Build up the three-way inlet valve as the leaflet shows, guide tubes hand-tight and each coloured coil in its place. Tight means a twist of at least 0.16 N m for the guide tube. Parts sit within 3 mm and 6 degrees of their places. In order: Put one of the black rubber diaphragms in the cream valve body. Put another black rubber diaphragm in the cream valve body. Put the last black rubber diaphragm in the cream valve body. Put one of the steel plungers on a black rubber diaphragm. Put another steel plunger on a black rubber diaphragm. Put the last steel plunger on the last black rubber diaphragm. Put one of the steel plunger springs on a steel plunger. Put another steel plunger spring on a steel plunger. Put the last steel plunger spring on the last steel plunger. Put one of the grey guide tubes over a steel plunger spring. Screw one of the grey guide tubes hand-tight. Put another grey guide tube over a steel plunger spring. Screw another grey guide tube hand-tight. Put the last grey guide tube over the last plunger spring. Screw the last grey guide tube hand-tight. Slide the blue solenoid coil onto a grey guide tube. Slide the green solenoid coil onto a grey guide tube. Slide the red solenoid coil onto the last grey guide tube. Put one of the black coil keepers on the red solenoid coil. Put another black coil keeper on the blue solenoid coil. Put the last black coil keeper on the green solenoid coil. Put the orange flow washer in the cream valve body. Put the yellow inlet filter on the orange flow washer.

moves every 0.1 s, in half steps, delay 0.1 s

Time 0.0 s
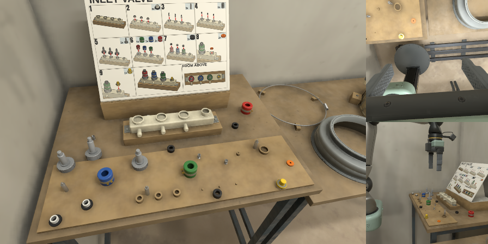C544 R595550333501600499598499520110e560482250

hold
R491500505502500500500
R480502514504500501500
R465502522508500501500
R450502528510500503500
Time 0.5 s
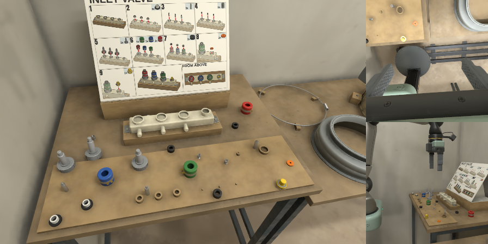C544 R592550335501600501598499520110e560482249

R437500532514500504500
R430500540514500502500
R426500543516500502500
R423498549516500504500
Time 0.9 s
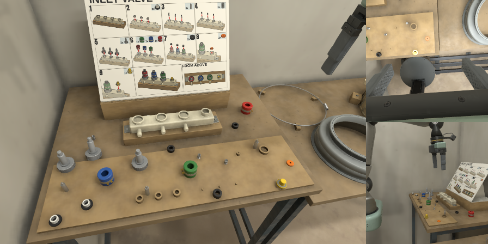C544 R578550343499599511598499520110e559481248

R425496549516500504500
R425498549518500504500
R425498547518500504500
R427496547516500504500
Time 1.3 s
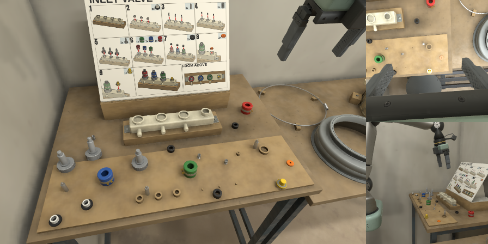C544 R561549353496597523598499519110e557482249

R427498549516500502500
R427500547518500502500
R426498545518500504500
R426496545516500504500
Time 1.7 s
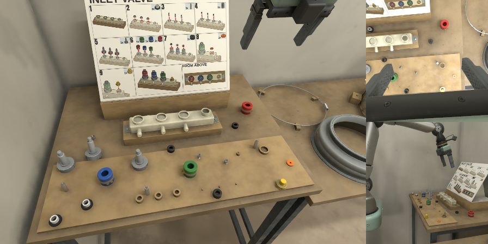C544 R543549365494593536598499519110e550483253

R423498547516498504500
R423500549518498504500
R423500547516500504500e459514521
R421498546516500502500
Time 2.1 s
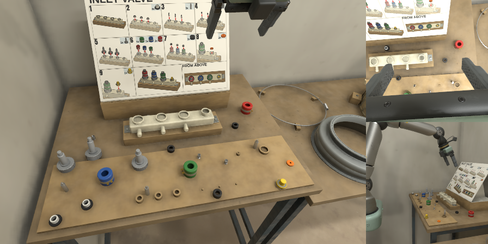C544 R526549375491588547598500519110e543486258

R420500546518500502500
R425498547518500504500
R425500549516500504500
R423502549516500504500
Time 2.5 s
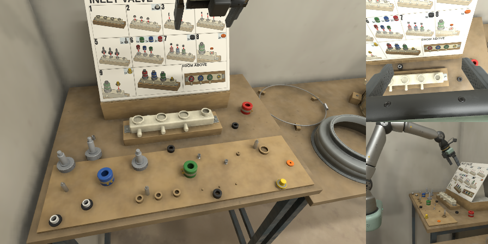C544 R511548384489582556598500519110e536489262

R430502543516500502500
R441498537514500502500
R454496530510500503500
R467498522508500503500
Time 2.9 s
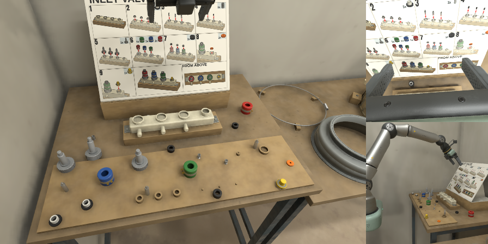C544 R496548393488576564598500519110e527494267

R482498512
hold
hold
hold
hold
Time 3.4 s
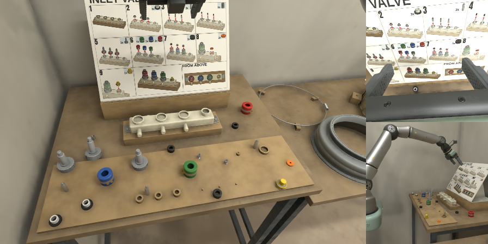C544 R493548395487574566598500519110e525496269

R498514498498500500500
R497528496496500499500
R493542493492500497500
R489550493490500497500
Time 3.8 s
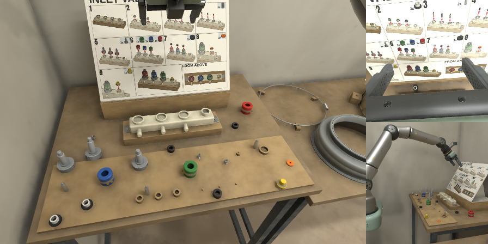C544 R492553394488576563598500519110e523497270

R483560490490500499500
R482568486488500498500
R482568484486500496500
R483566488486500496500e476522515
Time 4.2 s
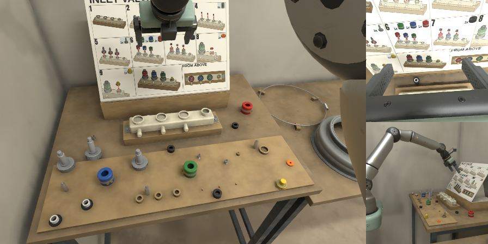C544 R488567392490582556598499519110e520500273

R485558490488498498500e480520514
R489548491492498499500
R495536491494500499500
R497526494494500499500
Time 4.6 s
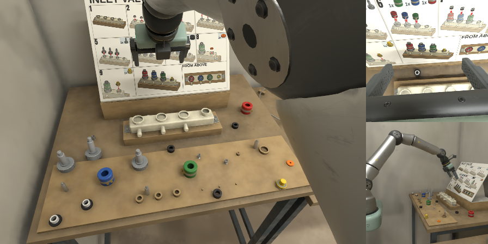C544 R486578389490586551598499520110e516504275

R498516498
hold
hold
hold
R501504496494500499500
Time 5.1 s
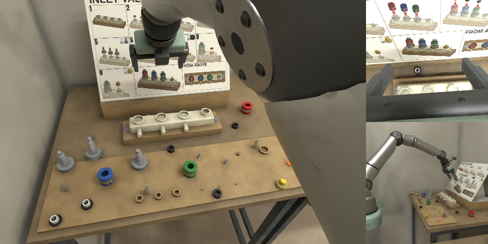C544 R486580389491587549598500520110e516505276

R499512490488500498500
R498520486482500496500
R496522481476500495500
R495528477470500494500
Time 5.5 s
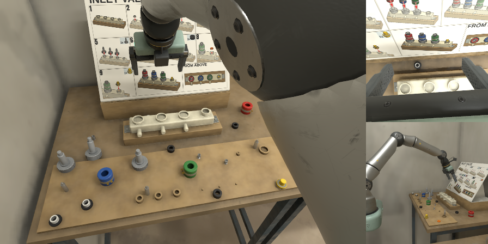C544 R485583387493591540598499520110e515507279

R493530475469500494500
R491532477469500494500
R491532479469500494500
R492530483470500494500
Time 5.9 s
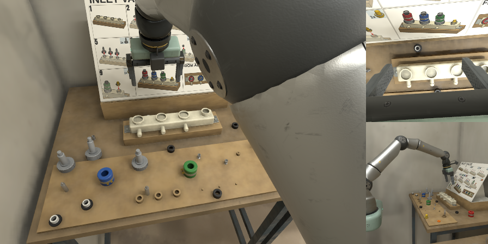C544 R484590381497598518598499520110e513515287

R492524483474500495500
R494518485482500496500
R497512490488500498500
R499506496492500499500
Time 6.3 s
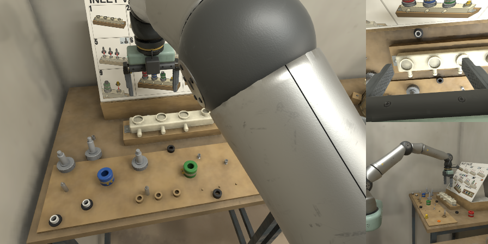C544 R482595378501600501598499520110e513521293

hold
R498500500500500500500
hold
R500504500502500500489
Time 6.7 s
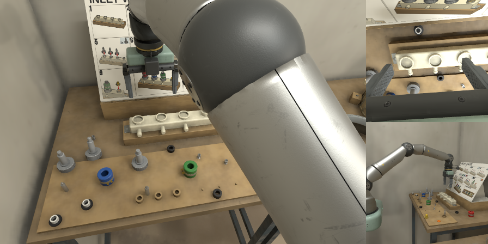C544 R482595378501600499598499520110e512522293

R498514504506500501500
R493526509510500503478
R490538515514500504500
R488546517518500502480
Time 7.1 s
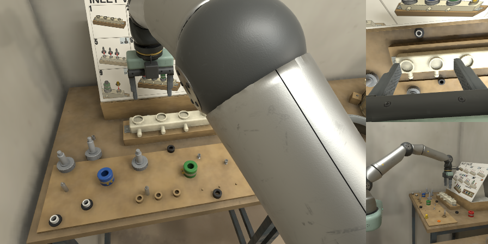C544 R481600379500600504598500520079e511522292

R486550516522500503500
R486550518522500505482
R488546519522500505500
R488544515520500505492
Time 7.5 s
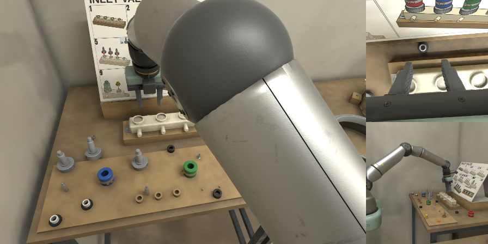C544 R479609383497598517598499520041e509522290

R489534511514500504500
R495524509510500501500
R497512506506500501500
hold
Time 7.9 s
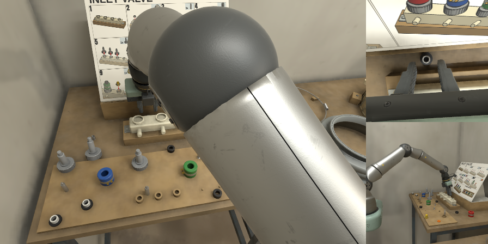C544 R477617385495596529598499520033e506524289

hold
hold
R499512506500500500503
R499526510500500500497
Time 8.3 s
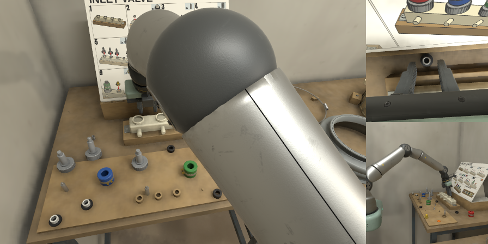C544 R476618386495596529598499520036e506525290

R499530508e491520507
R499524504
R500520502
R502522500
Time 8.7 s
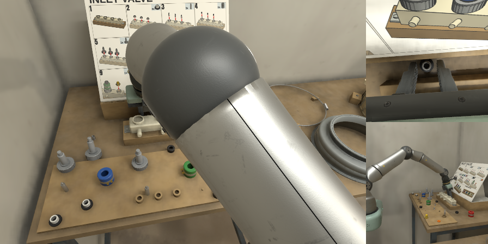C544 R476624387495596529598499520030e505528292

R502518500
R500516500
hold
hold
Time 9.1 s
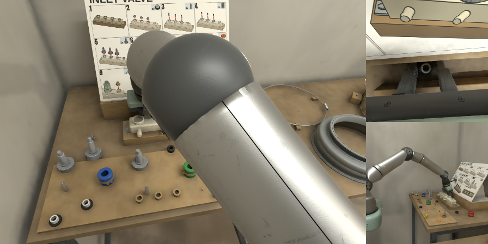C544 R476627387495596529598499520030e504530292

R502500500
hold
R500500500500500500495
hold
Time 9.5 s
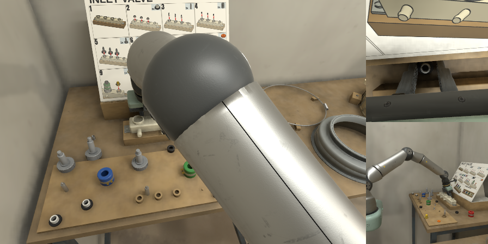C544 R476627387495596529598499520025e505530293

R500500500500500500495
hold
R500504502500500500495
hold
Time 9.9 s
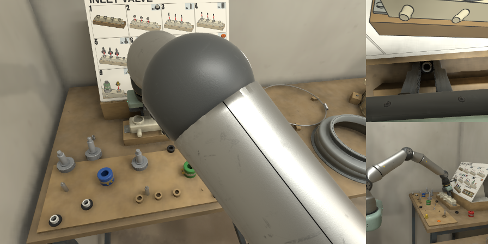C544 R476627387495596529598499520016e505530292

R500504500500500500495
hold
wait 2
R500488500
R500472500
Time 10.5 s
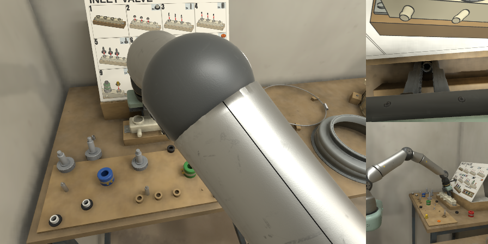C544 R476627387495596529598499520015e505529292

R500456498
R500448498
R502446496
R504448497
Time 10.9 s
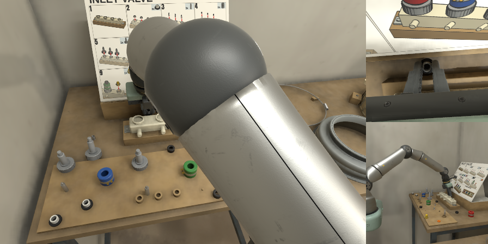C544 R477617387495595529598499520015e506524289

R509458489
R512466481
R517476474
R524486471
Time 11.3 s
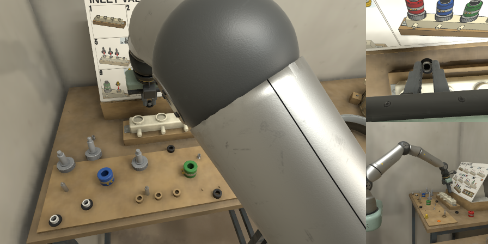C544 R479608384495595529598499520015e509517285

R530492468
R533494466
R528500471
R521506476
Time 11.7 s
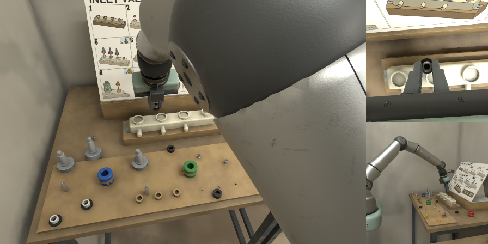C544 R485606377495595529598500520015e512510280

R512512481
R506514487
R503512494
hold
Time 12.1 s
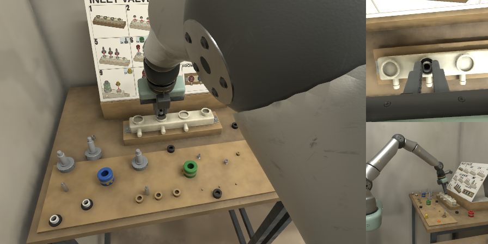C544 R488609373495596529598499520015e513509279

hold
hold
R500504500
R500506502
R500508502
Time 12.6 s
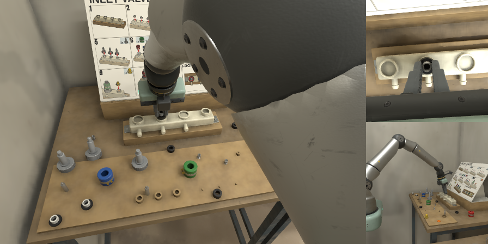C544 R488610373495596529598499520015e513509280

R500506500
R500508500
R500510500
R500512500
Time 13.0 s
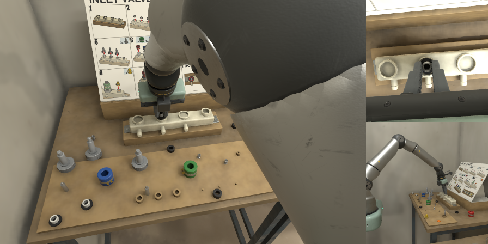C544 R488610373495595530598499520015e513509280

hold
hold
R500504500
R500502500
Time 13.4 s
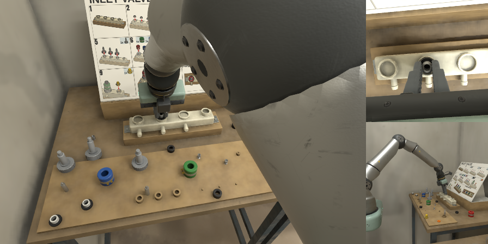C544 R488610373495595529598499520015e513509280

R500500498
R500500498498500500500
R500498500494500499500e494506503
R500496500490500499500
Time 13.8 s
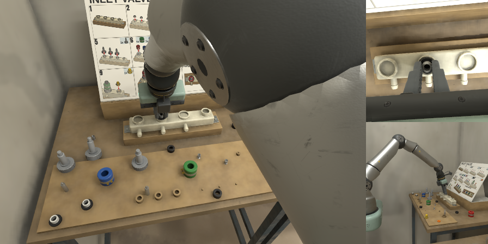C544 R488610373495596528598499520015e512510280

R498498498488500498500
R500500500488500496500
R500502500492500497500
R500502500496500499500
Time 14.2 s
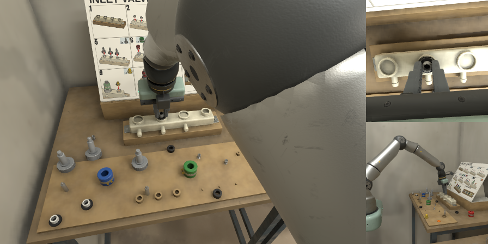C544 R488610373497598520598499520015e512512282

R502502500
R502506502
hold
hold
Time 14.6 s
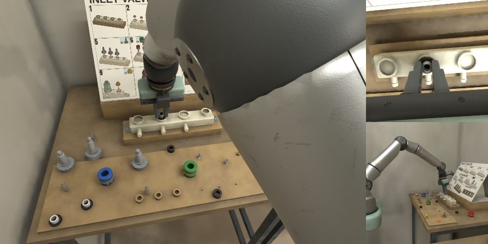C544 R488611373497598519598499520015e512512283

hold
hold
R500502500
R500504500
R500506498
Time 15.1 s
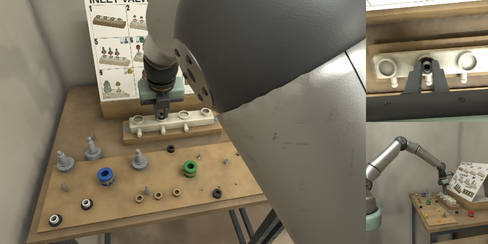C544 R488611373497598519598499520015e512512283

R500506498
hold
hold
R500506498500500500515
hold
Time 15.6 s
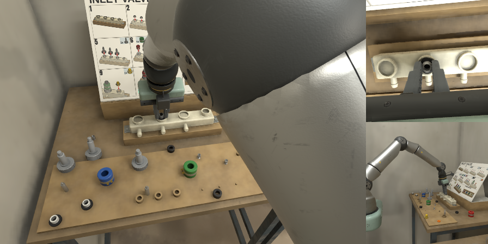C544 R488611373497598520598499520016e512512283

hold
hold
hold
hold
R500488498496500499500
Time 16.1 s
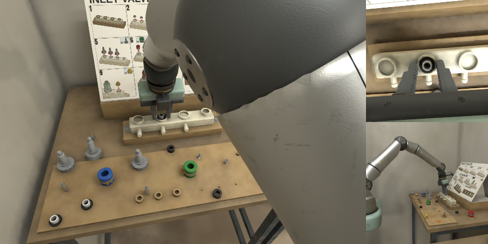C544 R488612372496598520598500520030e512512283

R499472496494500497503
R497456490494500497500
R493450479494498499500
R481460461494490499500
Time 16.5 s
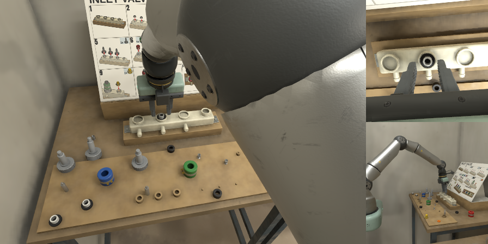C544 R488605371498599516598499520033e513509280

R465478443492480497500
R457494430493474495500
R459500428495474495500
R457502426494474497500
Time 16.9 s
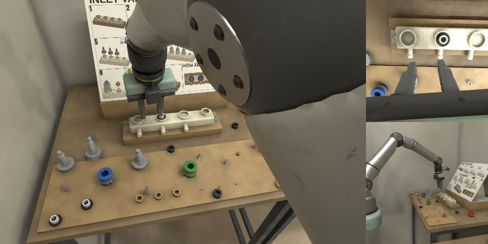C544 R480601358498599511594498535033e513505273

R455502426492472497500
R455502426492472497500
R455502428493474495500
R455500430495474495500e488494470
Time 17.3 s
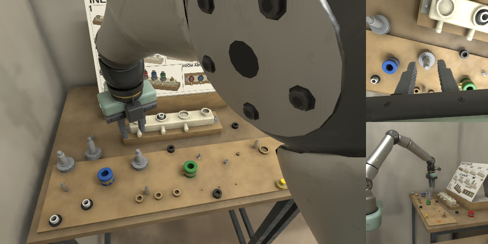C544 R471601341499600506585498553033e512502267

R455498430494474497500e490494468
R460498436494478497500
R466502447494482497500
R473502460496486498500
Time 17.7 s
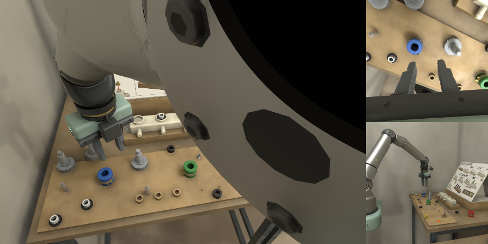C544 R461601327501600502574498568033e511501261

R481502471496490499500
R490502487498494500500
hold
hold
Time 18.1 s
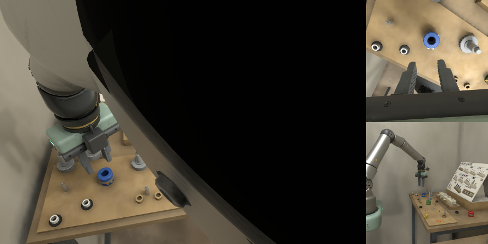C544 R458601321502600500569499573033e510501260

hold
R497510494
R490524487
R482534480
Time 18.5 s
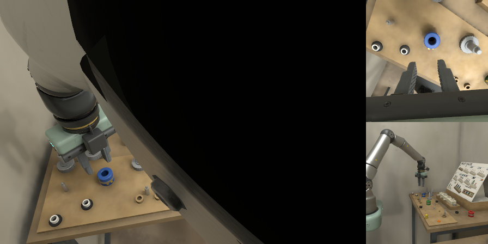C544 R458602321502600500569499573033e510501260

R479538473
R477542473
R477542477
R478540481
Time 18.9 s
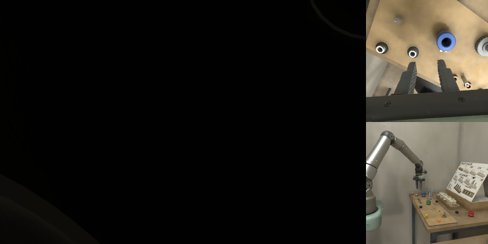C544 R453612315502600500569499572033e504505259

R480538481
R484530484
R490518487
R495508493
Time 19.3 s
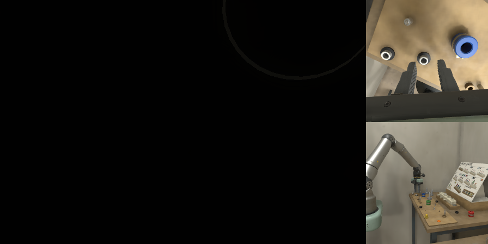C544 R449619311502600500569499572033e501508259

hold
hold
R500500500
R500502500500500500503
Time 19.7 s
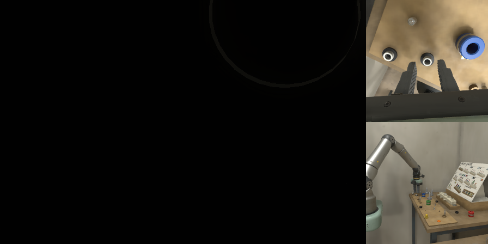C544 R448620311502600500569499572033e501508259

R500508500
R502514500500500500495
R502516502
R502518502
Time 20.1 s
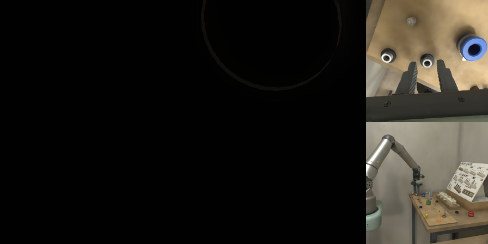C544 R449622311502600500569499573031e500509260

R500518502
R498516502
R498508500
R500502500
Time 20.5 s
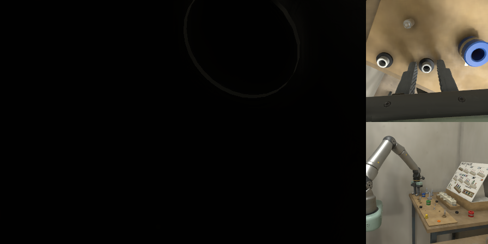C544 R448625311502600500569499572031e499510261

hold
hold
R500500500500500500495
hold
R500500500500500500495
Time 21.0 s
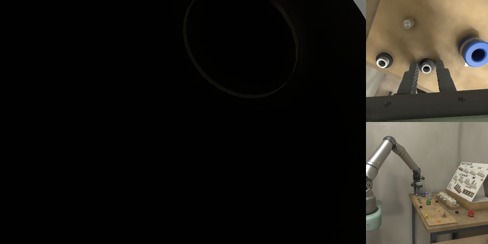C544 R448625311502600500569499573026e499510261

hold
R500500500500500500495
hold
R500500500500500500495
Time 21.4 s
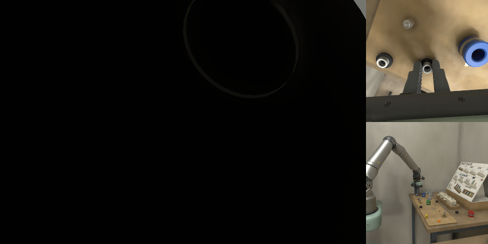C544 R448625311502600500569499573016e499510261

hold
hold
hold
R500486498500500500495
R501468496
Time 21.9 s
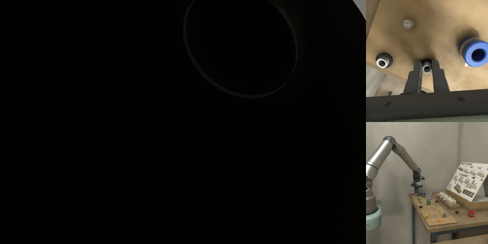C544 R448624311502600500569499573015e499510260

R500448498
R500436502e519476480
R503424506
R507422511
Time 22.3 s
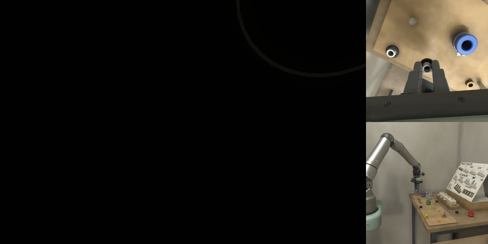C544 R449610311501600500569499573015e504504257

R523438525500506500500
R538462537500514500500
R550482551498518500500
R558496564500518500500
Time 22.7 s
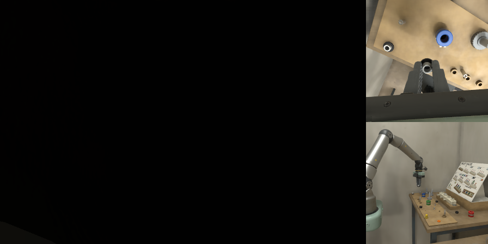C544 R456601319502600499575499566015e509501258

R558502568500518500500
R556502566500520500500
R554502565500520500500
R557502562500518500500
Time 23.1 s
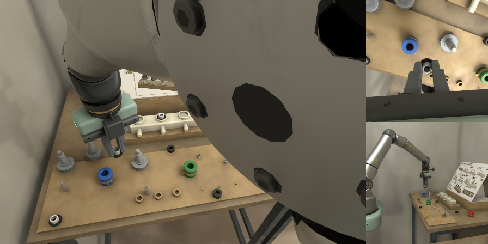C544 R467601332501600499583499556015e511501264

R559502562500518500500
R560500566502520500500e504512531
R560500568502520500500
R562500566500518500500
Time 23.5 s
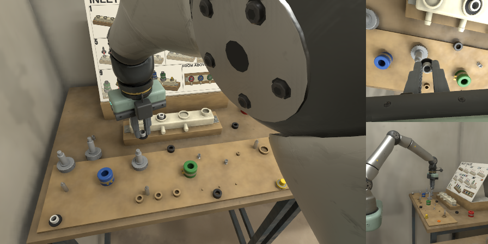C544 R480601347501600499590499543015e513503271

R564498569500518500500
R560498568500520500500
R556498564500518500500
R553498559500516500500
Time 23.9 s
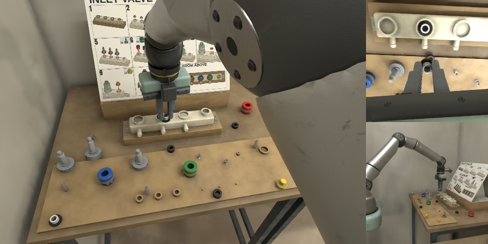C544 R495601363501600499596500529015e517508282

R542498550502514500500
R529502538502512500500
R519508527500508498500
R512512518
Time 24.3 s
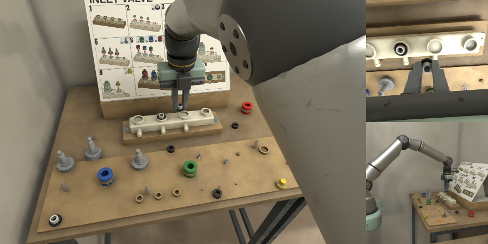C544 R502601372501600499598499520015e519511287

R508514513
R507516509
R505518509
R507520509
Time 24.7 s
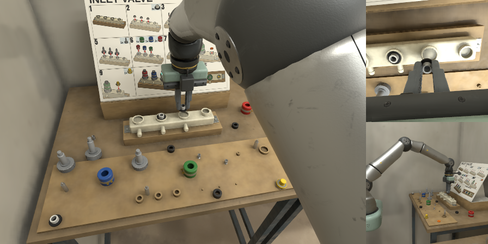C544 R504605375502600499598499520015e519515291

R507522509
R505520507
R502512502
hold
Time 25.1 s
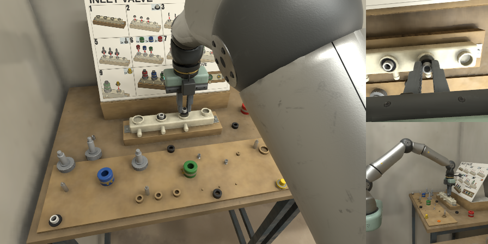C544 R505609376502600499598499520015e519516293

hold
hold
R498502500
R496506499
R498508500
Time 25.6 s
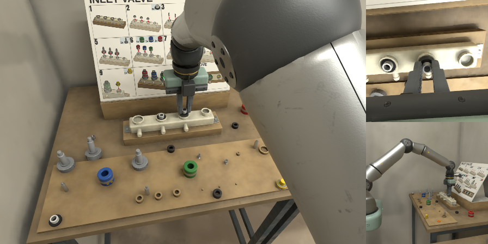C544 R504610376502600499598499520015e519517293

R500508500
R500506500
R500506500
R500508500
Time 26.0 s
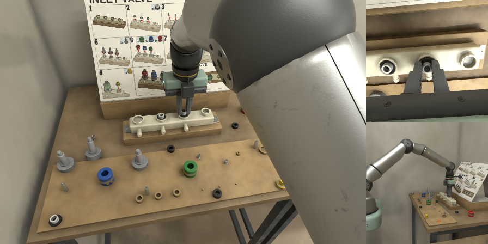C544 R504611376502600499598499520015e518517293

hold
R500510498
hold
hold
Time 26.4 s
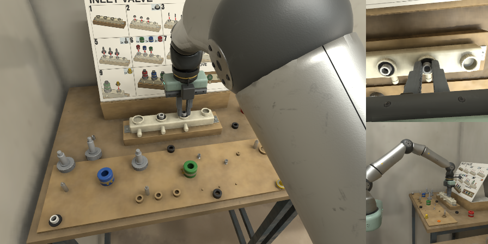C544 R504612376501600499598499520015e518517293

R498500498500500502515
hold
hold
hold
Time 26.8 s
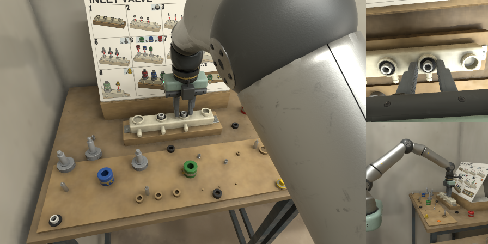C544 R504612376501600499598500520030e519517293

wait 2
R502484500
R502468500
R496456498e498488488
R489454493500496498500
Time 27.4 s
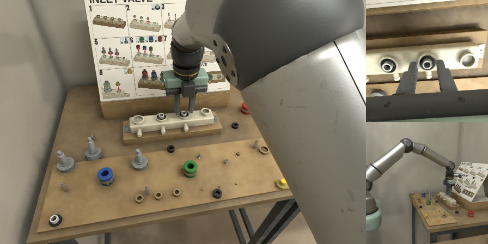C544 R505607376501600499598500520030e519515292

R473466474500484498500
R459482454498472500500
R449494445498466500500
R447498445500466500500
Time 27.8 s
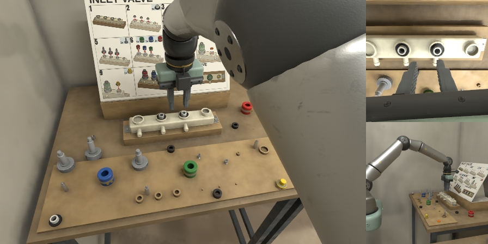C544 R499601370501600499595499531030e518511287

R443502442500466500500
R439502440500466500500
R441500442500466500500
R447494445500468500500
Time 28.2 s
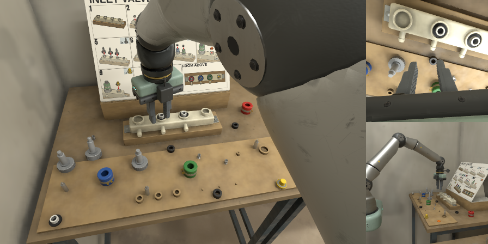C544 R486601357501600500584499555030e516507279

R447496443500468500500
R443500442500466500500
R443502442498466500500
R445500445498466500500e485494474
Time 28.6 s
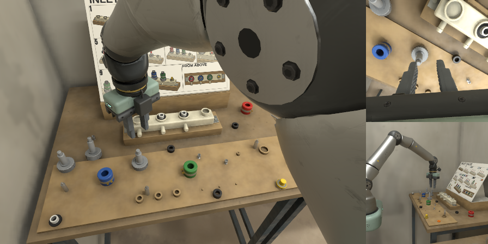C544 R473601343502600500565499576030e514503271

R447498445500466500500e485494472
R447498443500466500500
R448500447500466500500
R446502449500468500500
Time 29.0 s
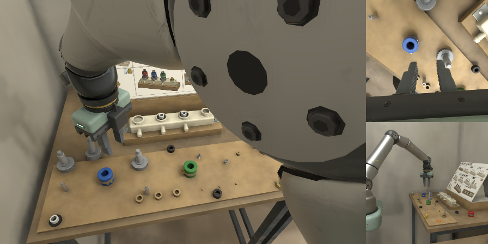C544 R462601332502600500546499589030e512502267

R444502447500468500500
R447500445500466500500
R447502445500466500500
R444510447500468500500
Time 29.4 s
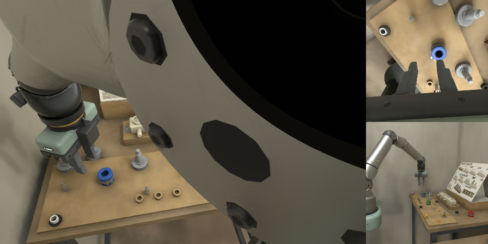C544 R449601318502600501518499598030e508503262

R446526447500470500500
R450538449498474500500
R459542454498480500500
R469542462500484502500
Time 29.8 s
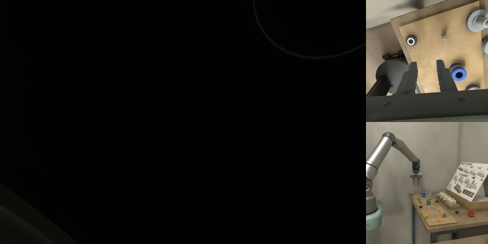C544 R439606308502600501499499600030e504506261

R481536473500488502500
R490532485500492500500
R495530495e484514496
R498530498
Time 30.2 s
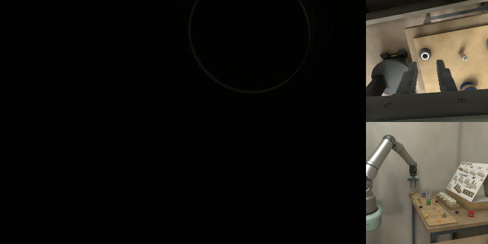C544 R434614302501600501489499599030e500509260

R498530500
R498526500
R500516498
hold
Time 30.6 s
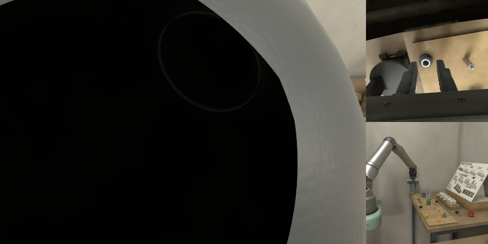C544 R433620302502600501489499599030e497512261

R500498500
hold
R500502500
R500508500
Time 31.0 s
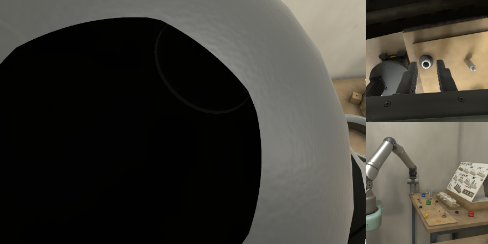C544 R434621301501600501489499599030e497512261

R502516498
R502518498
R500516500
R500510500
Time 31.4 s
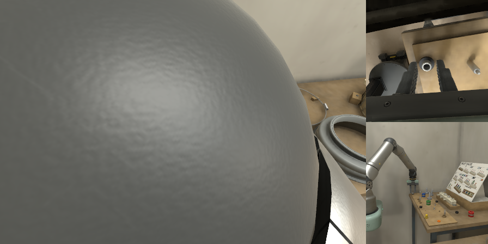C544 R434625301501600501489499599030e496513261

hold
hold
hold
R500502500500500500495
hold
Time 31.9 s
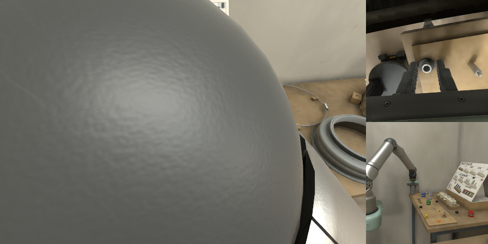C544 R434625301501600501489499599030e496514261

R500500500500500500495
hold
R500500500500500500495
hold
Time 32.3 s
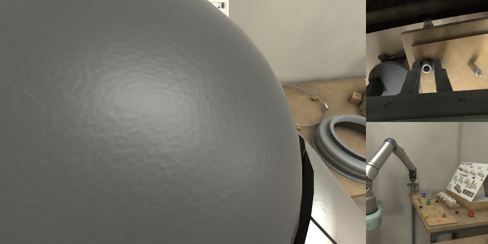C544 R434625301501600501489499599016e496514261

R500500500500500500495
hold
R500500500500500500495
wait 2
R502486500
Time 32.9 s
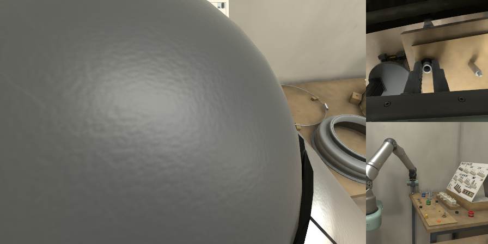C544 R434625301501600501489499599015e496514261

R504468501
R504450501
R504436502
R506426503
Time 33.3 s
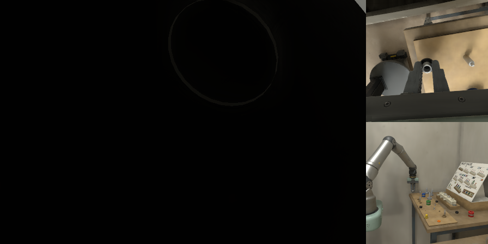C544 R435615301501600501489499599015e500509260

R509424505
R512436514500508500500
R519454525500516500500
R526476536500524500500
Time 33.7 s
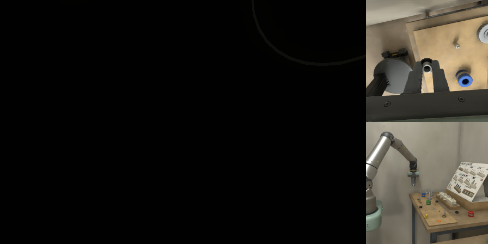C544 R437602304501600501493499600015e505504258

R531490542500530500500
R532496546500532500500
R534498547500532500500
R534500549500532500500e501504510
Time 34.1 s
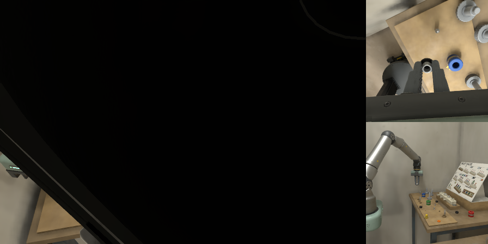C544 R443600313501600501516499599015e507503260

R532500548500532498500
R528500550500532498500
R526500552500532500500
R522500551500532502500
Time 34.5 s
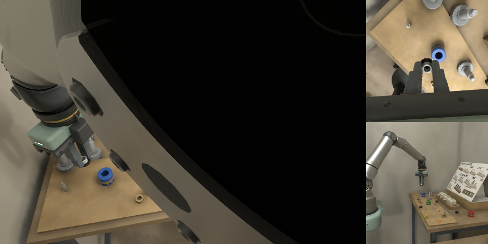C544 R450600324502600500539499592015e507504263

R518500547500532500500
R520500549500532500500
R522502551500532500500
R523504553500532500500
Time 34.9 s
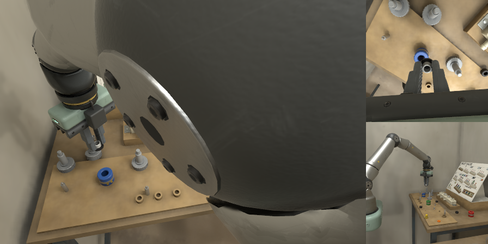C544 R455600337502600500563499578015e507508270

R524506551500532500500
R526504550502532500500
R526502548502532500500
R524500547500532500500
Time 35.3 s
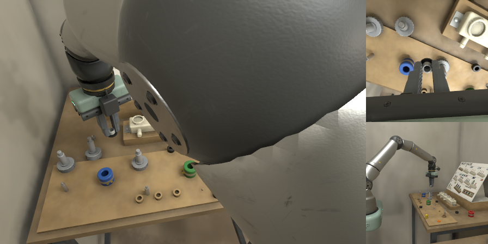C544 R460600347502600500578499562015e506511274

R522502549500532500500
R520500549500532500500
R520500547500532500500
R520502545502530500500
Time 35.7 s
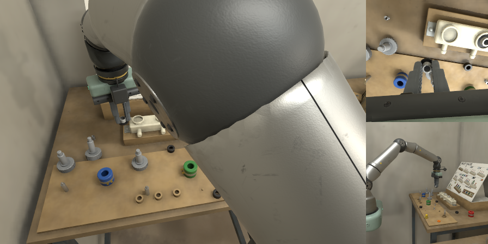C544 R465600357501600499591499541015e506515280

R519504541500528500500
R516504534500522500500
R513508526500516500500
R508508515500510500500
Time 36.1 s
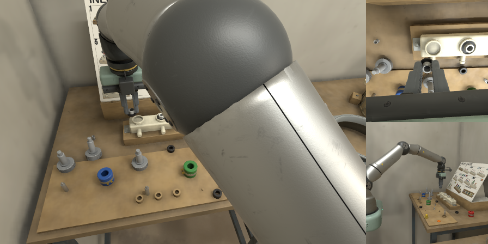C544 R469602366501600499598499522015e506521286

R507512511
R505514509
R505516507
R503516504
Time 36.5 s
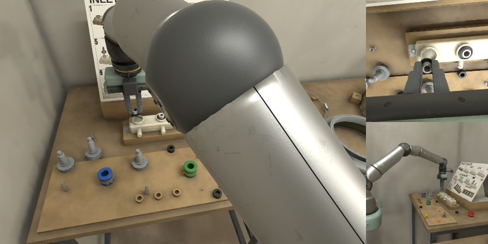C544 R471605368501600499598499520015e507523288

R502518502e492508501
R501520504
R503518506
R503512504
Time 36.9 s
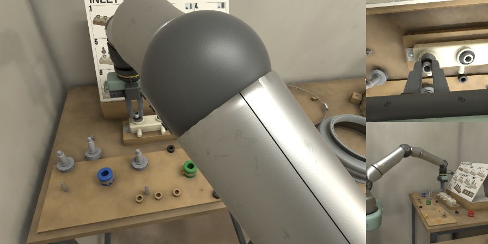C544 R471609369502600499598499520015e505525289

hold
R500500500
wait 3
R498502500
R498506500
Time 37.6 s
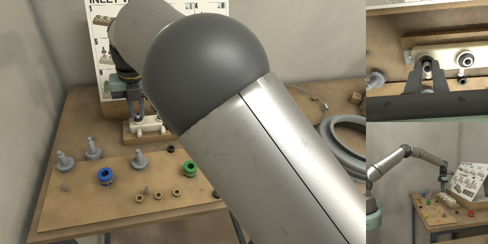C544 R471609370501600499598499520015e505525289

R498508500
R500506500
R500506500
R500506500
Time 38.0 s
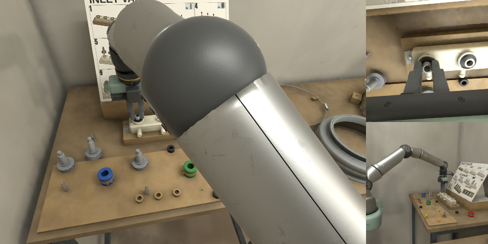C544 R471611370501600499598499520015e505526290

R500506500
R500506500
hold
hold
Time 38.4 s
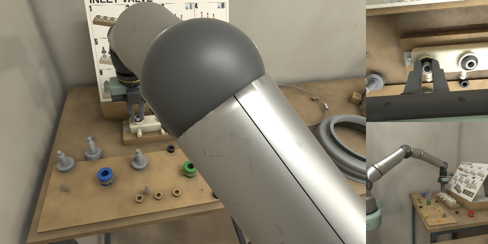C544 R471612370501600499598499520015e505526290

hold
R500500500500500500514
R500500500500500500511
hold
hold
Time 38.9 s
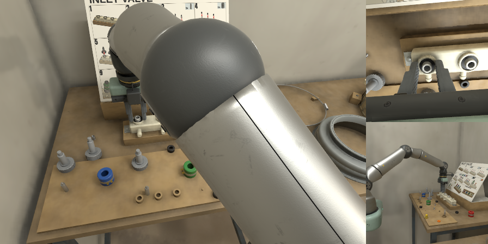C544 R471612370501600499598499520026e505526290

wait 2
R500484500
R498466502
R498452500
R499450496
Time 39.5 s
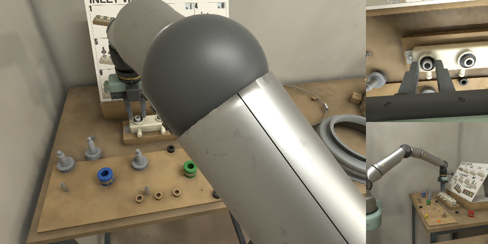C544 R471607370501600499598499520026e506524289

R494460485500490500500
R485474476500478500500
R476490469500470500500
R474498466500468500500
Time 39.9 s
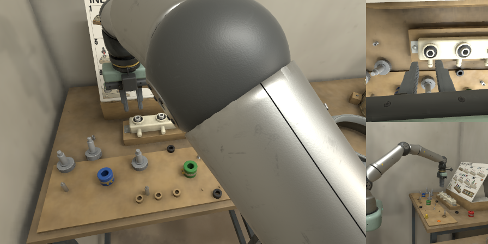C544 R468599366501600499595499531026e507519285

R472502464500468500500
R473500462500468500500
R473498462500468500500
R474498464500468500500
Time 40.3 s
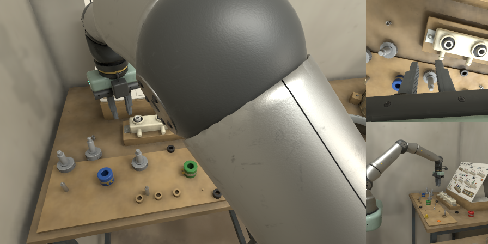C544 R462599358501600500585499553026e506516281

R474498466500470500500
R474500466500470500500
R474500464500468500500e492494481
R474500464498468500500e492494481
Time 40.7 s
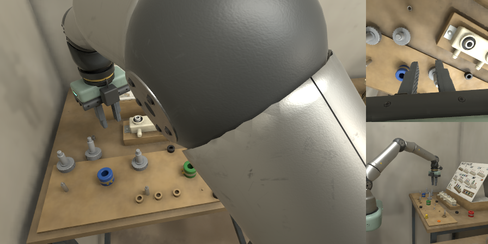C544 R456599350501600500570499572026e505514277

R474500464500468500500
R472502464500468500500
R473502462500468500500
R473502462500468500500
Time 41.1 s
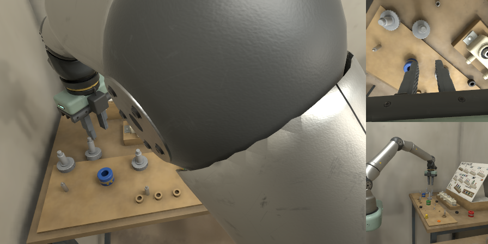C544 R451599343501600500552499585026e504512274

R473500462500468500500
R471498462500468500500
R474498464500468500500
R475500462500468500500
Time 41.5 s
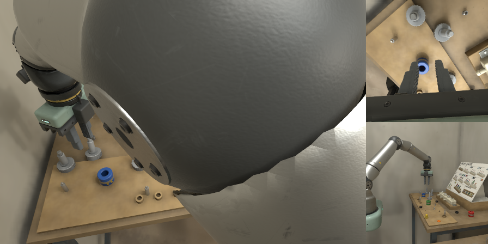C544 R444599333501600501527499596026e504511270

R472504464500468500500
R468510464500470500500
R466520465500472500500
R464530467500474500500
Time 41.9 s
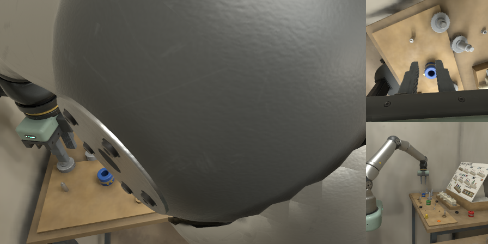C544 R438601325501600501503499600026e502511268

R473532474500480500500
R482528482500486500500
R491526491500492500500
R497528496
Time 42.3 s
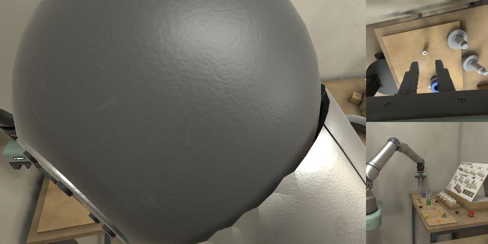C544 R433607320501600501489499599026e499514268

R500528500
R500528500
R500528500
R502524498
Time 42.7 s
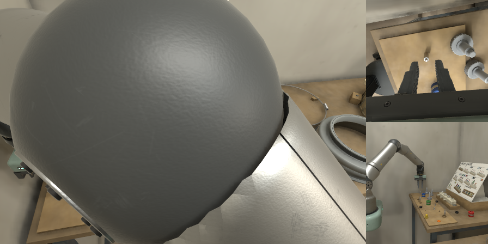C544 R433614320501600501489499599026e497516269

R502514500
R500504500
hold
hold
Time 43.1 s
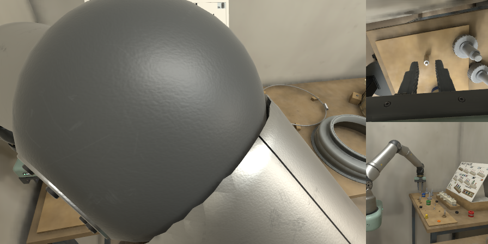C544 R433616320501600501489499599026e497517270

R500510500
R500520498500500500503
R500526498
R498524500500500500495e490512499
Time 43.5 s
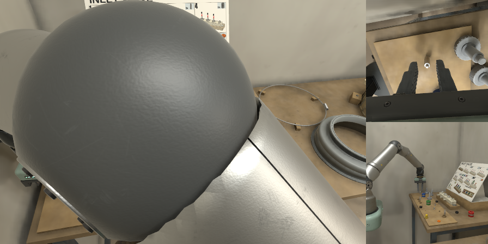C544 R433620319501600501489499599029e496518270

R500524500e490512499
R500520500e494510501
R502512500e498504502
Re498502500
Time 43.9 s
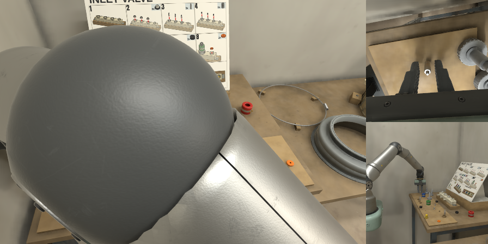C544 R433624319501600501489499599024e495520270

hold
hold
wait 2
R500500500500500500495
hold
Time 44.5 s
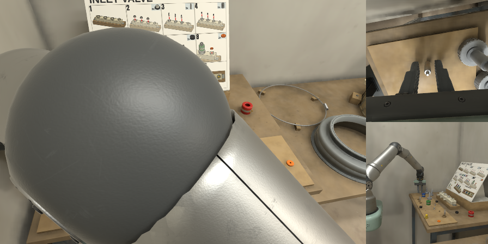C544 R433624319501600501489499599019e495520270

R500500500500500500495
hold
R500500500500500500496
hold
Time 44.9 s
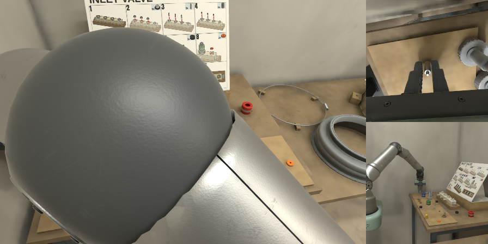C544 R433624319501600501489499599010e495520270

R500500500500500500497
hold
hold
hold
R500484500
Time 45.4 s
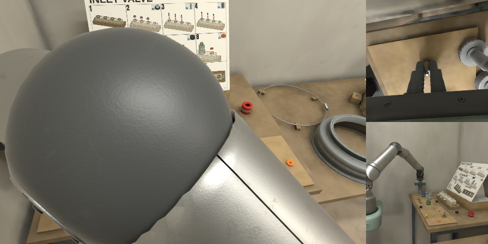C544 R433624319501600501489499599009e495520270

R500466500
R502446500
R502434500
R504424501
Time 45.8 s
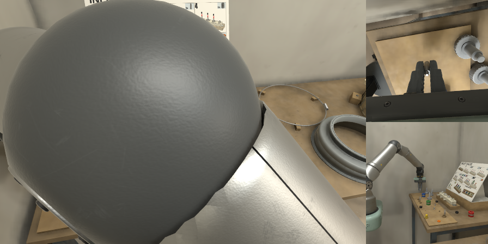C544 R433613319501600501489499599009e498516268

R508424503500502500500
R511436509500508500500
R514456518498516500500
R517478524498524500500
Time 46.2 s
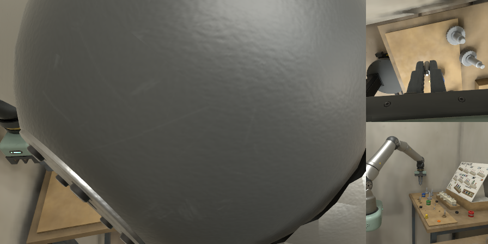C544 R435600321501600501493499600009e501511267

R521492529500530500500
R524498533500534500500
R526498536500534500500
R528498536500532500500
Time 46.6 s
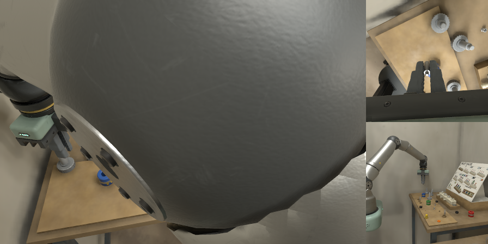C544 R440598328501600500517499599009e503511269

R528500536500532500500
R527500538500532500500
R527500538500532500500
R531500538500534500500
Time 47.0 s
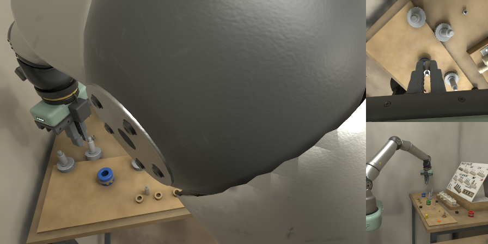C544 R447598337501600500543499590009e504511272

R533502541500534500500e499506510
R531502540500532500500
R529500538500532498500
R531500540500532498500
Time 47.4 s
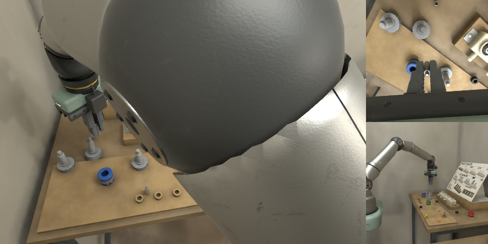C544 R454598346502600500565499576009e504513275

R529502540500532500500
R529502540500532500500
R529500540502532500500
R529500540502534500500
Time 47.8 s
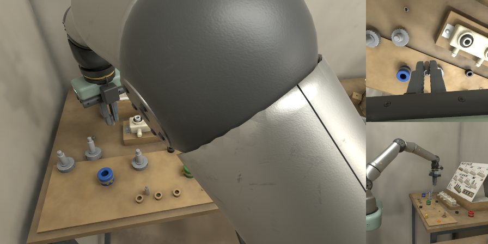C544 R460598355502600500581499558009e505516280

R527502540500534500500
R527500540500532500500
R527500540500530500500
R524500535500528500500
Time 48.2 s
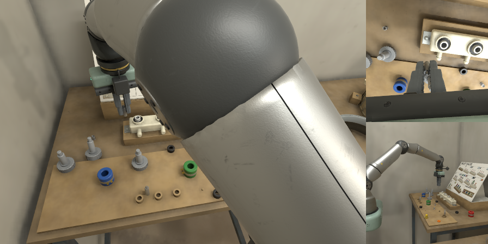C544 R466599363502600499592499539009e506518283

R522502531500526500500
R517506522500520500500
R512508516500514500500
R507512507500508500500
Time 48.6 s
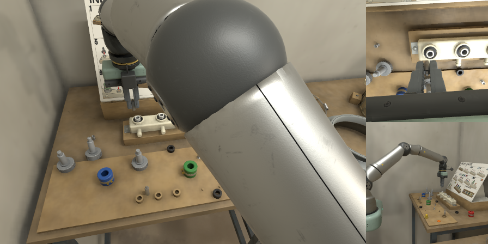C544 R470600369501600499598499521009e507522288

R506514503
R504518501
R502520500
R500522500
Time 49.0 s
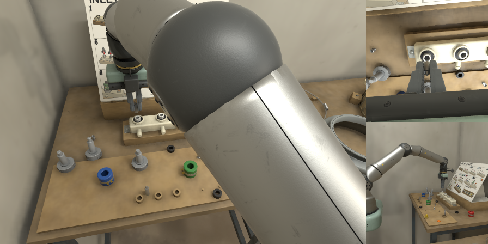C544 R471603369501600499598499520009e507523289

R500520502
R500512500
hold
R500500500
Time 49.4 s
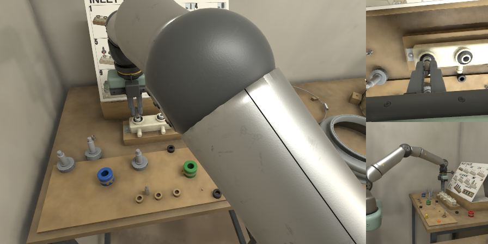C544 R471606369501600499598499520009e506524289

hold
hold
R500504498
R500508498
R500508498
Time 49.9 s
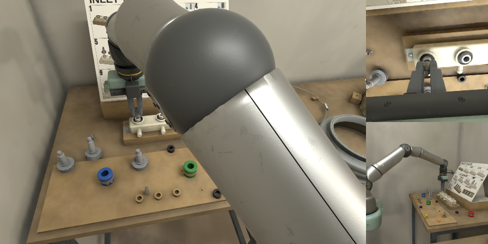C544 R471607369501600499598499520009e506524289

R500506500
R500506500
R500510500
R500510500
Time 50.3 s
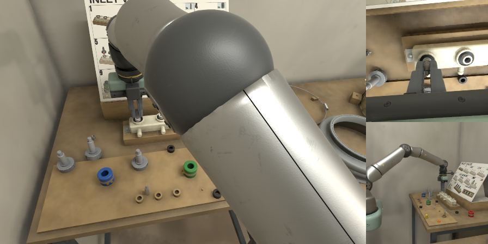C544 R471609369501600499598499520009e506524289

R498508500
hold
hold
R500502500500500500515
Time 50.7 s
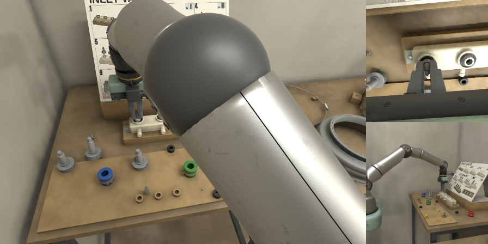C544 R471610369501600499598499520009e506525290

hold
R500500500
hold
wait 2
R502484500
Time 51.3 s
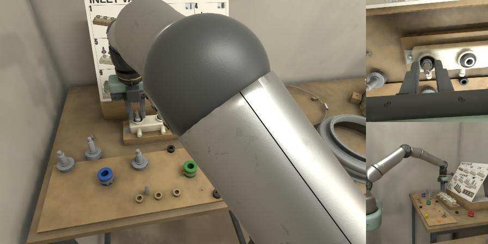C544 R471610369501600499598499520024e506525290

R502466498
R502450498
R501444494
R507454475e504466468
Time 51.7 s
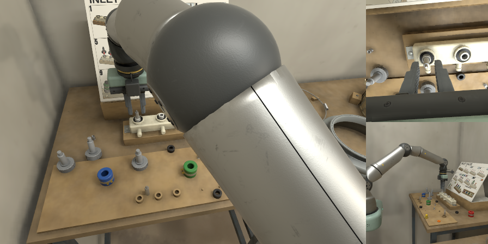C544 R471602369501600499598499520024e507521288

R510468451
R513484431
R516498421
R517504415
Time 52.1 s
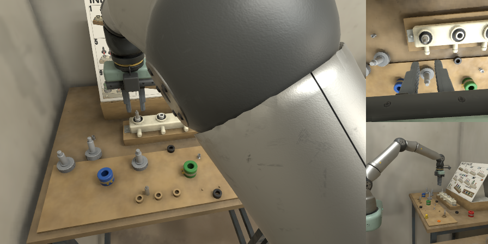C544 R474596357501600499598499520024e509509276

R517504415500500500500
R517504413
R517506411
R519504414
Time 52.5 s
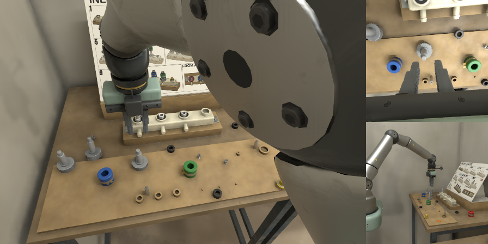C544 R478597338501600499598499520024e515498263

R521506418
R517520434e515480462
R508536453
R505540474
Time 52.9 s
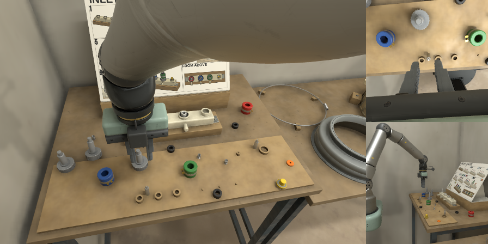C544 R482601322501600499598499520024e519493254

R507538489
R505534495
R499532496
R498528500
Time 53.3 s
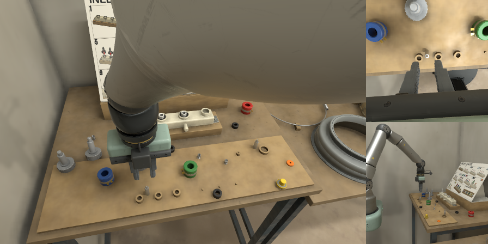C544 R483609319501600499598499520024e517495256

R499528504
R502528502
R502526500
R502516500
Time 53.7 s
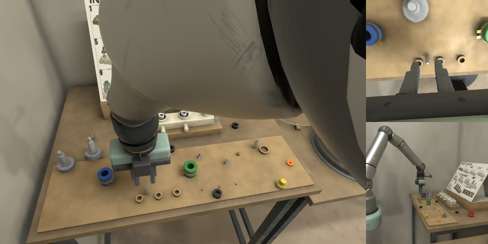C544 R483615320501600499598499520024e514497258

hold
hold
R500510498
R500522498500500500503
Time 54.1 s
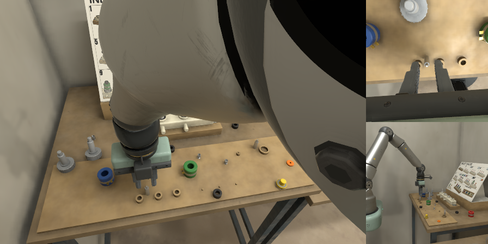C544 R483616320501600499598499520024e514498259

R500526498
R499524496
R499522496
R500520498500500500503
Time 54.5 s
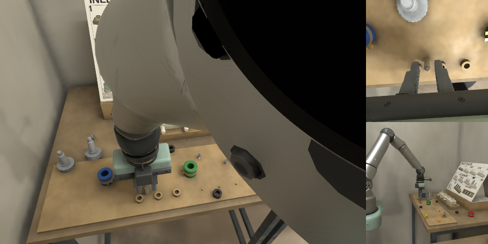C544 R483622319501600499598499520024e511500261

R500514498500500500495
hold
hold
hold
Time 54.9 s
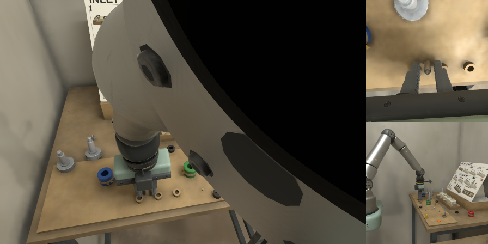C544 R483624318501600499598499520022e511501261

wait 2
R500500500500500500495
hold
R500500500500500500495
hold
R500500500500500500496
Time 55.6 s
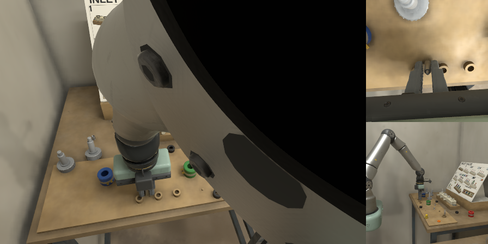C544 R483624318501600499598499520013e511501261

hold
R500500500500500500497
hold
hold
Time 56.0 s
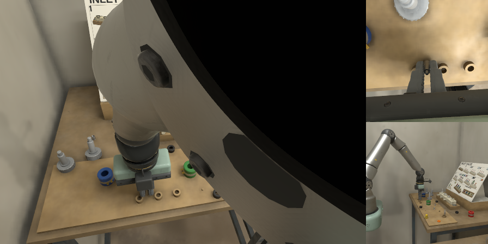C544 R483624318501600499598499520009e511501261

hold
R502484500
R502466500
R500452500
R498442502
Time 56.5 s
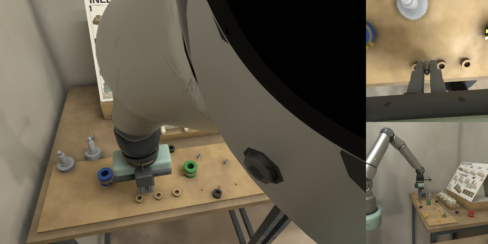C544 R483618318501600499598499520009e514498259

R500434502
R503432508
R507442527
R506456545e501502508
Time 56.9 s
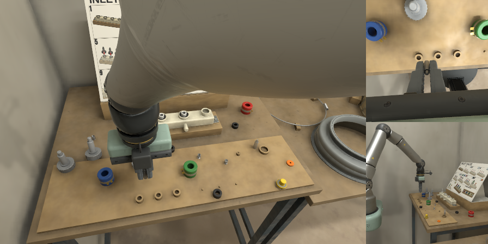C544 R483604321501600499598499520009e520493256

R508476564
R508488578
R509494586
R509496586
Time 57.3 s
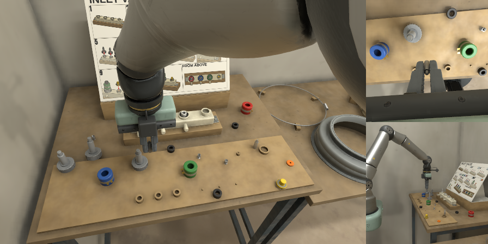C544 R485600337501600499598499520009e517498264

R509496588
R507496588
R509494588
R511494584
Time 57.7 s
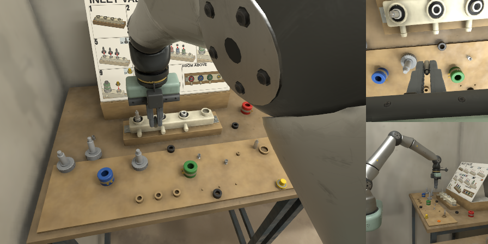C544 R487599357501600499598499520009e514507277

R511498572
R507502557
R503506543
R502508529
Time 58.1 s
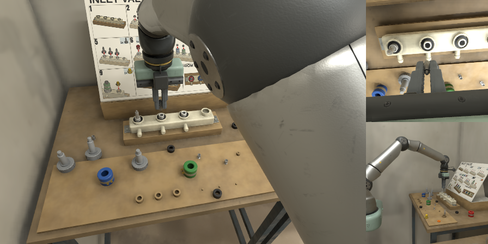C544 R488599370501600499598499520009e514514287

R502512516
R501514508
R500518502
R500520500e490508499
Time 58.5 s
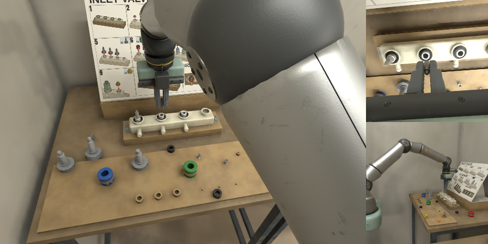C544 R489602372501600499598499520009e514517289

R498522500
R498520500
R500512500
hold
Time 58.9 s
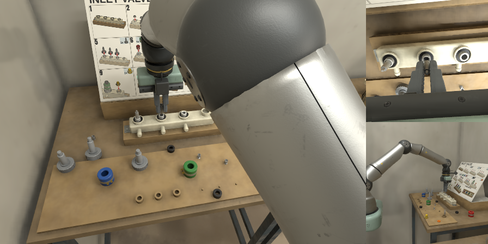C544 R488606372501600499598499520009e512518289

hold
hold
R498504500
R496508499
R496510498
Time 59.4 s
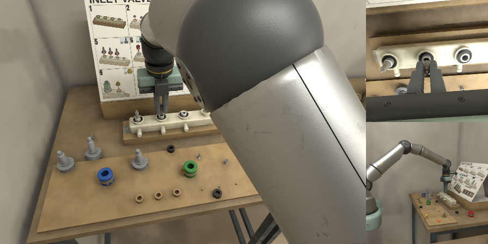C544 R488607372501600499598499520009e512519290

R498510498
R500508500
R500512500
R500516500
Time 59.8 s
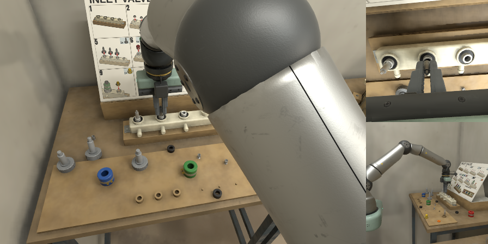C544 R488608372501600499598499520009e512519290

R500516498
hold
hold
hold
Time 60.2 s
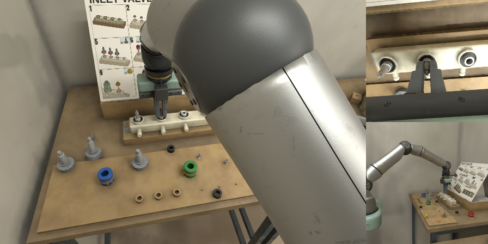C544 R488610372501600499598499520009e511520290

hold
hold
R500500500500500500516
hold
hold
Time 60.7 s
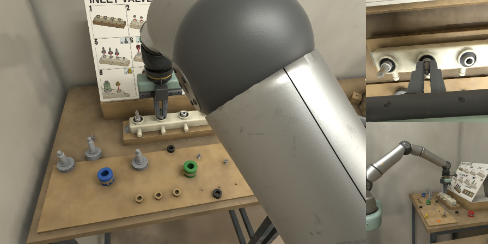C544 R488610372501600499598499520025e511520290

hold
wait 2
R500484500
R500464500
R502448498
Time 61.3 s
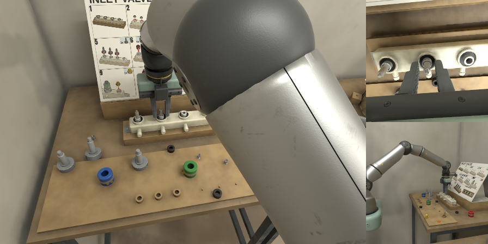C544 R488608372501600499598499520025e512518289

R506446497
R529458492
R556476489
R579494484
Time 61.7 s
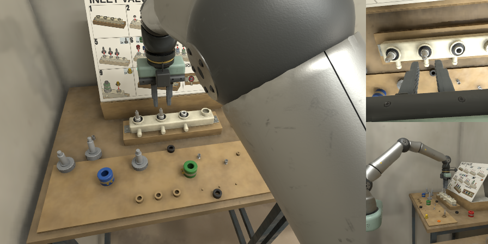C544 R492598371501600499598499520025e516512286

R587504481
R589506479
R589506479
R589504479e530476488
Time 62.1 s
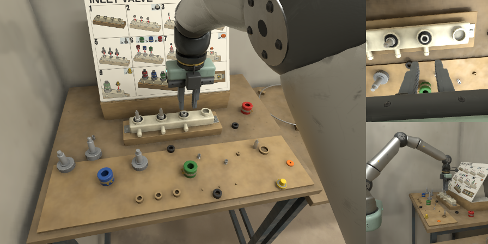C544 R511598367501600499598499520025e525504283

R589504481
R587504483
R589504483
R587506481
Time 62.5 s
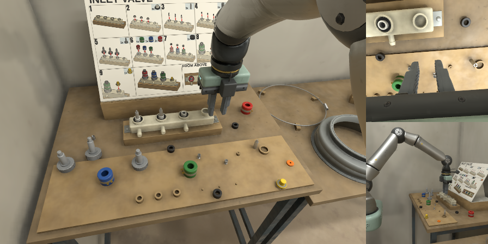C544 R531599363501600499598499520025e532500281

R585508479
R585510481
R579514484
R562526488
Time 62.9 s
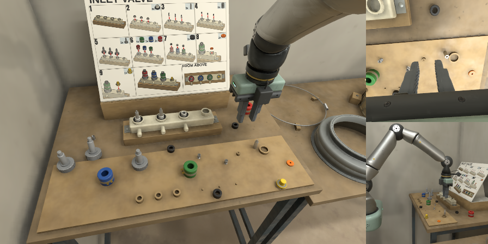C544 R550601359501600499598499520025e540497281

R542536489
R521538491
R509532495
R504530499e492512515
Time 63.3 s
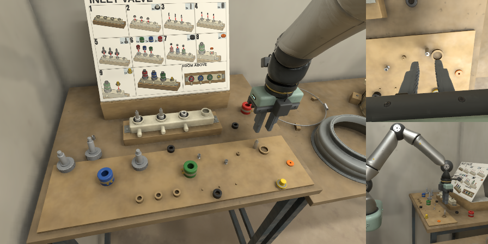C544 R558609357501600499598499520025e542498284

R502530502
R498528502
R498524500
R498516500
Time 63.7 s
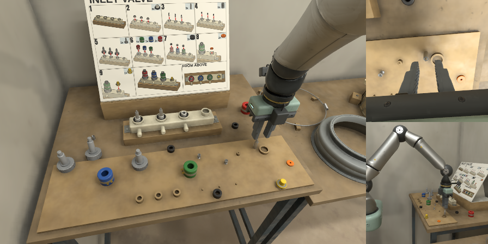C544 R558615357501600499598499520025e540501287

hold
hold
hold
R500512500500500500503
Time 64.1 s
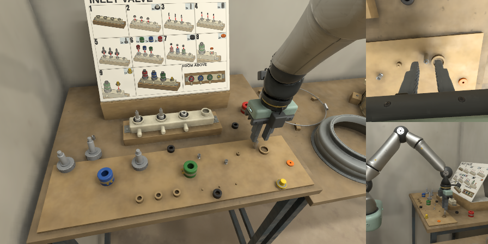C544 R558616357501600499598499520025e540501288

R502522500
R500526502500500500495
R498524504
R498524504
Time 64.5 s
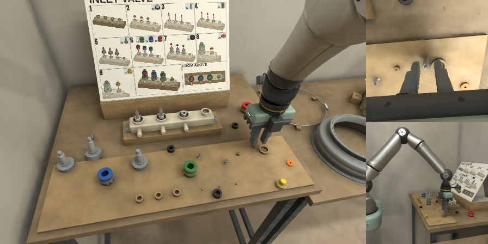C544 R558621357501600499598499520023e540503290

R499522506
hold
hold
hold
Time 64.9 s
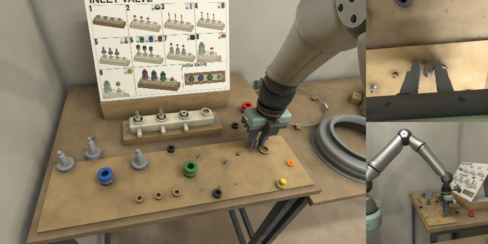C544 R558624358501600499598499520023e540505292

R500500500
R500502500500500500495
hold
R500500500500500500495
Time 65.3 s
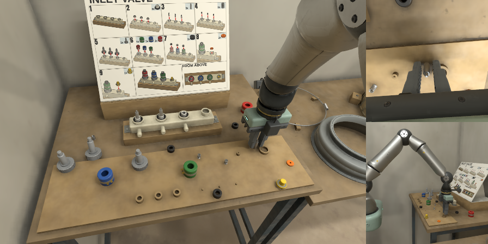C544 R558624358501600499598499520018e540505292

hold
R500500500500500500496
R500500500
R500500500500500500497
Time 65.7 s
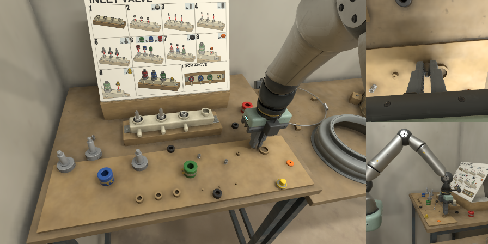C544 R558624358501600499598499520009e540505292

hold
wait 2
R500484500
R502466500
R502448498
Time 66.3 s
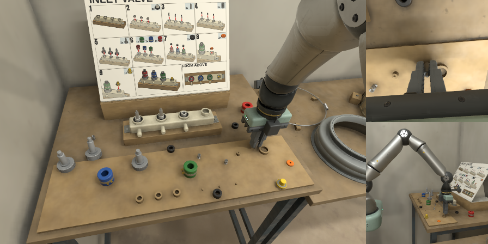C544 R558622358501600499598499520008e540504290

R500440498
R492432499
R482434500
R465448508
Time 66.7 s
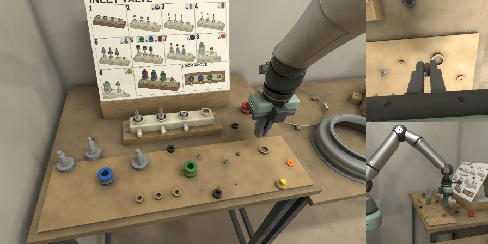C544 R557608358501600499598499520008e541498283

R447466517e475502493
R428482527
R417494532
R417498532
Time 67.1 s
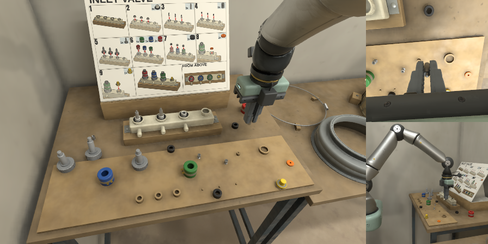C544 R544602362501600499598499520008e535500283

R420496530
R424494529
R424496531
R424496531
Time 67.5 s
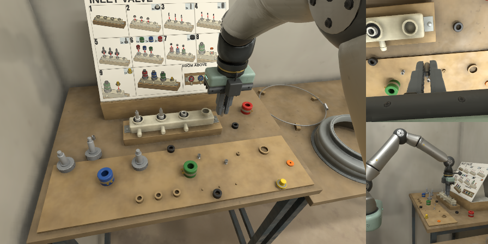C544 R528601368501600499598499520008e529504285

R424496529
R432496526
R443498521
R458502515
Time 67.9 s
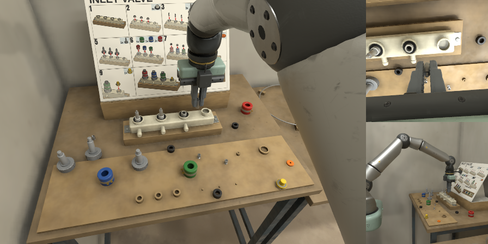C544 R510600374501600499598499520008e522511290

R473506509
R483508504
R492512501e488508500
R496516499
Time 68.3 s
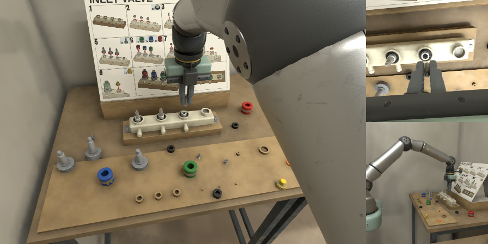C544 R505601376501600499598499520008e519514291

R500520500
R500520500
R500518500
R500512500
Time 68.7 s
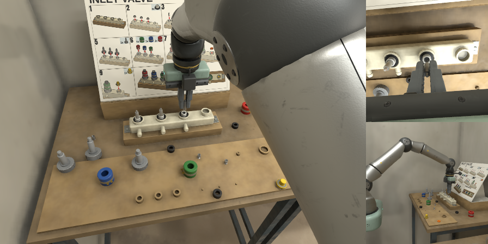C544 R505605376501600499598499520008e519515292

hold
hold
hold
R500502502
R498506504
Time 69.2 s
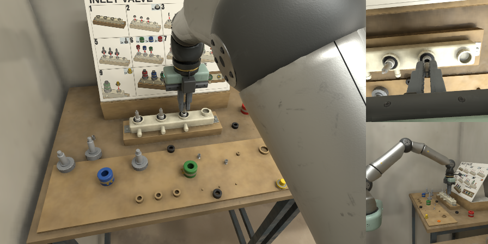C544 R505607376501600499598499520008e518516292

R498508502
R500508500
R500510500
R500510500
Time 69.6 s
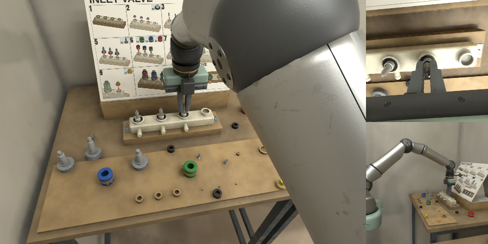C544 R504608376501600499598499520008e518517293

R500512500
R500510500
hold
hold
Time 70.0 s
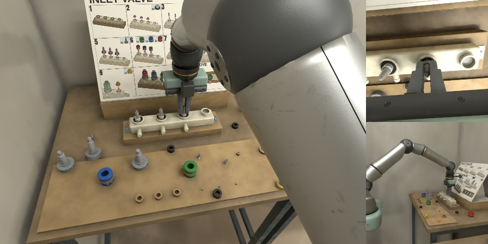C544 R504610376501600499598499520008e518517293

hold
R500500500500500500513
hold
hold
hold
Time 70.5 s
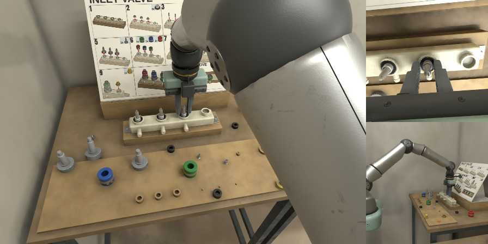C544 R504610376501600499598499520021e518517293

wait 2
R500484498
R501466496
R501452496
R503450492
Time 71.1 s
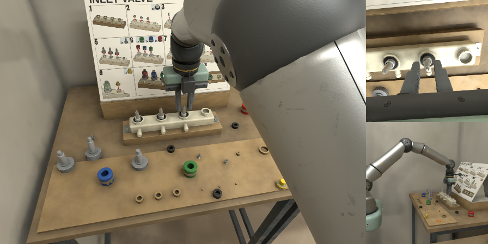C544 R504605376501600499598499520021e519516292

R512466469
R521486446
R528502435
R533514430
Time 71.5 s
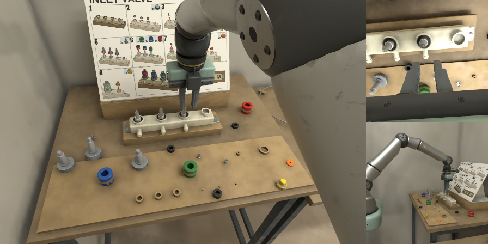C544 R509600366501600499598499520021e522506283

R532518423
R530520423e512464453
R521530442
R513540463
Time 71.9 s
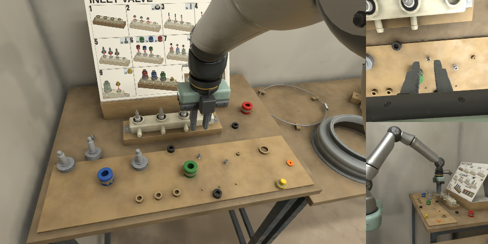C544 R515605351501600500598499520021e525498274

R508544483
R503540492
R501536496
R501530496
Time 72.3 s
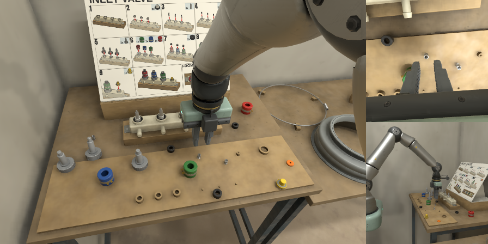C544 R516613348501600499598499520021e524499275

R501528496
R498530498
R500530500
R502524500
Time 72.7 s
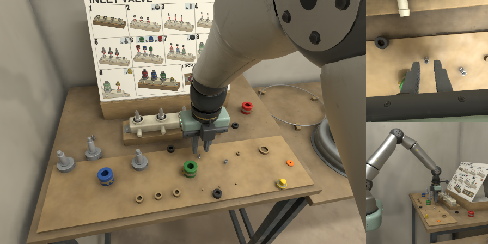C544 R516620347501600499598499520021e522502279

R502514502
hold
R500500500
hold
hold
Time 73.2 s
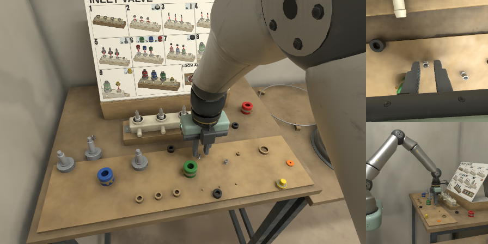C544 R516622348501600499598499520021e522503280

R500508498
R498518498500500500503
R498520498
R498518498500500500497
R500510498
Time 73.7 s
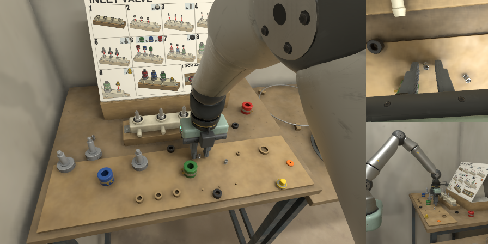C544 R516625347501600499598499520024e521505281

hold
hold
R500500500
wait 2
R500500500500500500497
hold
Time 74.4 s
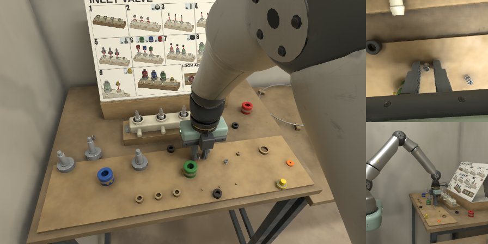C544 R516626347501600499598499520020e521505281

R500500500500500500497
hold
R500500500500500500497
hold
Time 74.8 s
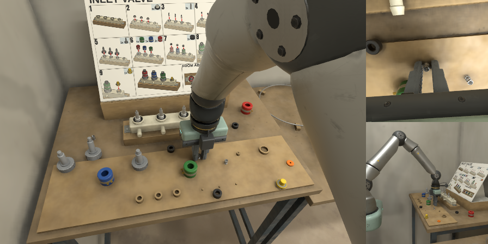C544 R516626347501600499598499520011e521505281

R500500500500500500497
hold
hold
hold
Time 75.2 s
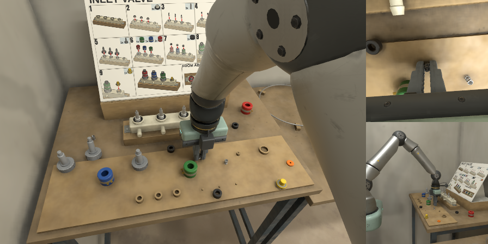C544 R516626347501600499598499520008e521505281

R500500500500500500497
R500500500500500500507
hold
hold
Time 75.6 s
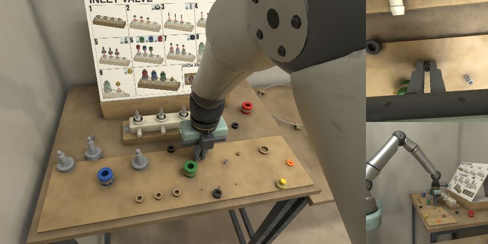C544 R516626347501600499598499520008e521505281

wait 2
R500486500
R498468500
R498454500
R498444502
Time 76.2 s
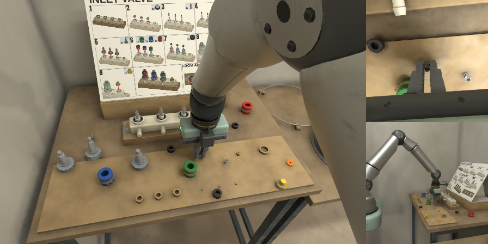C544 R516622347501600499598499520008e523502279

R498428502
R498420504e512474465
R492426513e507486477
R486442530
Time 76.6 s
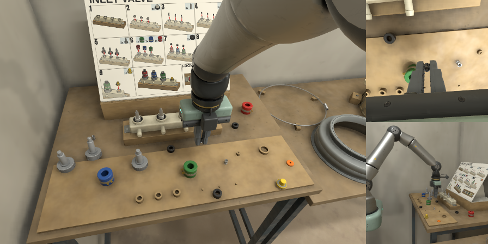C544 R515606348501600499598499520008e526497272

R479462552
R471480567
R468492575
R472494575
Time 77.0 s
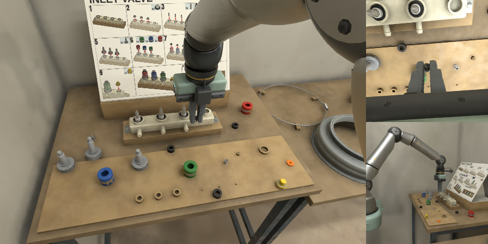C544 R511599358501600499598499520008e524501277

R477494568
R481494556
R485500538
R491506523
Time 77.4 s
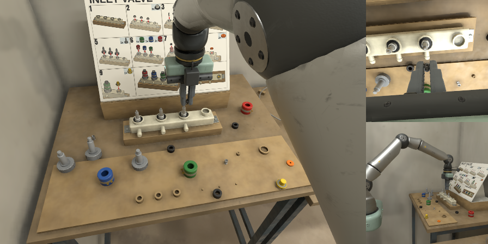C544 R505597373501600499598499520008e520512289

R495512509
R498516504
R500520502
R502518500
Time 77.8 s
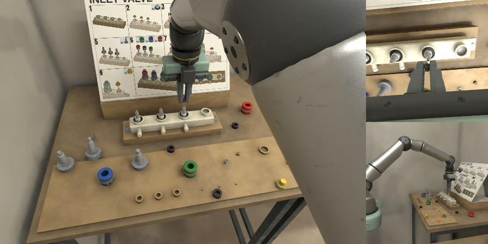C544 R504600375501600499598499520008e520514290

R502510500
hold
hold
hold
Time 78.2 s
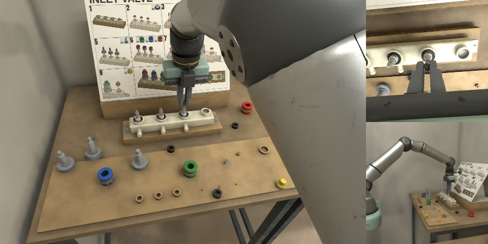C544 R504602376501600499598499520008e520514291

R502502498
R502504498
R502504498
R500506498
R500506498
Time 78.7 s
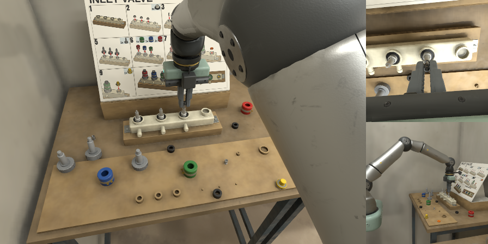C544 R504603375501600499598499520008e520514291

R500506500
R500508500
hold
R500510498
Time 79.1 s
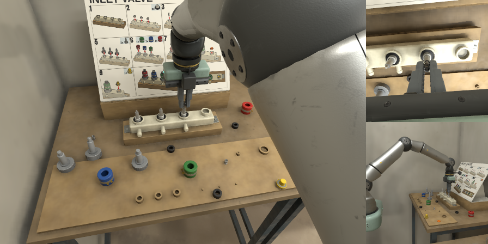C544 R504603375501600499598499520008e520514291

hold
hold
hold
hold
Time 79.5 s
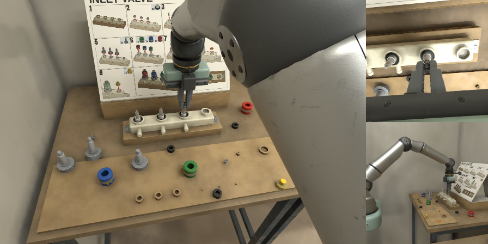C544 R505604375501600499598499520008e520514291

R500502500
R500500500
hold
R500498500
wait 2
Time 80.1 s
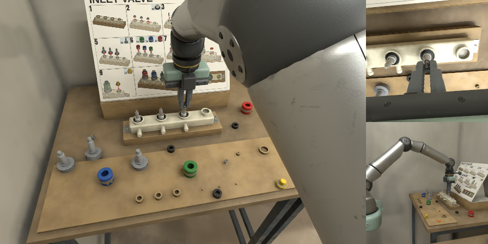C544 R504603375501600499598499520008e520514291

hold
R500502502
R500506500e494510499
R500510500e494512497
hold
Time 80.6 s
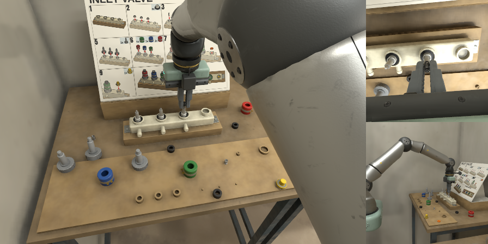C544 R505604375501600499598499520008e519516291

R500500500
hold
hold
hold
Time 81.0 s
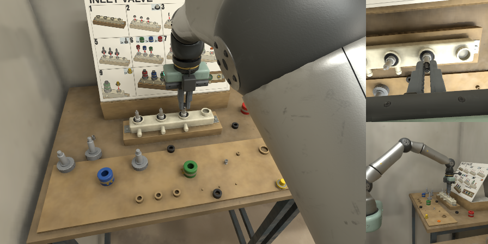C544 R505605375501600499598499520008e519516291

R500502500
hold
R498504502
hold
R500502502
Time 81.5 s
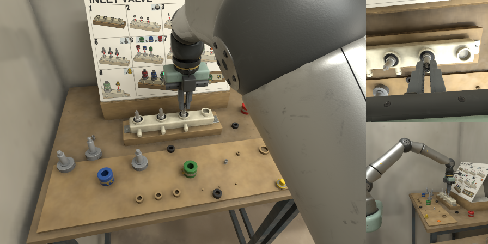C544 R504605375501600499598499520008e519516291

hold
hold
hold
R500502500500500500515
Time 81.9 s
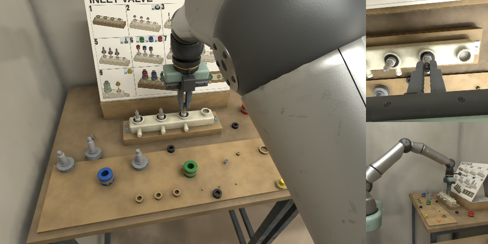C544 R504605376501600499598499520008e519516291

R500502500500500500511
hold
hold
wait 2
R500484498
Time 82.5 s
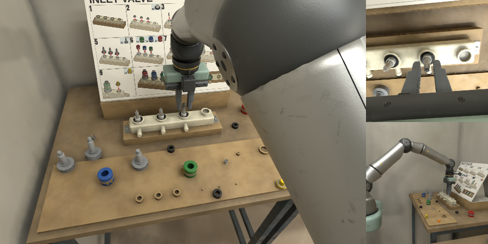C544 R504605376501600499598499520019e519516291

R500466498
R504458497
R511462491
R530480472
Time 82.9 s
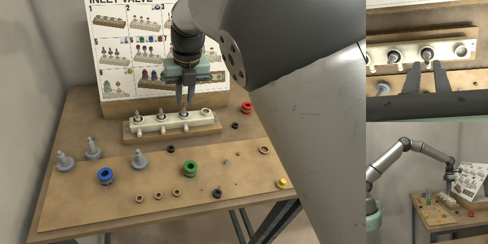C544 R505598375501600499598499520019e521512289

R547498452
R554508440
R554512438
R556514441
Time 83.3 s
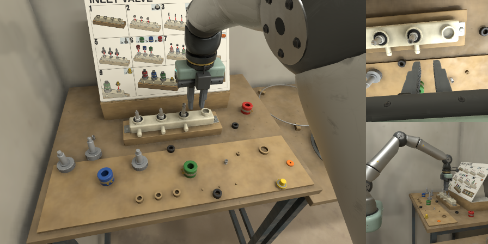C544 R514598366501600499598499520019e525505282

R556514443
R556516441e523470465
R554518438
R543530449
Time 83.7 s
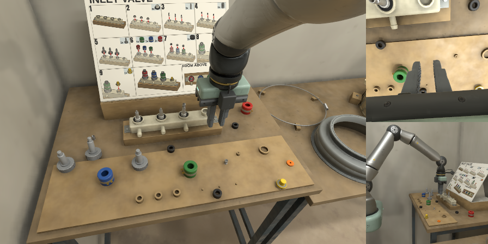C544 R526601353501600499598499520019e531497274

R533544462
R519550476
R508544485
R503536492
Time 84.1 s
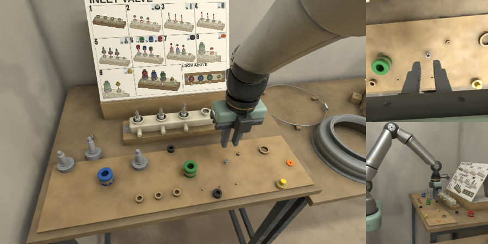C544 R534611344501600499598499520019e533496273

R502528496
R500528498
R498528498
R498528498
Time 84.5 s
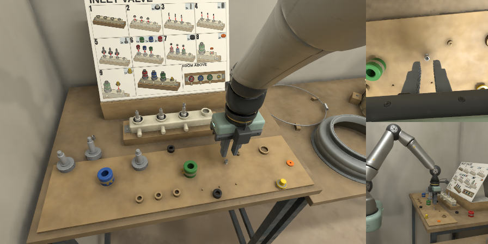C544 R534618343501600499598499520019e532498276

R500524498
R502514498
R500504500
hold
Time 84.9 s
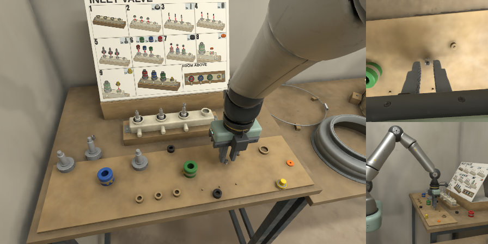C544 R534622342501600499598499520019e531499278

hold
R502510500
R502518502
R501522504
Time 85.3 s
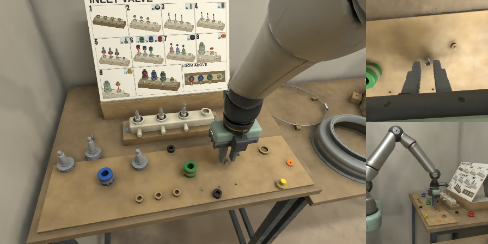C544 R534623343501600499598499520019e531500279

R499518504
R500512502
hold
R500500500
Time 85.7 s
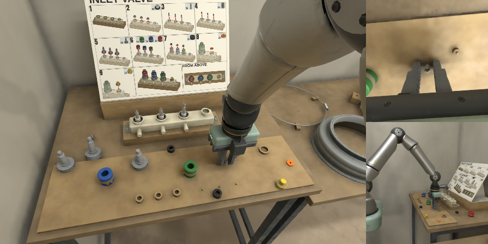C544 R534627343501600499598499520019e530502281

hold
R500500500500500500497
hold
R500500500500500500497
R500500500500500500497
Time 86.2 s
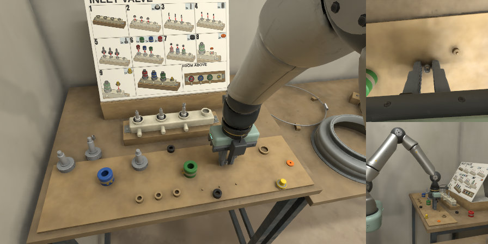C544 R534626343501600499598499520015e530502281

R500500500500500500497
R500500500500500500497
R500500500500500500497
hold
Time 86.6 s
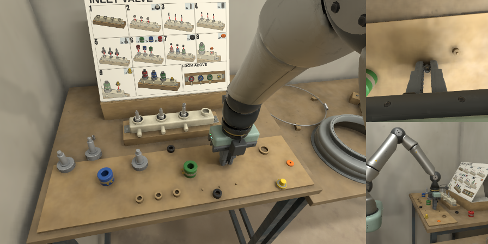C544 R534626343501600499598499520008e530502281

R500500500500500500497
hold
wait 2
R500484500
R502468500
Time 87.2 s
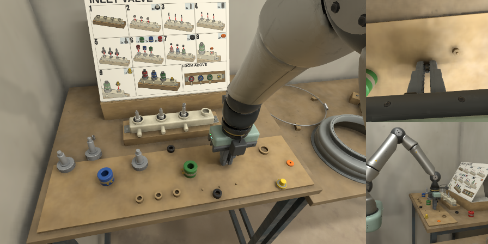C544 R534626343501600499598499520008e530501280

R501452504
R499444508e504482472
R489440509
R476440511
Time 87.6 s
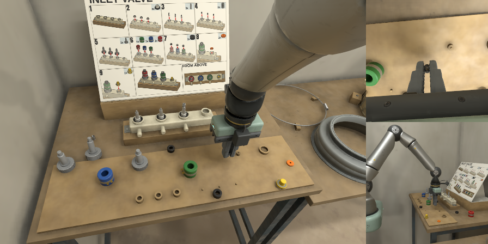C544 R534615344501600499598499520008e532497274

R453448518
R432460526
R424470531
R425474533
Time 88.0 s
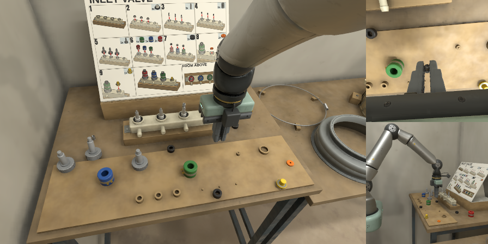C544 R522605349501600499598499520008e528497273

R425474533
R423474533
R427476537
R432480540
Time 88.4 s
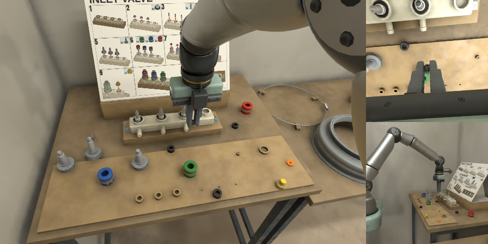C544 R508599355501600499598499520008e523501275

R438488544e466540530
R445494549
R455500549
R466502546
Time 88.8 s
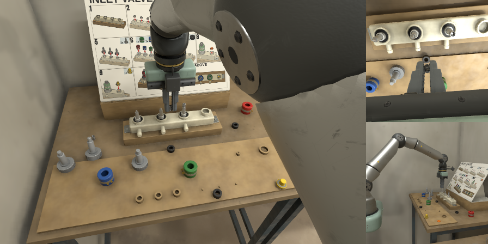C544 R492596366502600499598499520008e515512283

R478506533
R485512520
R493514509
R496518503
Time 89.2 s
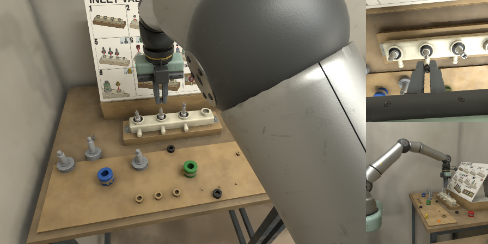C544 R488598372501600499598499520008e513517288

R498518500
R498518500
hold
R500504500
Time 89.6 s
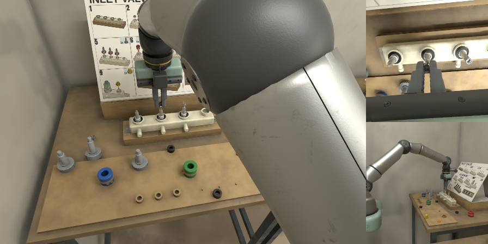C544 R487602372501600499598499520008e513518289

hold
hold
R502502500
R502504500
R502504502
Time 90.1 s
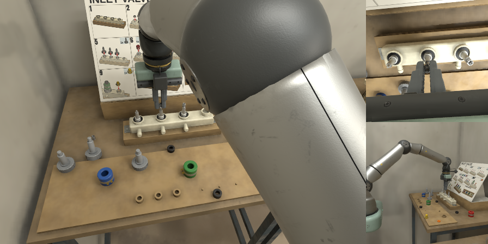C544 R488602372501600499598499520008e513518289

R502504502
hold
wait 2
R500502500
R502506500
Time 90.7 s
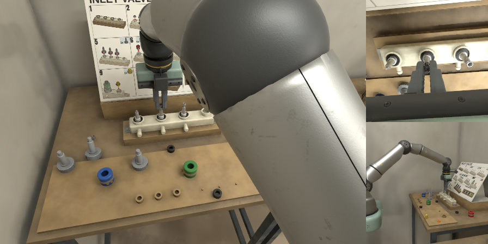C544 R488603373501600499598499520008e513519289

R500508500
R500506500
R498506498
hold
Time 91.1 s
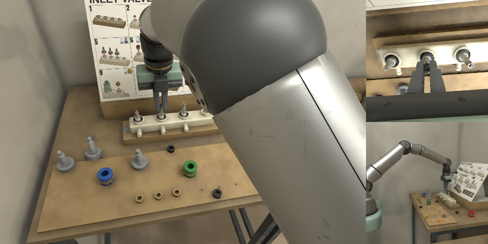C544 R488604373501600499598499520008e513519289

R500502500
hold
hold
hold
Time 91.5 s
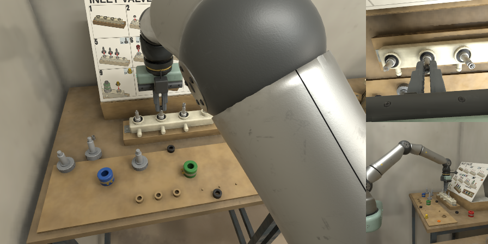C544 R488605373501600499598499520008e513519289

R500502500500500500512
hold
hold
hold
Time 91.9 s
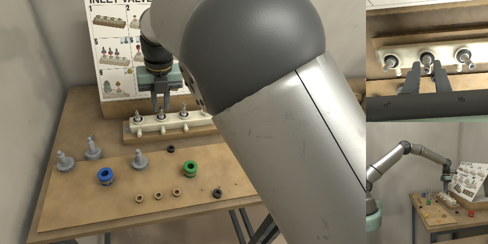C544 R488605373501600499598499520020e513519289

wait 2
R500482500
R500466500
R496454499
R484454500
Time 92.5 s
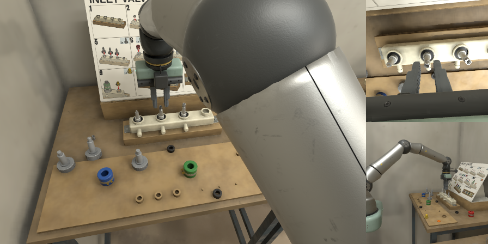C544 R488599373501600499598499520020e514517288

R458470495
R433494489
R417506485
R413506483
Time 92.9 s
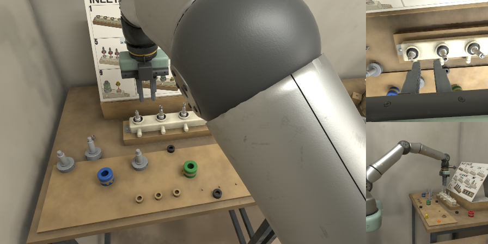C544 R475595370501600499598499520020e509521288

R413506483e460538499
R411510483
R411510485
R413508485
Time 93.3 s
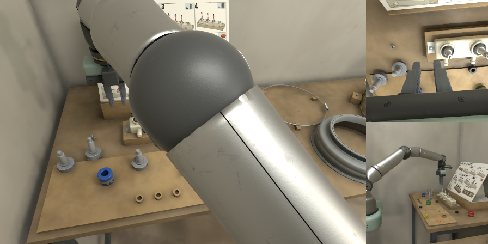C544 R455597367501600499598499520020e501530288

R421514488
R429526489
R448542493
R468554496
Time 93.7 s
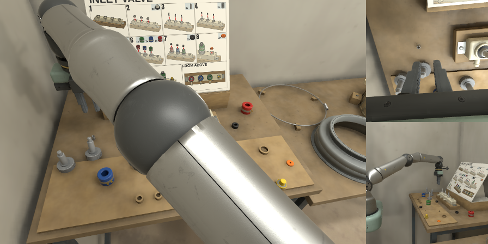C544 R440603364502600499598499520020e496545292

R482548498
R490540499
R496534499
R498534502
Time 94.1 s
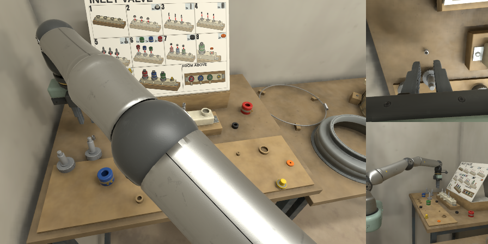C544 R438612364501600499598499520020e494549293

R498528502
R498528502
R498530500
R500530500
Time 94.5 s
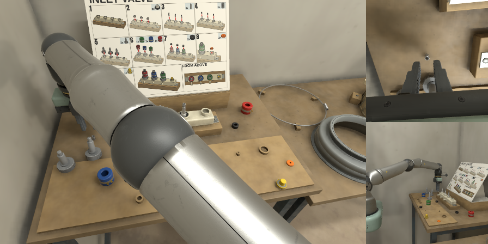C544 R437619364501600499598499520020e494552293

R500528500
R500524498
R500514500
hold
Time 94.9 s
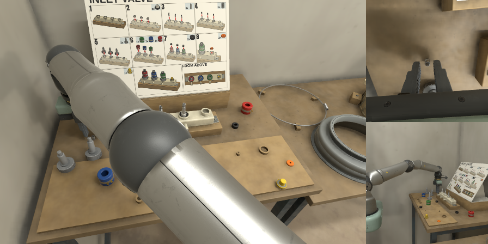C544 R437624364501600499598499520020e493553293

R500500500
hold
R500502500
R500510500
R500518500
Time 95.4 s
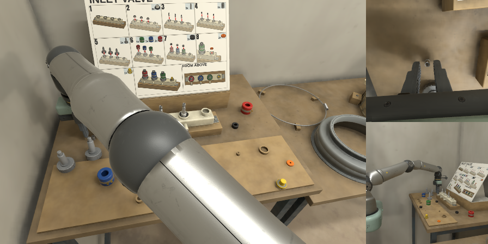C544 R437625364501600499598499520020e493553293

R500520498
R502518498
hold
R500504500
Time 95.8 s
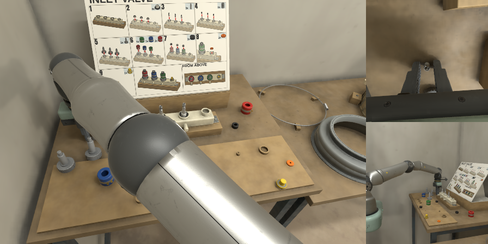C544 R437628364501600499598499520020e493554293

hold
hold
R500500500500500500497
hold
R500500500500500500497
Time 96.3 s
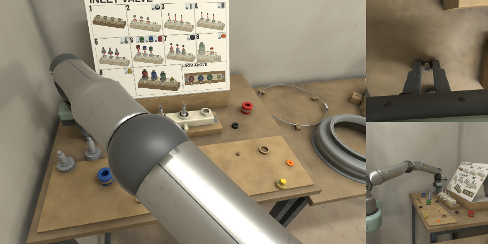C544 R437628363501600499598499520017e492554293

hold
R500498500500500500497
hold
R500500500500500500497
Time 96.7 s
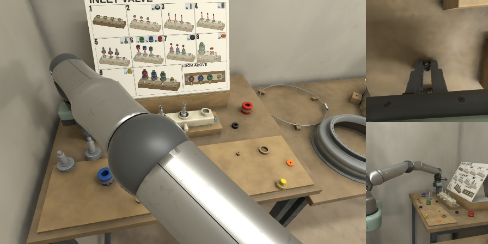C544 R437628363501600499598499520011e492554293

hold
hold
hold
R500484502500500500497
R500464502500500500507
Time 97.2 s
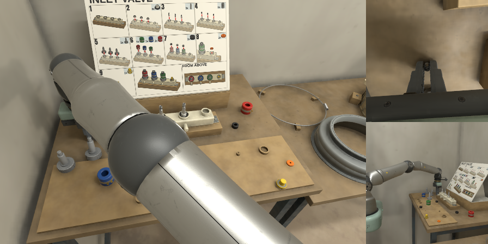C544 R437627364501600499598499520009e493554293

R500444500
R500434500
R500424500
R504422502
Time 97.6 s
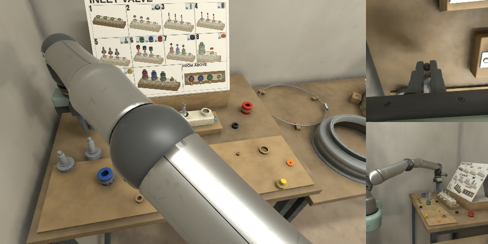C544 R437615364501600499598499520009e494550293

R518428504
R537442507
R560460508e517434480
R577476512e521430476
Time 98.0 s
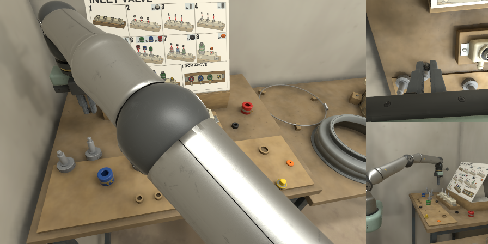C544 R443601365501600499598499520009e497543292

R585484513e527432481
R585488513e530440486
R577492510e528452489
R568494507e525464491
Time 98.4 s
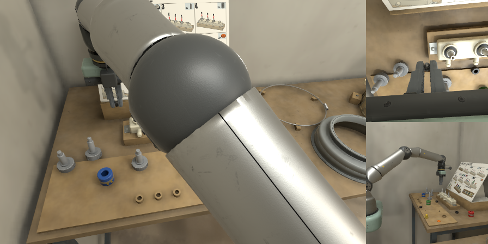C544 R463597368501600499598499520009e504526288

R550496504e519476494
R532502504e510488499
R516512504e504496502
R506518503e499502504
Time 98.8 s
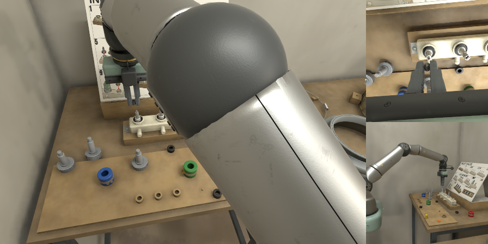C544 R471598369501600499598499520009e507522287

R502522502e496506503
R502520502
R500512500
hold
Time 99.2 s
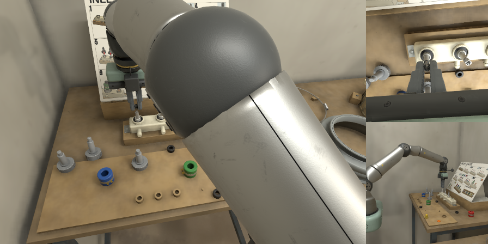C544 R471602369501600499598499520009e506523288

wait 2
R500502500
R498506502
R498506500
R500504500
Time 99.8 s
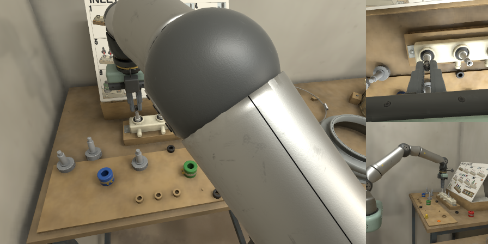C544 R471603369501600499598499520009e506524288

hold
hold
hold
R500500498
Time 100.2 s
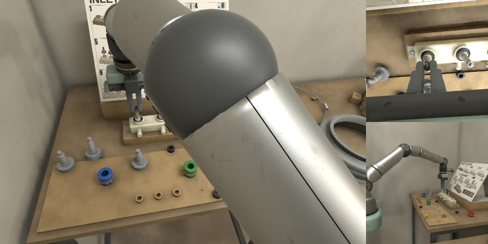C544 R471603369501600499598499520009e506524288

hold
hold
R502500500
hold
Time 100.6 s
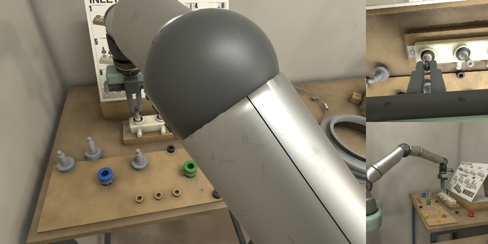C544 R471603369501600499598499520009e506523288

hold
R500502502
R500504502
hold
R500504500
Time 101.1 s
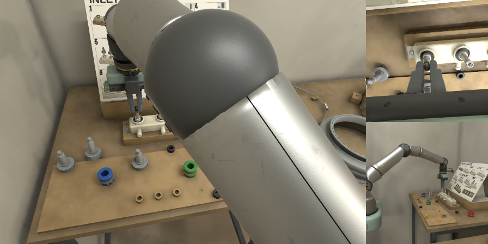C544 R471603369501600499598499520009e506524288

R500504500
R500506500
hold
R500502500
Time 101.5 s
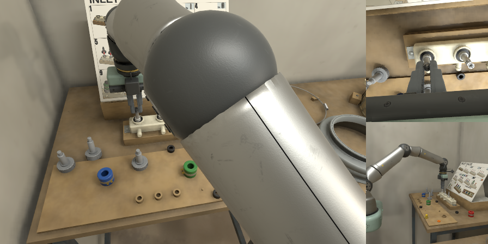C544 R471604369501600499598499520009e506524288

R500502500
hold
hold
R500502500500500500515
R500502500500500500513
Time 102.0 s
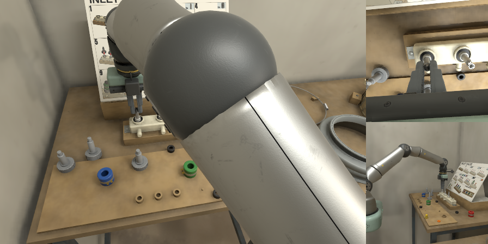C544 R471604369501600499598499520011e506524288

hold
hold
hold
hold
R500484502
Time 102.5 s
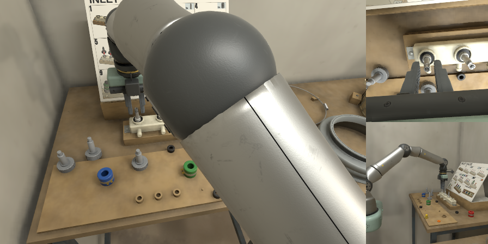C544 R471605369501600499598499520022e506524288

R500468500500500500504
R501462490
R501466474500500500512
R505482448
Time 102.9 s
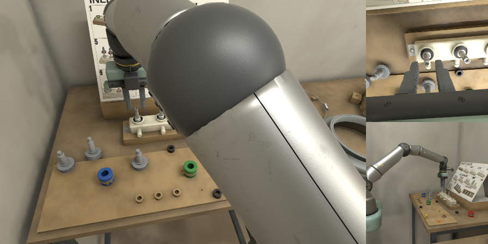C544 R471598368501600499598499520037e507520285

R510502425500500500512
R511512413
R509514414498500500507
R509524429e504470452
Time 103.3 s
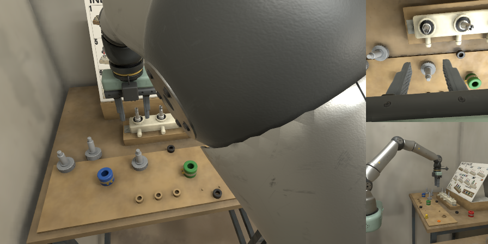C544 R473599351501600499598500520057e510508272

R509534447
R506542467
R504544484
R501544492
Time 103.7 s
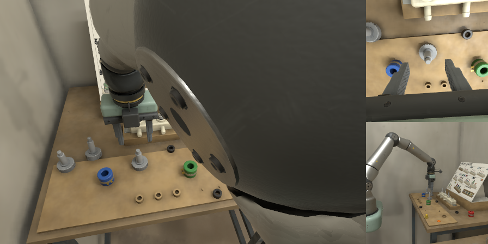C544 R475607341501600499598499520056e509507268

R501538494
R501534496
R500534500
R500532500
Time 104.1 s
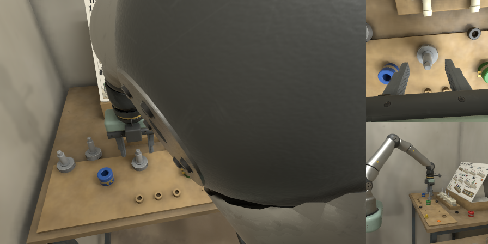C544 R475615340501600498598499520056e507509270

R502526500
hold
R500504500
hold
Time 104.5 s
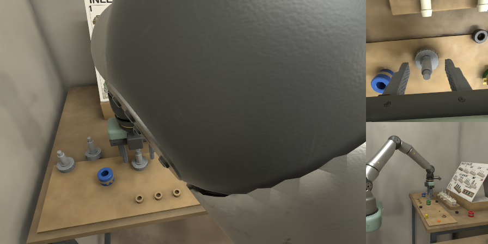C544 R475619340501600498598499520056e506510271

hold
R500510500
R500520500500500500503
R498522500
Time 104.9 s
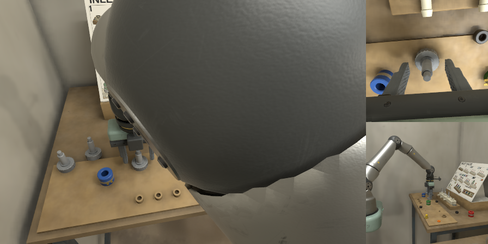C544 R475622340501600498598499520059e506511272

R498520500500500500497
R500520502
R502518502500500500496
hold
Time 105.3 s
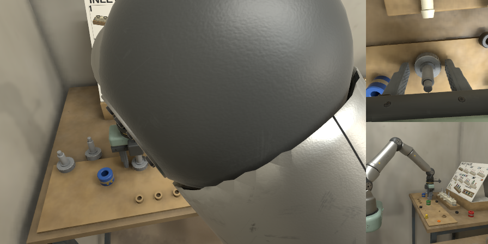C544 R475626340501600498598499520052e504513273

R500502500
hold
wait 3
R500500500500500500496
hold
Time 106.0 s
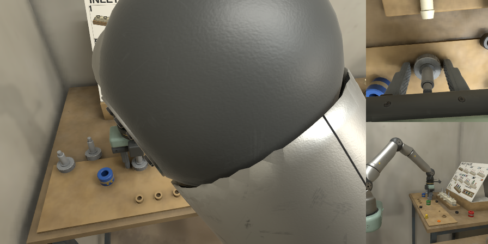C544 R475626340501600498598499520048e504514273

R500500500500500500496
hold
R500500500500500500496
hold
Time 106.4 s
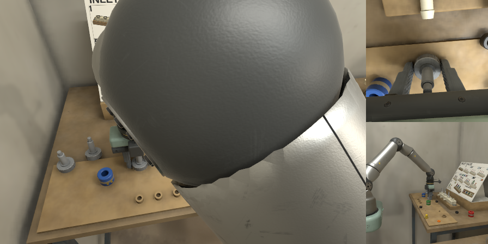C544 R475626340501600498598499520041e504514273

R500500500500500500496
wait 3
R502484498
R502468498
R500450498
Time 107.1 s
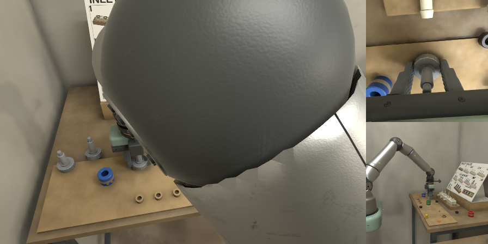C544 R476623340501600498598500520041e505512272

R500438502
R503426504e515474478
R511426509
R527442528
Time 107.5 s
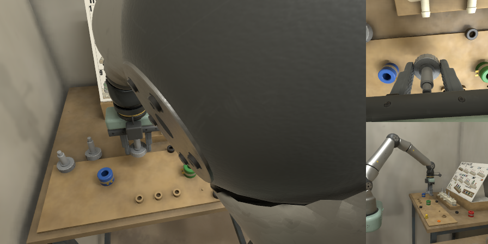C544 R476610341501600498598500520041e508507269

R546460548
R559470558
R565472561
R565472561
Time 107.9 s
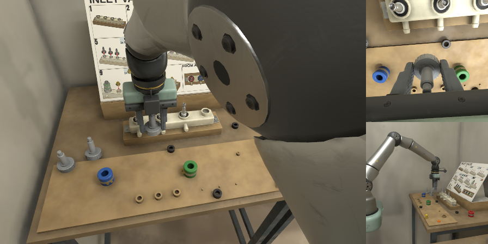C544 R488600353501600498598500520041e515505274

R563474558
R559478558
R553484559
R539492559
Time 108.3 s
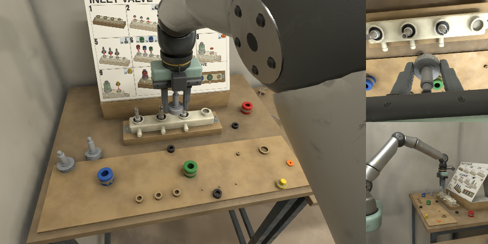C544 R501595366501600498598499520041e520508282

R523500555
R511506542
R505510525502500500500
R500512514
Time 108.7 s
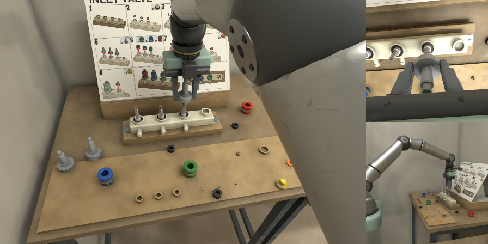C544 R505595375501600498598499520041e521512288

R499514508
R499518504
R500520502e491510505
R500520502e492510503
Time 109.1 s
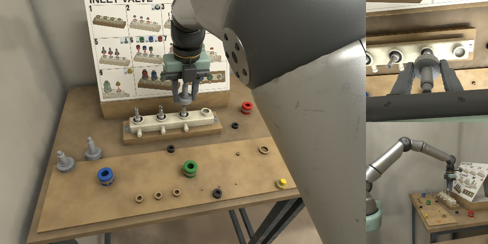C544 R505599376501600499598499520041e520514290

R500518500
hold
hold
hold
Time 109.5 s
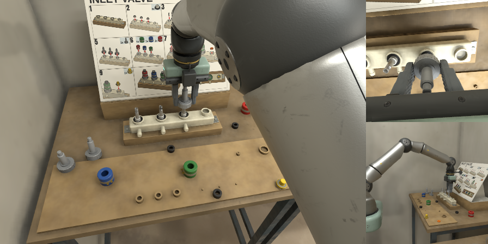C544 R505602377501600499598499520041e519516291

R500504498
R499506496
R499506496
R498504498
R498504498
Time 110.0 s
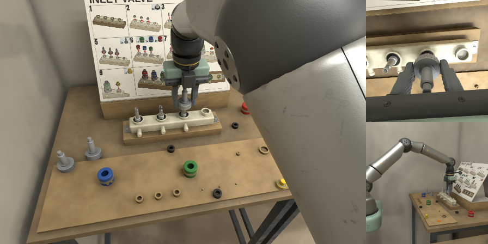C544 R504603376501600499598499520041e519516291

hold
hold
R500500500
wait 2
R500502502
R502502502
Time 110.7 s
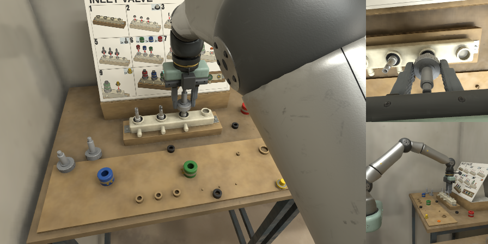C544 R504604376501600499598499520041e519516291

hold
hold
hold
R500504502
R500506502
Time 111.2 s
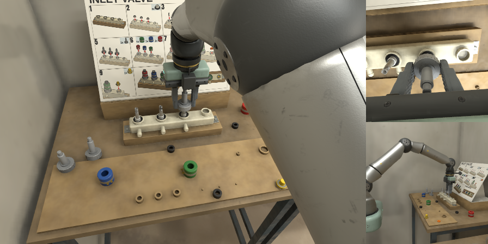C544 R504604376501600499598499520041e519516291

R500506502
R500506500
R500506500
R500506500
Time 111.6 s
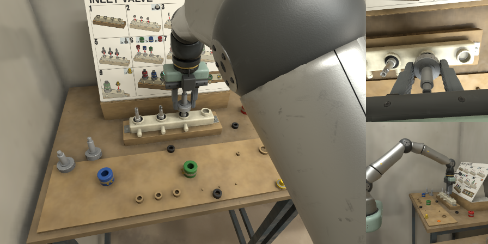C544 R504605376501600499598499520041e519517292

R500504498
hold
hold
hold
R500504500
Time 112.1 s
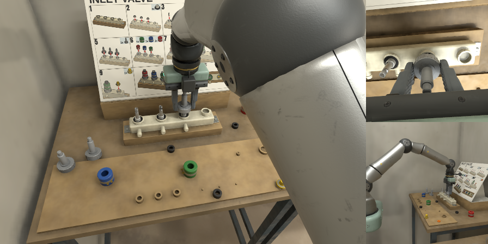C544 R504606376501600499598499520041e519517291

R500508500
R500508502
R500506500
R500506500
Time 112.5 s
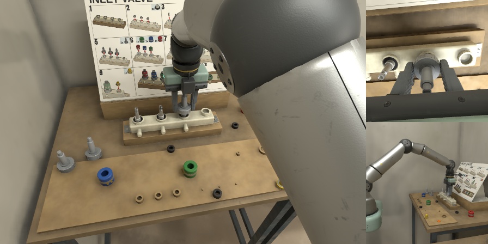C544 R504608376501600499598499520041e518517292

R500508500
R500510500
R500508500
R500506500
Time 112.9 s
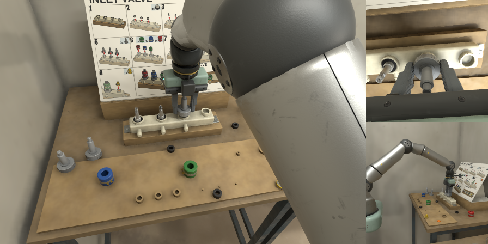C544 R504609376501600499598499520041e518518292

R500506500
hold
hold
R502500500
hold
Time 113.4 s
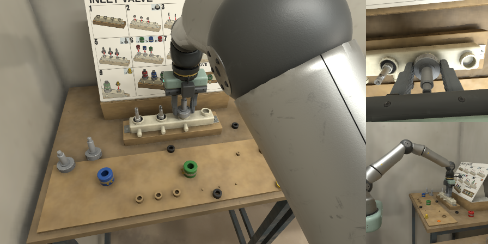C544 R504610376501600499598499520041e518518293

hold
hold
R500502500
R500504500
R500504500
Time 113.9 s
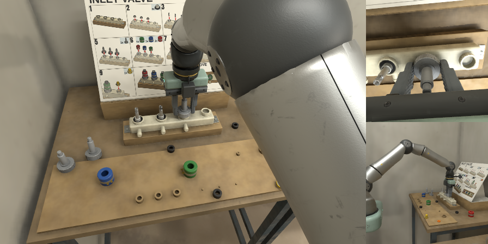C544 R504611376501600499598499520041e518518293

R498504500
R500506500
R500506500
R500506500
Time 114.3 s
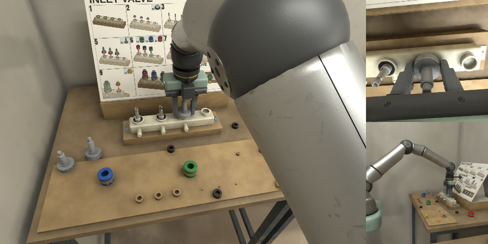C544 R505612376501600499598499520041e518519293

hold
R500506500
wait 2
R500506500500508500500
R500506500500516500500
R500506500500524500500
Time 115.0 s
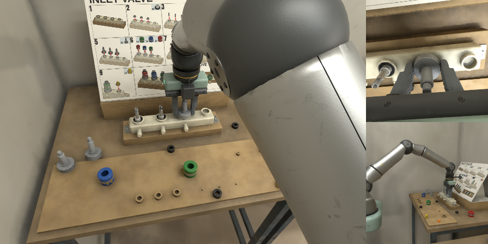C544 R505612376501600499599499514041e518519293

R500506500500532500500
R500506500500534500500
R500506500500534500500
R500506500500536500500
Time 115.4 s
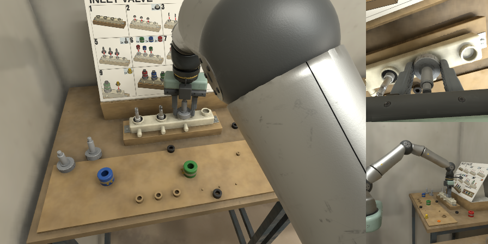C544 R505612376500600499600499490041e516519292

R500506500498536500500
R500506500498536500500e484510498
R500506500500534500500
R500506500500534500500
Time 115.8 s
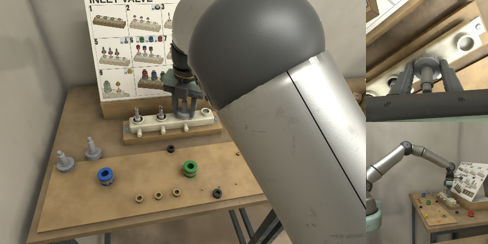C544 R505612376500600498593499464041e514521292

R500508500500536500500
R500508500500536500500
R500508500500534500500
R500508500500534500500
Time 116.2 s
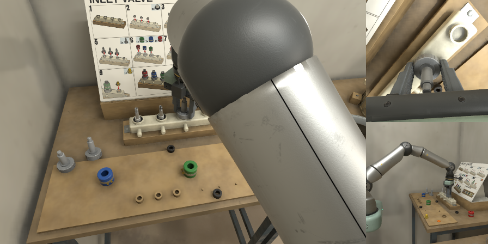C544 R505612376499600498583500444041e512521291

R500506500500536498500
R500506500500536500500
R500506500500536500500
R500506500500536500500
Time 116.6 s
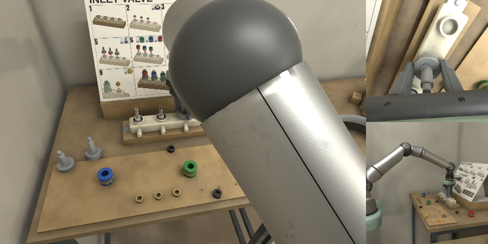C544 R505612376499600499563500422041e510522291

R500506500500534500500
R500506500498528500500
R500506500500520500500
R500506500500510500500
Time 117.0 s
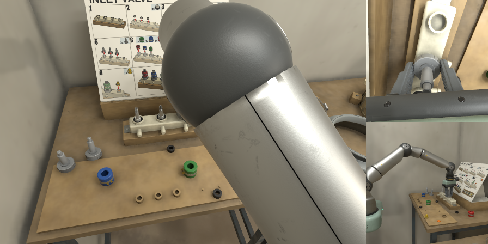C544 R505612376499600498547499412041e509523290

hold
hold
R500506500500508500500
R500506500500518500500e488510498
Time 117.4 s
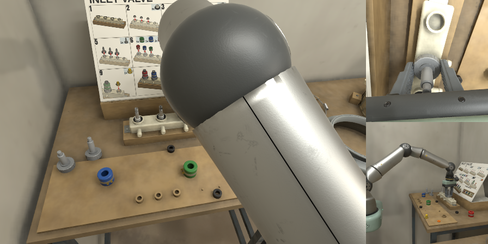C544 R505612376499600499543500410041e509523290

R500506500500526500500
R500506500500534498500
R500506500500536500500
R500506500500536500500
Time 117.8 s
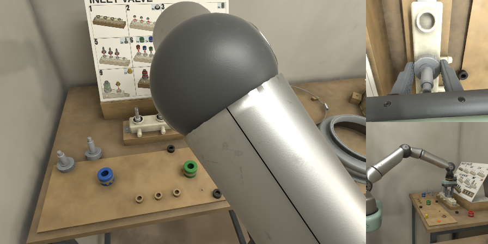C544 R505612376498600499521500402041e507525290

R500506500498538500500
R500506500498538500500
R500506500500536500500
R500506500500536498500
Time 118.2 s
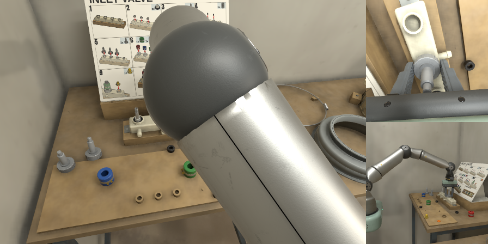C544 R505612375498600499494499400041e505526289

R500506500500538500500
R500506500500538500500
R500506500500536500500
R500506500500536500500
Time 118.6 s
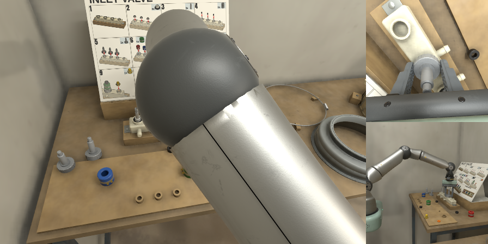C544 R505612375498600500467499406041e504528289

R498506500500538500500
R498506500500538498500e486516498
R500506500500536500500e486516498
R500506500500536500500
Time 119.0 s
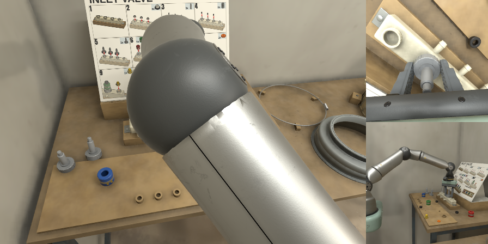C544 R505612375498600500442499418041e501530288

R500506500500538500500
R500504500500538500500
R500504500500536500500
R498504500498536500500
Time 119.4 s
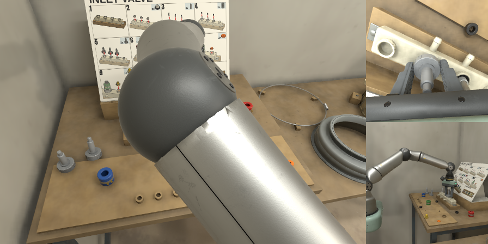C544 R505612375498600501422499437041e500531288

R498504500498538500500
R498504500500536500500
R498502500500530500500
R498502500500522500500
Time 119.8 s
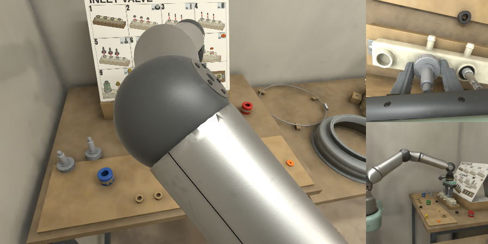C544 R505612375499600501409499459041e499533288

R498502500500512500500
hold
hold
R500502500500500500514
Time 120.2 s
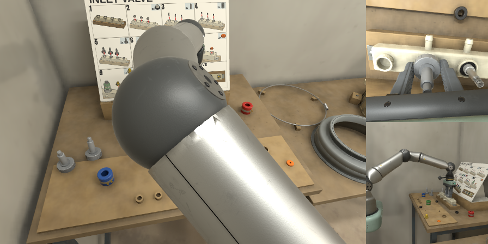C544 R505612375499600501407499464041e499533288

hold
hold
hold
R500500500500496500500
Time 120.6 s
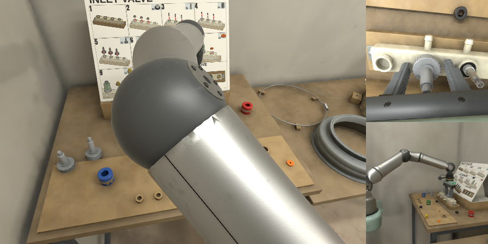C544 R505612375499600501407499464055e499533288

R500500500500478500500
R500500500500456500500
R500500500500430500500e508490501
R500500500500410500500
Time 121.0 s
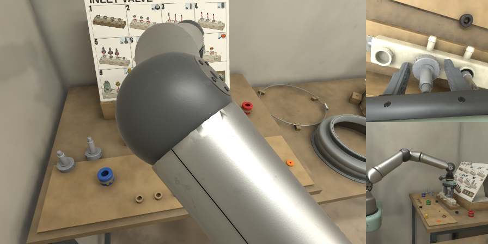C544 R505612375499600500423499436055e500531288

R500500500500402500500
R502500500500400500500
R502500500500400500500
R500500502500400502500e520484505
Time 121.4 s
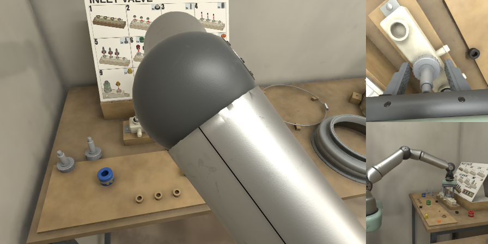C544 R505613375499600499489499401055e505527289

R500500500500400502500
R500502500500400500500
R500500500500400500500
R500500500500400500500
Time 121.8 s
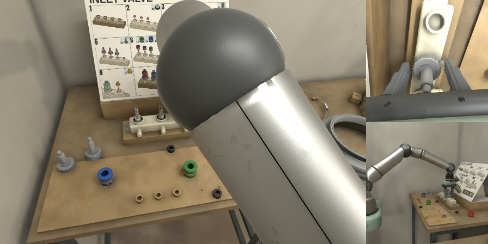C544 R505613376499600498561499421055e510523291

R502498500500400500500
R500500500500398500500e521488507
R500500502500400500500e521490507
R500500500500400500500e523490507
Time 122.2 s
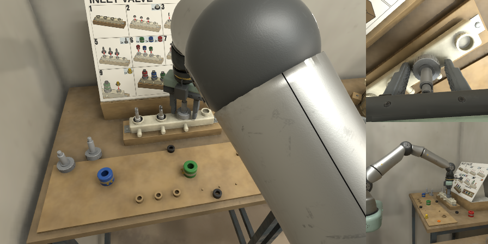C544 R505613376500600498597499476055e514521292

R502500500500400500500
R500500500500400500500
R498500500500400500500
R500500500500400500500
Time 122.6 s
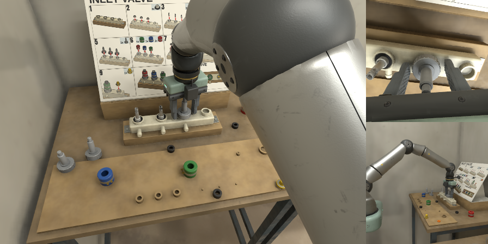C544 R504613376502600499581499558055e521518294

R500500500500400500500
R500500500500398500500e523494507
R500500500500400500500e521494507
R498500498500400500500e523494509
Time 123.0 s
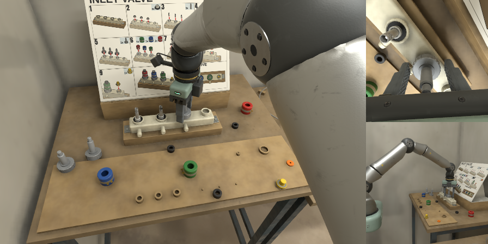C544 R504613376502600501518499598055e526516296

R500498500500400500500e525496509
R500498500500400500500e527498509
R500500502500400500500e527498511
R500502502500400500500e525500511
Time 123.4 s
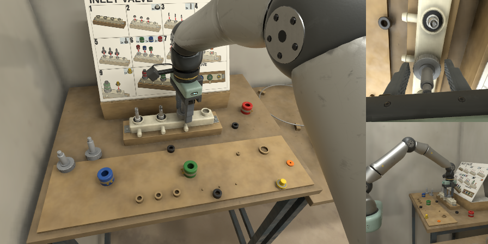C544 R504612375501600502445499583055e532516298

R500502500500400500500e525500511
R500500500500404500500e525500509
R500498500500422500500e521500509
R500500500500444500500e513500506
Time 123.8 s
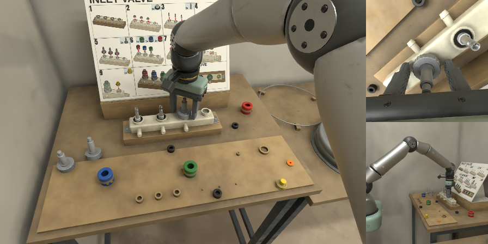C544 R504612375500600502406499534055e536516300

R500500500500470502500
hold
hold
hold
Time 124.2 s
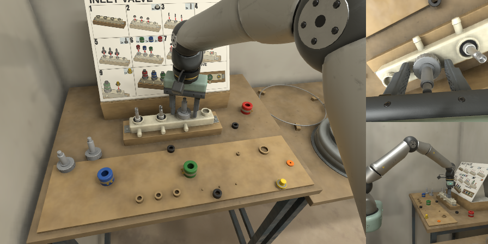C544 R505612375499600502401499515055e539516301

R500500500500500500496
R498500498
hold
hold
R500500500500500500496
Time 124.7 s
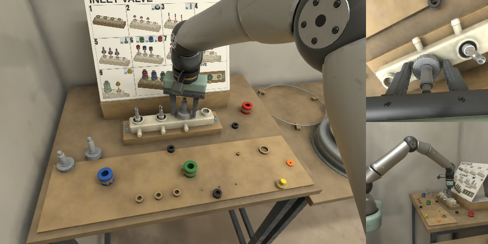C544 R504612375499600502401499515051e538515301

hold
R500500500500500500496
hold
R500500500500500500496
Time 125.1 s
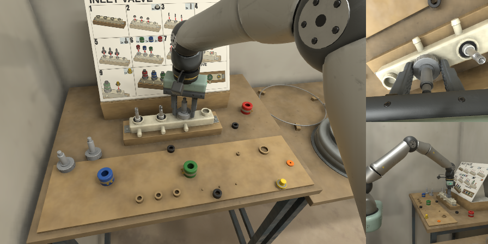C544 R504612375499600502401499515043e538515301

hold
hold
hold
R500500500500508500496
R500500500500516500500
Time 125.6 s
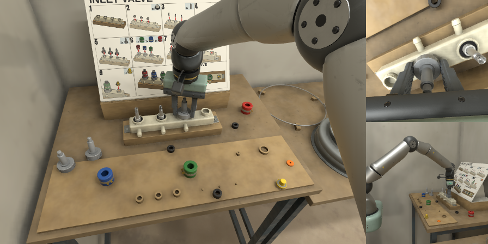C544 R505612375499600502401499516041e538515301

R500500500500526500500
R500502500500534500500
R500502500500536500500
R500502500500536500500
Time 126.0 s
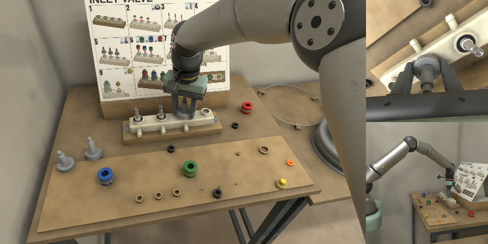C544 R504612375499600502407499536041e537515300

R500500500500536500500
R500500500500536500500
R500500500500536500500
R502502500500536500500
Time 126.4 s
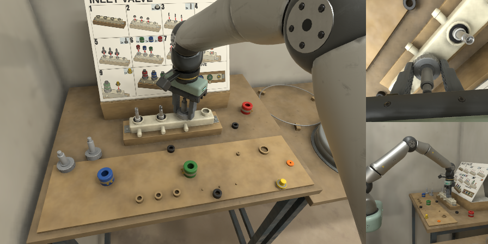C544 R504612375500600502420499561041e535515299

R502502500500536500500
R502502500498536500500
R502502500498538500500
R500502500500536500500
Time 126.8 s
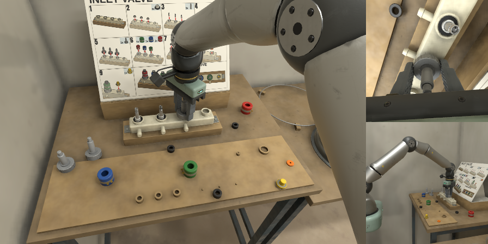C544 R504612375500600501437499578041e534515299

R500502500500536498500
R502502500500536498500
R502502500500536500500e485502494
R502502498500536500500
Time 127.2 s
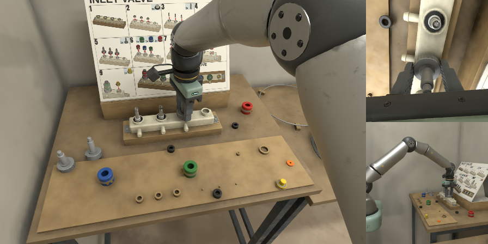C544 R504612375501600501462499592041e531515298

R502502498500536500500
R502502498500536500500
R502500498500528500500
R502500498498520498500
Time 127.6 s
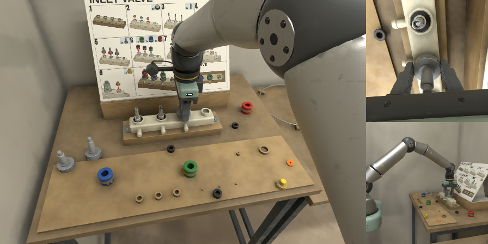C544 R504612375501600501491499600041e529516297

R504500499498512498500
R504500499500504500500
hold
hold
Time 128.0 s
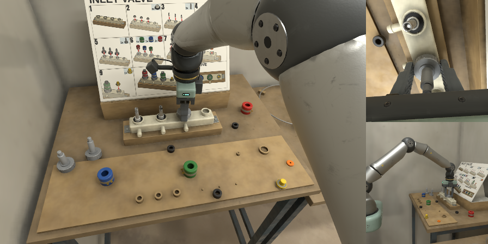C544 R504613375501600501498499600041e528516297

R502500498500506498500
R502500498498516500500
R502500498498526500500
R502502498500532500500
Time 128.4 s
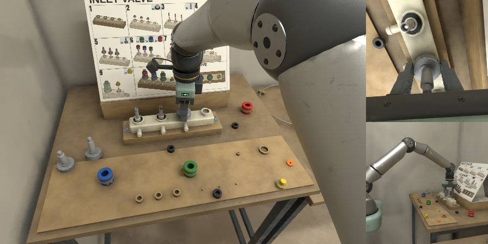C544 R504613376501600501507499600041e527516296

R502502498500534498500
R502502498498536498500
R502502500498536500500
R502502500500536500500
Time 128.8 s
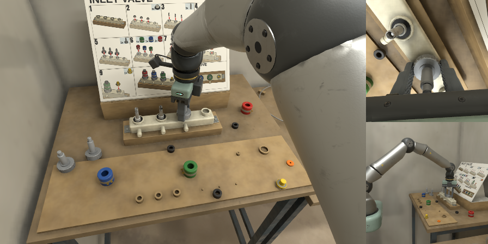C544 R504613376501600500533499594041e525517296

R502502500500536500500
R502502500500536500500
R500502498500536500500
R500502498500536500500
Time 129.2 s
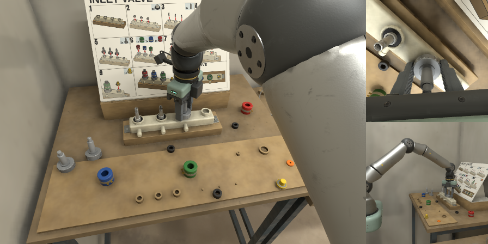C544 R504613376501600500555499584041e524517295

R500502500498536500500
R500502500498538500500e482508496
R500502500500536500500
R500502500500536500500
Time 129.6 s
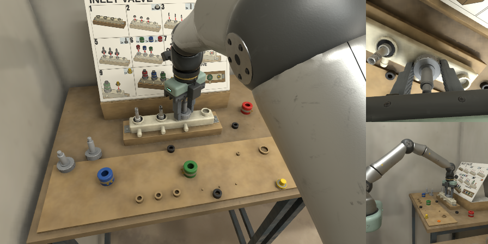C544 R504613376501600499578499562041e521518294

R500502498500536500500
R500502498500536500500
R500504498500536500500
R500502498498534500500
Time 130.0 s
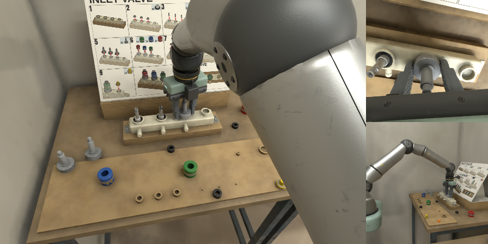C544 R504613376501600499591500542041e519518294

R500502498498528500500
R500502498500520500500
R500502498500512500500
hold
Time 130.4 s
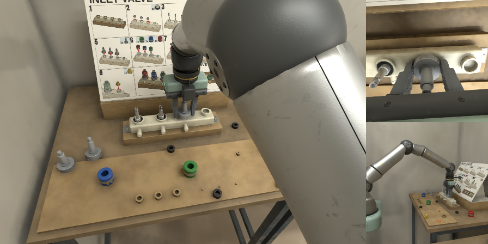C544 R505613376501600499598500520041e518519293

hold
R500502498500506500500
R500502498500514500500
R500502498498524500500
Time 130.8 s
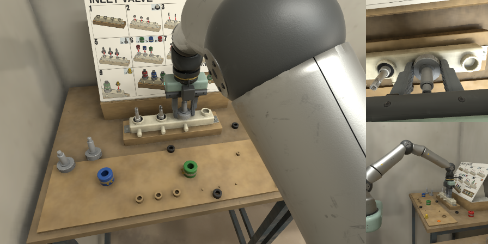C544 R505613376501600499599500515041e517519293

R498502498498530500500
R500502498500532500500
R500502498500534500500
R500502498498534500500
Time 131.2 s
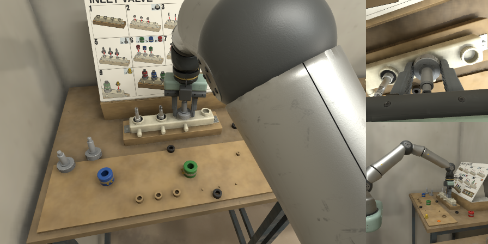C544 R505613376500600499600500492041e516520292

R498502498498534500500
R498502498500534500500
R498502498500534500500
R498502500500534500500e484510496
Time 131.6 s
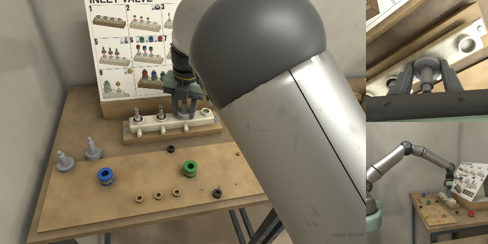C544 R505613376500600499594500467041e514521292

R500502500500534500500
R500502500500534500500
R500504500498532500500
R500504500498534500500
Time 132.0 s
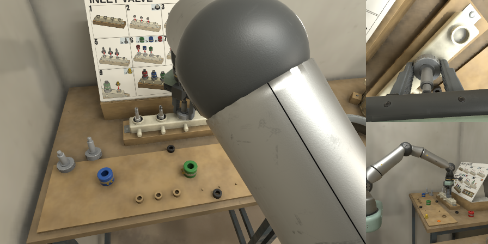C544 R505613376500600499582499443041e511522291

R500502500500534500500
R500502500500526500500
R500504500500518500500
R500504500500510500500
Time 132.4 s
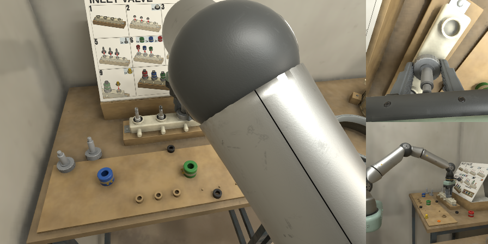C544 R505613376499600498568499427041e510523291

hold
hold
R500502500500506500500
R500502500500516500500
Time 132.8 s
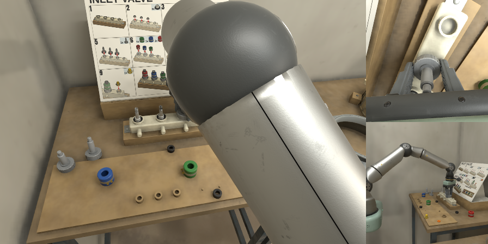C544 R505613376499600498566499425041e510523291

R500502500500526500500
R500502500500532500500
R500502500500534500500
R500502500500536500500
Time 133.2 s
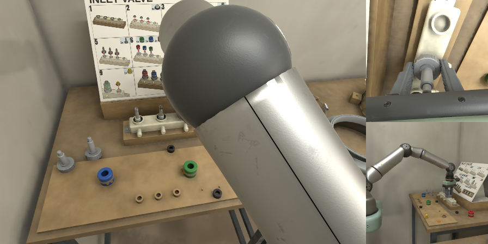C544 R505613376499600499548499412041e509524290

R500502500500536500500
R500502500500536500500
R500502500500536500500e484512496
R498502500500536500500
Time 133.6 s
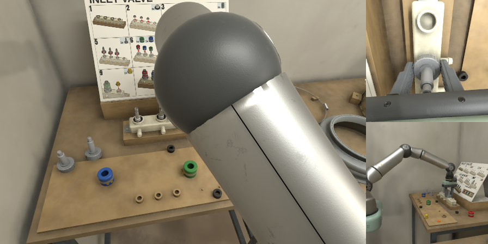C544 R505613376498600499522499403041e506526290

R500502500500534498500
R500502500500534500500
R500502500500536500500
R498502498500534500500
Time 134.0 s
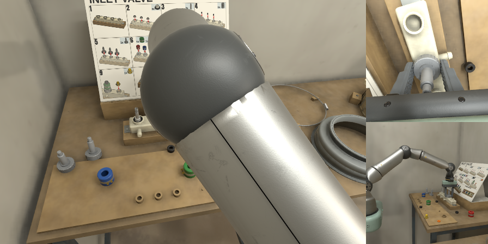C544 R505613375498600499496499400041e504527289

R500504498500528500500
R500504498498520500500
R500504498498510500500
R500504498500504500500
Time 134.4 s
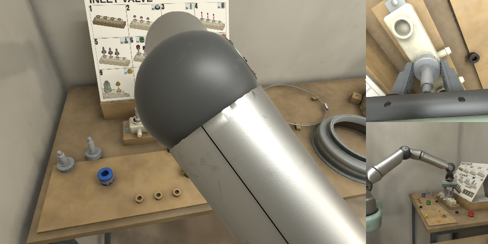C544 R505613375498600500478499403041e504528289

hold
hold
R498504498500506500500
R498504498498516500500
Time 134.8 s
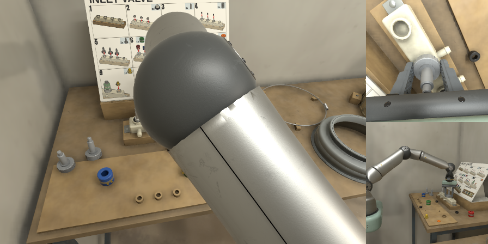C544 R505613375498600500475499403041e503528289

R498504498498524500500
R500504498500530500500
R498504498500534500500
R498504498498536500500
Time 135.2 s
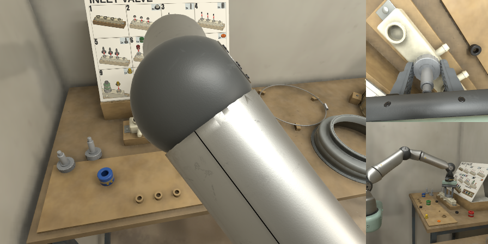C544 R505613375498600500456499410041e502529288

R498504498498536500500
R498504498500536500500
R498504498500536500500e486512496
R498504498498536500500
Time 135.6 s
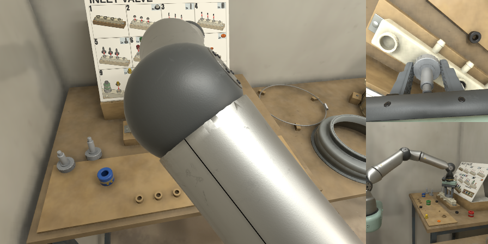C544 R505613375498600501436499423041e501530288

R498504498498536500500
R498504498500536500500
R498504498500534500500
R500504500500534500500
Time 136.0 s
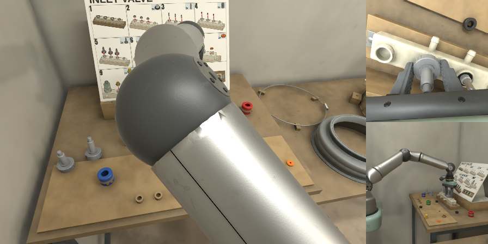C544 R505613375499600501415499447041e499533288

R500504500500528500500
R498504500498520500500
R498504500498510500500
hold
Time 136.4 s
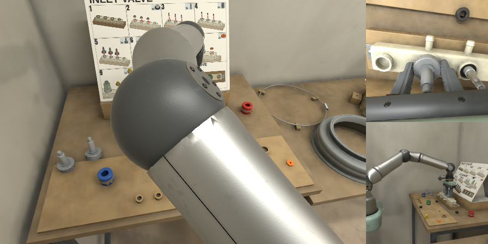C544 R505613375499600501407499463041e498534288

hold
R500504500500500500514
hold
hold
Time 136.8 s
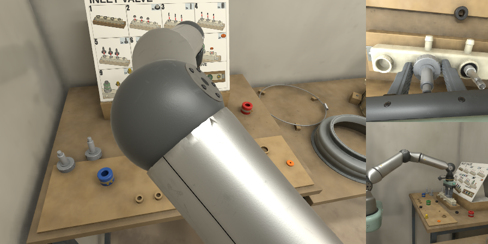C544 R505613375499600501407499464055e498534288

hold
R500498500500488500500
R500498500500468500500
R500500500500442500500e508490501
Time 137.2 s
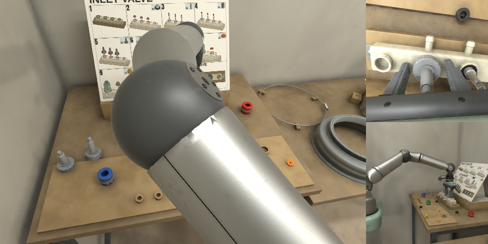C544 R505613375499600500411499454055e499533288

R500500500500418500500e512486502
R502498500500406502500e518480504
R502500500500402502500e520480505
R500502500500400500500
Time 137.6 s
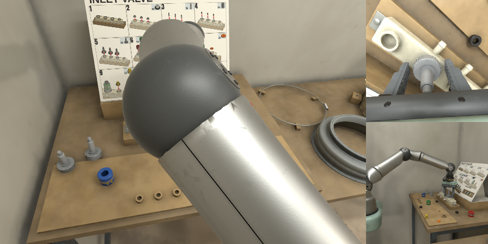C544 R505613375498600500460499408055e502529289

R500500500500400500500
R500500502500400500500
R500500500500400500500
R498500500500400500500e520484505
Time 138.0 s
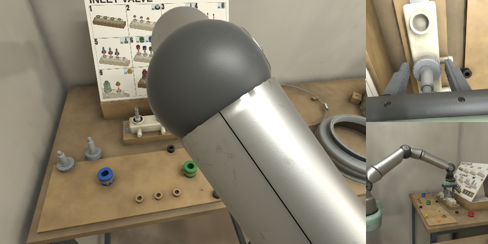C544 R505614376499600499535499406055e507525290

R500498500500402502500e520486505
R498500500500402502500
R500500500500400500500
R500500500500400500500
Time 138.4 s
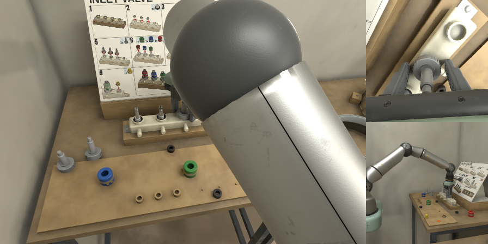C544 R505613376500600498590499456055e512522292

R500500500500402500500
R500500500500400500500
R500500500500400500500
R502498500500400500500e522490505
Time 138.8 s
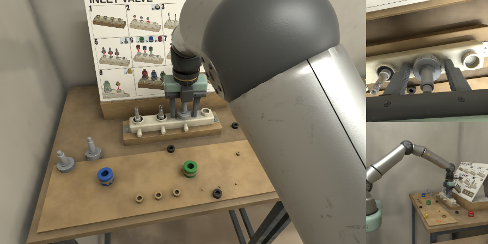C544 R504613376501600499595499530055e519519294

R500500498500400500500
R498502500500402500500
R500500500500402500500
R500498500500412500500
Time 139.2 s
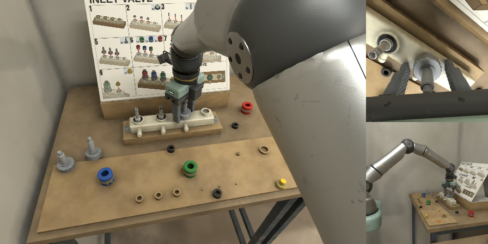C544 R504613376502600500548499587055e524517296

R500500500500432500500
R500500500500456500500
hold
R500500500
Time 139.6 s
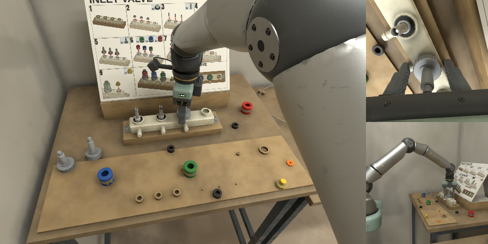C544 R504613375502600501515499599055e527516297

hold
R500500500500500500500
R500500500
hold
R500500500500500500496
R500496500
hold
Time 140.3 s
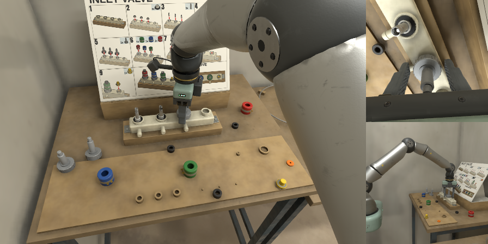C544 R504613375502600501515499599051e527516296

R500498502500500500496
hold
R500500500500500500496
hold
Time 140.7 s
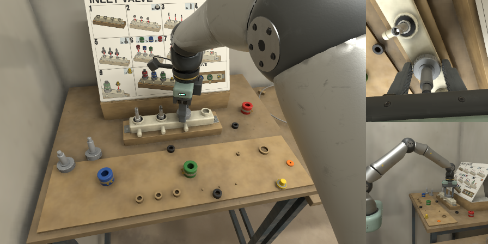C544 R504613376502600500515499599047e527516297

R500500500500500500496
hold
R500500500500500500496
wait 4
R500500500500508500500
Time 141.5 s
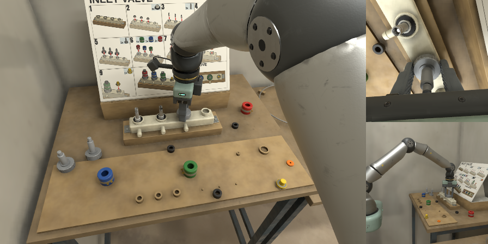C544 R504613376502600500515499599041e527516297

R498500500500516500500
R498500500500526500500
R498500500500532500500
R500500500500536500500e485504494
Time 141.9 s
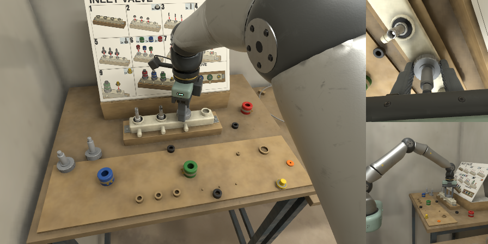C544 R504613376502600500530499596041e526517296

R500500500500536500500
R500500500500536500500
R500500500500534500500
R500500500500534500500
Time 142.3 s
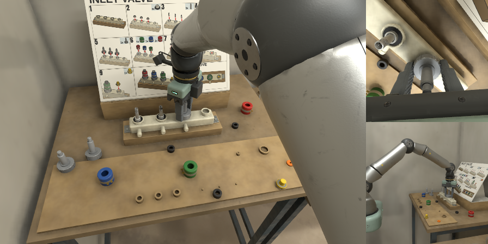C544 R504613376502600500554499584041e523517295

R500500498500536500500
R500500498500536500500
R498500500500534500500
R498500500500534500500
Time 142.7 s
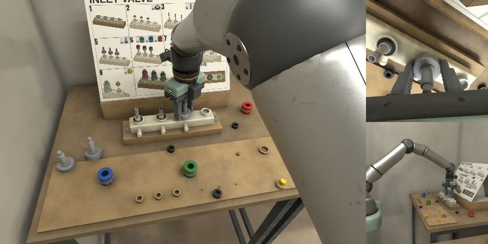C544 R504613376502600499575499566041e521518294

R500500500500536500500
R500500500500536500500
R500498500500536500500
R500498498500536500500
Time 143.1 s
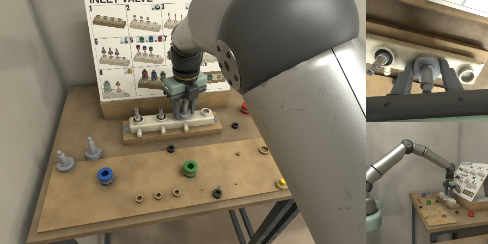C544 R504613376501600499590499544041e519518294

R500498498500534500500
R498498500500526500500
R498498500500518500500
R498498500500510500500
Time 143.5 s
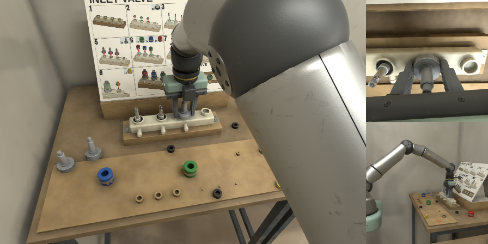C544 R505613376501600499597499524041e518519293

R498498500500504500500
hold
hold
R500498500500508500500e492502497
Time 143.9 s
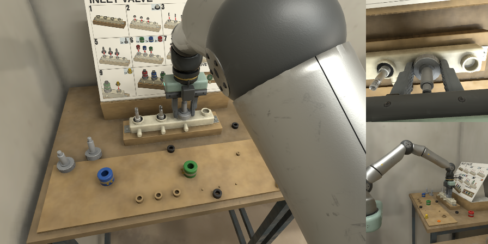C544 R505613376501600499598499519041e518519293

R500498500500516500500e488504496
R498498500500526500500
R498498500500532500500
R498498500500536500500
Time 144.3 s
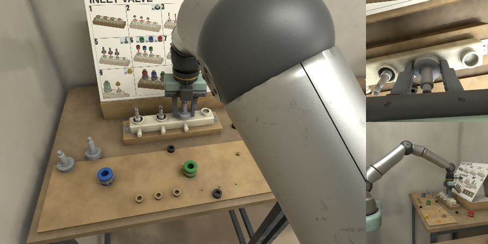C544 R505613376501600498600499501041e516520293

R498498500500538500500
R498498500500536500500
R498498500500536500500
R498498500500538500500
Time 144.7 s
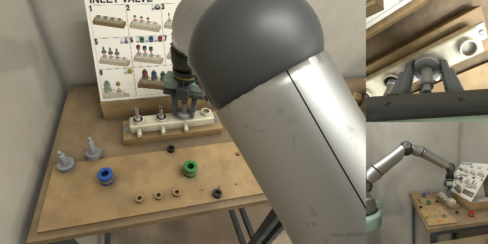C544 R505613376500600498596499473041e514521292

R498498500500538500500
R498498500500536500500
R498498500500536500500
R500498500500536500500
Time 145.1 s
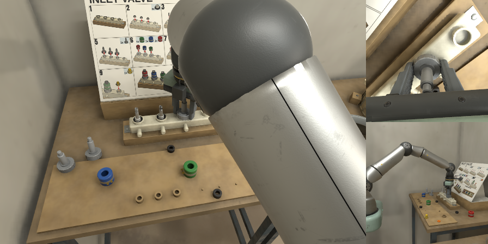C544 R505613376500600498585499447041e512522291

R500498500500536500500
R500498500500538500500
R500498498500536500500
R500498498500528500500e486508496
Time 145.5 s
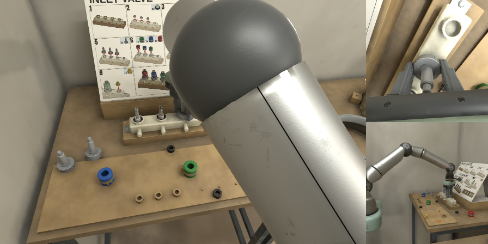C544 R505613376499600499567499426041e510523291

R500498498500520500500
R500498498500512500500
hold
hold
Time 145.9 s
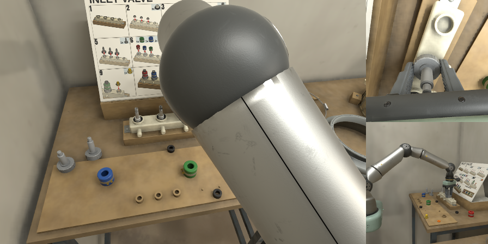C544 R505613376499600499559499419041e509524290

R500500498500506500500
R500500498500516500500
R498500498498526500500
R498498498498532500500
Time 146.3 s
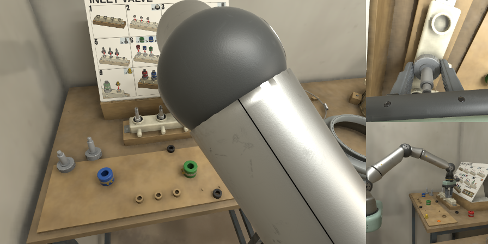C544 R505613376499600499549499413041e508524290

R500498498500534500500
R500498500500534500500
R500498498500536500500
R500500498500536500500
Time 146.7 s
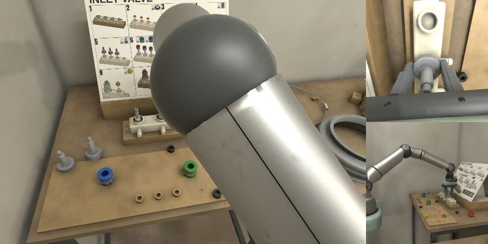C544 R505613376499600499524499403041e507525290

R500500498500536500500
R500500500500536500500
R500500500500536500500
R500498500500536500500
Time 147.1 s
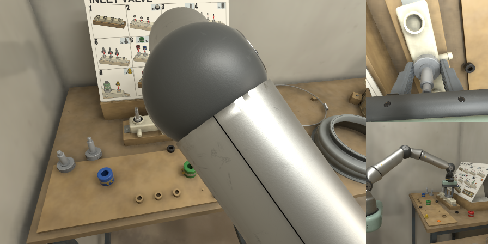C544 R505613375499600499500499400041e505526289

R498498500500534500500
R498498500500534500500
R498498500500528500500
R498500500500520500500e492510499
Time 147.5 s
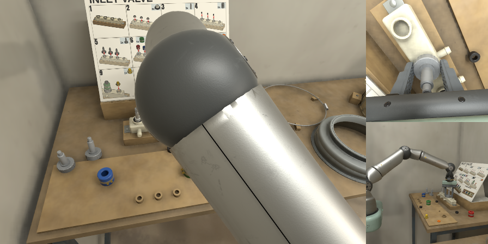C544 R505613375498600500474499403041e504528289

Re494508499
hold
R498500500500500500500
hold
hold
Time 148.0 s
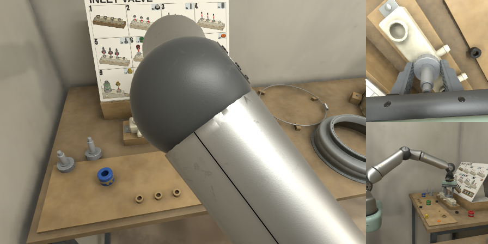C544 R505613375499600500468499405041e503529289

R498498500500506500500
R500498500500514500500
R500498500500522500500
R500496500500530500500
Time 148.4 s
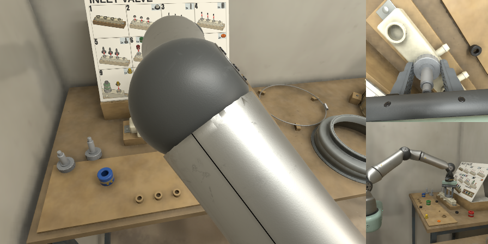C544 R505613375499600500461499408041e502529289

R500498500500532500500
R500498500500532500500
R500498500500532500500
R500498500500532500500
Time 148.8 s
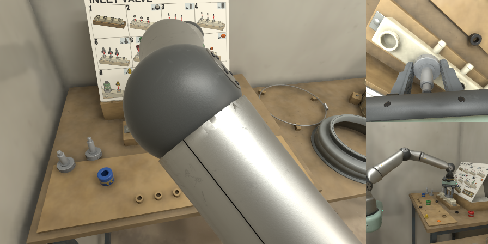C544 R505613375499600500437499422041e501531288

R500498500500532500500
R500498500500532500500
R500498500500532500500
R500498500500532500500e490510499
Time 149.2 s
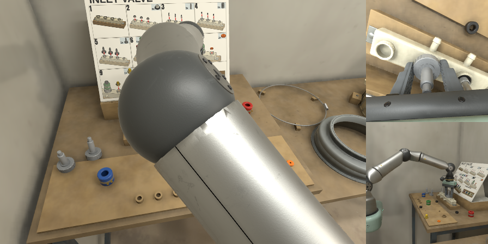C544 R505613375499600501420499440041e500532288

R500498500500534500500e490510499
R500498500500532500500e492508499
R500498500500526500500
R500498500500518500500
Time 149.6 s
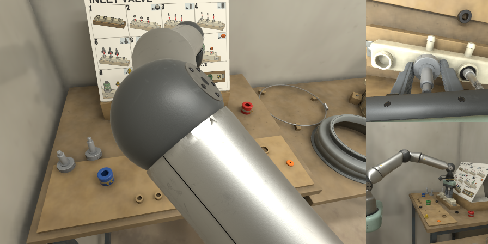C544 R505613375499600501408499460041e498534288

hold
R500498500500502500500
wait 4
R500496500
hold
hold
R500496500500500500515
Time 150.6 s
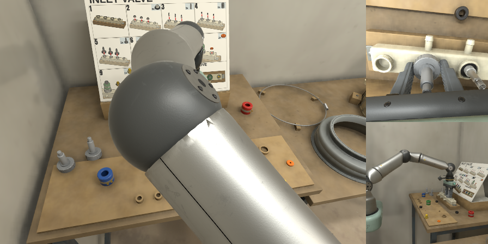C544 R505613375499600501407499464041e498534288

R500496500500500500514
hold
hold
R500502498500490500500
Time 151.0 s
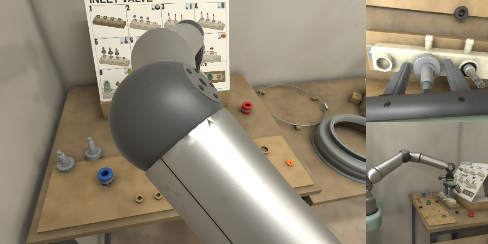C544 R505612375499600501407499464055e498534288

R500500498500468500500
R500500500500442500500
R500500500500418502500
R500500500500404500500e518482504
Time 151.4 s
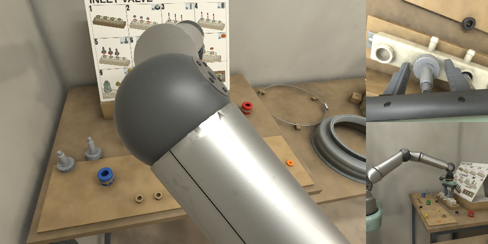C544 R505613375498600500430499429055e501531288

R502500500500402500500e516486504
R500498502500400500500
R502498502500400500500
R500500500500400500500
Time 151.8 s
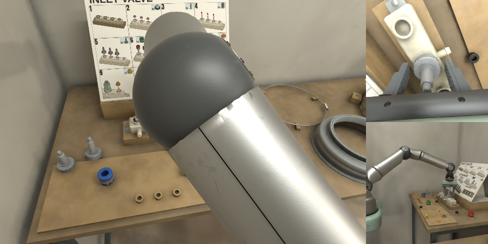C544 R505612376499600499498499400055e505527289

R498500500500400500500
R500498500500400500500
R500500498500398500500e521486507
R500500498500398500500e519488507
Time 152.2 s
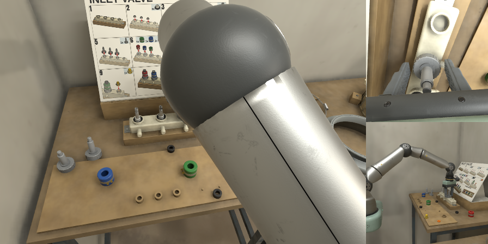C544 R505612376500600499561499421055e509524290

R500500500500400500500e523488509
R500500500500400500500e525488509
R500500500500400500500e525488509
R500500500498400500500e525488509
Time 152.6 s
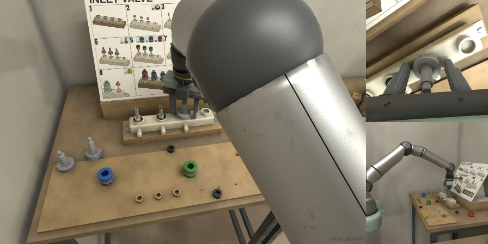C544 R505613376501600499600499495055e515520292

R500498500500400500500e525488509
R500500500500400500500
R500500500500400500500
R500500502500400500500
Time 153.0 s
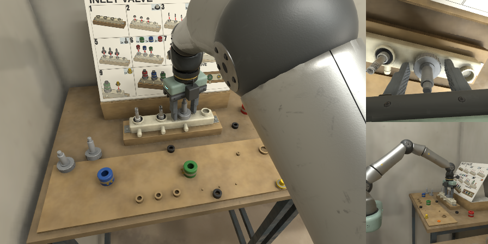C544 R504613376502600499575499566055e521518294

R500500500500400500500
R500500500500400500500
R500500500500400500500e521496509
R500500500500400500500e521496507
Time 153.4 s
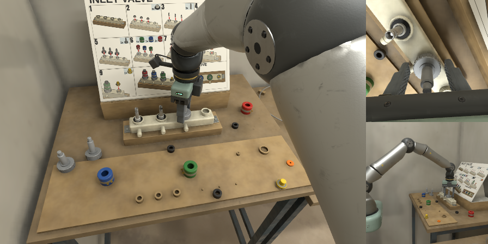C544 R504613376502600501509499600055e527516296

R500500500500400500500e525496509
R502500500500400500500e527496510
R500500498500400500500e525496509
R500500498500400500500e525498509
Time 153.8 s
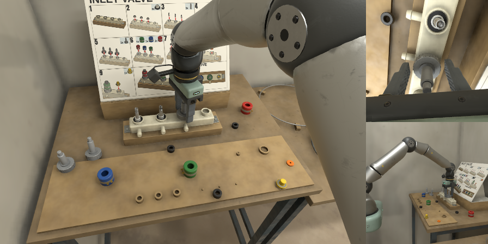C544 R504613375501600501445499584055e531516298

R500500500500398502500e527500509
R500500500500410502500
R500500500500432500500
R500500500500458500500
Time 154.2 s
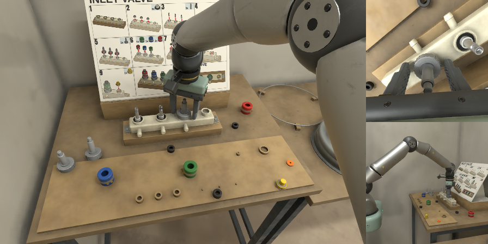C544 R505612375499600501403499523055e538515300

R500502500500482500500
R500500500
hold
hold
R500500500500500500496
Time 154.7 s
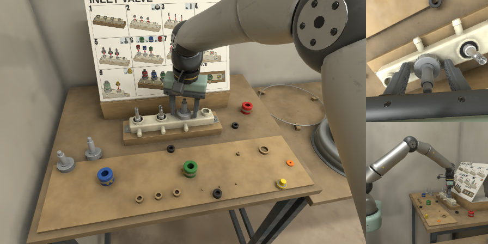C544 R505612375499600501401499515055e538516301

hold
hold
hold
R500500500500502500496
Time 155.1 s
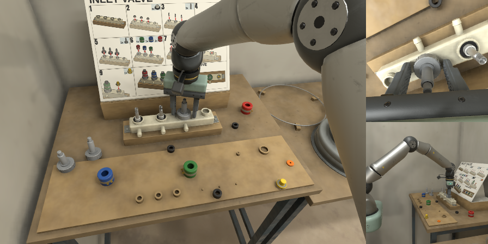C544 R505612375499600501401499515051e538516301

hold
R500500500500500500496
hold
R500500500500500500496
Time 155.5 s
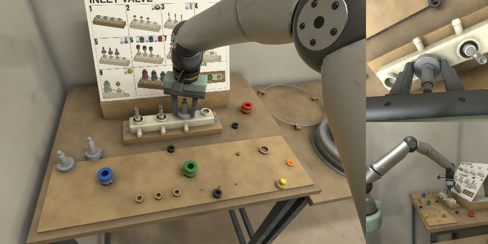C544 R505612375499600501401499515043e538516301

hold
R500500500500500500496
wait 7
R502502500500508500500
R502502500500516500500
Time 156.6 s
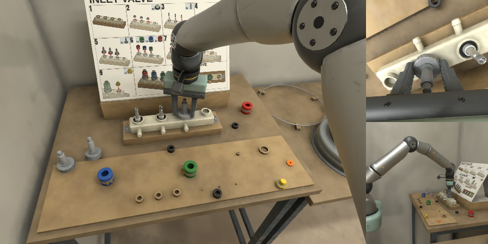C544 R505612375499600501402499517041e538516301

R502502500500526500500
R502502498500532500500
R500502498500536500500
R500502498500536500500
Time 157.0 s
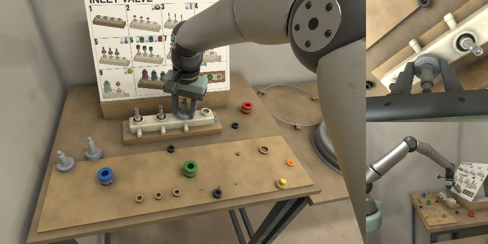C544 R504613375499600502407499536041e537515300

R500502500500536500500
R500502500500536500500
R500502500500536500500
R500502500500536500500
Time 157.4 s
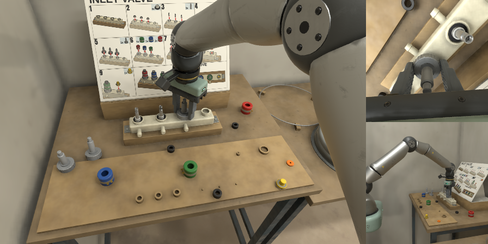C544 R504613375500600502422499563041e535515299

R500502500500536500500
R500502500500536500500
R500502500500536500500
R500502500500534500500
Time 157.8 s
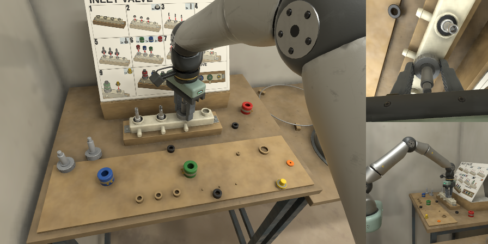C544 R504613375500600502439499579041e533515299

R500502500500528500500
R500502500500520500500
R500502500500510500500
hold
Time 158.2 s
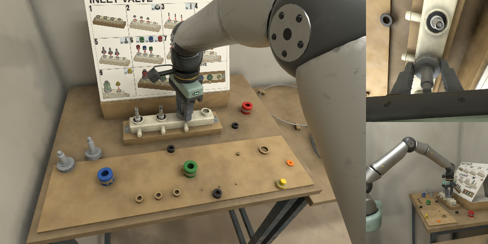C544 R504613375501600501456499590041e532516298

hold
R500500500500508500500
R500500500500516500500e488500496
R500500500500524500500
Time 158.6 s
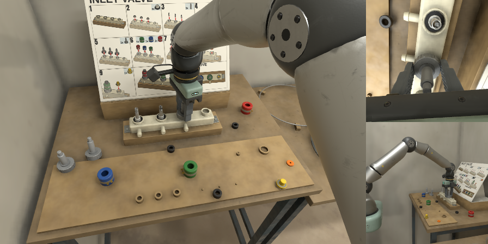C544 R504613375501600501461499592041e531516298

R500500498500532500500
R500500500500536500500
R500500500500536500500
R500500500500536500500
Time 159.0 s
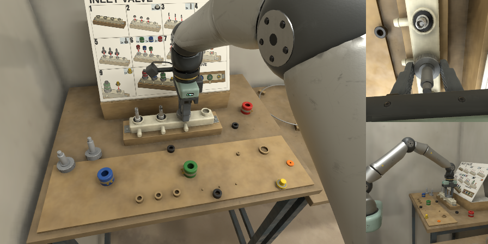C544 R504613375501600501486499599041e529516297

R500498500500536500500
R500498500500536500500
R500498500500534500500
R500498500500534500500
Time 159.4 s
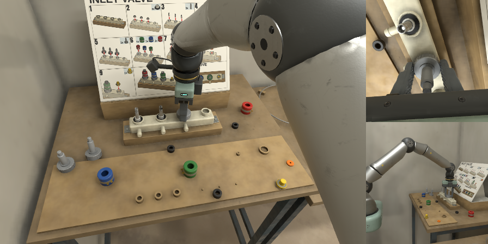C544 R504613376501600501513499599041e527516296

R500498500500536500500
R500498500500536500500
R500498500500534500500
R500498500500528500500
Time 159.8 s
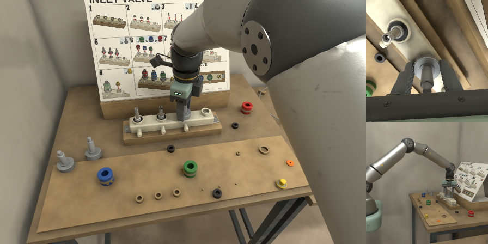C544 R504613376501600500539499592041e525517296

R502498500500520500500
R502498500500510500500
hold
hold
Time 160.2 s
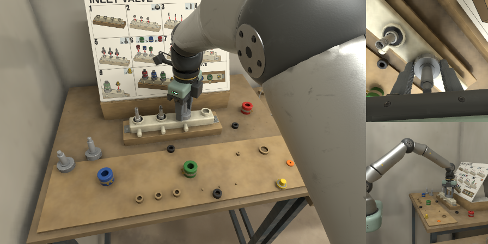C544 R504613376501600500548499588041e524517295

R500498500500508500500
R500498500500516500500
R500498500500524500500
R500498500500530500500
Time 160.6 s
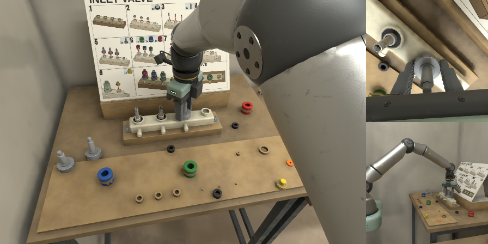C544 R504613376501600500555499584041e524517295

R500500500500532500500e486506496
R500500500500532500500e484506496
R500500500500532500500
R500500500500532500500
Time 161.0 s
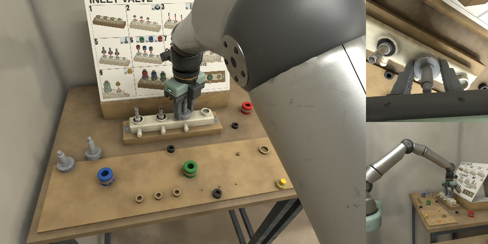C544 R504613376502600500573499568041e521518294

R500500500498532500500
R500500500500532500500
R500500500500532500500
R500500500500532500500
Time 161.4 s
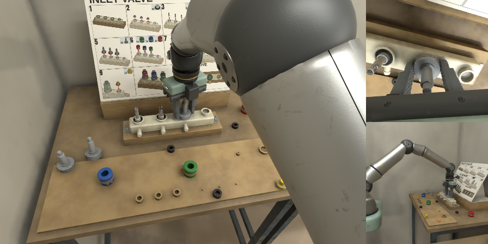C544 R504613376501600499589499545041e519519294

R500500500500532500500
R500500500500532500500
R500500498500526500500
R500500498500518500500
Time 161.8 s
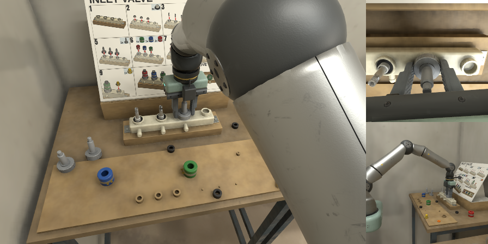C544 R505613376501600499597499524041e518519293

R500500498500510500500
hold
hold
R500500500500506500500
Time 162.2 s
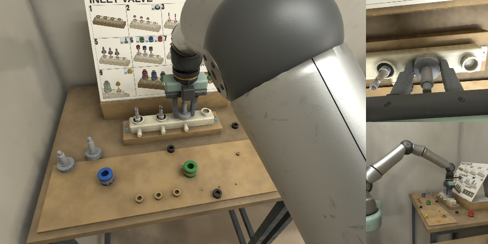C544 R505613376501600499598499519041e517519293

R500500500500516500500
R500500500500526500500
R500500500500532500500
R500500500500534500500
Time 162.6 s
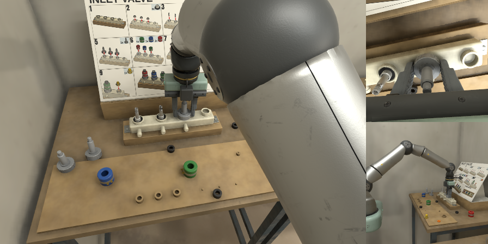C544 R505613376501600499600499501041e516520293

R500500500500536500500
R500500500500536500500e486508496
R500500500500536500500e486508496
R500500500500536500500e488506498
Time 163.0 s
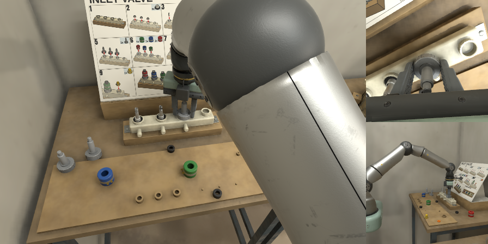C544 R505613376501600499597499474041e514521292

R500502500500536500500e490506499
R500500500500536500500e490506499
R498500500500534500500
R498500500500534500500
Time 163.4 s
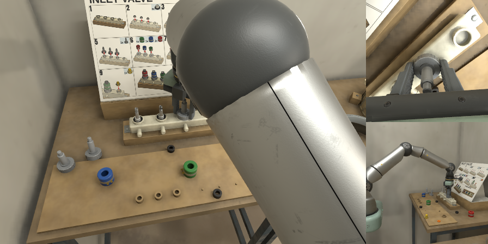C544 R505613376500600499586499449041e512522291

R500500500500534500500
R500500500500528500500
R498500500500520500500
R498500500500510500500
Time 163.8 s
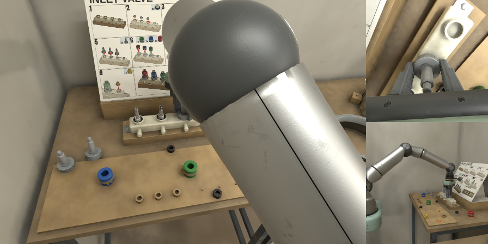C544 R505613376500600498573499432041e510523291

hold
hold
R498500500500508500500
R498500500500516500500
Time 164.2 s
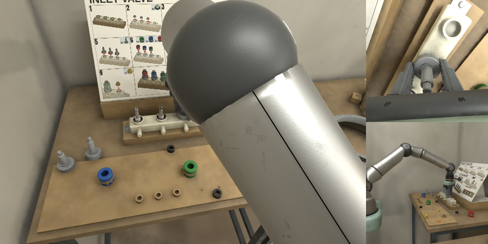C544 R505613376500600498571499429041e510523291

R498500500500526500500
R498500500500532502500
R498500500500534502500
R498500500500536500500
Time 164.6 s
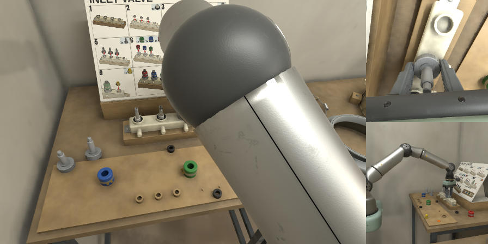C544 R505613376499600498553499415041e509524290

R500500500500536500500
R498500500500536500500
R500498500500536500500e486510496
R500498500500536500500
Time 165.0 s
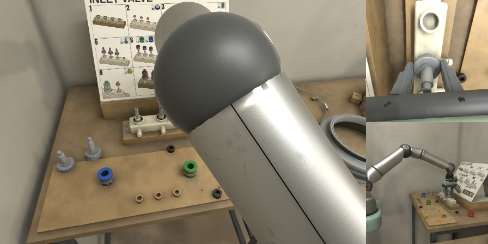C544 R505613376499600499527499404041e507525290

R500498500500536500500
R500498500500534500500
R500498500500534500500
R498498500500534500500
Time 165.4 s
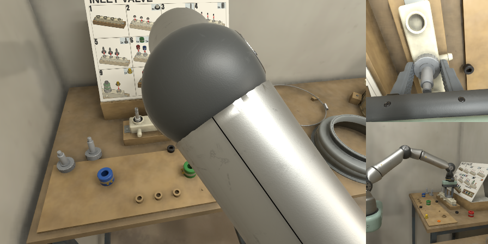C544 R505613375499600499501499400041e505527289

R500498500500528500500
R500498502500520500500
R500500502500512500500
hold
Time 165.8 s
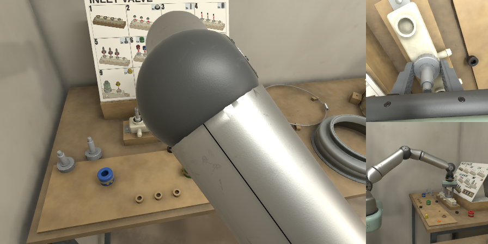C544 R505613375499600499485499401041e504528289

hold
R500500502500506500500
R498500502500514500500
R498500502500524500500
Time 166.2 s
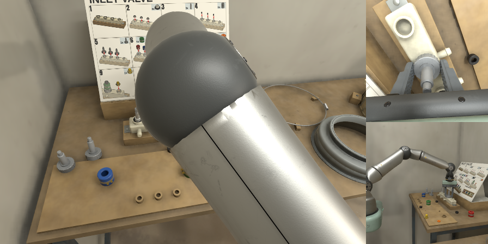C544 R505613375499600499479499402041e504528289

R498500502500530500500
R500500502500534500500
R500498502500534500500
R500498502500534500500
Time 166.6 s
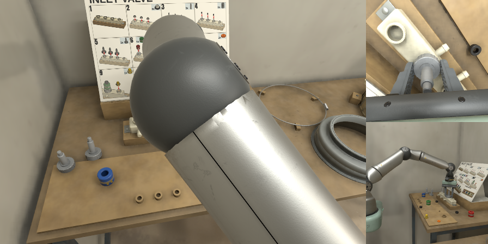C544 R505613375499600499456499410041e502529289

R500498502502534500500e488510496
R498498502502534502500
R498498502500534500500
R500498500500534500500
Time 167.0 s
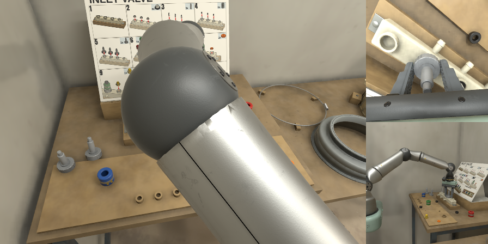C544 R505613375499600500434499425041e500531288

R500498500502534500500
R500498500502534500500
R500498500500534500500
R500498500500534500500
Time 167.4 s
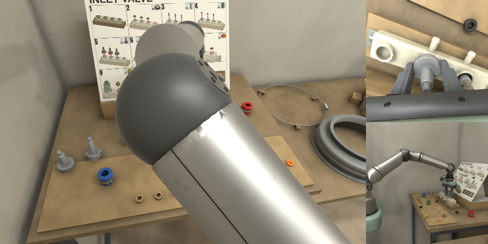C544 R505613375498600501417499444041e499532288

R500498500500532500500
R500498500500528500500
R500498500500520500500
R500498500500512500500
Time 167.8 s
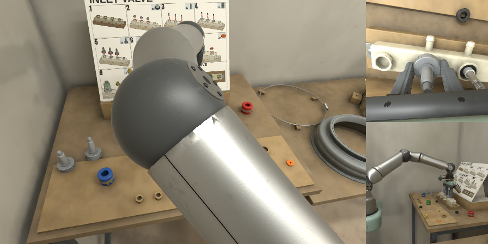C544 R505613375499600501408499462041e498533288

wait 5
R500496500
hold
hold
R500496500500500500514
hold
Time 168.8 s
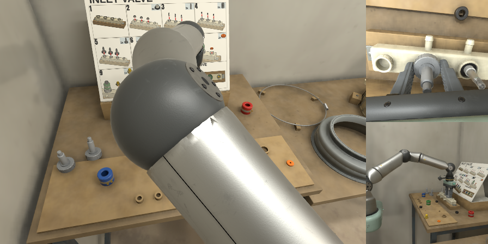C544 R505613375499600501407499463041e498533288

hold
hold
R500502500500490500500
R500502500500470500500e500500500
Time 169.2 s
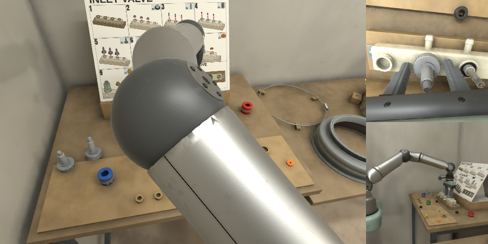C544 R505612375499600501408499461055e499533288

R500500500500446500500
R500500500500422500500
R502498500500408500500
R502498500500406500500
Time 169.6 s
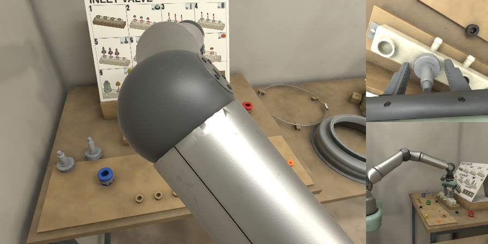C544 R505612375499600500442499419055e501530288

R498500500500404500500e518484504
R500500500500404500500e516486504
R498500500500404500500e519484507
R500498500500404500500e521482507
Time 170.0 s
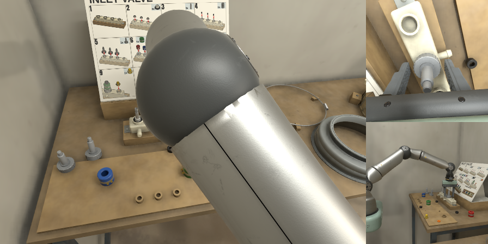C544 R505612376499600499511499401055e505526289

R500500500500404500500e523484507
R500500500500406500500e523484507
R502500500498406500500e523486509
R500498500500404500500e523484507
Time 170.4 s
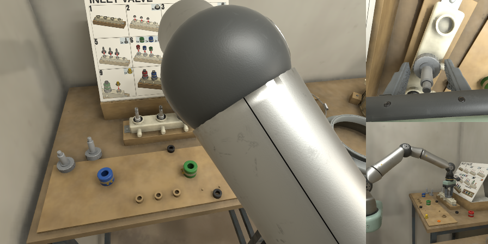C544 R505612376500600498574499433055e510523291

R500500500500404500500e523486507
R500500500500404500500e523488507
R500500502500404500500e523488509
R500502498500404500500e525490509
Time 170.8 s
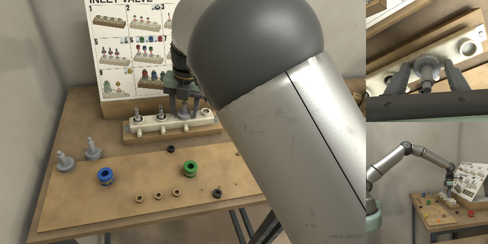C544 R505612376501600499600499500055e516520292

R498500498500404500500e525490507
R500500500500404500500e525492509
R502500500500416500500e521492509
R500500500500434500500
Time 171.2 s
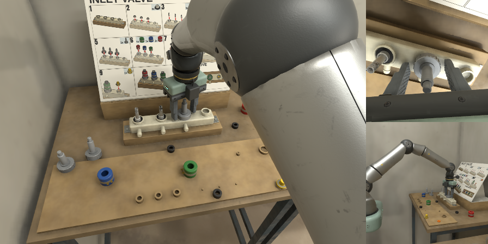C544 R504613376501600500576499565055e521518294

R498500500500458500500
R500500500
hold
hold
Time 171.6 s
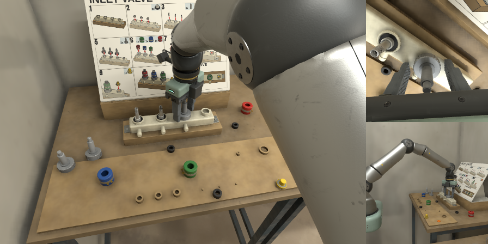C544 R504612376502600500563499578055e522517295

R500500500500500500500
R500500500500500500496
hold
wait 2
R500502502500500500496
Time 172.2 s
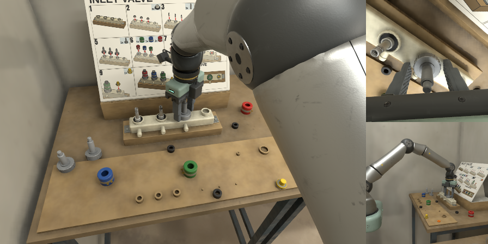C544 R504612376502600500563499578051e522517295

hold
R500500500500500500496
hold
R500500500500500500496
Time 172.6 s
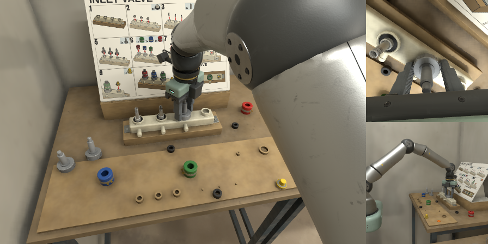C544 R504613376502600500563499578043e522517295

R500500500
R500500500500500500496
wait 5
R500502500
hold
hold
R500502500500506500500
R500502500500514500500
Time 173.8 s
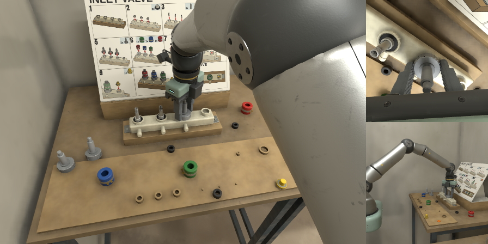C544 R504613376501600500564499577041e522517295

R500500500500522500500
R500500500500528500500
R500500500500532500500
R500500500500532500500
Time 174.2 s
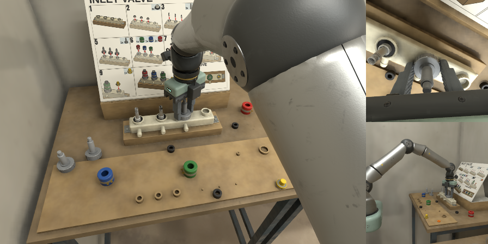C544 R504613376501600500577499563041e521518294

R500500500500526500500
R500500500500518500500
R500500500500510500500
hold
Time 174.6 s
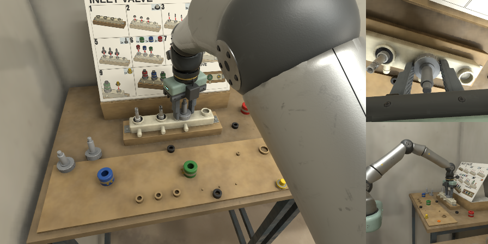C544 R504613376501600499585499553041e520518294

hold
R500502500500512500500
R500500500500522500500
R500500500500526500500
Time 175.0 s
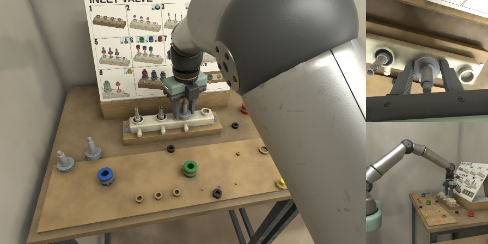C544 R504613376501600499589499546042e520518294

R500500500500524500500
R500500500500514500500
hold
hold
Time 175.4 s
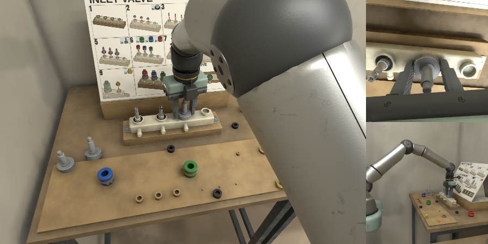C544 R504613376501600499593499537041e519519293

R500500500500500500514
hold
hold
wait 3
R498484498500502500500
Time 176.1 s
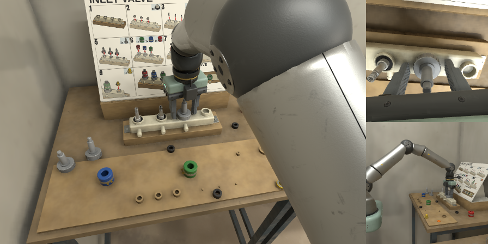C544 R504613376501600499593499537055e519519293

R498464498500506500500
R500446500500506500500
R502438500500508500500
R497434496498510500500e500482482
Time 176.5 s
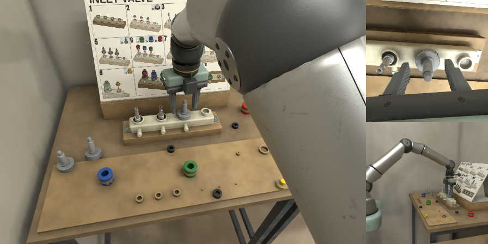C544 R504604376501600499594499533055e520515291

R485434490498510500500e494484481
R460460483496506499500e486496484
R437484476494504499500
R421500472494504497500
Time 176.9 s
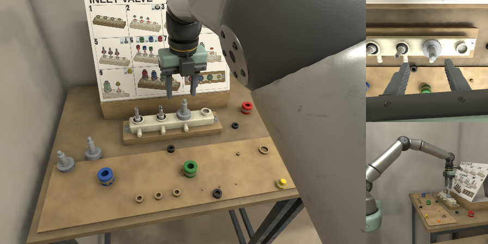C544 R498593373501600497596500527055e517514287

R417502469494504497500
R415502469494504499500
R417500471494504499504
R419502472494504499500
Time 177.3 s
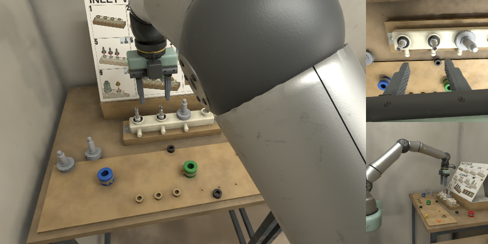C544 R480593366502600493597499524056e510518286

R421504470494504499497
R419508470492504499500
R415510469492504499500
R417516471492502499500
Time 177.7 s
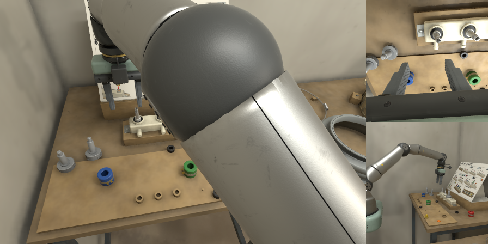C544 R462594359504599487598499521056e503526287

R423522474492502499500
R434534479490502499500
R446544481490500499500
R461542487492500499500
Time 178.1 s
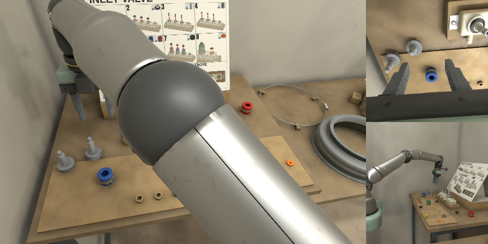C544 R448599354505598482598499520056e498537290

R475536491492500499500
R487532494
R493532493
R497532492
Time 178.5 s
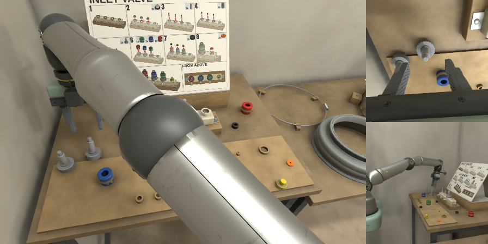C544 R442608352506597477598499520056e496548294

R501532494
R503532494
R501532492
R501532492e490500487
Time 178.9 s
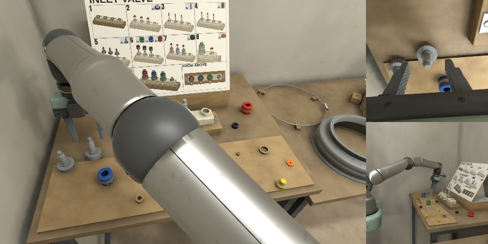C544 R442615350506597476598499520056e494547292

R501526494
R500514498
R502504500
hold
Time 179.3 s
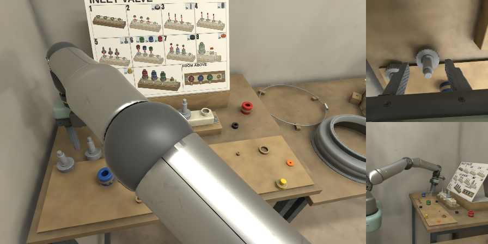C544 R442620349506597476598499520056e493548291

hold
R500510500
R500522498500500500503
R501526496
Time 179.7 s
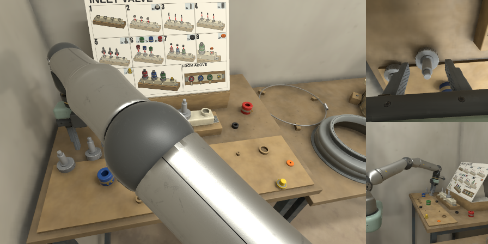C544 R442621349506597477598499520056e493548291

R502524496500500500496
R501522496
R501520496500500500497
R500512498
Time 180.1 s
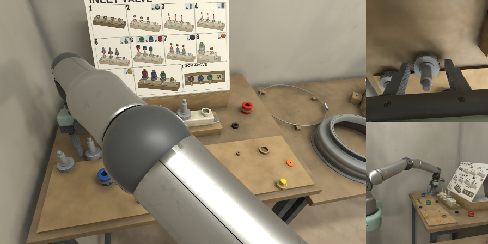C544 R442627348506597476598499520052e492549290

hold
hold
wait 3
R500500500500500500496
hold
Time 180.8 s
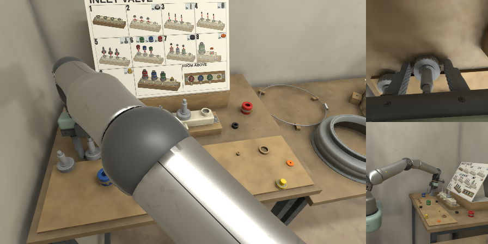C544 R442627348506597477598499520052e492549290

R500500500500500500496
R500500500500500500496
R500500500500500500496
R500500500500500500496
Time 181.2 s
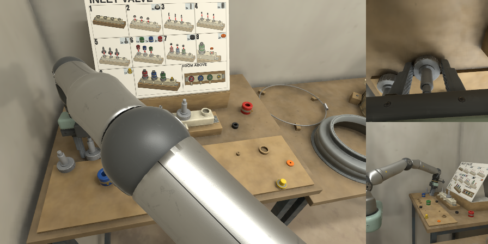C544 R442627348506597477598499520042e492549290

R500500500500500500496
hold
hold
R500500500500500500496
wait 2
R500484502
R501466506
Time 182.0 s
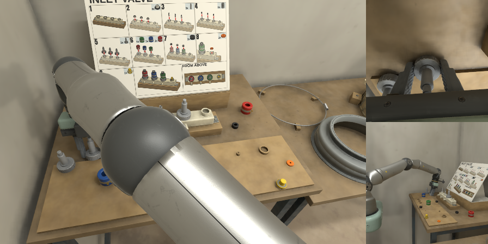C544 R442627348506597476598499520041e492549290

R505448509502500502500
R509438509504500502500
R517428510510500501500
R527424511514500502500
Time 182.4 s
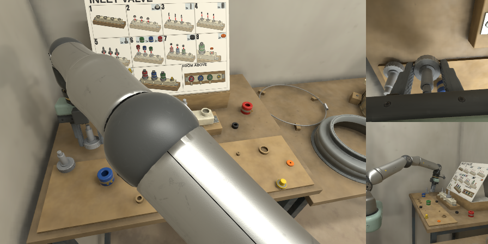C544 R444613350504598480598500520041e495540288

R535424511516500502500
R541430511516500502500
R554452517512500502500
R570472523508500501500e524454485
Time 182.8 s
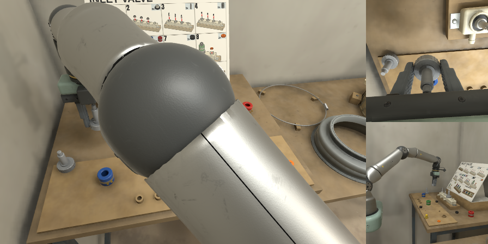C544 R452600353502600490598500520041e499528283

R579484530
R581486532506500501500
R583490533506500501500
R583490529506500499500
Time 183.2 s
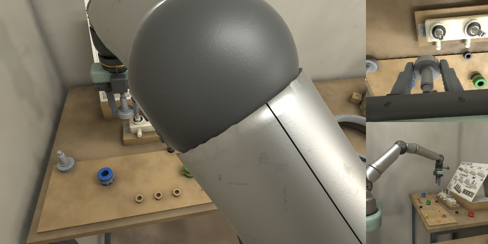C544 R471596360501600495598500520041e507517281

R579492532506502499500
R566492535504500501500
R547496540502500500500
R529502542
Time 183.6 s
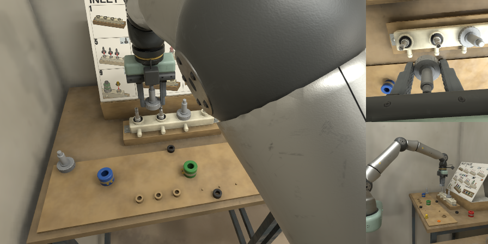C544 R485594367501600498598499520041e512514283

R514508530
R506510517
R501512508
R501512504
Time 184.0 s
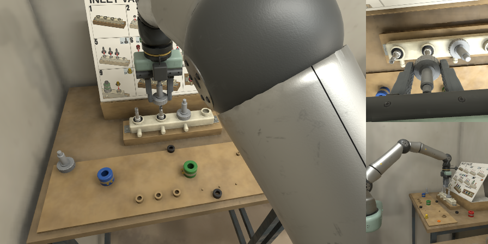C544 R488596373501600498598499519041e513518288

R502512502
R502514500
R500516500
R500516498
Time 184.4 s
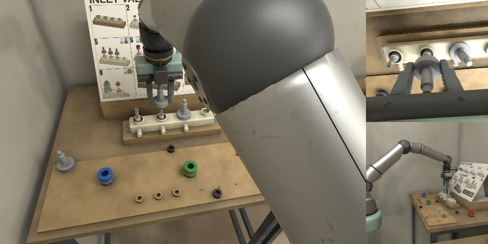C544 R488599373501600498598499519041e513518289

R500514498
R498514500
hold
hold
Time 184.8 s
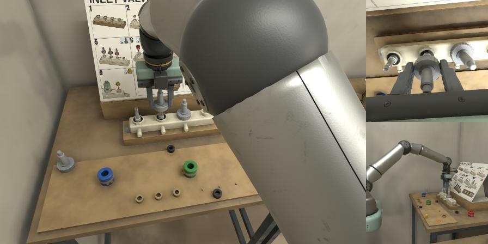C544 R488602373501600498598499519041e513519289

hold
R500504500e494502497
R500508500e492504499
R500508502
R500508502
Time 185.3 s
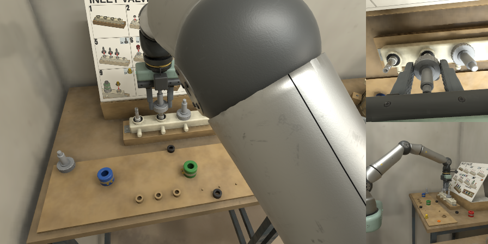C544 R488603373501600498598499519041e512519289

R500508502
R502508500
R502508500
R500508498
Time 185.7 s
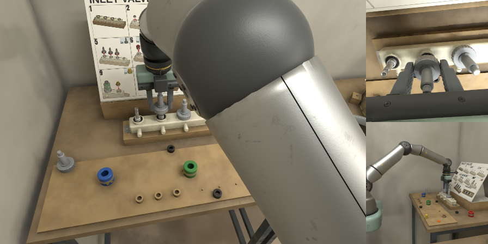C544 R488605373501600499598499519041e511520289

R500506500
R500506502
hold
hold
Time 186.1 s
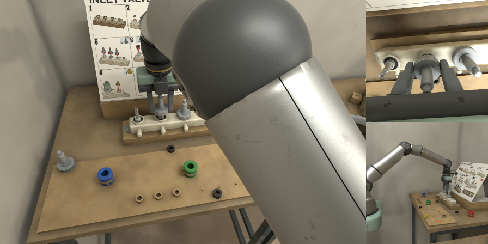C544 R488607373501600498598499519041e511521290

hold
R500504500
R500508498
R500508498
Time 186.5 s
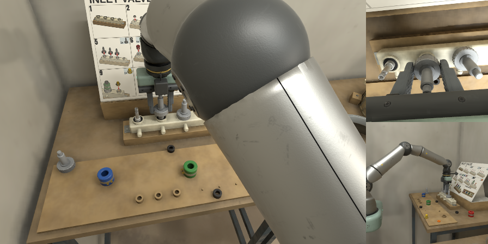C544 R488607373501600499598499519041e511521290

R500508500
R500510500
R500510500
R500508500
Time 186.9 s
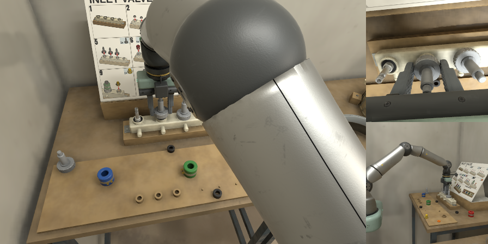C544 R488609373501600499598499519041e511522290

R500506500
hold
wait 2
R500502502
R500504502
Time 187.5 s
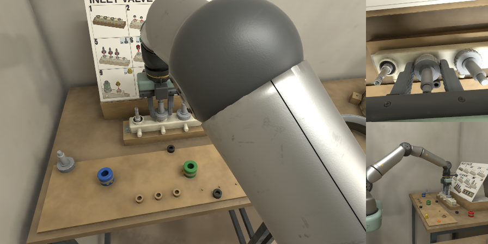C544 R488610373501600499598499519041e511522291

R500506502
R500506500
R502506500
R502506500
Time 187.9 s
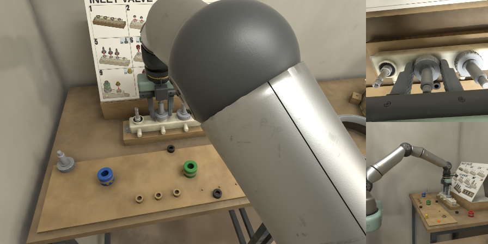C544 R488611373501600499598499519041e511523291

R502504498
hold
R500504498
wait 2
R500504498500508500500
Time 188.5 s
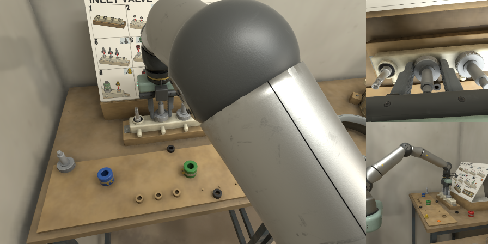C544 R488612374501600499598499519041e511523291

R500504498500516500500
R500504498500526500500
R500504498500534500500
R500504498500538500500
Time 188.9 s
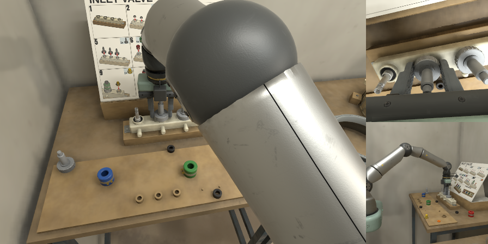C544 R488612374501600499600499501041e510523290

R500504498498538500500
R500504498498536500500
R500504498500538500500
R500504498500538500500
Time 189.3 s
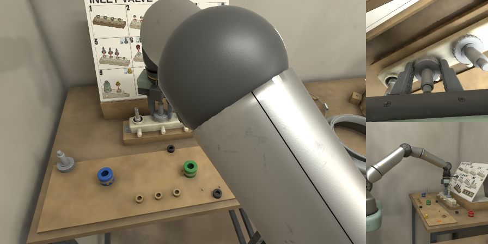C544 R488612374500600499596499473041e508524290

R502506498500538500500e487510494
R500506498500538500500e485510494
R500506498498538500500
R500504500498536500500
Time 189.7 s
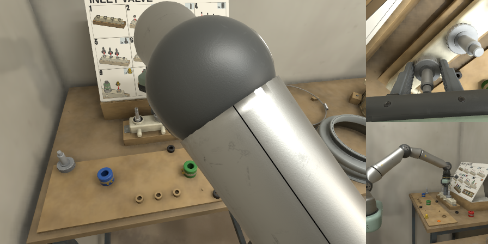C544 R489612373500600499587500450041e506525289

R500504500500536500500
R500504498500538498500
R500504498500538498500
R500504498500538500500
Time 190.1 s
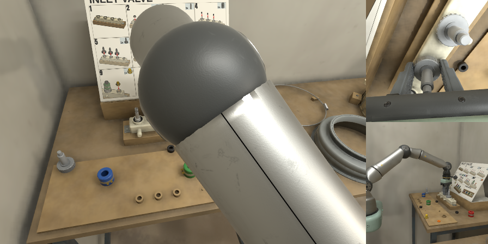C544 R489612373499600498570499428041e505526288

R500504498500538500500
R500504498500538500500
R500504498500538500500
R500504498500538500500
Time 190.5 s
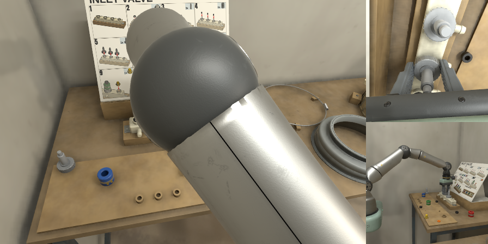C544 R489612373499600499544499410041e503527287

R500504498500538500500
R500504498500538500500
R500504498500538500500e486512496
R500504498500536500500
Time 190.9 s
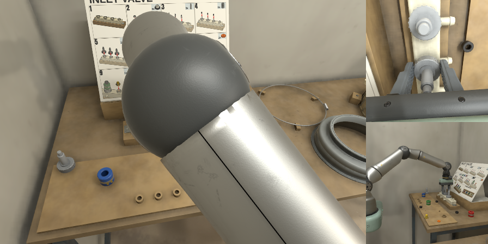C544 R489612372498600499520499402041e502527287

R500504500500536500500
R500504500498538500500
R500504500500538500500
R500504500500538500500
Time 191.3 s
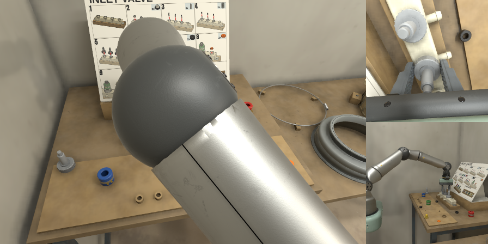C544 R489612372498600499489499401041e499530285

R500504500500538498500
R498504498500538498500
R498504498500538500500
R498504498500538500500
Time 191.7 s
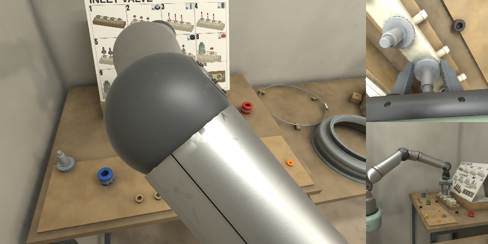C544 R489612372498600500461499408041e498531285

R498502500500538500500
R500504500500538500500
R500504500500538500500
R498504500500536500500e486514496
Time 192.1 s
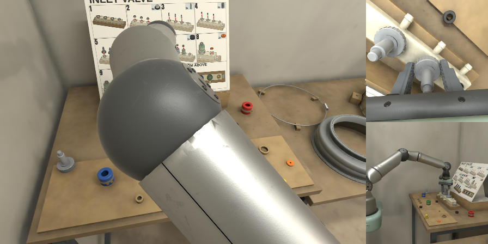C544 R489612371498600500440499420041e497532284

R498504500500536500500
R498504500500538500500
R500504500500538500500
R500504500500538500500
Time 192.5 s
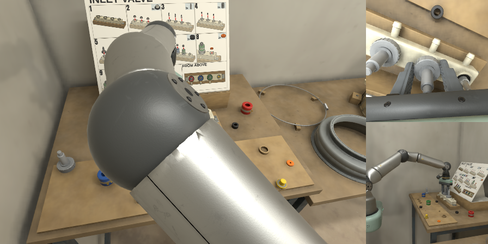C544 R489612371498600501418499443041e495534283

R500504500500536500500
R498504500500530500500
R498504500500522500500
R500504500500512500500
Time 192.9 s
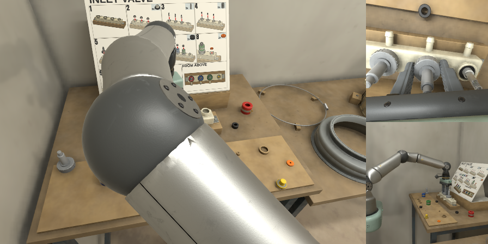C544 R488612371498600501407499462041e494535283

hold
hold
R500504500498500500514
hold
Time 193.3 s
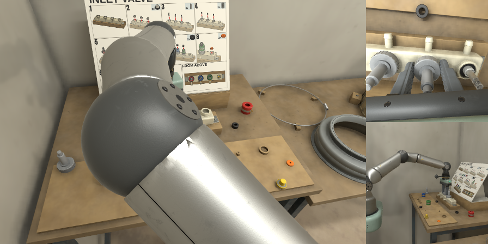C544 R489612371499600501407499464055e494535283

R500502502500500500500
hold
R498498500500498500500
R498496502500488500500
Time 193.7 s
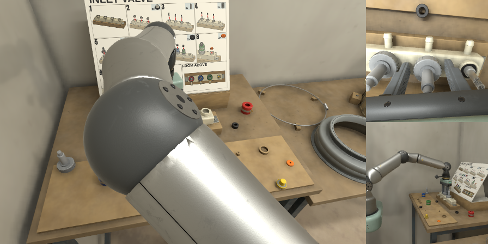C544 R488612371499600500407499464055e494535283

R498496504500478500500
R499498504500466500500
R500500502500452500500
R500500500500430500500e506490501
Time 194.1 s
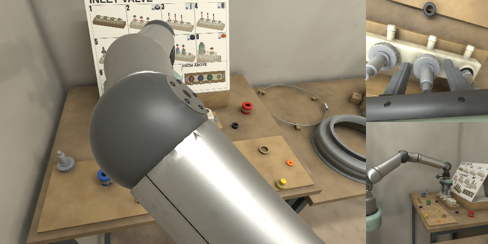C544 R488612372499600500419499441055e495534284

R500500500500412500500e510486501
R500500500500402500500e516482504
R500500500500400502500e517482506
R500500500500402502500e519482507
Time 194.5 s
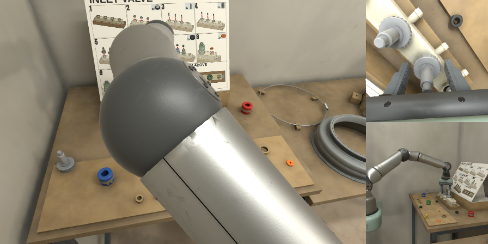C544 R488612372499600499469499405055e497532285

R502500500500402500500e519482507
R502500500500402500500e519484507
R502500500500402500500
R502500500500400500500
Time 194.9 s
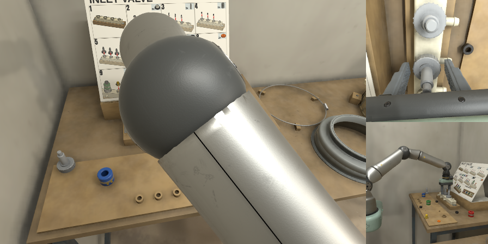C544 R489612372499600498550499414055e502527287

R502500498500400500500
R500498498500402500500
R500498500500402500500
R500500500500402500500e519490508
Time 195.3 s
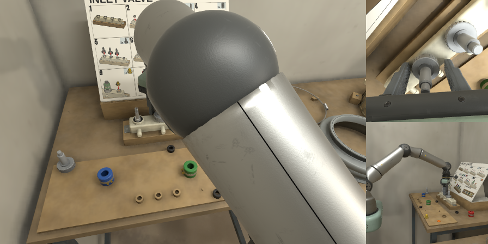C544 R488612372501600498596499472055e508523289

R500500500500402500500e517492506
R498500498500402500500e521490509
R500500500500402500500e523490511
R500500500500402500500e523492511
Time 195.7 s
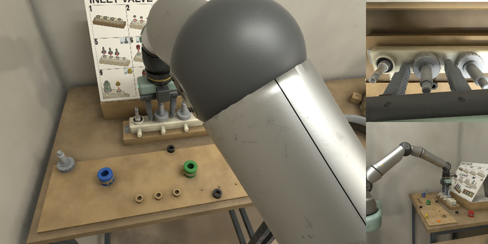C544 R488612372502600499589499545055e512521291

R500500502500400500500e523494511
R500500500500400500500e523494513
R500500500500402500500e523492513
R500500500500402500500e521494511
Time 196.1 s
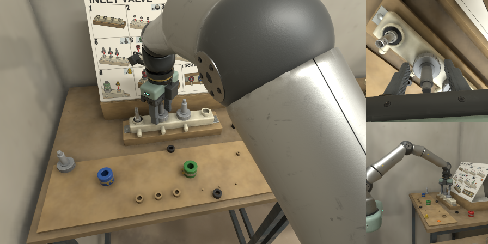C544 R488612372502600500534499594055e517519293

R500500500500402500500
R500500500500402500500
R500500500500402500500
R498500500500402500500
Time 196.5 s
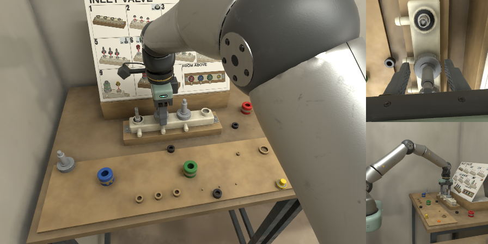C544 R488612372501600501469499595055e521519295

R498500500500402500500
R500500500500402500500
R502500500500404500500e519500510
R500500500500422500500e513500508
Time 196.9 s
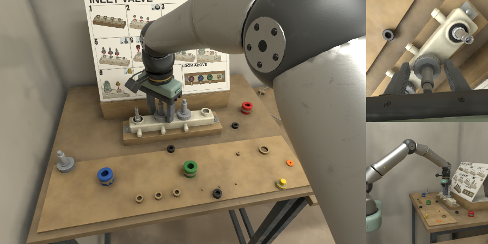C544 R488612372500600502413499549055e527518298

R498500500500444500500e511500507
R500500502500470502500e507500505
hold
R500500500500500500500
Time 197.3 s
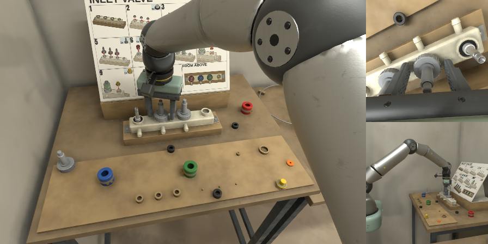C544 R488612372499600501401499515055e529518299

hold
R500500498500500500496
hold
R500500500500500500496
hold
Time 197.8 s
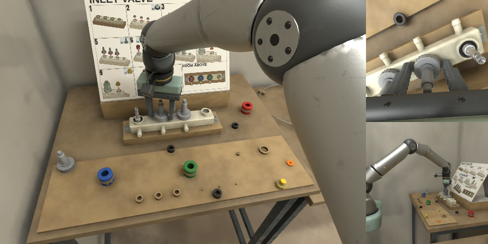C544 R488612371499600501401499515047e529518299

R500500500500500500496
R500500500
R500500500500500500496
hold
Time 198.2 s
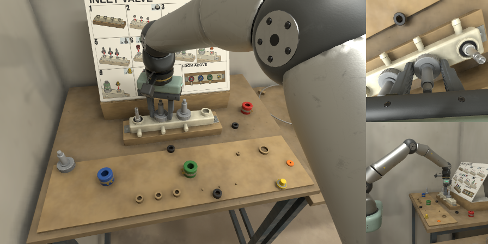C544 R488612372499600502401499515041e529518299

hold
hold
R502502500500512500496
R502502500500526500500
R502502500500544500500
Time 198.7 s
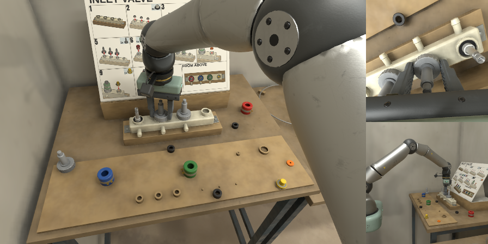C544 R488612372499600502402499518041e529518299

R502502500500558500500
R502502500500564500500
R502502500500566500500
R502502500498568500500
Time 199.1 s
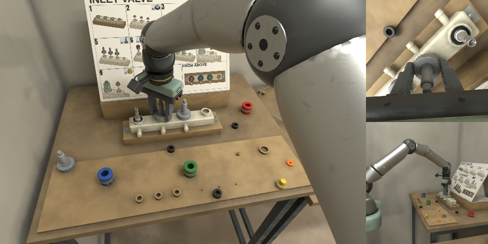C544 R488612372500600502420499560041e526518298

R502502500498568500500
R502502500500566498500
R502502500500566498500
R502500500500566500500
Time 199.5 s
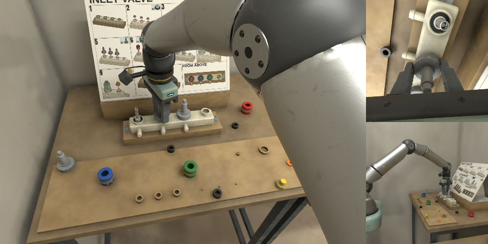C544 R487612372501600501460499592041e523519296

R502500500500566500500e479504489
R502500500498566498500e477506489
R502500500498566498500e481504492
R502500500500566500500e483504492
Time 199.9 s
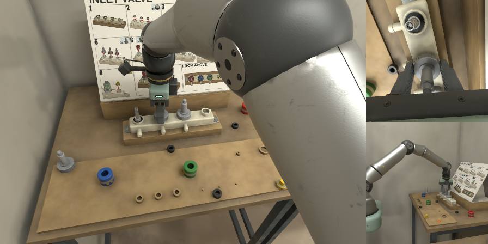C544 R487612372501600501509499600041e518519294

R502500500500566500500
R502500500500566500500
R502500500500566500500
R502500500498566500500
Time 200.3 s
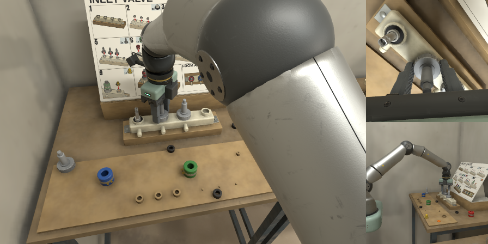C544 R487612373501600500556499583041e515520292

R502500502498566500500
R502500502500566500500
R500500502500566500500
R500500502500566500500
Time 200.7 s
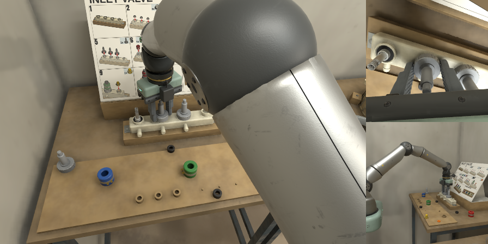C544 R488612373501600499589500545041e512522291

R500500502500566500500
R500500502500566500500e479510491
R500500502500566500500
R500498502500566498500
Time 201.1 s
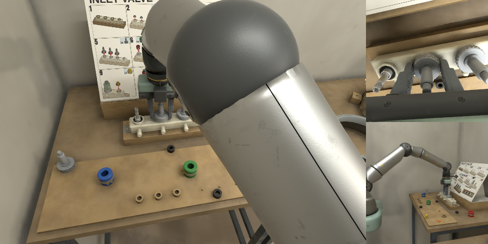C544 R488612373500600498600500496041e508523290

R502498500500566498500
R500498500500566500500
R500500500500566500500
R500498502500566498500
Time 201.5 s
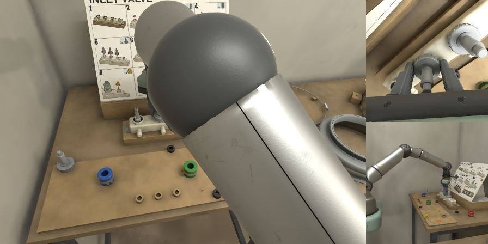C544 R488612373500600498586499448041e506525288

R500498502500566498500
R500500502502566500500
R500500502502566500500e481512492
R500500502500566500500
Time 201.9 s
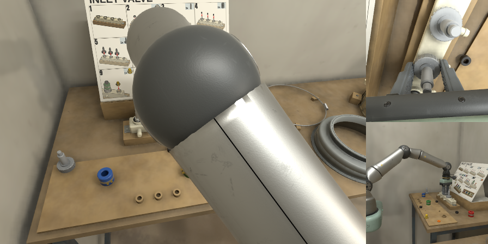C544 R489612372499600498549499413041e502527287

R500500500500566500500
R500500500500566500500
R500500500500564498500
R500500500500564498500
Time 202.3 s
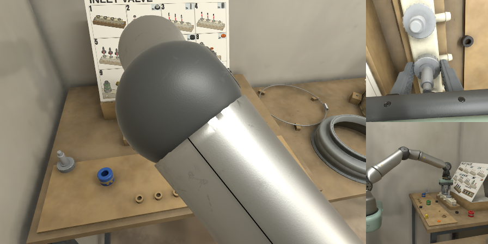C544 R489612372498600499501499400041e499530286

R500500500500566500500
R500500500500566500500e485514494
R500498500500566500500e483516494
R500498500500566500500
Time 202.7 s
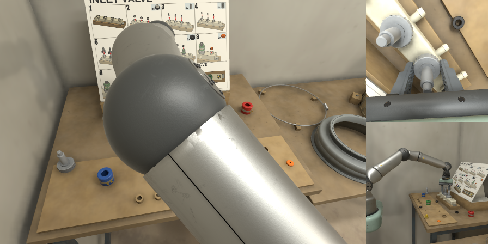C544 R489612372498600499453499412041e496533285

R500498500500566500500
R500498500500566500500
R500498500500564500500
R500498500500548500500
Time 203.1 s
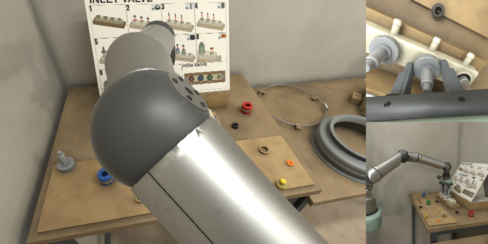C544 R488612372498600500416499446041e494535284

R500498500500532500500
R500498500500516500500
hold
hold
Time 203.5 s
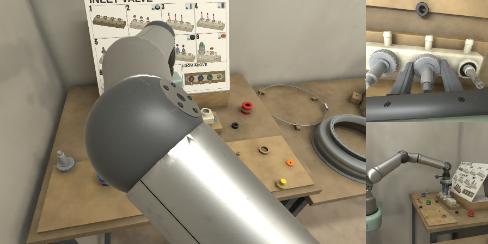C544 R488612372498600501407499464041e494535284

hold
hold
hold
R500496500
hold
hold
R500496500500500500514
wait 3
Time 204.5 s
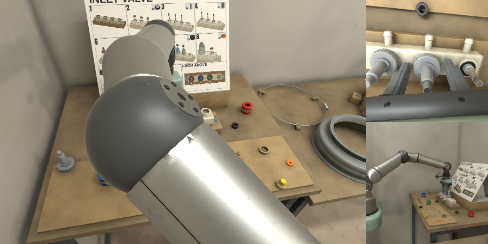C544 R488612372498600501407499464055e494535284

R500502500500494500500
R500502500500484500500
R500500500500472500500
R500500500500460500500e502498500
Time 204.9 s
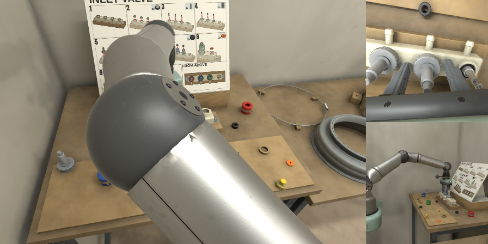C544 R488612372498600500412499453055e494535284

R502500500500440500500
R502502500500420500500
R502500500500406500500
R500500498500402500500
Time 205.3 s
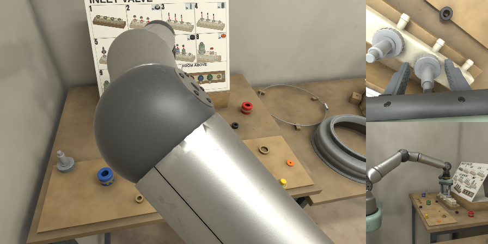C544 R489612372498600500451499413055e497532285

R498500500500402500500e516484504
R500500500500402500500e515486506
R500500500500400500500e517484506
R500500500500400500500e519484507
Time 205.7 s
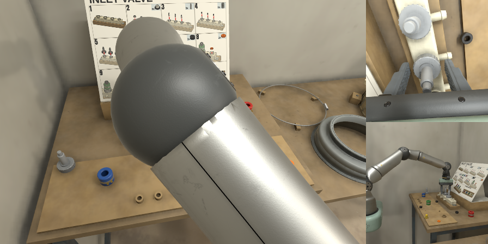C544 R489612372499600499525499403055e501528286

R500500500500402500500e521486509
R500500500500402500500e521486509
R500498500500402502500e521486511
R500500500500402502500
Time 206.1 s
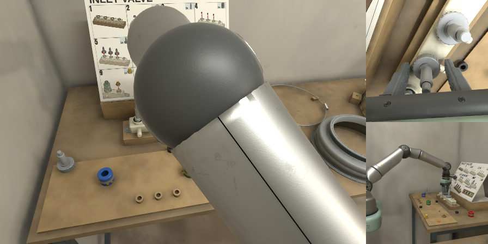C544 R488612373500600498584499446055e505525288

R500502500500402500500
R498500500500402500500
R500500500500402500500
R502498500500402500500
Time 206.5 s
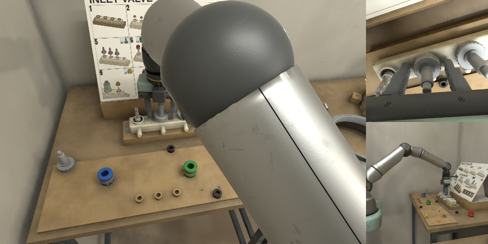C544 R488612373501600499598500518055e511522290

R500498500500400500500
R500500502500400500500e517494508
R500502502500402500500
R500502500500402500500
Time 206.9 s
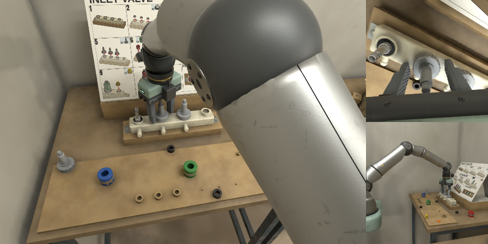C544 R488612373501600499559500581055e515520293

R500500500500402500500
R500500500500402500500
R498500500500402500500
R500500500500402500500
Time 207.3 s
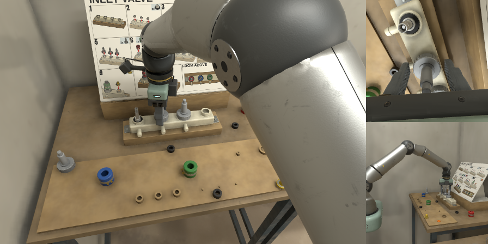C544 R487612372501600500497500600055e519519295

R500500500500400500500e519496508
R500500500500402502500e519498507
R500500500500402502500
R502498500500400500500
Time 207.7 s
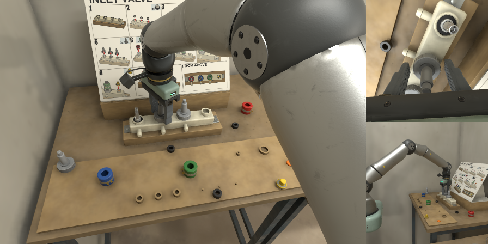C544 R488612372500600501423499564055e525519298

R500498500502412500500
R498500500500434500500
R500500500500458500500
R500500500500482500500
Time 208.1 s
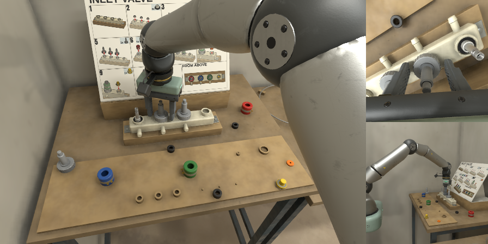C544 R488612372500600501401500517055e529519300

hold
hold
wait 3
R500502500
hold
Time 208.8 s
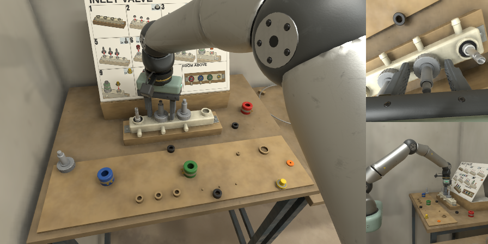C544 R488612372500600501401499515055e529519300

R500502500
hold
hold
R500500500500500500496
hold
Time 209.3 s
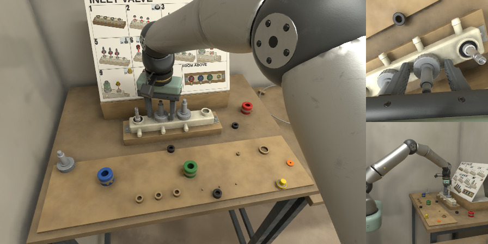C544 R488612372500600501401499515053e529519300

R500500500500500500496
R500500500500500500496
R500500500500500500496
R500500500500500500496
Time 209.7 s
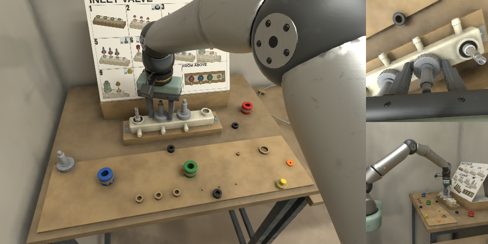C544 R488612372500600501401499515045e529519300

R500500500500500500496
R500500500500500500496
R500500500500500500496
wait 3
R500500500500512500500
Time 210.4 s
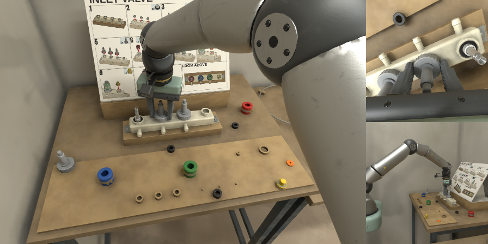C544 R488612372500600501401499515041e529519300

R500502500500524500500
R500502500500542500500
R500500500500558500500
R500500500500566500500
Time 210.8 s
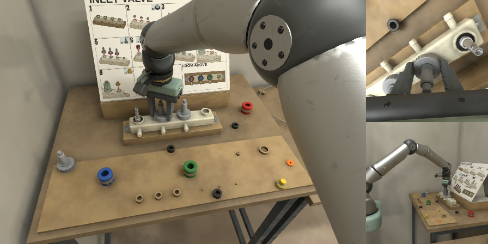C544 R488612372500600501410499545041e527519299

R500500500500566500500e479498489
R500500500500566500500e479500489
R500502500500566500500e483502492
R502500500500566500500
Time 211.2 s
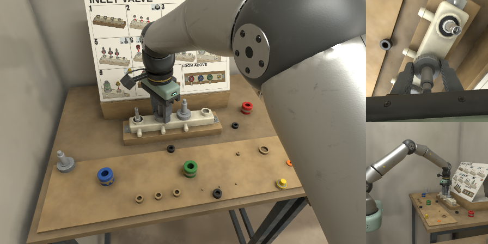C544 R488613372500600501444499583041e523519297

R502500500500566500500
R500500498500566500500
R500500498500566498500
R500500500500566498500
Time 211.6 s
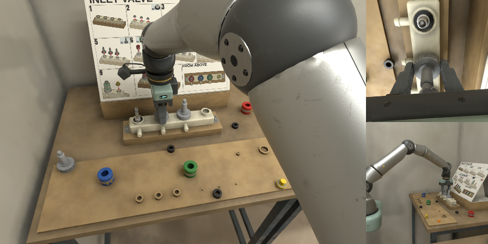C544 R487613372501600501491499600041e520519295

R500500500500564500500
R502500500500564500500
R502500500500566500500
R502500500500566500500e479506491
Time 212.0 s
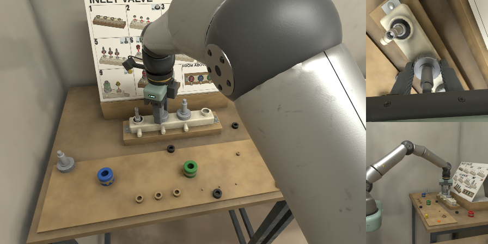C544 R487613372501600500534499594041e518520294

R502500500500566500500
R502500500500566500500
R502498500500566498500
R500498500498566498500
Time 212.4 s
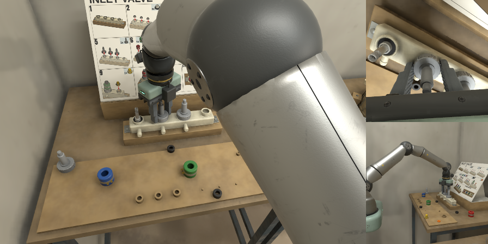C544 R488613373501600500579499561041e513521292

R500498500500566500500
R500498500500566500500
R502498500500566500500
R502498500500566500500
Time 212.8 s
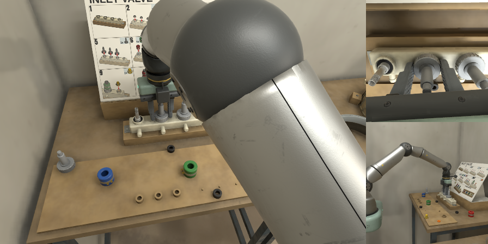C544 R488613373501600498598499521041e511522291

R500498500500566500500e479510491
R500498500500566500500
R500498500500566500500
R500498502500566500500
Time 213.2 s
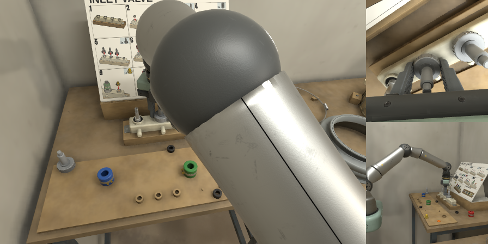C544 R488613373500600498596499471041e507524289

R500500502500564500500
R500500502500564498500
R500500500500566498500
R500498500500566500500
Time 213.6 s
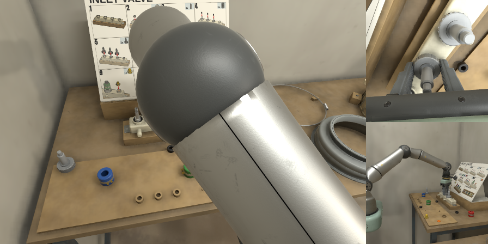C544 R488613373499600498565499424041e504526288

R500498500500566500500e483512492
R500498500500566500500e481514492
R502498500500566498500
R502498500500566498500
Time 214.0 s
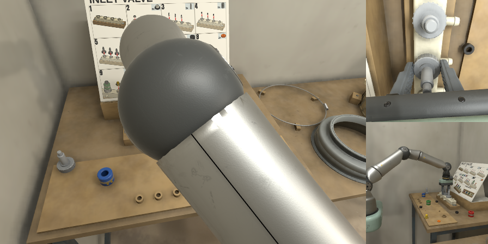C544 R489613372499600499520499402041e500529286

R500498500500566500500
R500498500500566500500
R500498500500566500500
R500498500500566500500
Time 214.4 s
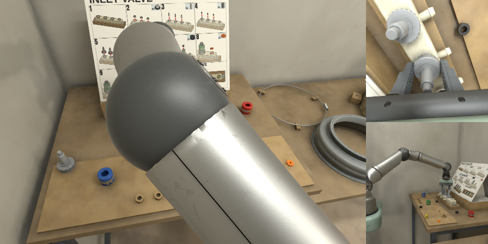C544 R489613372498600499470499405041e498531285

R500498500500566498500
R500498500500566498500e485516494
R502498500500564500500e485516494
R502498500500564500500
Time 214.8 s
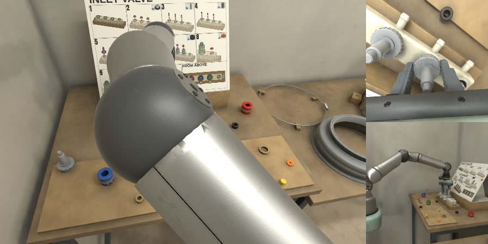C544 R488613372498600500428499431041e495534284

R502496500500564500500
R502498500500550500500
R502498500500532498500
R502498500500516498500
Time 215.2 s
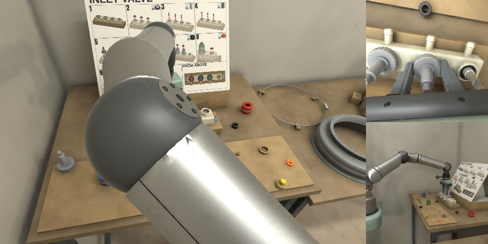C544 R488613372499600500407499462041e493536284

hold
hold
R502498500500500500514
hold
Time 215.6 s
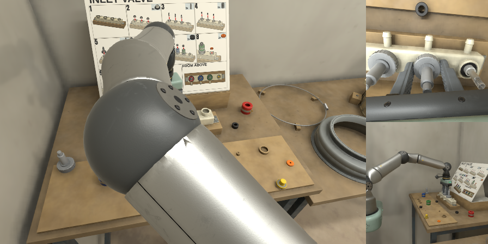C544 R488613372498600500407499464043e493536284

hold
hold
R498502500500496500500
R500502500500488500500
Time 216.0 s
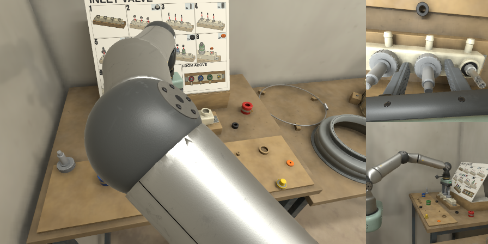C544 R488613372498600501407499463055e494536284

R500500500500478500500
R500500500500464500500
R498500500500452500500
R500500500500432500500e508492501
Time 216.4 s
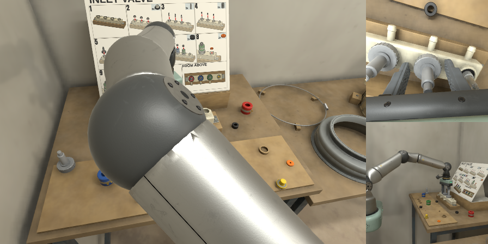C544 R488613372498600500420499441055e495534284

R500500500500412500500e512488504
R500500500500402500500e516484504
R500500500500400500500e517482506
R500500500500402500500e517482506
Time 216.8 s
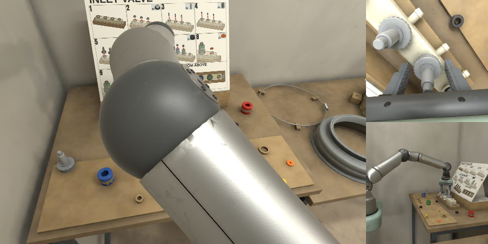C544 R489613372499600499478499402055e498531285

R500500500500402502500e517482506
R498500498500400502500
R500500498500400500500
R500500500500402500500
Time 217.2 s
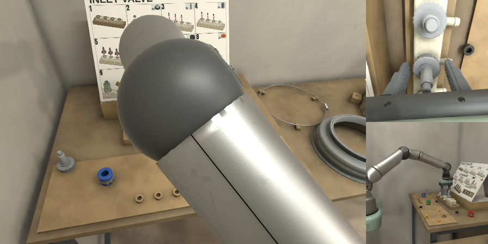C544 R488613372499600499551499414055e502527287

R500500500500402500500
R500498500500402500500
R500498500500402500500
R500500500500402500500e517490508
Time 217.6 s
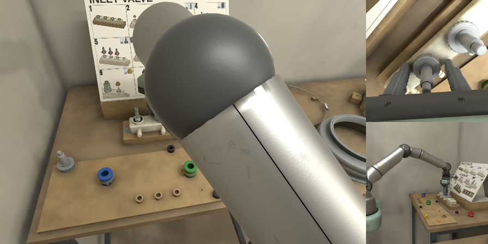C544 R488613372500600498593499463055e506525288

R500500500500402500500e517492508
R500500500500402500500e521492511
R502500502500400500500e523492511
R500500500500400500500
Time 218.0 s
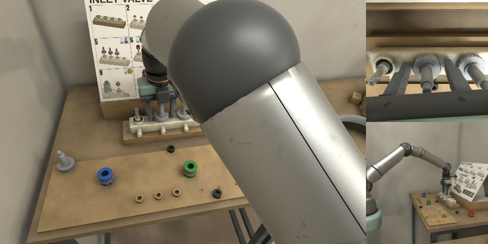C544 R488613373501600499589499545055e512522291

R500500500500402500500
R502500500500402500500
R500498500500402500500
R500498498500402500500
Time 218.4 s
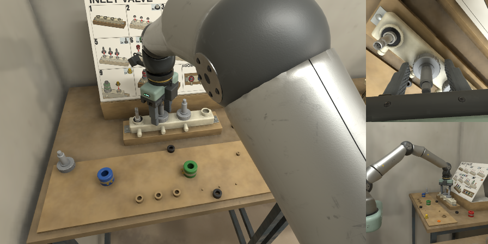C544 R488613372502600500542499591055e516520293

R500500500500402500500e519496510
R500502500500402500500e517498510
R500502500500402500500e521498511
R500500500500402500500e523498513
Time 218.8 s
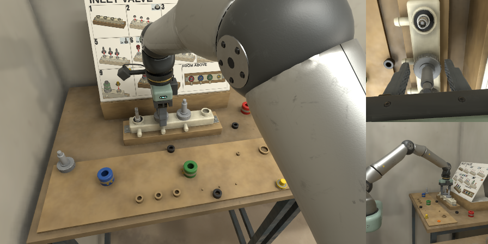C544 R488613372501600501460499592055e522519296

R500500500500402500500e525498513
R500500500500400500500e525498513
R500500500500404502500e523498511
R500500500500422502500
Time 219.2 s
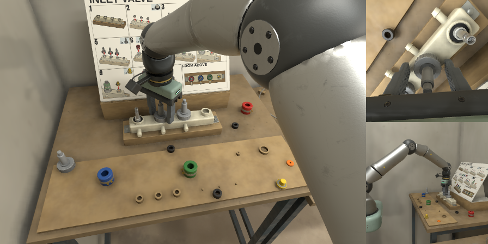C544 R488613372500600501408499540055e527519299

R500500500500446500500
R500500500500472500500
R500500500500490500500
hold
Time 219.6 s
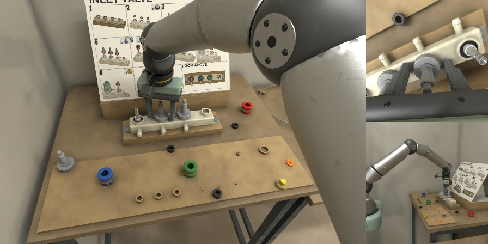C544 R488613372499600501401499515055e529519300

hold
R500500500500502500496
hold
hold
R500500500500500500496
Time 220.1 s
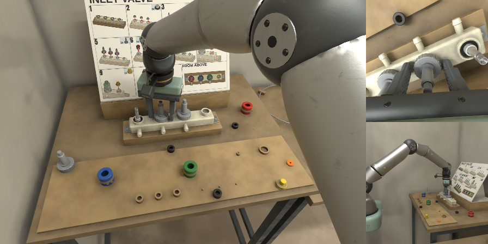C544 R488613372499600501401499516051e529519300

hold
R500500500500500500496
hold
R500500500500500500496
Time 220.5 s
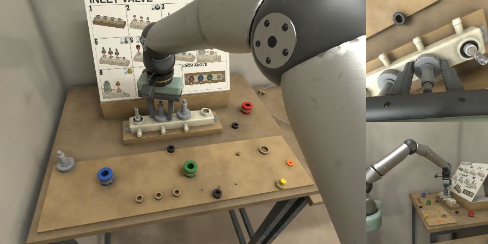C544 R488613372499600501401499516043e529519300

hold
R502500500500500500496
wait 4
R502500500500510500500
R502502500500524500500
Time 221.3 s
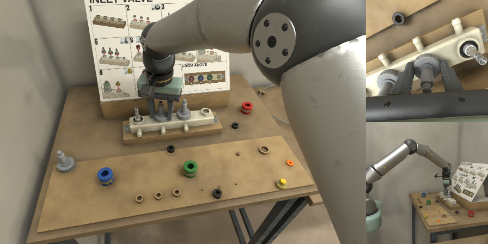C544 R488613372499600501402499518041e529519300

R502502500500544500500
R502502500500558500500
R502502500500564500500
R500502500500566500500
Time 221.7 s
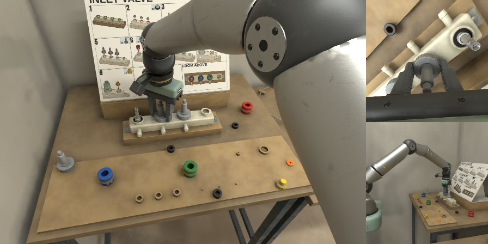C544 R488613372500600502416499555041e526519298

R500502500500566500500
R500502500500566500500
R500502500500566500500
R502500498498566500500e479502489
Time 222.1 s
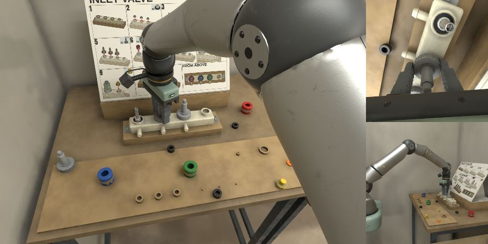C544 R488613372501600502453499588041e523519297

R502500498498564500500
R502500500500564498500
R502500500500564498500
R502500500500566500500
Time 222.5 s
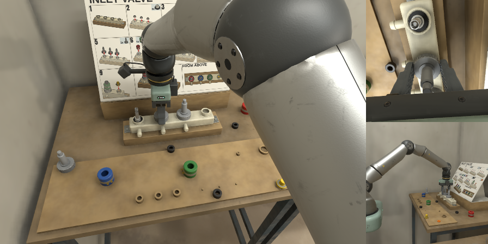C544 R487613372501600501501499600041e519519295

R500500500500566500500
R500500500498564500500
R500500500498564500500
R500500500500564500500
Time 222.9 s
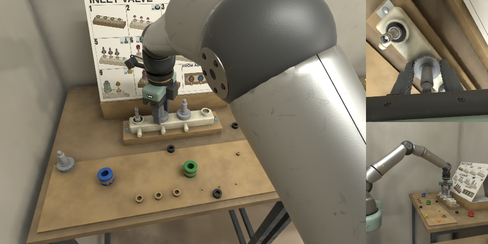C544 R488613372501600500543499590041e517520294

R500500500500566500500
R500500500498566500500e479510491
R500500500500564500500
R500500500500564500500
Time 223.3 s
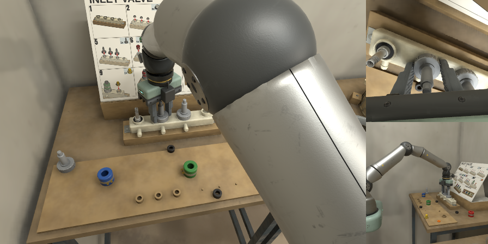C544 R488613373501600499585499553041e512522291

R500500500500564500500
R500500502500566500500
R502500502500566500500
R502500502500564500500
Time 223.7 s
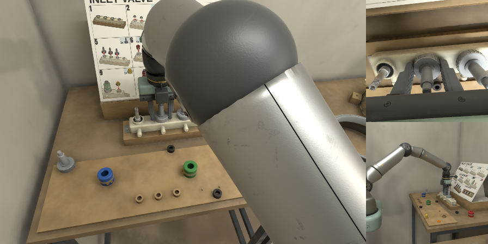C544 R488613373501600499600499506041e509523290

R502500502500564500500
R502500502500564500500
R502500502500566500500e481512493
R502500502500566500500
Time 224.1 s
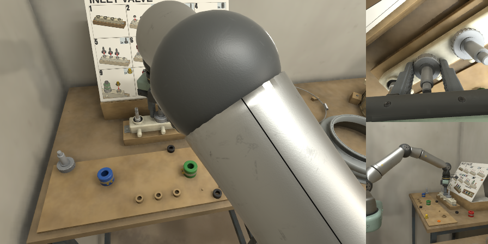C544 R488613373500600498593500464041e507524289

R502500500500564500500
R502500500500564498500
R502498500500566498500
R502498500500564500500
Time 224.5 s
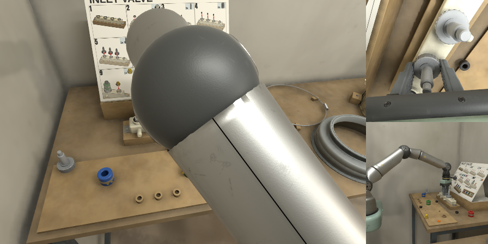C544 R488613372499600498559499420041e503527287

R502498500500548500500
R502498500500532498500
R502498500500516500500
R502498500500506500500
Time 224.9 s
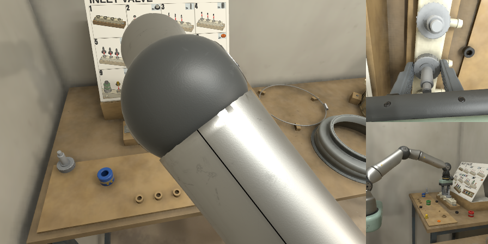C544 R488613372499600499537499407041e502528287

hold
hold
R502498500500506500500
R502500498500512500500
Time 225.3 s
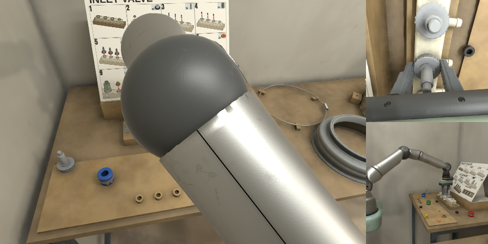C544 R488613372499600499536499407041e502528287

R502500498500518498500
R500500500500522498500
R500500498500522500500
R500500498500524500500e490508497
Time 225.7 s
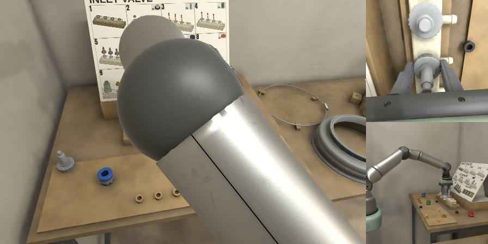C544 R488613372499600499522499402041e501528286

R502500498498524500500e490510497
R502500500498524500500
R502500500500520500500
R500500500500514500500
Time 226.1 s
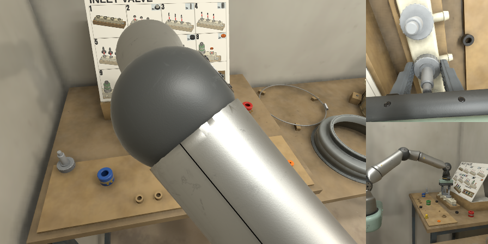C544 R489613372498600499506499400042e499530286

R500500500500508500500
R500500500
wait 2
R500500500500502500514
hold
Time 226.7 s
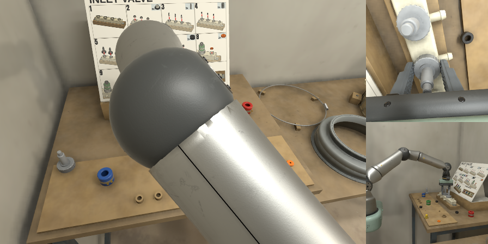C544 R489613372498600499503499400041e499530286

hold
hold
hold
hold
R500494500500494500500
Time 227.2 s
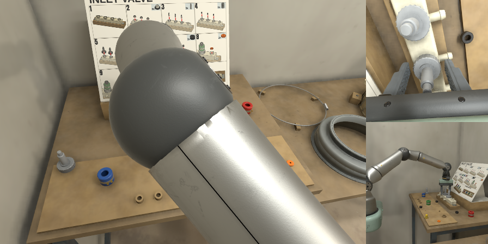C544 R489613372498600499502499400055e499530286

R502486500500486500500
R502478502500478500500
R500474502500474500500
R496468499500470500500
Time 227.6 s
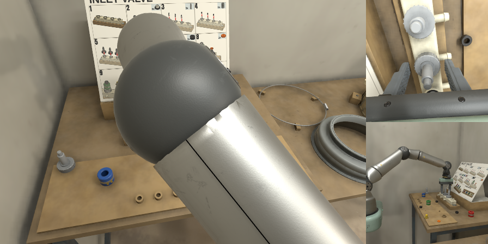C544 R489609372499600499517499401055e501528286

R496464498500466500500
R498464500500464500500
R498462500500464500500
R500462500500464500500
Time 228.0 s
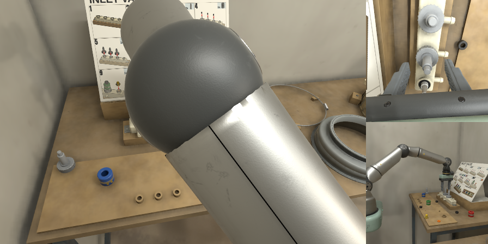C544 R488601372499600499543499410055e504524285

R500462500500464500500
R500466498500464500500
R495472495500464500500
R485482490500464500500
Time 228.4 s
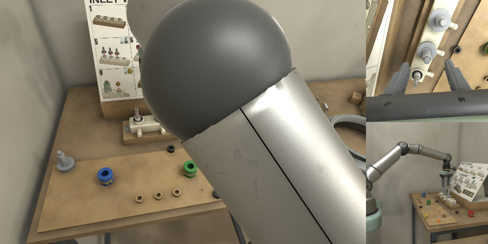C544 R488593372499600499566499425055e507520285

R478494485500464500500
R472500482500464500500e491498489
R472500482500464500500
R470500482500464500500
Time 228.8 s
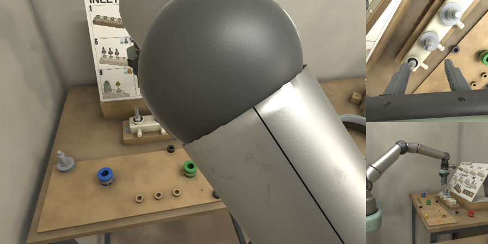C544 R482593369500600498584499446055e506519282

R468498480500464500500
R468500480500464500500
R470502482500464500500
R472502482500464500500
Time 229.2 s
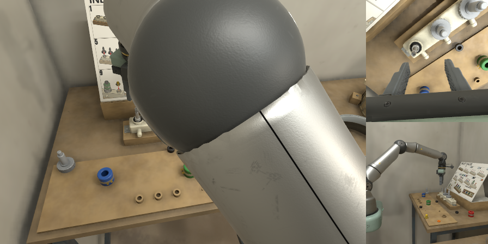C544 R476593365500600498595499468055e505518280

R470502482500464500500
R470502482500464500500
R472502482500464500500
R472502480500464500500
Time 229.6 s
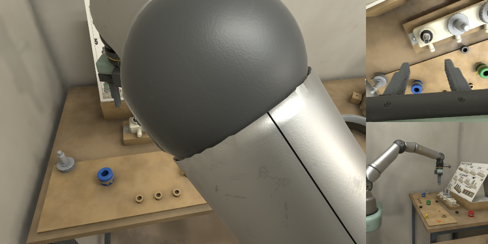C544 R469593360501600499600499499055e505517279

R470502480500464500500
R470502482500466500500
R470502484500464500504
R472500482500464500500e491504493
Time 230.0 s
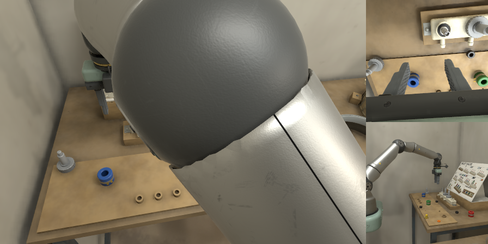C544 R463593357501600499597499523055e504517278

R472500482500464500500e491504493
R470500480500464500497e493502495
R470502482500464500500
R470502482500464500500
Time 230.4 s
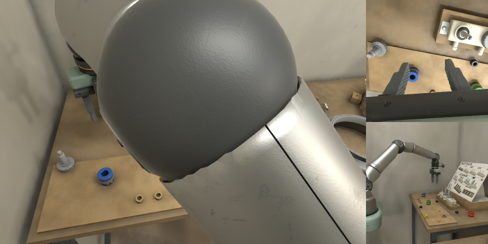C544 R456594352501600499585499552056e502517276

R470502482500464500500
R472504484500464500500
R472508486500464500500
R472508484500464500500
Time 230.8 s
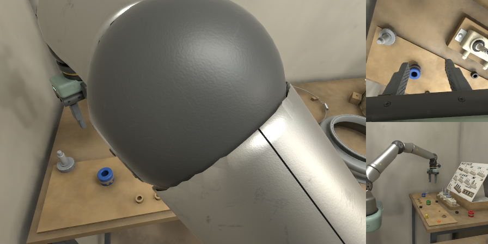C544 R449595348502600500568499574056e501519276

R474506483500464500500
R474506483500466500500
R474508485500466500500
R472508484500464500500
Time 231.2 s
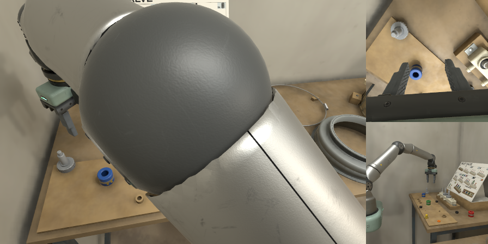C544 R443596344502600500546499589056e500520275

R472508484500464500500
R472508482500464500500
R470508484500464502500
R470508484500464502500
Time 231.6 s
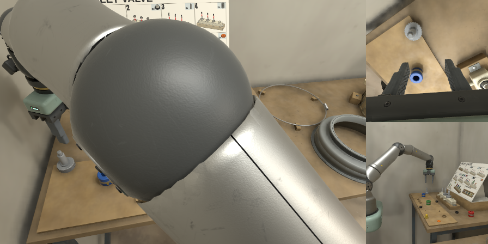C544 R437598341501600501519499598056e498522276

R471510488500464500500
R471518488500466500500
R473528491500468500500
R479536493500474500500e482526502
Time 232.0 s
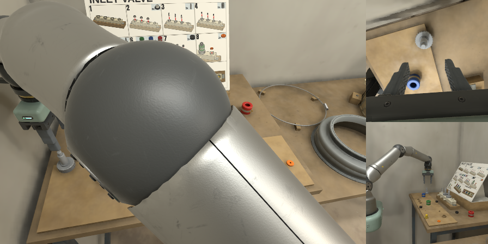C544 R430602338501600501493499600056e495526277

R482542496500482500500e482524502
R486542496500490500500
R492538499
R496538499
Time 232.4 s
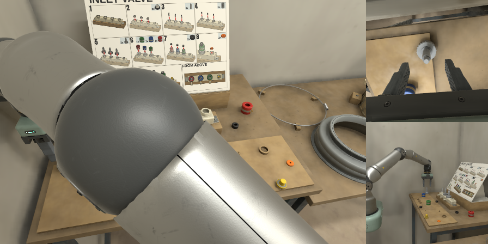C544 R428611337501600501484499599056e492531278

R498536500
R500532498
R500530498
R500518498
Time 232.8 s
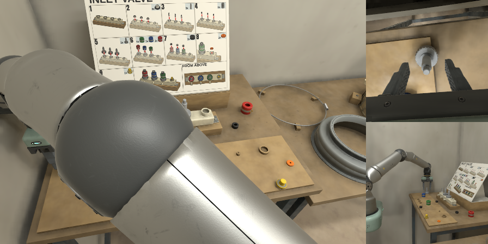C544 R427618337501600501484499599056e491533278

hold
hold
hold
R500510502
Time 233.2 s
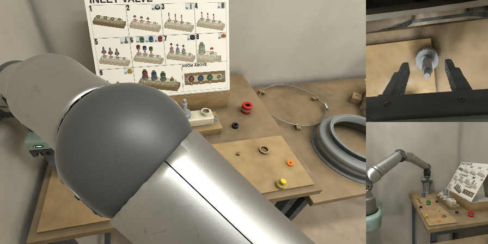C544 R427619337501600501484499599056e491533278

R500522500500500500503
R500526500
R500524500500500500496
R500522500
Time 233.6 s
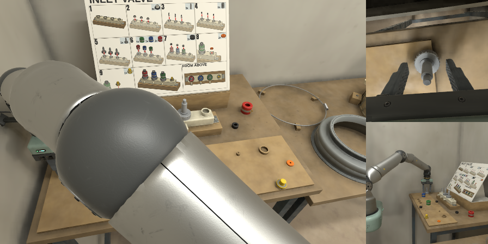C544 R427624337501600501484499599059e490535279

R498520500
hold
R500502500
R500500500500500500497
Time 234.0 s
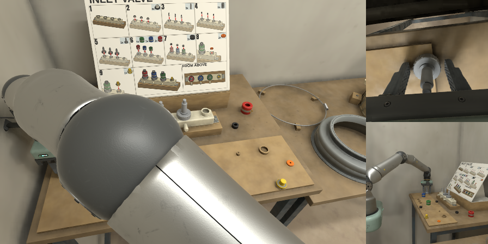C544 R427626337501600501484499599055e490537279

R500500500
hold
hold
R500500500500500500496
hold
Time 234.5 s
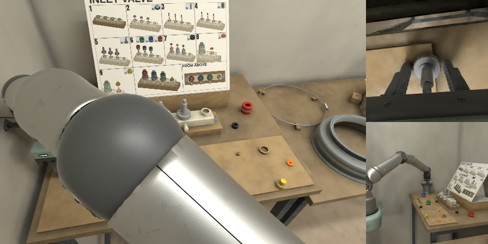C544 R427626337501600501484499599048e490537279

R500500500500500500496
hold
R500500500500500500496
hold
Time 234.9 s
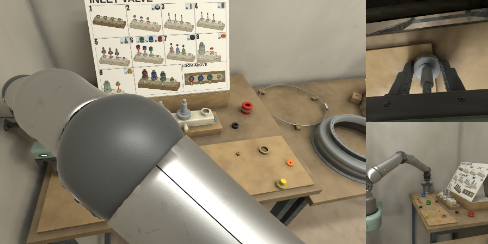C544 R427626337501600501484499599041e490537279

R500500500500500500496
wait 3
R504484501
R506466503500502500500
R508448503500504500500
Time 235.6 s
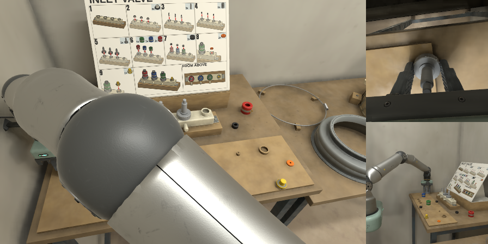C544 R427625337501600501484499599041e490536279

R510440503500506500500
R515440506500512500500
R521448513500520500500
R526460517500528500500
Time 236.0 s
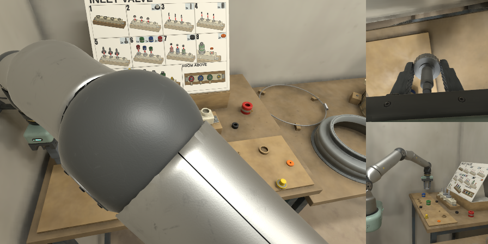C544 R430611338501600501491499600041e494528278

R530468520500532500500
R532472520498532500500
R532472520498532500500e508488497
R530472520500534498500
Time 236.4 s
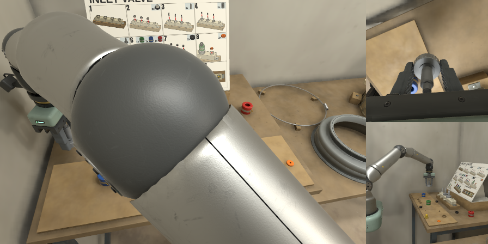C544 R437604343501600500515500599041e497524278

R530474520500534498500
R531478524500532500500
R531480524500532500500
R527486522500534500500
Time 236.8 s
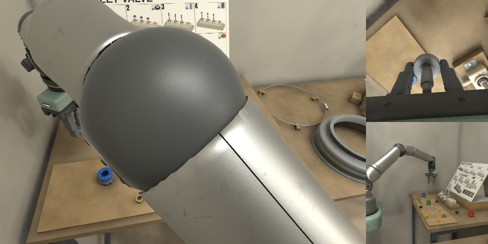C544 R444599348501600500540500592041e499522278

R527494522500534500500
R529496522500532500500
R527496522500532500500
R529494522500532500500
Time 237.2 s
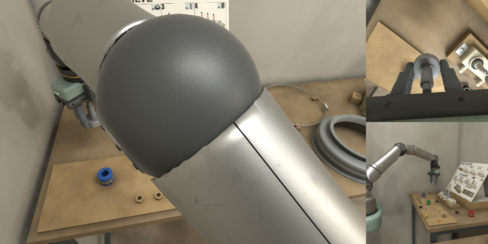C544 R450597353501600499562500579041e501522280

R529494522500534500500
R527494522500534500500
R525496523500532500500
R527498524500532500500
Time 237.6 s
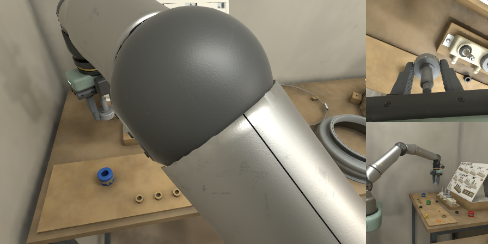C544 R456596358501600499580500560041e503521282

R527498522500534500500
R526496519500532500500
R525498521500532498500
R531500524500530498500
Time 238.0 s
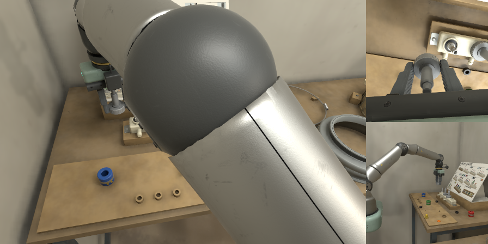C544 R462595363501600499592500539041e504522284

R535502525500524500500
R535506523500518500500
R530508518500514500500
R519510512500508500500
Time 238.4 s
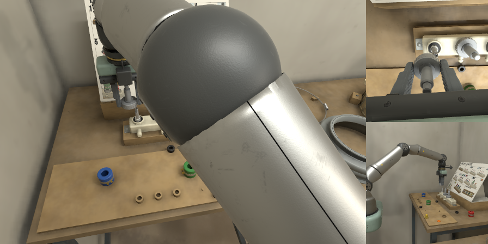C544 R469596368501600498598499522041e506522286

R509508505
R502512502
R500514502
R500514502e492506499
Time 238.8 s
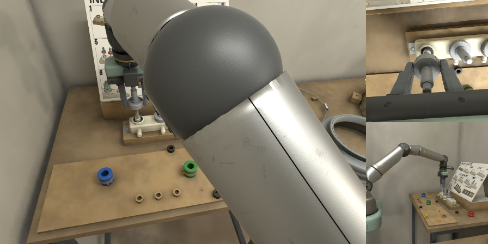C544 R471598369501600498598499520041e506523287

R502512500e492506497
R500514500
R500512500
R500506500
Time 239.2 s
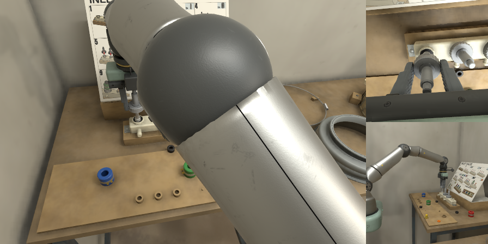C544 R471602369501600498598499520041e505525287

hold
hold
R500504502
R498508502
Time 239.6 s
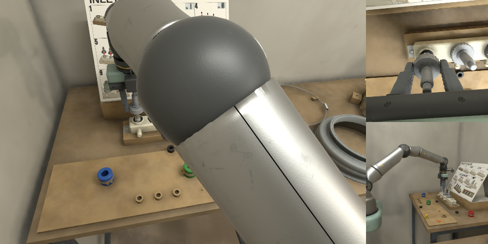C544 R471603369501600498598499520041e505525287

R498510500
R500508498
R502508498
R502508500
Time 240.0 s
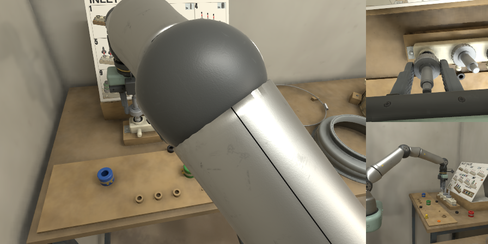C544 R471605369501600499598499520041e504525287

R500508500
R498508500
R498506498
R500506500
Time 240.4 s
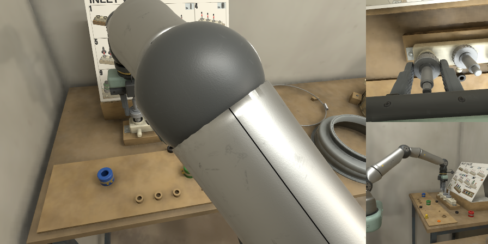C544 R471606369501600498598499520041e504526287

hold
hold
hold
R500504500
R502508500
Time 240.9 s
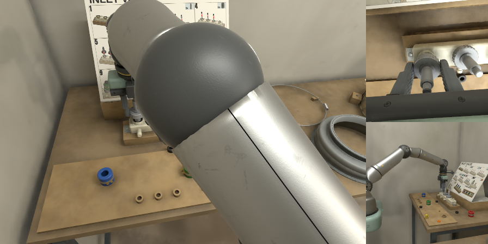C544 R471607369501600498598499520041e504526288

R500508500
R498508498
R498508500
R498510500
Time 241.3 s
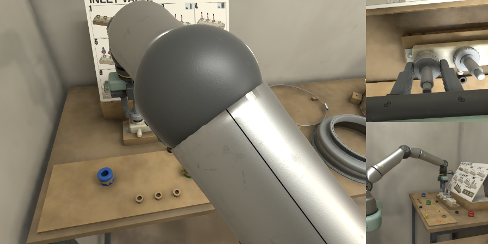C544 R471609369501600498598499520041e504527288

R500510502
R500508502
hold
R500500500
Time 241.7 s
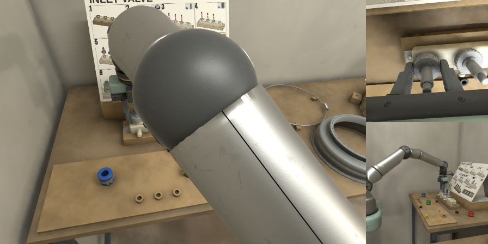C544 R471610369501600498598499520041e504527288

hold
hold
R500502500
R502506500
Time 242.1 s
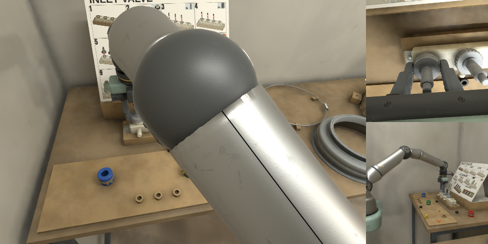C544 R471610369501600498598499520041e504527288

R502508500
R502506500
R500504500
R502506500
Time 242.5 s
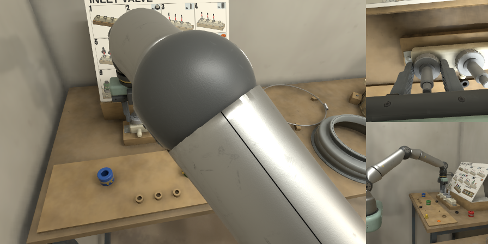C544 R471612369501600499598499520041e503528288

hold
hold
R502506502500514500500
R502506502500530500500
R502506500500546500500
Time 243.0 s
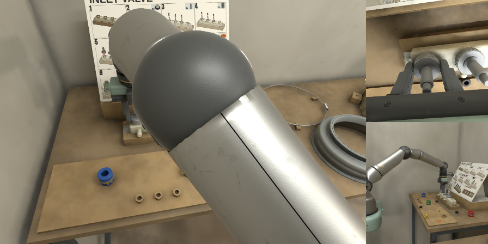C544 R471612369501600499599499513041e503528288

R502506500500558500500
R502506500500562500500
R502506500500564500500
R502506500500564500500
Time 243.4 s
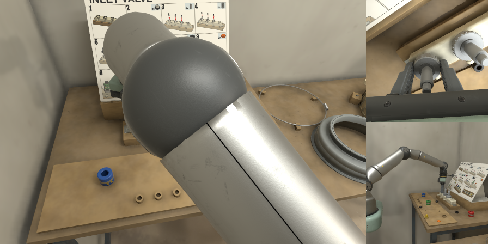C544 R471612369500600499594500465041e501529287

R502506500498564498500e483516494
R500506500498564498500e481516493
R500506500500564500500e485510492
R500504500500564500500
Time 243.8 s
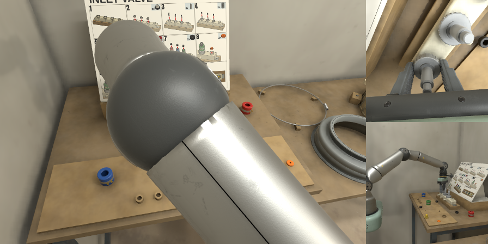C544 R472612369499600498567499426041e498531285

R500504500500564500500
R500506500500564500500
R500506500500564500500
R500506500500564498500
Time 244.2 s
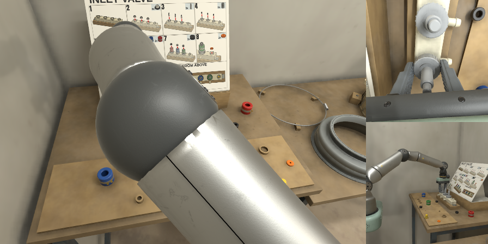C544 R472612369498600499525499403041e496533284

R500506500500564498500
R500506500500564500500
R500506498500564500500e487514494
R500506498500564500500e487516492
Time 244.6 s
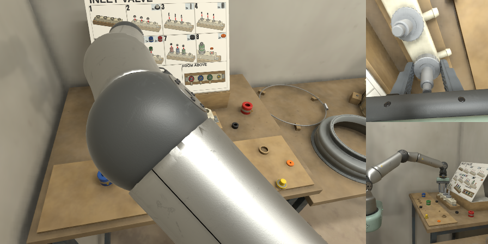C544 R472612369498600500478499402041e494535283

R500506498500564500500e489514495
R500506500500564500500e488512496
R500504500498564500500e488512498
R500504500498564500500e490514499
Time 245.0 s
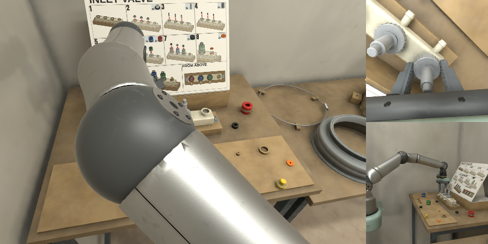C544 R472612369498600500435499424041e491537282

R500504500500562500500
R500504500500552500500
R500504500500536500500
R500504500500520498500
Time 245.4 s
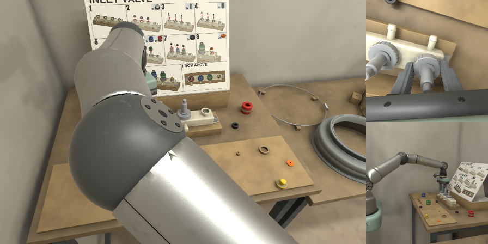C544 R472612368498600501413499451041e490539282

hold
hold
R500504500500500500514
hold
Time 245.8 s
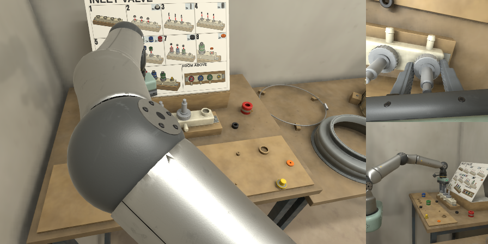C544 R471612368499600501410499456046e490539281

hold
hold
R502500500500498500500
R502498500500490500500
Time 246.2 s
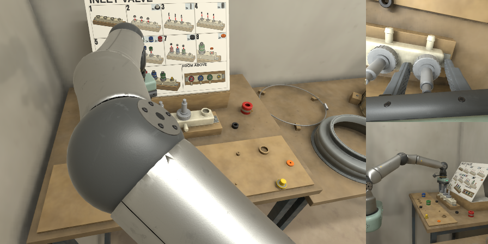C544 R472613368499600501411499455055e490539282

R502496500500478500500
R500496500500464500500
R500498500500452500500
R500500500500430500500
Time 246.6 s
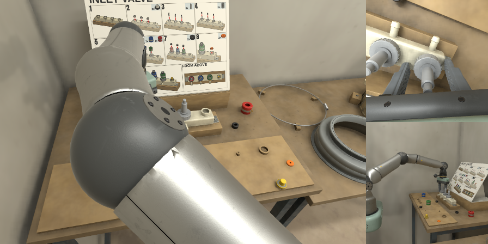C544 R472612368499600501422499438055e491538282

R500500502500412500500e511490507
R500500500500404500500e511490507
R500500500500402500500e513486506
R500498500500400500500e515486508
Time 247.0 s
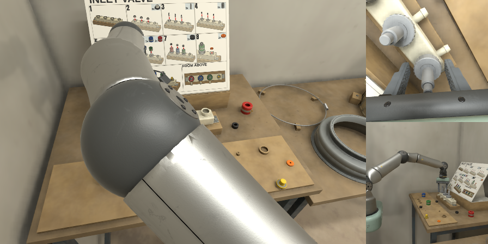C544 R472612369499600500486499401055e494535283

R500500500500400500500e515486508
R500500500500402500500e515486508
R500500500500402500500e515486508
R500500498498402500500e517486510
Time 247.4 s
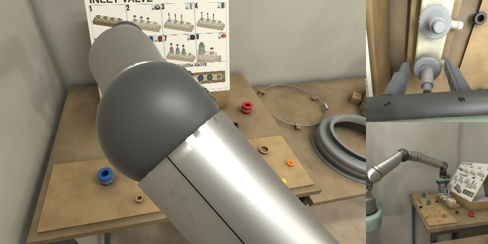C544 R472612369499600499558499419055e497532285

R500500498498402500500e517486510
R500500500500402500500e517488508
R500502500500400500500e517490508
R500500500500400500500e519490508
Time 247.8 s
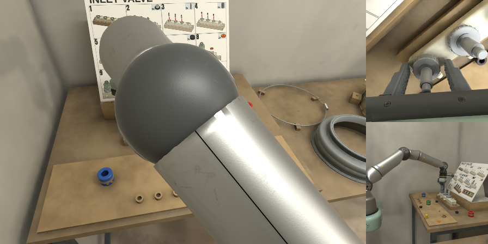C544 R472612369501600498598499481055e501529287

R500500500500402502500e519488510
R500500500500402500500
R500500500500402500500
R498500500500402500500
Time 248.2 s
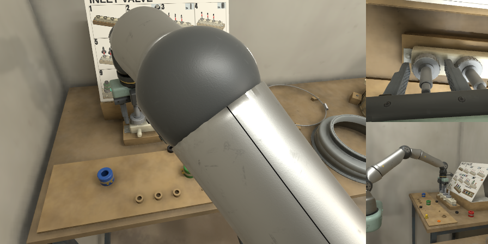C544 R471612369501600499589499545055e504527289

R500500500500402500500
R500500498500402500500
R500500498500400500500
R500498500500402500500e515496508
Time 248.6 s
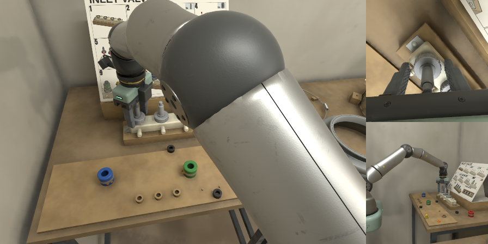C544 R471612369502600500534499594055e509525291

R500498500500402500500e513498508
R498500500500402500500
R500500502500402500500
R500500502500402500500
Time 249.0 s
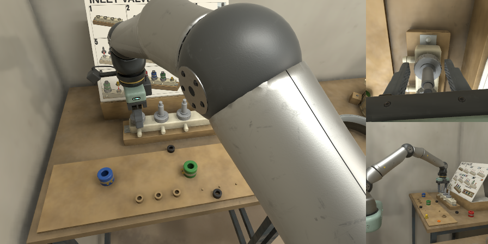C544 R471612368501600501452500588055e514524295

R500500500500400500500
R502500500500400502500
R502500500500406502500
R502500500500424500500
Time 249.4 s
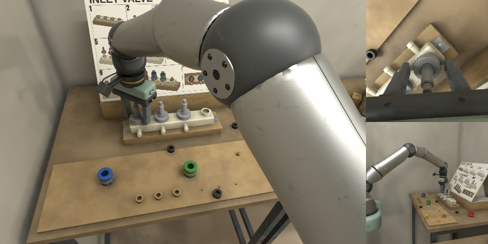C544 R471612368499600501405499532055e519524298

R500498500500444500500e506498503
R500498500500470500500
R500500500
hold
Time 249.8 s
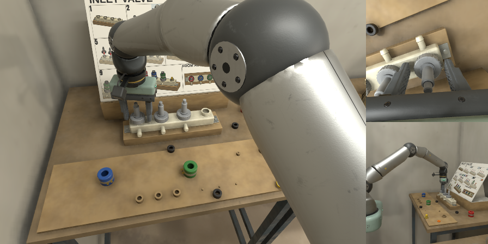C544 R472612368499600501400499506055e520523298

hold
R500500500500500500496
hold
R500500500500500500496
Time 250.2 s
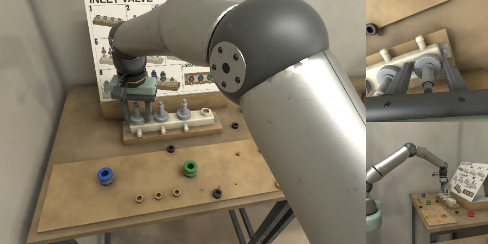C544 R472612368499600501400499506051e520523298

hold
R500500500500500500496
hold
R500500500500500500496
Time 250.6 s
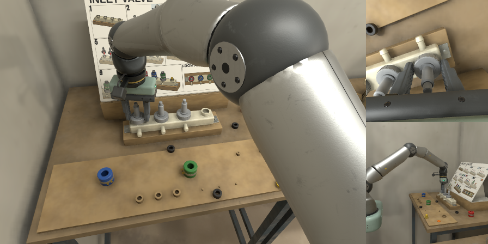C544 R471612368499600501400499506043e520523298

hold
R502500500500500500496
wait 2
R502500500500512500500
R502502500500526500500
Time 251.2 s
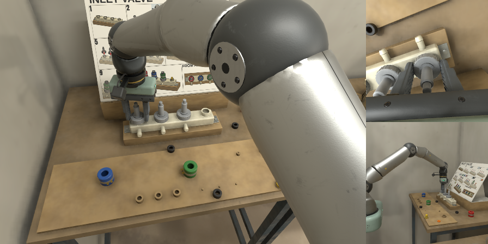C544 R471612368499600501400499507041e519523298

R502502500500544500500
R502502500500558500500
R502502500500566500500
R502502500500566500500
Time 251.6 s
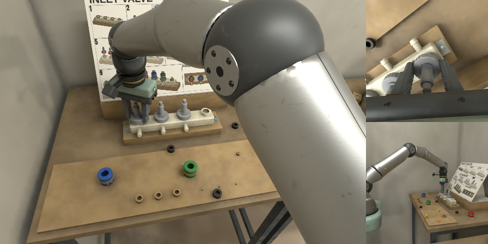C544 R471612368499600501407499536041e518523297

R502502500500566500500
R502504500500568500500
R502504500500566498500
R502502500500566498500
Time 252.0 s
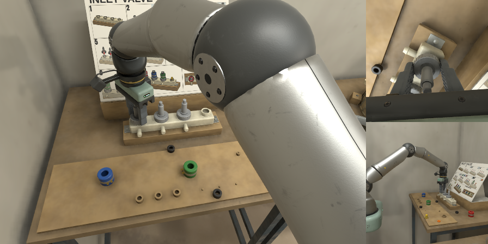C544 R471612369500600501441499581041e515524295

R502502500500566500500e481504490
R502502500500566500500
R502502500500568498500
R502502500498568498500
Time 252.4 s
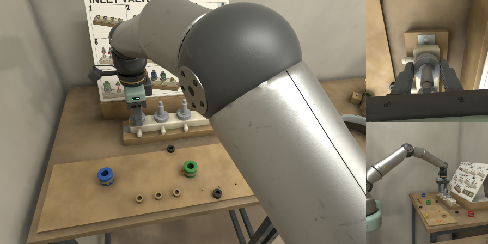C544 R471612369501600501487499599041e511524293

R500502500498566500500
R500502502500566500500
R500502502500566500500
R502502502500566500500
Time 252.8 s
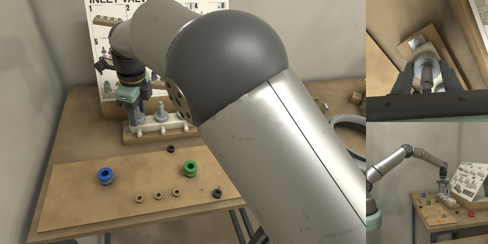C544 R471612369501600500538499593041e509525292

R502502502500564500500
R502502502500566500500e481508492
R502502502500566500500
R500502502500566500500
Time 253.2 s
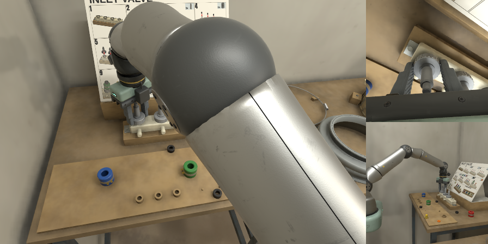C544 R471612369501600499578500563041e506526290

R500502500500566500500
R500502500500566500500
R500500500500566498500
R500498500500566500500
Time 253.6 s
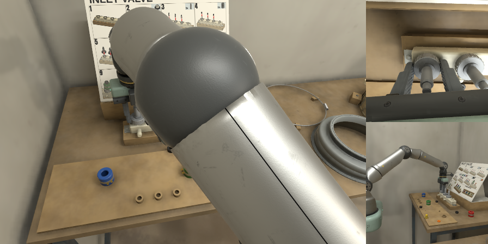C544 R471612369501600499598500518041e503528288

R500500500500566500500
R500500500500566500500
R500500500500566500500
R500500500500566500500e483514492
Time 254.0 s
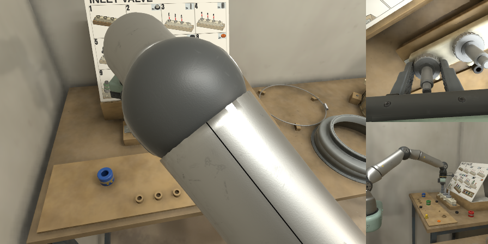C544 R471612369500600498595500468041e501529287

R500500500500566500500e483514492
R502500500500566498500e487510494
R502500500500566500500e488510496
R502500500500566500500e488512496
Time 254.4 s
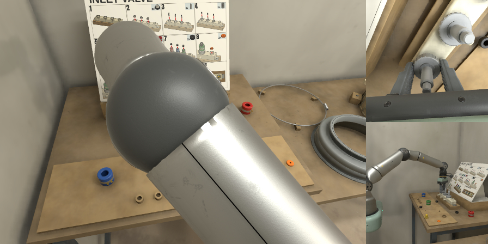C544 R472612369499600499567499426041e498531285

R502500500500566500500e488510496
R502500500500564500500e488510496
R500500502498566498500e488510496
R500500502498566498500e488510498
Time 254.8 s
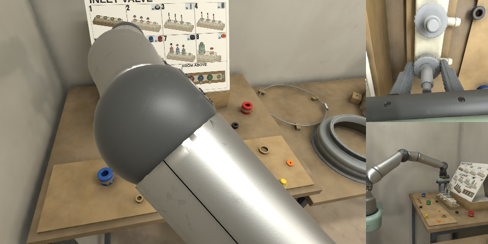C544 R472612369498600499523499403041e495534284

R500500502500566500500e490510497
R500498502500566500500e493512495
R500498502500566500500e493512495
R500498502500566500500
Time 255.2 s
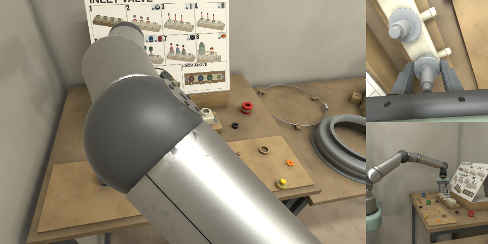C544 R472612369498600499473499404041e493536283

R500498502500566500500
R500498502500566500500
R502498502500566500500
R502498502500562500500
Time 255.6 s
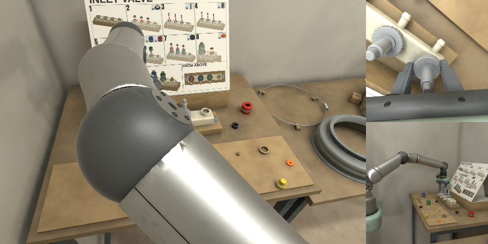C544 R472612368498600500429499429041e491538282

R502500500502548500500
R500500500502532500500
R500500500500516500500
hold
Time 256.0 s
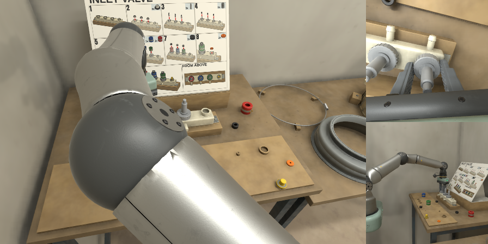C544 R472612368498600501411499455041e491539282

hold
R500500500500500498515
R500500500500500500514
R500500500500500500500
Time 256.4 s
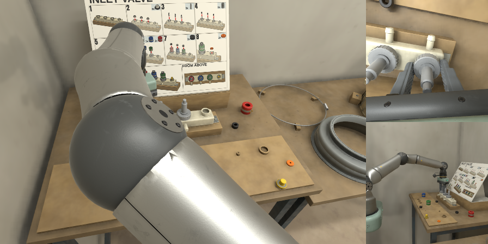C544 R472612368498600501410499456055e491539282

hold
R500500500500498500500
R500502500500488500500
R500502500500478500500e498504500
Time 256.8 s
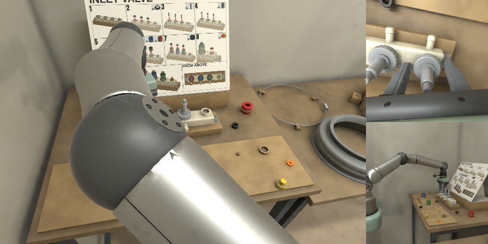C544 R472612368498600501412499452055e491539282

R500500500500466500500
R500500500500452500500
R502500500500430500500
R500500500500410500500
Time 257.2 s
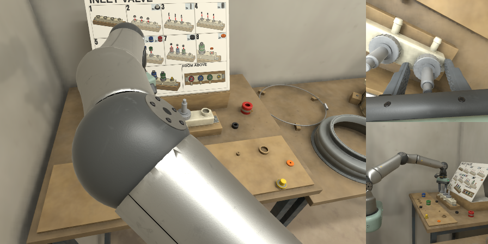C544 R472613369498600500430499429055e491538282

R500498500500404500500
R502498500500402500500e511488505
R500500500500402500500e509490505
R498502500500402500500e513488508
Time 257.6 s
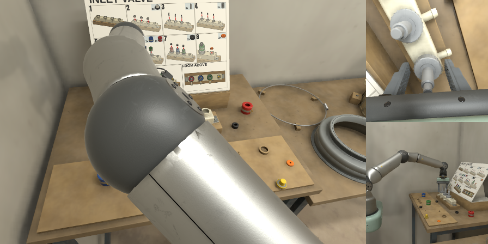C544 R472613369499600499505499400055e494534284

R500500502500402500500e515486508
R500500500500400500500e515486508
R500500500500400500500e517486508
R502500500500402500500e519486510
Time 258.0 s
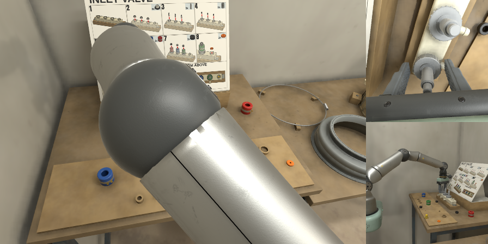C544 R472613369500600498573499431055e498531286

R500498500500402500500e517488510
R500500500500402500500e517490510
R498500500500402500500e517490510
R500500500500402500500e519490510
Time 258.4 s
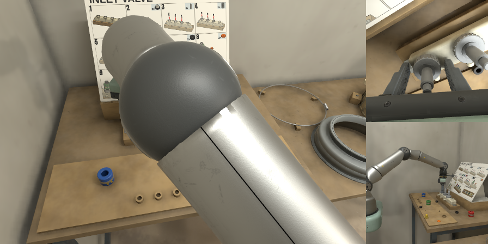C544 R471613370501600499599499490055e501529287

R500500500500400500500e519490510
R502500500500400500500e519490512
R500498500500402500500e519490510
R500498500500402500500e519492512
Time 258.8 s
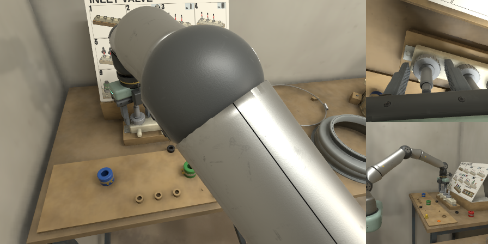C544 R471612369501600500573499568055e506526290

R500500500500402500500e519492512
R502500500500402500500e519492510
R502500500500402500500
R500500500500402500500
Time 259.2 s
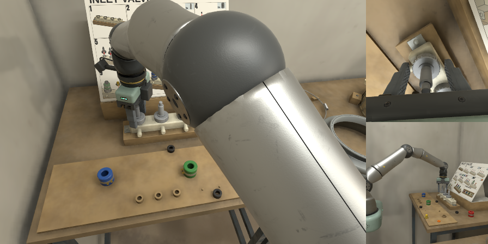C544 R471612369501600500516499599055e509525292

R500500500500400500500
R500500500500400500500
R500498500500402500500
R500498500500402500500
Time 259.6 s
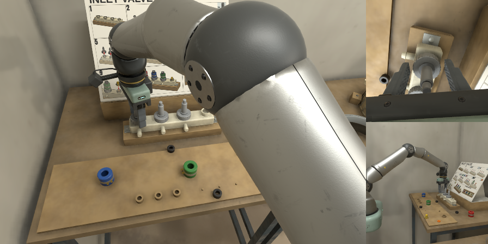C544 R471612369501600501437500577055e515524296

R500500500500402500500e515498510
R498500500500406502500e513500508
R498500500500422502500
R500500500500444500500
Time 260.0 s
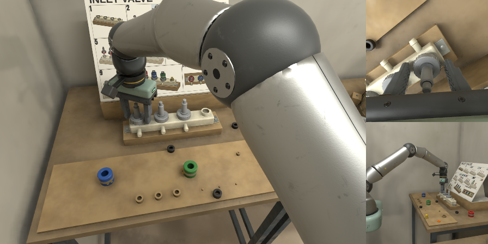C544 R471612368499600501402499519055e519524298

R500500500500470500500
hold
hold
R500500500500502500496
hold
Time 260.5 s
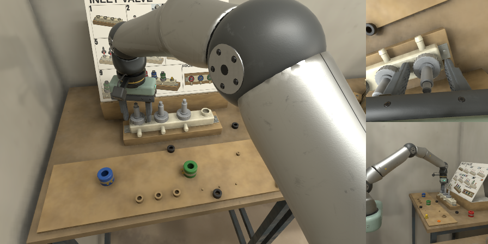C544 R471612368499600501400499506055e519524298

hold
R500500500500500500496
hold
R500500500500500500496
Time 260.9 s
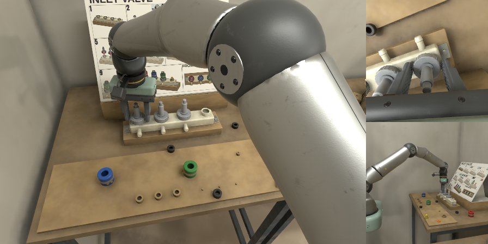C544 R471612368499600501400499507047e519524298

hold
R500500500500500500496
hold
R500500500500500500496
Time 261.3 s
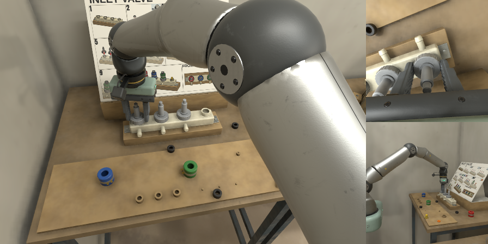C544 R471612368499600501400499507041e519524298

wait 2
R500502500500510500500
R500502498500524500500
R502502498500544500500
R502502500500558500500
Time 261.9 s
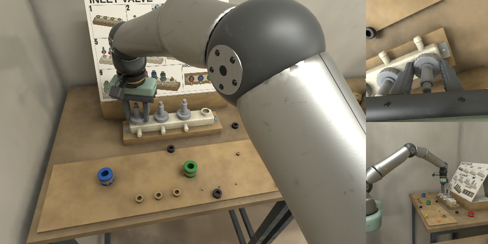C544 R471612368499600501402499519041e519524298

R502502500500564500500
R500502500500566500500
R500502500500568498500
R500502500500566500500
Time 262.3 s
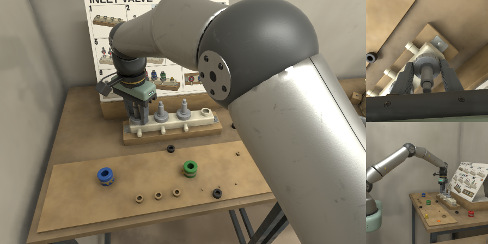C544 R471612369500600501423499563041e516524296

R500500500500566500500
R500500500500566500500
R500502500500566500500e481506490
R500502500498566500500e479508489
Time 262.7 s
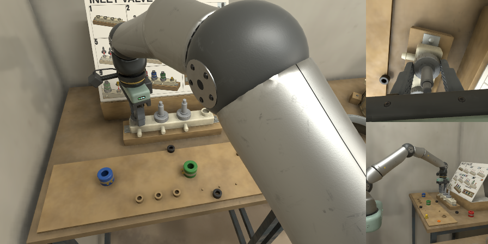C544 R471612369500600501463499593041e513524294

R500502502500566500500e483506492
R500502502500566498500e485504494
R500502500500566498500e487504494
R500502500500566500500e487504492
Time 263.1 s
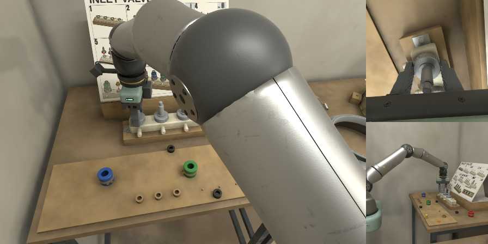C544 R471612369502600501513499599041e510525292

R500502500500564500500
R500500500500566500500
R500502500500566500500
R502502502500566500500
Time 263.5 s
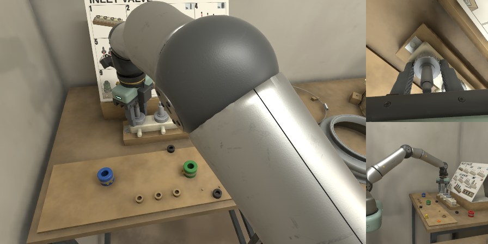C544 R471612369501600500560499580041e507526290

R502500502500566500500
R500500502500566500500
R500500502500566500500
R500500502500566500500
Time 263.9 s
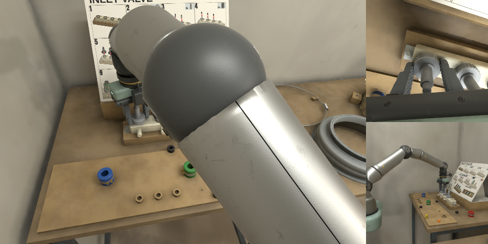C544 R471612369501600499591499541041e504527289

R500500502500566500500e483510492
R500502502500566500500e481512492
R502502502500566500500
R502502502500564500500
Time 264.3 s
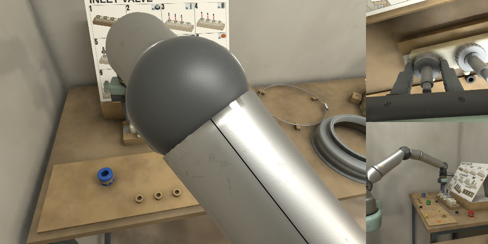C544 R471613369500600498600499492041e501529287

R502502502500564500500
R502502502500566498500
R502502502500568498500
R502502502502566500500
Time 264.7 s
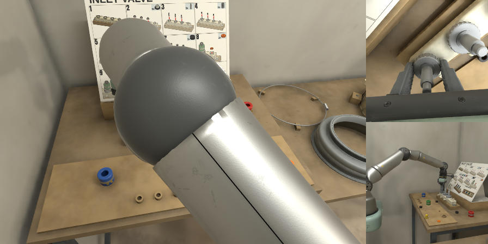C544 R472613369500600498584499445041e499531286

R502502502502566498500
R502502502500566498500
R502502502500566500500e485514494
R502500502500566500500
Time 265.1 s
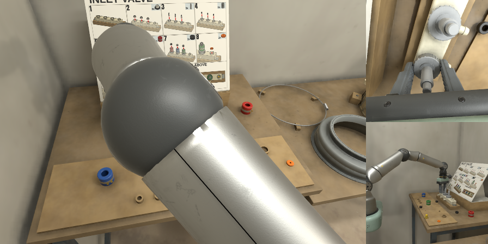C544 R472613369499600498547499412041e496533285

R502500502500566498500
R502500502500566500500
R502500502500566500500
R500500502500566500500
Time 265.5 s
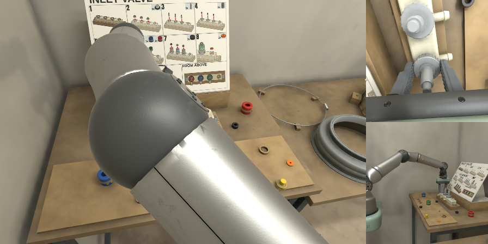C544 R472613369498600499504499400041e495534284

R500498500500566498500
R500498500500566498500
R500498500500566500500e487514494
R502498500500566500500
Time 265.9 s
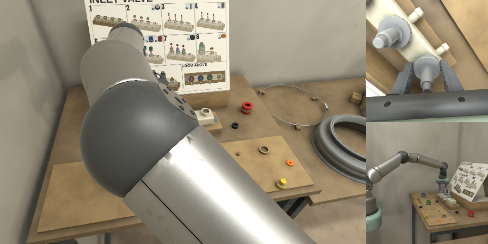C544 R472613369498600500450499414041e492537283

R502498500500566500500
R500500500500562500500
R500500500500548500500
R500500500500532500500
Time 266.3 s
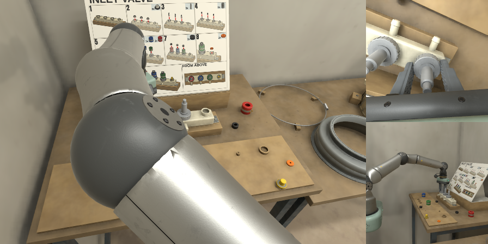C544 R472613368498600500416499446041e490539282

R500500500500516500500
hold
hold
R500500500500500500514
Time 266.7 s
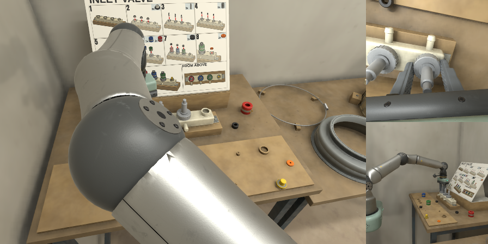C544 R471613368498600501410499455041e490539282

hold
hold
hold
R500502500500498500500
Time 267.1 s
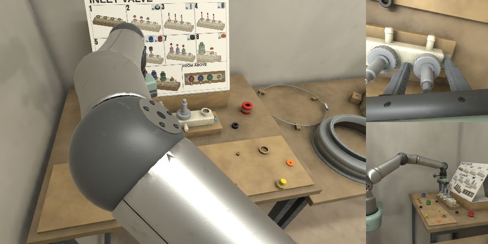C544 R471613368498600501410499456055e490539282

R500502500500490500500
R500502500500478500500
R500500500500464500500
R500498500500452500500
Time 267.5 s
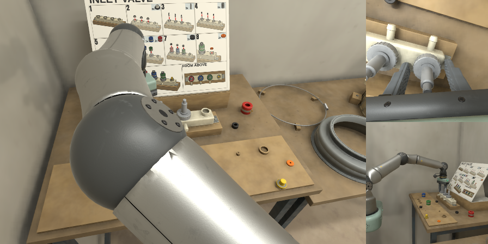C544 R472613368498600500419499441055e491538282

R502498500500430500500e506494503
R500500500500412500500
R500500500500404500500
R500500500500402500500
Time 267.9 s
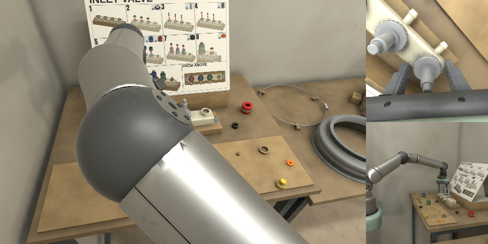C544 R472613369499600499468499405055e493536283

R500500498500400500500
R500500498500400500500e514486504
R500500500500402502500e511488505
R498500500500402500500
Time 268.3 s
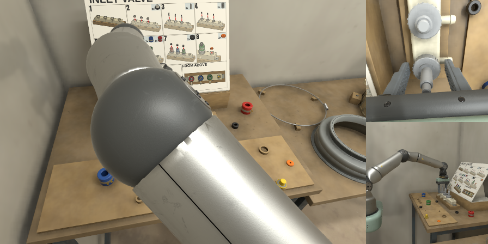C544 R472613369499600499542499409055e496533284

R500500500500402500500
R502500500500402500500
R502498502500402500500
R500500500500400500500
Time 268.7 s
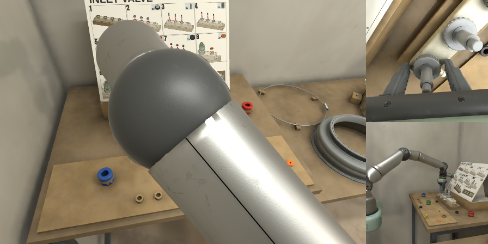C544 R472613369500600498593499462055e500529287

R500500500500400500500e515492510
R502500500500402500500e515494508
R500500500500402500500e517492510
R500500500500402500500
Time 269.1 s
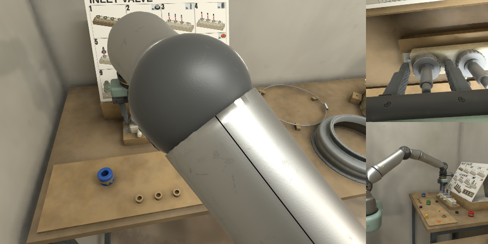C544 R471613369501600499593499536055e504528289

R498498500500400500500
R498500500500402500500
R500500500500402500500
R500500500500402500500
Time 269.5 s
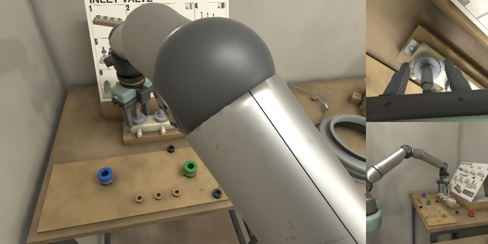C544 R471613369501600500543499590055e508525291

R500500502500402500500e515498510
R500500502500402500500
R500500500500400500500
R502498498500400500500
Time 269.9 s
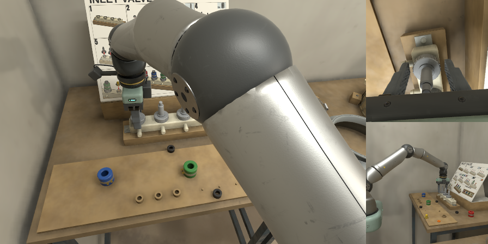C544 R471613369501600501469499595055e512525294

R500500498500402500500
R500500500500402500500
R500500500500402500500
R500500500500404500500e515498510
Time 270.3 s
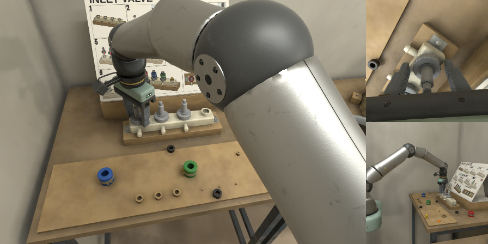C544 R471613368500600501413500548055e517524297

R500500500500422502500e509500507
R498502500500444502500e509500505
R500500500500472500500
R500500500500492500500
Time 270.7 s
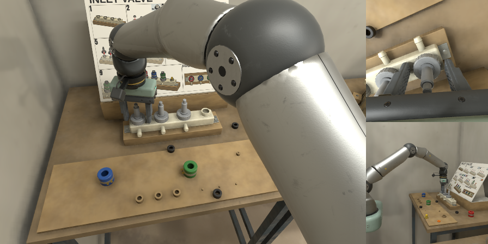C544 R471613368499600501400499507055e519524298

R500500500
hold
R500500500500500500496
hold
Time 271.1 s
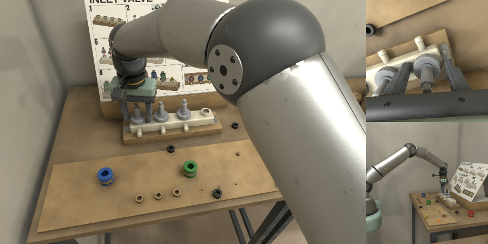C544 R471613368499600501400499506051e519524298

R500500500500500500496
hold
R500500500500500500496
hold
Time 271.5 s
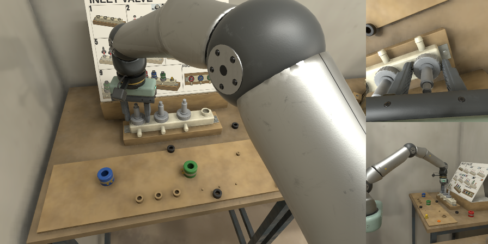C544 R471613368499600501400499506043e519524298

R500500500500500500496
hold
R500500500500500500496
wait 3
R500500500500512500500
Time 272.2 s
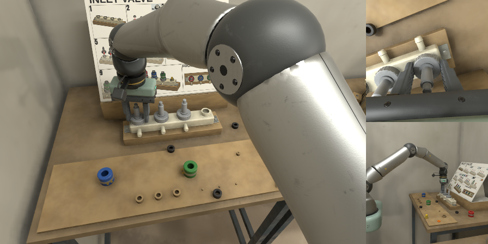C544 R471613368499600501400499506041e519524298

R500502500500526500500
R500502500500544500500
R500502500500558500500
R500502500500566500500
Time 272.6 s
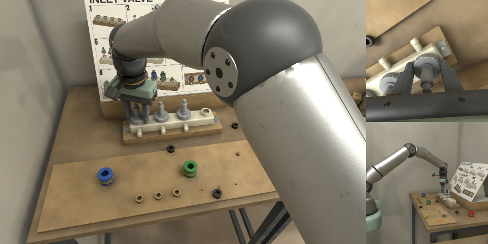C544 R471613368499600501405499531041e518524298

R500502500500568500500
R500502500500566498500
R500502500500566500500
R500502500500566500500
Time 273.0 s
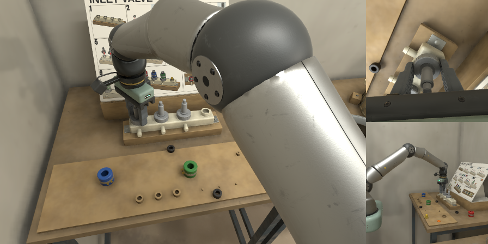C544 R471613369500600502432499573041e515524296

R500500500498568500500
R500500500500568500500
R500500500500568500500e479504487
R500500500500566500500
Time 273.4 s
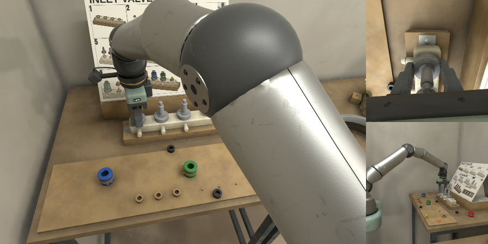C544 R471613369501600501484499599041e512525293

R500500500500566498500
R500498500498566500500
R500498502500566500500
R500498502500568500500
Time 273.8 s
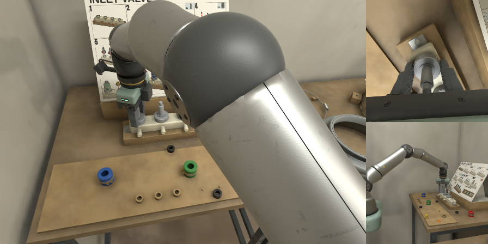C544 R471613369501600500534499594041e509526292

R500500502500568500500
R500498502500566500500
R500498502500566500500
R500498502500568500500
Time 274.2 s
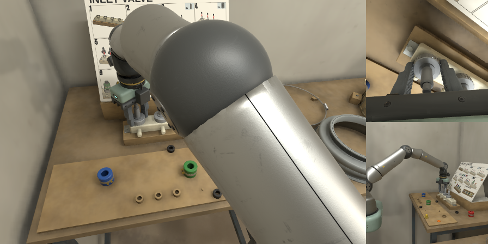C544 R471613369501600499571499570041e507526291

R502498502500568500500e483508490
R502498502500566500500
R502498502500566500500
R502498500500568500500
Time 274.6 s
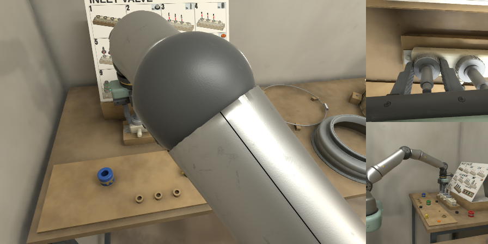C544 R471613369501600498598499520041e503528288

R502498500500568500500
R502498500500566500500
R502498502500566500500
R502498502500568500500
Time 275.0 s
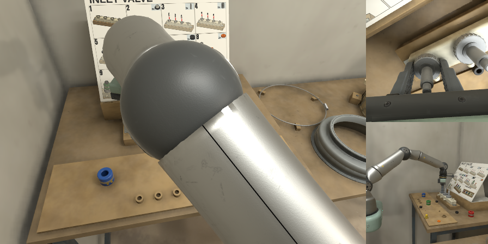C544 R471613369500600498595499469041e501530287

R502498502500568500500
R502498502500566498500e483512492
R502498502500566498500e481512490
R502498502500568498500e487510492
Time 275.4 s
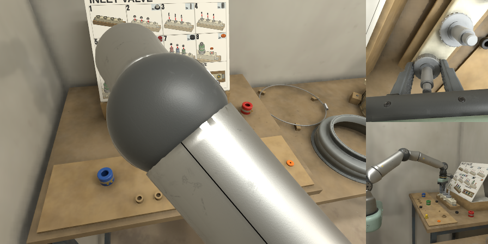C544 R472613369499600498567499426041e497532285

R502498502500564498500e489510495
R502498502500550500500e493508495
R502498502500532500500
R502498502500516500500
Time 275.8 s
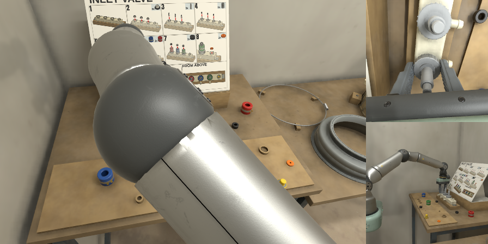C544 R472613369498600498537499407041e496533285

hold
hold
R502498500500506498500
R502498500500512498500
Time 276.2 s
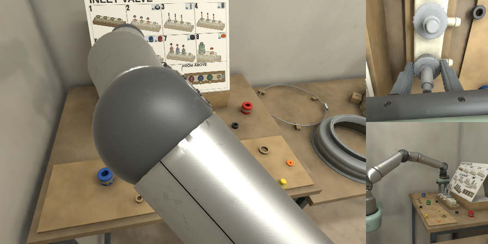C544 R472613369499600498532499405041e495533284

R500500500500516500500
R500500500500522500500
R500500500500524500500
R500500500500524500500
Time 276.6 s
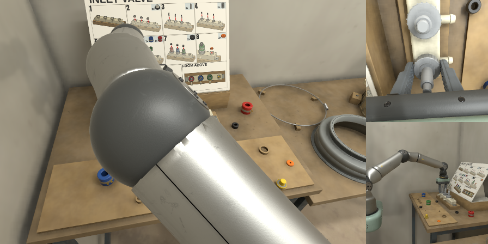C544 R472613369499600499520499402041e495534284

R500500500500524500500
R500498502500524500500
R500498502500520500500
R502498502500514500500
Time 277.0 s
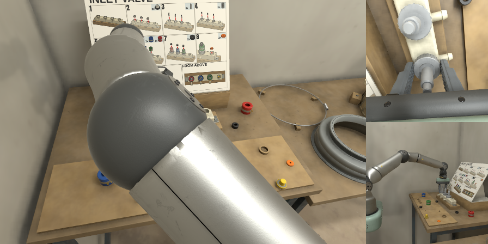C544 R472613369498600499503499400042e494535284

R500500502500508500500
hold
hold
R500500502500506500500
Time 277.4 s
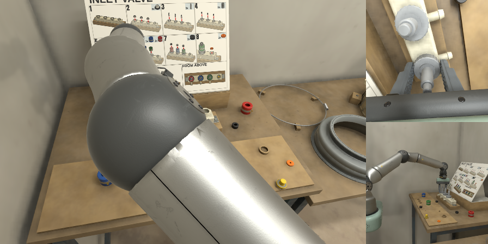C544 R472613369499600499500499400041e494535284

R500500500500510500500
R500500500502512500500
R500500500502516500500
R500500500500518500500
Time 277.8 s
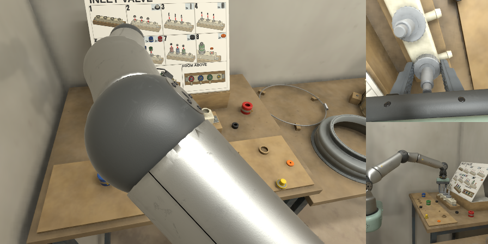C544 R472613369498600499491499400042e494535283

R500500500500518500500
R498500500500514500500
R498500500500510500500
R498500500500506500500
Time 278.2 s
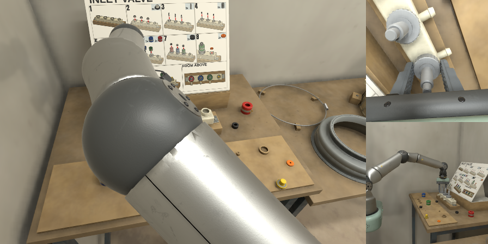C544 R472613369498600499482499402041e494535283

hold
R500500500
hold
R500500500500500500514
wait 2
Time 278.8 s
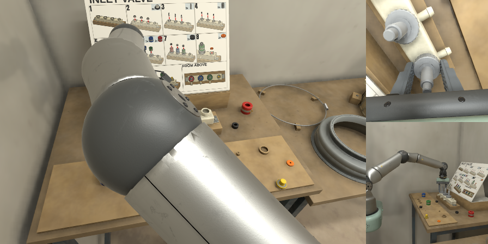C544 R472613369498600499480499402041e493535283

hold
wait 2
R500484500
R502466502
R502448500
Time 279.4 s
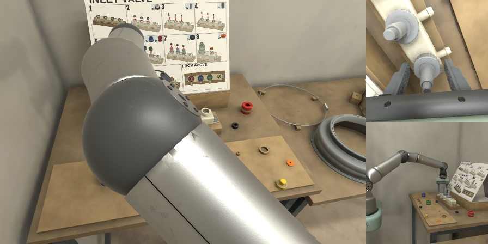C544 R472612369498600499480499402055e494535283

R500438500
R498432498500498500500e509484495
R499440496500494500500e507486495
R495462491500484500500e505484493
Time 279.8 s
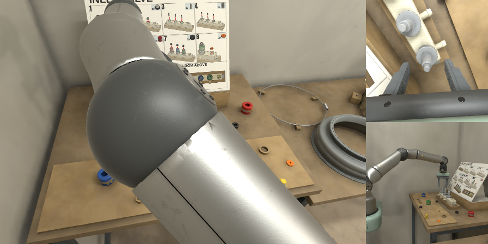C544 R472597369498600500481499402055e496530282

R496484485500472500500
R494500481498468500500
R492504481498468500500
R494504483500468500500
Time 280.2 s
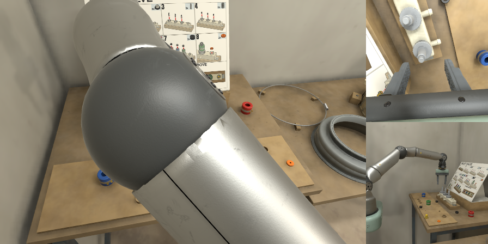C544 R471594366498600499498499400055e497527280

R494504483500466500500
R494502481500466500500
R492504481500468500500
R492504481500468500500
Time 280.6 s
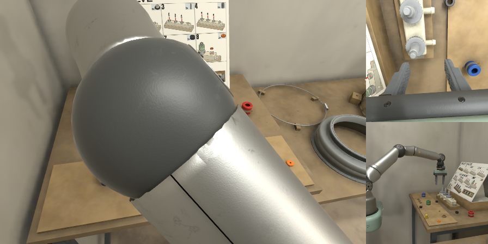C544 R469595362499600498527499404055e497523276

R495504479500468500500
R494504481500468500500
R492504481500468500500
R490504481500466500500
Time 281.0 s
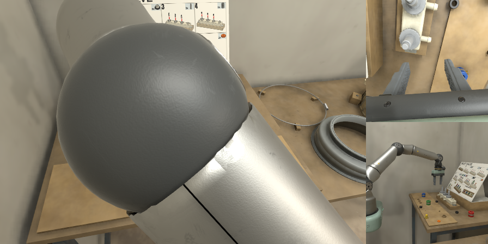C544 R468596357499600498550499413055e498520273

R492504481500468500500e498492486
R492504483500468500500
R492504483500466500500
R492502481500468500500
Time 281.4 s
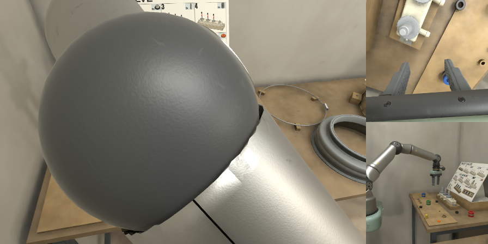C544 R466597353499600498570499429055e498518271

R492504481500468500500
R492504483500468500500
R494504483500468500500
R494504483500468500500
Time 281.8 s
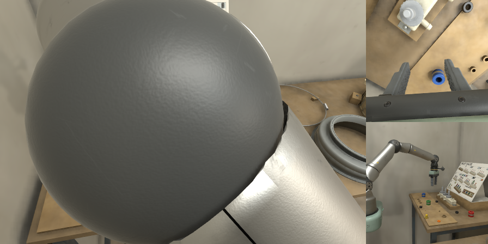C544 R464598350500600498585499448055e499516269

R492504481500466500500
R492504481500466500500
R494504481500468500500
R494504481500468500500
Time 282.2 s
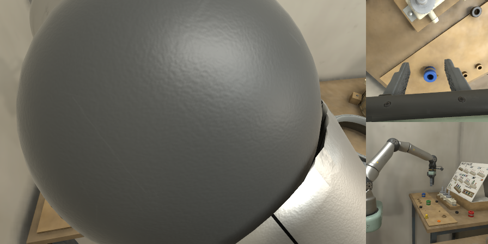C544 R463599345500600498596499472055e500513267

R494504481500468500500
R494504481500468500500e499494490
R494504481500468500500
R492504481500468500500
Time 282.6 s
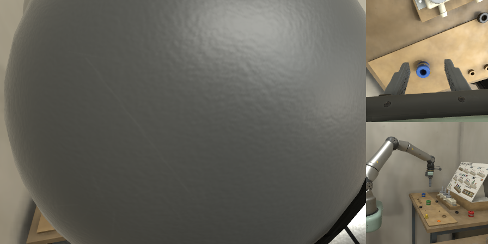C544 R461600341500600499600500496055e501511265

R494504481500468500500
R494504483500468500500
R492504481500466500500
R494504481500466500500
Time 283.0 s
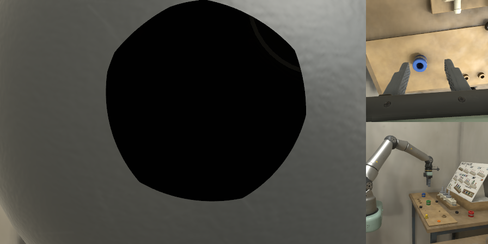C544 R460600337501600499598500521055e503509263

R494506481500468500500
R494510483500468500500
R492520483500468500500
R493538479500472500500
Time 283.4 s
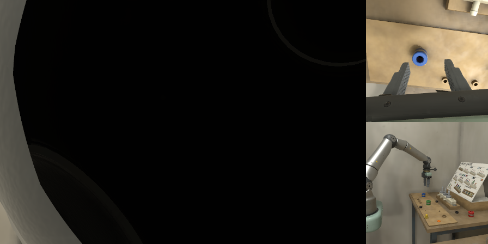C544 R458602333501600499589500545055e504508263

R495554477500476500500
R494556483500480500500
R494548487500484500500
R495538491
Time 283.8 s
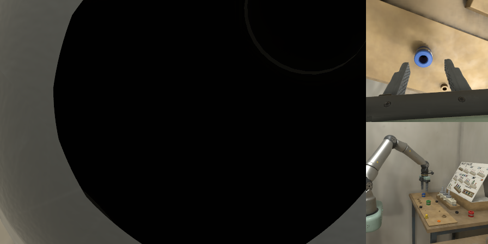C544 R457613329501600499580500560055e502510264

R497532496500498500500
R498528498e486514500
R498528498
R499528496
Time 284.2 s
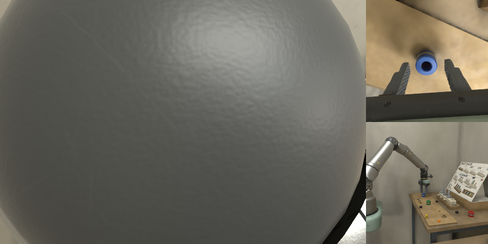C544 R456620328501600499579499562055e499513265

R500526498
R500514498
hold
R500500500
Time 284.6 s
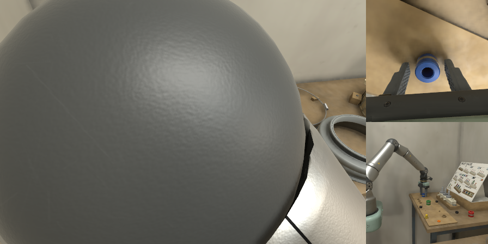C544 R456625327501600499578499562055e498515265

hold
R500500500500500500496
hold
R500500500500500500496
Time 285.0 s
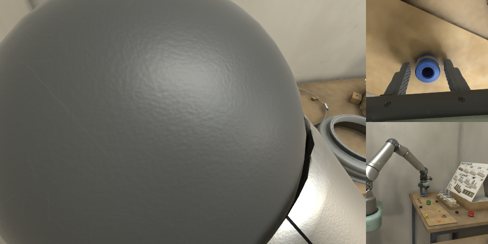C544 R456625327501600499579499562051e498515265

R500500500500500500496
R500500500500500500496
R500500500500500500496
R500500500500500500496
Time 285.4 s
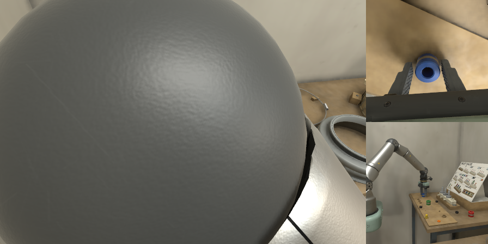C544 R456625327501600499578499562043e498515265

R500500500500500500496
R500500500500500500496
R500500500500500500496
R500500500500500500496
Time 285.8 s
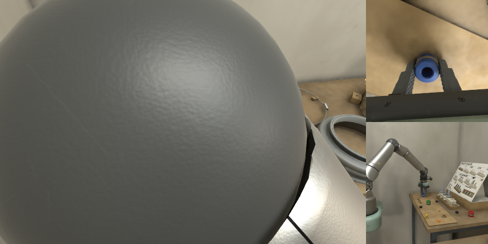C544 R456625327501600499578499562035e498515265

hold
R500500500500500500496
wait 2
R500486502
R501470504
R505454505
R507444507
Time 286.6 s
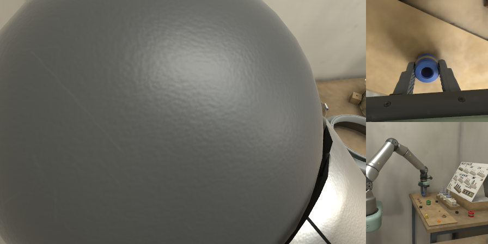C544 R456620328501600499579499562035e500512264

R518440520500506500500
R530442536500514500500
R538446549498516500500
R539446555500516500500
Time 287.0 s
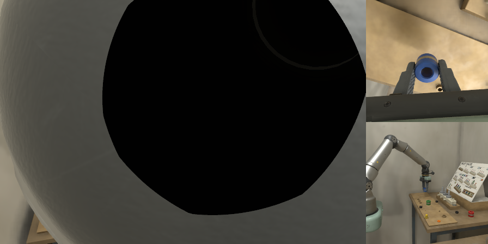C544 R461608334501600499582500557035e505508265

R539448557500518498500
R542450554500518498500
R542452554500518500500
R542452554500518500500e511504522
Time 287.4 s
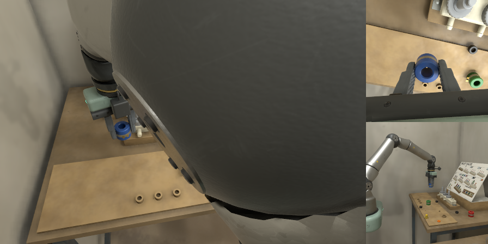C544 R470596346502600499589499545035e509507270

R541460560500518500500e507510527
R541472562500518500500
R542486564500518500500
R544494562500518500500
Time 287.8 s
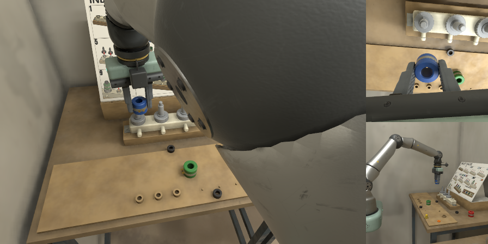C544 R479588359501600499595499532035e511511278

R539500557500516500500
R532500548502514500500
R522506533502510500500
R514512518500506500500
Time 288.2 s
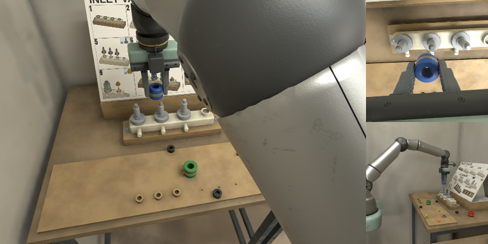C544 R487588371501600499598499521035e513515285

R505518509
R501522504
R500522502
R498520502
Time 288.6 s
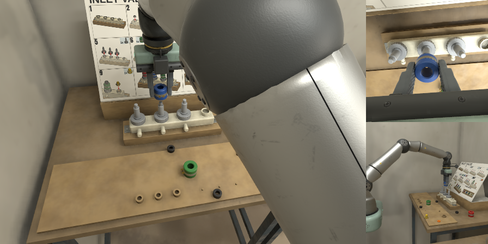C544 R488593373501600498598499519035e512517287

R498516500
R500512498
R500512498
R500512498
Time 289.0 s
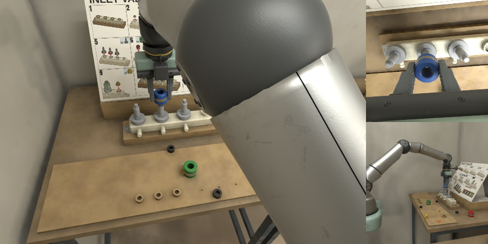C544 R488596373501600498598499519035e512518287

hold
hold
hold
R500504502
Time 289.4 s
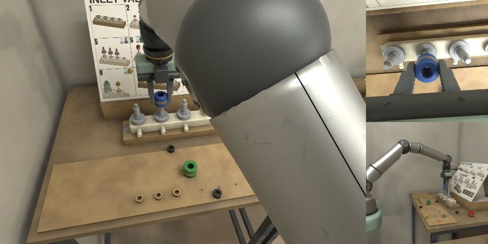C544 R488597372501600498598499519035e512518287

R498506502
R498508500
R500508498
R500510498
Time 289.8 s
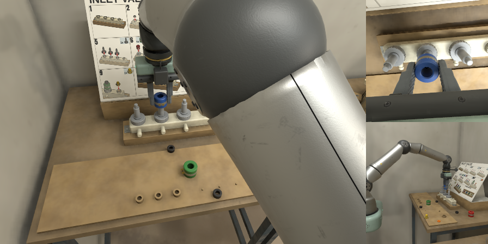C544 R488599372501600498598499519035e512518288

R500512500
R500516500
R502518500
R500518500
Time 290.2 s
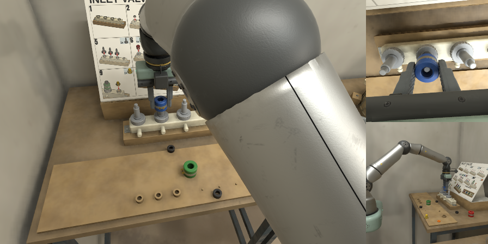C544 R488603372501600498598499519035e511519288

R500518500
R500516500
R500514498
R498510498
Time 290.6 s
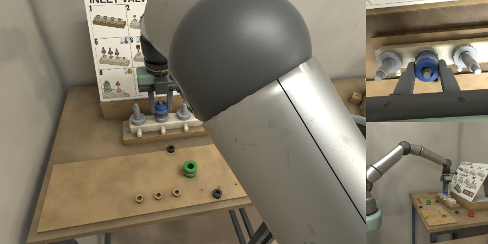C544 R488606372501600498598499519035e511520289

R498508500
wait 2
R500504500
R500500500
hold
R500498502
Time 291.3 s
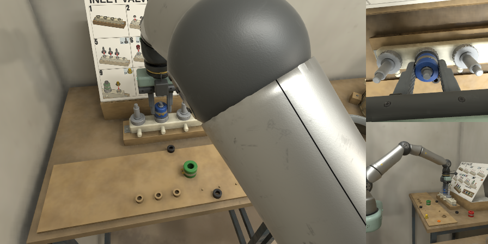C544 R488607372501600499598499519035e511520289

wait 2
R500498500
hold
R500498500500500500508
R500500500500496500500e495502495
R500500498500492500500
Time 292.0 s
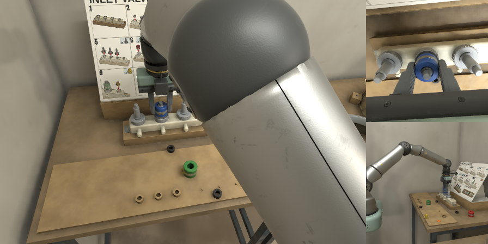C544 R488606372501600498598499520035e510521289

R500502498500492500500
R500502502500492500500
R500502502500494500500
hold
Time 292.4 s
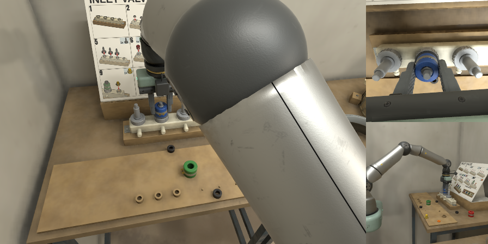C544 R488607372501600498597499526035e510521289

hold
R500502500500500500517
hold
hold
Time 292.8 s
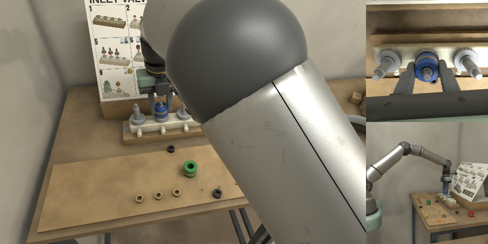C544 R488607372501600499596499526053e510521289

hold
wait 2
R500484500
R500468500500500500505
R500454498
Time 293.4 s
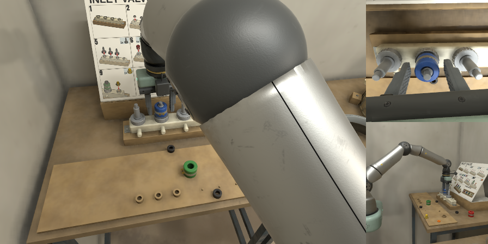C544 R488605373501600499596499526052e511520288

R501450496500502500497
R503458490500510500500
R510474483500520500500
R515492478500528500500
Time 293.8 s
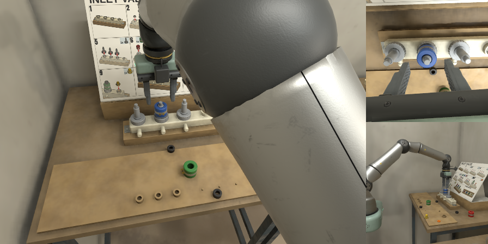C544 R488595371501600499598499521055e512515285

R515502474500532500500
R515506474500532500500
R515508474500532500500
R516508472500532500500
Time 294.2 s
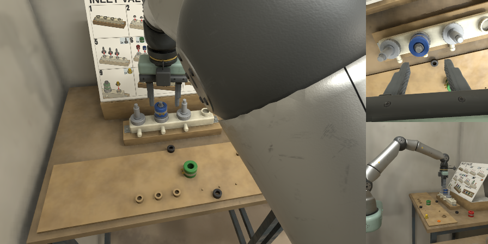C544 R492596365501600499600499497055e512511280

R514508472498532500500
R516506472498532500500e493490475
R516508472500532500500
R514508472500532500500
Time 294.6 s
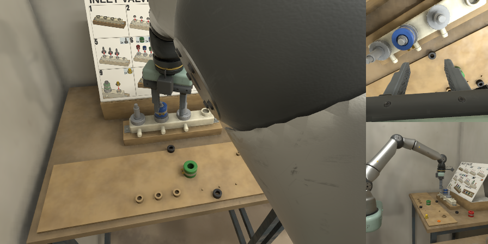C544 R495597360500600498597499476055e512509276

R515508474500532500500
R515508474500532500500
R516506472500532500500
R514506472500532498500
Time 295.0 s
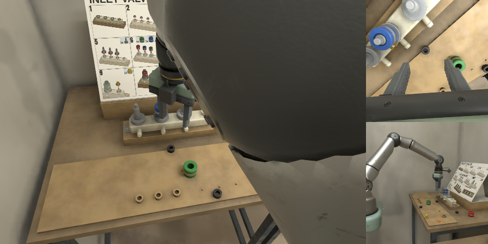C544 R499599354499600499588500453055e511506271

R513506473500532498500
R513508473498532500500
R515508474498532500500
R516506472500532500500
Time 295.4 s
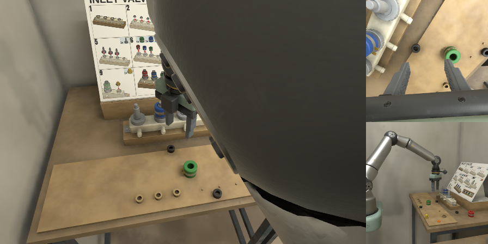C544 R503601347500600498572499430055e511503265

R514506472500532500500
R516508472500532500500
R516512472500532500500e493496479
R515522474500530500500
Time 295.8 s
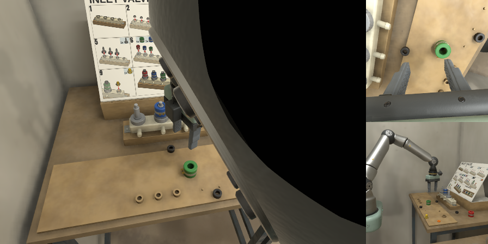C544 R506602341499600499552499415055e511501260

R515538476500526500500
R512550481500522500500
R508552487500518500500
R503544492500514500500
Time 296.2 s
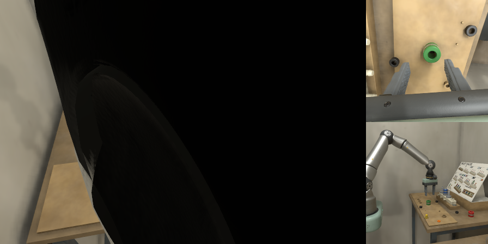C544 R509611336499600499535499406055e508504260

R503534494500508500500
R502528496
R502528498
R502526498
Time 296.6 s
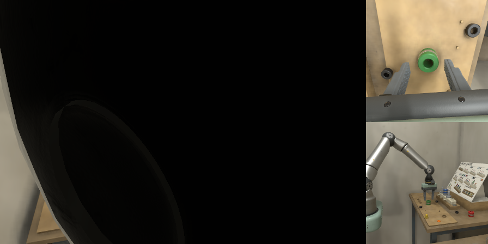C544 R510619335499600499530499405055e506506263

R501526496
R498524498
R500520502
R500512502
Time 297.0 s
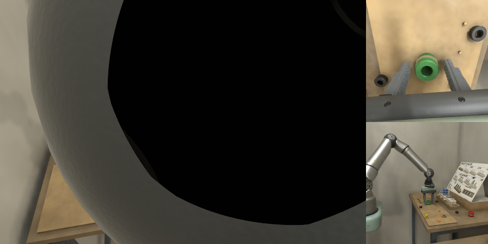C544 R510624334499600499530499405055e505508265

hold
hold
hold
R500500500500500500494
hold
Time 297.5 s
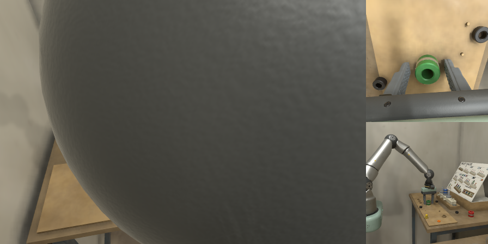C544 R510625334499600499530499405055e505508265

R500500500500500500494
hold
R500500500500500500494
hold
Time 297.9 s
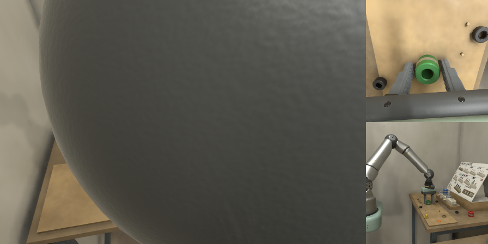C544 R510625334499600499530499405044e505508265

R500500500500500500494
hold
R500500500500500500494
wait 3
R500482500
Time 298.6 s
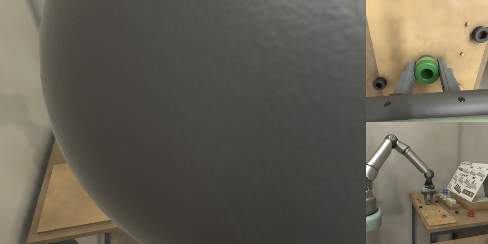C544 R510625334499600499530499405035e505508265

R500464500
R500450502e507484477
R501446506500498500500
R500454514498486498500
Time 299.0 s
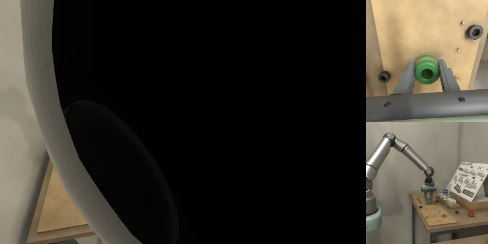C544 R510617335498600499531499405035e507505261

R499464524498472498500
R498472528500466500500
R499474524500466502500
R499474524500468502500
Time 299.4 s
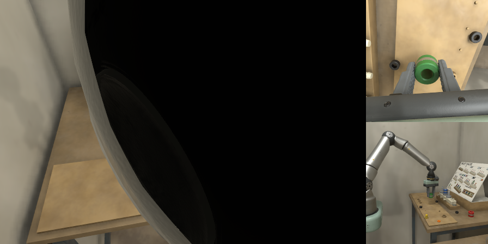C544 R510609340499600498549499413035e510503263

R499474526500468500500
R497474524500466500500
R499474524500466500500
R499474524502466500500
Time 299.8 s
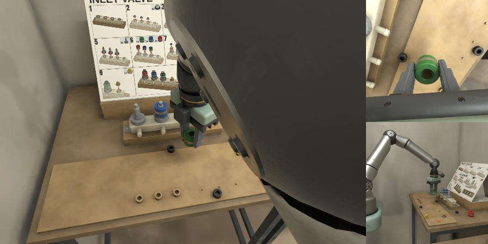C544 R509604345499600498570499428035e513502266

R497474524500466500500
R497474524500468500500
R499476526500468500500
R501476526500468500500
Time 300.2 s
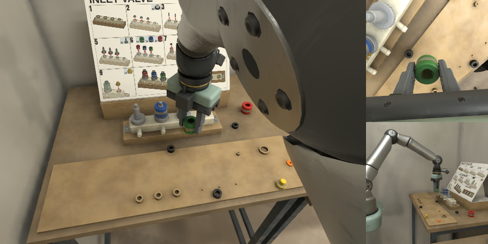C544 R508598351500600498586499448035e516502269

R501476526500466500500
R501476526500466500500
R500476528500466500500
R495478536500468500500e501512522
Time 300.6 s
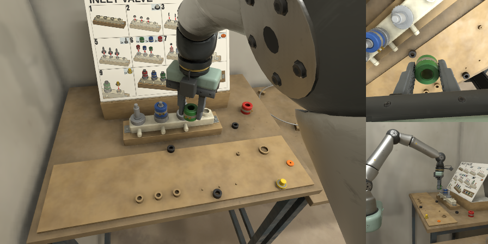C544 R508593357501600498596499472035e519503273

R493482539500468502500e499518526
R490490543500466500500
R490496545502468500500
R490500547502470500500
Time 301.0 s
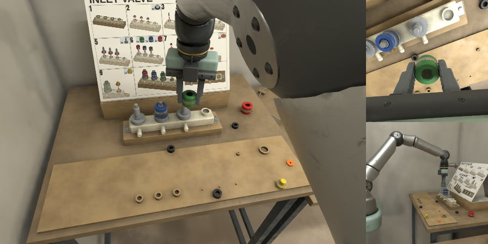C544 R507589364501600498600499494035e518506278

R494500544500472500500
R495502536500476500500
R497506526500482502500
R498510516500490500500
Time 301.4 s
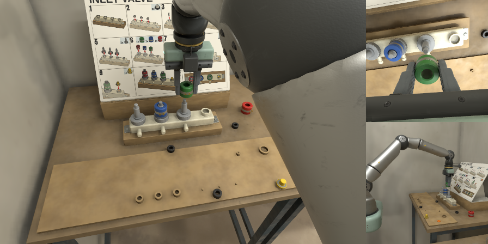C544 R505590374501600498599499517035e519512287

R499516508500496500500
R496520501
R498522500
R498520500
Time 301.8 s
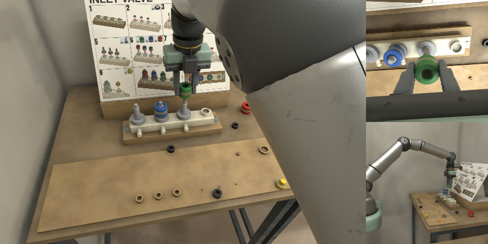C544 R504594376501600498598499520035e519514289

R500514500
R500512500
R500512500
R498508500
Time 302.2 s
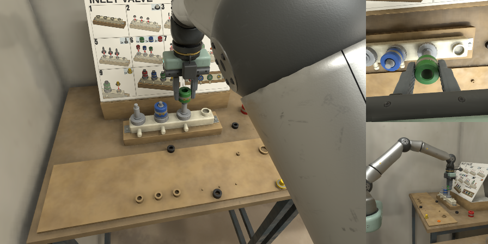C544 R504597376501600498598499520035e518515289

hold
hold
hold
R502502500
R504504501
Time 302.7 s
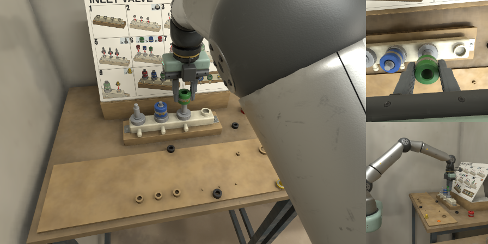C544 R504598376501600498598499520035e518515289

R502506500
R500506500
R500508502
R500510502
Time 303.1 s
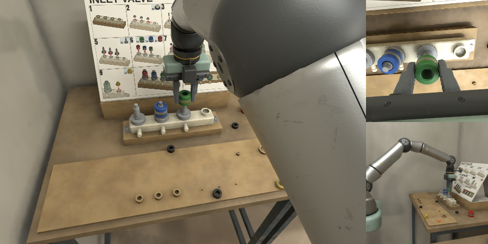C544 R504600376501600498598499520035e518516290

R500512500
R500514500
R502514500
R502514500
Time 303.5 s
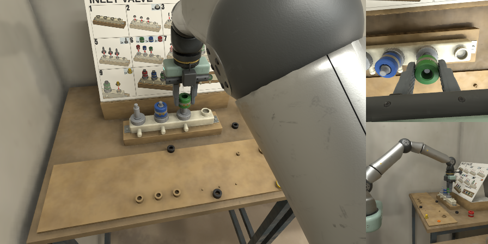C544 R505602376501600498598499520035e518517291

R502514500
R500512500
R500512500
R500512502
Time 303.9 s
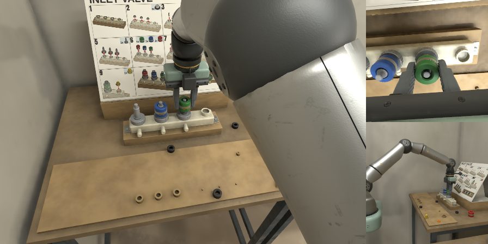C544 R505605376501600498598499520035e517517291

R500510500
R500506500
R500506500
hold
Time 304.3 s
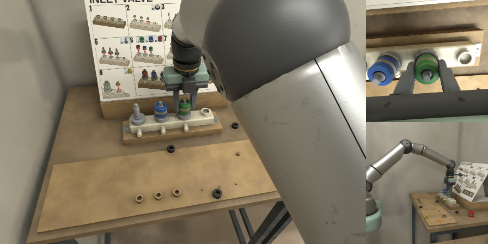C544 R505607376501600498598499520035e517518292

R502502500
hold
hold
R500500500500500500518
hold
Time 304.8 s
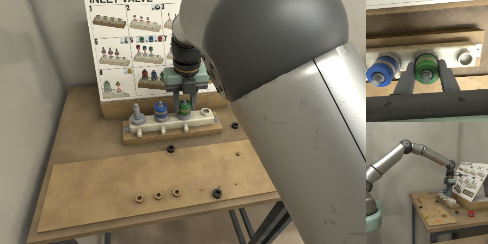C544 R505608376501600498598499520035e517518292

hold
hold
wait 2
R500484500
R502468500500500500504
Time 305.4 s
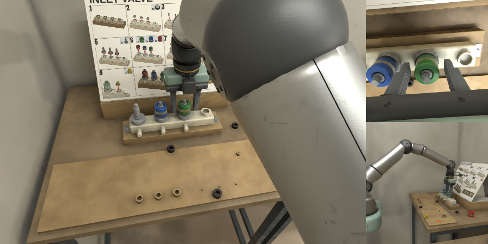C544 R505607376501600498598499520053e517518291

R504450501
R510444501500498500497
R529458512500494500500e512490500
R552476523500490500500
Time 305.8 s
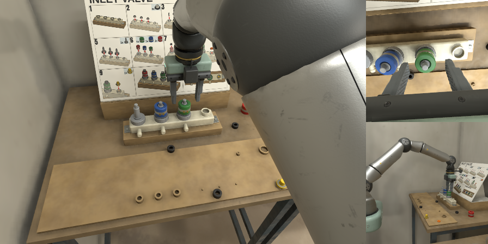C544 R507597377501600499598500522054e520514290

R569494531500486500500
R581500532500484500500
R585504533500482500500
R585504533500482500500
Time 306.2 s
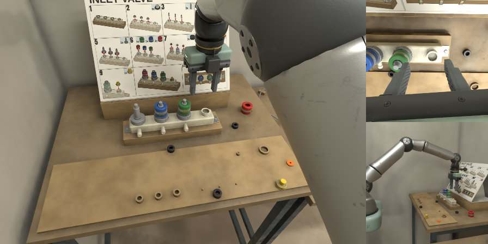C544 R522595383501600499595499532054e528515296

R585506533500484500500
R581508532500484500500
R581508530500482500500
R583506531500482500500e539522529
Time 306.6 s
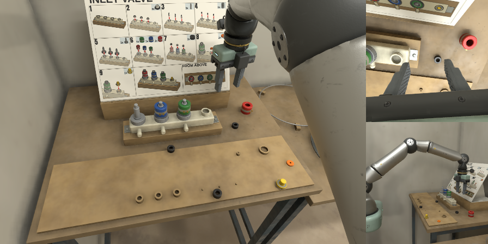C544 R540597391501600499590500544054e537519303

R579510530500484500500
R567520529500486500500
R548542522502488500500
R524562517502492500500
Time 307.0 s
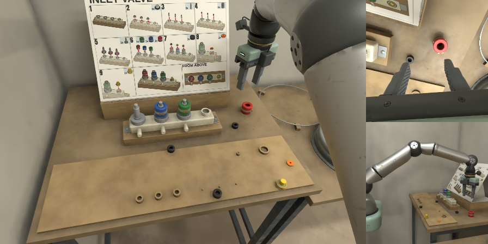C544 R555599396501600498584500554054e544523308

R509568511500494498500
R505562509500496498500
R503548506
R503536504500498500500
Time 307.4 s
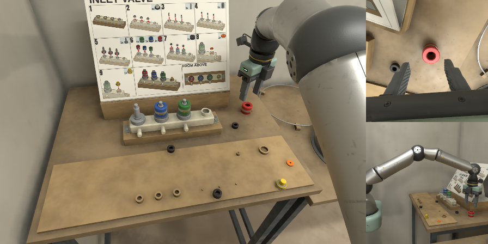C544 R558614399502600499581499558054e546531314

R504528502
R504528501
R502526500
R500526500
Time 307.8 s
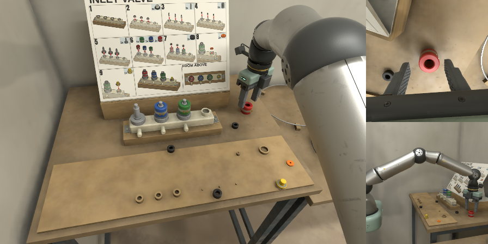C544 R559621400502600499581499559054e546534315

R498526498
R498524498
R500514500
R500504500
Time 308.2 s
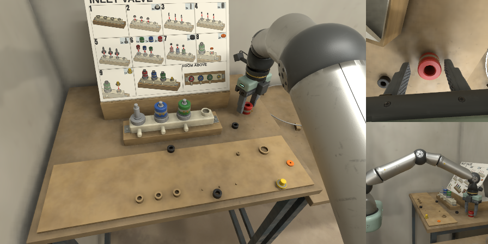C544 R559626400502600499581499559054e546535316

hold
hold
R502500502500500500496
R504502502
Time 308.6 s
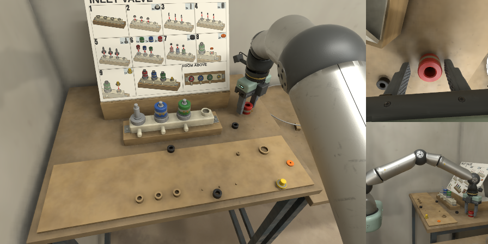C544 R559626400502600499581499559054e546535316

R506502503500500500496
R504500502
hold
hold
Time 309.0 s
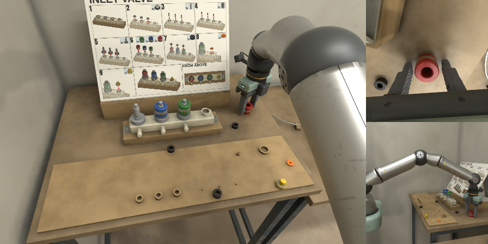C544 R560626400502600499581499559046e546536316

R500500500500500500494
hold
R500500500500500500494
hold
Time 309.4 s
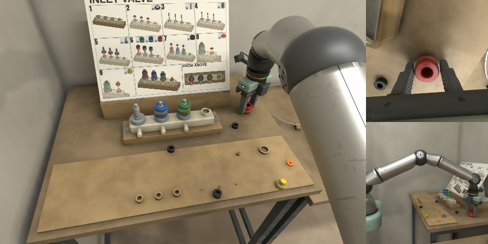C544 R560626400502600499581499559035e546536316

R500500500500500500494
hold
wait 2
R498484500
R498466498e493486491
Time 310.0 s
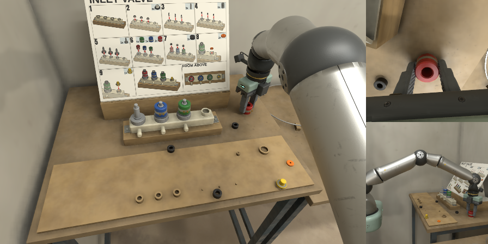C544 R560626400502600499581499559035e546535316

R502450498
R502442500
R493434495500502500500
R478432485500506500500
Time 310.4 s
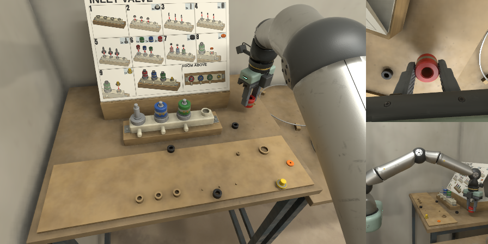C544 R560616400502600499581499559035e546532314

R457440474500512500500
R444450469500516500500
R436454466500516500500
R436454466498518500500
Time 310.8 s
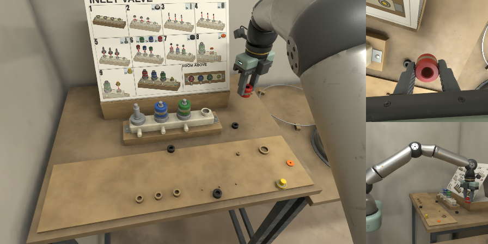C544 R550602394502600500586499551035e539520305

R434454467498518500500
R429456469500518500500e460474465
R429460471500518500500
R429468471500516500500
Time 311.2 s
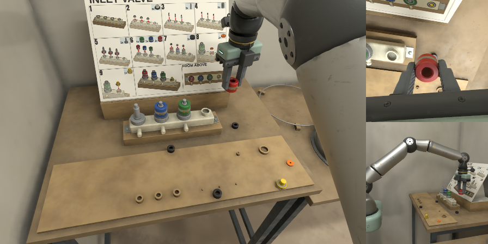C544 R535592387501600499592499538035e531514297

R427480473500512500500
R419488473500508502500
R416494477498506500500
R418496479498504500500
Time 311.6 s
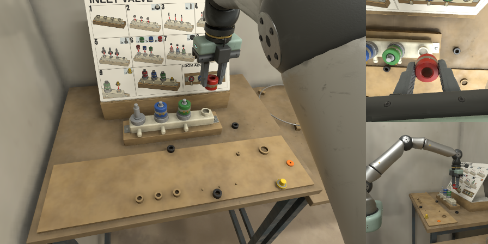C544 R518588381501600499595499530035e525513292

R416500481500504500500
R414502481502506502500e462512485
R412502481500506502500e459516487
R412502481500506500500
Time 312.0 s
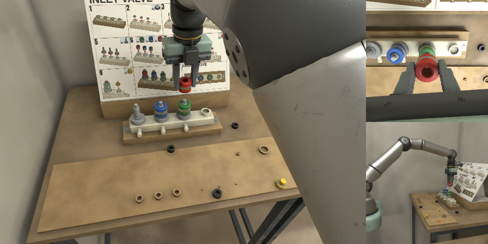C544 R499588376501600499596500526035e517515288

R416502479500506500500
R418502479500506500500
R427500485
R439500488500504500500
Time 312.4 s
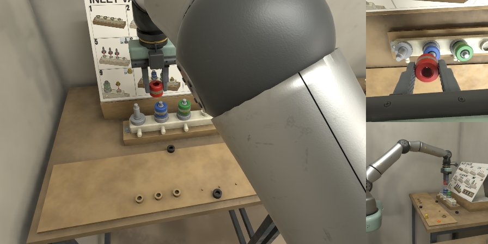C544 R481588372501600499598499522035e510519287

R455504492
R469508494500502502500
R482514496
R494520497
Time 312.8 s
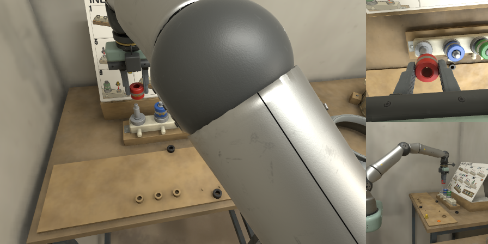C544 R472589370501600499598499520035e507522287

R500524500
R500524500
R500520500
R500514498
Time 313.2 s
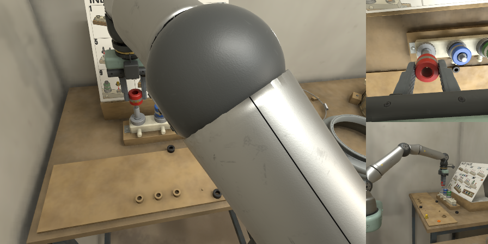C544 R472594370501600498598500520035e507523287

R500510498
R500508498
R500506500
hold
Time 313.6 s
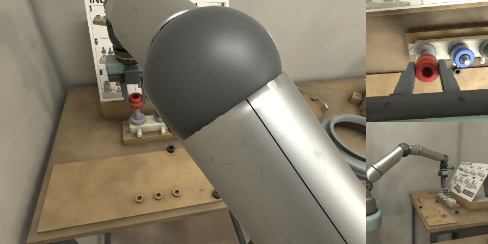C544 R472597370501600498598500520035e506523287

hold
hold
R498502498
R498504498
R498506500
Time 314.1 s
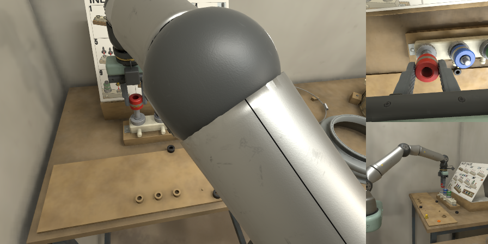C544 R471598370501600499598500520035e506523287

R500506500
R500508500
R498508500
R500512500
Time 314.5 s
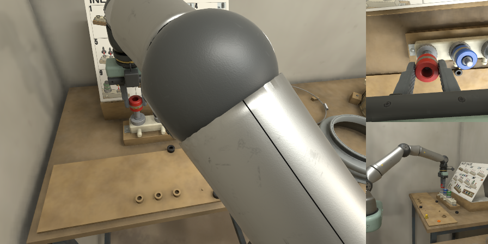C544 R471599370500600499598500520035e506524287

R500512500
R500514500
R500514500
R500512500
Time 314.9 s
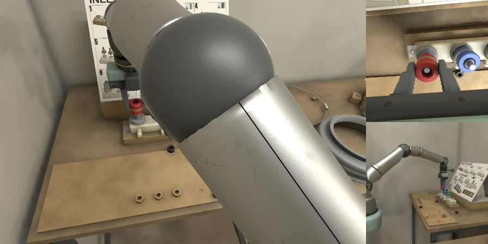C544 R471602369501600498598500520035e505524287

R500510500
R500512500
R500512500
R500510500
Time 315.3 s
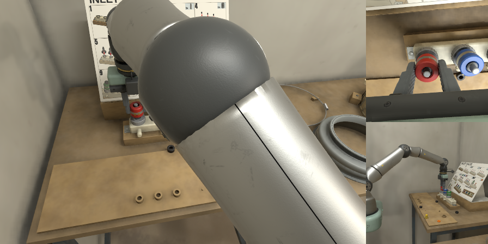C544 R471605369501600498598500520035e505525288

R500506500
R500504500
R500504500
hold
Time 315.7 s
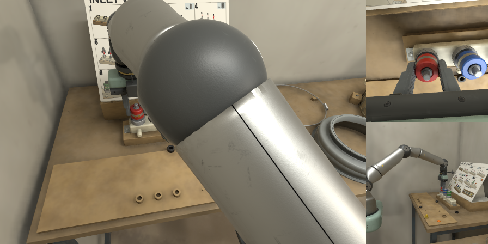C544 R471606369501600499598500520035e505525288

hold
R500502500500500500518
hold
hold
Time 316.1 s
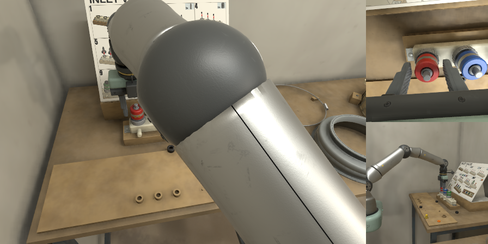C544 R471607370501600499598500520053e505526288

hold
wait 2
R498484500
R500466500
R502454500
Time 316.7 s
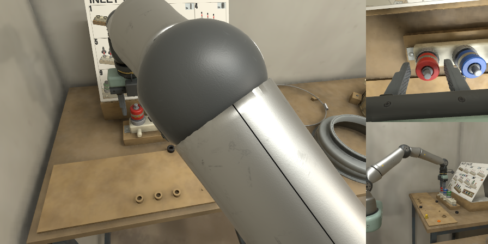C544 R471604369501600499598500520053e505525288

R508452497500500498496e504484488
R522462485e507470477
R538476471500500500494e514456468
R555492463500500500496
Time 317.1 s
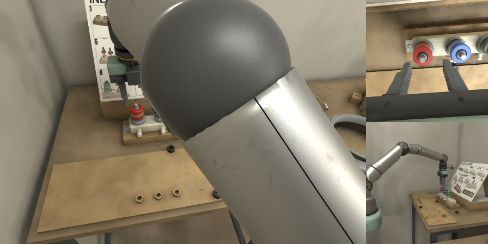C544 R474595367501600499598499520047e506521285

R562504458500500500494
R564508456
R564510456
R551528464
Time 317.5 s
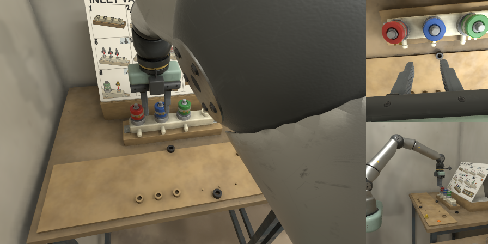C544 R490597357501600499598499520041e514507274

R533548476498500500497
R518566488
R509572493
R504568497
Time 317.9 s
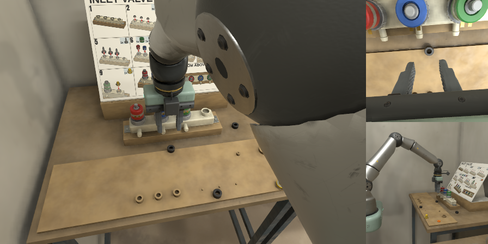C544 R495608353501600498598500520038e514506275

R504558499e482522514
R504542501
R500530500
R500520500
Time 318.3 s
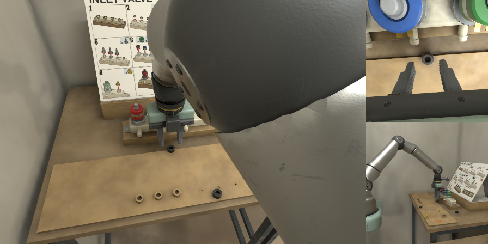C544 R495620353501600498598500520038e511512279

R500518500
R500518500
R500518502
R502518500
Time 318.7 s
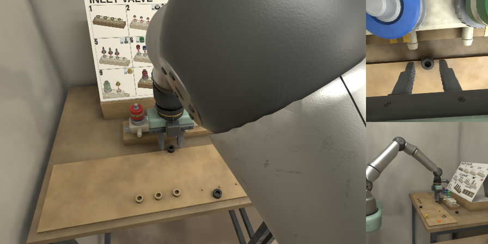C544 R496624353501600498598499520038e510513280

R502518500
R500512500
hold
hold
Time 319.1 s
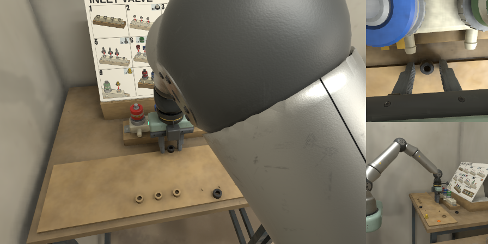C544 R496626353501600498598499520038e510514281

hold
R500500500500500500491
hold
hold
R500500500500500500491
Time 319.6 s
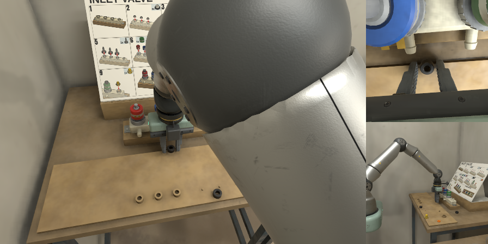C544 R496626353501600498598499520029e510514281

hold
R500500500500500500491
hold
hold
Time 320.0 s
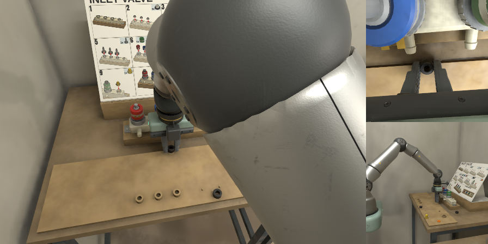C544 R496626353501600498598499520021e510514281

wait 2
R500482500
R500464500
R498446500
R496434501
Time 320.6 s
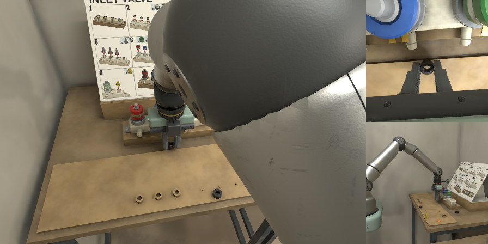C544 R496619353501600498598500520021e511511279

R498420502
R498412502
R491418505e509480477
R482430512
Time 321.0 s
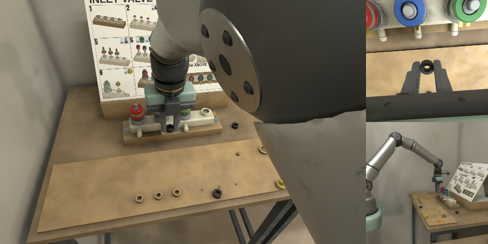C544 R495601354501600499598500520021e515505273

R464448526
R451462536
R438480543
R432488546
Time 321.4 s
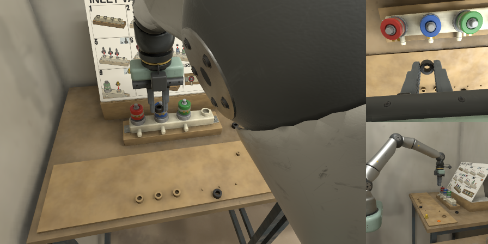C544 R484592361501600498598499520021e511510278

R438490544
R449490538
R464496526
R478506513
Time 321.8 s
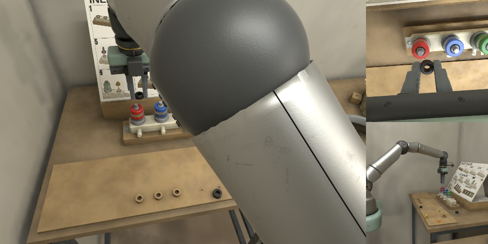C544 R473590369501600498598499520021e507520286

R489512505
R496518501
R498518500
R498516498
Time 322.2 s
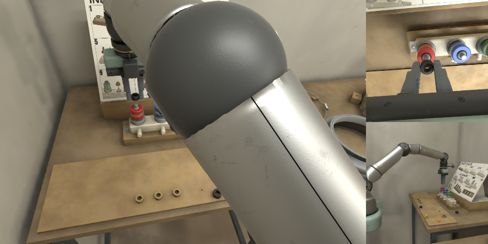C544 R471594369501600498598500520021e507522287

R500514498
R500512500
R500508500
R500506500
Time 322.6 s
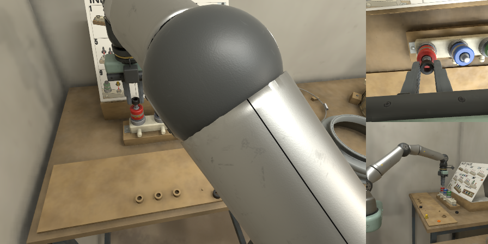C544 R471596369501600498598500520021e506523287

R500504500
hold
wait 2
R498502500
R498504502
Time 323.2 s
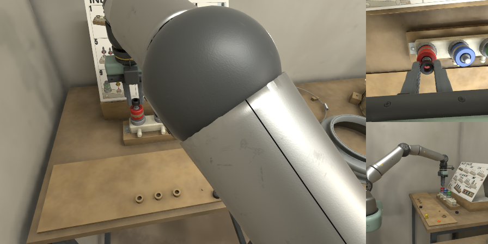C544 R471597369501600498598500520021e506523287

R498504502
R500504500
R500506500
R502506500
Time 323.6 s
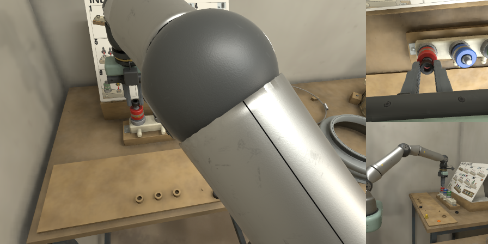C544 R471598369501600498598500520021e506523287

R502508500
R500508500
R500506500
R500504500
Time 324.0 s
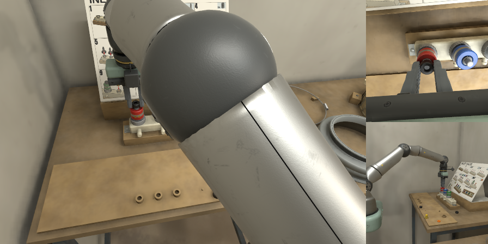C544 R471599369501600498598500520021e506524287

R500506500
R500506500
R500504500
hold
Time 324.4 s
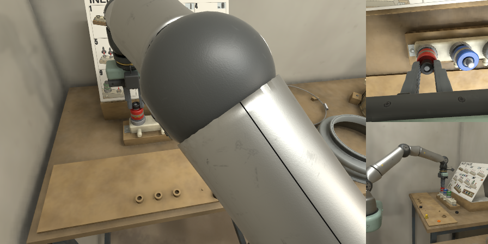C544 R471600369501600498598500520021e505524287

hold
R502504500
R502508500
hold
R500512500
R500514500
R500516500
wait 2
R500512500
R500510500
R500506500
R500502502
R500500502
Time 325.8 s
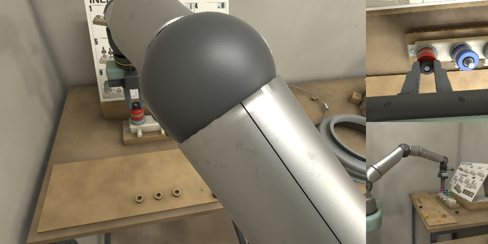C544 R471600369501600499598499520021e505524287

R500498502
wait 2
R500498502502502500517
hold
R500498502500500500500
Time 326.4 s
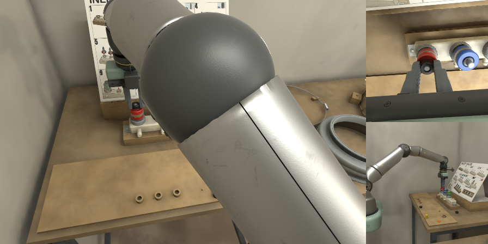C544 R471600370501600499598499520035e505524287

hold
hold
hold
R500484500
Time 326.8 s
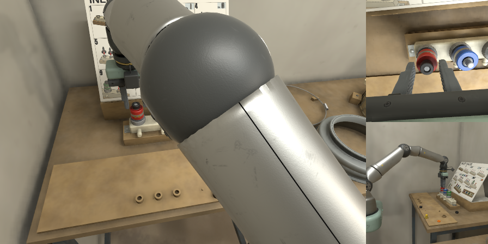C544 R471600370501600499598499520038e505524287

R504470499
R516472488
R530484474e506464469
R544496455
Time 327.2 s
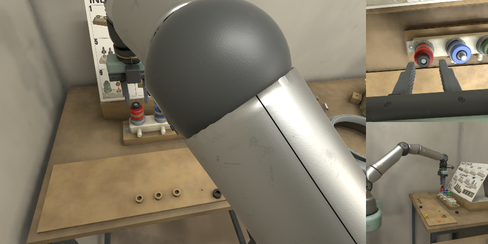C544 R475595367501600499598499520038e507519284

R556506443
R564512440
R564516440
R564514440
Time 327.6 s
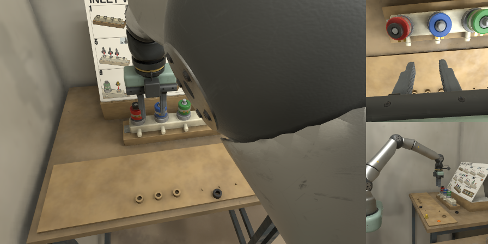C544 R488597354501600499598499520038e513506273

R564512440
R562514441
R560520443
R559520445
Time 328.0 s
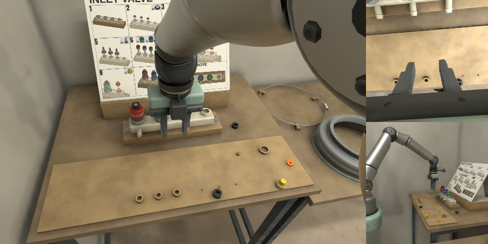C544 R502601341501600499598499520038e521497264

R564520444e532472470
R564518442e534474468
R560518443e538476471
R557524445e535480476
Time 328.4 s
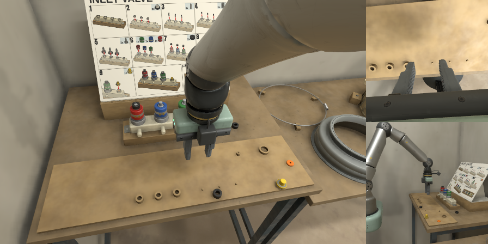C544 R516605329501600499598499520038e529491258

R551532448e526486485
R538544458e508496499
R523550475e492506513
R514546488e485510520
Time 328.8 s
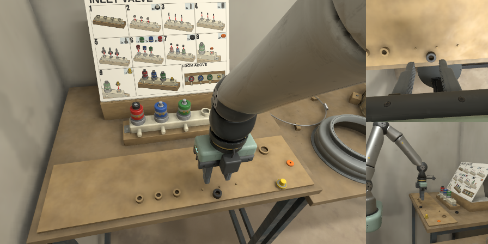C544 R524614320501600499598499520038e532490257

R509534493e488510519
R504526497
R502520500
R502520498
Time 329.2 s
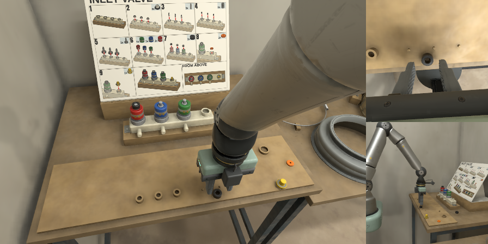C544 R525620319501600499598499520038e530492260

R502520498
R502518500
R500518500
R500512500
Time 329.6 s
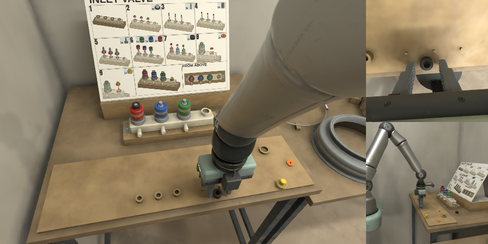C544 R526625319501600499598499520038e528494264

hold
hold
hold
R500502502500500500503
R500504502500500500494
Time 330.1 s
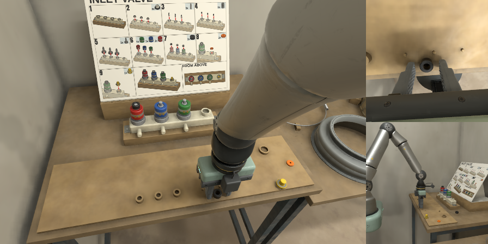C544 R526625319501600499598499520041e528494265

R500504502
R500504502
hold
hold
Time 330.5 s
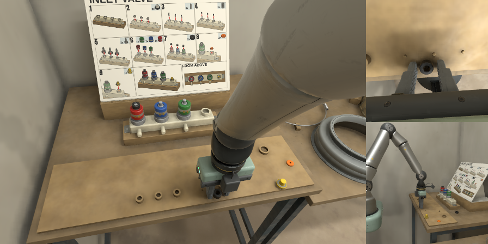C544 R526626319501600499598499520032e527495265

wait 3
R500500498500500500491
hold
R500500500
hold
hold
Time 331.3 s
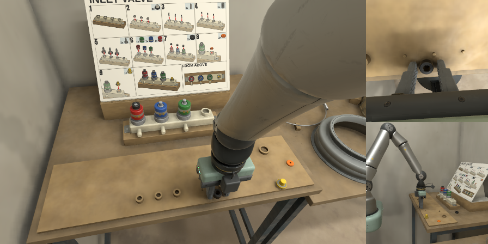C544 R526626319501600499598499520022e527495265

R500500500500500500491
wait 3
R500500500500500500491
hold
hold
R500484500
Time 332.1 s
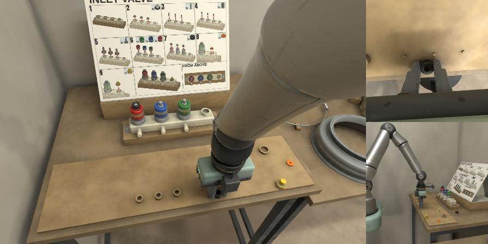C544 R526626319501600499598499520020e527495265

R500468500
R499454504
R496450512
R485448526
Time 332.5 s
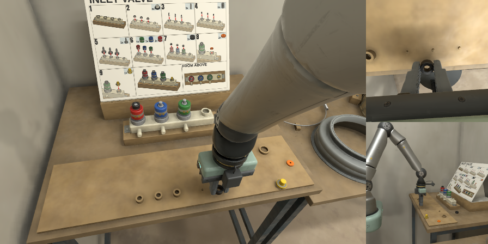C544 R526618320501600499598499520020e531491260

R470452543
R461458551
R456462557
R454462561e471518519
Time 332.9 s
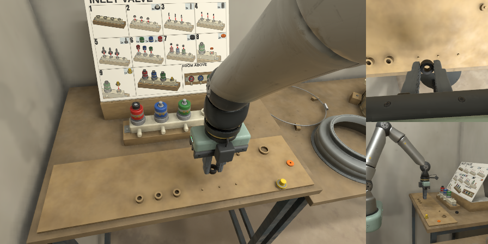C544 R519608329501600498598499520020e529492261

R456460563e471520521
R456460561e475520523
R458460561e477522525
R458460561e476524527
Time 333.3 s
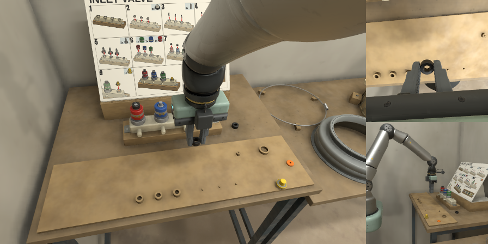C544 R509599343501600498598499520020e522497266

R458460561
R456468561
R456478563
R455488565
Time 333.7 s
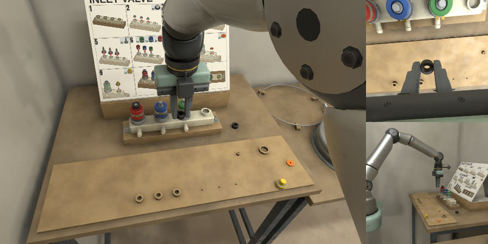C544 R499591356502600498598499520020e517504274

R455492565
R461496555
R472498545
R482504530
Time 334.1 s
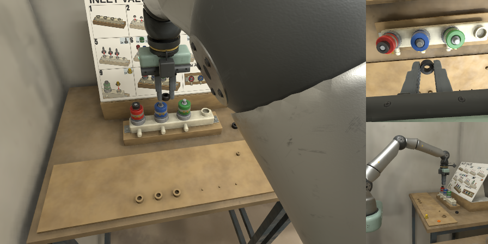C544 R491590368502600498598499520020e514512282

R490510519
R495514509
R499518504
R500518500
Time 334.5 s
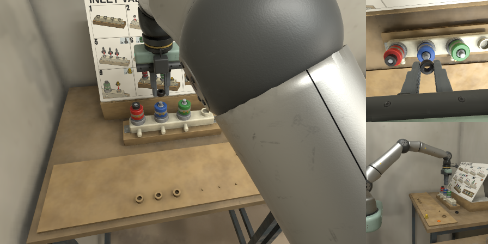C544 R488592373501600498598499520020e513517287

R500518500
R500514498
R500510500
R500506500
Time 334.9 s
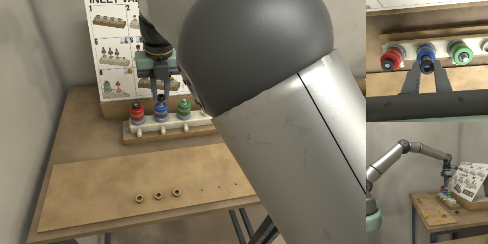C544 R488596373501600498598499520020e512518287

R500506500
hold
R498502500
hold
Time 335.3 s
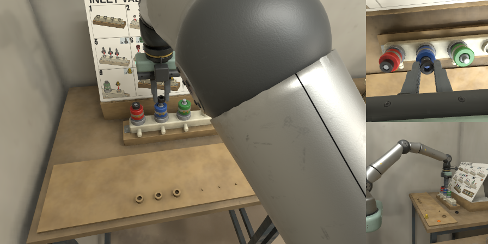C544 R488597373501600499598499520020e512518287

hold
R500502500
R498504500
R498506500
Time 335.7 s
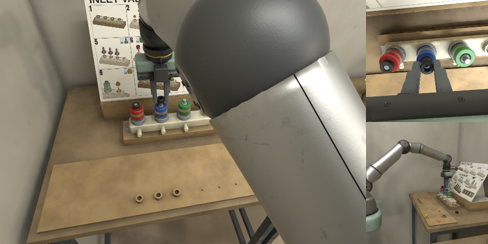C544 R488597373501600499598499520020e512518288

R498506498
R500506498
R500506500
R500508500
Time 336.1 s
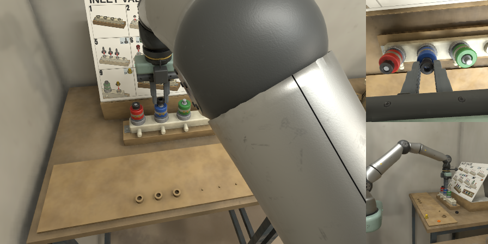C544 R488598373501600499598499520020e512518287

R500510500
R500506500
R500504500
R500506500
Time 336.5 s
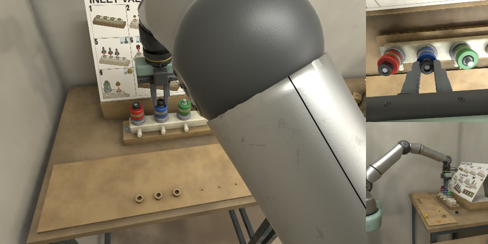C544 R488599373501600499598499520020e511519288

hold
R502502500
hold
R500502500
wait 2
R500504500
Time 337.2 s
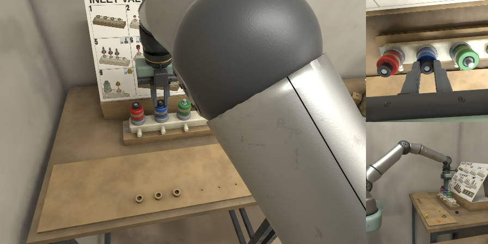C544 R488600373501600499598499520020e511519288

R498506502
R498508502e492506499
R498512500e492504497
R498514500e494504499
hold
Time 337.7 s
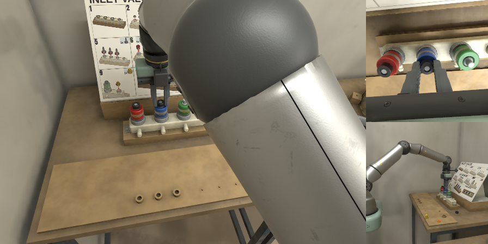C544 R488600373501600499598499520020e511519288

R498516500
hold
hold
R498512500
R498510500
R500506500
R500504500
R500500500
R502496500
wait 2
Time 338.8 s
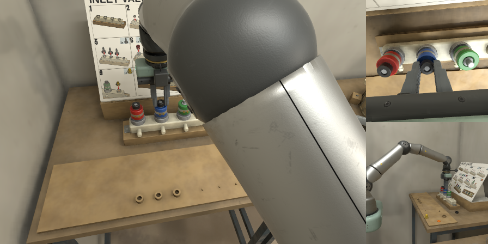C544 R488600373501600499598499520020e511519288

R502496500500500500517
hold
hold
hold
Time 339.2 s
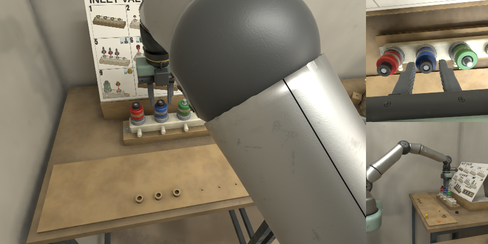C544 R488599373501600499598499520037e511519288

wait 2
R500486500
R504472501
R516468500
R532476502
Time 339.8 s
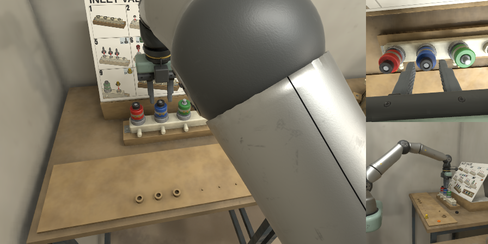C544 R489596373501600499598499520037e512517287

R554488505
R572502507
R579506510
R581504510
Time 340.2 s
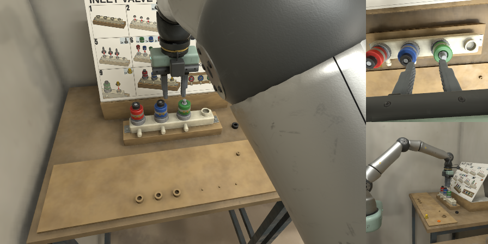C544 R502594374501600499598499520037e518513288

R583504515e527492509
R583504517e527496513
R581506512e528496514
R584506509e531494512
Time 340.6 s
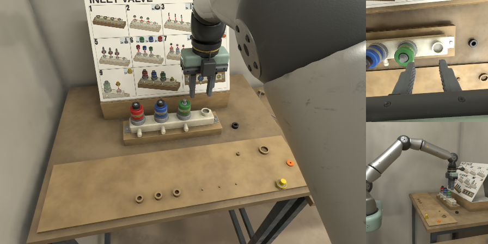C544 R517595377501600499598499520037e523512290

R583504511e530496514
R579508512
R565524508
R550544506
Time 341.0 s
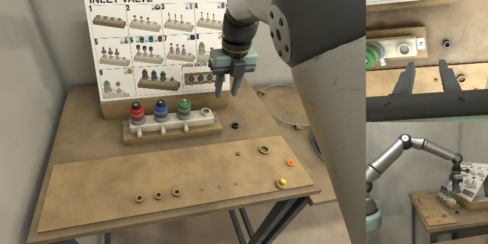C544 R538597380501600499598499520037e531511294

R534562504
R524572501
R516568502
R516560502
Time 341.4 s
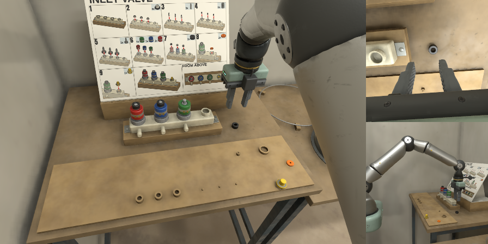C544 R544610380501600498598499520037e532516299

R514546500
R508534497
R506526499
R506520501e495510507
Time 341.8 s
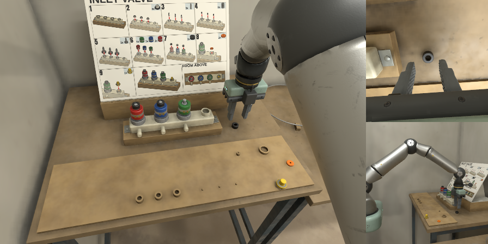C544 R547620380501600498598499520037e533519302

R502518502e493510505
R498518502e497510506
R500518502e499510506
R502518500
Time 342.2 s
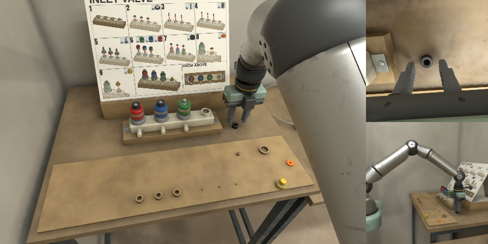C544 R547624381501600499598499520037e532521303

R500518500
R500516500
hold
hold
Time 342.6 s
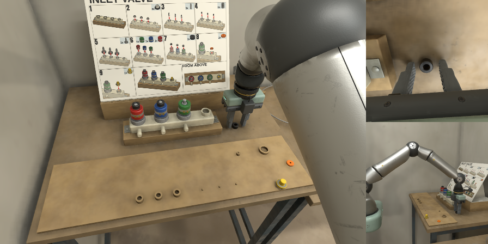C544 R548628381501600498598499520037e532523304

hold
R498502502500500500503
R498502502500500500494
R498502500
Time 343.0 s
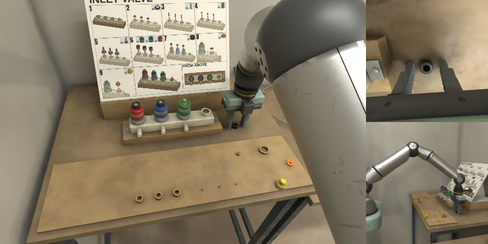C544 R547628381501600499598499520040e532523304

R498502500
hold
hold
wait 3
R500500500500500500491
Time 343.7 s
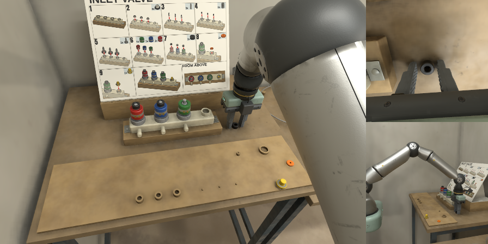C544 R547628381501600499598499520031e532523304

hold
R500500500500500500491
hold
hold
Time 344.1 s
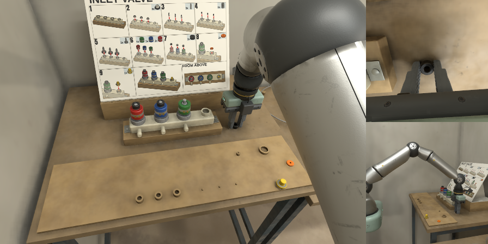C544 R547628381501600499598499520021e532523304

hold
R500500500500500500491
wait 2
R500486500
R502468500
R502450500
R500442498
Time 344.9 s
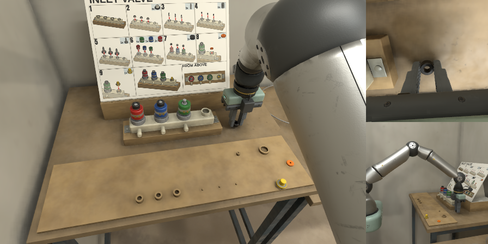C544 R547623381501600499598499520020e533520302

R500432498
R496424498
R480428497
R458440497e483484478
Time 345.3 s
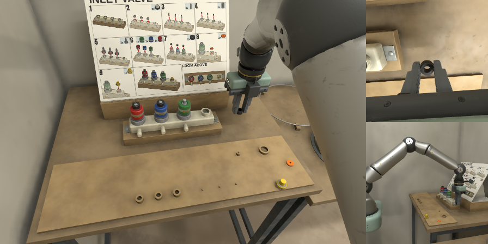C544 R547608381501600499598499520020e533514297

R438452496e473490478
R426458495e473492478
R422460492e475494479
R422462492e474496481
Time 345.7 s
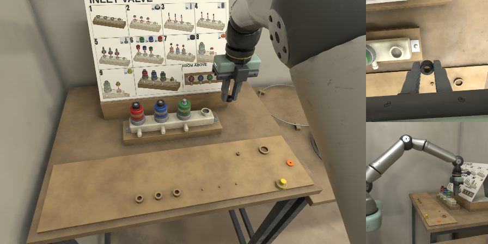C544 R532597379501600499598499520020e528512292

R422466492e474498483
R425472490
R429482489
R435492492
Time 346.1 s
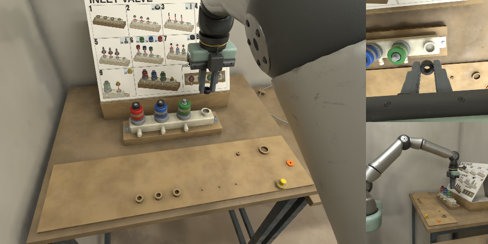C544 R516590377501600499598499520020e522512289

R448502495
R462506497
R480512499
R492516501
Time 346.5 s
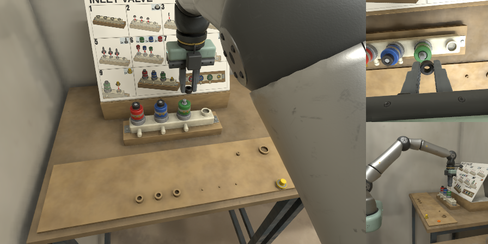C544 R505591376501600498598499520020e519513288

R498520502
R498518502
R498516500
R500512500
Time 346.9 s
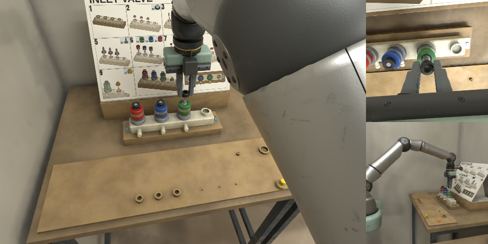C544 R505594376501600498598499520020e518514289

R500508500
R500508500
hold
hold
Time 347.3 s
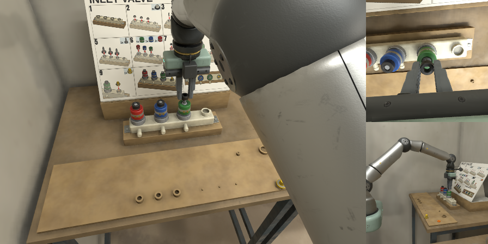C544 R505596376501600499598499520020e518515289

hold
R500502500
R498504500
R500504498
R500504498
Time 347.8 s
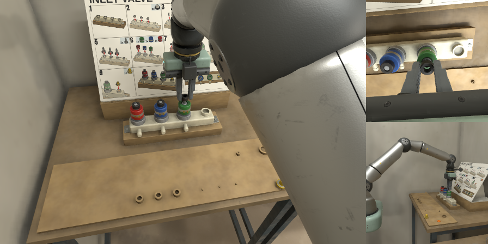C544 R504597376501600499598499520020e518515289

R500504500
R500506502
R500506500
R500508500
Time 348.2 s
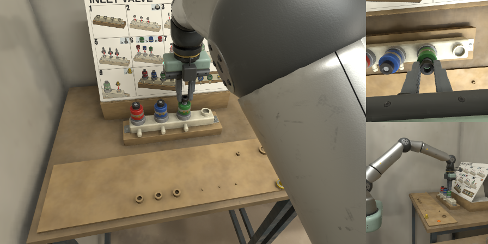C544 R505598376501600499598499520020e518515290

R500506500
R500506500
R500506500
R500506500
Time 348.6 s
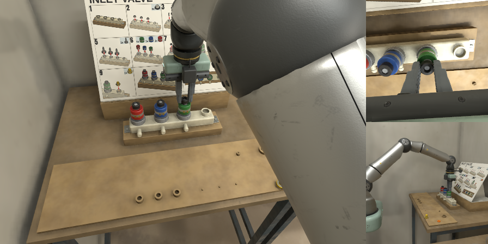C544 R504599376501600499598499520020e518516290

R500504500
R500506500
R500508500
R500510500
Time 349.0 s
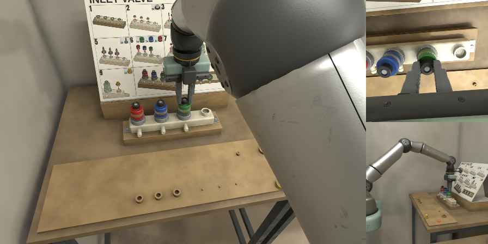C544 R505600376501600499598499520020e518516290

R500512500
R502514500
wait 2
R500512500
R500510500
R500506500
R500504500
R500500500
R502498500
hold
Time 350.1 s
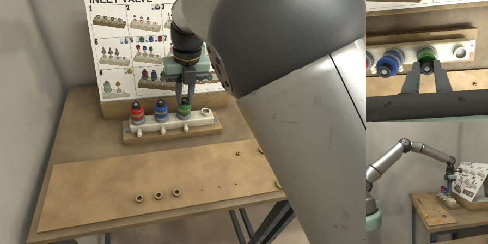C544 R505600376501600498598499520020e518516290

hold
R502498500500500500517
hold
hold
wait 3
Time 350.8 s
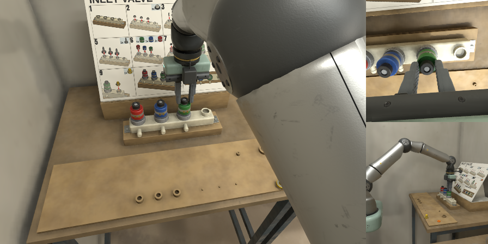C544 R505600376501600499598499520037e518516290

hold
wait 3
R498484500
R502468498
R519472492e504484486
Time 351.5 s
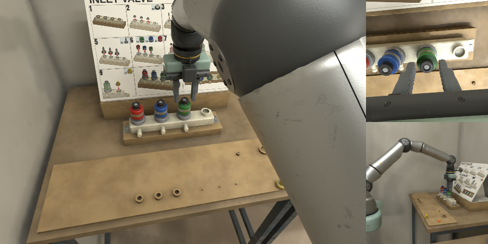C544 R505596376501600499598499520037e518515289

R538486485
R558500475
R573508469
R579514466
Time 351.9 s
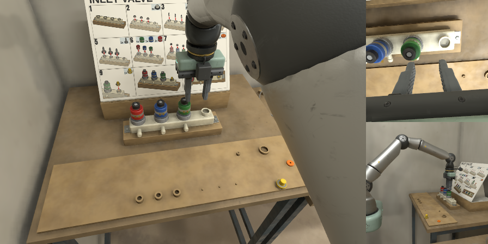C544 R517596371501600499598499520037e522508285

R579516466
R581516464
R581518462
R579518464
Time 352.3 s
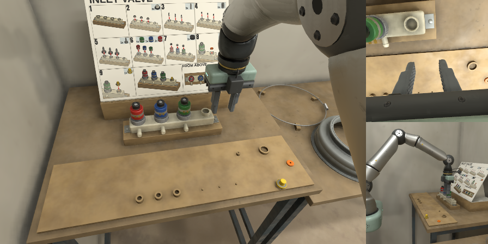C544 R535599364501600499598499520037e530502281

R579516466
R579514466e526486489
R577514465e523488491
R575516465
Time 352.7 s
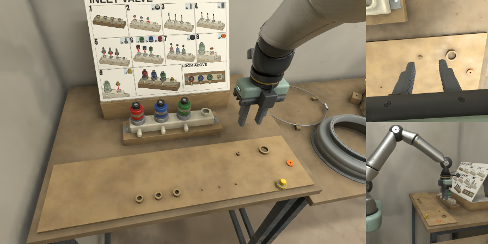C544 R552603356501600499598499520037e536498279

R575518465
R577518463
R577518463
R573524469
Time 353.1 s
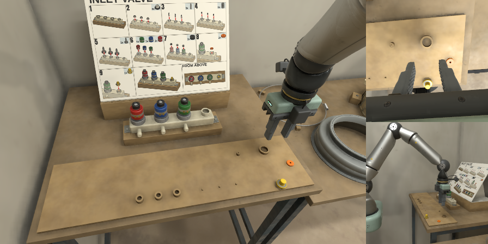C544 R569607348501600499598500520037e543496279

R562534474
R543542481
R528546487
R517540494
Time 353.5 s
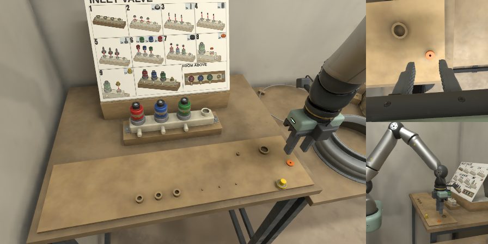C544 R579616344501600498598499520037e548498283

R508532497
R502528498
R500524502
R500520500
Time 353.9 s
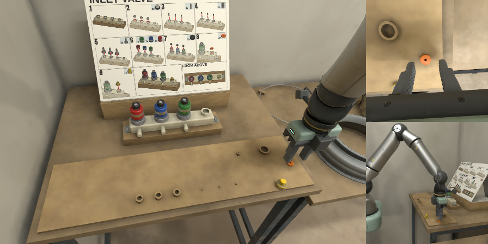C544 R580622344501600498598499520037e548500287

R500518500e495510511
R502512500
R500504500
hold
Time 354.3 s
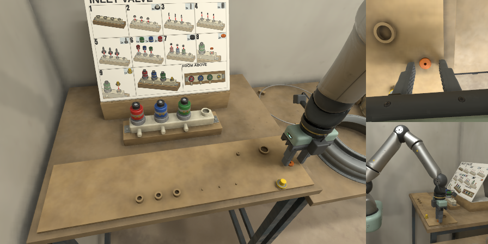C544 R581625343501600498598499520037e548502289

hold
R498502504500500500496
R495506505500500500494
R496506503
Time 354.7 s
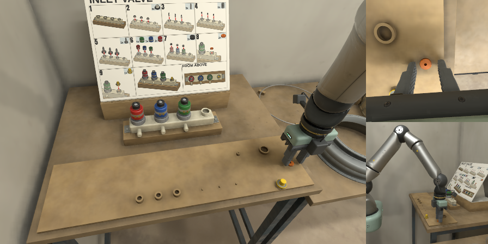C544 R580625344501600499598499520031e548502289

R500506500
R500504500
R500504500
R498504500
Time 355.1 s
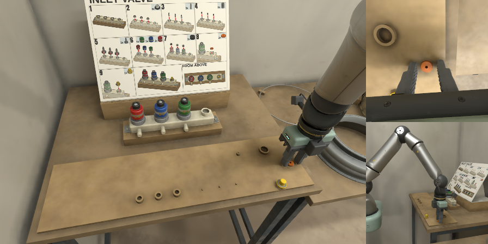C544 R580626344501600498598499520031e547503290

R500504500500500500503
R500502500
R500500500500500500495
hold
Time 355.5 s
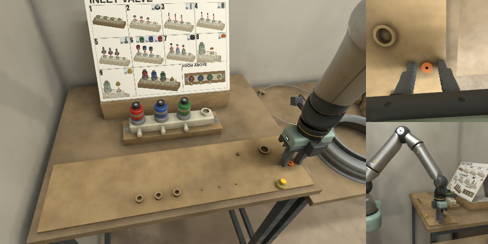C544 R580627344501600498598499520029e547503290

hold
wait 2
R500502500500500500497
hold
R500502500500500500497
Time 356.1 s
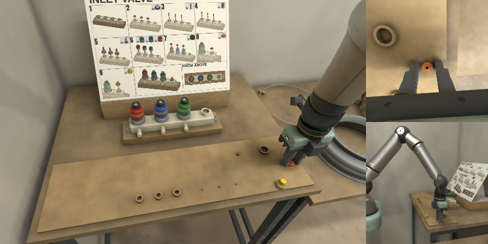C544 R580627344501600498598499520026e547503290

hold
R500502500500500500497
hold
R500502500500500500497
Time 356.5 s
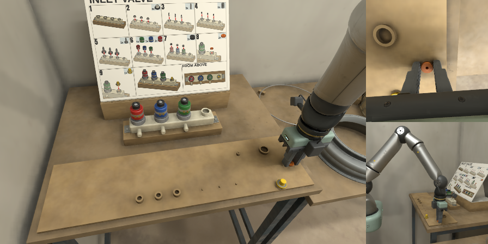C544 R580627344501600499598499520020e548503290

hold
hold
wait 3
R500484500
R500466500
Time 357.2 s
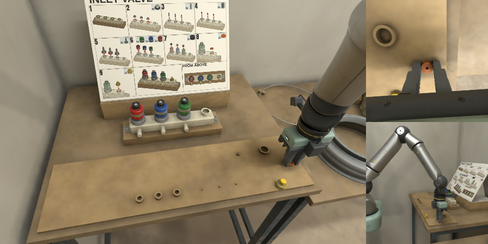C544 R580627344501600498598499520019e547502289

R498452504
R491448511
R469452522
R447460534
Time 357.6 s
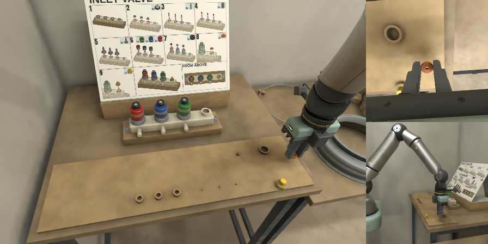C544 R579617345501600499598499520019e547499285

R436470542
R432476546
R430480545e463514507
R428480543
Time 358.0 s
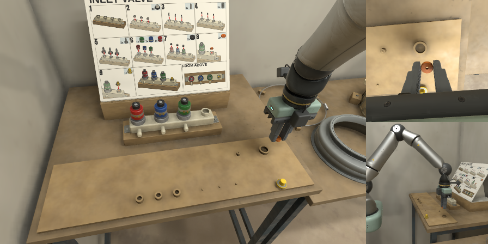C544 R564609355501600499598499520019e539500284

R428480543
R428482543
R428482541
R426480541
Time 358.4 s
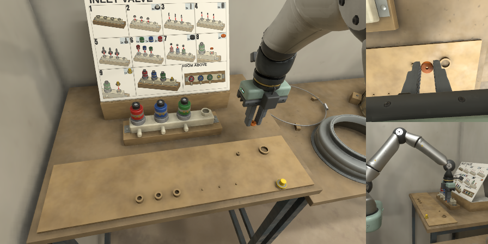C544 R548605364501600498598499520019e532504286

R428484541
R428490543
R432494542
R441498537
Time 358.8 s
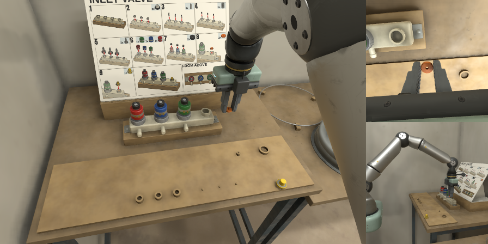C544 R534602372501600498598499520019e528508289

R454500526
R465502518
R478508511
R491514507
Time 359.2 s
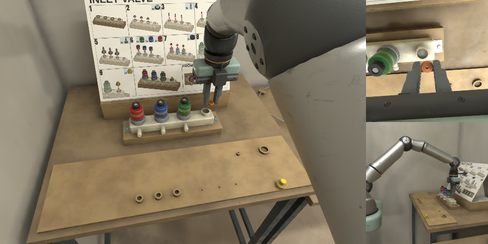C544 R522602379501600498598499520019e524515293

R498518502e489510505
R498520500
R496520499
R500514500
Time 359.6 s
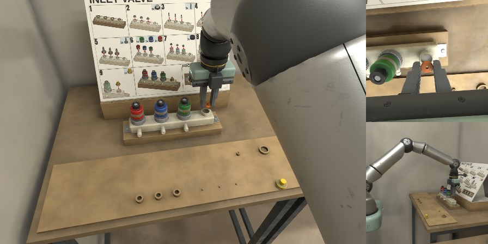C544 R521606379501600499598499520019e522517294

R500510500
R500508502
R500506502
R500506500
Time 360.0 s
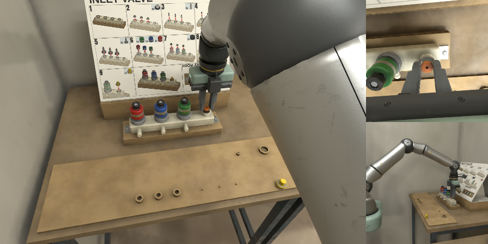C544 R521609379501600498598499520019e522517295

hold
hold
hold
R500502502
R500504502
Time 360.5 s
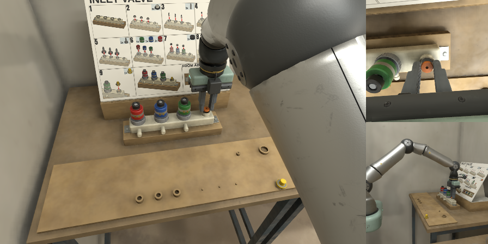C544 R521609379501600499598499520019e522518295

R502506502
R502504500
R500504500
R500504500
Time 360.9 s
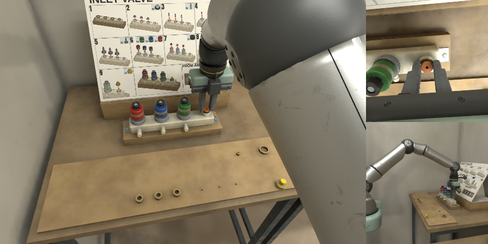C544 R521610380501600499598499520019e522518295

R500504500
R502504500
hold
hold
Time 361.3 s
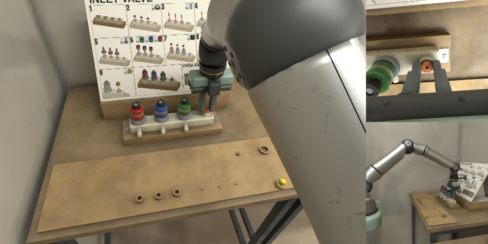C544 R521611380501600499598499520019e522518295

R500502500
hold
hold
R500502500500500500507
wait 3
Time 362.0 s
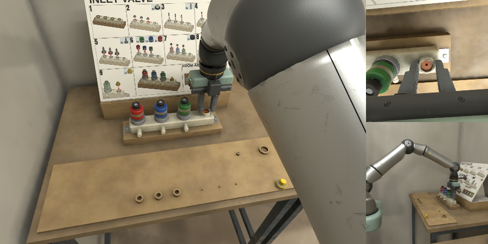C544 R521611380501600499598499520026e522518295

hold
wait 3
R500488500500500500504
R502472498500500500503
R509464491
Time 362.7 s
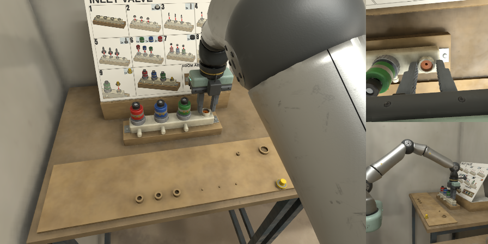C544 R521609380501600499598500520030e523517295

R519468478
R536482456
R550496440
R555506432500500500505
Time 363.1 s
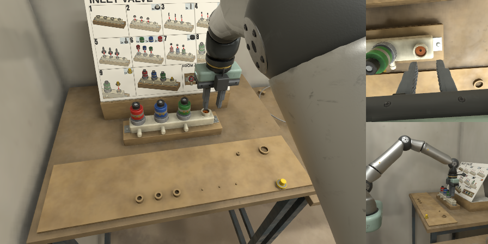C544 R527604373501600499598500520029e526508288

R557508431500500500503
R557506433e521464460
R559506433
R559506431
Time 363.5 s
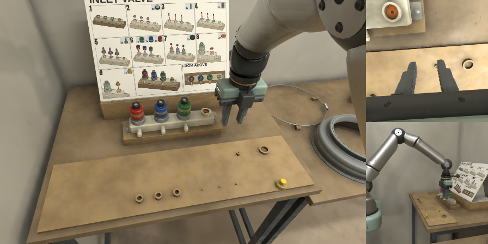C544 R540605358500600499598500520032e532500279

R561504429
R559502431
R559500433498500498504
R561500433
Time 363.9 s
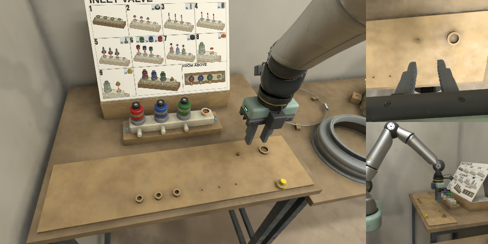C544 R552606344500600499598500520032e538494272

R557506435
R547522448
R537536462
R523540477
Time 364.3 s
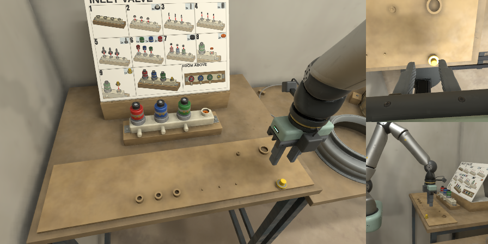C544 R565610330501600499598499520036e546489266

R514536486
R507530495e491510523
R502524498e490510519
R500520500
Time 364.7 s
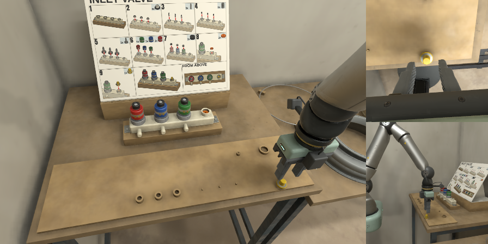C544 R568617327501600499598499520036e545492271

R500520500
R498520500
R498518500
R500512500
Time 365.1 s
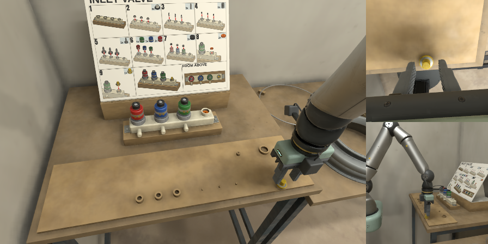C544 R568621327501600499598499520036e544493274

hold
hold
hold
R498502498500500500497
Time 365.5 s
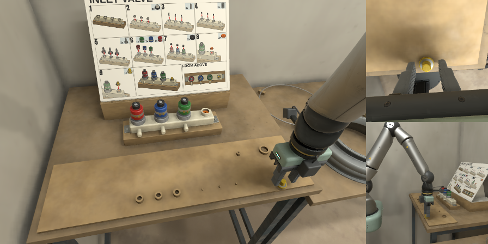C544 R568622327501600499598499520036e544494275

R498504498
R500506498500500500497
R500506498
R500506500500500500497
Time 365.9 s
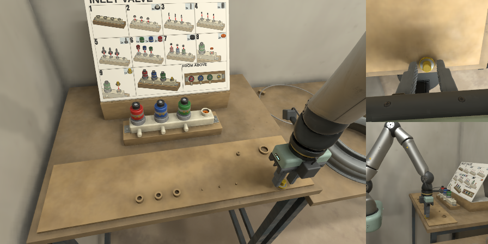C544 R568624327501600499598499520030e544494275

R498504500
R498502500500500500497
hold
hold
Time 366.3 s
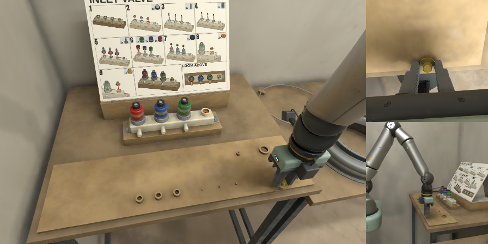C544 R567624327501600499598499520024e544494276

R500500500500500500491
hold
R500500500500500500493
hold
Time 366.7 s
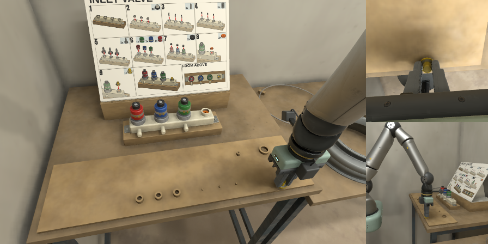C544 R567624327501600499598499520013e544494276

hold
hold
R500484500500500500494
R500468500
R498454504
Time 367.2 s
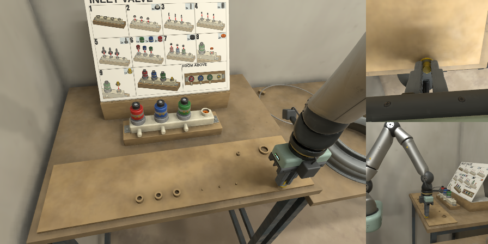C544 R567621327501600499598499520012e544493273

R492448513
R474454529
R458466545
R449474556
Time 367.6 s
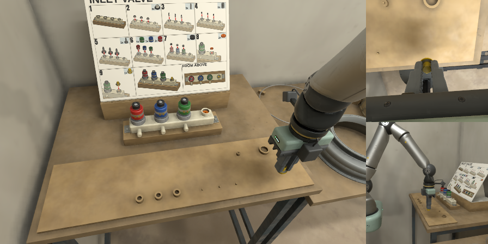C544 R562611333501600499598499520012e543491268

R446476558
R446478560e467518520
R446480562e467520524
R444482561e470522526
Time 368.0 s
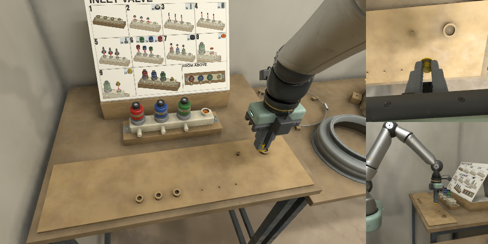C544 R550606346502600498598499520012e536495273

R446482564e472526529
R445480568e472528531
R445478570e473530535
R445482568e475534535
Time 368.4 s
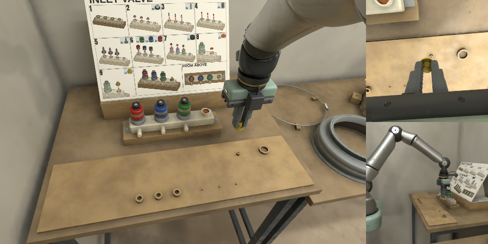C544 R539602358502600498598499520012e531499278

R446488564e477538535
R448494560e479540538
R452500556e481540538
R460504547e484536534
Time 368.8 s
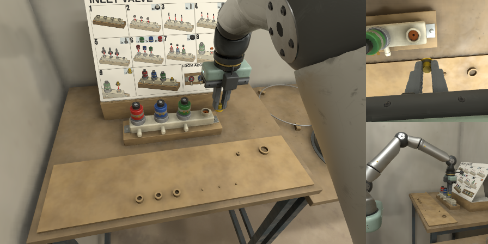C544 R527599372502600498598499520012e526508286

R469506536
R481508522
R491512511
R495516505
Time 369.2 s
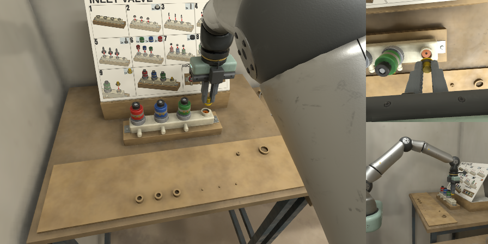C544 R521602379501600498598499520012e523515293

R498520502
R498520500
R500516500
R500512500
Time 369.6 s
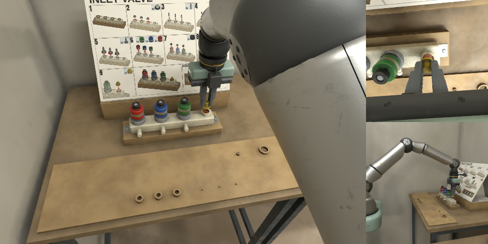C544 R521605379501600499598499520012e522516294

R500508500
R500506500
R500508500
hold
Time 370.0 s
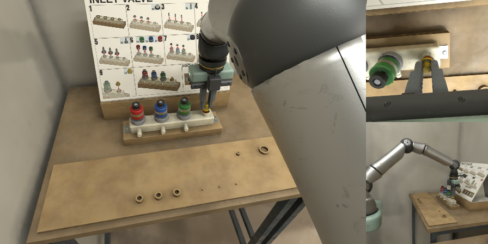C544 R521607379501600499598499520012e522517294

hold
hold
R502500500
R502502500
R504504501
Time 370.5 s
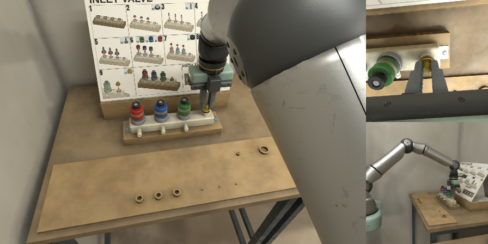C544 R521608379501600499598499520012e522517294

hold
R502504500
hold
R500504500
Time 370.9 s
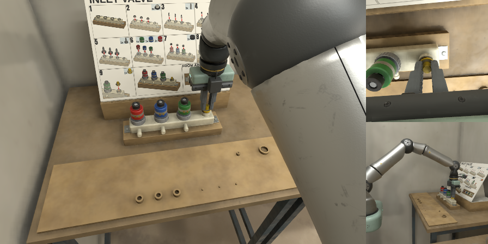C544 R522608379501600499598499520012e522517294

hold
R500502500
R500504500
R500506500
hold
R500506502
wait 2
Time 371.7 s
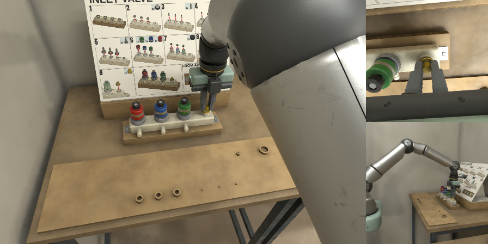C544 R521609379501600498598499520012e522518295

hold
R502502500
R502504500
R502504500
R502506500
R502508500
R502510500
R502512500
R502514498
hold
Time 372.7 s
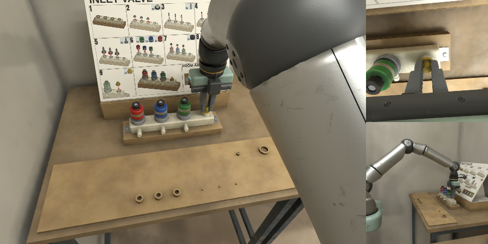C544 R521610379501600499598499520012e522518295

hold
R502512500
R502508500
R502506500
R500502500
R500500500
R502498502
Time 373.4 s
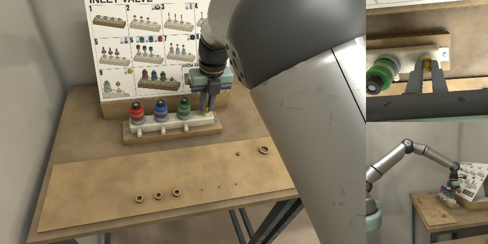C544 R521610379501600498598499520012e522518295

hold
hold
R500496502500500500518
hold
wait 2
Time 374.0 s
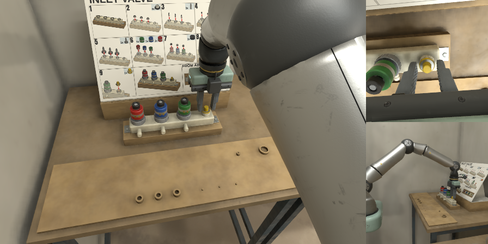C544 R521609380501600498598499520030e522518295

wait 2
R502486498500500500503
R502468498500500500508
R502452496
R501444496500500500508
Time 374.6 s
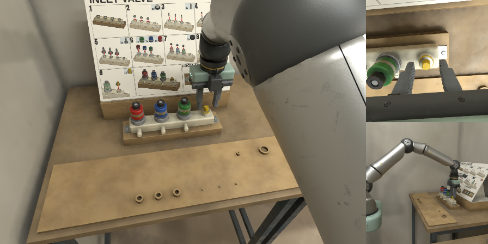C544 R522604379501600498598499520038e524515293

R493436493e501480478
R483432488500500500522e497480475
R468438480
R457444474500500500520
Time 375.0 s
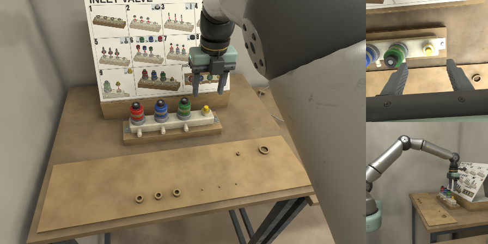C544 R519590377501600499598499520068e523510288

R446448469
R444452465500500500514
R450458467
R459468473500500500507
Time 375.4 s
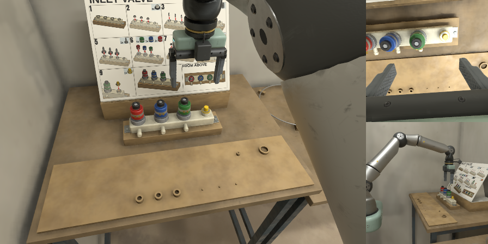C544 R508579370501600499598499520103e521506280

R470476480
R479482487
R489490495
hold
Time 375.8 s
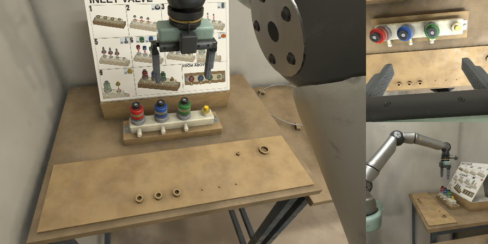C544 R502574366501600499598499520110e521504278

hold
hold
hold
hold
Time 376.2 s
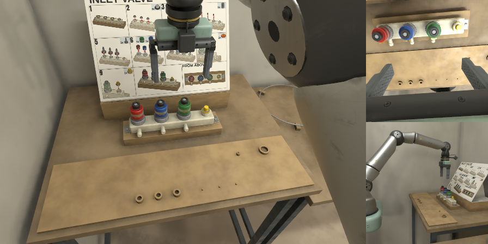C544 R502574366501600499598499520110e521504278

hold
hold
hold
hold
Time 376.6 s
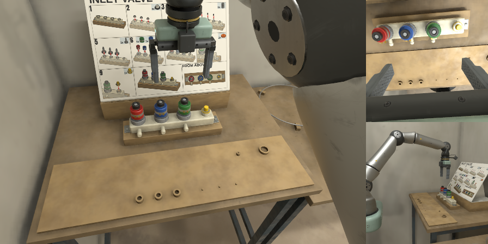C544 R502574366501600499598499520110e521504278

done
